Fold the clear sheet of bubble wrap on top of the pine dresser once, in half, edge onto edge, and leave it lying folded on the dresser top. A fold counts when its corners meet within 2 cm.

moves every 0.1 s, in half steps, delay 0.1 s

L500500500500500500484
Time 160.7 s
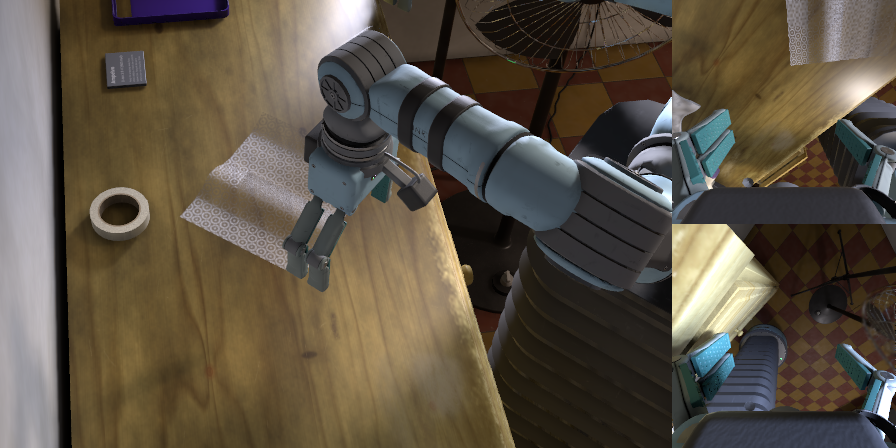C553 R547764570500600500557500582120e594725538 L514714409500600500557500582120e559655369

L494506507502504500500
L488516518503510503464
L480526528503514505500
L474532535505516505466
L472532537507518506500
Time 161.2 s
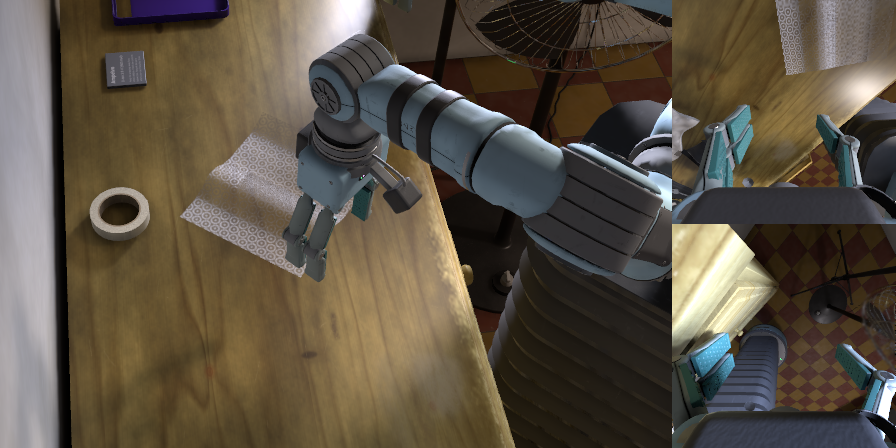C553 R547764570500600500557500582120e594725537 L511719413498600502563500577079e557654372

L471534539507520508463
L473534537507520508500
L473534537508520508467
L472534537508520508500
L474536535507518508485
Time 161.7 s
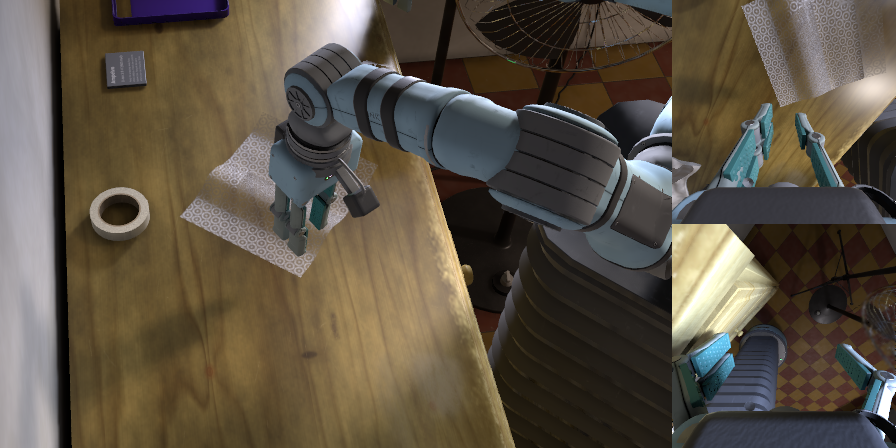C553 R547764570500600500557500582120e594725537 L503729423494600508577499564021e551653381

L482540527507512506500
L488548516505508503500
L495546505
L500538500
L502522498
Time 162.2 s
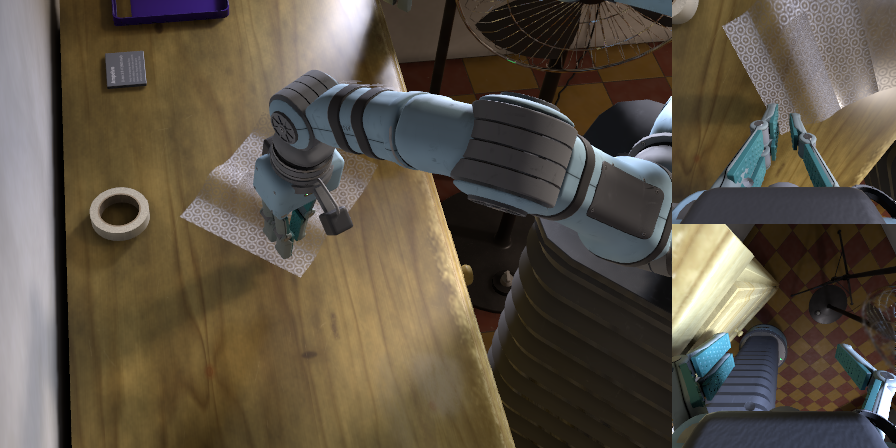C553 R547764570500600500557500582120e594725537 L499740428493599511582499557014e544656386

L502508500
hold
hold
hold
L500502500
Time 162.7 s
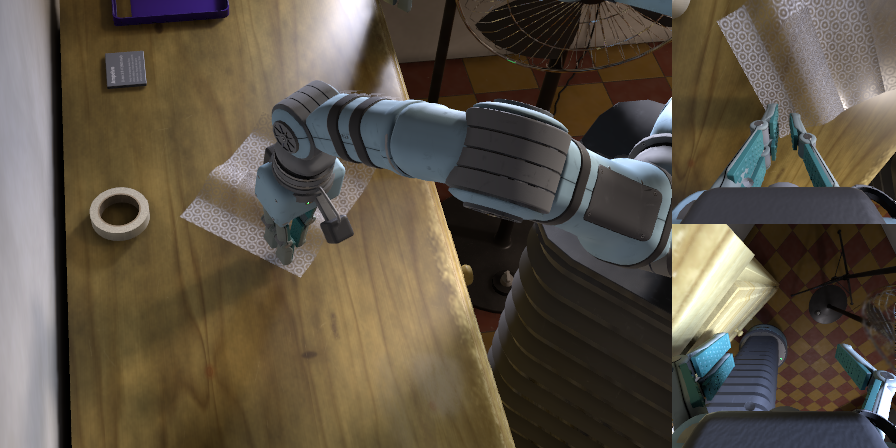C553 R547764570500600500557500582120e594725538 L500742428492599512582500557014e543657386

L500506498
L500510498
L500510500
L500508500500500502500
L500508500
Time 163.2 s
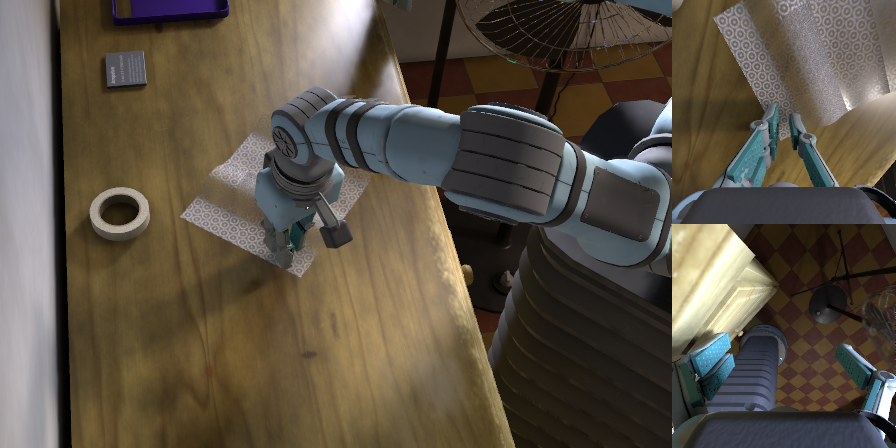C553 R547764570500600500557500582120e594725538 L499744428492599512582500557014e542658386

L500508500
L500510500
L500510500
L502510500
L500500500
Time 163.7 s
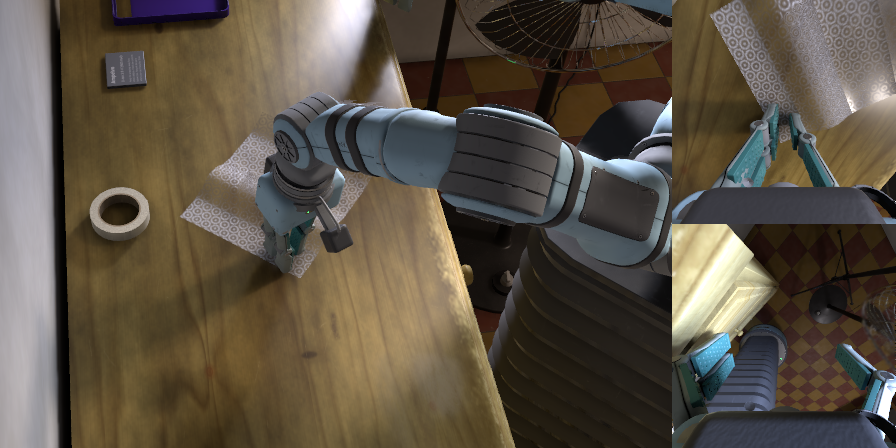C553 R547764570500600500557500582120e594725538 L499746428491599511582501557014e542658386

hold
hold
hold
hold
hold
L498502489500504500500
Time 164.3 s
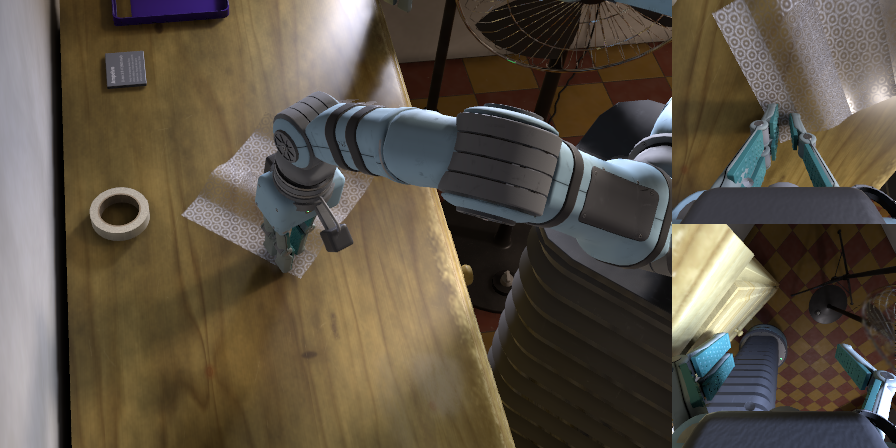C553 R547764570500600500557500582120e594725538 L499746428492599511582500557014e542658386

L495504476498512498500
L490504461497520497500
L484504450495526497500
L483504445493530496500
L485504446492530498500
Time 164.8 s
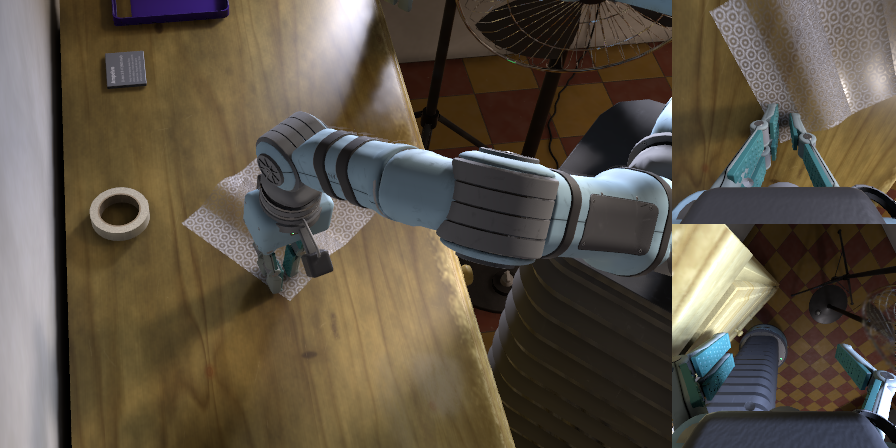C553 R547764570500600500557500582120e594725538 L497746419496599510590499543014e541663379

L485504448492530498500
L485504448492530498500
L485504448490530500500
L485506446490528500500
L485506446492528500500
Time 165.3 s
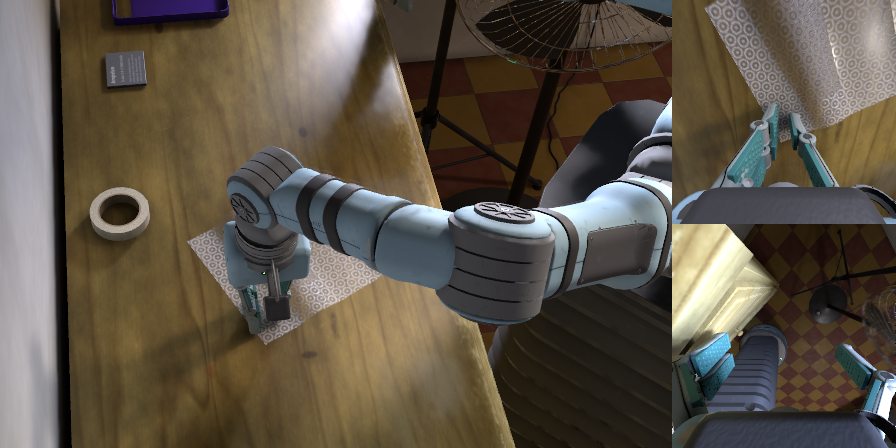C553 R547764570500600500557500582120e594725538 L493746405499600505599500516014e541671370

L485504446492530500500
L487506456492524498500
L491502467492516498505
L494484482494508501500
L499466496498502502521
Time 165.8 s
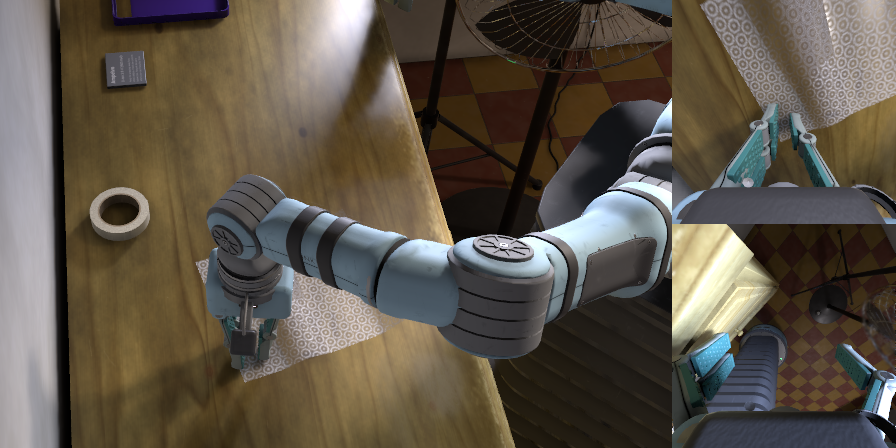C553 R547764570500600500557500582120e594725538 L490746394500600501600500496018e542676366

L508460510498494500500
L518470522498486500532
L525484534500478500500
L530496541500474500538
L531502544500472500500
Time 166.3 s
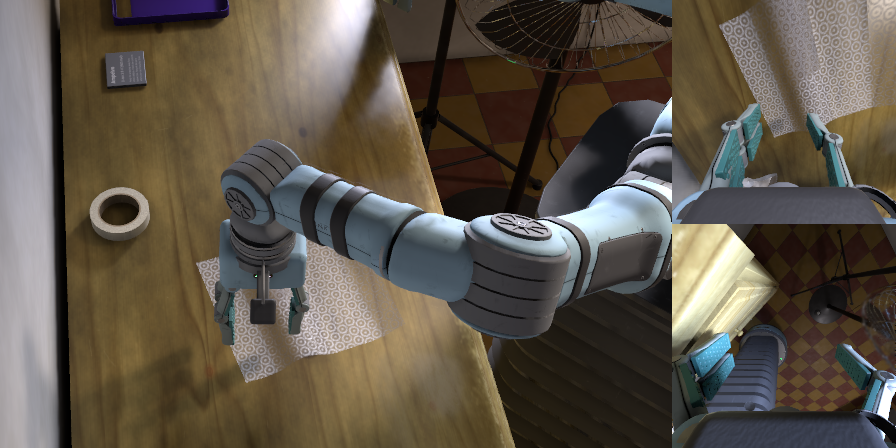C553 R547764570500600500557500582120e594725537 L494739399499600500600501508062e544670367

L532506542502472500536
L532504542502472500500
L532502542502472500527
L525502536504478501500
L519502527504484501500
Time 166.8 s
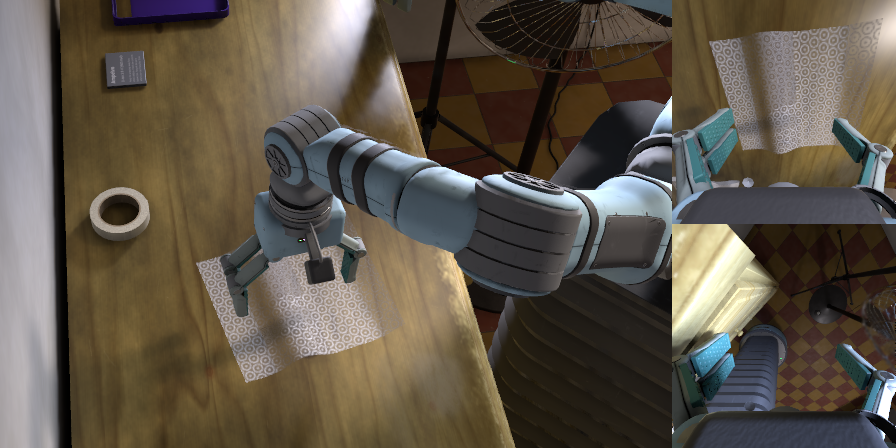C553 R547764570500600500557500582120e594725537 L502740411498600498594503533116e545663373

L511500515502490498500
hold
hold
hold
L500512498502500500500
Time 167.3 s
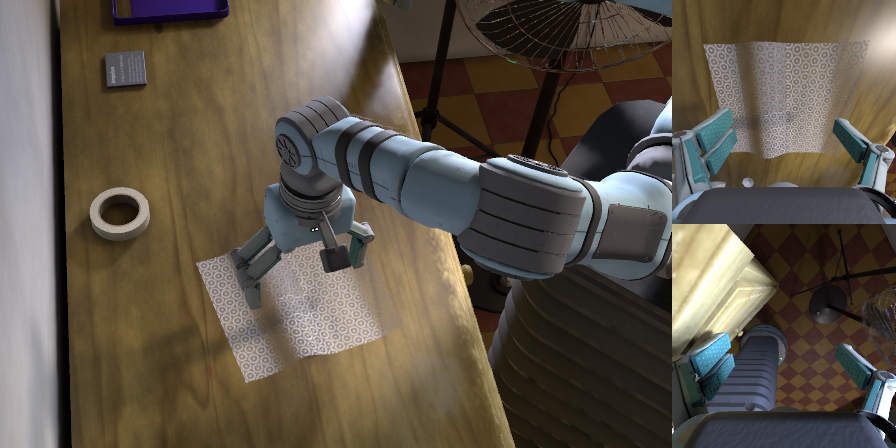C553 R547764570500600500557500582120e594725537 L504740413498600499592502539116e545661375

L502524500
L503530503
L502526500
L500514500502500500500
L502504500
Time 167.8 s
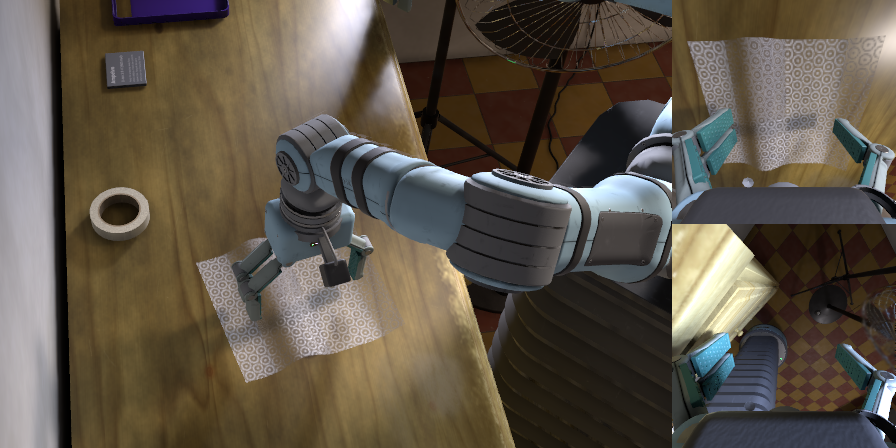C553 R547764570500600500557500582120e594725538 L504746413498600500592502539116e543664374

hold
hold
hold
hold
L500502500
L500506500
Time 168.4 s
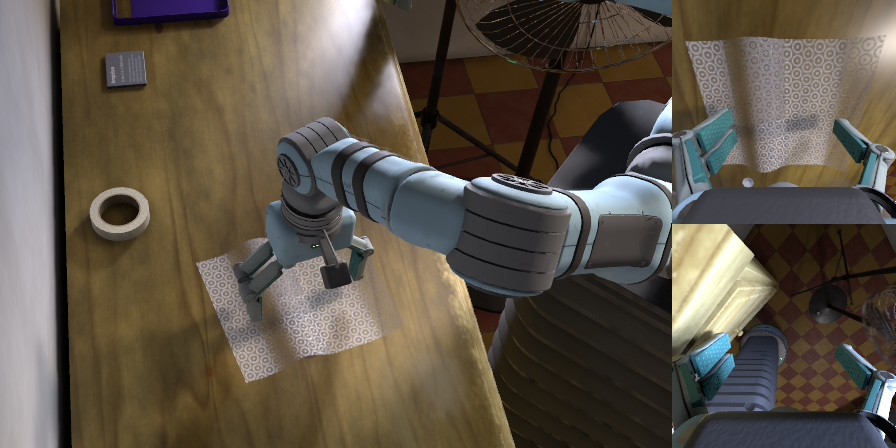C553 R547764570500600500557500582120e594725538 L504747413498600500592502539116e543665373

L500510500
L500510500
L500508500
L500508500498500500500
L502510500
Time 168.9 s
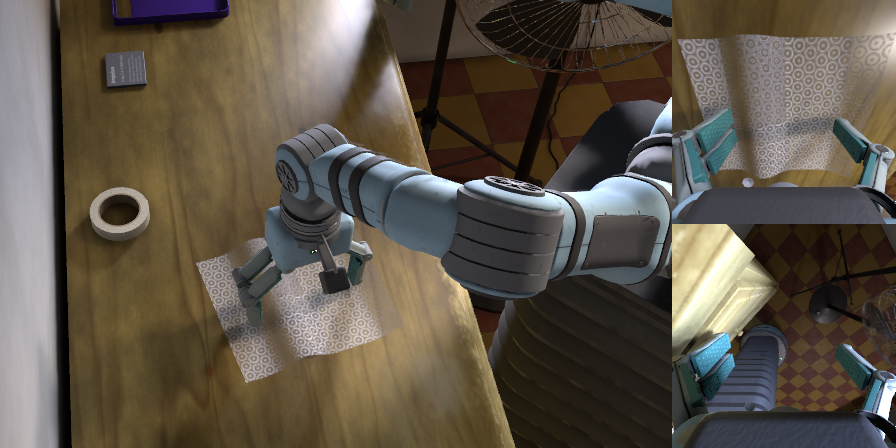C553 R547764570500600500557500582120e594725538 L504749413498600500592501539116e542666373

L502510500
L500508500
L500498500
hold
hold
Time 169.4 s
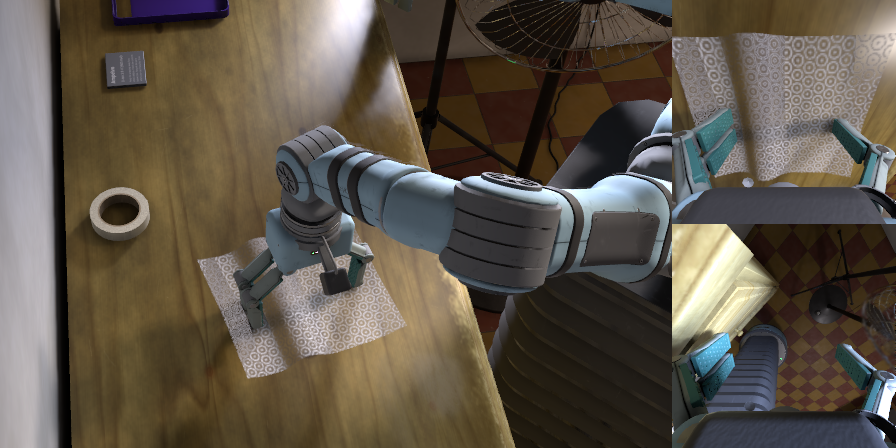C553 R547764570500600500557500582120e594725538 L505750414499600500592501539116e542666374

hold
hold
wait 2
L498502500500498502500
L498504500500498502496
L500502500
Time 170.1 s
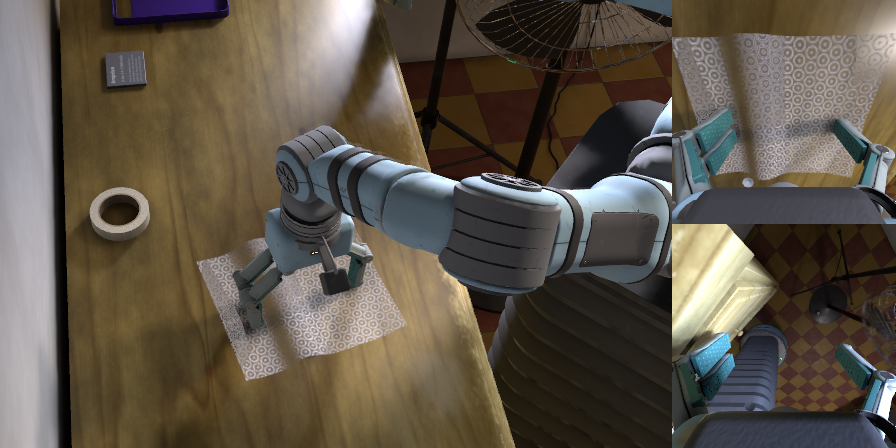C553 R547764570500600500557500582120e594725538 L504750413498600499592502539116e542666374

L500498500500500502490
L498498500
L496498499497500503490
L496496499497500505500
L498496500497500505490
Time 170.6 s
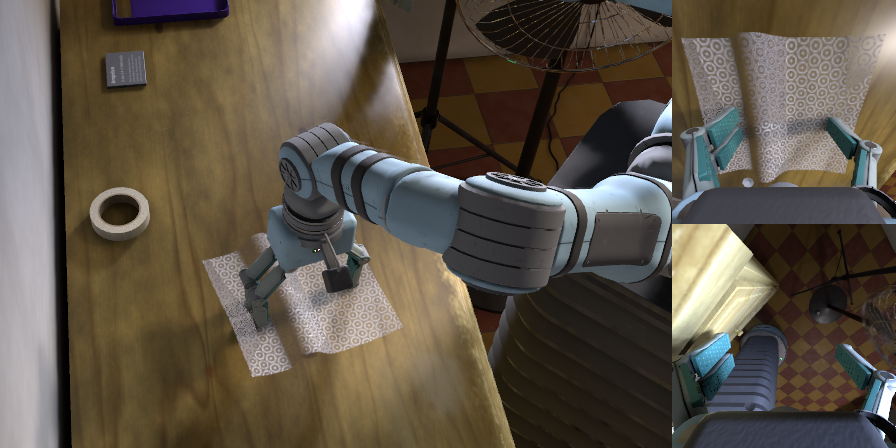C553 R547764570500600500557500582120e594725538 L505749414498600499592502539101e542665374

L498496500497500505490
L498496500496500507490
L498496500498500510490
L498496500496500509490
L500496498495500511490
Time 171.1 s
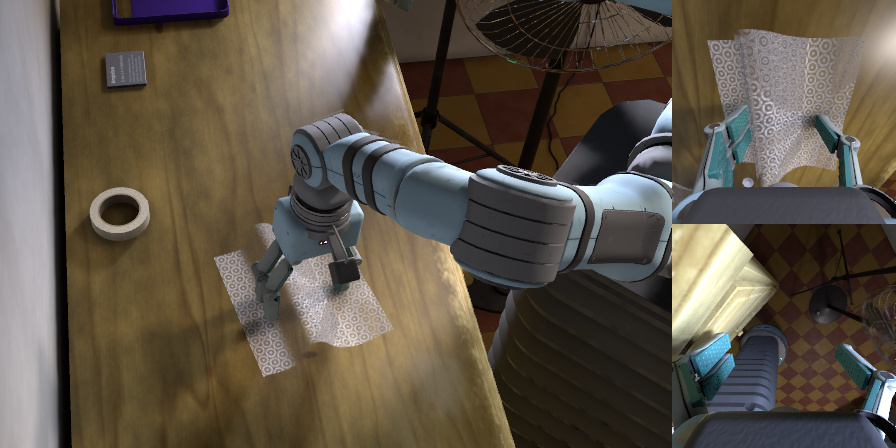C553 R547764570500600500557500582120e594725537 L505747414492600497592508539080e544664374

L500496500495500513490
L500498500495500513490
L500498500493500513490
L500498500493500515490
L500500500492500517500
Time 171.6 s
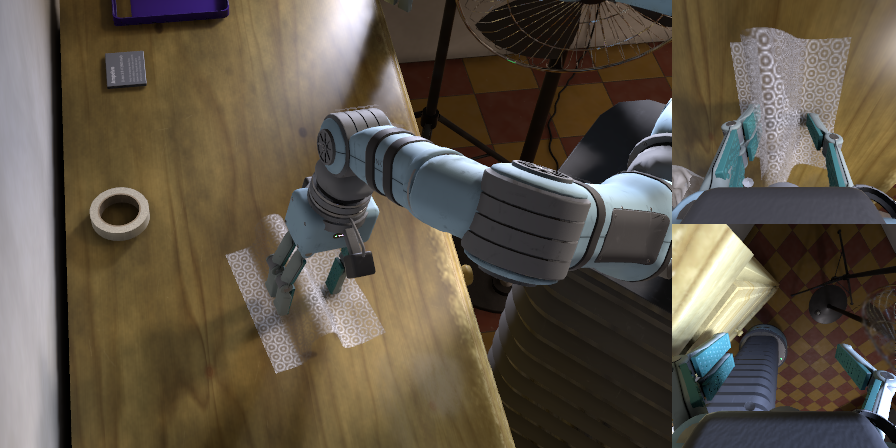C553 R547764570500600500557500582120e594725537 L505745414482598493590520539056e546661374

L500500500495500511497
hold
hold
L496500499500500498492
L494496499501500494490
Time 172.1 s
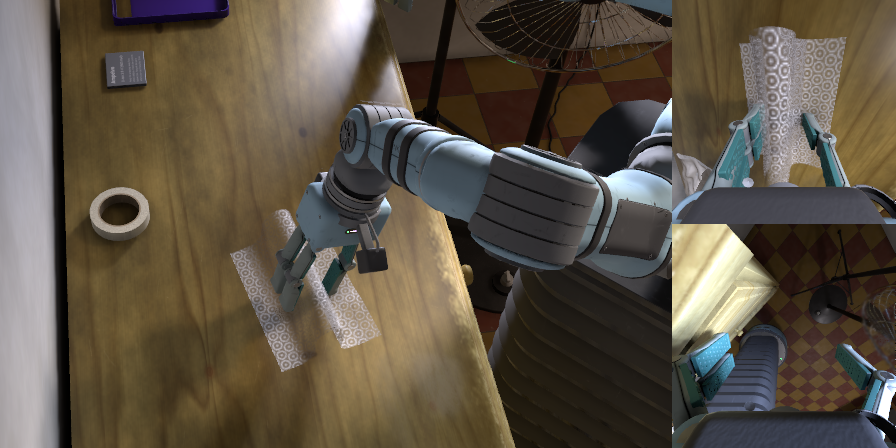C553 R547764570500600500557500582120e594725537 L506744414474596489588528538048e547659376

L495490497505500489490
L497484497507500485490
L498482498507500485490
L498482500505500485490
L498482500506500483490
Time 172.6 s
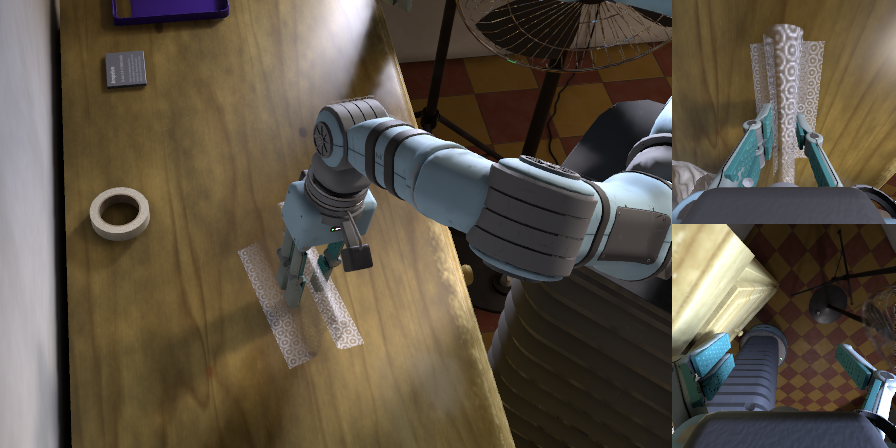C553 R547764570500600500557500582120e594725538 L505742413485599494591516539021e547660374

L498484500508500483491
L498488500507500485494
L498490500505500489500
L498492500501500494500
L500494500500500498500
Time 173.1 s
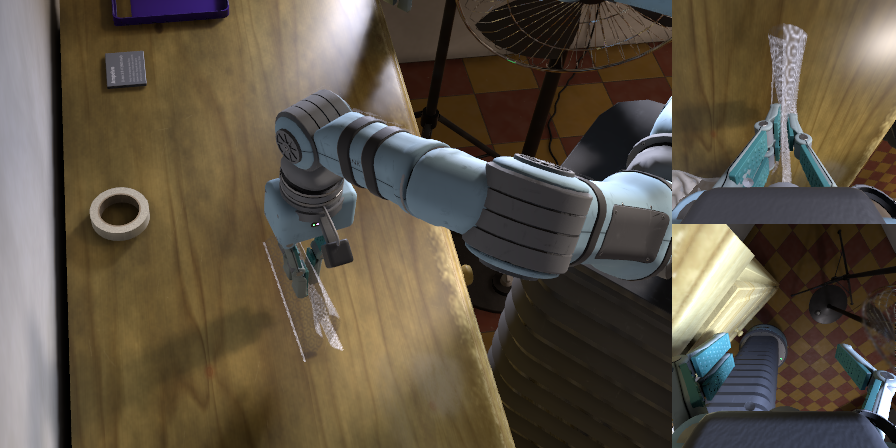C553 R547764570500600500557500582120e594725538 L504737413499600500592501539006e546660375

hold
hold
hold
hold
L495492497496502509500
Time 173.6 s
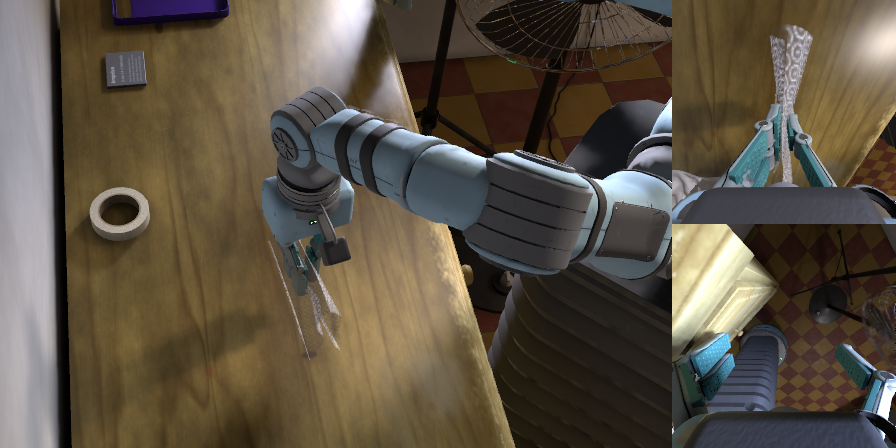C553 R547764570500600500557500582120e594725538 L504737413500600500592500539006e546660375

L487484493491502521500
L484480490488502528500
L482480490487502530500
L480488489487502532500
L476498489487500532500
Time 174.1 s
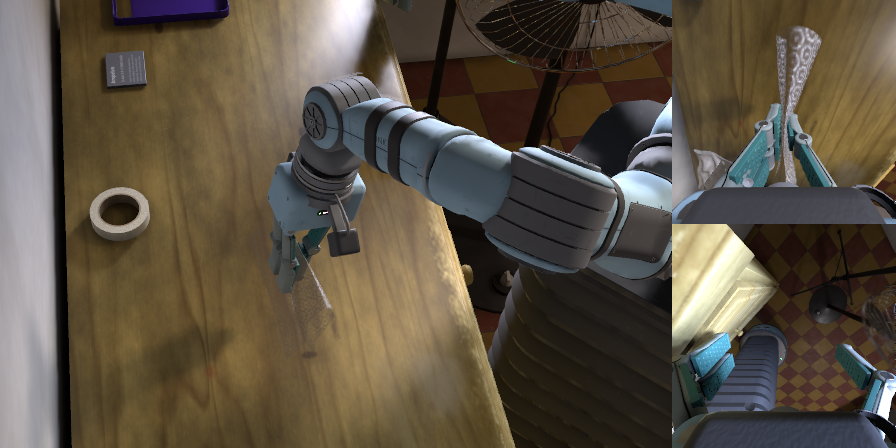C553 R547764570500600500557500582120e594725538 L500733411478597491590523537006e550657374

L472504486485500533500
L474508486485500533500
L474508488486500534500
L474508488486500534500
L474508486486500534500
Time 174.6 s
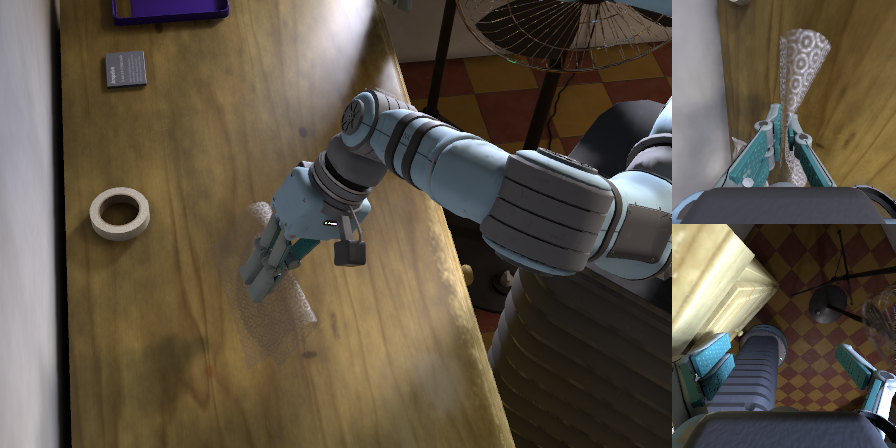C553 R547764570500600500557500582120e594725538 L492734408449584479578555531006e550658374

L476508489487500532500
L480510489487500530500
L484512490488500528500
L495516497492500519500
L506522501496500509500
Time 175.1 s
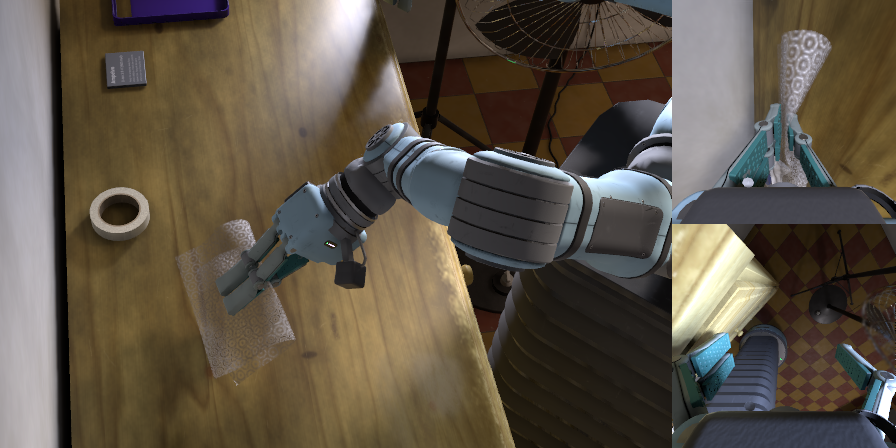C553 R547764570500600500557500582120e594725538 L487737405429564471559577524006e544661377

L513524505
L517526506
L513522505
L509516504500500500500
L506508501
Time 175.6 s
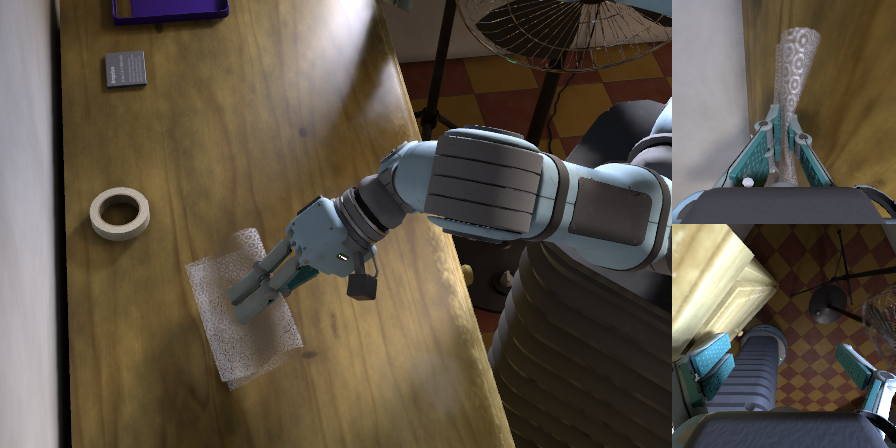C553 R547764570500600500557500582120e594725537 L490743406427562470557579523006e539662384

hold
hold
L504496501504500493505
L508492502507500485514
L510490502509500479500
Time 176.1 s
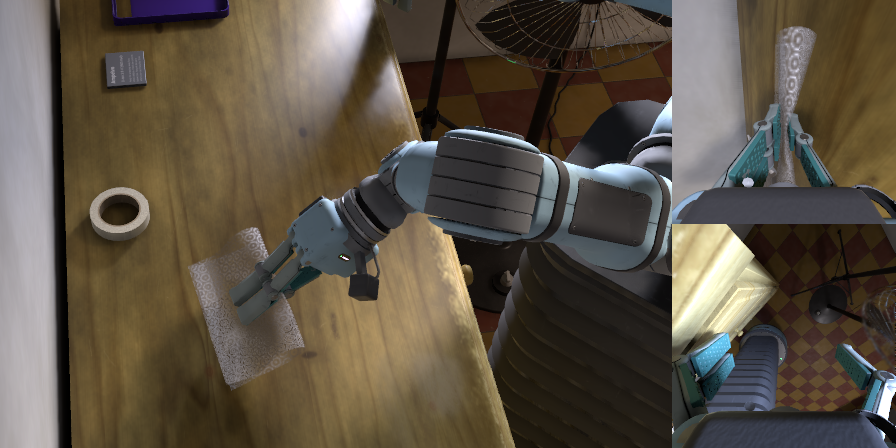C553 R547764570500600500557500582120e594725538 L491743406430565471560576524012e539662384

L508492502509500475512
L506496501510500473500
L505496503512500472513
L507498504512500472500
L507498504512500472515
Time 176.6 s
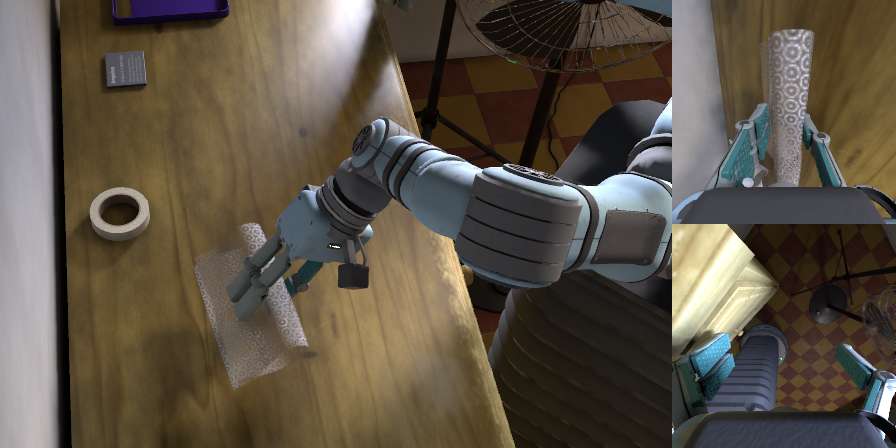C553 R547764570500600500557500582120e594725538 L493742407448583479577556531041e545663374

L507500504513500470500
L509502504514498466517
L511504505514498466500
L509506504513500468519
L509508504513500468500
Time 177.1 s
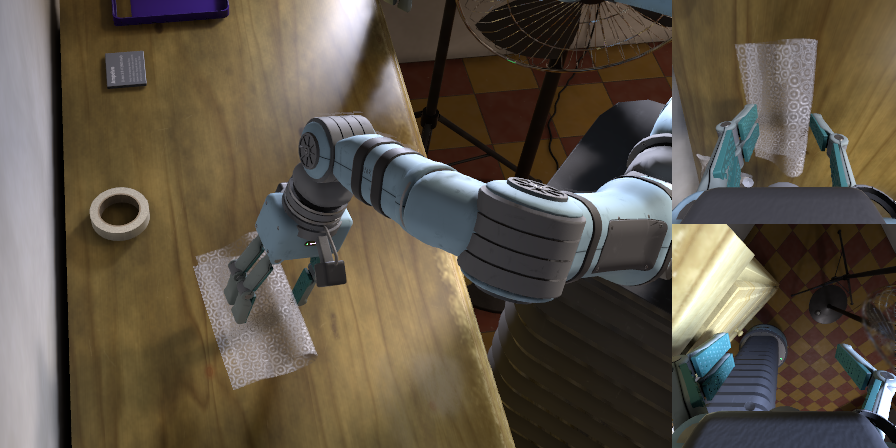C553 R547764570500600500557500582120e594725538 L495743408476597490589526537068e546664371

L511508505511500470516
L511506505509500475500
L509504504509500479500
L505502503506500489500
hold
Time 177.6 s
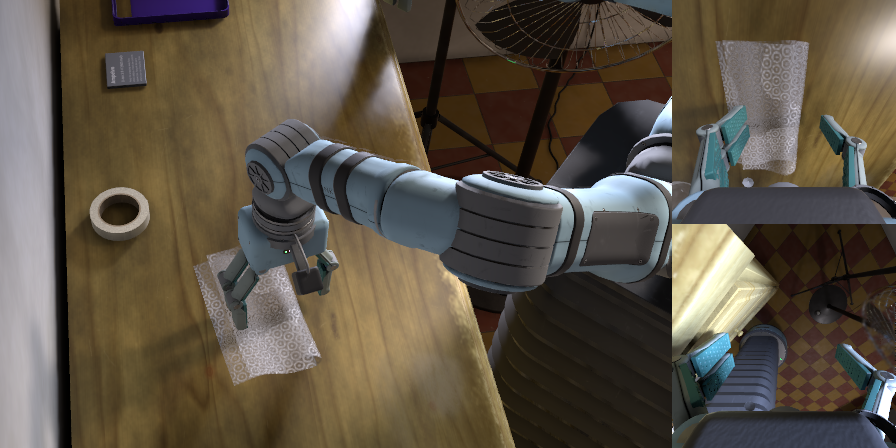C553 R547764570500600500557500582120e594725538 L498744409500600500593500538090e542665374

hold
hold
hold
L498492502502492492497
L495484503505484487500
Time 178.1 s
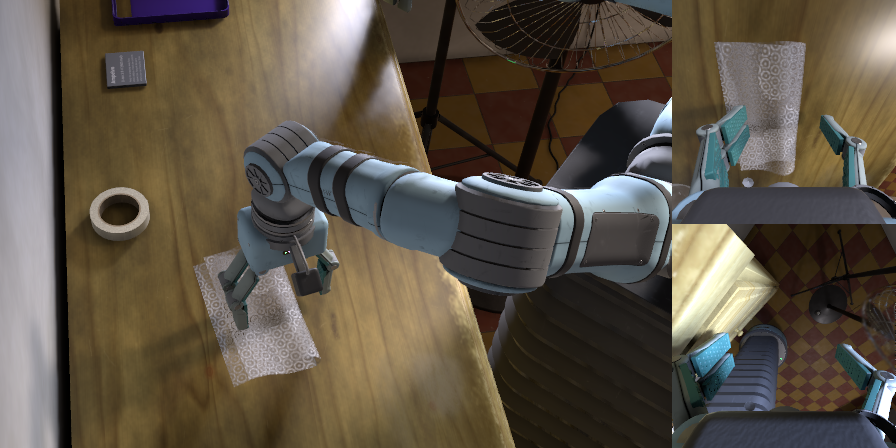C553 R547764570500600500557500582120e594725538 L498744410501600501592499539090e542666374

L493480505508478483495
L490482506508474483495
L489486506506470489500
L489492506505466495497
L490498506502466498500
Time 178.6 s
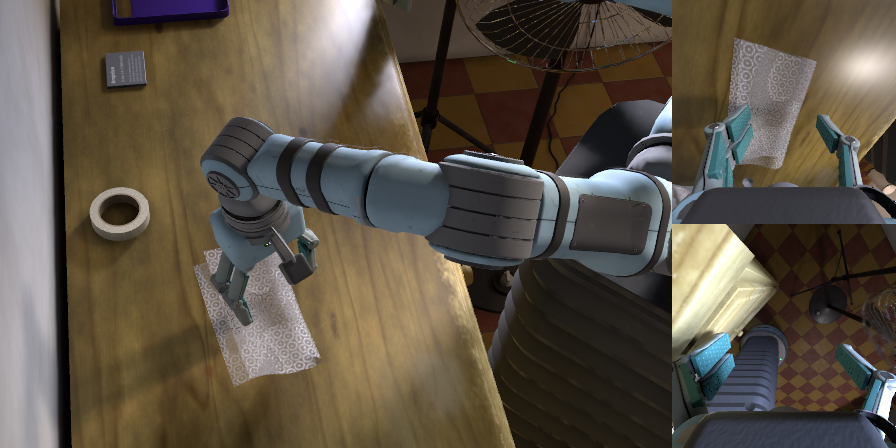C553 R547764570500600500557500582120e594725537 L495740411513599509579484559080e539665380

L489498506502464498497
L489498506502464498500
L489500506502466500500
L490504506498472502500
L493510505493480505497
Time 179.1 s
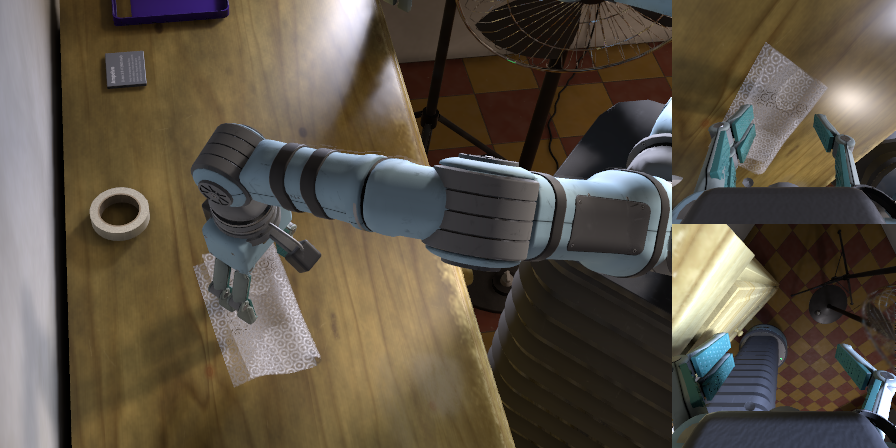C553 R547764570500600500557500582120e594725538 L492740413510598514555482581075e538666380

L497514503486490509500
L499516504479496514500
L502516502474496517497
L502514502472496516500
L499510504477496513500
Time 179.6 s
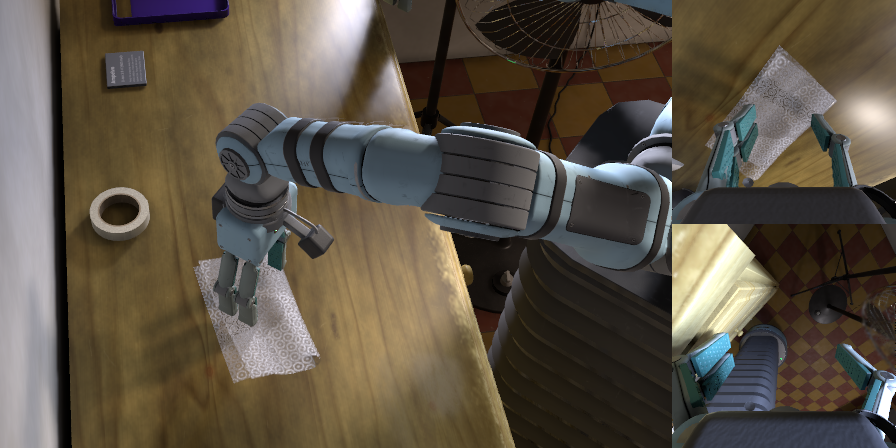C553 R547764570500600500557500582120e594725537 L491744413499600496549504587069e538662385

L500506502483498511500
L500502500
L500502498498500502497
L498502498500500500509
hold
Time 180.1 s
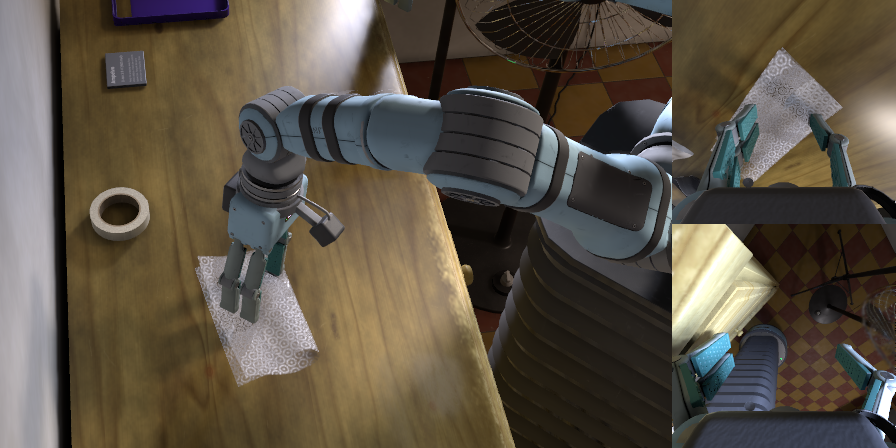C553 R547764570500600500557500582120e594725537 L491745414492599486547516587067e539659391

hold
hold
L502498500507502495500
L502492498517504489505
L501486496523506487500
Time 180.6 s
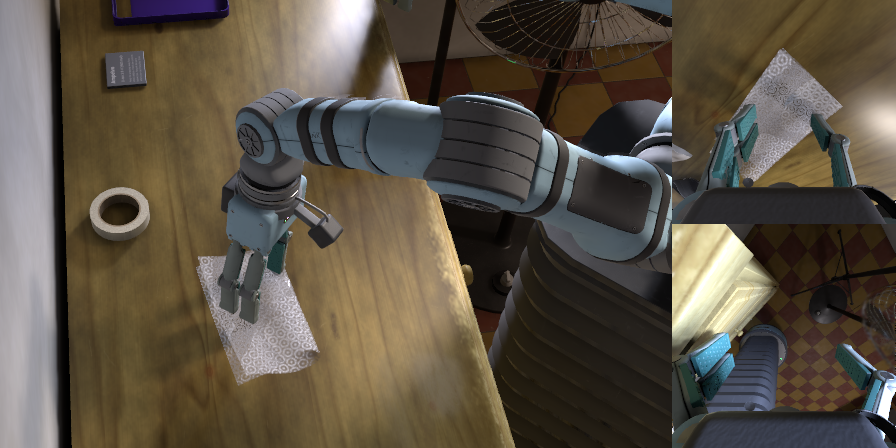C553 R547764570500600500557500582120e594725538 L492744414495599490548511587071e539660390

L501484496524508485500
L501484496522512484500
L503486497519516488500
L505492495512522490500
L506496493506528493497
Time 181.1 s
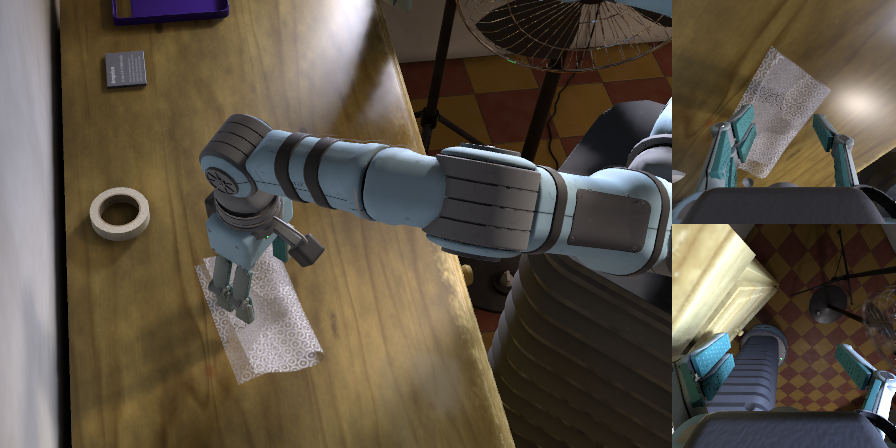C553 R547764570500600500557500582120e594725538 L492740413508599510558487581074e539664381

L506498491503534495500
L506498491503534495497
L505498489503534497500
L505498489503534497500
L506498489503534497500
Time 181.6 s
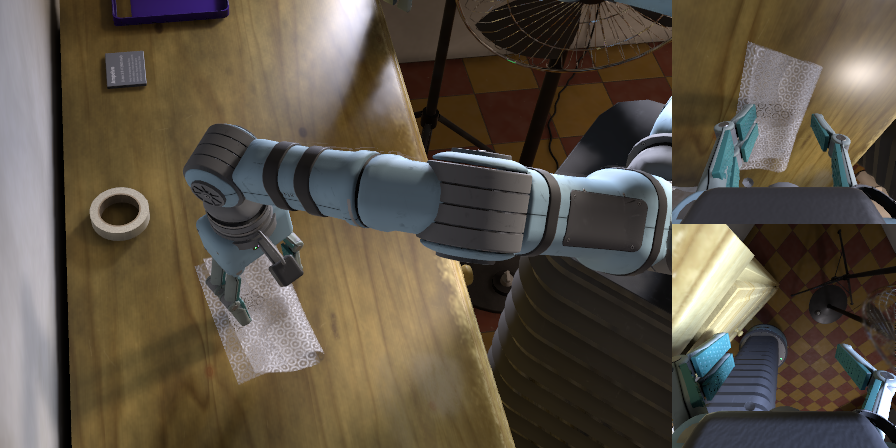C553 R547764570500600500557500582120e594725538 L493740410516598511579481558069e537666381

L506498489501534496500
L504498491500534498500
L504498491500536498500
L504500491500534500500
L505500489500534500500
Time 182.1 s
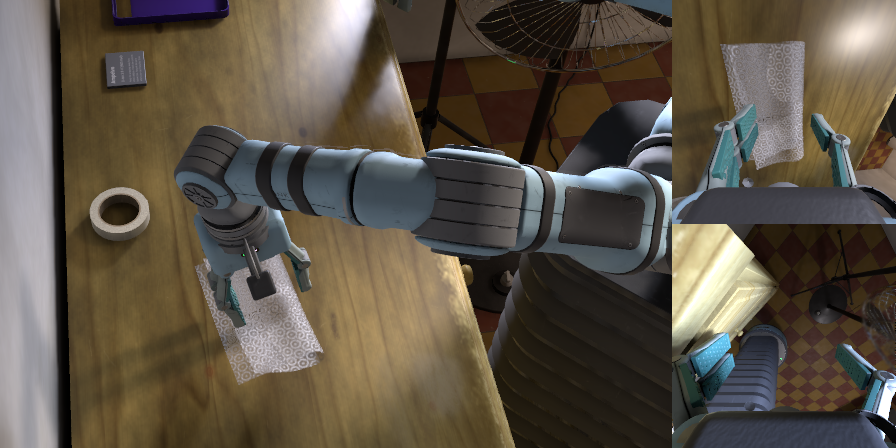C553 R547764570500600500557500582120e594725538 L494739407521598506593478529069e536666383

L503500488500534502500
L502500490500534502500
L502500490500534502500
L502500490500534502500
L502500490500534502500
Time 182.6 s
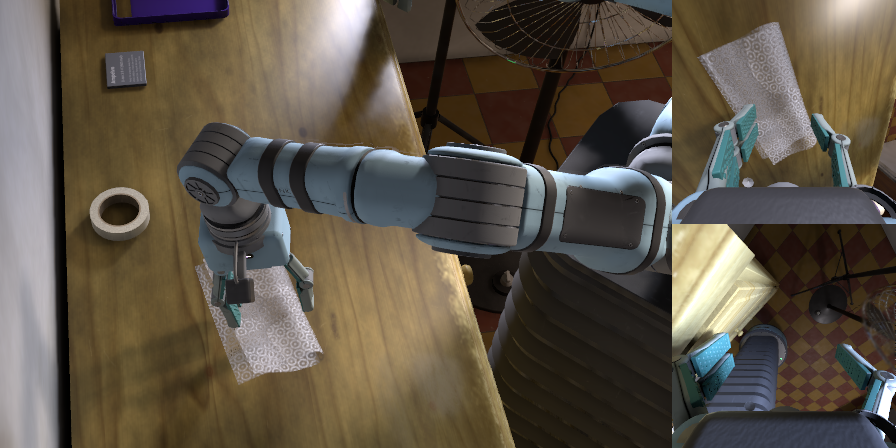C553 R547764570500600500557500582120e594725538 L495740404520598500598480497069e537666383

L504502491500534502503
L504506491501528506500
L504510493502520511500
L504516493504512519500
L503518495507506526496
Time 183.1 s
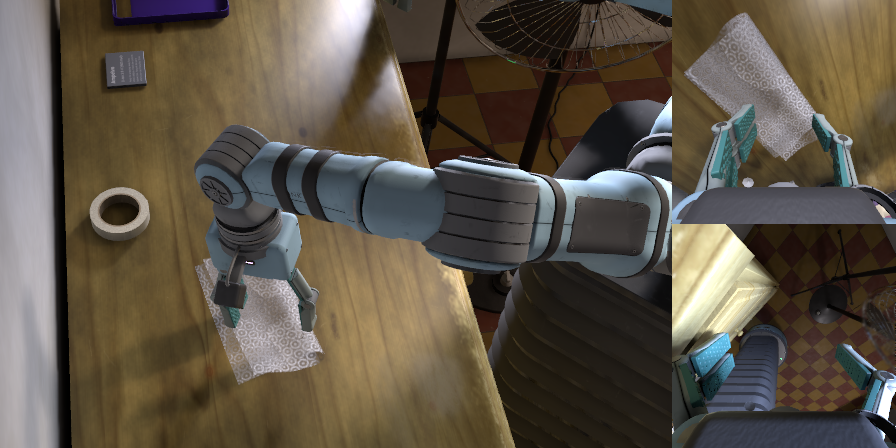C553 R547764570500600500557500582120e594725538 L495742402513599496595487472072e539666379

L503514497510504529500
L503512497510504529500
L503512497507504524497
L502510500504504517500
L500506502502502509500
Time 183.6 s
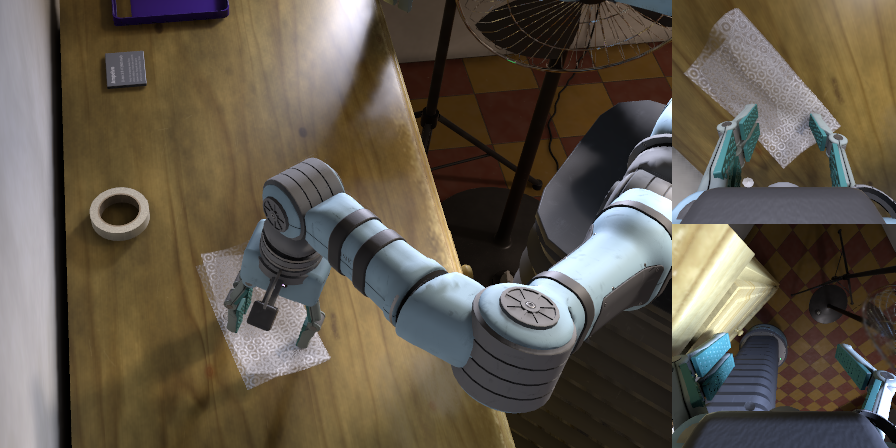C553 R547764570500600500557500582120e594725538 L496745401487599504594514468065e546682358

hold
hold
hold
hold
hold
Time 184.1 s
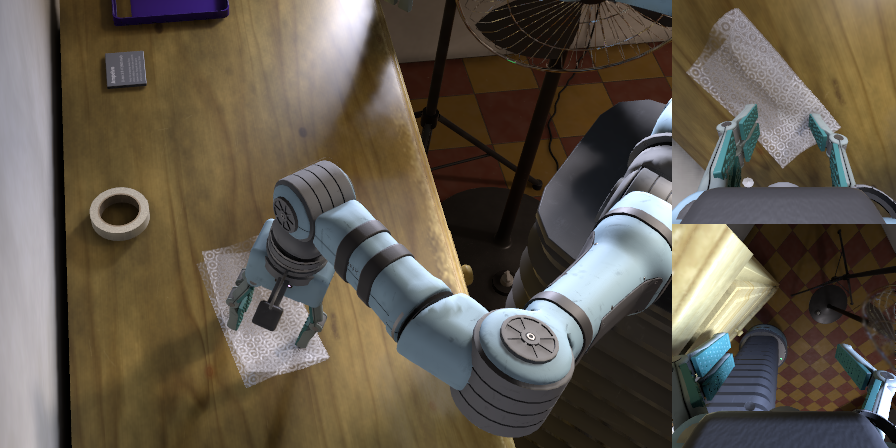C553 R547764570500600500557500582120e594725538 L496745401485599505593516467065e546688355

L499500496498498491503
L498492498497496487505
L496484501495496485500
L497476503496496483500
L499472506497496487500
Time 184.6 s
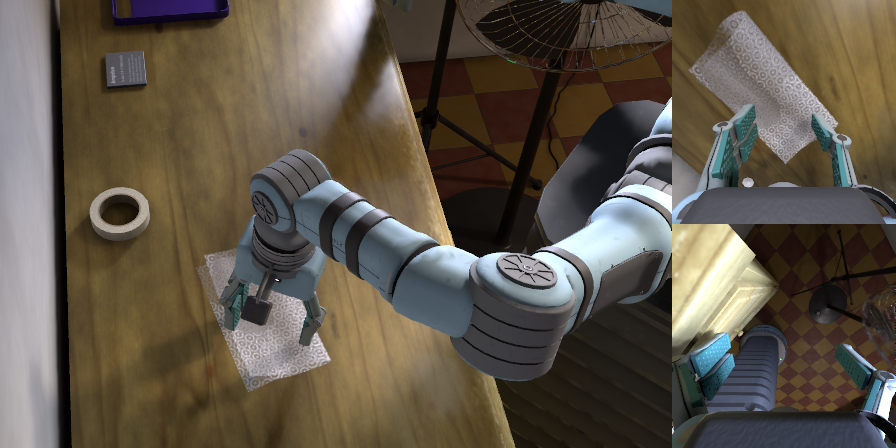C553 R547764570500600500557500582120e594725537 L496743401495600501595505469070e545676362

L501470504499496494500
L504476501500496498500
L502484500500496498500
L502492500
L500498500
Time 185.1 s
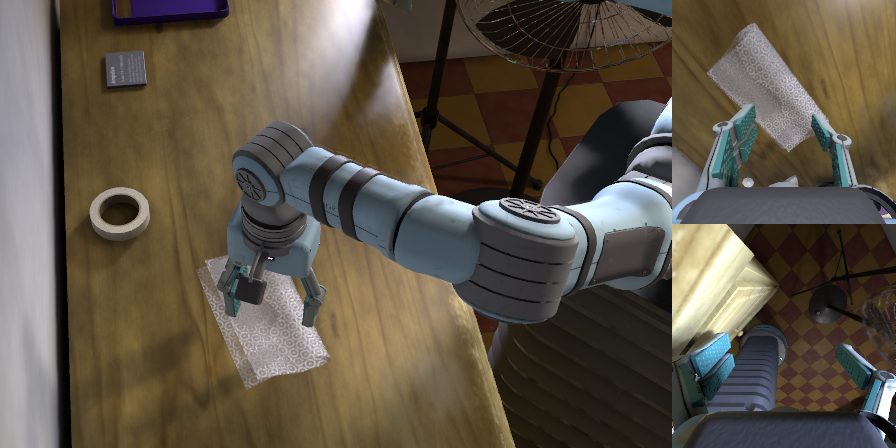C553 R547764570500600500557500582120e594725538 L496737402500600500596500473070e545667369

L500500500
hold
L500500500500498500505
L497498493500490500500
L495498487498480500511
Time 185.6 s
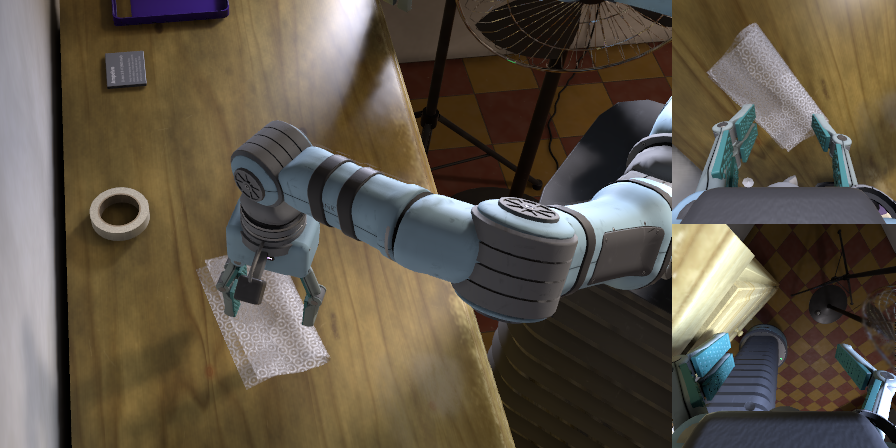C553 R547764570500600500557500582120e594725537 L496737402501600500597500474074e545667369

L491500484498474502500
L489500483500470502507
L488498481500466500500
L488498481500466500507
L490498481500466500500
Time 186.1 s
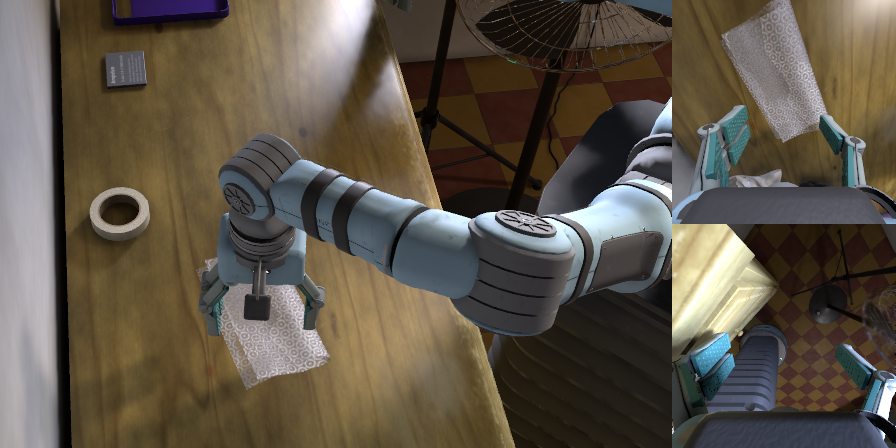C553 R547764570500600500557500582120e594725538 L493736397500600500600500502090e544669367

L490498481498468502507
L488498481498468502500
L490498481498468500503
L491500484498474500500
L494500489500482500500
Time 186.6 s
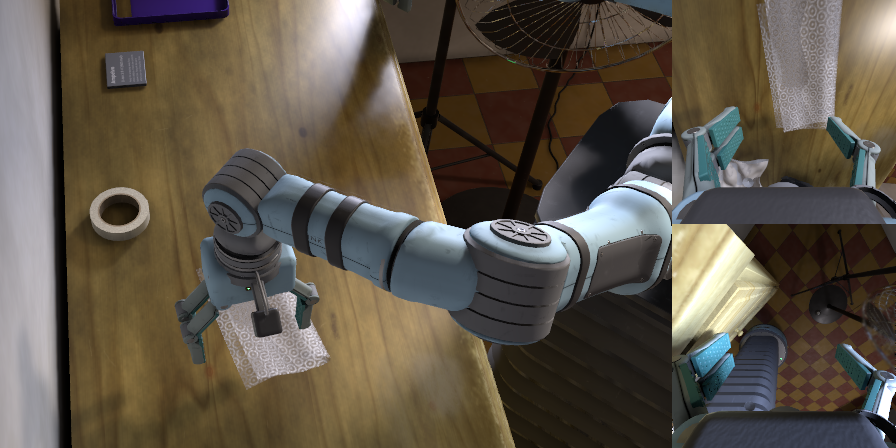C553 R547764570500600500557500582120e594725538 L490736392500600500595500532104e544671366

L497500495500492502500
hold
L502498500498500500500
hold
L500500500500500500500
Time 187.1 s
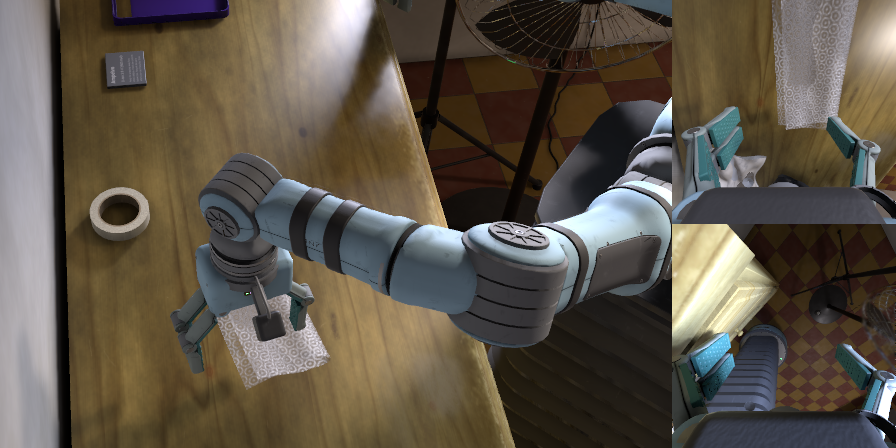C553 R547764570500600500557500582120e594725538 L489736391500600499593500538104e544672366

L503500503500500500475
L519500508503500497500
L536502512503500495460
L544502514503500495463
L546502514504500493460
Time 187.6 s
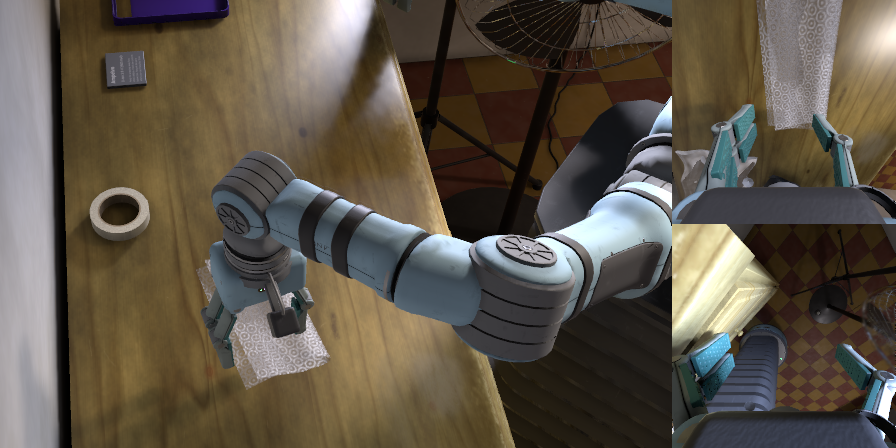C553 R547764570500600500557500582120e594725538 L494736393502600501593498538062e545673364

L546504516504500491475
L544504516504500491463
L544504516504500491500
L542508513502500490480
L529524508502500492500
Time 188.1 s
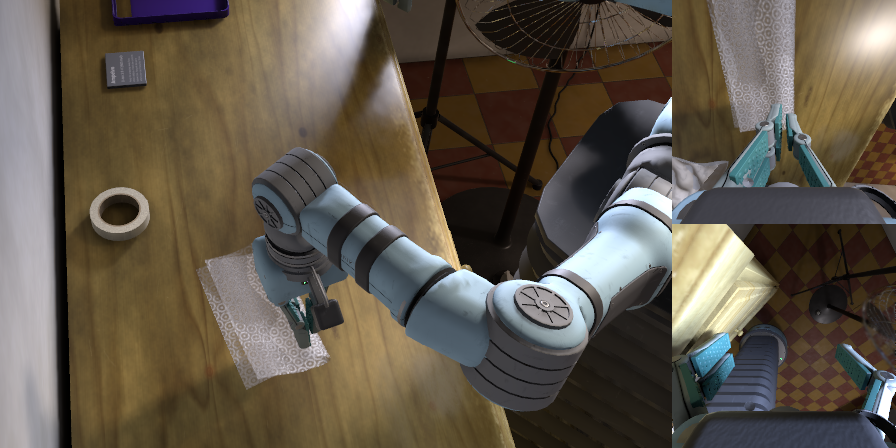C553 R547764570500600500557500582120e594725538 L506737397508600504592491538002e548680357

L514540503
L504540501
L500528500500500498500
L500520500
L500516500
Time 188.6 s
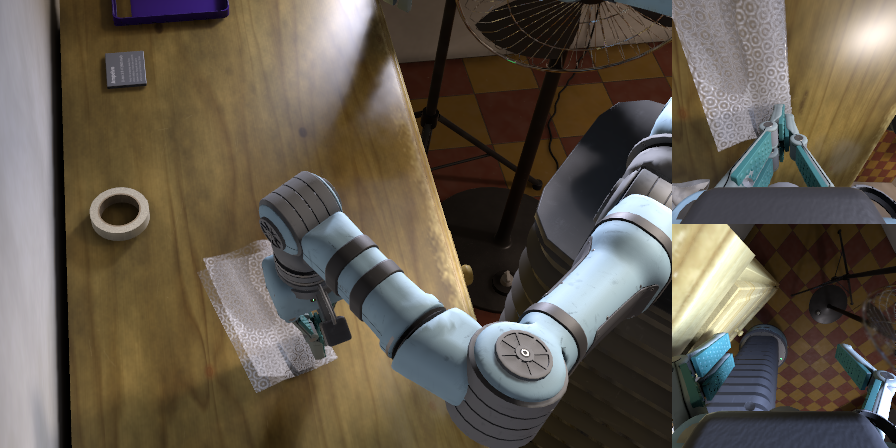C553 R547764570500600500557500582120e594725538 L508746398511599505592488538000e546691354

hold
L500508500
hold
hold
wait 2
L505488507
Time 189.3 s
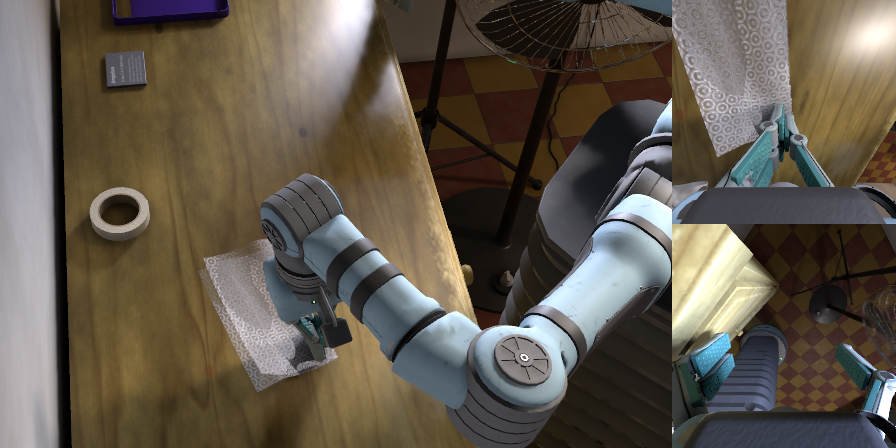C553 R547764570500600500557500582120e594725538 L509746398511599505592488538000e546693354

L507470516500500498500
L495472532
L484484548500500498500
L476502552
L474516545
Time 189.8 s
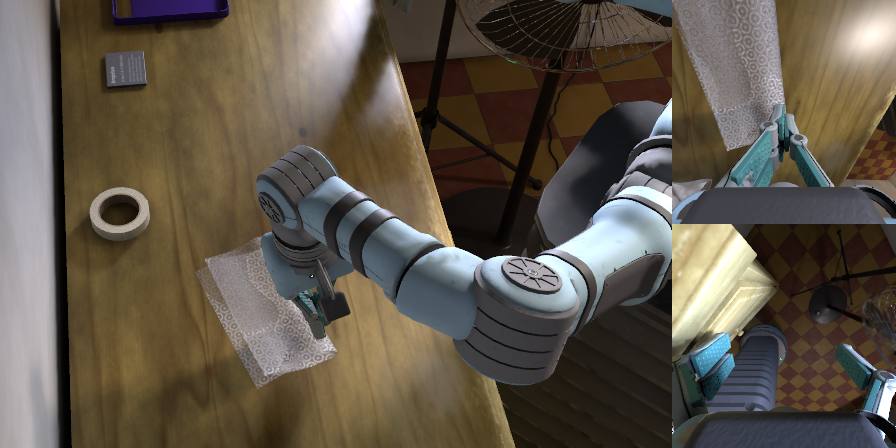C553 R547764570500600500557500582120e594725537 L508742404512599503592487538000e545673364

L480522526
L488522508
L495518497
L499516496
L498516498
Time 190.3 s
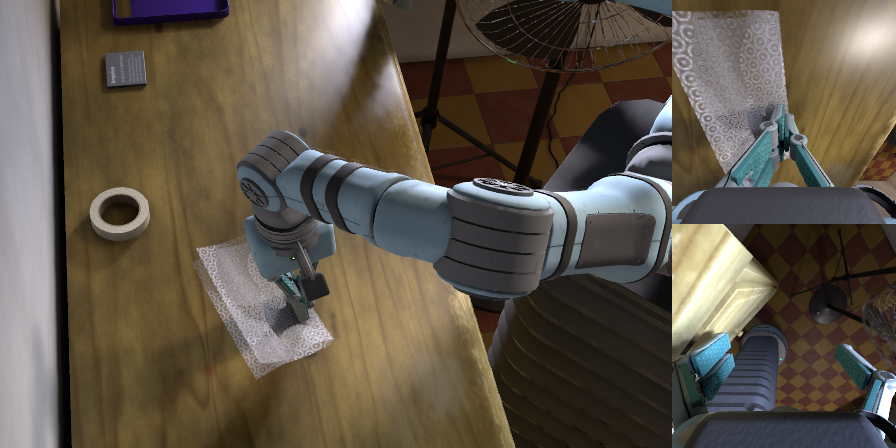C553 R547764570500600500557500582120e594725538 L504746410512599504592487538000e541668374

hold
hold
hold
hold
L500502498500494498500
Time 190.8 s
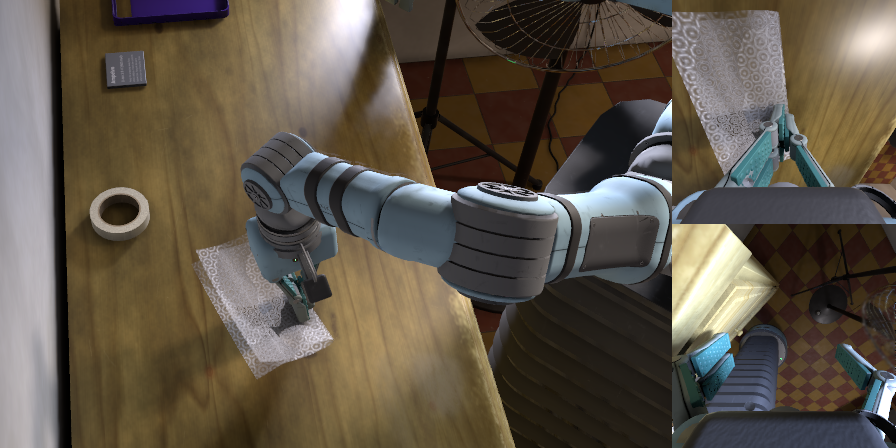C553 R548764570500600500557500582120e594725538 L504746410511599505592488538000e541668373

L502488498500488498500
L501476504500486498500
L500470510500488498500
L494474527
L488482545500498500500
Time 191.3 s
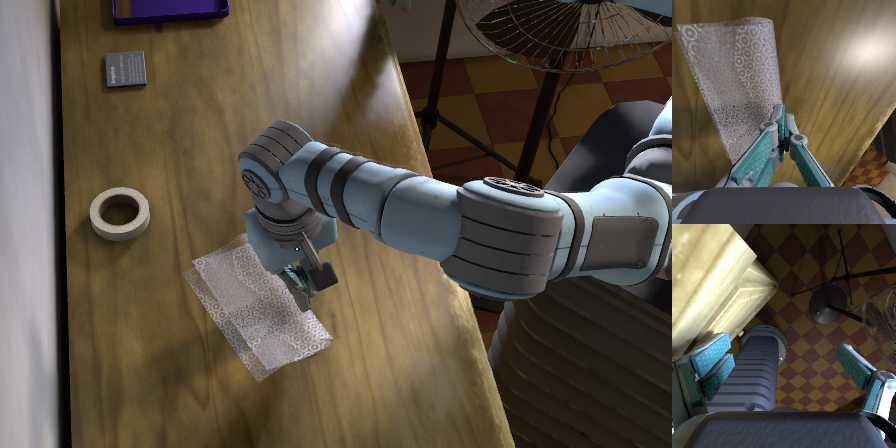C553 R547764570500600500557500582120e594725537 L503741412512599506588487546000e543666374

L478494553
L471504551
L471518541
L476530525
L485532511
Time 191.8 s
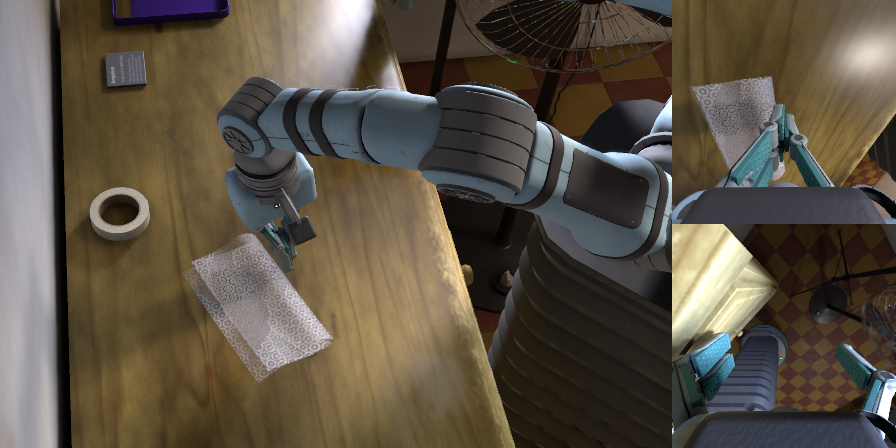C553 R547764571500600500557500582120e594726537 L497742424513599505587487547000e538660392

L493528503
L498522500
L500518500
hold
L498516500
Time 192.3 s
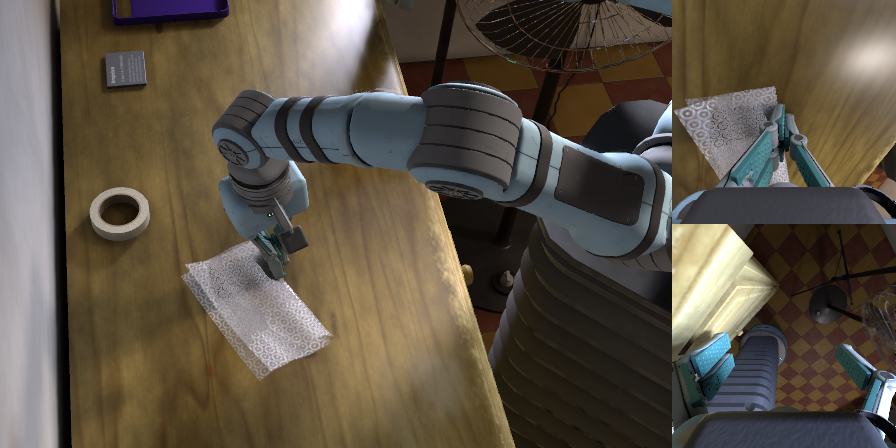C553 R548764570500600500557500582120e594725537 L496747425511599506588488547000e535662396

hold
hold
L498504500502500500510
L500492500
L500478500500500500500
L502464498500500502515
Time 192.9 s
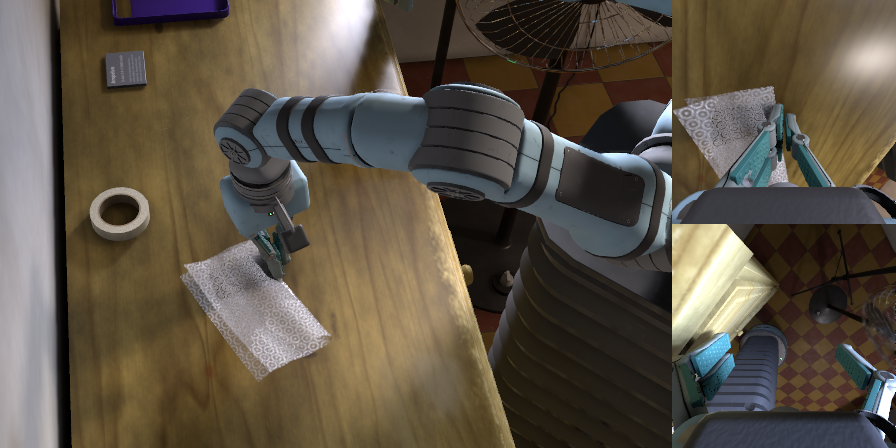C553 R547764570500600500557500582120e594725538 L496746425511599506588488547008e536661395

L504462491499500504500
L503466478497500503531
L495474458494500507500
L490482441494500509540
L487488428494500509526
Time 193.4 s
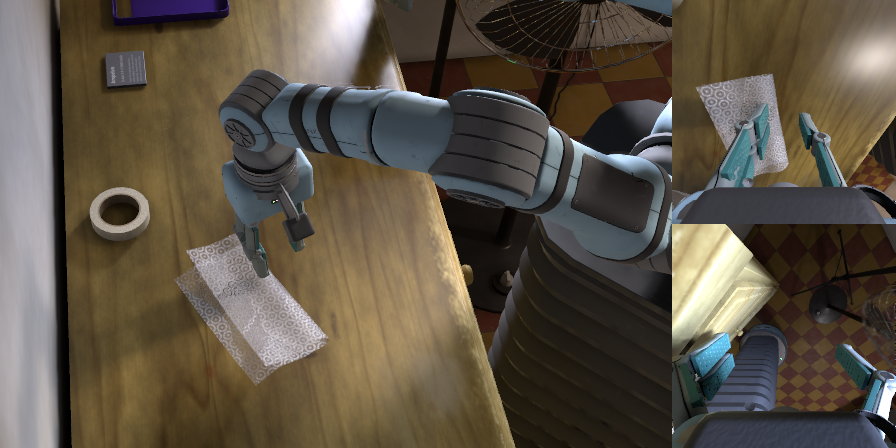C553 R547764570500600500557500582120e594725538 L496737420506600504588492547047e540659389

L484492425494500509532
L482502422
L482510422496500501523
L485510437
L489508455
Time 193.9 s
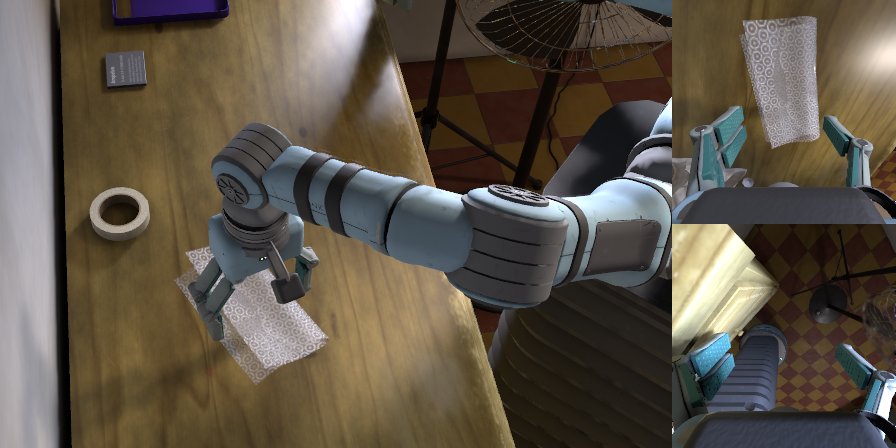C553 R547764570500600500557500582120e594725538 L491736400501600503588498547102e543668370

L493506474494500501500
L498502491
hold
hold
L509496526498496502485
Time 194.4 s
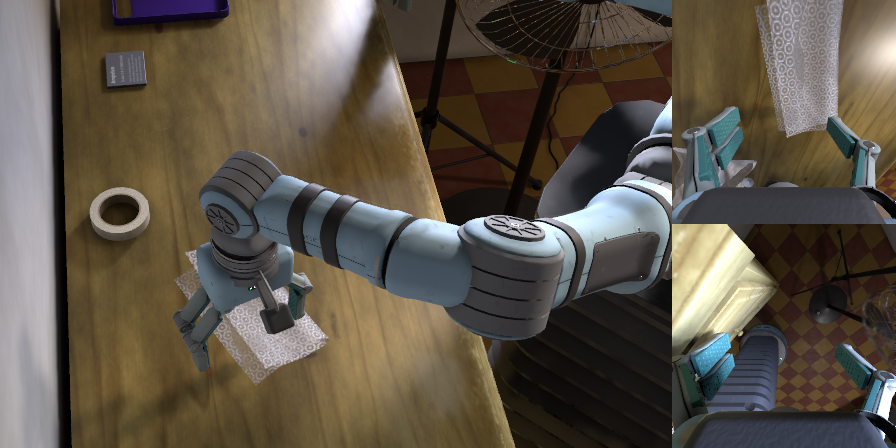C553 R547764570500600500557500582120e594725538 L489737394500600501588499547104e543671368

L517494553498490502464
L522490570497486503500
L523490581499486504461
L523494583502486502500
L519502574502488502478
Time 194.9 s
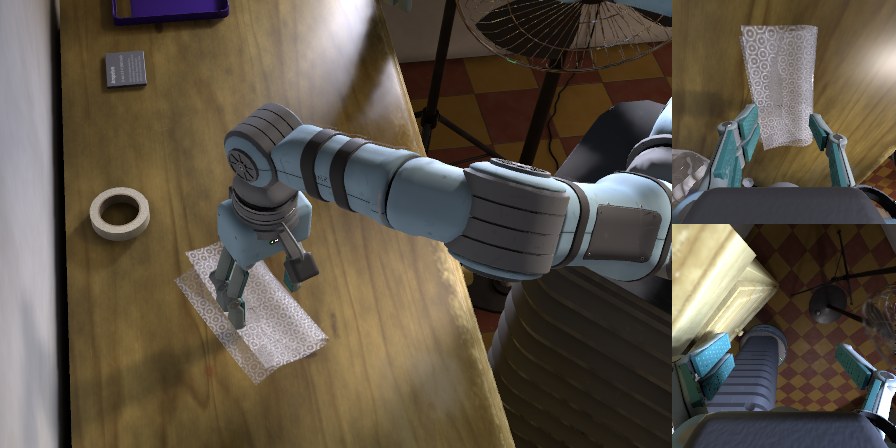C553 R547764570500600500557500582120e594725537 L493736408498600497584503555058e543661378

L508518549
L498530526504498501495
L496534509
L496530499
L498524498
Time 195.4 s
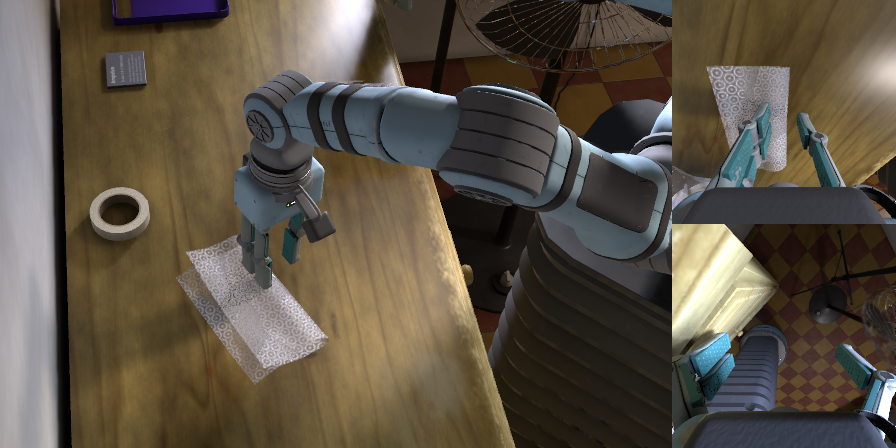C553 R547764570500600500557500582120e594725537 L495741420497600496580505559034e541657390

L502520500
L502514502
L502508500
hold
L500504500
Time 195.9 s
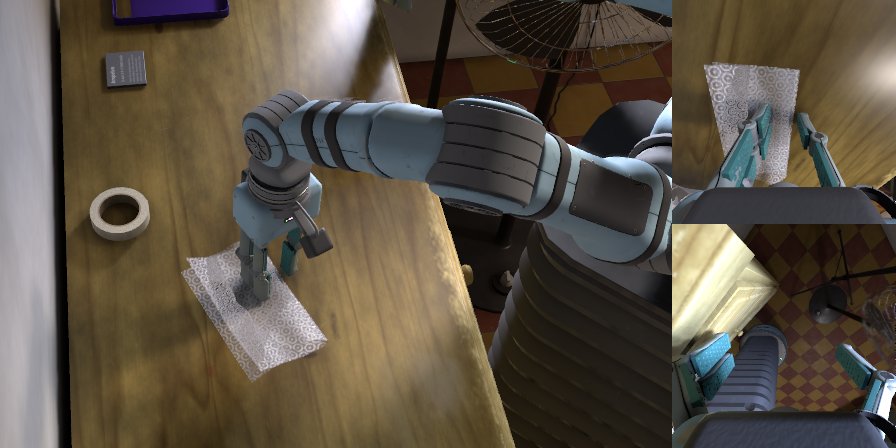C553 R547764570500600500557500582120e594725537 L495746419497600497580504559034e539659389

hold
hold
L498504500500500498494
L495504497500500498488
L495504495
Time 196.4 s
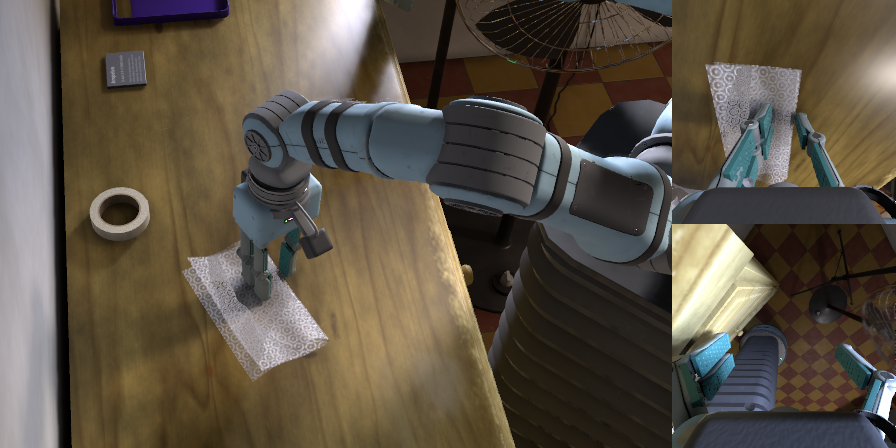C553 R547764570500600500557500582120e594725538 L495746419497600497580504559024e539659389

L495504495500500500494
L493504494
L495506495500500500496
L495506497
L495504497500500500497
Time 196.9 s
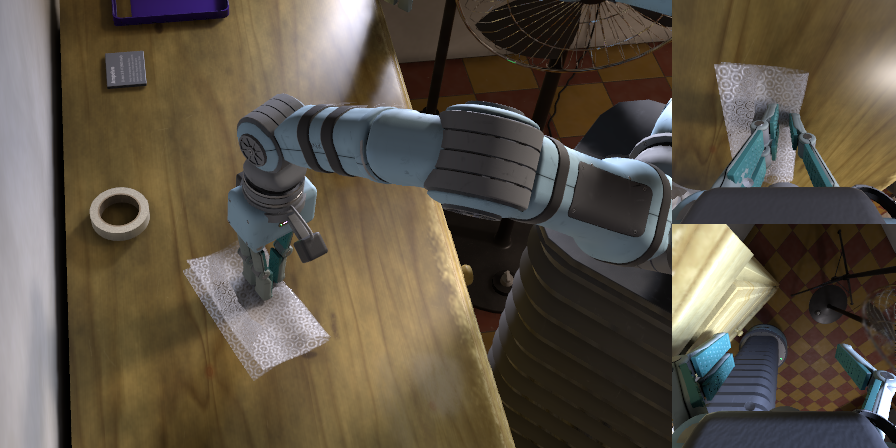C553 R547764570500600500557500582120e594725538 L494746418497600498580504559013e539660389

L497504497500500500494
L498504498500500500505
L498504500500500500508
hold
hold
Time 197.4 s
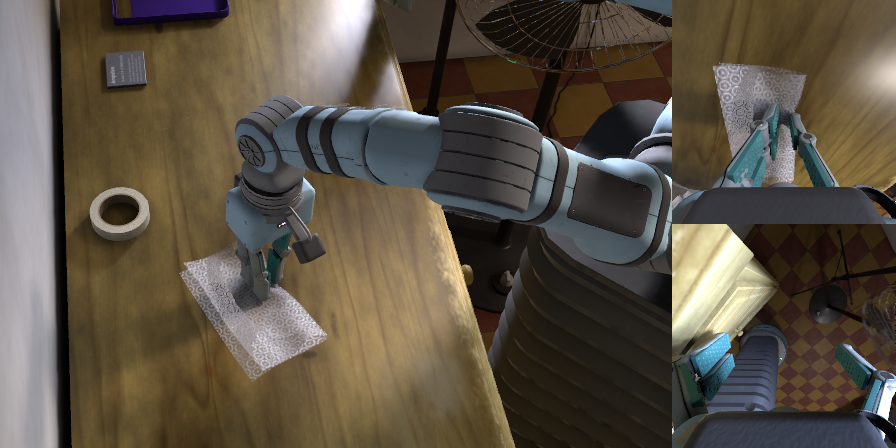C553 R547764570500600500557500582120e594725537 L493746418496600497580505559013e539660388

hold
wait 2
L504498501503500495513
L507488504504500491528
L507476506503500495500
L506464501502500498537
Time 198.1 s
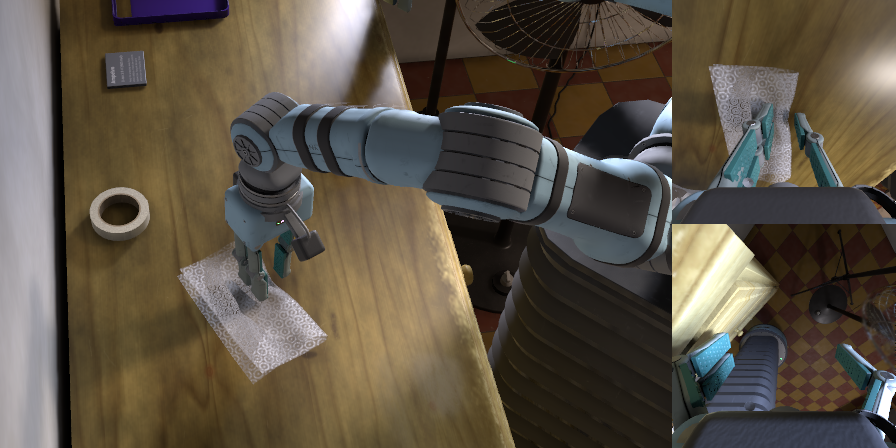C553 R547764570500600500557500582120e594725538 L494744418500600499580501559036e539660388

L506456491
L505458479500500498539
L495474458
L482492441498500500527
L479500444
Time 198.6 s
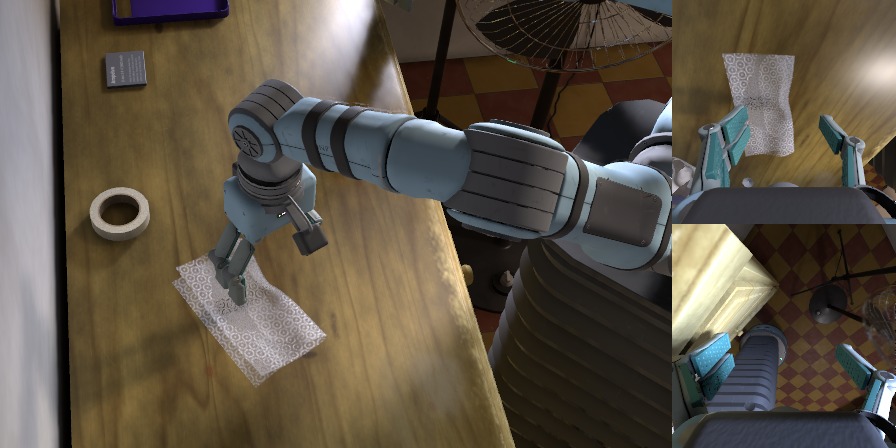C553 R547764570500600500557500582120e594725538 L494735412500600501580499559091e542659382

L484502460
L492502480
hold
hold
L502498500
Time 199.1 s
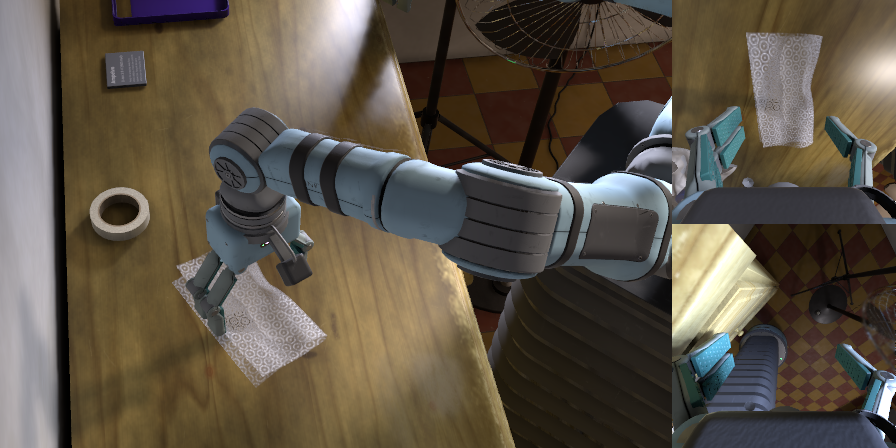C553 R547764570500600500557500582120e594725538 L491735405501600500580500559100e542664377

hold
L500500502500500500484
L502500521502500502500
L505498544503498505464
L506498565505498505500
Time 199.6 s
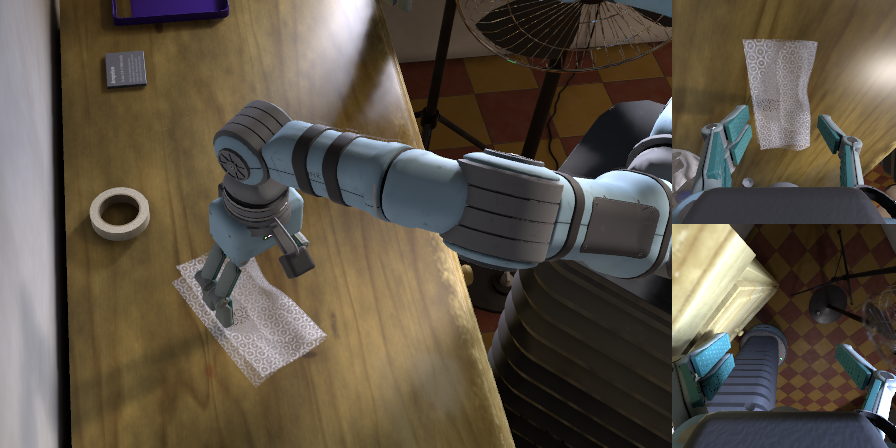C553 R547764570500600500557500582120e594725537 L491735408499600500580501560081e542662378

L506500575505498505466
L500506567507500508500
L493514552507500508484
L491524531
L494528511
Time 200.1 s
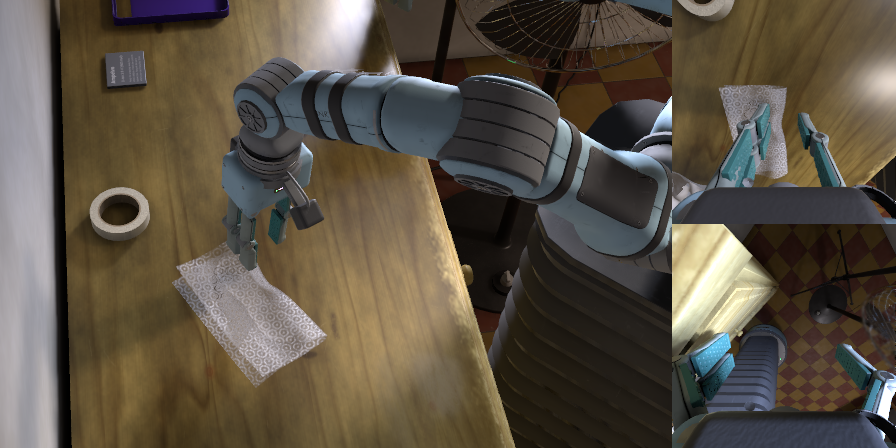C553 R547764571500600500557500582120e594725537 L491737424494600502580504560036e541656392

L496528501504500501500
L498526500
L500520500
L502516500
L502512500
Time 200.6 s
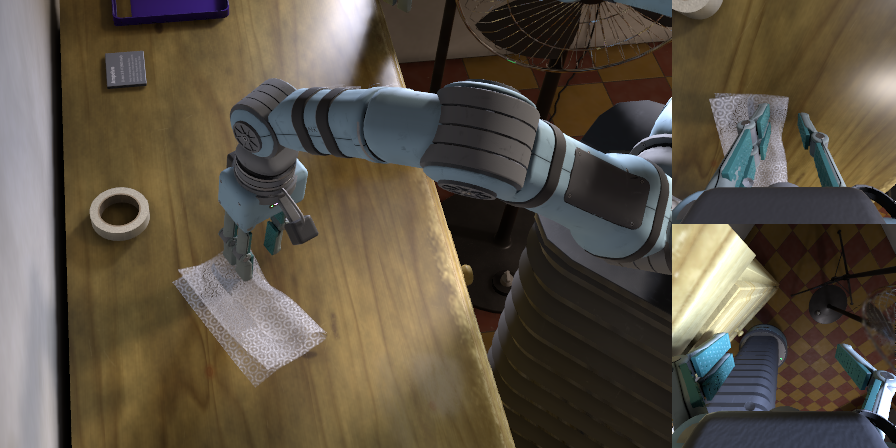C553 R547764570500600500557500582120e594725537 L490744425494600504580503560036e538659393

L500508500502500500492
L497504497500500502500
L495504495500500502489
L495504497
L495504497500500500494
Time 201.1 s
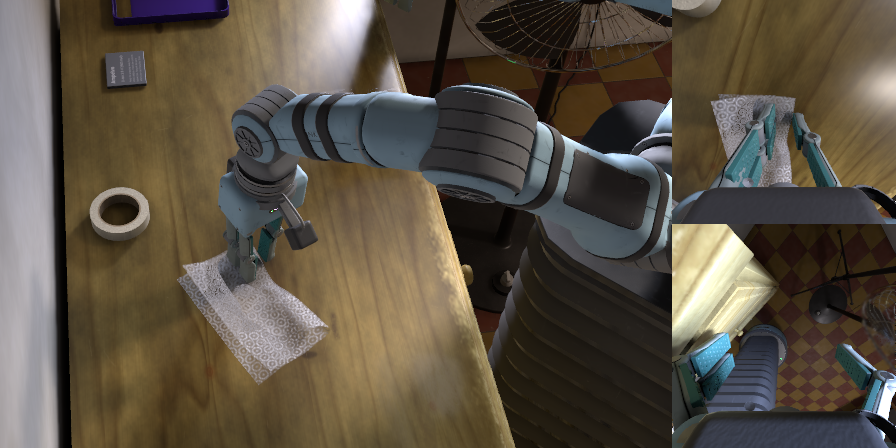C553 R547764570500600500557500582120e594725538 L490746424492600504580504560022e538659393

L495504495498500502500
L495504495498500502497
hold
L497504497
hold
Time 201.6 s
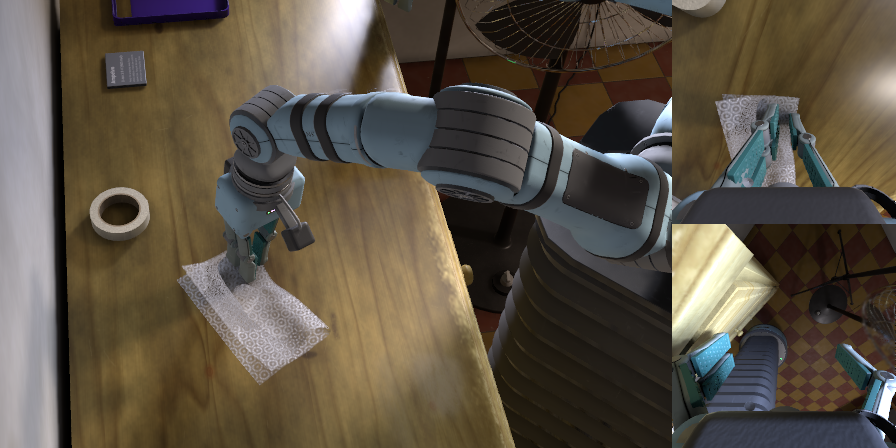C553 R547764570500600500557500582120e594725538 L489746424491600503580505560013e538660393

L497502497
hold
L498504500500500500497
L500504500500500500494
L500502498500500500494
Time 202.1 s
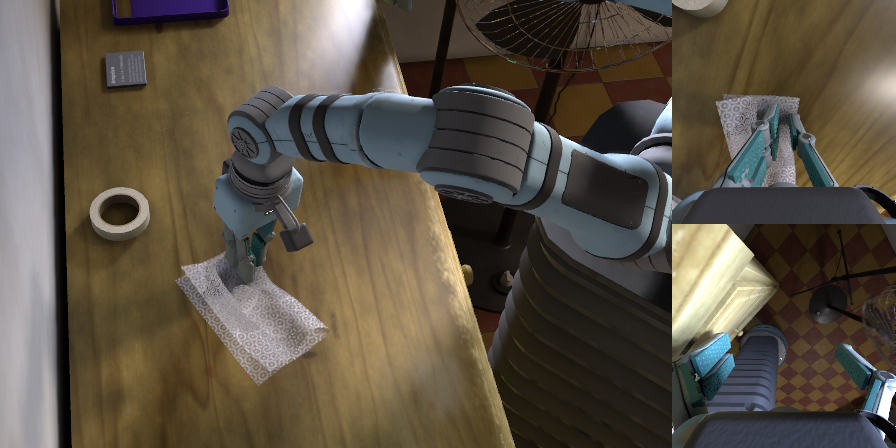C553 R547764570500600500557500582120e594725537 L488746424491600502580506560009e537660393

L500502500500500500508
L500502500
hold
hold
hold
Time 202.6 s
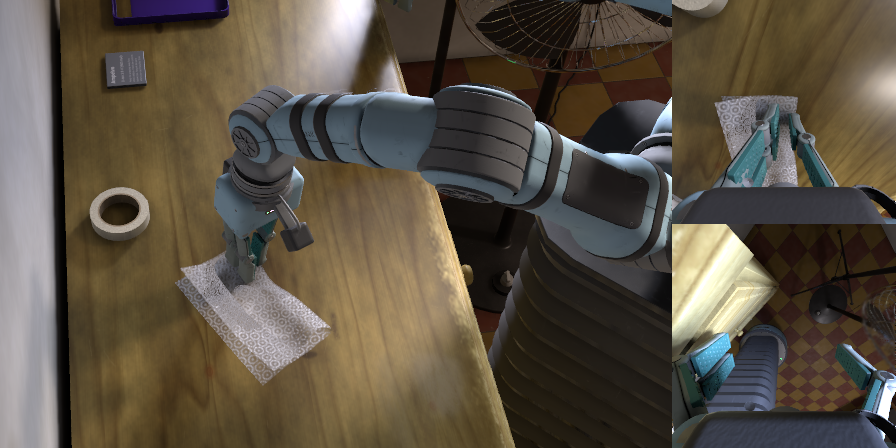C553 R547764570500600500557500582120e594725537 L488746424491600502580506560012e537660393

hold
L500496500505498495512
L503486503508498492527
L505474503508500493500
L506462499503500497528
L510456490497500497500
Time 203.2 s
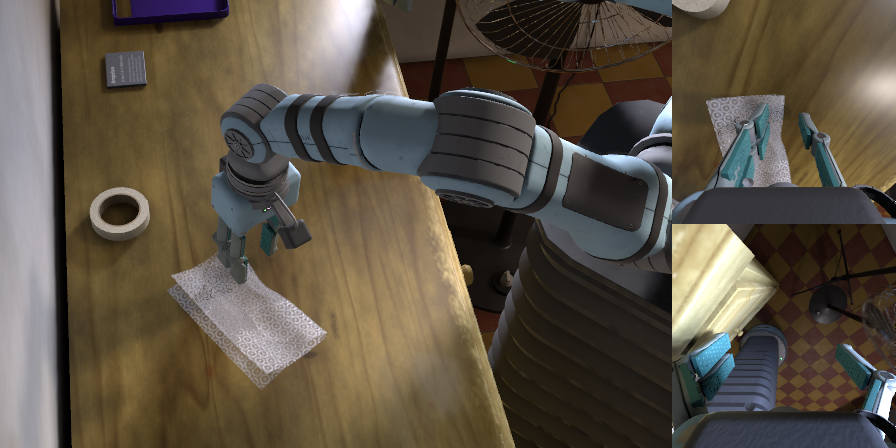C553 R547764570500600500557500582120e594725538 L489743424495600507579500561039e538660392

L511458478495500497534
L503472458493500494500
L492488441493500494526
L486496444493500494500
L487500454
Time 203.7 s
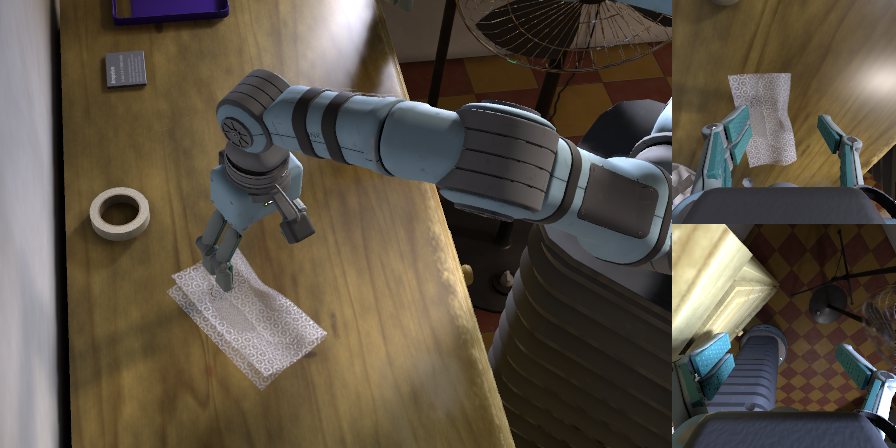C553 R547764570500600500557500582120e594725538 L490734416498600503579499561090e541659386

L493502476
L499500494496500499500
hold
hold
hold
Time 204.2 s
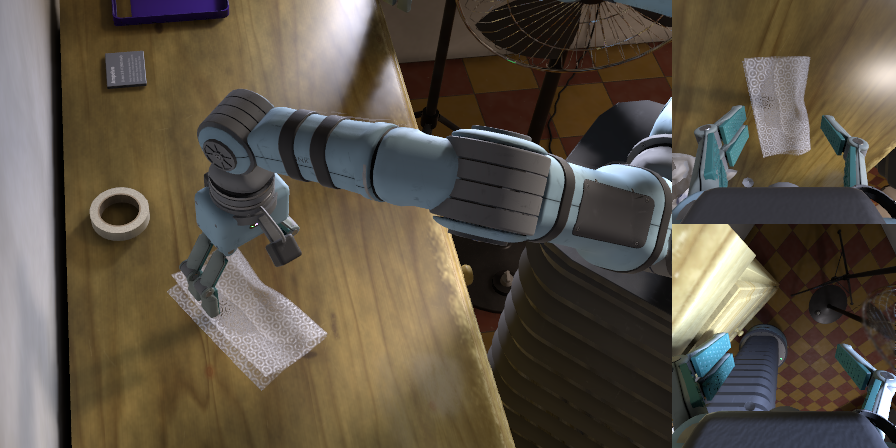C553 R547764570500600500557500582120e594725537 L488734410500600501579499561092e540661383

hold
L522502494498496502483
L546506494495492505460
L561508493495490505460
L567512492495490505461
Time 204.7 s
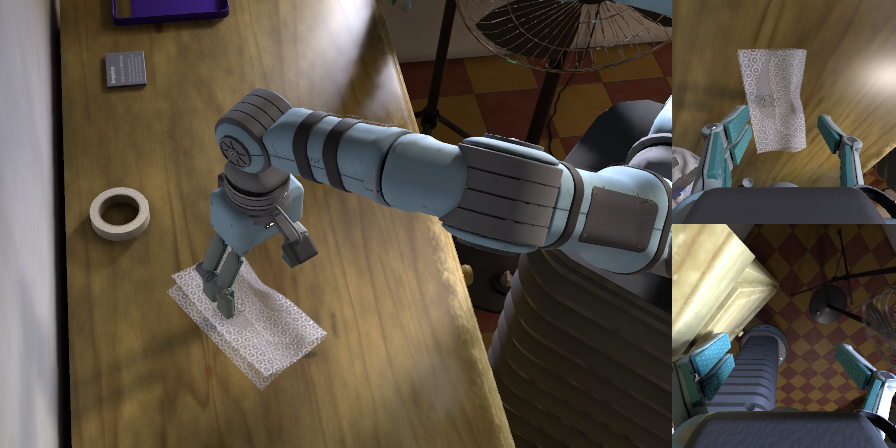C553 R547764570500600500557500582120e594725538 L492735409498600499577502563077e543661379

L551522491495494503500
L528534492496498501500
L511536496
L502532498
L500526500
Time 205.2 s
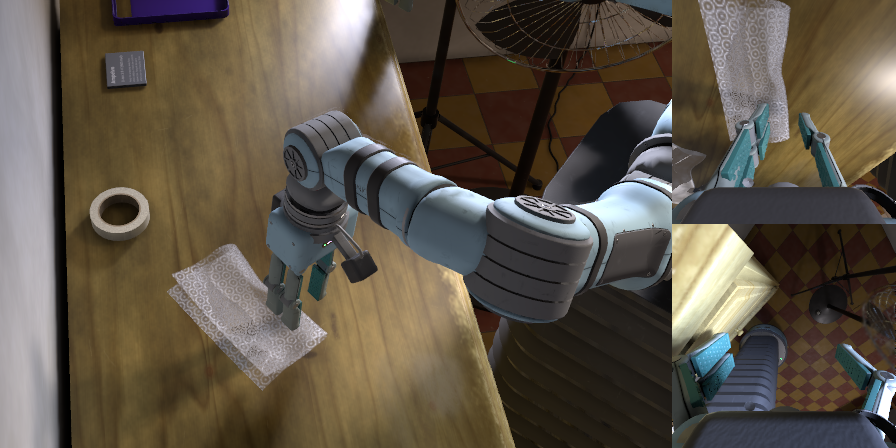C553 R547764570500600500557500582120e594725538 L503741407494600495574508567038e546666368

L502518500
L502512500
L502508500
hold
hold
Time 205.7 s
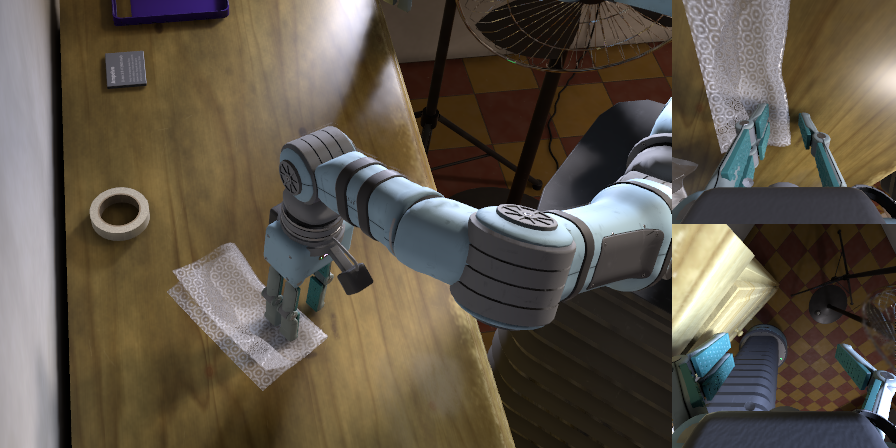C553 R547764570500600500557500582120e594725537 L503746407495600495574508567038e544669368

hold
hold
L497504497502500500492
L495504495502500500485
L493504494
L493504494500500500492
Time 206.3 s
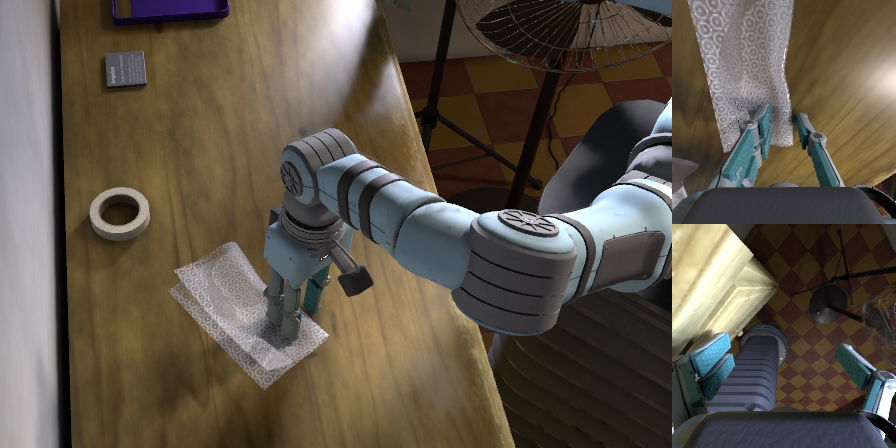C553 R547764570500600500557500582120e594725538 L503746406494600495574508567025e545670367

L493504494498500502500
L495504497498500502495
L495504497
L495504495500500500497
hold
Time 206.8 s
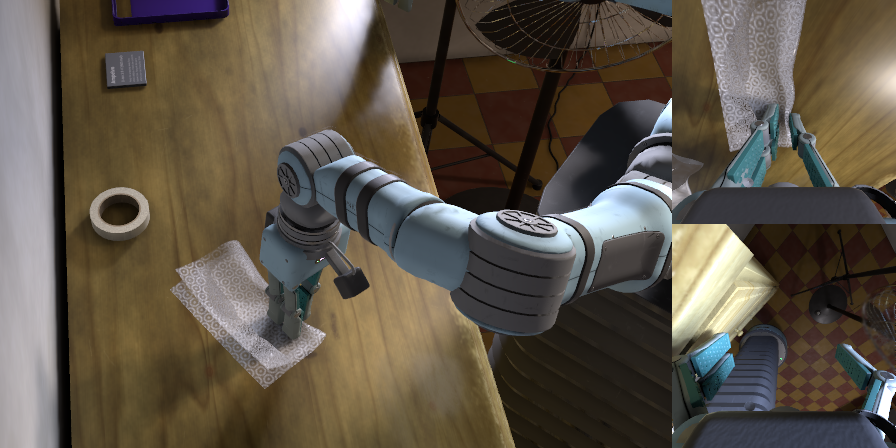C553 R547764570500600500557500582120e594725538 L501746405493600494574509567013e544670367

hold
L498504500
hold
hold
L502498502506500493513
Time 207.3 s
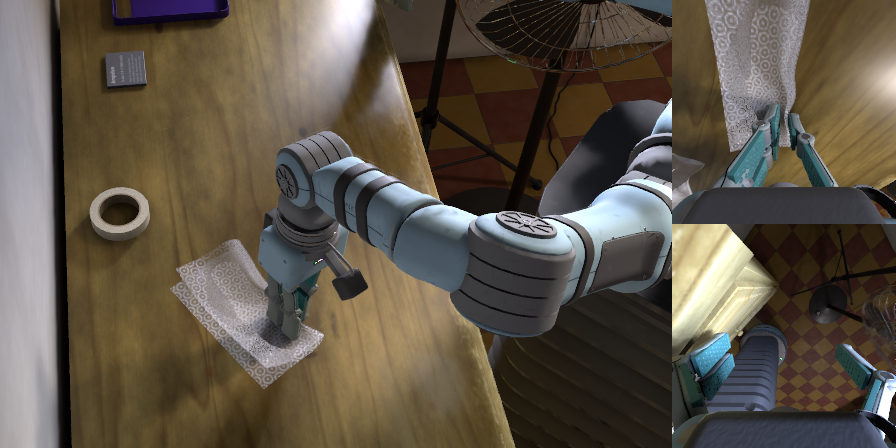C553 R547764570500600500557500582120e594725538 L501746405493600494574510567011e544670367

L505488505508500490529
L507476506508500492500
L505462505508500493535
L503454507
L495456505502500498540
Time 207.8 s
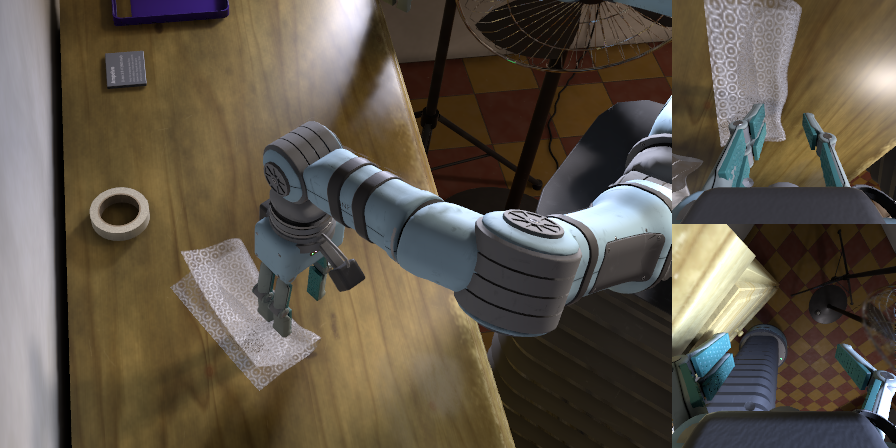C553 R547764570500600500557500582120e594725538 L502740406500600500574500567056e546668367

L475470491500500498500
L456486478500500498527
L456498476
L466502478
L482500488
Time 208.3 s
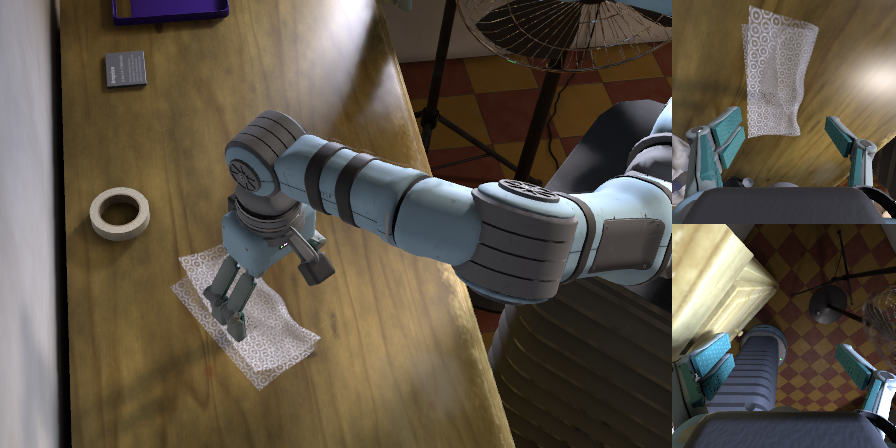C553 R547764570500600500557500582120e594726538 L494734403501600501574498567100e544665372

hold
L502498500
hold
L499500504500500502486
L497500524
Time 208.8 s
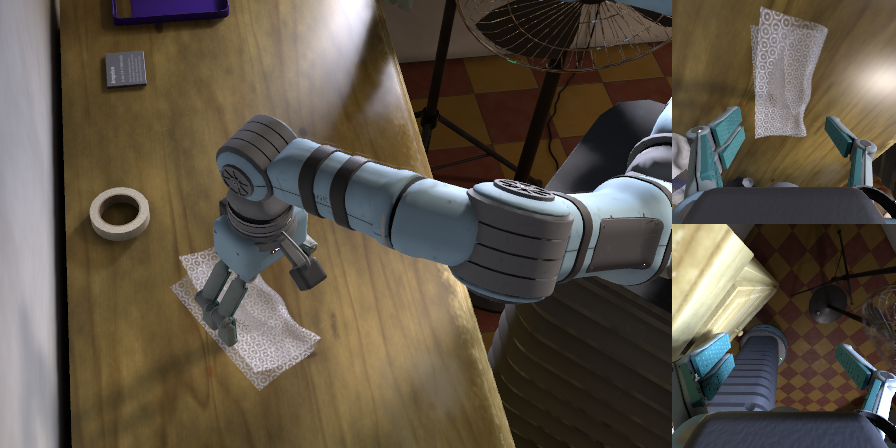C553 R547764570500600500557500582120e594725537 L493734402501600501574499567100e544666372

L496500548502502502469
L495498571501506504500
L495498581503506505477
L491508570
L489520551505502503490
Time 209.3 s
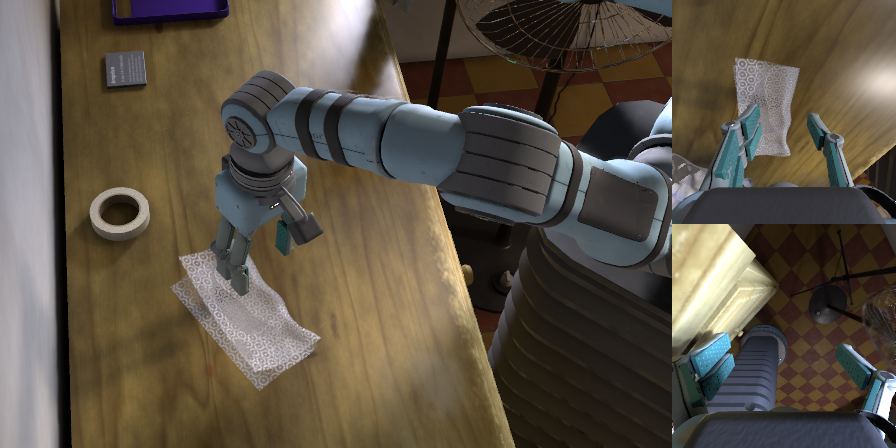C553 R547764570500600500557500582120e594725537 L491735417498600500576501565054e542658386

L489528530
L493530513
L495530503
L500528500
L502522500
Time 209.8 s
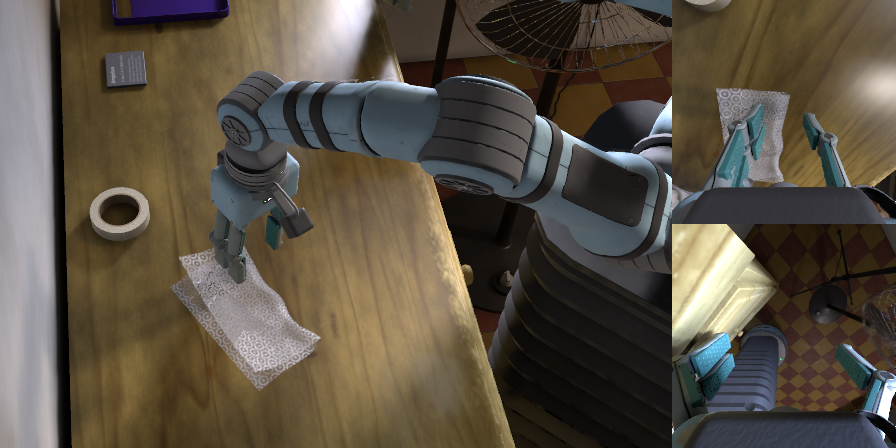C553 R547764570500600500557500582120e594725537 L489742423497600502577501564050e538659395

L502516500
L500512500
L500508500
L500504500
hold
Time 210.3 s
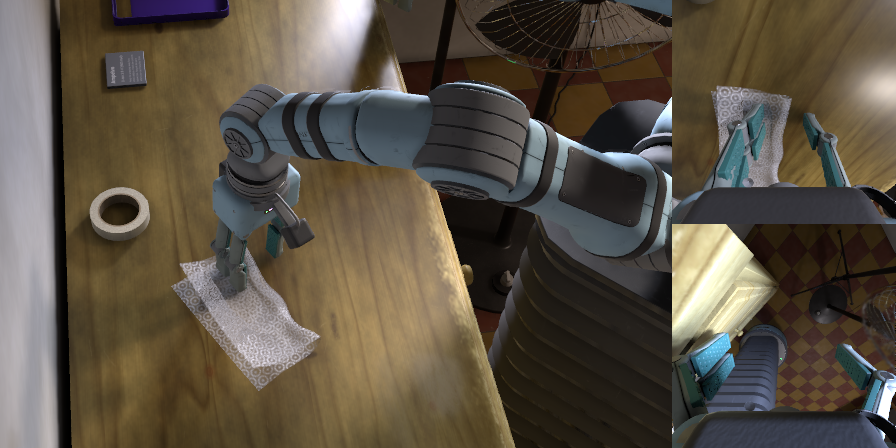C553 R547764570500600500557500582120e594725538 L489746424497600502576501564050e537660394

hold
L497504497502500498500
L495504495
L493504494502502498500
L492504492
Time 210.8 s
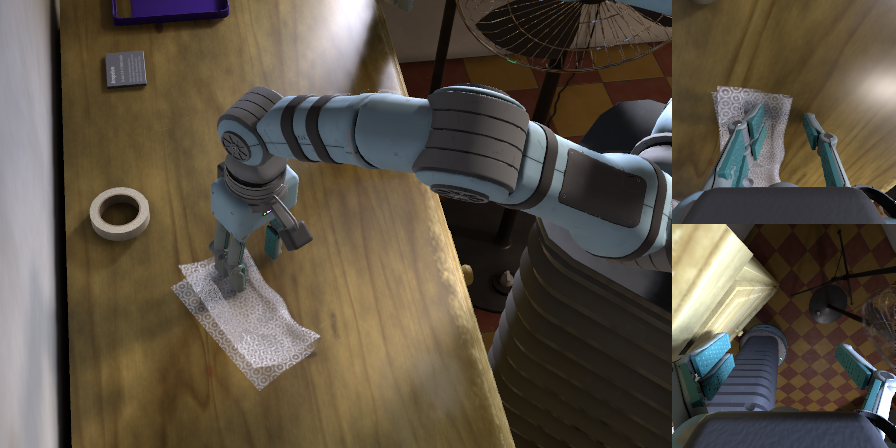C553 R547764570500600500557500582120e594725538 L489746423497600503577500564049e536661394

L490504492
L492504492
hold
hold
L498504500
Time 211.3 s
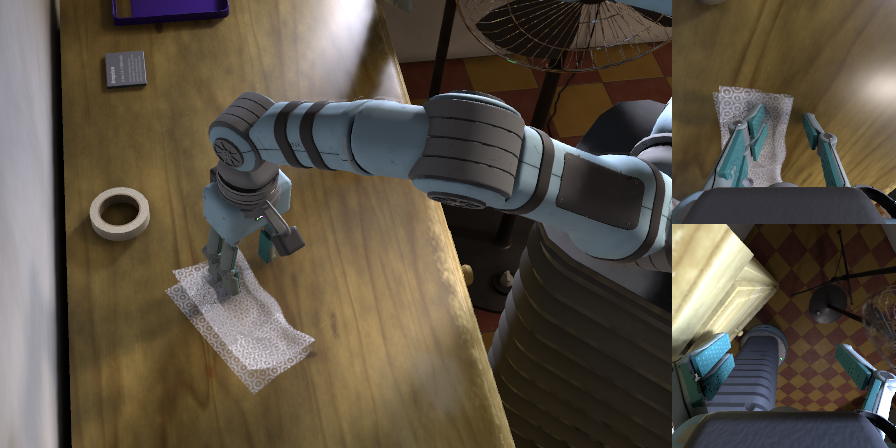C553 R547764570500600500557500582120e594725538 L487746422497600504577500564049e536662393

hold
hold
L495504497497500503491
L493504494494498507482
L493504494494498507500
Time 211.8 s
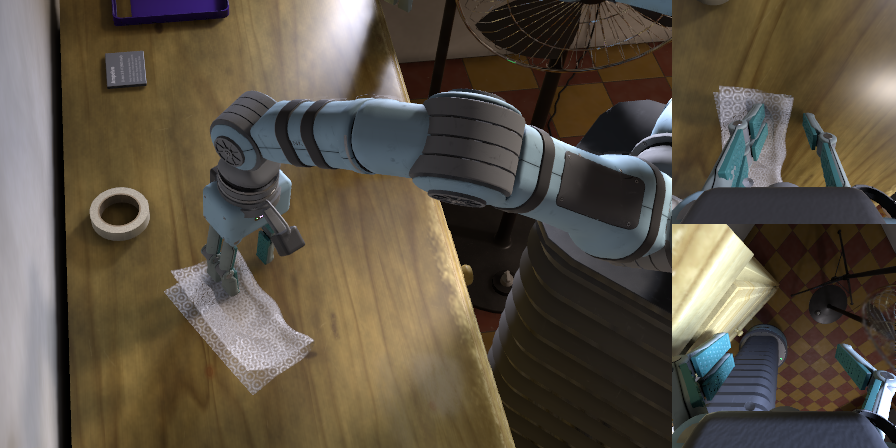C553 R547764570500600500557500582120e594725537 L487746421495600502577502564045e536662393

L493504494495500503485
L493504494497500503500
L495504495497500503494
L495504495
L495504495498500502496
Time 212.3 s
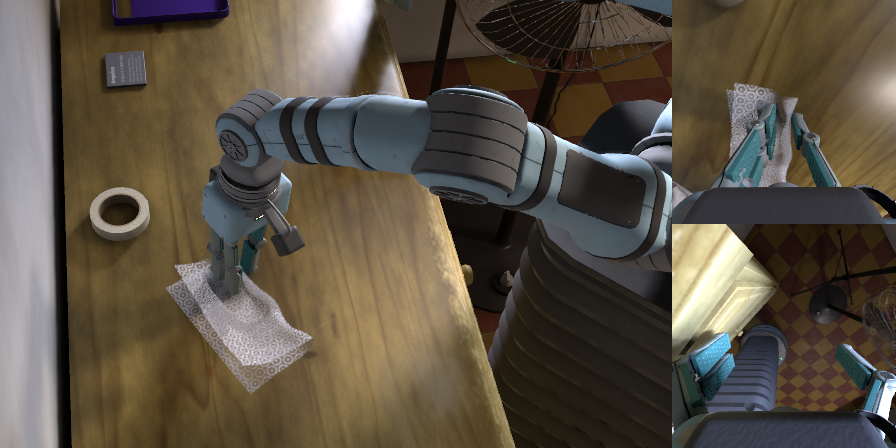C553 R547764570500600500557500582120e594725538 L485746420491600498576508564020e536661393

L495504495
L497504497498500502500
L497504497
hold
hold
L504500501503500497513
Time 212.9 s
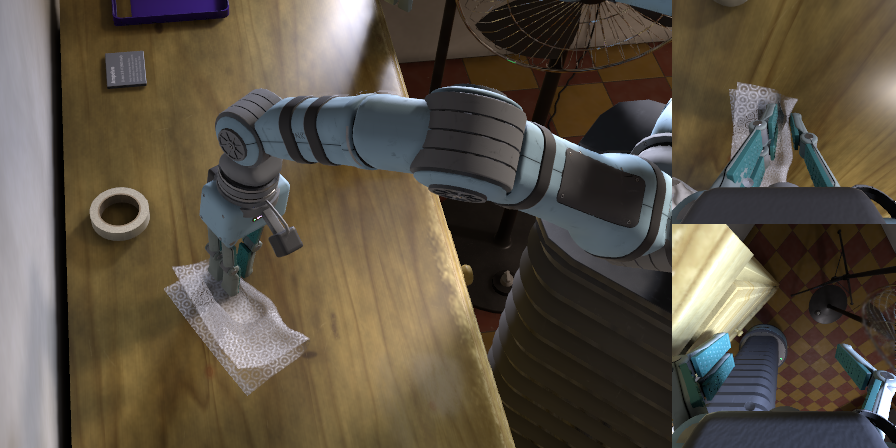C553 R547764570500600500557500582120e594725538 L484746419490599497576510564016e536661394

L507492504508502493526
L507480506508502492500
L507468504508500492532
L509462498506500493500
L511462488501500494521
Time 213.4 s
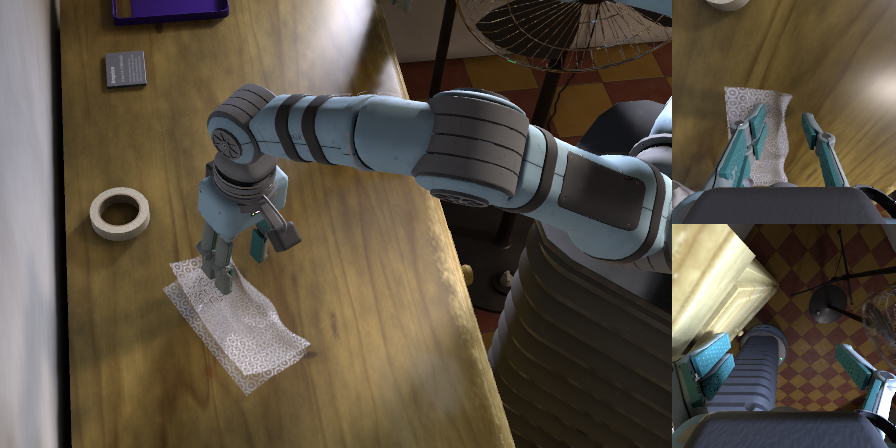C553 R547764570500600500557500582120e594725537 L486742420495600502577503564053e537660392

L512466472499500496500
L511476457497500495526
L511486439
L509494430495500497518
L507500440
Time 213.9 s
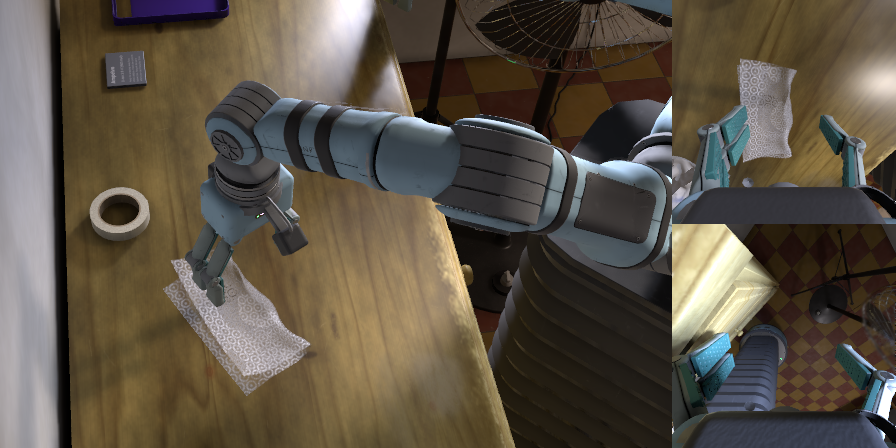C553 R547764570500600500557500582120e594725538 L489734411498600503577499564092e541661382

L505500456
L503500478
hold
hold
hold
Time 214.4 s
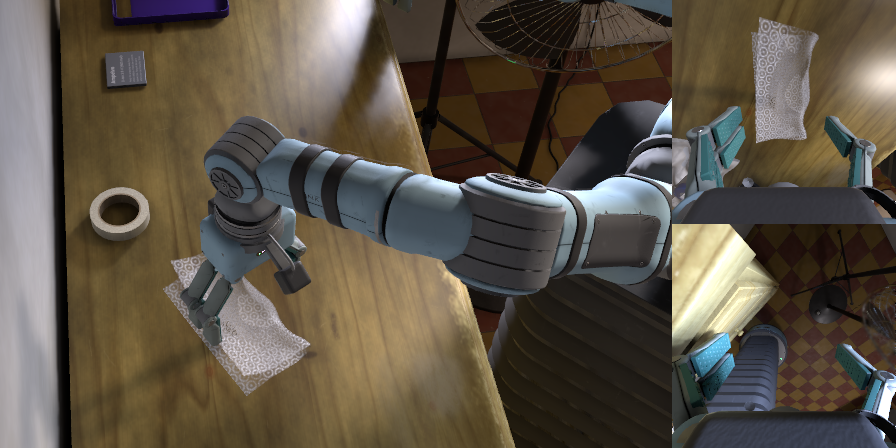C553 R547764570500600500557500582120e594725538 L489734401499600501577500564100e543665374

L486504517501500496500
L470508536504502491500
L461512549505504489500
L458518550506506491496
L469528538508504493500
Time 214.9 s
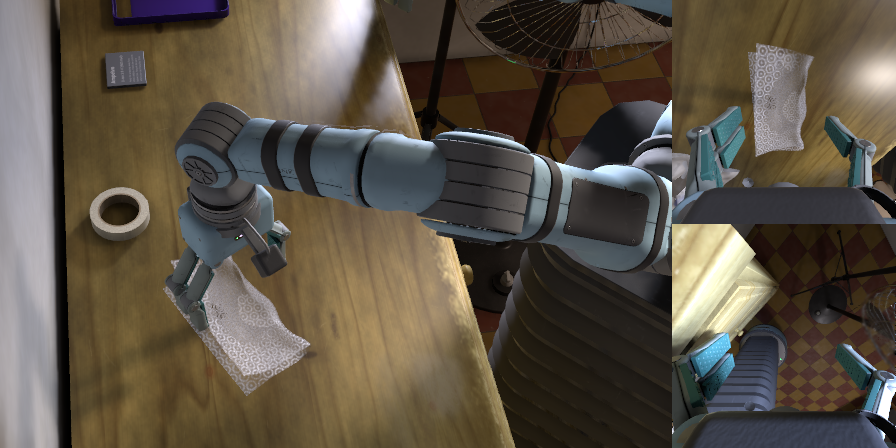C553 R547764570500600500557500582120e594726537 L484735408506600502578494563100e536664388

L486536519507500495493
L497534505
L500530498504500501500
L501522496
L500516498
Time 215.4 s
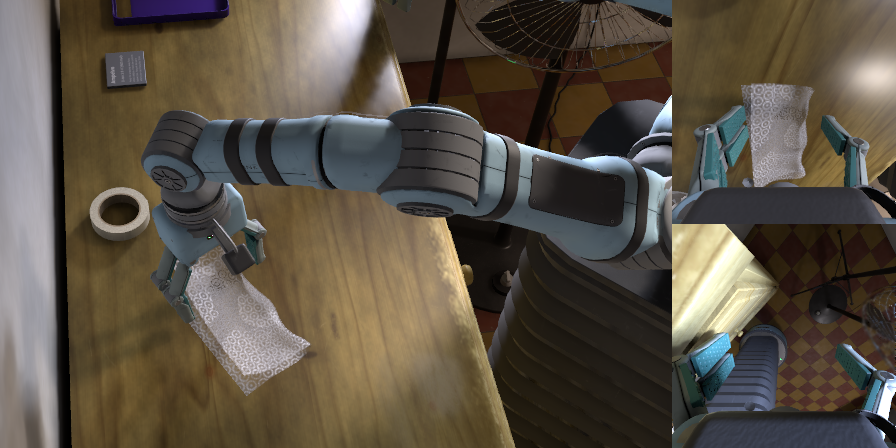C553 R547764570500600500557500582120e594725538 L480744414511599506578487561092e530670396

L500514502
L500510502
hold
L500502500500500500497
hold
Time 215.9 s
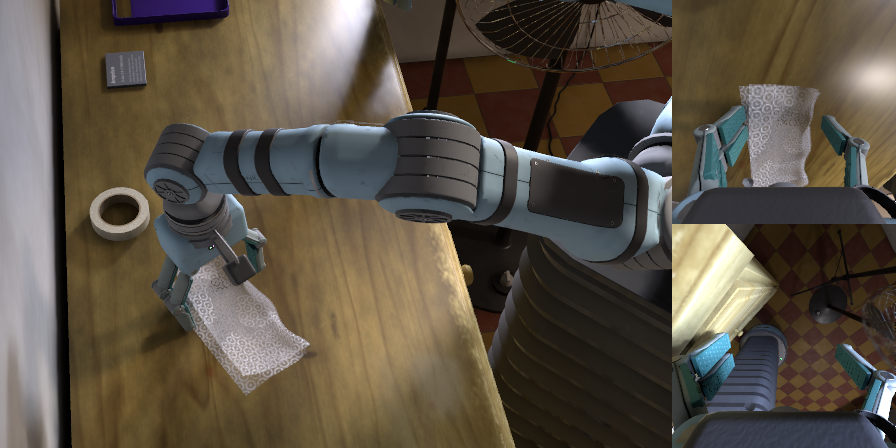C553 R547764570500600500557500582120e594725537 L480747414510599507578488561093e529671395

hold
hold
hold
hold
L498502498504500499493
L495500493505500497485
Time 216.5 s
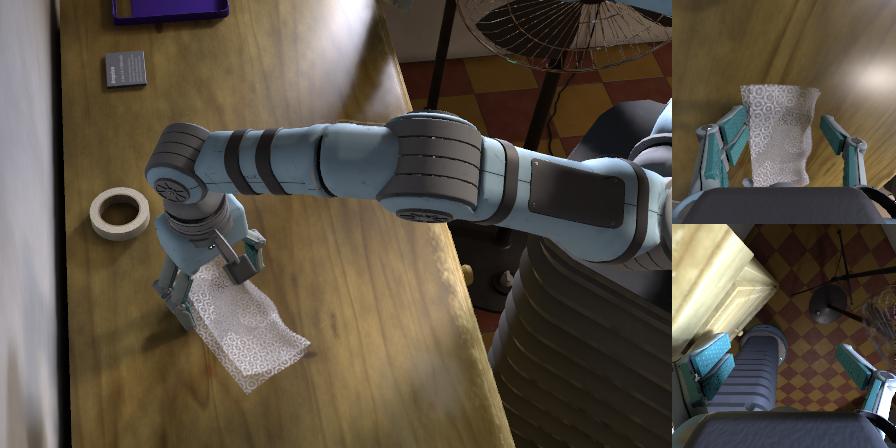C553 R547764570500600500557500582120e594725538 L480747414510599507578488561090e529671395

L493498492505500497500
L493500494503502495490
L491502494503500497500
L491502494503500497492
L492502492
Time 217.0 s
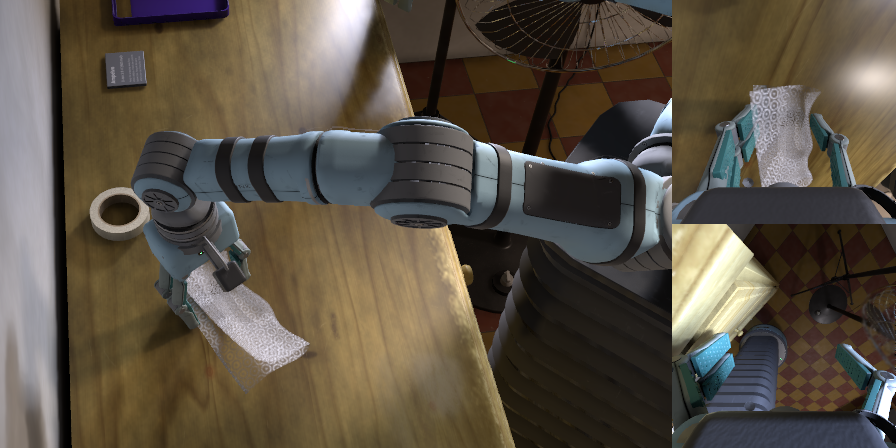C553 R547764570500600500557500582120e594725538 L478746412512599510578484560064e528673395

L493502494500500498496
L495502495500500498500
L497502495
L497504497
hold
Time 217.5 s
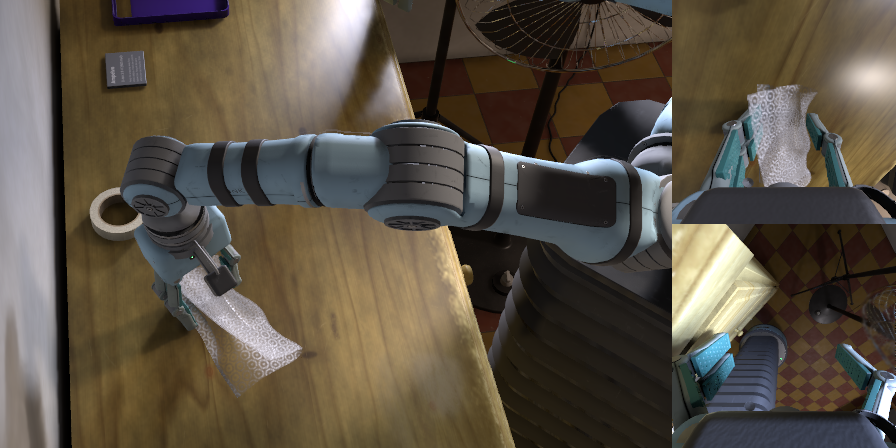C553 R547764570500600500557500582120e594725538 L477746411514598510578483560057e527675396

hold
hold
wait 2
L505504503500500502514
L512506509497500505535
L518504512494500507500
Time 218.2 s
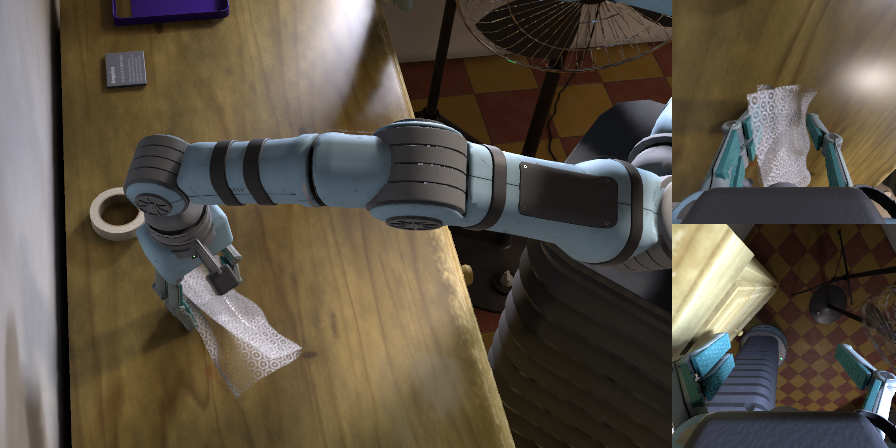C553 R547764570500600500557500582120e594725537 L477746411512599510578485560061e527674396

L518500512492500508537
L509482504494500509500
L505462497494500509503
L509452488495500505500
L517450479497500503500
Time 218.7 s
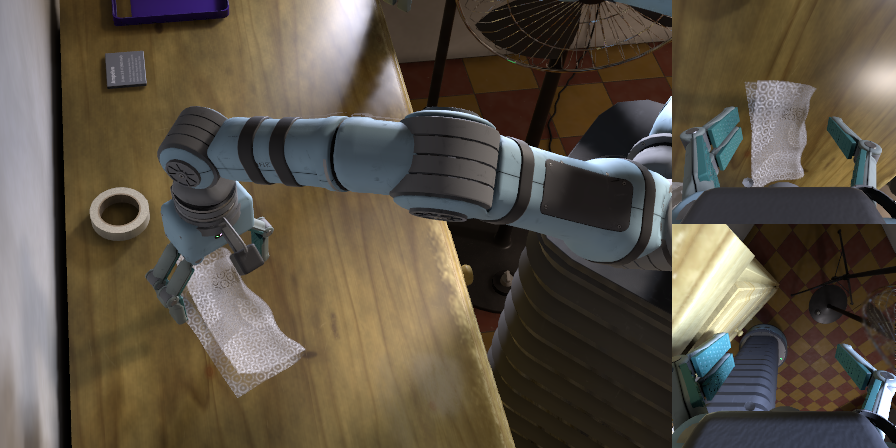C553 R547764570500600500557500582120e594725538 L480741412503600503579496561105e532667393

L528462465497500503500
L535474452
L532486456498500500500
L526492465496500499500
L516498481
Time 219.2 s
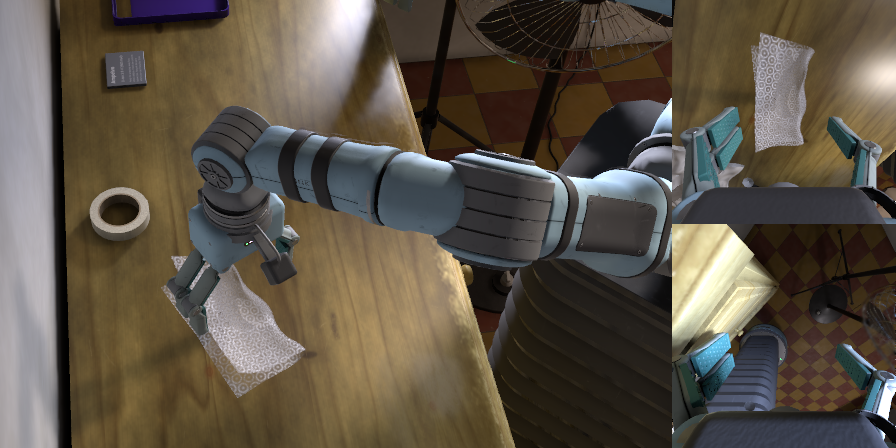C553 R547764570500600500557500582120e594725538 L487733403500600502579499561105e541664379

L505500495
hold
hold
L490500500503506495481
L476498499506512489460
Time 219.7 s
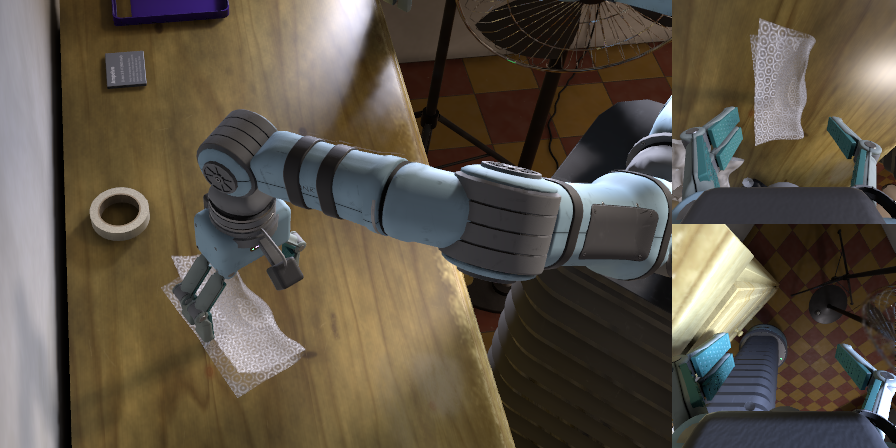C553 R547764570500600500557500582120e594725538 L488733401501600501580499561105e542664376

L466500499509514486460
L463504502509516486464
L471512504508512490500
L485520505506508493497
L497528503503504497500
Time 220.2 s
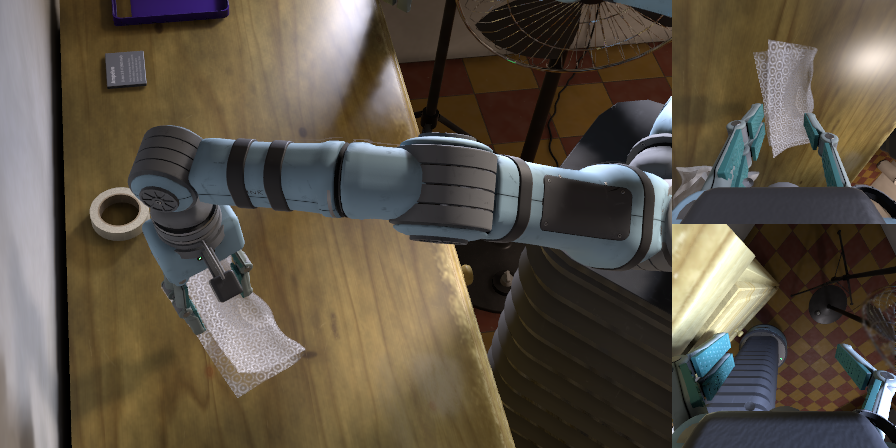C553 R547764570500600500557500582120e594726537 L480734402514599508585483550049e532669388

L506532501500500498500
L506526499502498498500
L504520499
L502510500
L500502502500500500497
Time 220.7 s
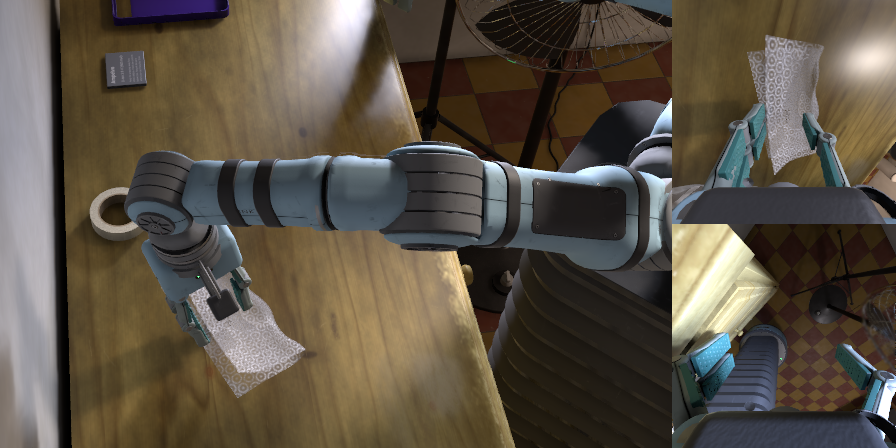C553 R547764570500600500557500582120e594725538 L481741402517598509585481549048e530673389

L500498502500500500497
hold
hold
hold
L502500498500500500496
L504500499500502500493
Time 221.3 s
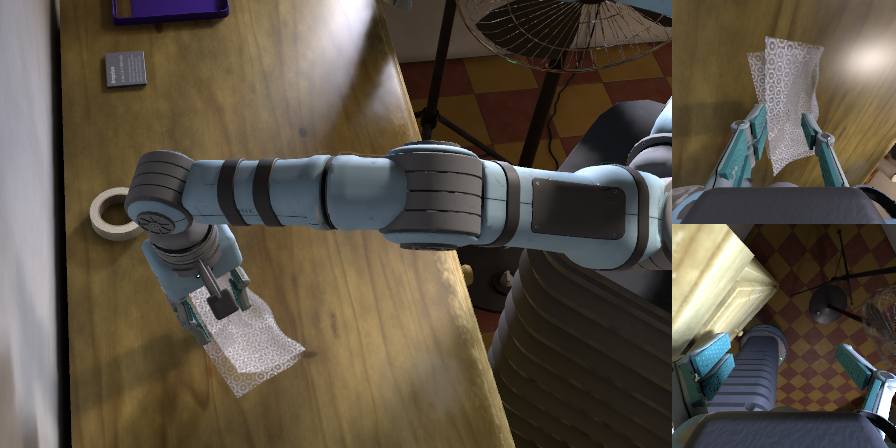C553 R547764570500600500557500582120e594725538 L481741402517598509585481549045e530673389

L504500501
L503498503500500500488
L502496500
L500494500500500500484
L498492498
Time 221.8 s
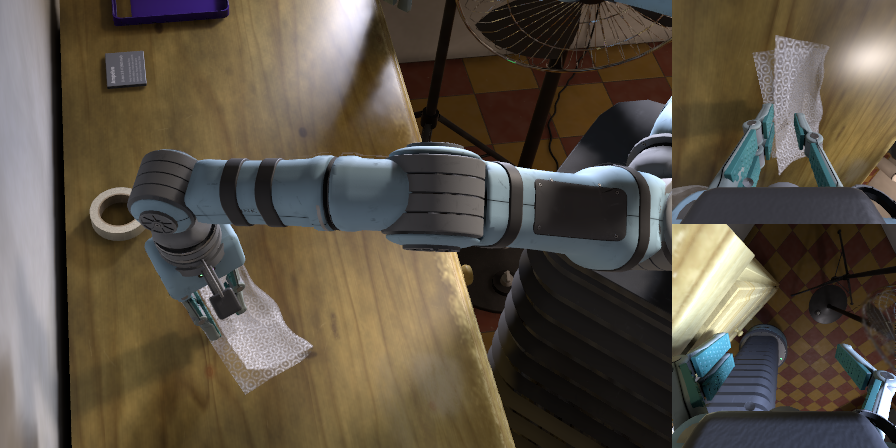C553 R547764570500600500557500582120e594725537 L482741402517598509585481548026e530672388

L498490498500500500489
L497488497
L496488499
L496488499497500503500
L498486500497500505500
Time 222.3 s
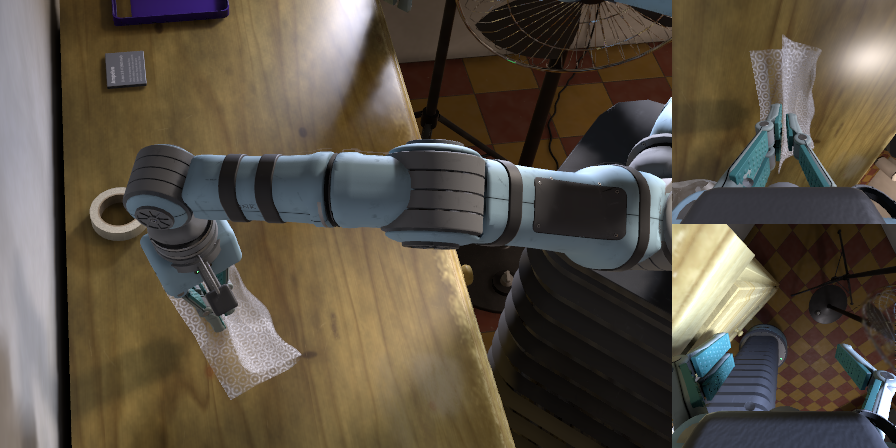C553 R547764570500600500557500582120e594725538 L481738402517598510585481548005e530672389

L500486498497500503500
L500488498497500503500
L498484498496500509500
L498476498490500516500
L497466495487502522500
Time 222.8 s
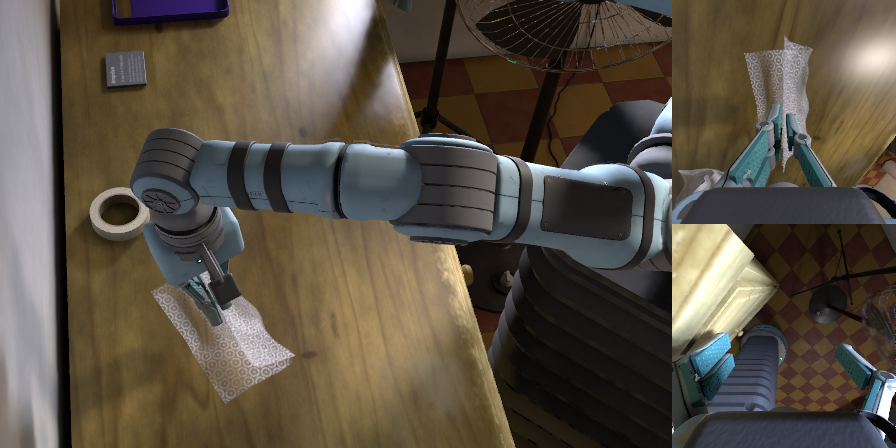C553 R547764570500600500557500582120e594725538 L480735401511599506586487549005e533669388

L495462493484502525500
L494466490484502527500
L490474488486502528500
L486480487486504526500
L483482486484504527500
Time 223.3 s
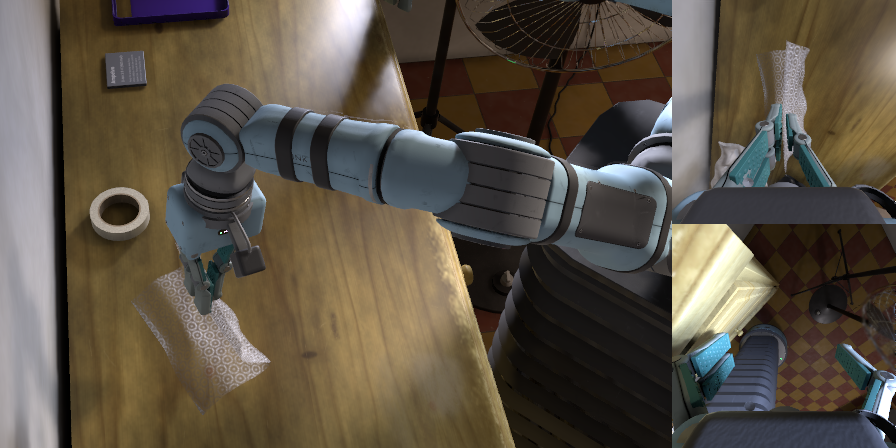C553 R547764570500600500557500582120e594725538 L478726399487599493587515547005e541661382

L485484486486504528500
L488488487486504528500
L492496488486504526500
L494502490486504526495
L495504493489504522500
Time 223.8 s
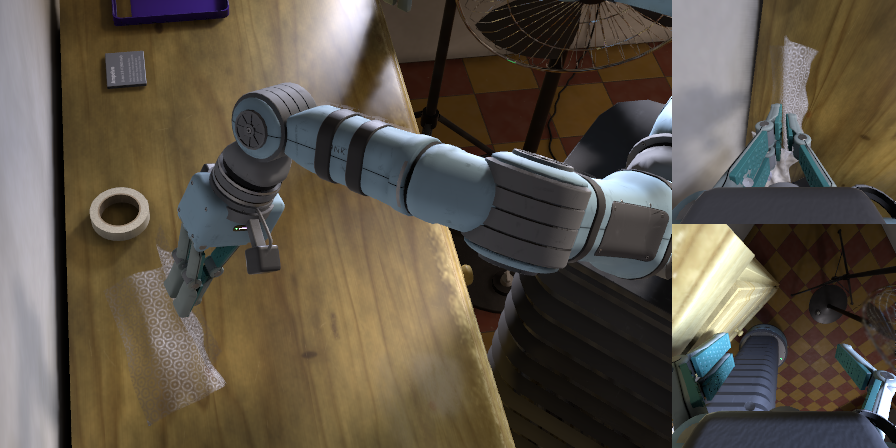C553 R547764570500600500557500582120e594725538 L474723396461590481581544540005e547660375

L497502497492504517500
hold
L500500500498500502500
hold
L500500500
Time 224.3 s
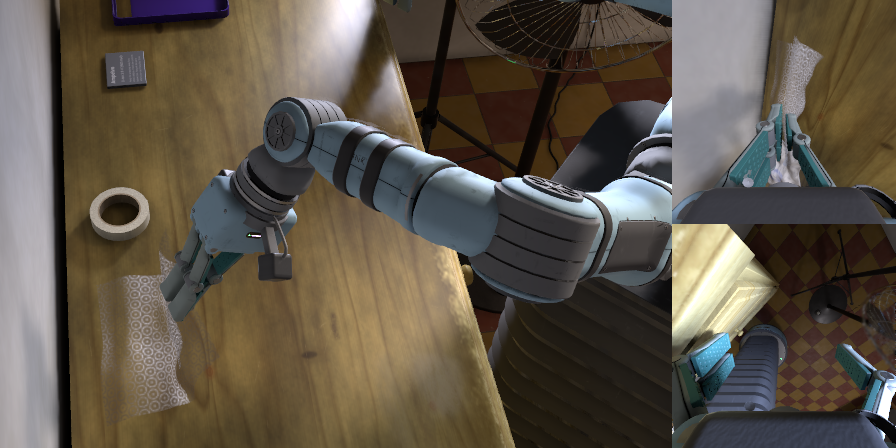C553 R547764570500600500557500582120e594725538 L473723395450583477575555535004e548662371

hold
hold
L502500500500500502500
hold
hold
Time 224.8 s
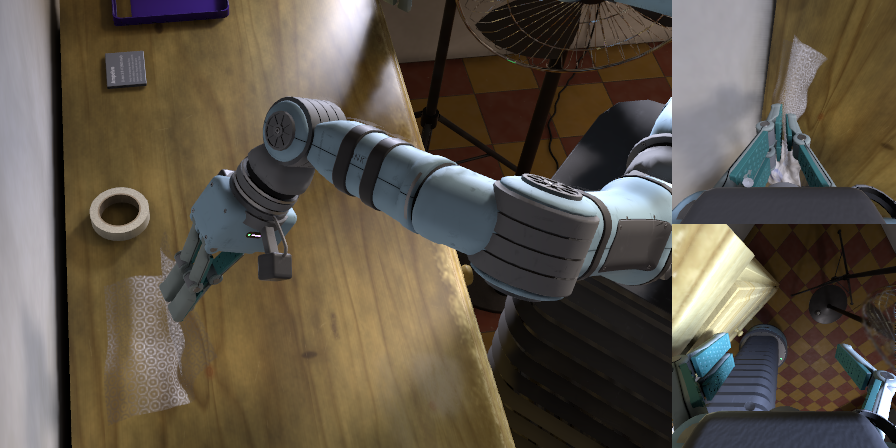C553 R547764570500600500557500582120e594725538 L473723395449583476575556535004e548662371

hold
hold
hold
hold
L502514498494500509500
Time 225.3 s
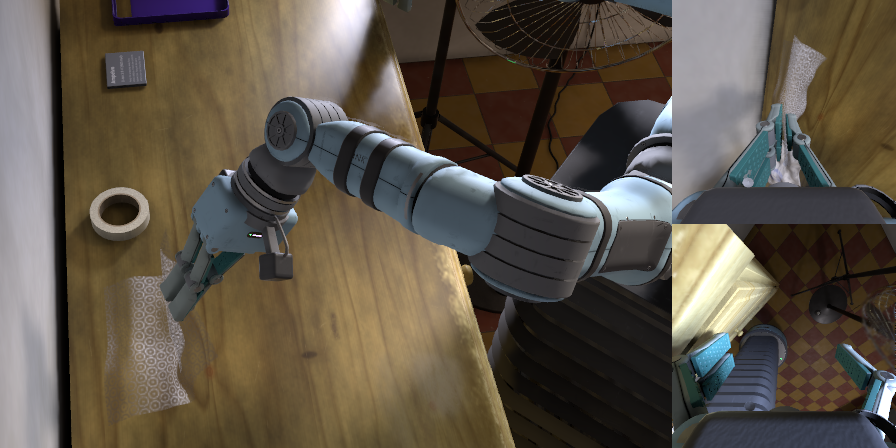C553 R547764570500600500557500582120e594725538 L474723395449583476575556535004e548662371

L504528501490500518500
L509536506489500522500
L516538510491500523500
L528536514495500515500
L537530518498500508500
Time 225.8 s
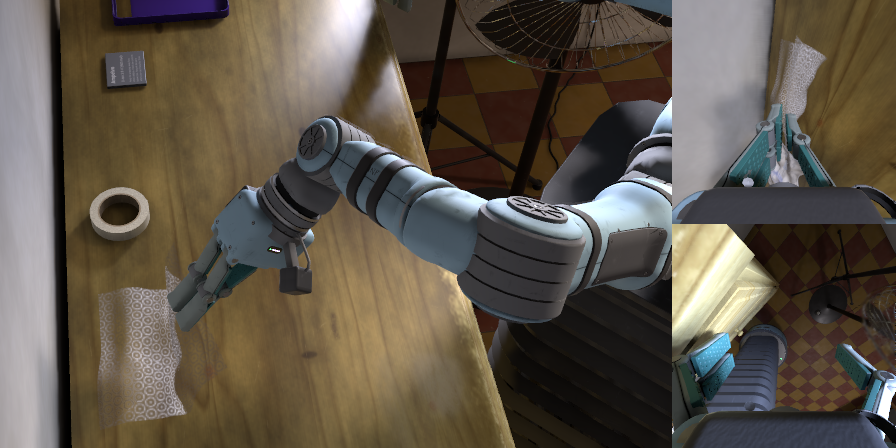C553 R547764570500600500557500582120e594725538 L476731396437572470565570530004e545667368

L540526521
L542524521
L542524521
L541526519501500496500
L537526518502500492500
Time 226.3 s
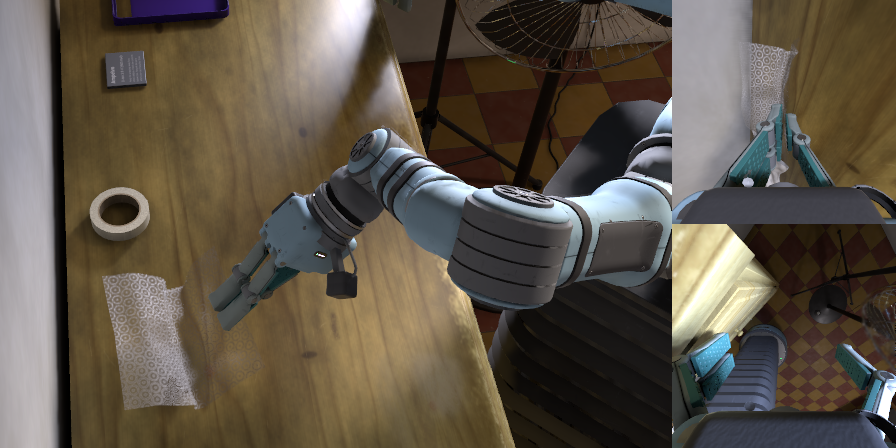C553 R547764570500600500557500582120e594725537 L486738401434569470562573530004e544666372

L537526518502500490500
L533526515508500483500
L526524512511500478500
L515514505511498478500
L506508501508500481500
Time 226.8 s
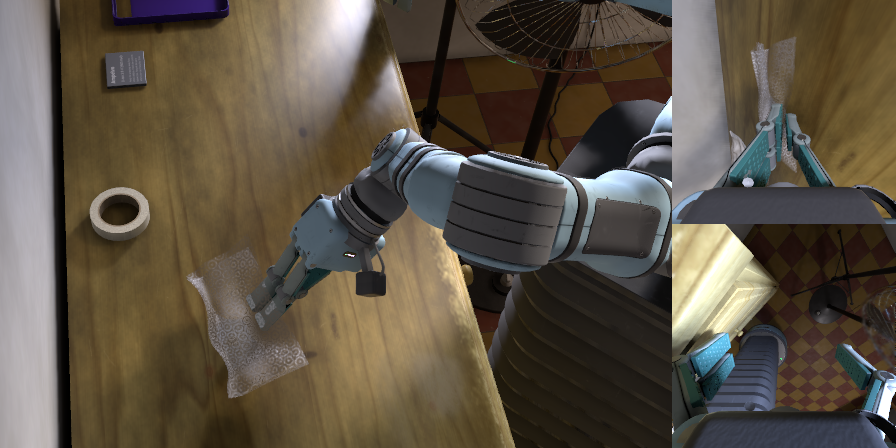C553 R547764570500600500557500582120e594725537 L495745406442577473570564533004e543663377

hold
L500502500501500496500
hold
hold
hold
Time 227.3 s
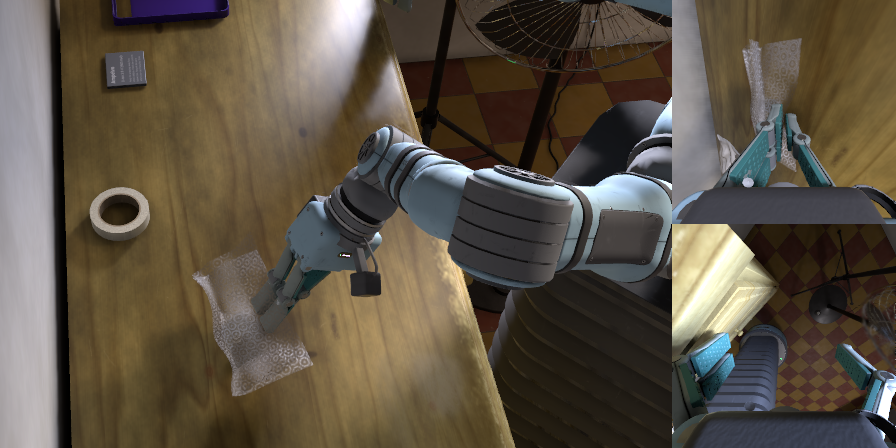C553 R547764570500600500557500582120e594725538 L496746406449582476575557535004e544664375

hold
L502498500502500498510
L503494503502500498511
L505488503502500498500
L509484506503500497518
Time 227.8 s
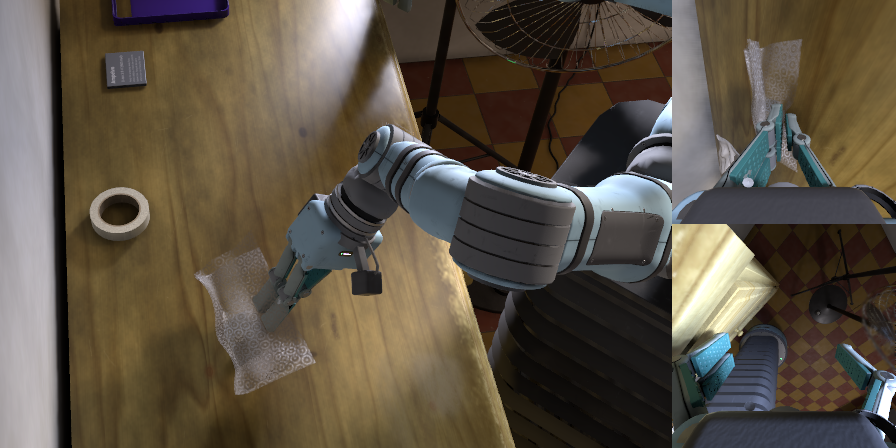C553 R547764570500600500557500582120e594725538 L497745406449583476575556535004e544663374

L512480509504500493500
L516476510504500491522
L518470510507500485500
L519464508509500479518
L510460502512498474500
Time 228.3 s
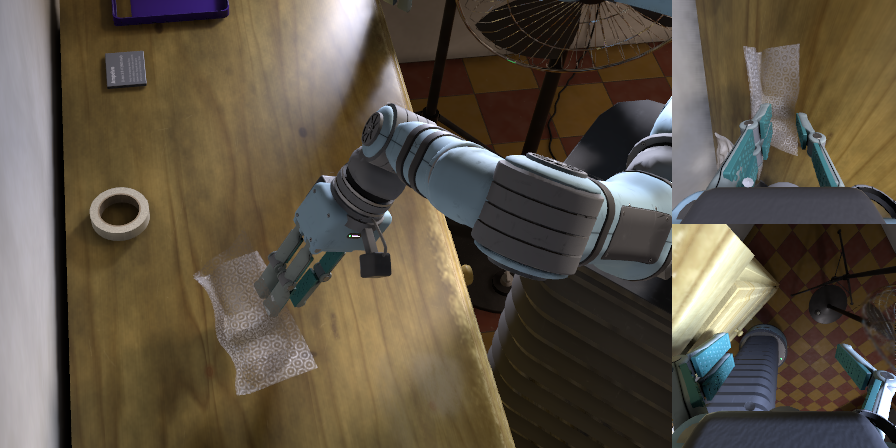C553 R547764570500600500557500582120e594725537 L500739409456587480579549537031e549659374

L498462498515498470532
L484474488515500468500
L472486480515502468539
L459500471515500470500
L452508465512500472529
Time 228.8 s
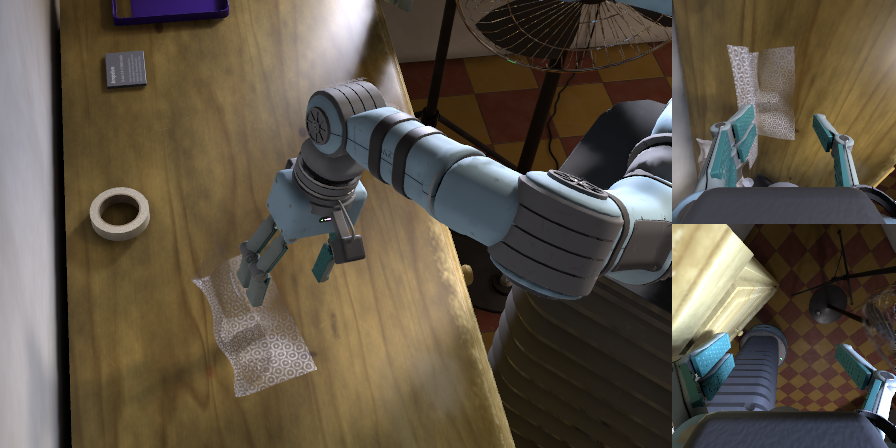C553 R547764570500600500557500582120e594725538 L499731407482598492589520542080e550661370

L459508471509500477500
L472506480505500485500
L486502489
hold
hold
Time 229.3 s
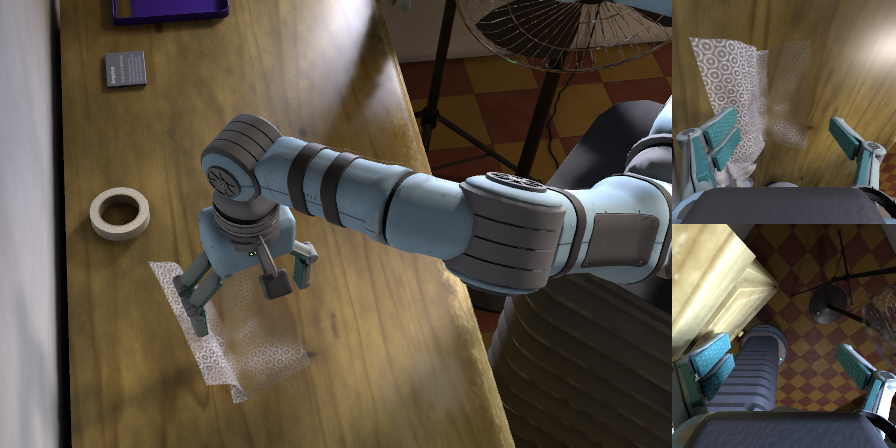C553 R547764570500600500557500582120e594726538 L489733400501600501591499542109e543665374

hold
L500500500500500500500
hold
hold
hold
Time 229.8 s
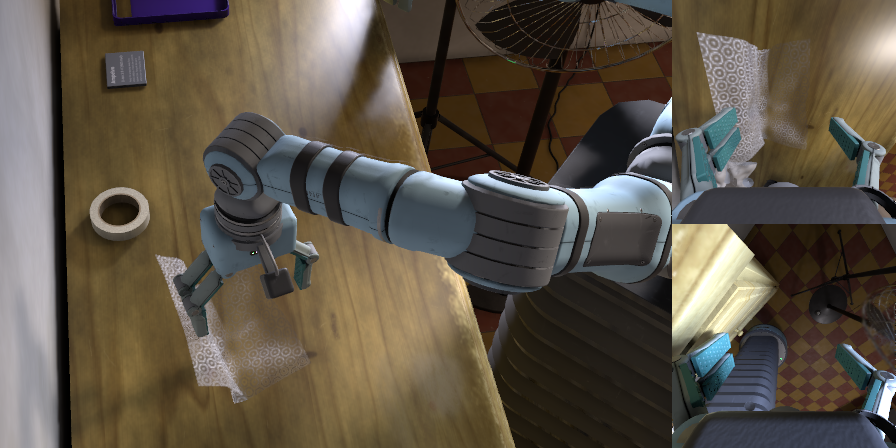C553 R547764570500600500557500582120e594725538 L490732400500600501591500542108e543665374

hold
hold
L504492501
L507486504
L511482505
L513478505498500500500
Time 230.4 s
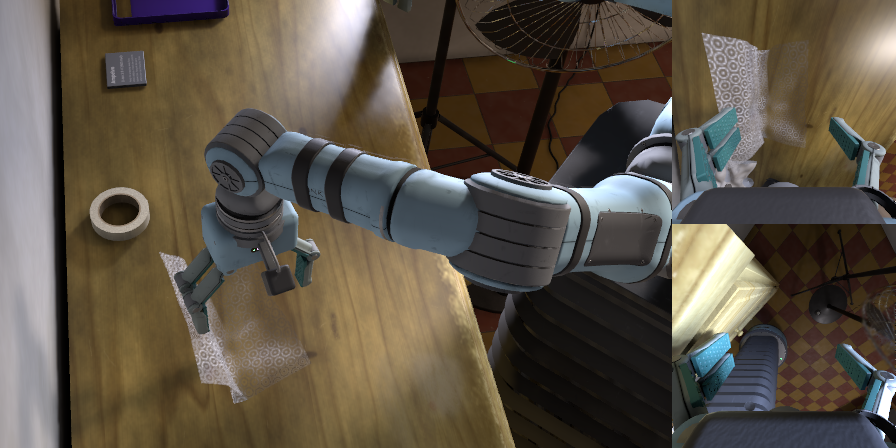C553 R547764570500600500557500582120e594725538 L490731401500600501591500542109e544664374

L515476507
L514478509
L513482507
L509486504
hold
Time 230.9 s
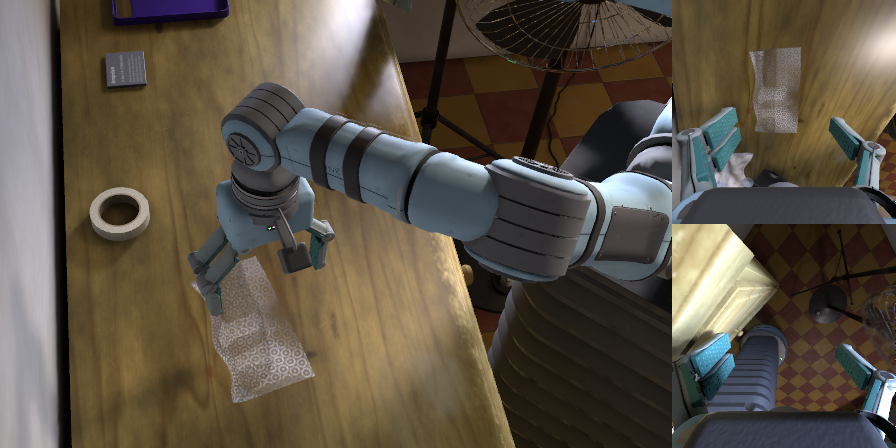C553 R547764570500600500557500582120e594725537 L494725403500600500591500542108e546661374

hold
hold
hold
hold
hold
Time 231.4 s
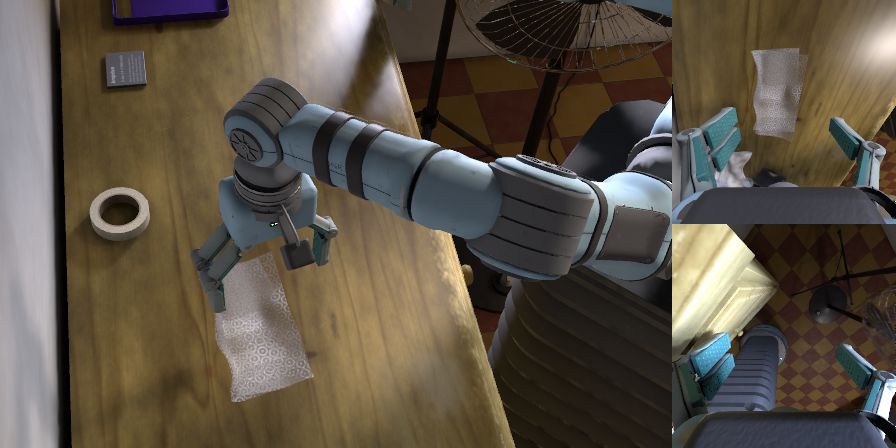C553 R547764570500600500557500582120e594725537 L494724403500600500591500542109e547660374

hold
hold
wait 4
L503514488500502498500
L502528474503506497500
L500540461503510495500
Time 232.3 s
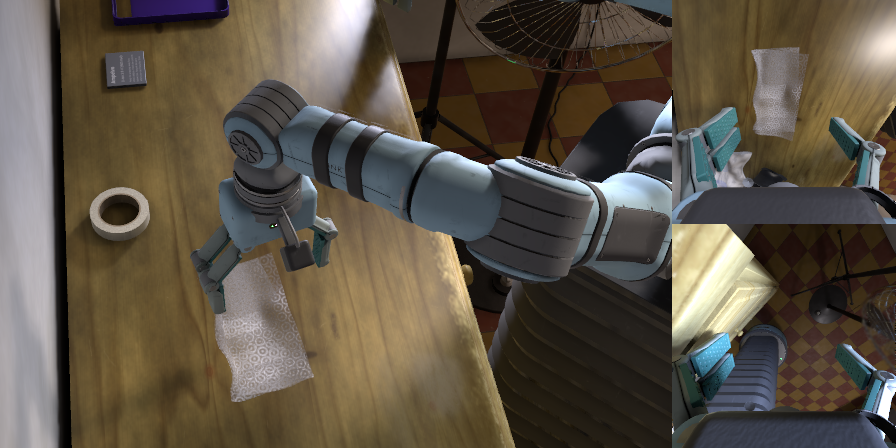C553 R547764570500600500557500582120e594725538 L494726402501600500591499542109e547661373

L499544457501512494500
L501546457501512494500
L502544464501510496497
L501538478499506496500
L501534488499504496495
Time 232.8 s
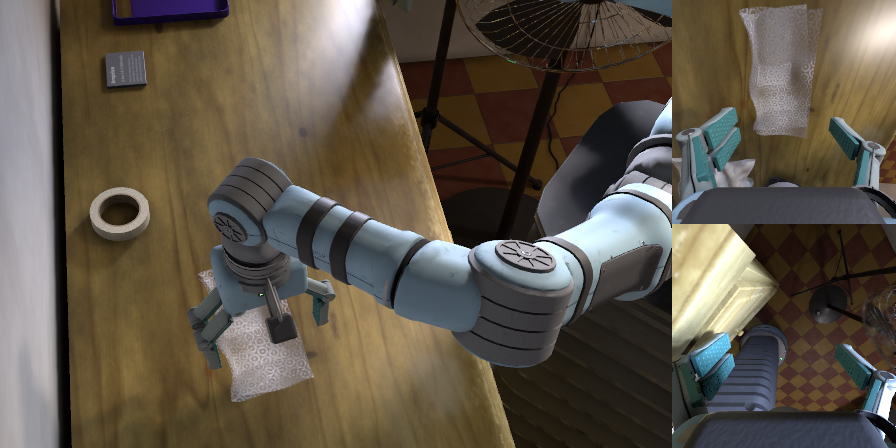C553 R547764570500600500557500582120e594725538 L494737391506600504594493533108e545675363

L501532496499502496500
L500528500499500496500
L500522500
L500516500500500498500
L500508500
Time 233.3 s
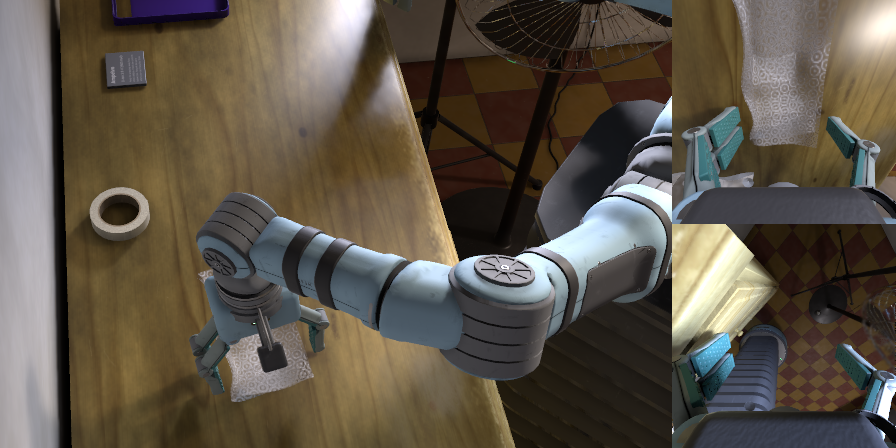C553 R547764570500600500557500582120e594725538 L494746390510599503594489531104e542679363

L500502498500500500497
hold
hold
hold
hold
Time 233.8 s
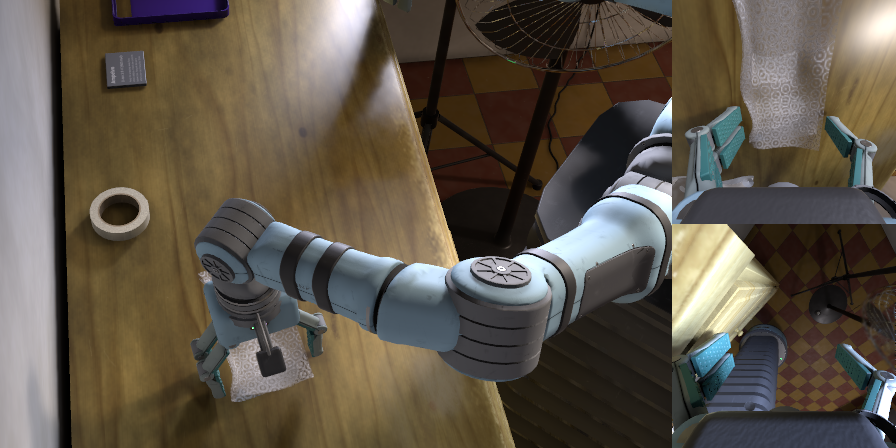C553 R547764570500600500557500582120e594725537 L494747390511599504594489531101e542679363

L500496500500500500491
L498494500500500500488
hold
L500500500499500504496
L498502500496500507500
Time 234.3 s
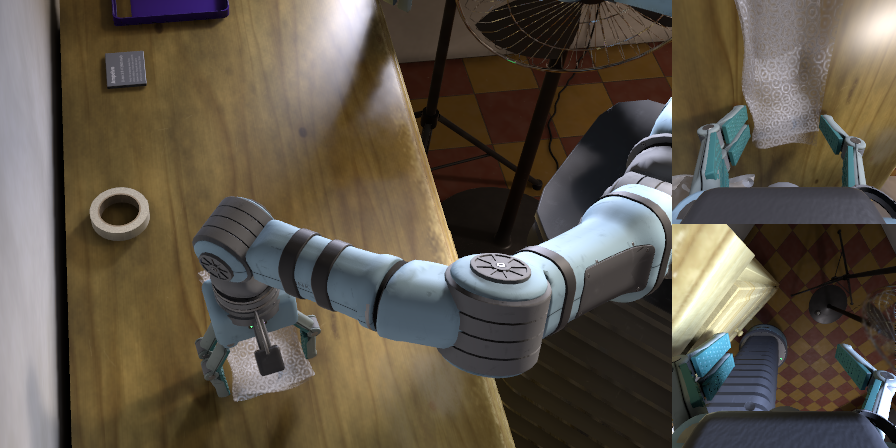C553 R547764570500600500557500582120e594725537 L494746390511599504594489531086e542679363

L498502500496500509497
L498502500498500510500
L498502500498500508494
L497500497499500504500
L494498499500500502496
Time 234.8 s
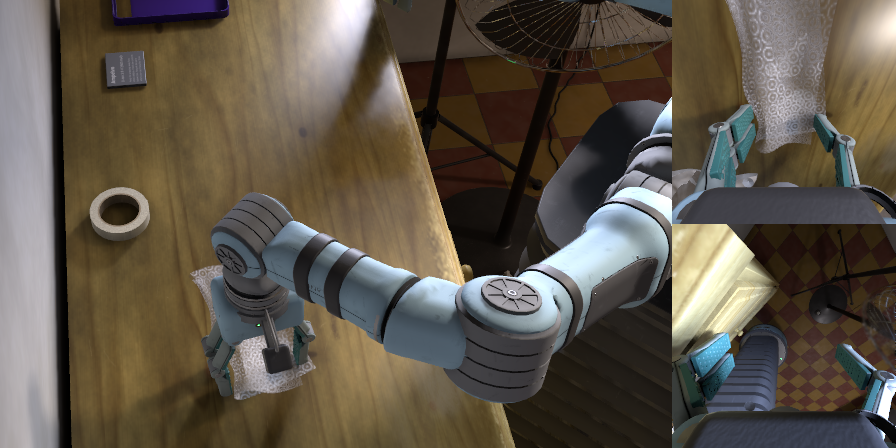C553 R547764570500600500557500582120e594725538 L493747390502600501595497531075e544682360

L496498499
L496498499
L498498500500500500497
hold
hold
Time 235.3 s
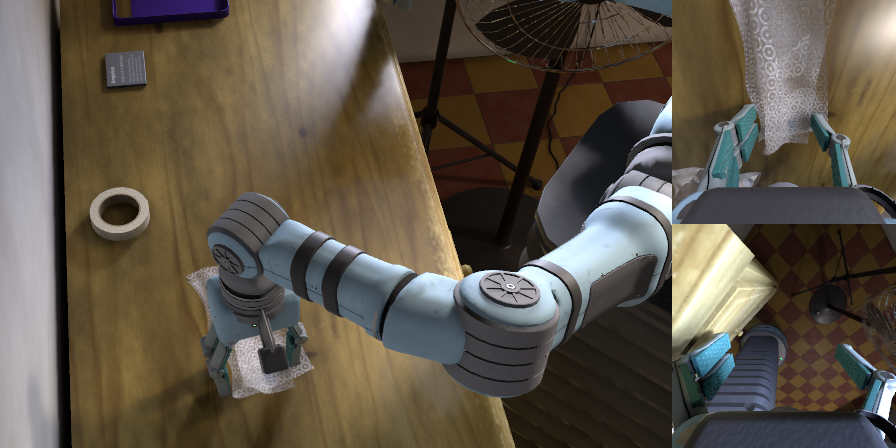C553 R547764570500600500557500582120e594725538 L492746389502600501595498531069e543681360

L500500500
hold
L500500500500500500497
L498500498
L497498497500500500496
L495498497
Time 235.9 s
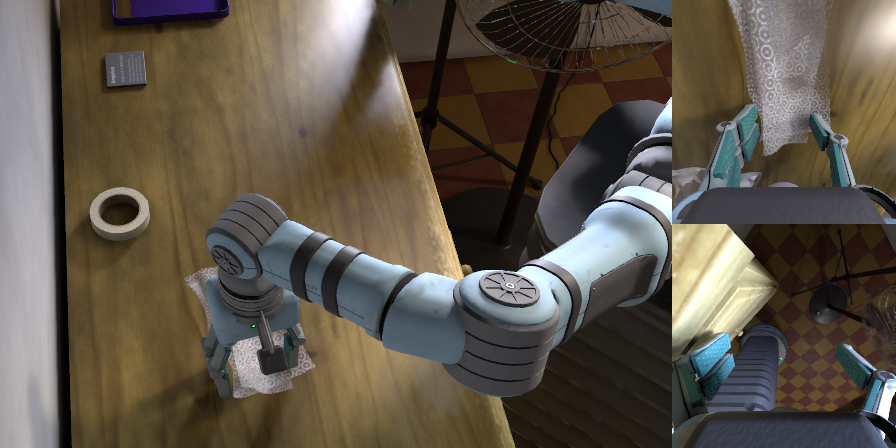C553 R547764570500600500557500582120e594725538 L492747389502600501595498531064e543681361

L494498499500500500497
hold
hold
hold
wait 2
L502500500500500500510
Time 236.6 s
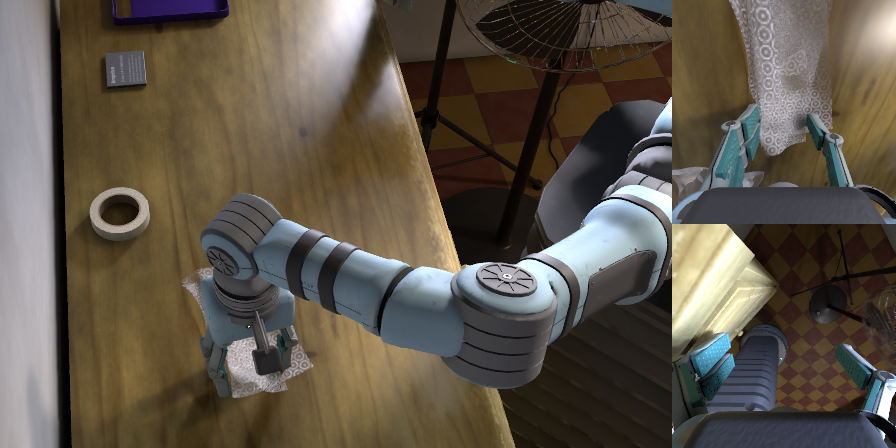C553 R547764570500600500557500582120e594725538 L491746389502600501595498531059e543680362

L506500501
L508502502500500502524
L510504502
L510504502
hold
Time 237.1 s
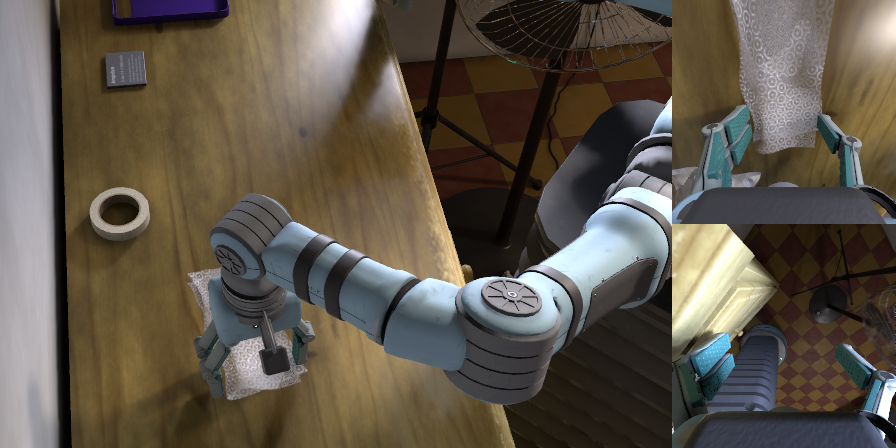C553 R547764570500600500557500582120e594725538 L492747389501600501595499531084e544682360

hold
hold
hold
L503500503498502500512
L507498504498502500518
L507486504
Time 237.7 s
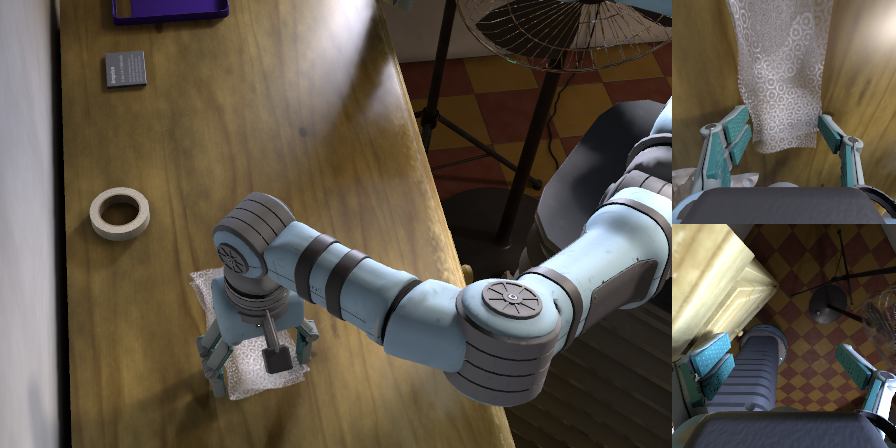C553 R547764570500600500557500582120e594725538 L493747389502600500595499531091e544683359

L505472503502500500506
L502464509
L499460516500500502500
L495460523
L493464531
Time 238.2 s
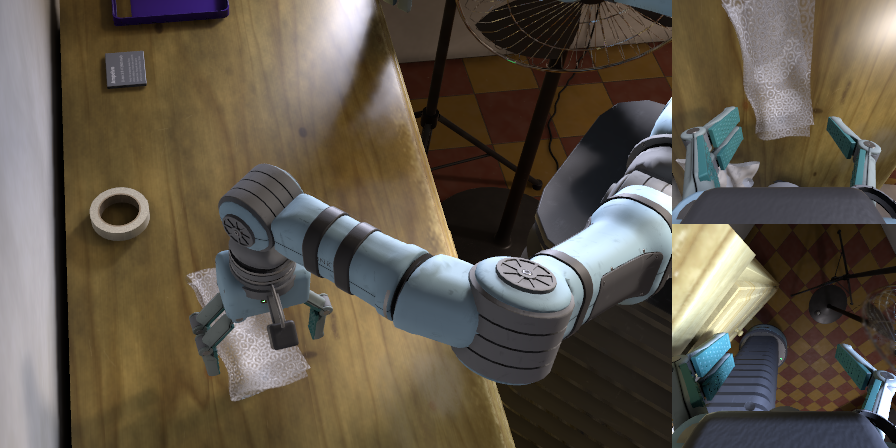C553 R547764570500600500557500582120e594725537 L494739392500600500595500531104e545677361

L492468539
L489474541
L492486527
L497496512
hold
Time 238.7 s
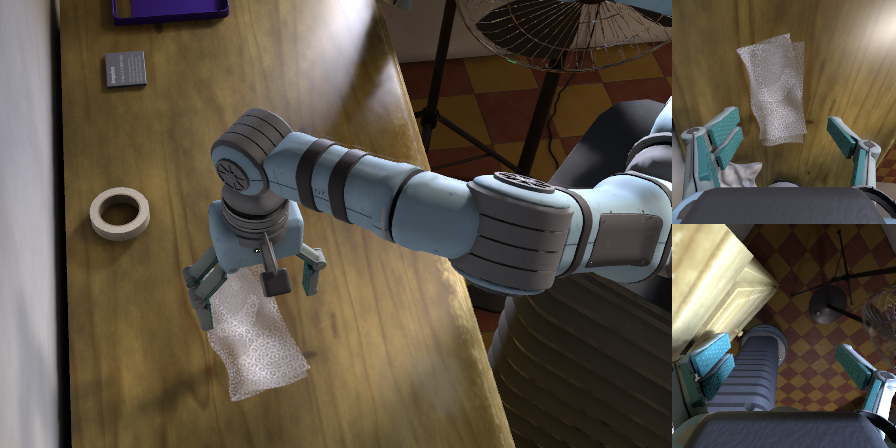C553 R547764570500600500557500582120e594725537 L492732401501600499595500531104e544665373

hold
hold
hold
L488508516500496500500
L476516534500494498500
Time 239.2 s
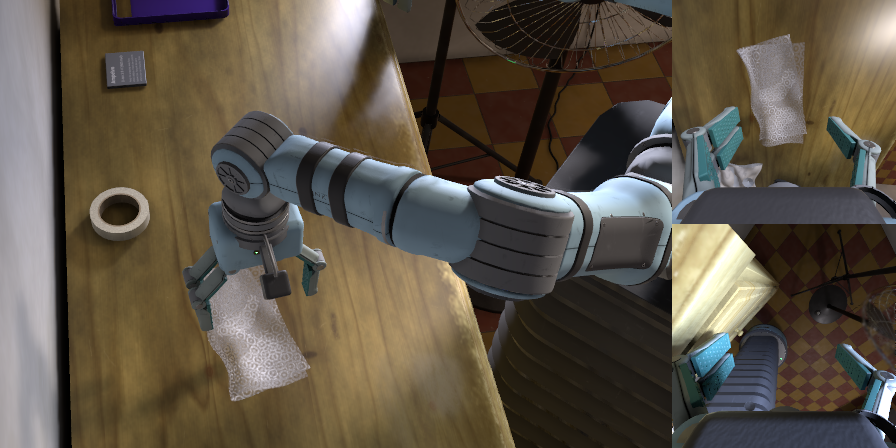C553 R547764570500600500557500582120e594725538 L491732401500600500595499531104e544665373

L469524547500494498500
L467530550502492498495
L475534540502494498500
L483538529502498498493
L493536515504500499500
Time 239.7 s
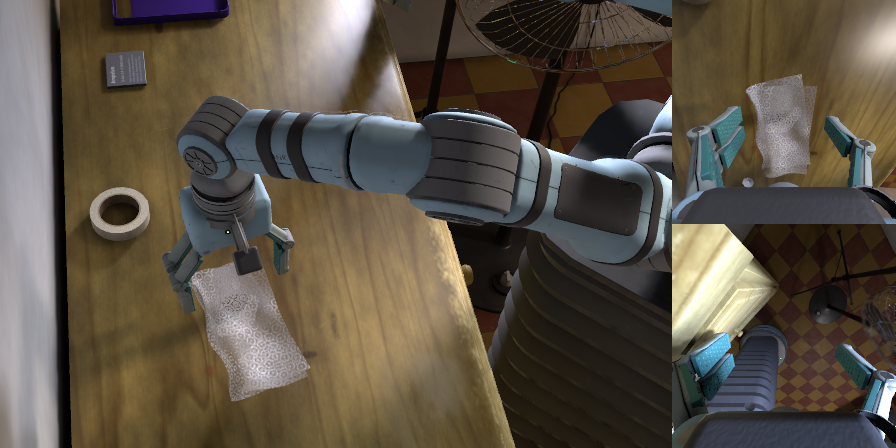C553 R547764570500600500557500582120e594726537 L484740412504600500593496536098e536664389

L497530503504500499500
L500522500
L500514500502500498500
hold
L500502500
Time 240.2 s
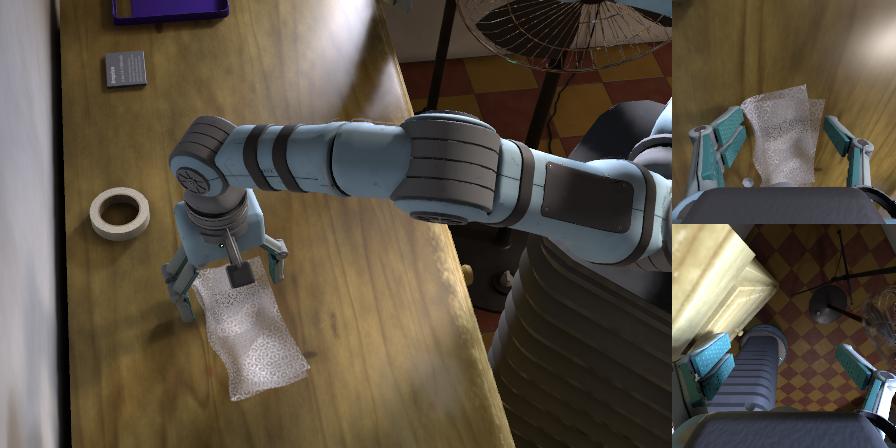C553 R547764570500600500557500582120e594725537 L483747413506600502593493536097e532667392

hold
L502500500
L502500500500500500493
L500498500
L498498500500500500491
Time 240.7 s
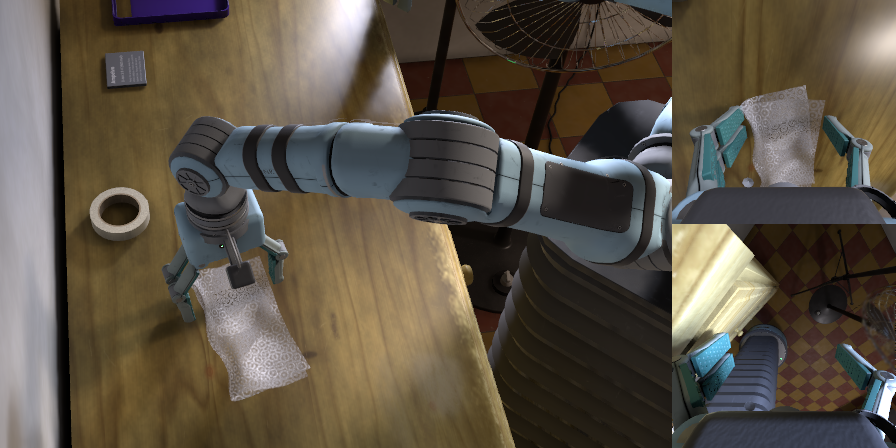C553 R547764570500600500557500582120e594725538 L483747413506600502593493536092e532667392

L498498500500500502500
L498500500499500504496
L498500500499500506500
L500500500499500506494
L500500500497500503500
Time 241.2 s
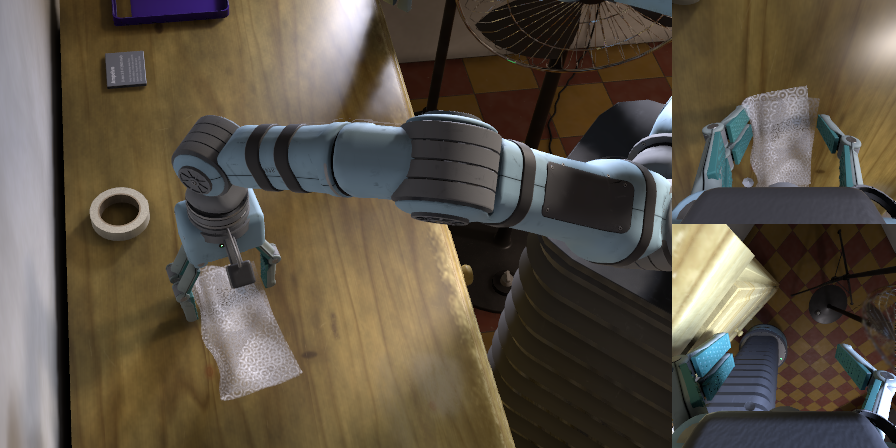C553 R547764570500600500557500582120e594725538 L483747413503600502593496536081e533667392

L496498499500500502493
L495498497500500502500
L493498496500500500493
L492496498
L494496499
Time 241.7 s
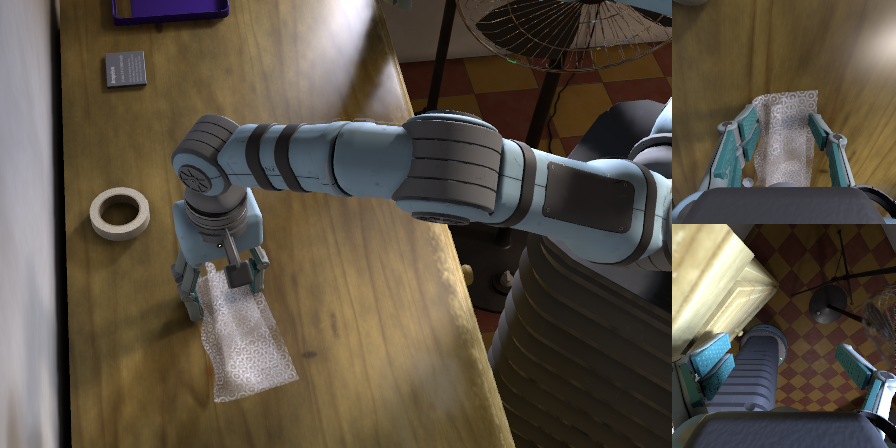C553 R547764570500600500557500582120e594725537 L481747413502600501593498536064e533667392

hold
hold
hold
L504502501500500500511
L506504501500500502523
L508504502
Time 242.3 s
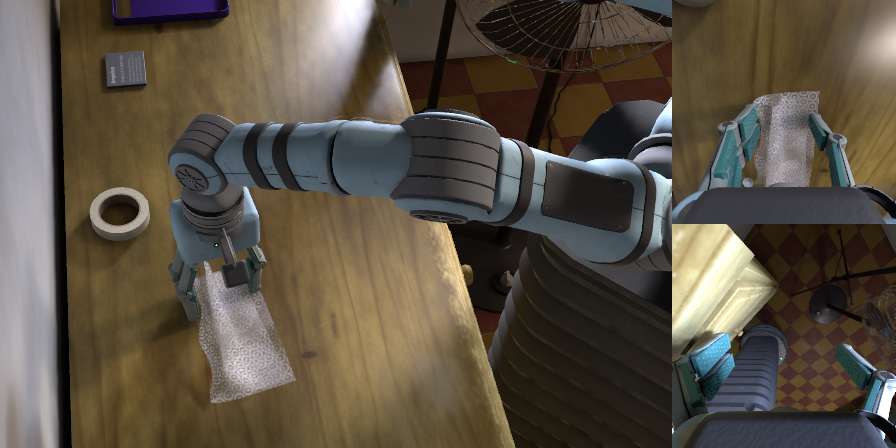C553 R547764570500600500557500582120e594725538 L481746413502600501593498536066e532667392

L510502502500500500519
L508500502
L506496501500500500509
L504484501
L504472499
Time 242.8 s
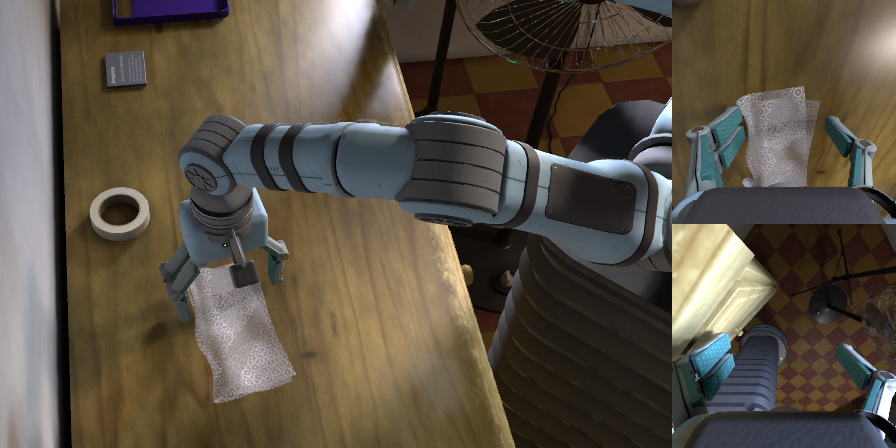C553 R547764570500600500557500582120e594725537 L483747413501600501593499536103e533666391

L506460491
L511454480498500502503
L513458468
L515464458
L517472449500500500500
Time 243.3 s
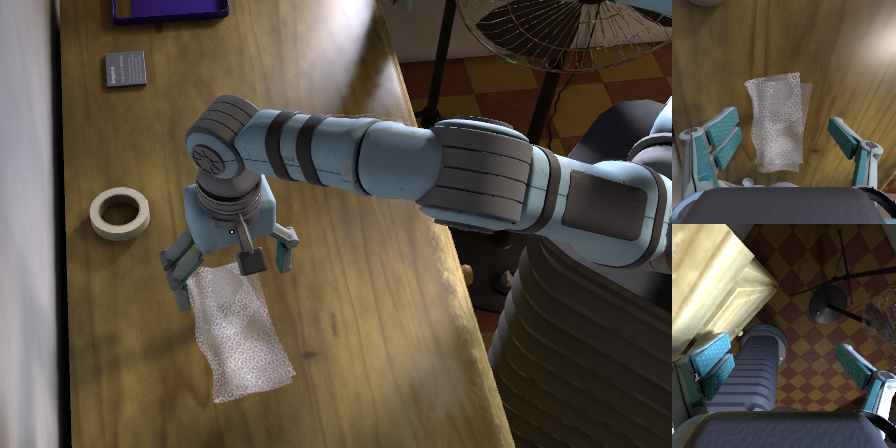C553 R547764570500600500557500582120e594725538 L485737409500600500593500536106e538663386

L517478449
L512488466
hold
hold
hold
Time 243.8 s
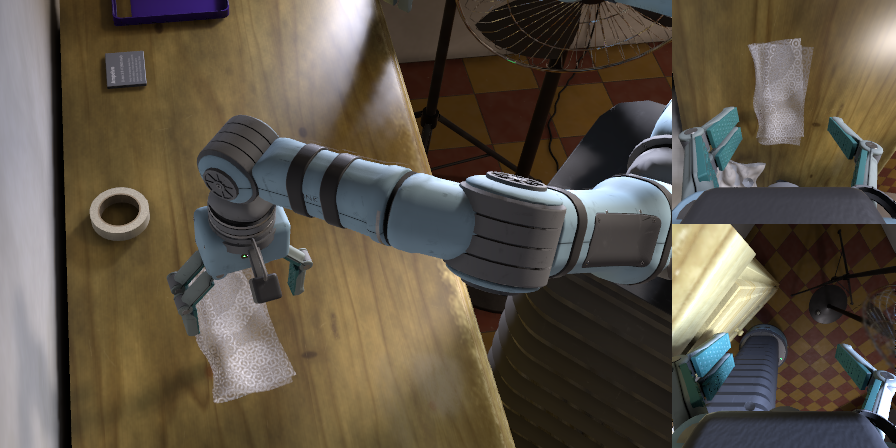C553 R547764570500600500557500582120e594725538 L488732399499600501593500536106e542665375

hold
hold
L503498497
hold
hold
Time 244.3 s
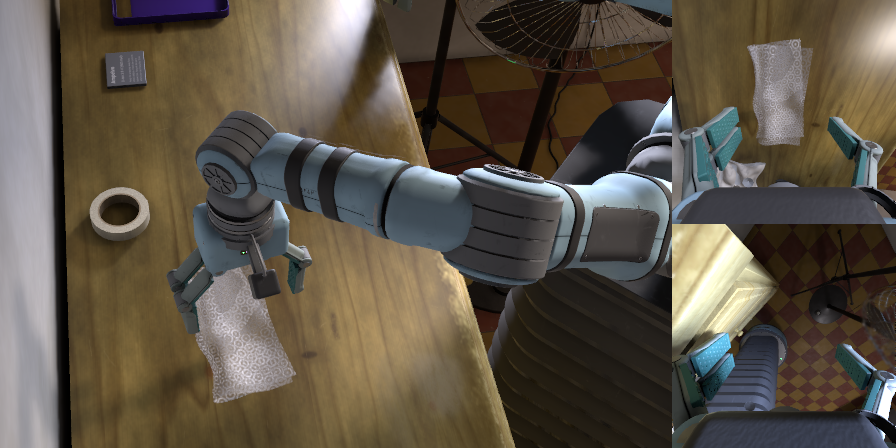C553 R547764570500600500557500582120e594725538 L488732400500600500593500536106e542665375

hold
hold
L500502520498502502487
L499506541498504502468
L496506556500506502500
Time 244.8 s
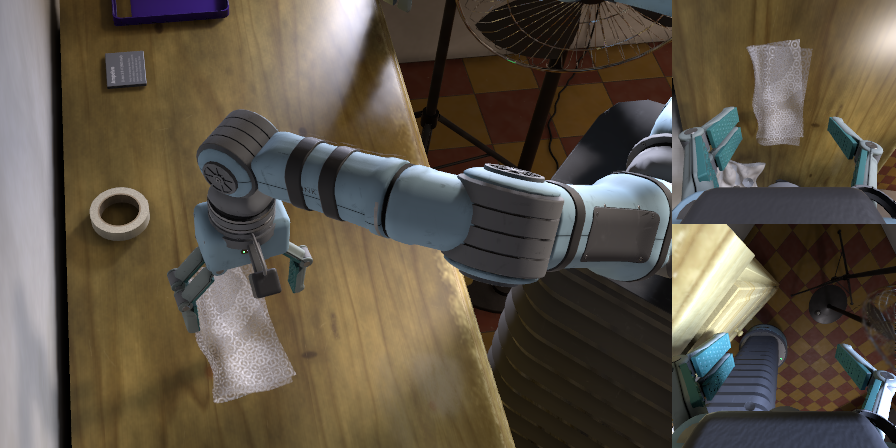C553 R547764570500600500557500582120e594725537 L488732401499600499594501535106e542664377

L494508564501508504461
L496514558501506506500
L498522547501504506490
L500530529
L501536515503502505500
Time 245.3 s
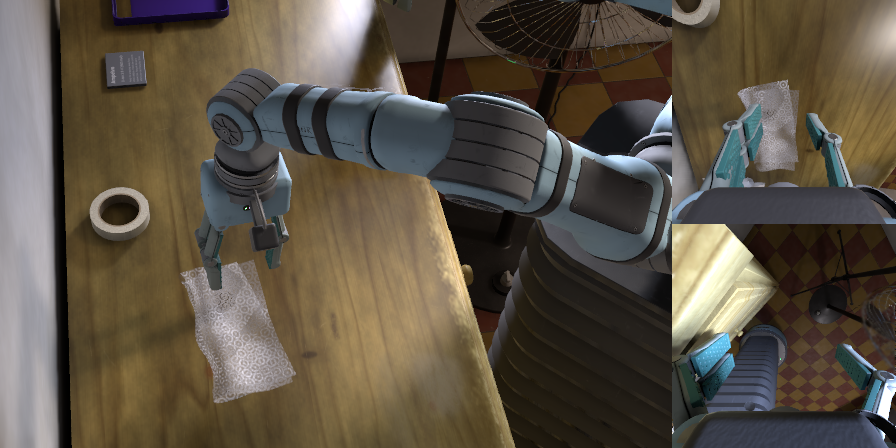C553 R547764570500600500557500582120e594725537 L487736416496600497595505530052e539659390

L501532506504500499500
L500524502506500491500
L498520500505500489500
L498518500505500489500
L498512502504500491500
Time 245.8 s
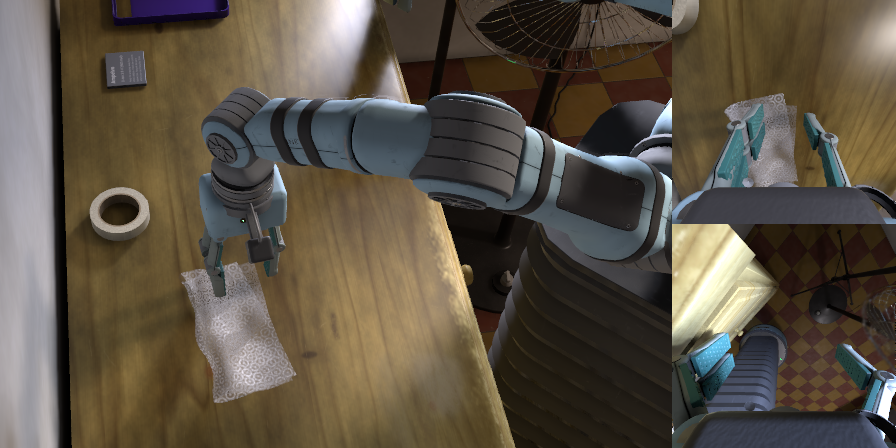C553 R547764570500600500557500582120e594725537 L487744418501600499595500530051e536662393

L500508500504500493500
hold
L500504500500500498500
L500504500
hold
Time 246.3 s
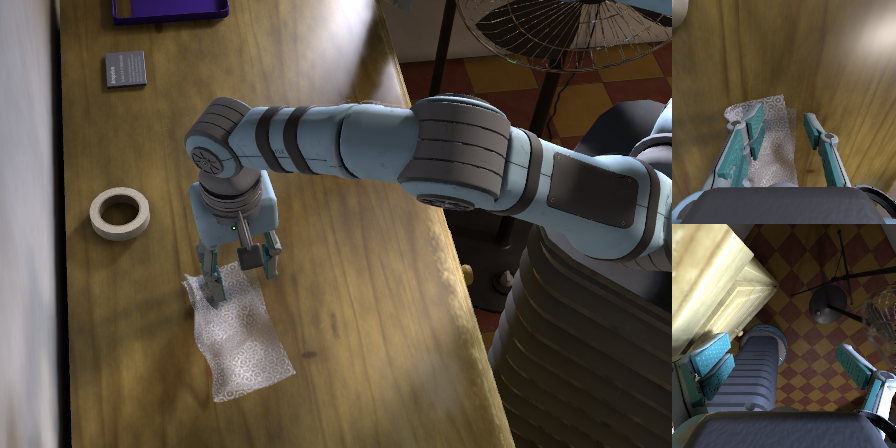C553 R547764570500600500557500582120e594725538 L487745418506600502595494530051e533664394

L500504500500500498493
L498502498501500496500
L497502497503500495491
L495504497503500495500
L495504497500500498497
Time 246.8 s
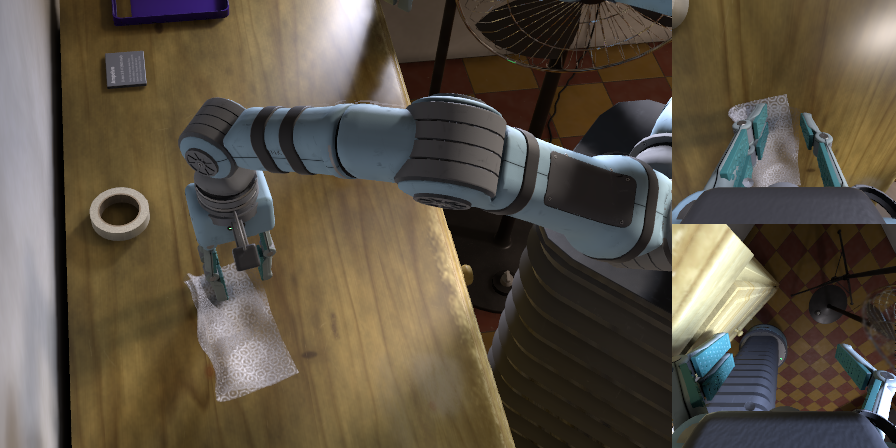C553 R547764570500600500557500582120e594725538 L486745418508600503595492530040e533665395

L497506497496498507500
L498508498494498517500
L502510498491500525500
L502510500490500527496
L500506500496500518500
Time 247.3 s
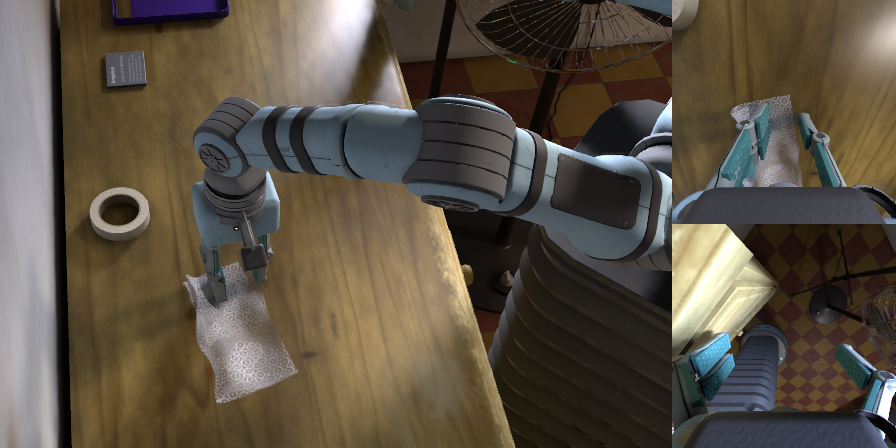C553 R547764570500600500557500582120e594725538 L486746417498600499595503530037e535663393

L498504500499502506497
L496504499500502500500
L496504499501500496497
L496504499503500497490
L498504500500500498504
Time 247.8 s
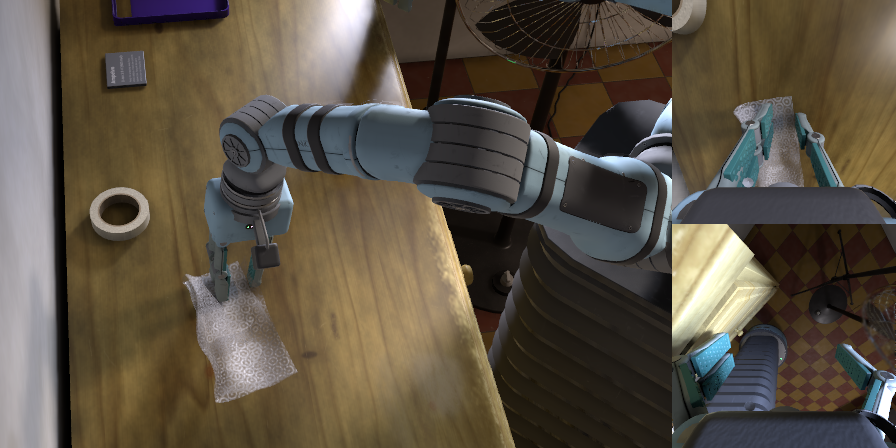C553 R547764570500600500557500582120e594725537 L485746417490599496595511530028e537662391

L500504500500500500508
hold
hold
hold
L500504498502500492507
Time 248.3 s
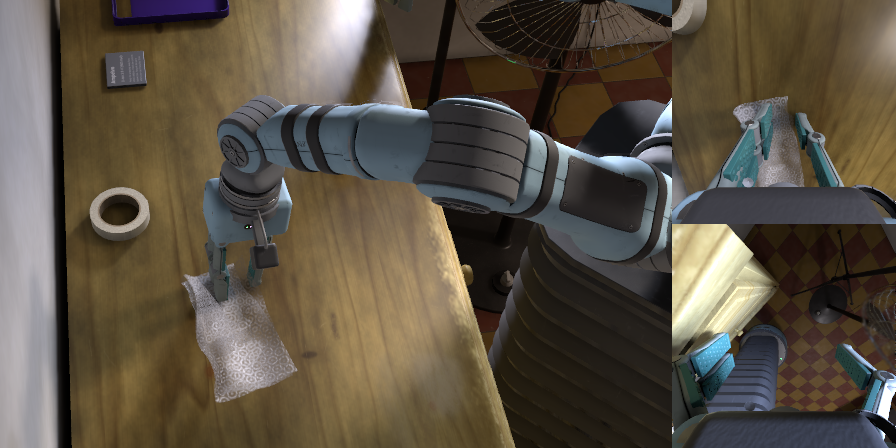C553 R547764570500600500557500582120e594725538 L485746417490599497595510530029e536662391

L502502498505500487514
L504500501505500487500
L504500501502500490505
L504496501
L504488501500500500503
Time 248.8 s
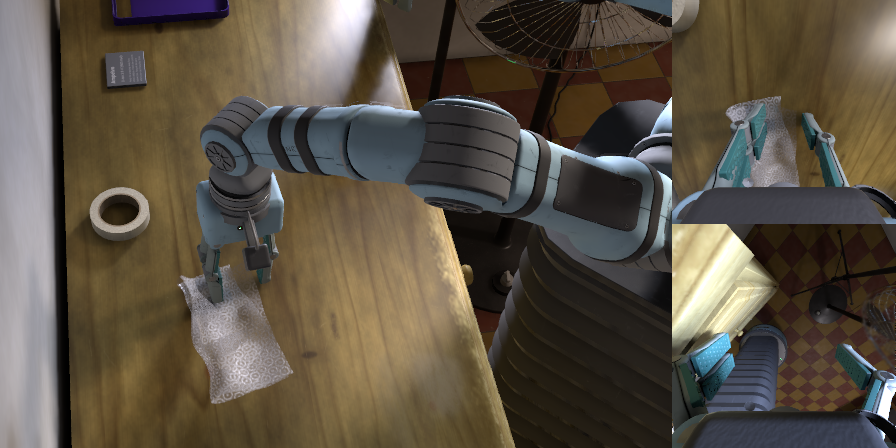C553 R547764570500600500557500582120e594725538 L486746417498600499595502530048e535663393

L504478501
L502468500
L500466500
L498466500500500500503
L498474500
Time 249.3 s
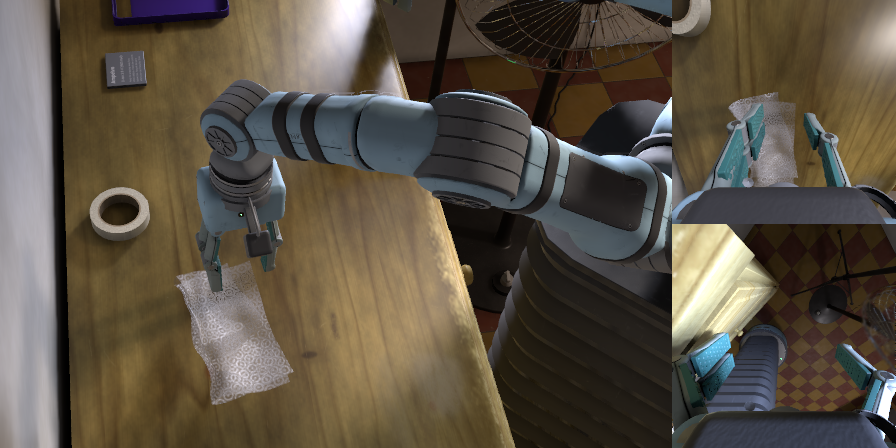C553 R547764570500600500557500582120e594725537 L486739418498600499595502530051e537660392

L498484500
hold
L500498500
hold
hold
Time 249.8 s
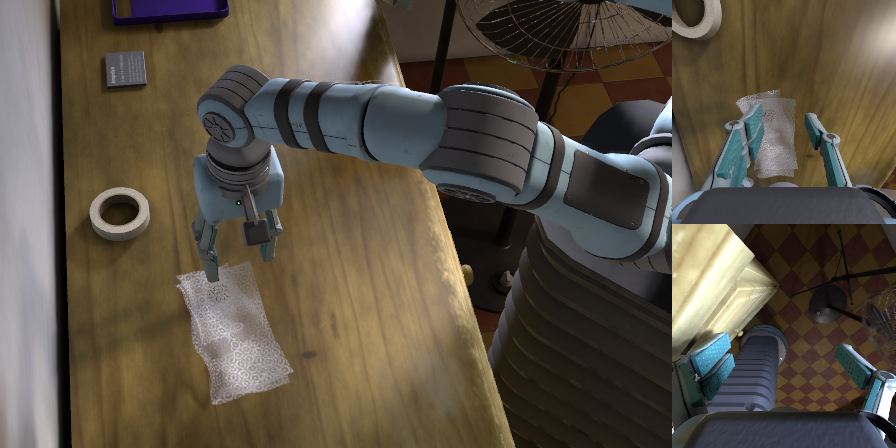C553 R547764570500600500557500582120e594725537 L486735418498600499595502530054e538659393

L503490488500500498510
L504482474500500498526
L500482461500498500500
L498488451500494500533
L496494444500492498500
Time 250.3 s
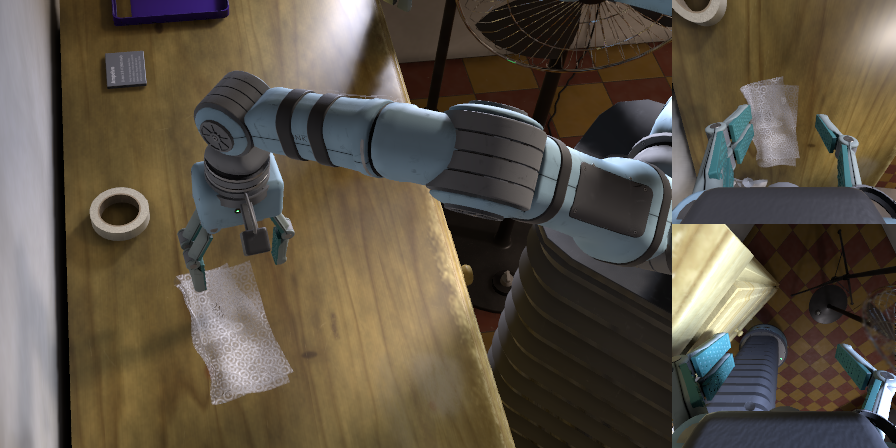C553 R547764570500600500557500582120e594725538 L486732411499600500595501531083e539660388

L495498446498492498517
L495500458
L496500471498496500500
L497500485
L499500496498498500500
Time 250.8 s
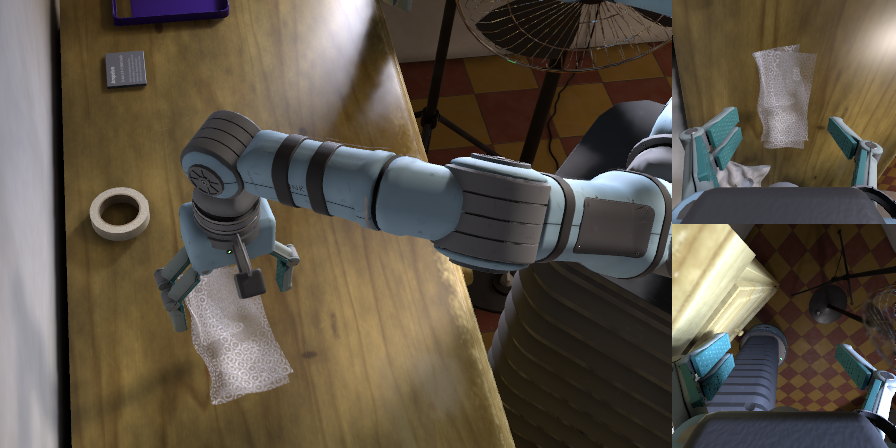C553 R547764570500600500557500582120e594725538 L485732400500600501593500536106e540664379

hold
L502500500498500500500
L502500502498500500484
L501502516500502502500
L501504533499506504461
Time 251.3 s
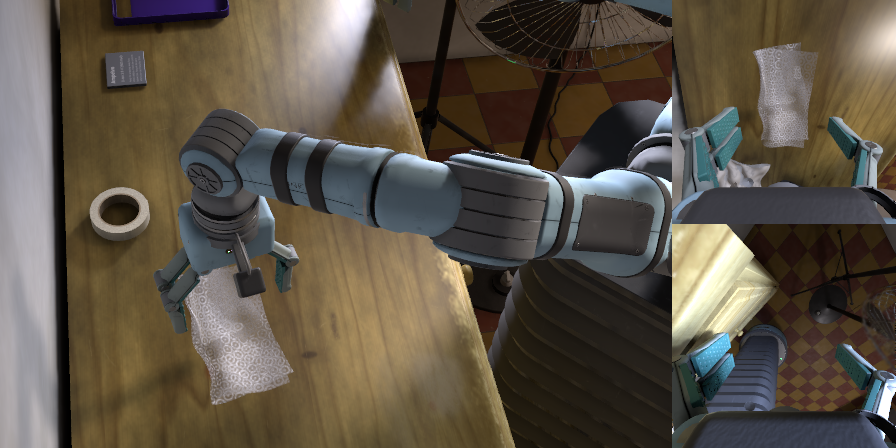C553 R547764570500600500557500582120e594725538 L485732400500600500593500536106e540664379

L502506546497508505500
L502508556499508506460
L501510553499506506460
L500516545501506506460
L501526531501504506477
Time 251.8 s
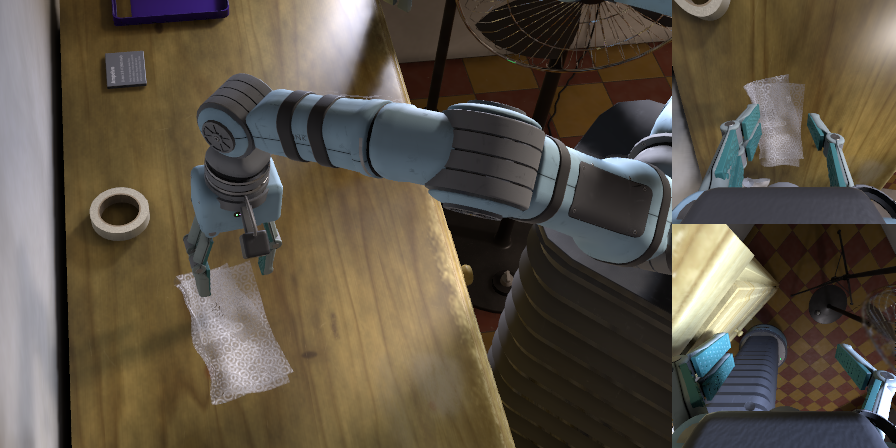C553 R547764570500600500557500582120e594725537 L485734413495600497595505530052e539660388

L502536519501500504493
L501534506501500504500
L502528502
L502522502
L502520500
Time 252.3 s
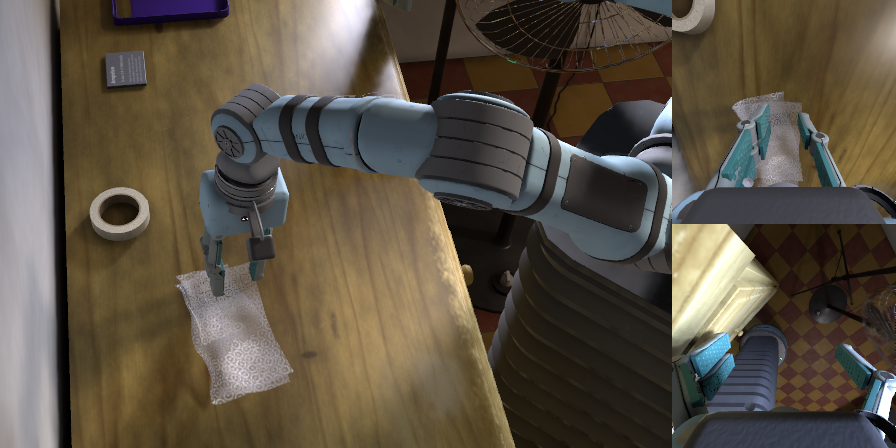C553 R547764570500600500557500582120e594725537 L485743417492600496595509529036e537660392

L500516500
L500512500
L500508500
L502506500
hold
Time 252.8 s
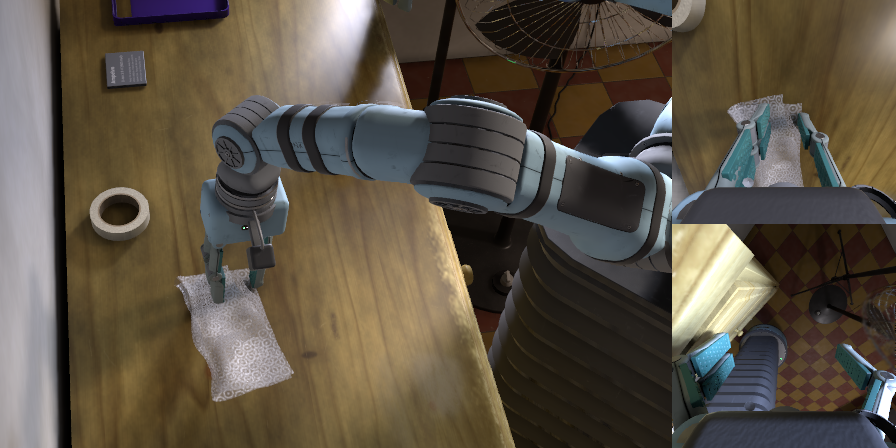C553 R547764570500600500557500582120e594725538 L485746417492600497595509529036e536662392

L500504500
hold
hold
L498504500502500502497
L496506499501500504504
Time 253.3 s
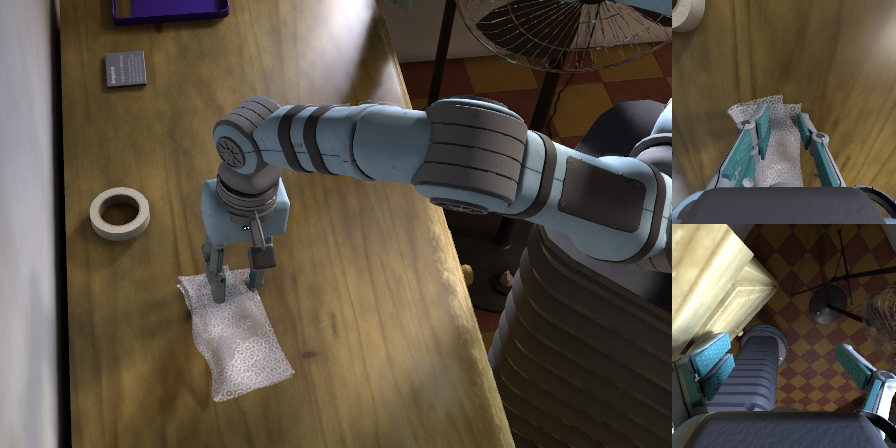C553 R547764570500600500557500582120e594725538 L485746417491600497595509529035e536662391

L496506499499500504505
L496504499500500502505
L494506499500500502500
L494506499499500504510
hold
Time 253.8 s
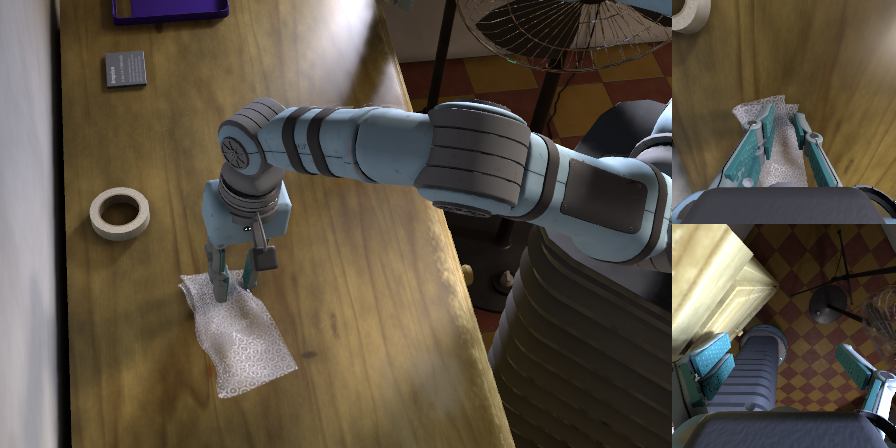C553 R547764570500600500557500582120e594725538 L484746417488599497595512529025e537662390

L498506500500500500497
L498504498500500500490
L498504498
hold
hold
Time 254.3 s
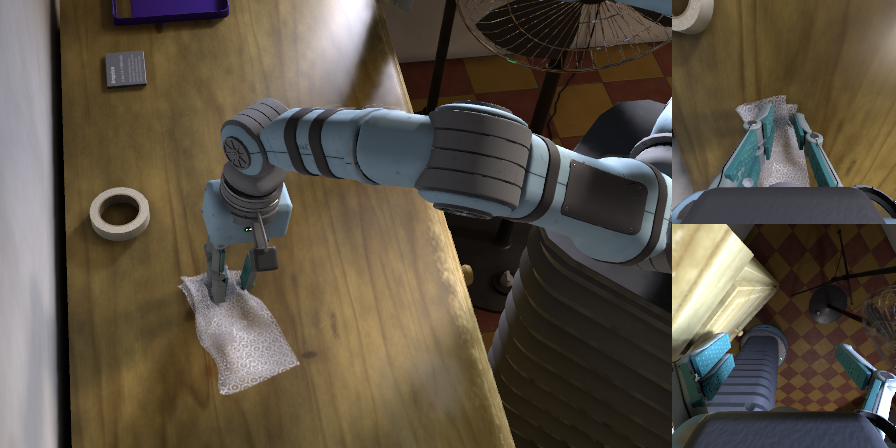C553 R547764570500600500557500582120e594725538 L484746417487599497595514529025e537662390

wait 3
L498504500498498500497
L496504499498498500494
L496506499498500502500
L496506499
L497504497500500502500
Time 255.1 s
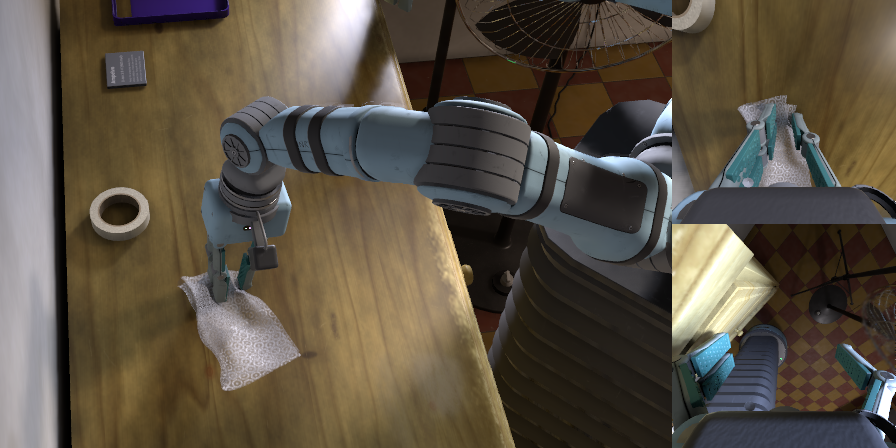C553 R547764570500600500557500582120e594725537 L484746417486599495594515530020e537661391

hold
hold
hold
L498502500
L498498500
L496492499501500496500
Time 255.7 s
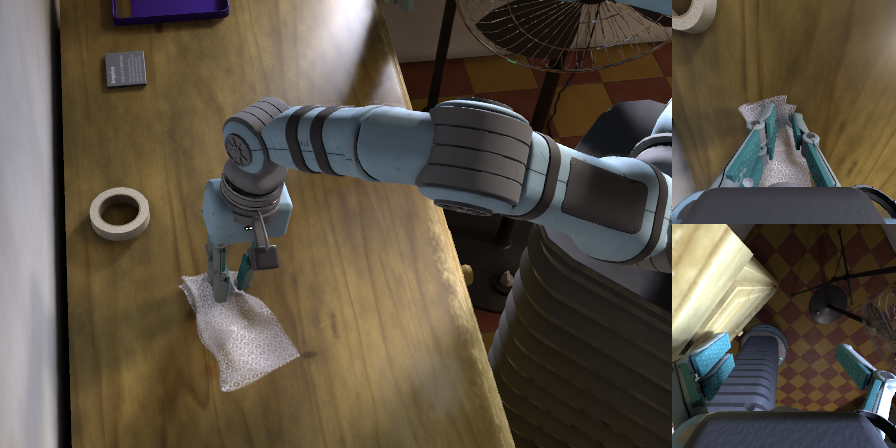C553 R547764570500600500557500582120e594725538 L484746417485599495594516530020e537661391

L496484499502500492506
L498472500502500492500
L500460498502500492520
L503456495504500491500
L505458487504500491527
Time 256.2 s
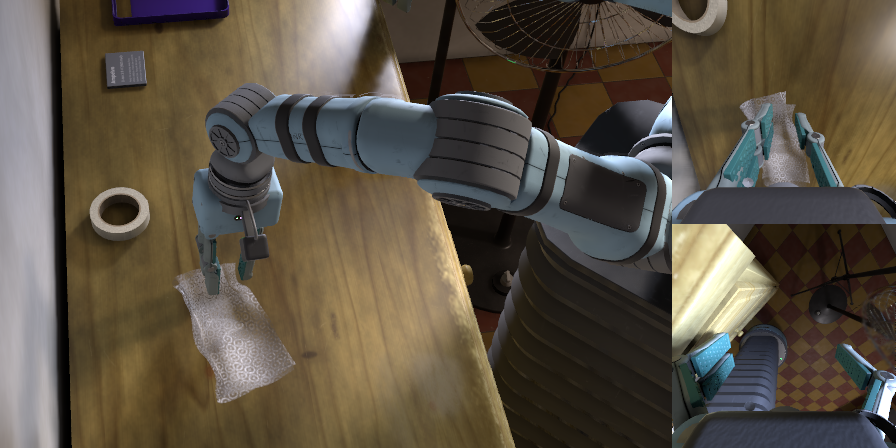C553 R547764570500600500557500582120e594725537 L483740416491600497595509530034e538660392

L505462477502500490500
L503468468502498492537
L503484460499496494500
L502496451499494496536
L501502447498492498500
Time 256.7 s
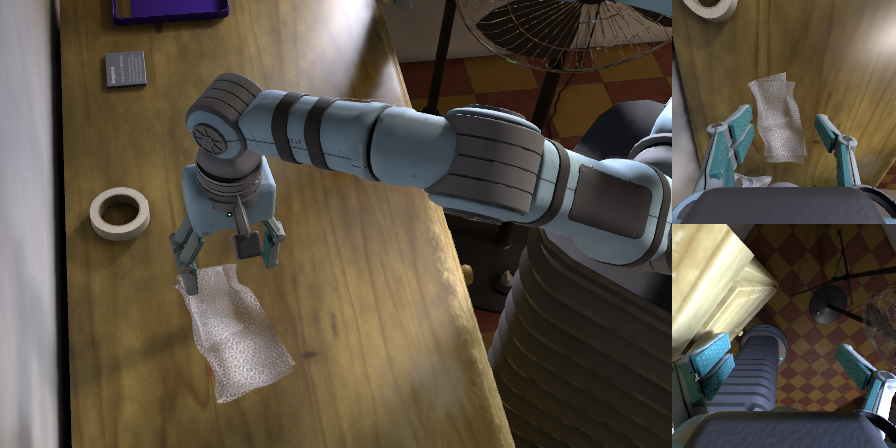C553 R547764570500600500557500582120e594725538 L484731409499600500595501531084e539661387

L501504449498492498500
L501504469
L500502490498498500500
hold
hold
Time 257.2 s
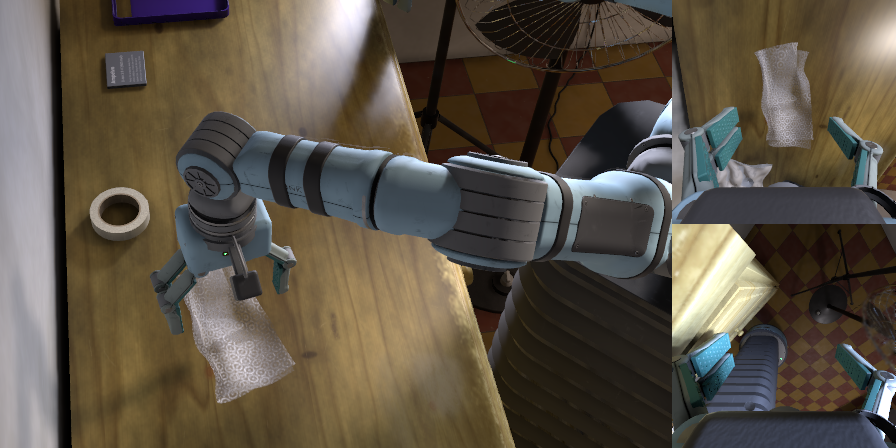C553 R547764570500600500557500582120e594725538 L484732399500600501593500536106e540664379

hold
hold
L495506515500500500497
L487512532500502500500
L480514547500502500495
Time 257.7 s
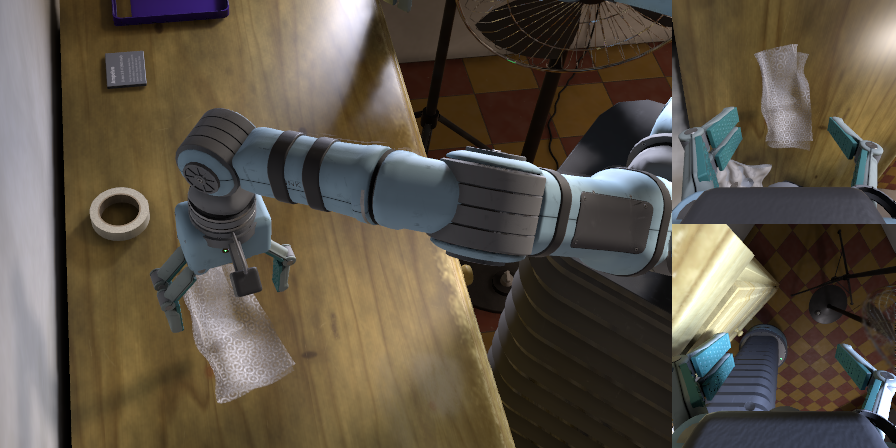C553 R547764570500600500557500582120e594725537 L483732401501600500593500536105e539664381

L478518553502502500494
L481524549502502500500
L486528538
L490530527
L495532515504500501496
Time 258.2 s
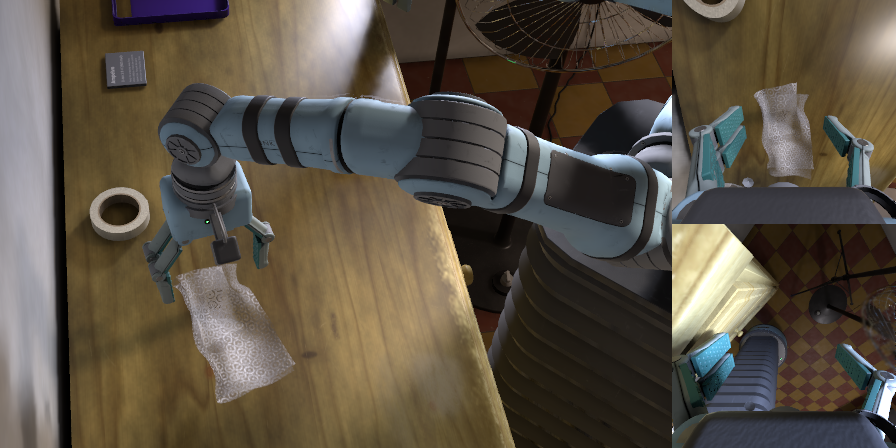C553 R547764570500600500557500582120e594726537 L479738413502600499594499535097e533665395

L497530505
L500526502502500500500
L500518502
L500512500
L502506500
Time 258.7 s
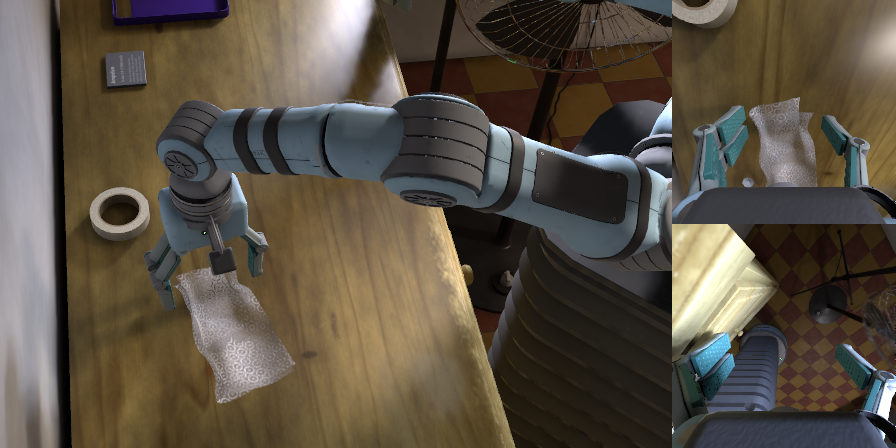C553 R547764570500600500557500582120e594725537 L478746415502600500594498534093e530668398

hold
hold
hold
L498498500502500498490
L496496499502500498481
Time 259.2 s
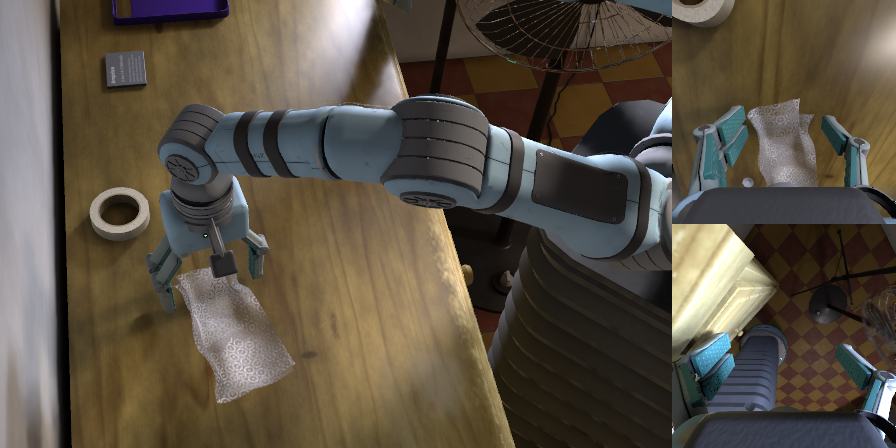C553 R547764570500600500557500582120e594725538 L478746415502600500594498534093e530668398

L496494499
L498494500500500500492
L498496500
L496498499500500502493
L496498499
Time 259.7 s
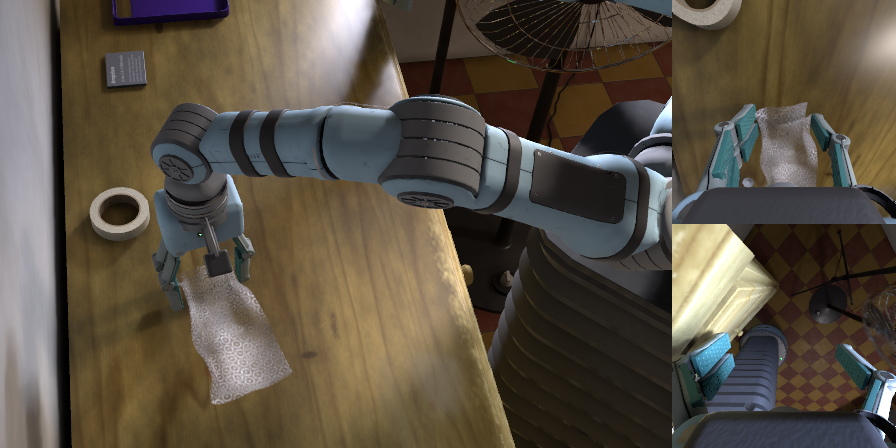C553 R547764570500600500557500582120e594725538 L477745415502600501594497534066e530668398

L497498497
hold
L498500500
hold
hold
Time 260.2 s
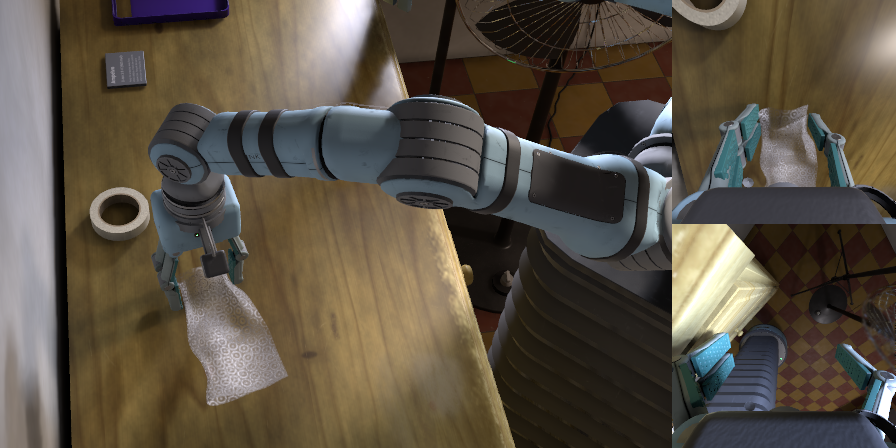C553 R547764570500600500557500582120e594725538 L476745415502600501594498534062e530669398

L504502501498500500508
L506502501498500502522
L506502501
L508502502500500500522
L506498501
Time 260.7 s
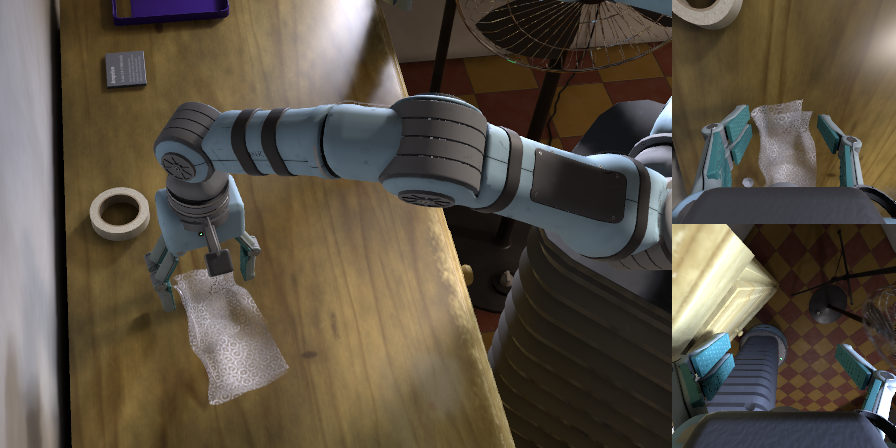C553 R547764570500600500557500582120e594725537 L477746415501600500594499534086e530668398

L504492501500500500507
L502474500500500502500
L503456497500500502503
L505446487
L509448475
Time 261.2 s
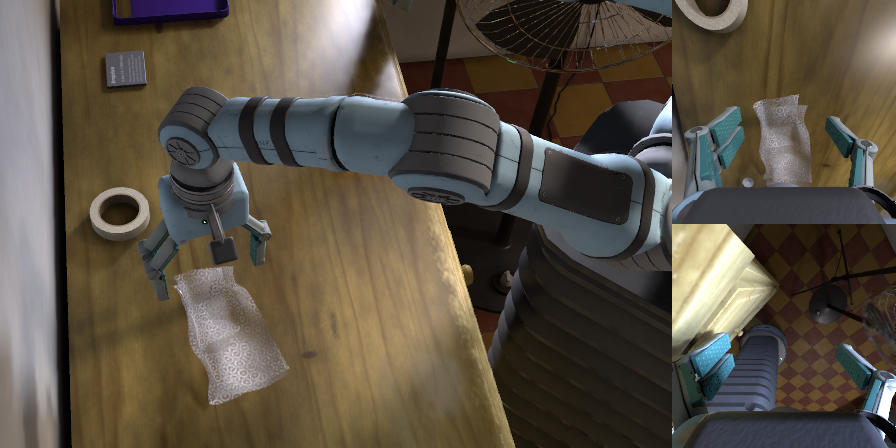C553 R547764570500600500557500582120e594725537 L478739415500600500594500534101e532665397

L517464461
L524480448498498500505
L527488440
L528492445498498498500
L518496465
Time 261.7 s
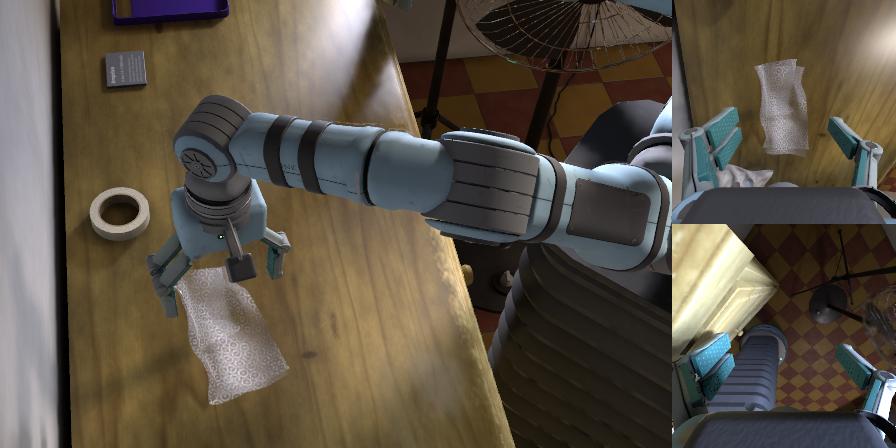C553 R547764570500600500557500582120e594725538 L483731403499600500593501536106e538663384

hold
hold
hold
hold
L492506517500500500496
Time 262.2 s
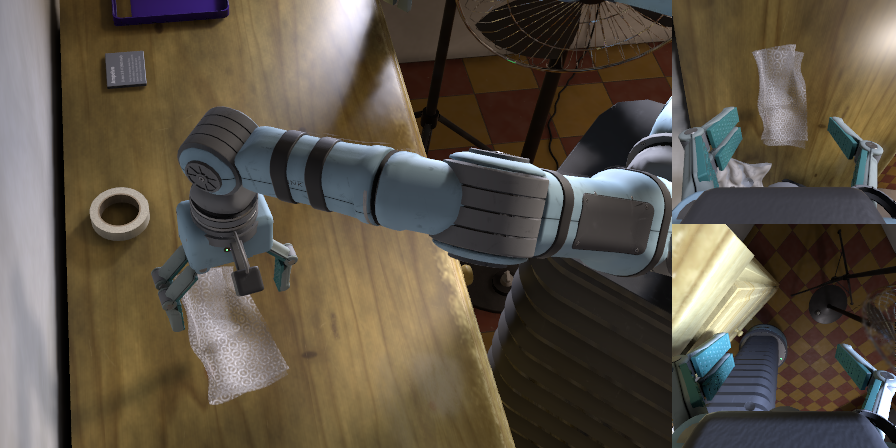C553 R547764570500600500557500582120e594725538 L484731400500600500593500536106e540664379

L482514537500500500490
L472520553500502500500
L470526561502502500494
L474534552502502500500
L483540533502502500495
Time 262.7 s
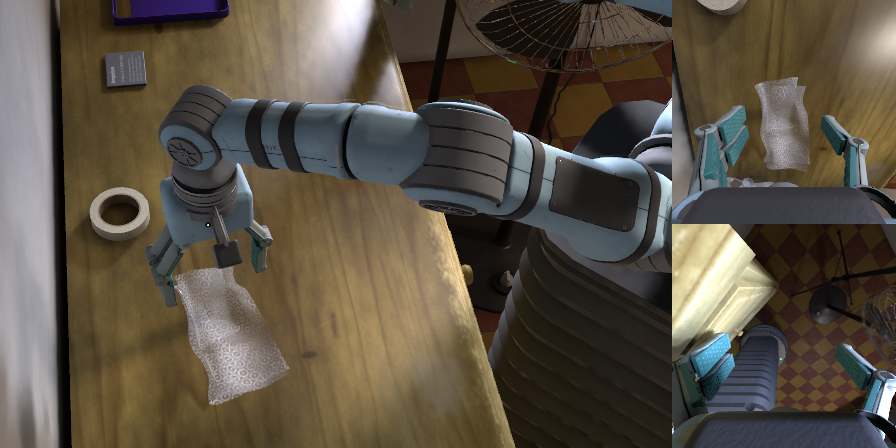C553 R547764570500600500557500582120e594726537 L479736412501600499594499535092e534664393

L492540517
L497534505
L500524500
L502516500
L500508502
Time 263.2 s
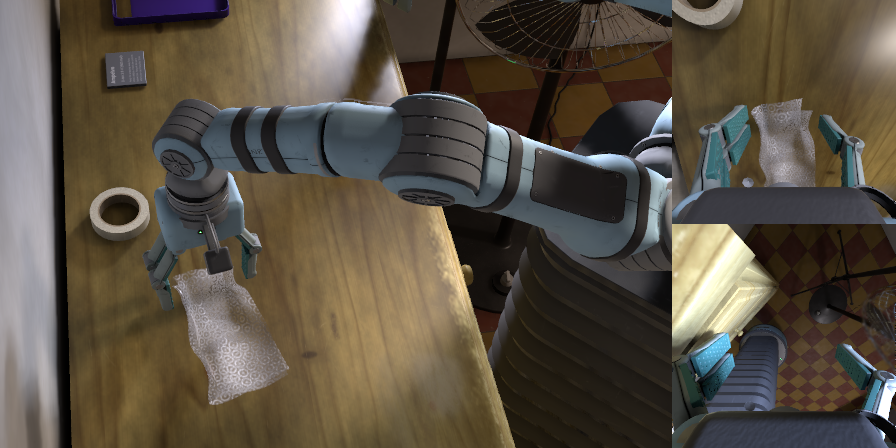C553 R547764570500600500557500582120e594725537 L477745415501600500594499534087e530668398

L500502502502498500497
hold
L500498500500500500500
L500498498
hold
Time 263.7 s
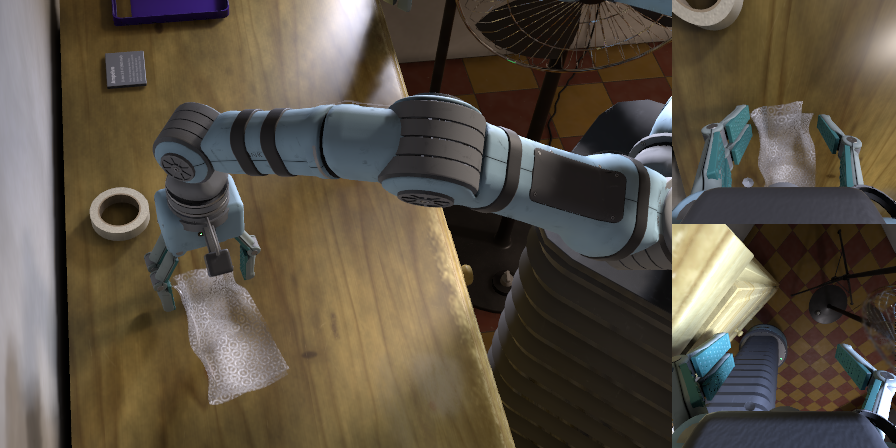C553 R547764570500600500557500582120e594725538 L476746415501600500594499535084e530668398

hold
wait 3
L500500500500500500491
L498498500500502500483
L498496500
L498496500500500498486
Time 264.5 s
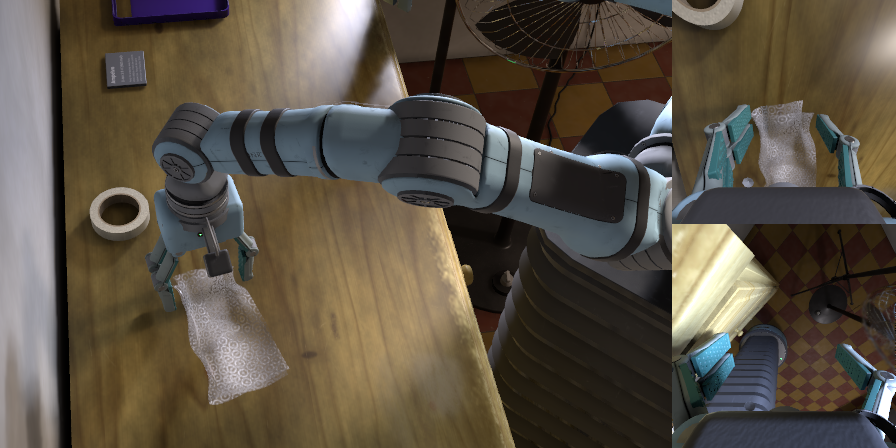C553 R547764570500600500557500582120e594725538 L476746415501600500594499534075e530668398

L496498499
L496498499502500500494
L496498499
L497498497500500500495
L495498497
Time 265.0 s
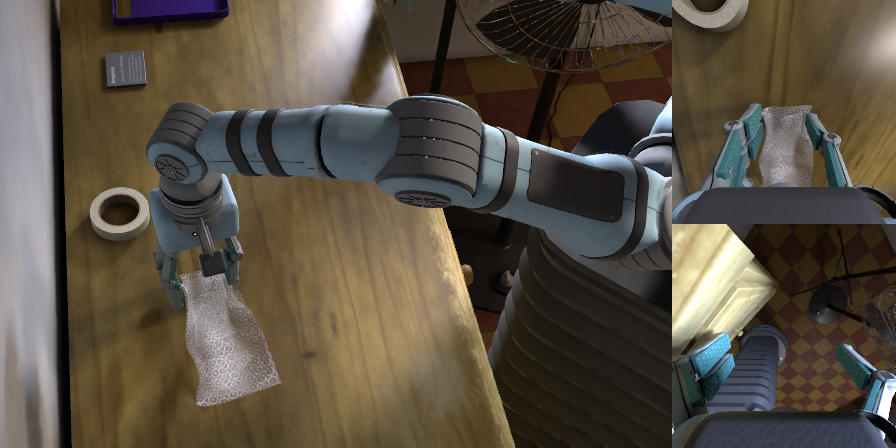C553 R547764570500600500557500582120e594725538 L475745415502600501594498534055e529669399

hold
L498500500
hold
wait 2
L502500500500500500508
L506500501500500502522
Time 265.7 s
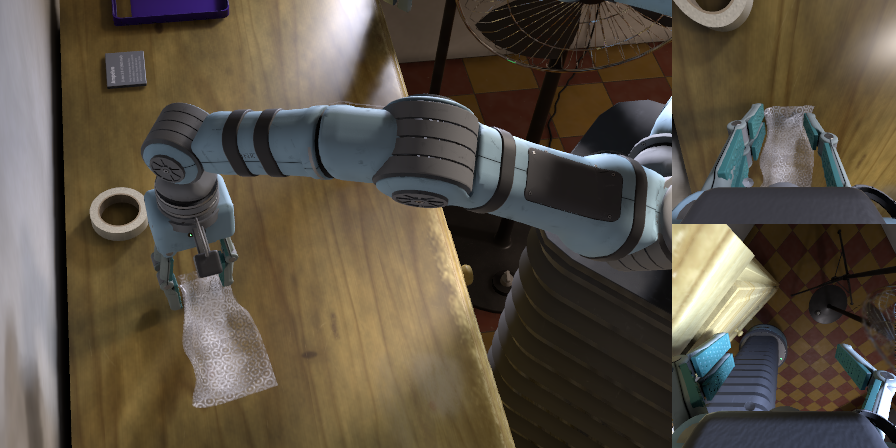C553 R547764570500600500557500582120e594725538 L474745415502600501594498534050e529670399

L508500502
L508498502500500500526
L508496502
L506492501500500500515
L504476501500500502500
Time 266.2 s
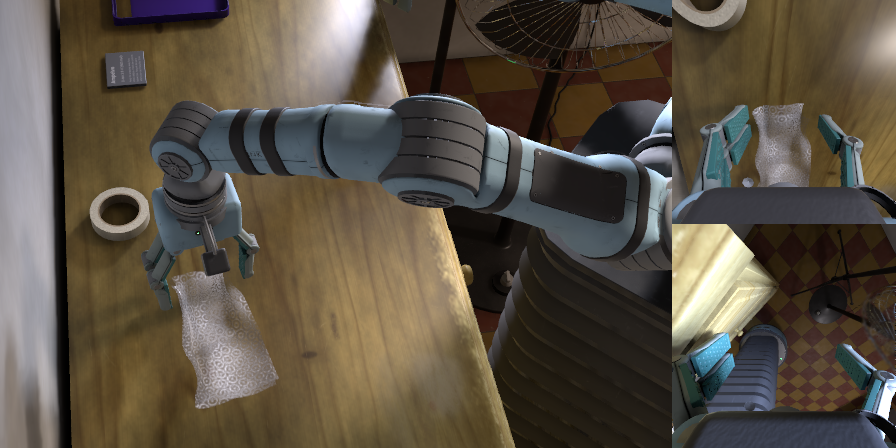C553 R547764570500600500557500582120e594725537 L476745415501600501594498534088e530668398

L503456497498500502507
L505448485
L510450473500498500503
L521464462
L529480451500498500503
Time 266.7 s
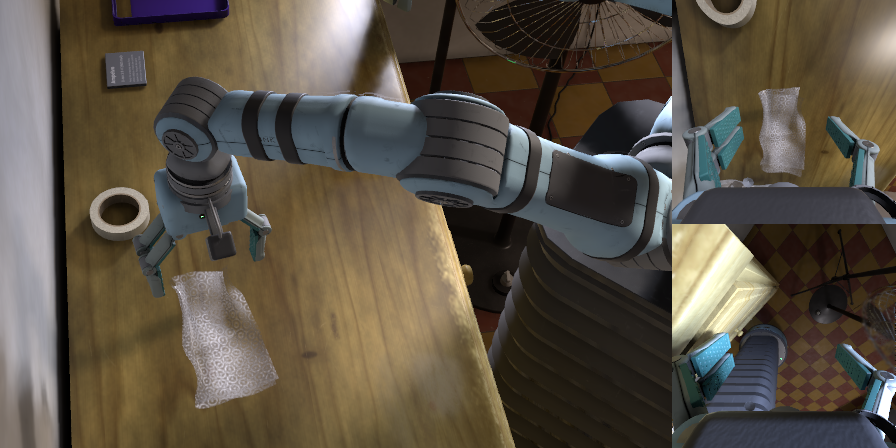C553 R547764570500600500557500582120e594725538 L478733411500600500594500535103e534664395

L533490444
L532492446498498498500
L521496468
hold
hold
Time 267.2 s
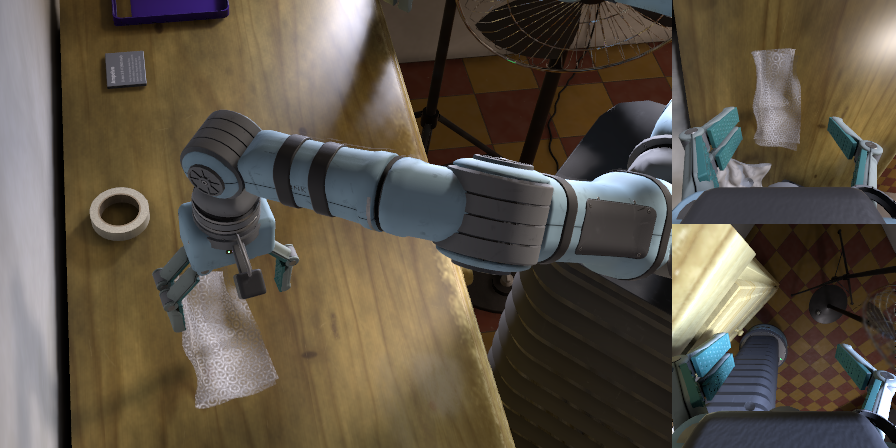C553 R547764570500600500557500582120e594725538 L485731399499600501593500536106e540664378

hold
hold
hold
L494502509500500500482
L487506524500500500460
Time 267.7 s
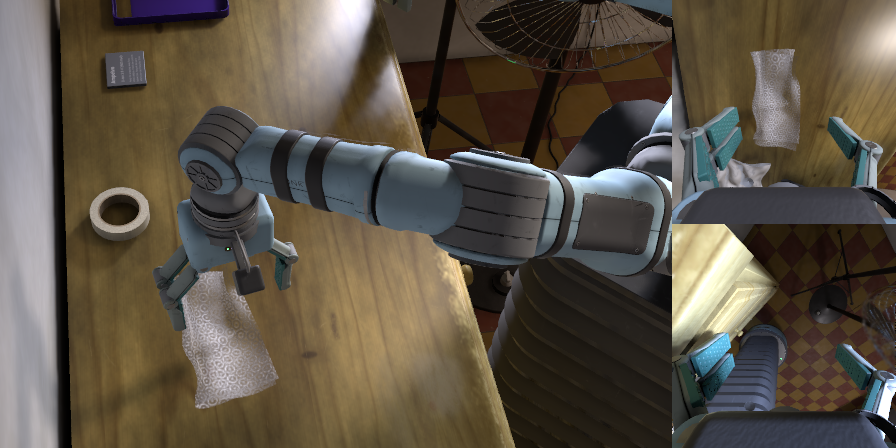C553 R547764570500600500557500582120e594725538 L484731400500600500593500536106e540664379

L480506537500500502460
L476508544500500502460
L476510544500500502461
L479514540500500502471
L487526530501500504500
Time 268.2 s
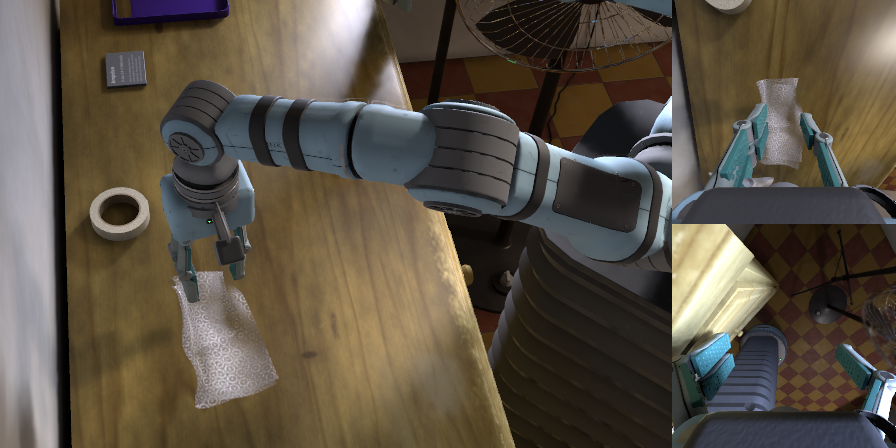C553 R547764570500600500557500582120e594726537 L479733411500600499593500536034e535663392

L494536519501500506500
L500536510
L501528504
L500526502
L500524500
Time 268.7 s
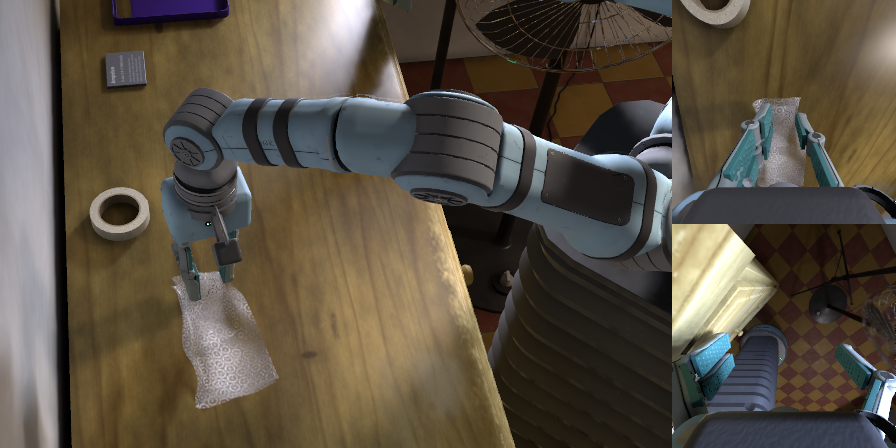C553 R547764570500600500557500582120e594725537 L477742414498600498593503536029e533665396

L500518500502500498500
L502514500
L502510500
L502506500
L500506500500500498500
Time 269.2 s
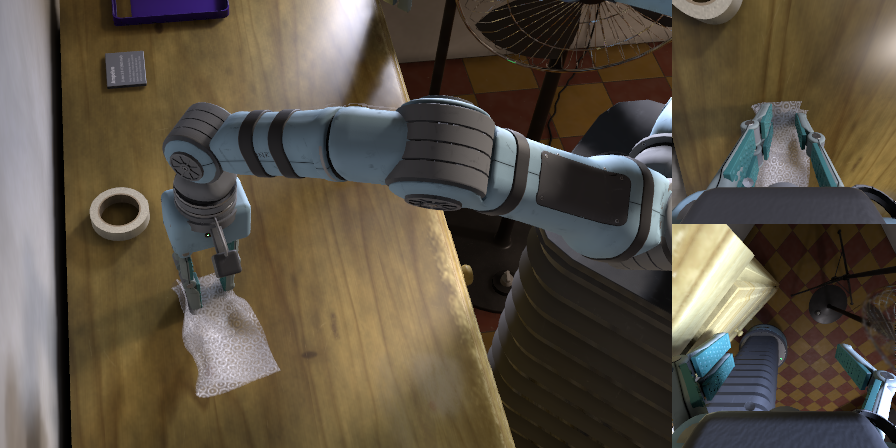C553 R547764570500600500557500582120e594725538 L477746415499600499593502536029e531667396

L500506500
hold
hold
hold
L502506500500500500503
L504506501500500500507
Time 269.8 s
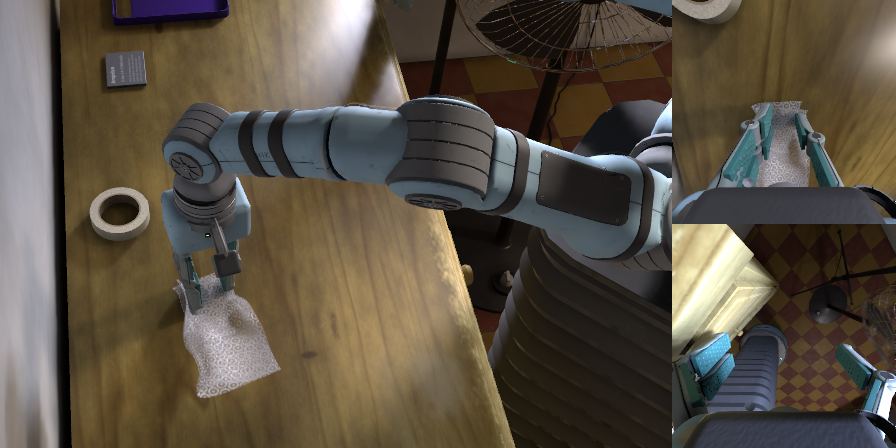C553 R547764570500600500557500582120e594725538 L478746415499600499593501536029e531667396

L504506501
L502506500
hold
hold
L502500500
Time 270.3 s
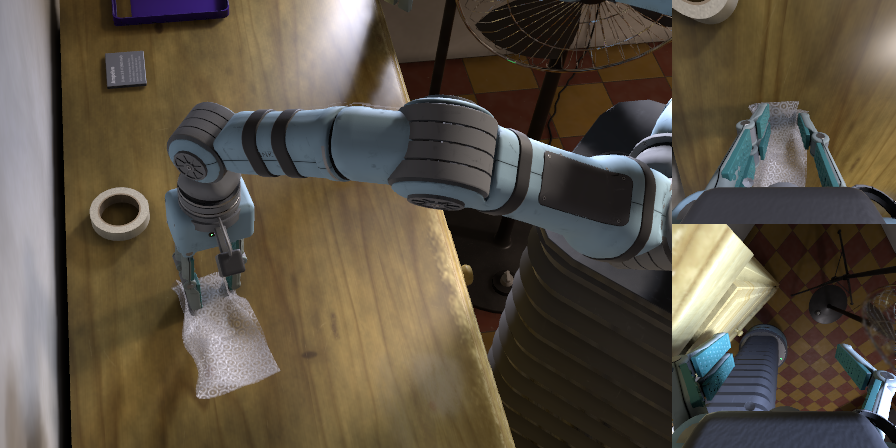C553 R547764570500600500557500582120e594725538 L478746415498600499593502536036e532667396

L502496500502502498500
L500490500
L498480500501500496505
L498468500
L498458498500500500522
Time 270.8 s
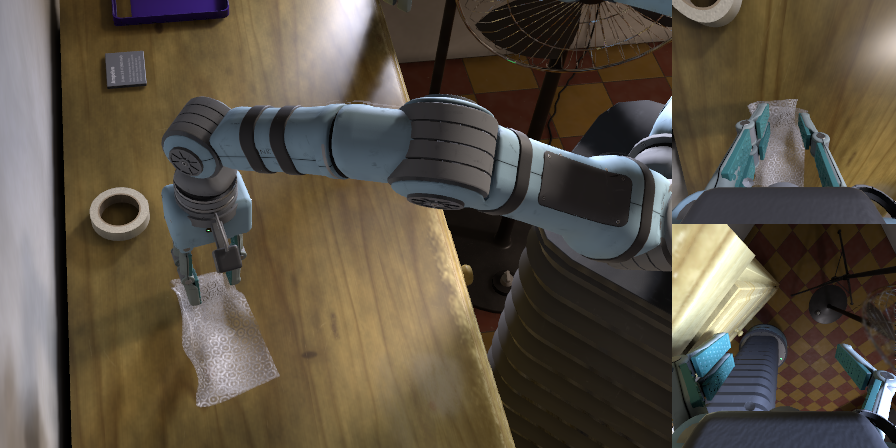C553 R547764570500600500557500582120e594725537 L478742415500600500593500536041e532666396

L503452488
L507452475500500500533
L515466460
L522482447498500498539
L527496440498500498500
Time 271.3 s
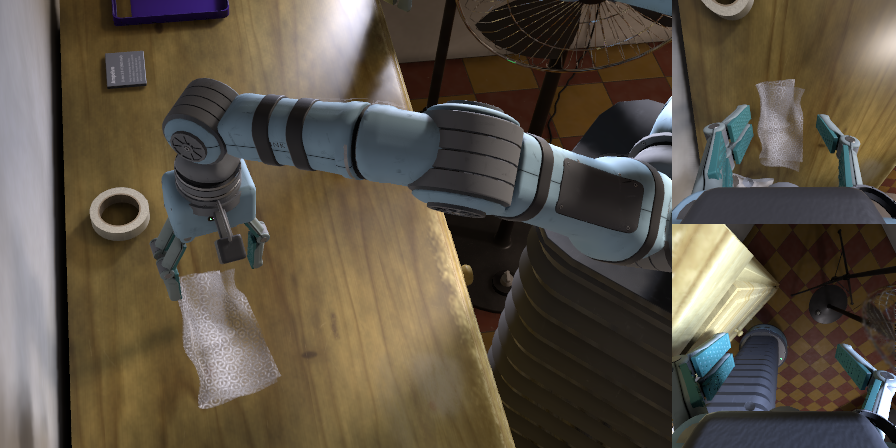C553 R547764570500600500557500582120e594725538 L480731408500600501593500536086e536663391

L526502444
L518504465
hold
hold
hold
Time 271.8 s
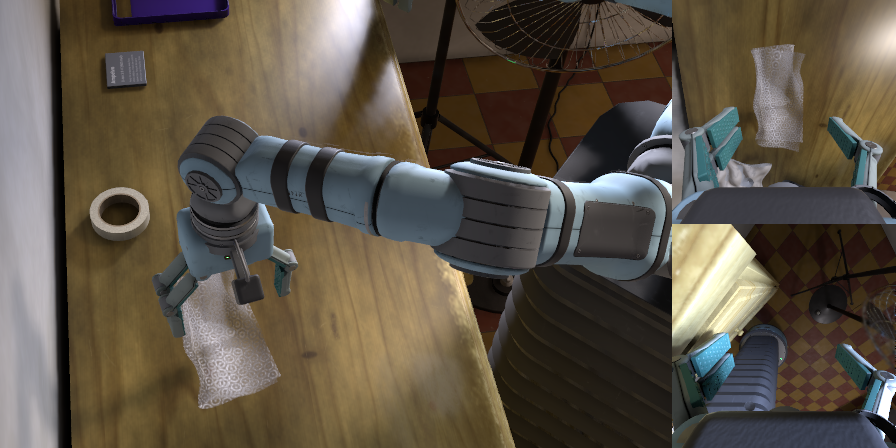C553 R547764570500600500557500582120e594725538 L484732399500600501593500536106e540665378

hold
hold
L500500498
hold
hold
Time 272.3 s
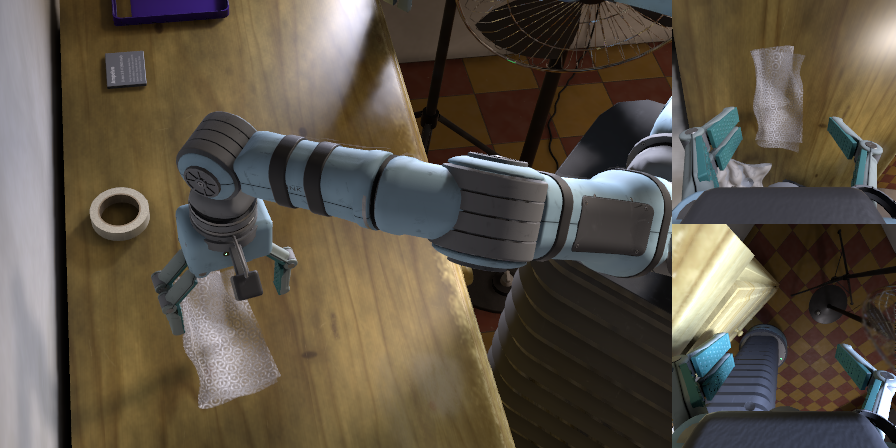C553 R547764570500600500557500582120e594725538 L484732399500600500593499536106e540665379

hold
L499500506500490500495
L498500510500478500488
L497502514500468500500
L497502516500464500493
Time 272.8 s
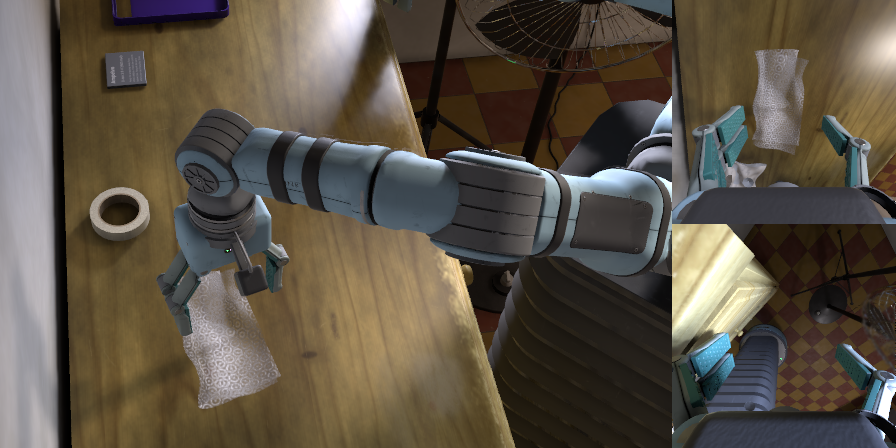C553 R547764570500600500557500582120e594725537 L484732401501600500589499546094e539664380

L497502516500464500500
L497502516502464500493
L497500516502464502500
L497500516500464502493
L497502516500464500500
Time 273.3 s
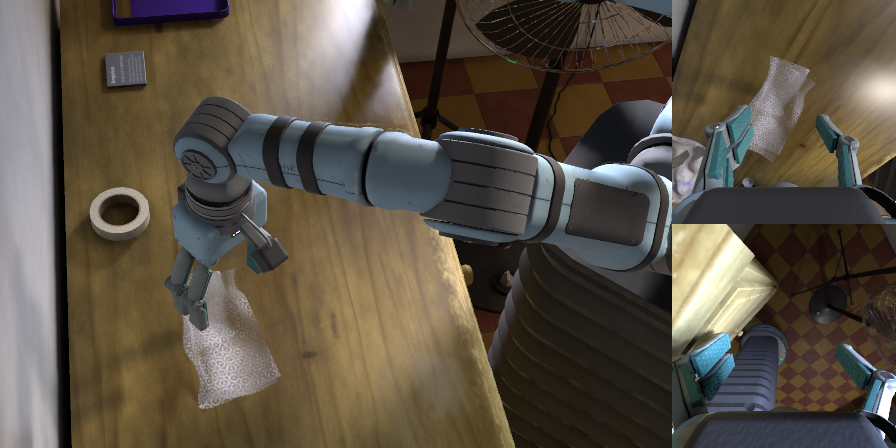C553 R547764570500600500557500582120e594725537 L483732405500600500568500574078e538663384

L497502516500464500492
L497500516502464500500
L495502515502464500493
L495502515500464500500
L497502516500464500493
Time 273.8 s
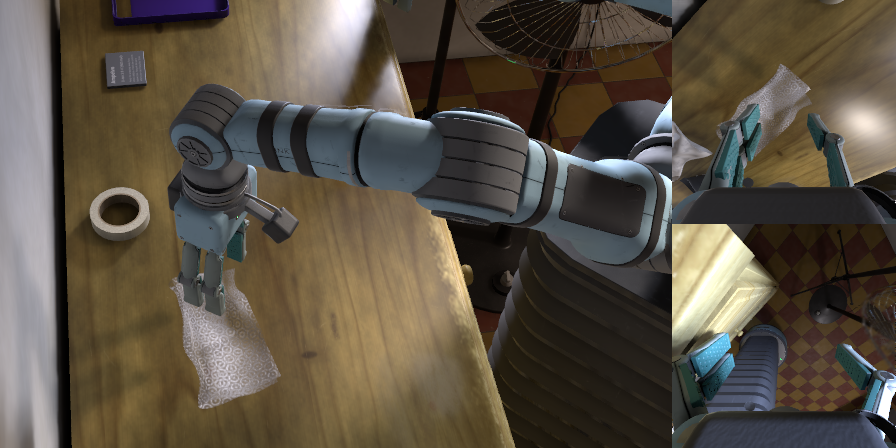C553 R547764570500600500557500582120e594725537 L481733409500600500538500592060e537662389

L497500516502462500500
L496500518502464502492
L497502516500464502500
L497502516500464500493
L497500516502464500500
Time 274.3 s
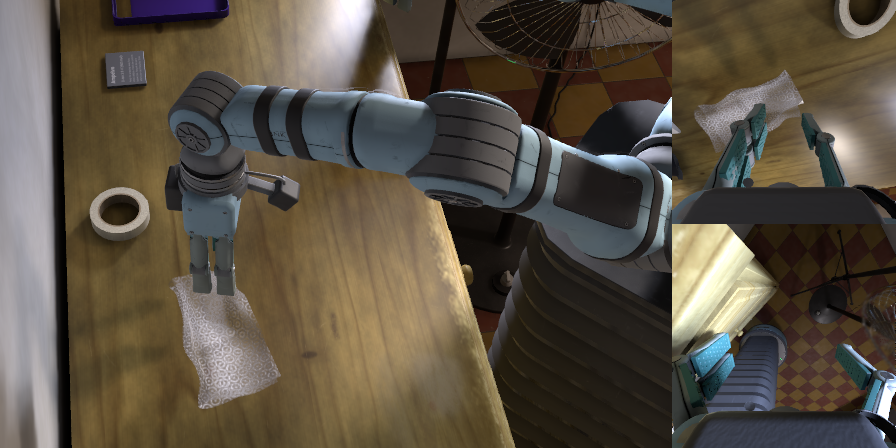C553 R547764570500600500557500582120e594725537 L480734414500600500503500600043e536662394

L497502516502464500493
L497502516500464500500
L495502515500464500495
L495510511500470500500
L498518508500478500500
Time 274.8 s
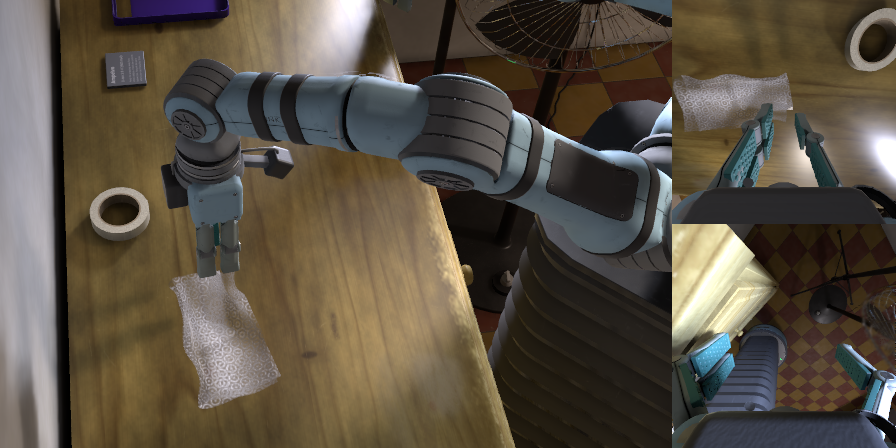C553 R547764570500600500557500582120e594725537 L479734418500600500470500595028e534662398

L499528506
L500534502502498500500
L500530498
L500524498
L502516500
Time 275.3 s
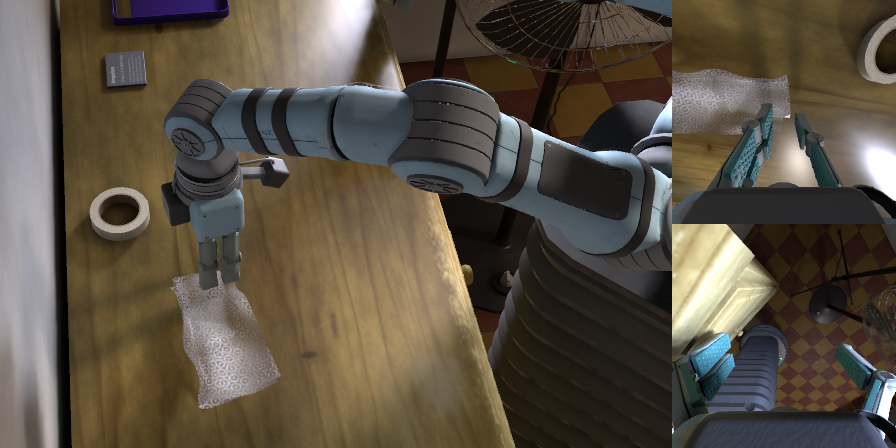C553 R547764570500600500557500582120e594725538 L479742419500600500463500593028e532665399

L502508500
L503502495
L506500489
L510500484
L511500480
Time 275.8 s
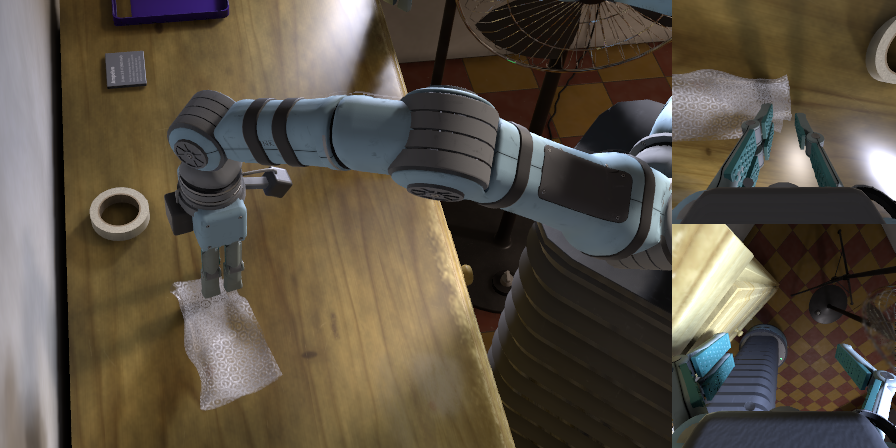C553 R547764570500600500557500582120e594725538 L480744417500600500463500593028e532665397

L511500480
L511500480
L508498483
L507500487
hold
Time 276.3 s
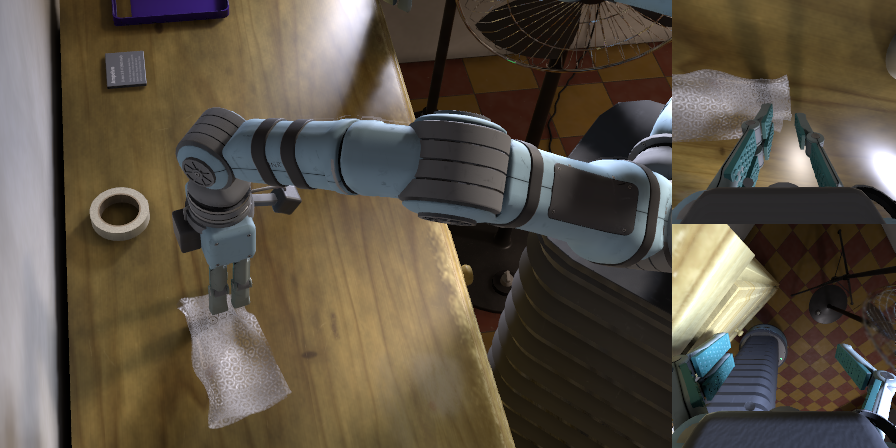C553 R547764570500600500557500582120e594725538 L482744412500600501463499593028e534665391

L502500498
hold
hold
L500502502496500499503
L499506504490498498500
L499508504487498495500
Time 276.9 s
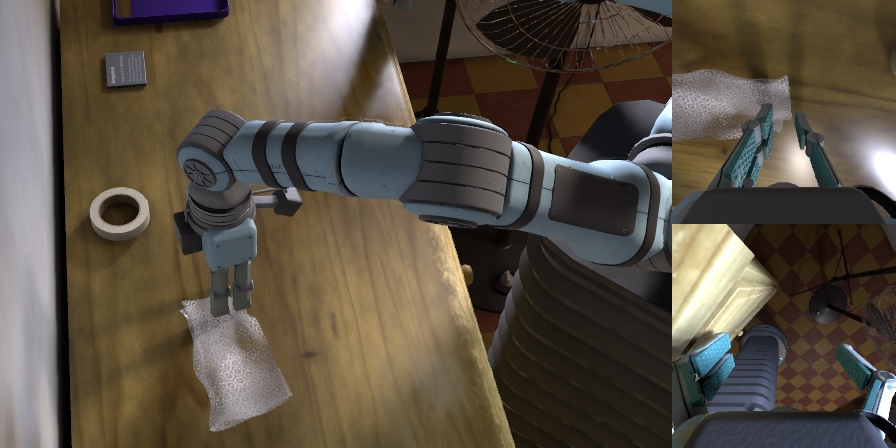C553 R547764570500600500557500582120e594725537 L482744412500600499463501593029e534665391

L499508504487500495500
L499508504489500495500
L500506502490500498500
hold
hold
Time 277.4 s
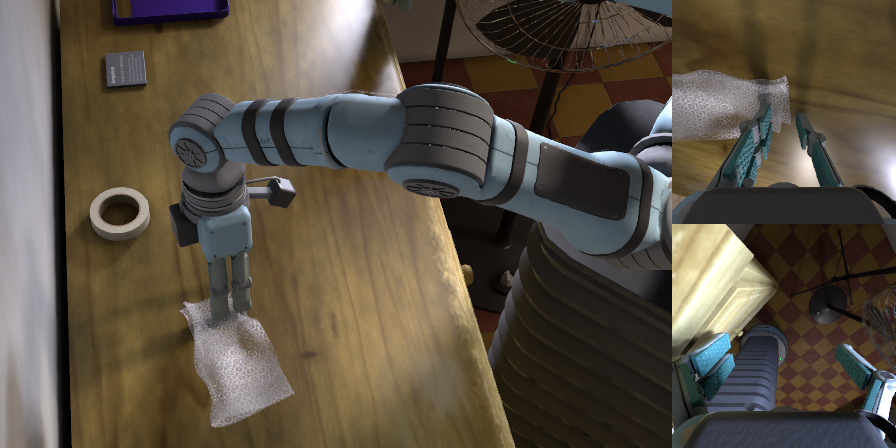C553 R547764570500600500557500582120e594725537 L482746413505599488462513592031e531666400

hold
hold
hold
hold
L500504500500500498500
L498504500499500496497
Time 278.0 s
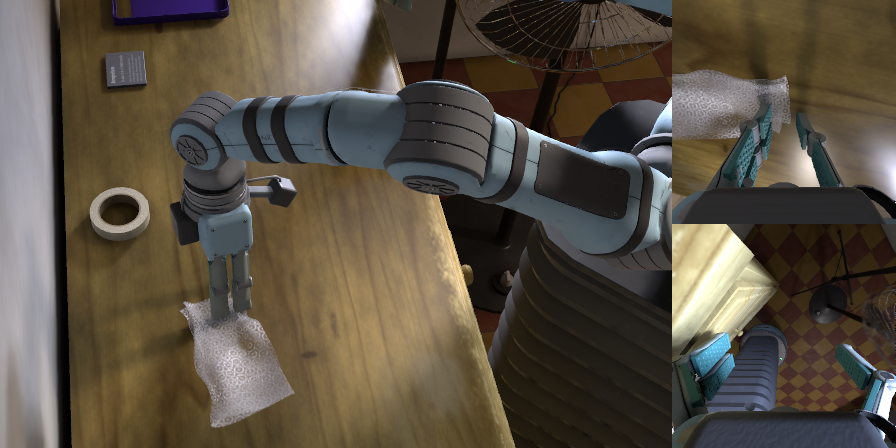C553 R547764570500600500557500582120e594725538 L482746413504599487462514592031e531666400

L498504498497500495500
L500504498497500497496
L501504496494500499500
L501504496494500499500
hold
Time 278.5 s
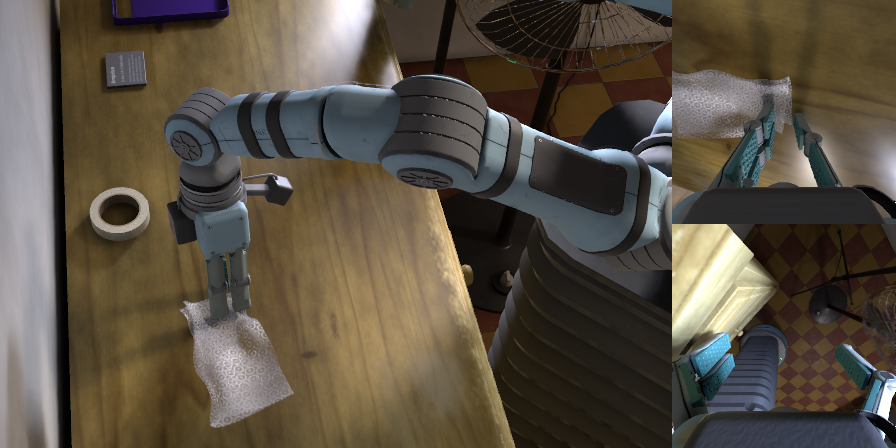C553 R547764570500600500557500582120e594725538 L482746412507598483463519591025e530667403

hold
hold
hold
L501504496513502505500
L501502494525502509497
L502500490528500510500
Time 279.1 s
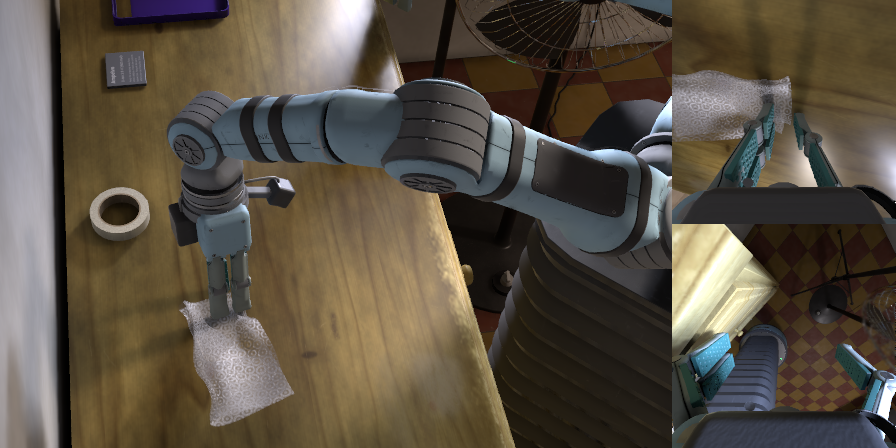C553 R547764570500600500557500582120e594725538 L482746412505599488463513592025e531667401

L502502490528500510495
L502502490528500510500
L502502492528500510500
L501504496517500506500
hold
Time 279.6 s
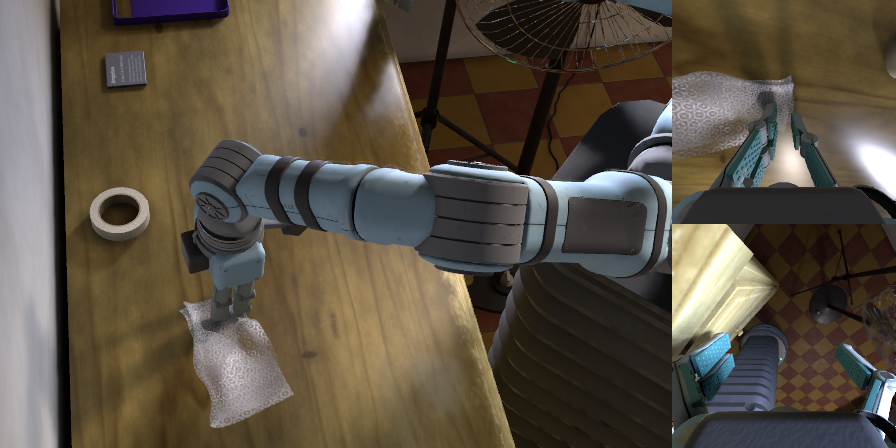C553 R547764570500600500557500582120e594725538 L483745410494599512463486592017e537668380

hold
hold
hold
hold
L497506505493500494510
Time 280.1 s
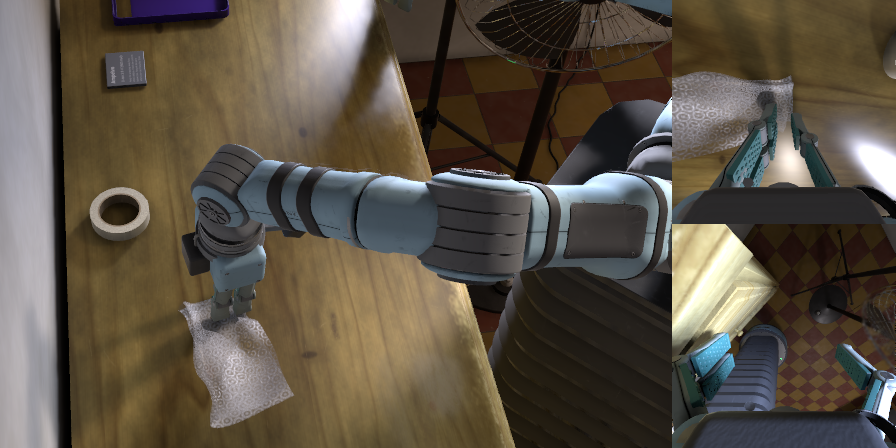C553 R547764570500600500557500582120e594725538 L483745410494599513463486592018e537669378

L495508511484500490500
L495508511476500489500
L496510509472500488500
L496512507474500488500
L497510505477500491496
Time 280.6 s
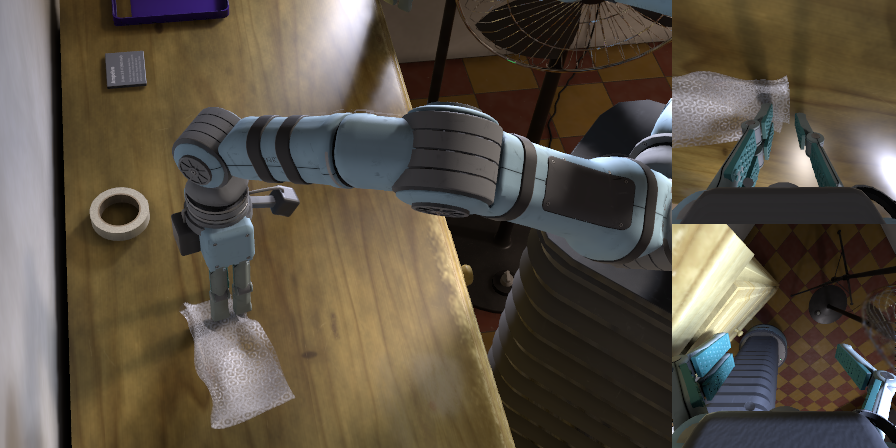C553 R547764570500600500557500582120e594726537 L482746412504600493463508592028e532666394

L498508502485500495500
L500508498491500496491
L501508494495500497500
hold
L501508494
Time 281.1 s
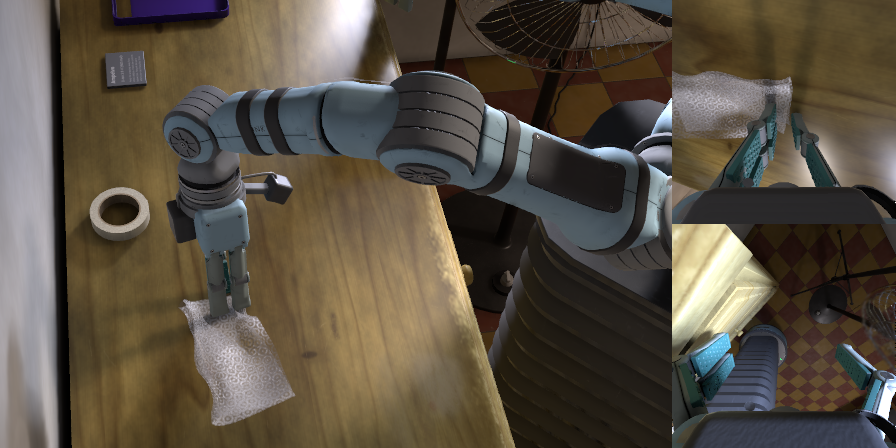C553 R547764570500600500557500582120e594725538 L482747412508598481463521591019e529668404

L501508494500500498500
hold
L499508496
hold
hold
L500508492498500500497
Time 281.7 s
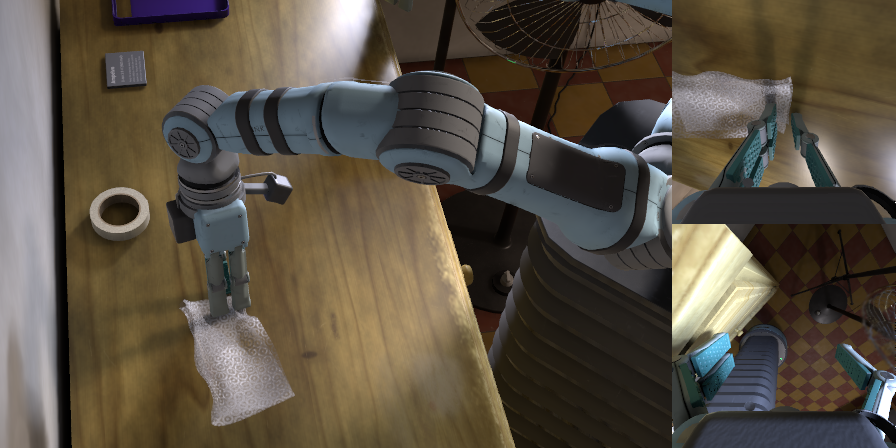C553 R547764570500600500557500582120e594725537 L482747412509598481464521591019e529668404

L500508490498500502500
hold
hold
hold
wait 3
L498506498506498501506
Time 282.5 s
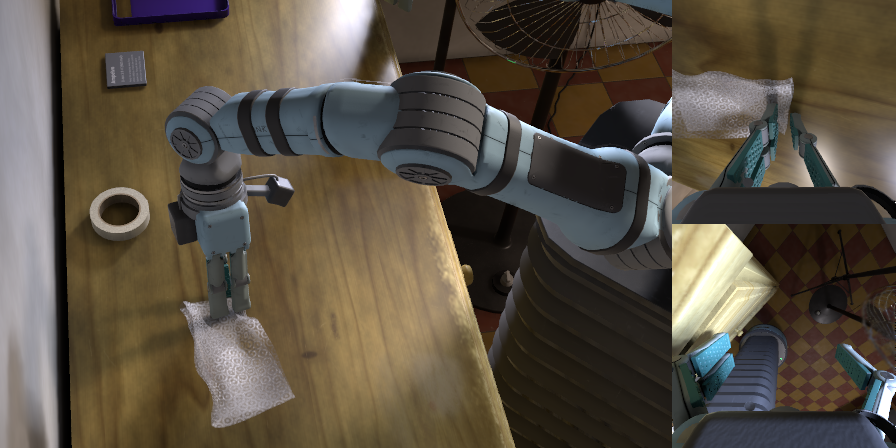C553 R547764570500600500557500582120e594725537 L482747411508598480463522590015e530668404

L498504500512498503509
L498498498517500506500
L498492498519500506500
L498482498523500509500
L501472496521502509506
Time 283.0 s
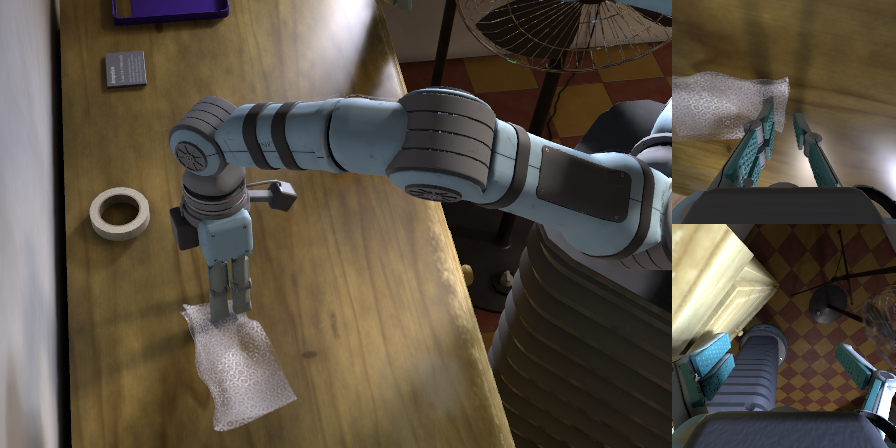C553 R547764570500600500557500582120e594725538 L482746411504599490462511592024e532666397

L503466495513510505500
L506466491504522501507
L506468489500530500500
L505474487498534498508
L503484484498536498500
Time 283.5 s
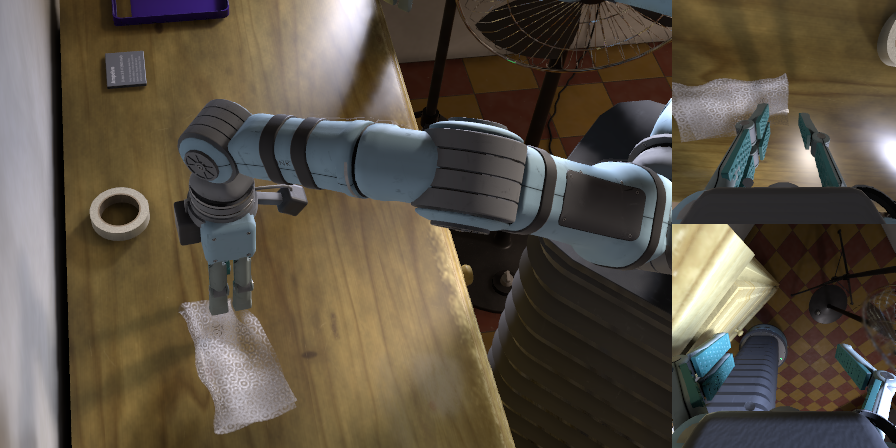C553 R547764570500600500557500582120e594725538 L483737409500600501476499597037e537663387

L504492482500538500508
L506496483500538500500
L506496483498536500507
L505498485498536500500
L505496487500536500508
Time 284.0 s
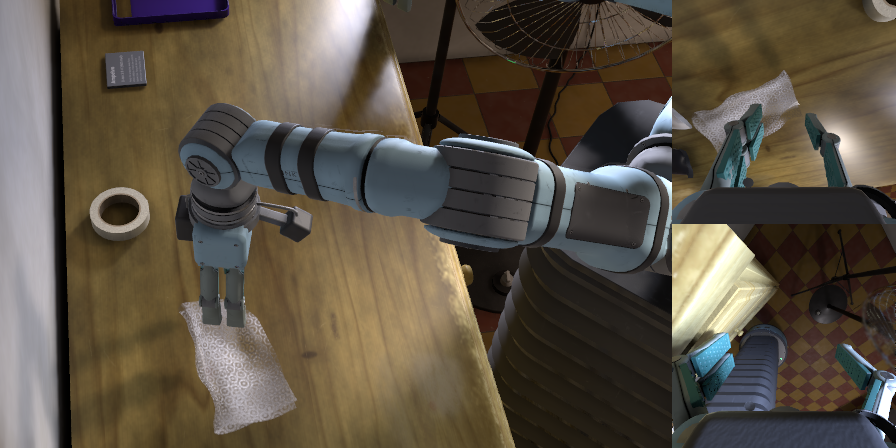C553 R547764570500600500557500582120e594725538 L484735405500600500511500599059e538664383

L505496485500536500500
L506496483498538500508
L505496485498538500500
L505498485500536500508
L505496485500536500500
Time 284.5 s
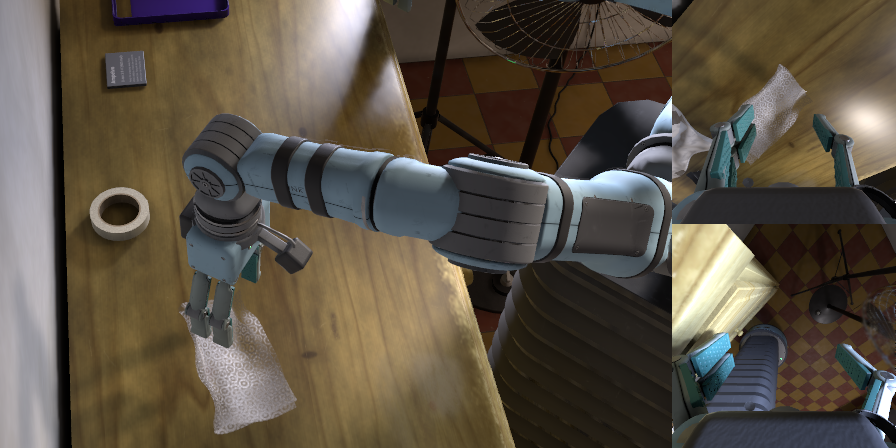C553 R547764570500600500557500582120e594725538 L485734400500600500545500589074e540665378

L505496485498536500508
L505496485498536500500
L505496485498536500507
L505498485500536500500
L505496485500536500508
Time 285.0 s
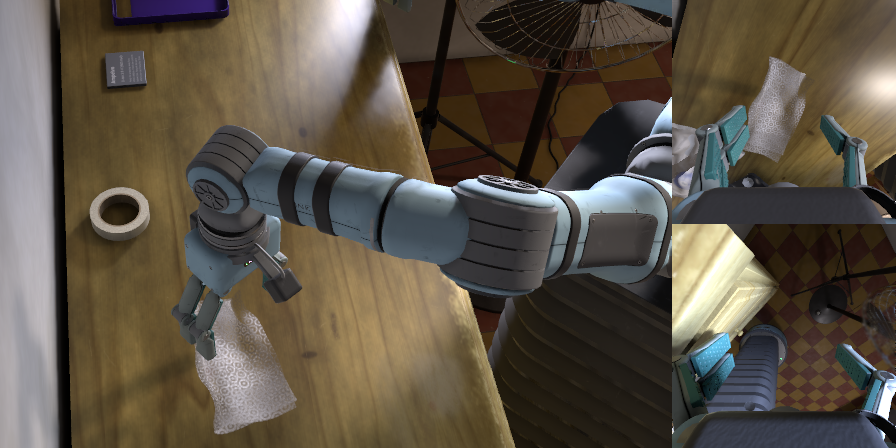C553 R547764570500600500557500582120e594725538 L486733396500600500573500568094e542667374

L506496483498536500500
L505496485498534500505
L505498487498528500500
L504498493500520500500
L501498496500510500500
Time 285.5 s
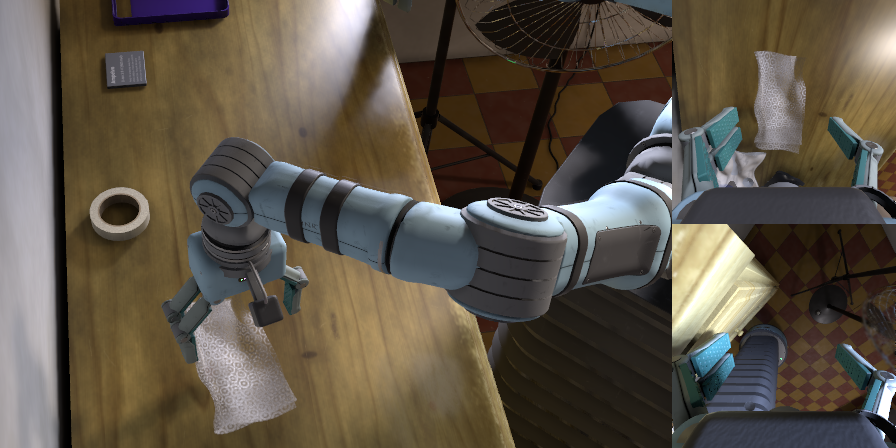C553 R547764570500600500557500582120e594725538 L488732392500600500591500541106e543669370

L500500498
hold
hold
L499502514500498500483
L496504526500498500460
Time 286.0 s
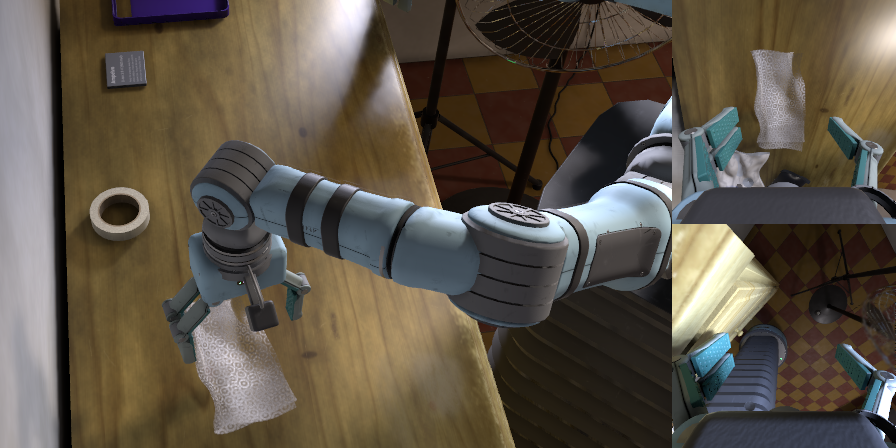C553 R547764570500600500557500582120e594725538 L488732392500600500593500537106e543669369

L494506536500496500460
L493508540500494500460
L493508543500494500460
L493506541502494500460
L493506541502494500474
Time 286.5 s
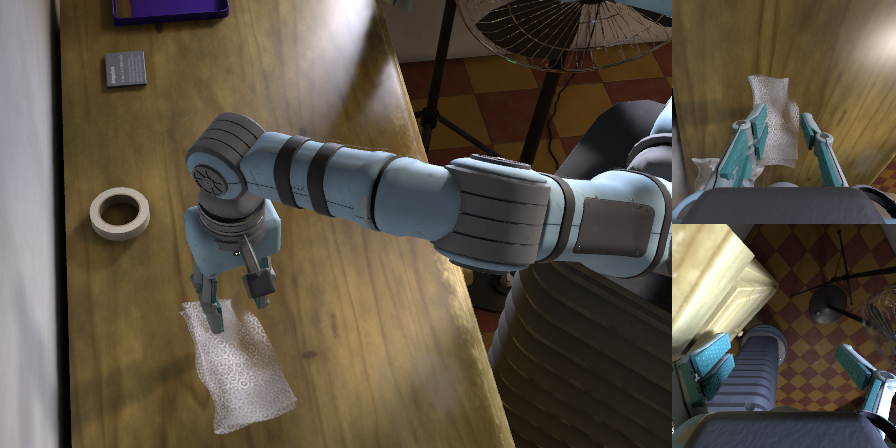C553 R547764570500600500557500582120e594725537 L486734402501600499591500541035e540665378

L494510538502496500485
L496518526504496499500
L497522514505498497500
L497522503505500495500
L498520500505500495500
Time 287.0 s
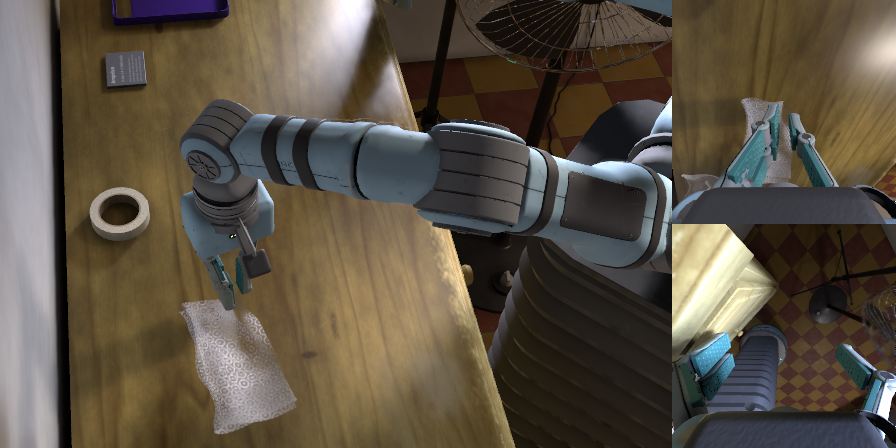C553 R547764570500600500557500582120e594725537 L485738409503600500590497544012e537664387

L500518498503498495500
L500516500504500493500
L500516500503500495500
L502516502500500500504
L504514501496500509500
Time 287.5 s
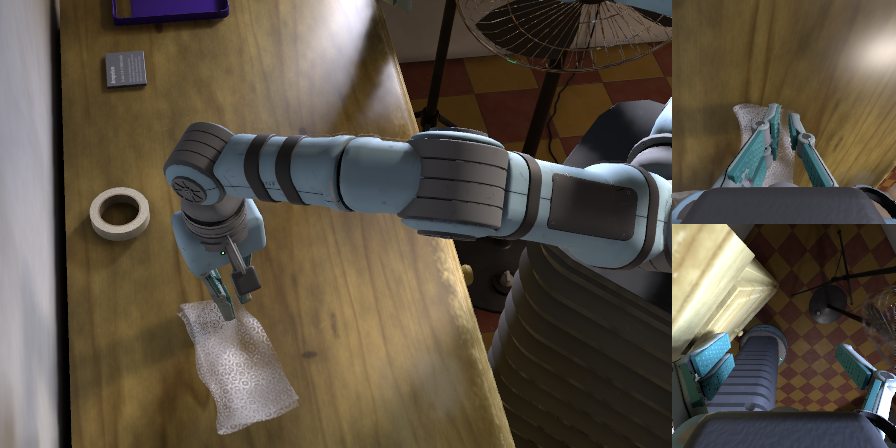C553 R547764570500600500557500582120e594725538 L484743409508600504589491544012e534667388

L506510501492500517504
L510508502489500520500
L509506504491500521500
L505506503495500513500
L502506502497500505500
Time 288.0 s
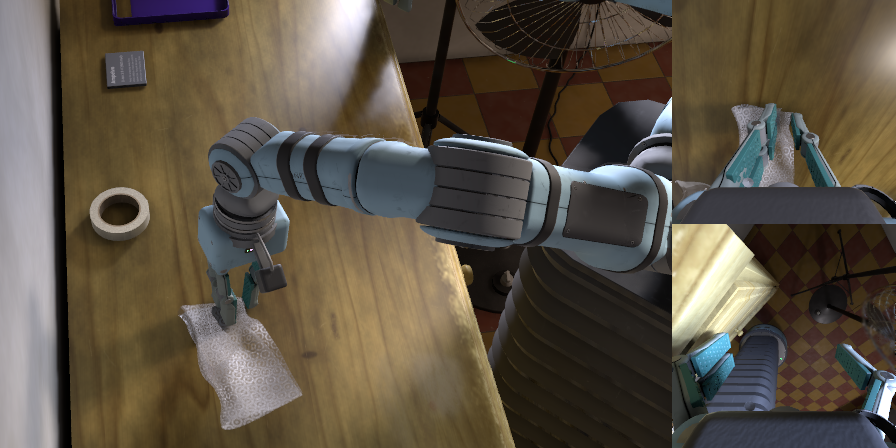C553 R547764570500600500557500582120e594725538 L486746410492600496589509544019e537665384

hold
hold
hold
L500506498499500504500
L502506498496500509497
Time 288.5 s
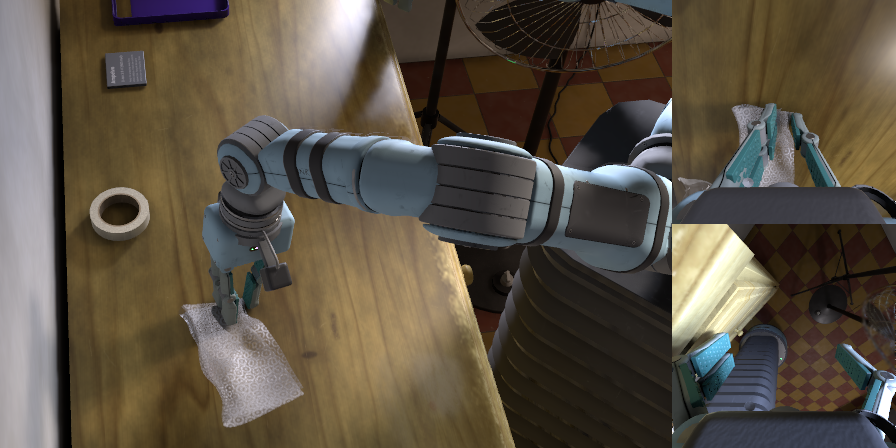C553 R547764570500600500557500582120e594725537 L486746410490599495589511544019e538664384

L500506500496500509500
L497506497497500505494
L497504497497500503500
L497504497497500505497
L495506497496500507500
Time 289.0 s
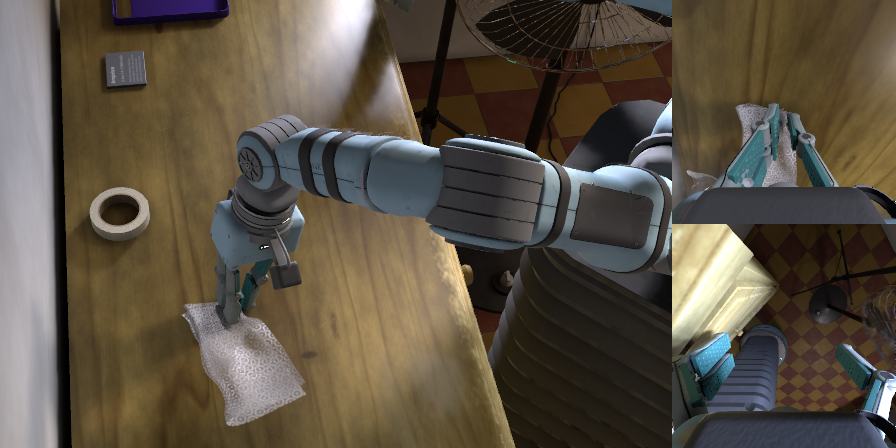C553 R547764570500600500557500582120e594725538 L486746410482598491588520543010e539663382

L497506497496500507497
L498504498497500505500
hold
hold
hold
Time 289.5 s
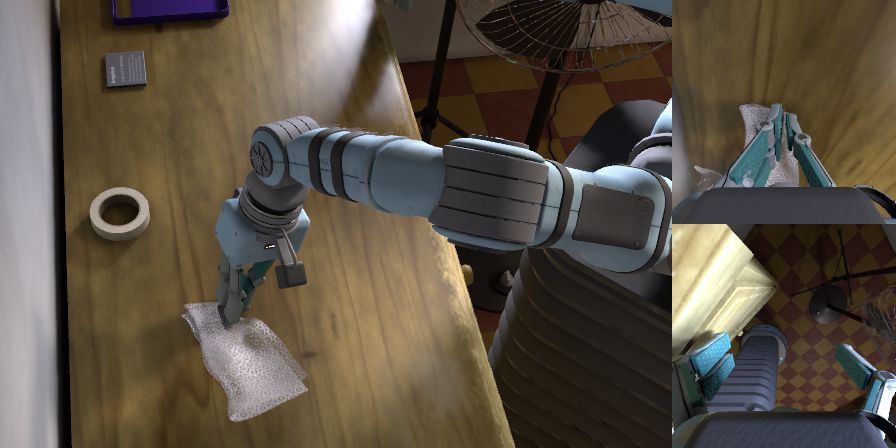C553 R547764570500600500557500582120e594725537 L485747409477597489587526542005e540663382

L498504498500500498510
hold
L498502498
L498500500500500500495
L498496500
L498494498
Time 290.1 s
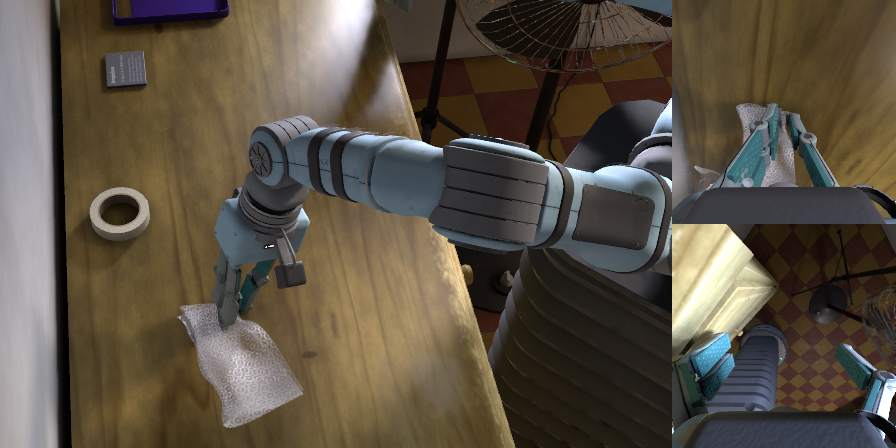C553 R547764570500600500557500582120e594725538 L485746409477597489587525542012e540663382

L500490498
L502486498500498498508
L500480498504498491500
L498474500508500483516
L497470495511500478500
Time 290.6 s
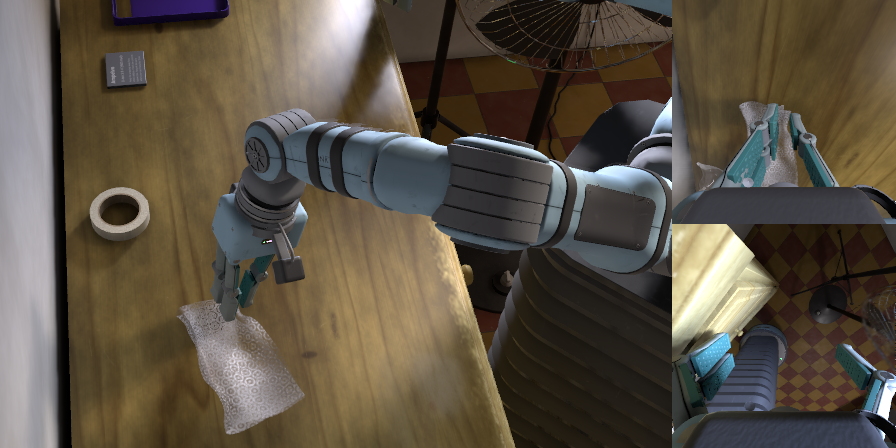C553 R547764570500600500557500582120e594725537 L485743409480598490587522543017e540662382

L498468489511500478523
L503474478508504483500
L505482466504506491538
L509486459501506494500
L510486455501506494538
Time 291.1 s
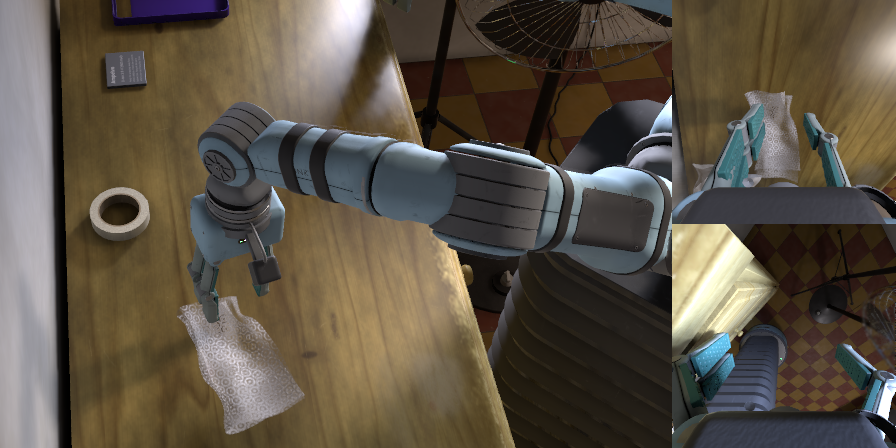C553 R547764570500600500557500582120e594725538 L485736405496600499591504542056e540663380

L508486455501506496500
L507488459499506496525
L505490466499504496500
L506494475499502496500
L503498486
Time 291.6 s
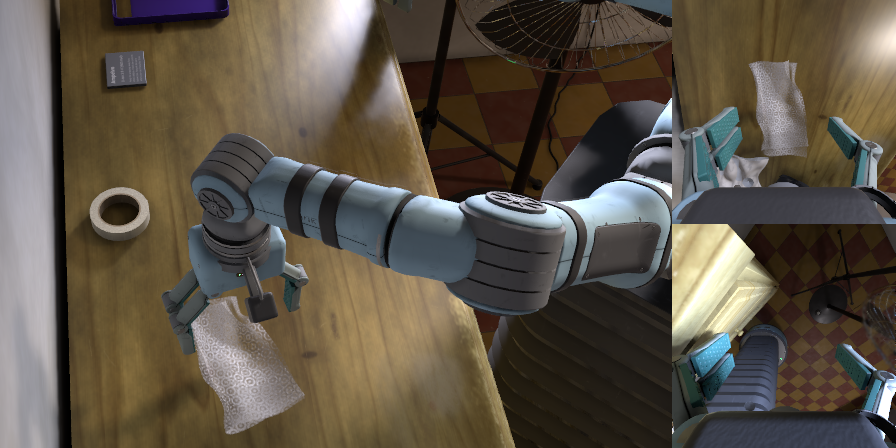C553 R547764570500600500557500582120e594725538 L487732393500600501593500537106e543668371

hold
hold
L505498497498512500495
L510500494497522497487
L512500490497530495500
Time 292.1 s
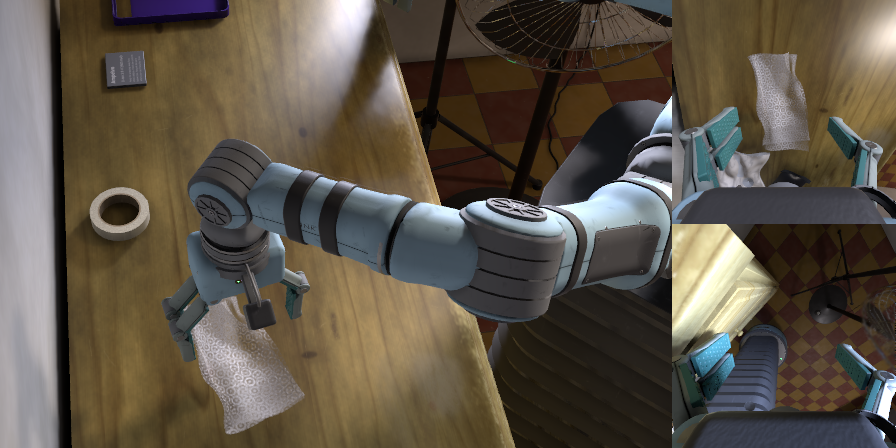C553 R547764570500600500557500582120e594725538 L488732392501600500594499534104e543669370

L513500488497534493492
L513502488497534493500
L512502490497534493492
L512500490497536493500
L514500491497536493492
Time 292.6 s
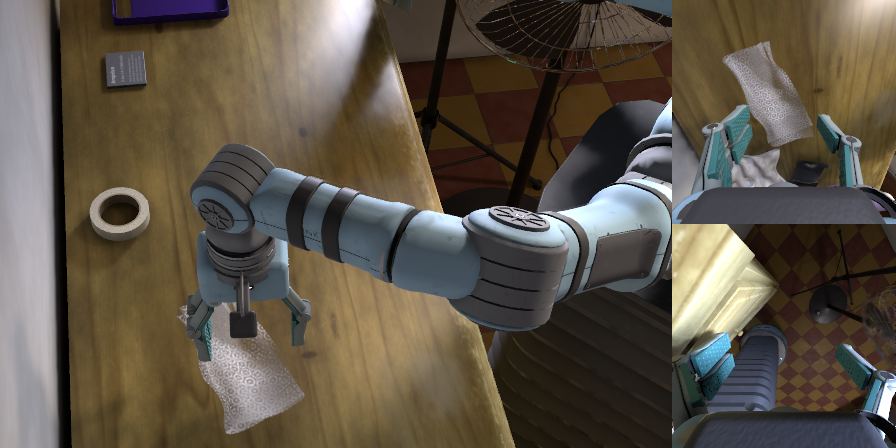C553 R547764570500600500557500582120e594725538 L491732389506600497600494503079e543670368

L514500491497534493500
L513502488497534493492
L513502488497534493500
L512500490497534493492
L513500488495536493500
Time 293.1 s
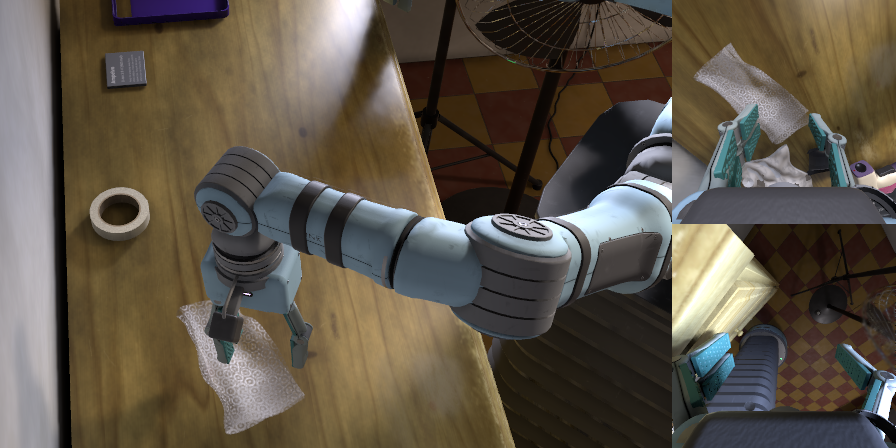C553 R547764570500600500557500582120e594725538 L494732386510599492595488470064e544671367

L512500490495536493491
L512500490497534493500
L515500489497534493492
L515502489497534493500
L513502488497536493492
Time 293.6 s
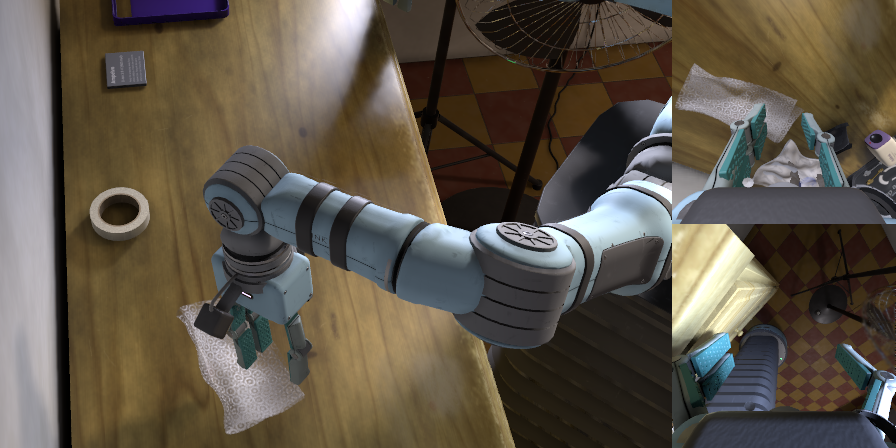C553 R547764570500600500557500582120e594725538 L498732383512598486579482441041e545671365

L512502490497534493500
L512502490497534493496
L510508492497528493500
L508516493499520496500
L505520497
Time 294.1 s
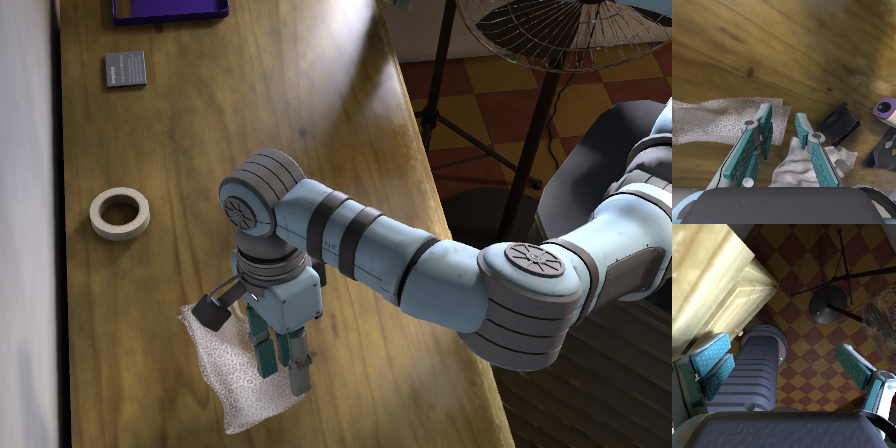C553 R547764570500600500557500582120e594725538 L501734380512597480555476420030e546674362

L500520498
L500522500
L500524500
L502522500500500500500
L500520500
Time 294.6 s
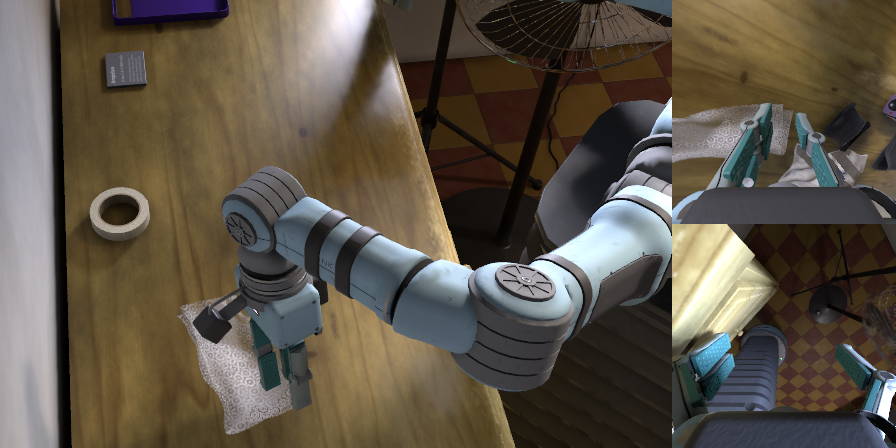C553 R547764570500600500557500582120e594725538 L501740380512597479552476418030e545679360

L498514502
L495508505
L490502510
L481500514503500503500
L475498519509500506500
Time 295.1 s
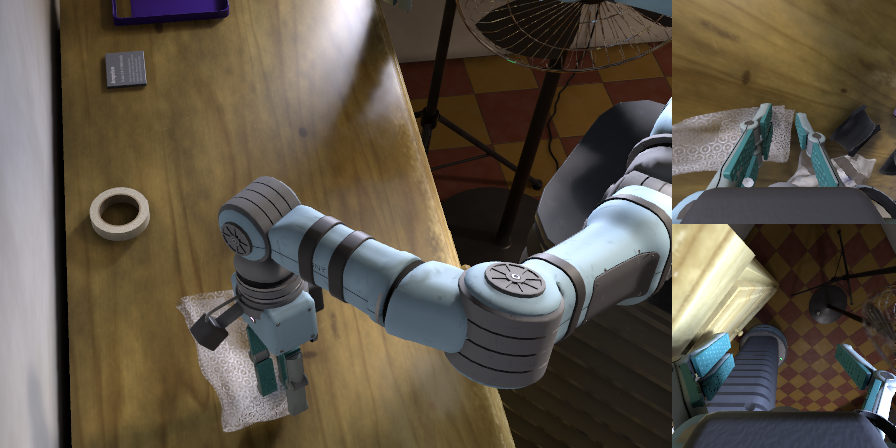C553 R547764570500600500557500582120e594725537 L500743381513597479551475418030e544678362

L471500520512500509500
L471500520514500511500
L471502518518500512500
L476500517520500512500
L481500512518500512500
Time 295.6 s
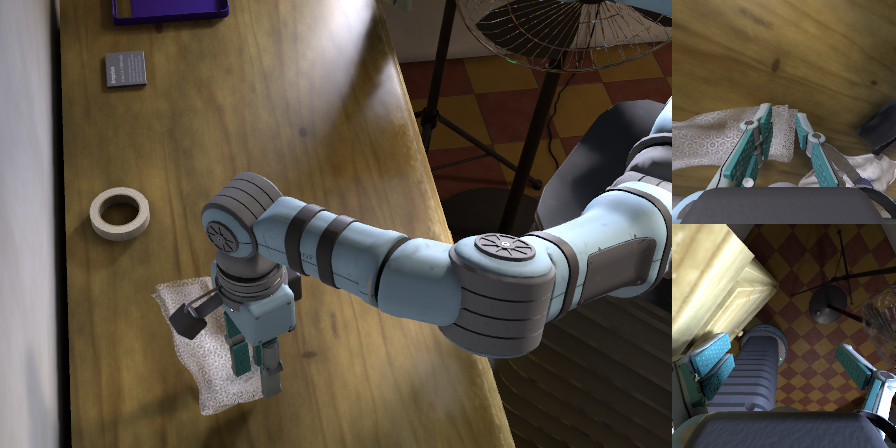C553 R547764570500600500557500582120e594725537 L493744386506599490553488416030e542676365

L488502508510500508500
L493502505505500505500
L498500502503500503497
L500498502502500500509
hold
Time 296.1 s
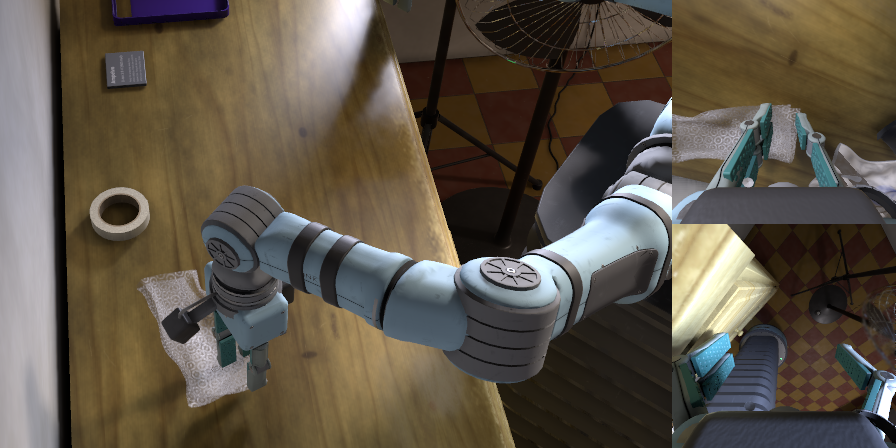C553 R547764570500600500557500582120e594725538 L490744388500600499553499415030e543679362

L502500500
hold
hold
L500502498498500500503
L503506497
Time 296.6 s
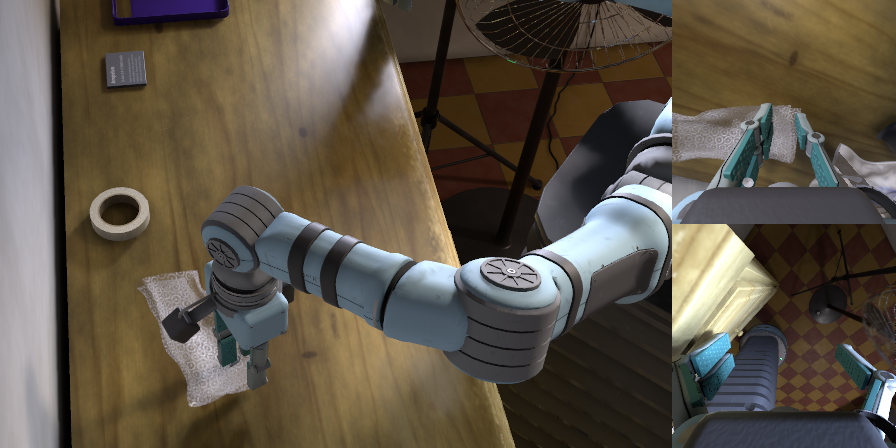C553 R547764570500600500557500582120e594725538 L490744388500600499553499415031e543679362

L503508497502500500500
L502508498507500504500
L501508496511500506500
L500508498511500506497
hold
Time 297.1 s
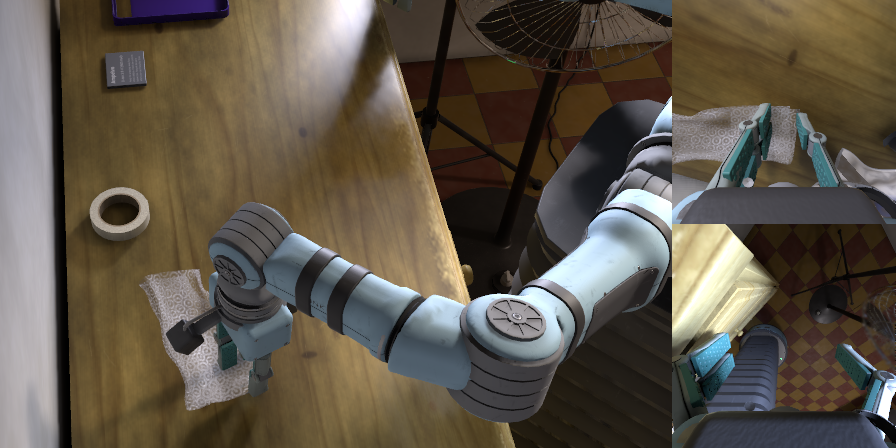C553 R547764570500600500557500582120e594725538 L490746387497600505553506415031e545686357

L500506502502500500496
L499504504
L499504504500500500500
hold
hold
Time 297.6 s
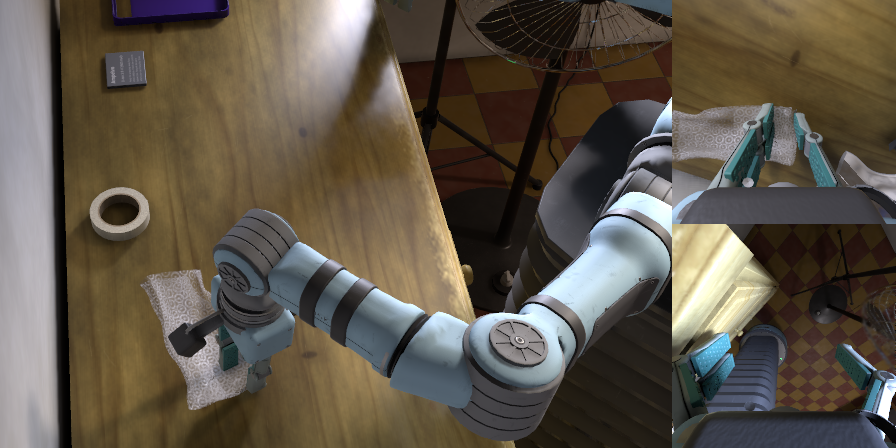C553 R547764570500600500557500582120e594725538 L490746388495600507553508416025e545690355

hold
L498504502504500501496
L497506503505500503500
L498506502503500503500
hold
hold
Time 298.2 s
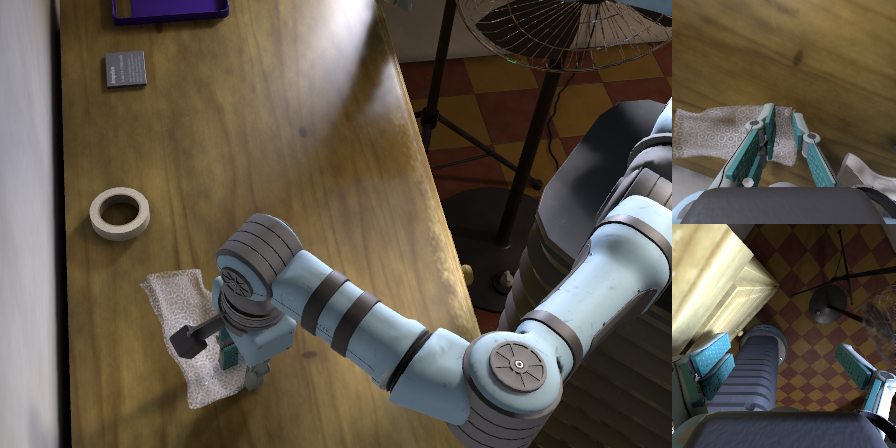C553 R547764570500600500557500582120e594725538 L490746388493599510553512416021e545696354

hold
hold
hold
L498502500
L498498500
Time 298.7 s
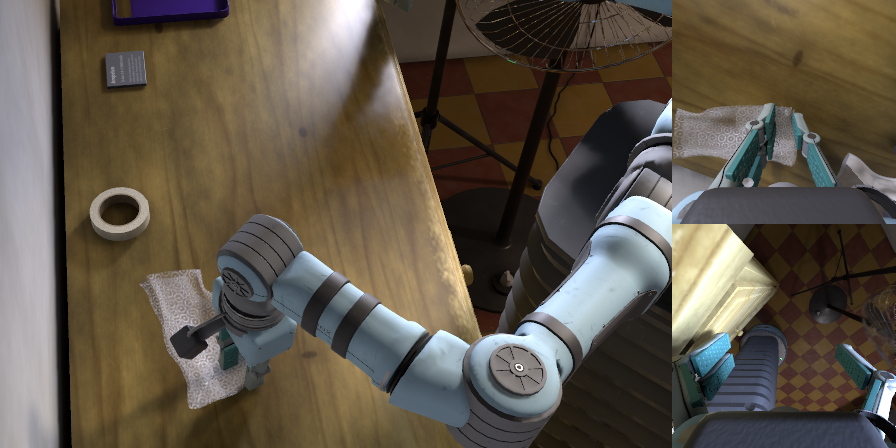C553 R547764570500600500557500582120e594725538 L490746388493599510553512416021e546696354

L498494500
L498488500500500500505
L500482500
L502476500500500500510
L502470502
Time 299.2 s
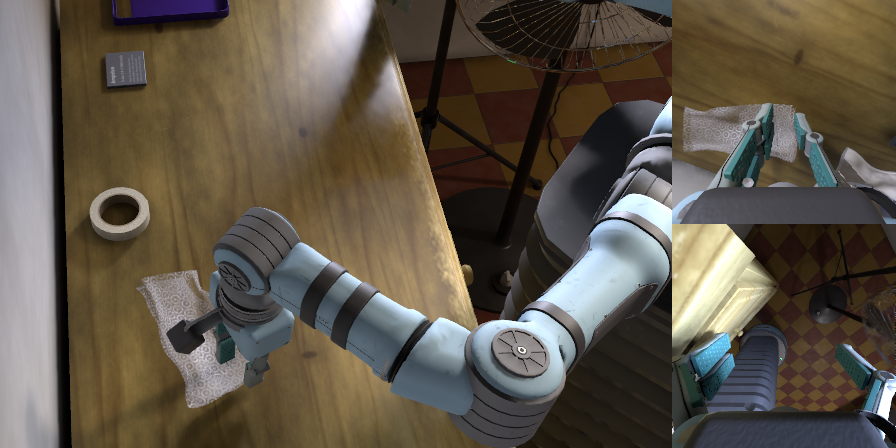C553 R547764570500600500557500582120e594725537 L489743388494599510553512416029e546691354

L497464505502500500514
L492458508500500498500
L489454512498500498528
L484456519495500497500
L476458525493500496538
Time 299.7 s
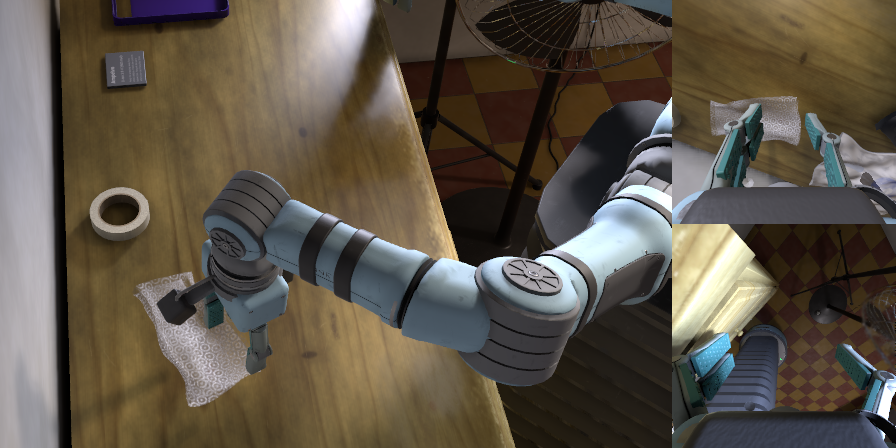C553 R547764570500600500557500582120e594725537 L487732390495600509553510416063e546676361

L471462529491500494500
L472462527491500494526
L477470522495502497500
L482478515496500499500
L492490507
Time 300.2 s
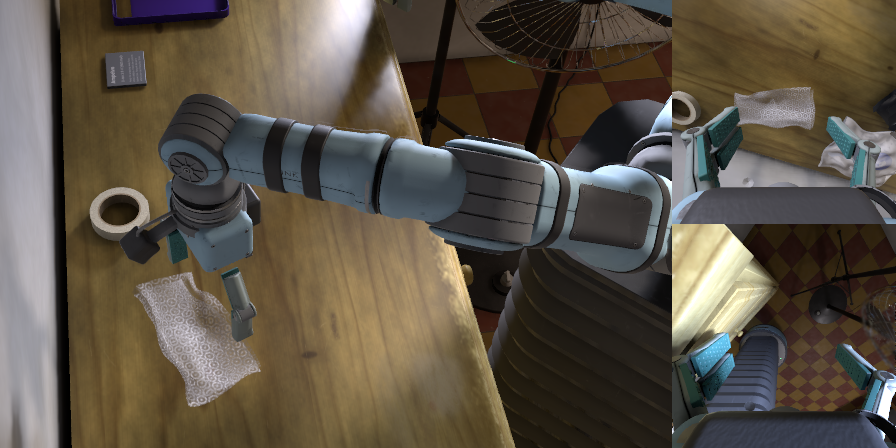C553 R547764570500600500557500582120e594726537 L481723397501600501553500415104e539663382

hold
L500500498
L500498498
hold
hold
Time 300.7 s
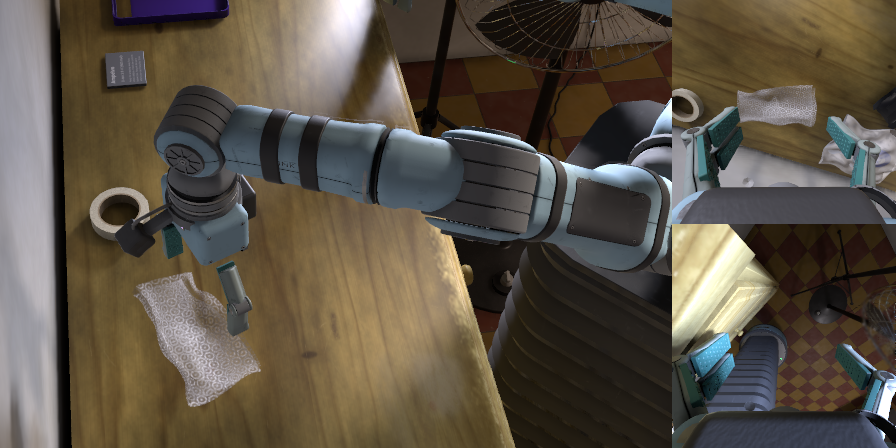C553 R547764570500600500557500582120e594725537 L480722397500600500553500415104e538663384

hold
hold
hold
hold
hold
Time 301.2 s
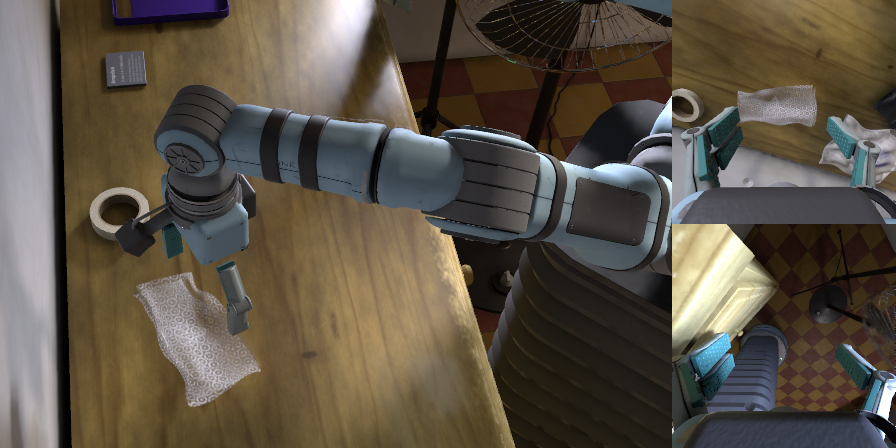C553 R547764570500600500557500582120e594725537 L480722398500600500553500415104e538663384

hold
hold
hold
hold
hold
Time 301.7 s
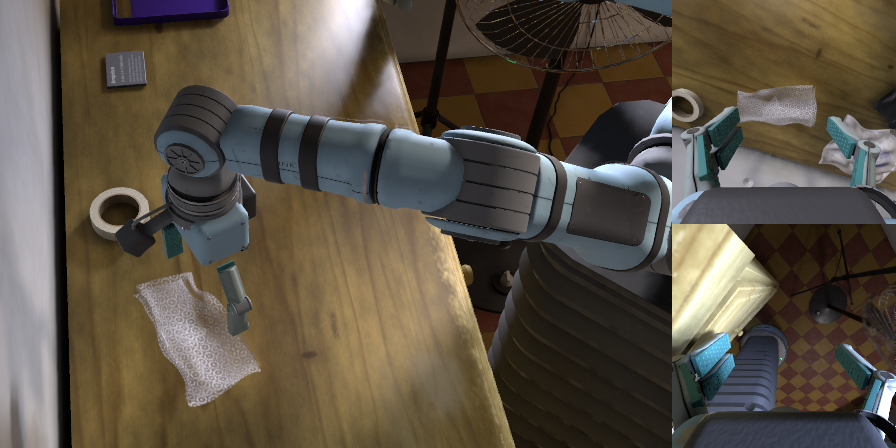C553 R547764570500600500557500582120e594725537 L480722398500600500553500415104e538663384

done
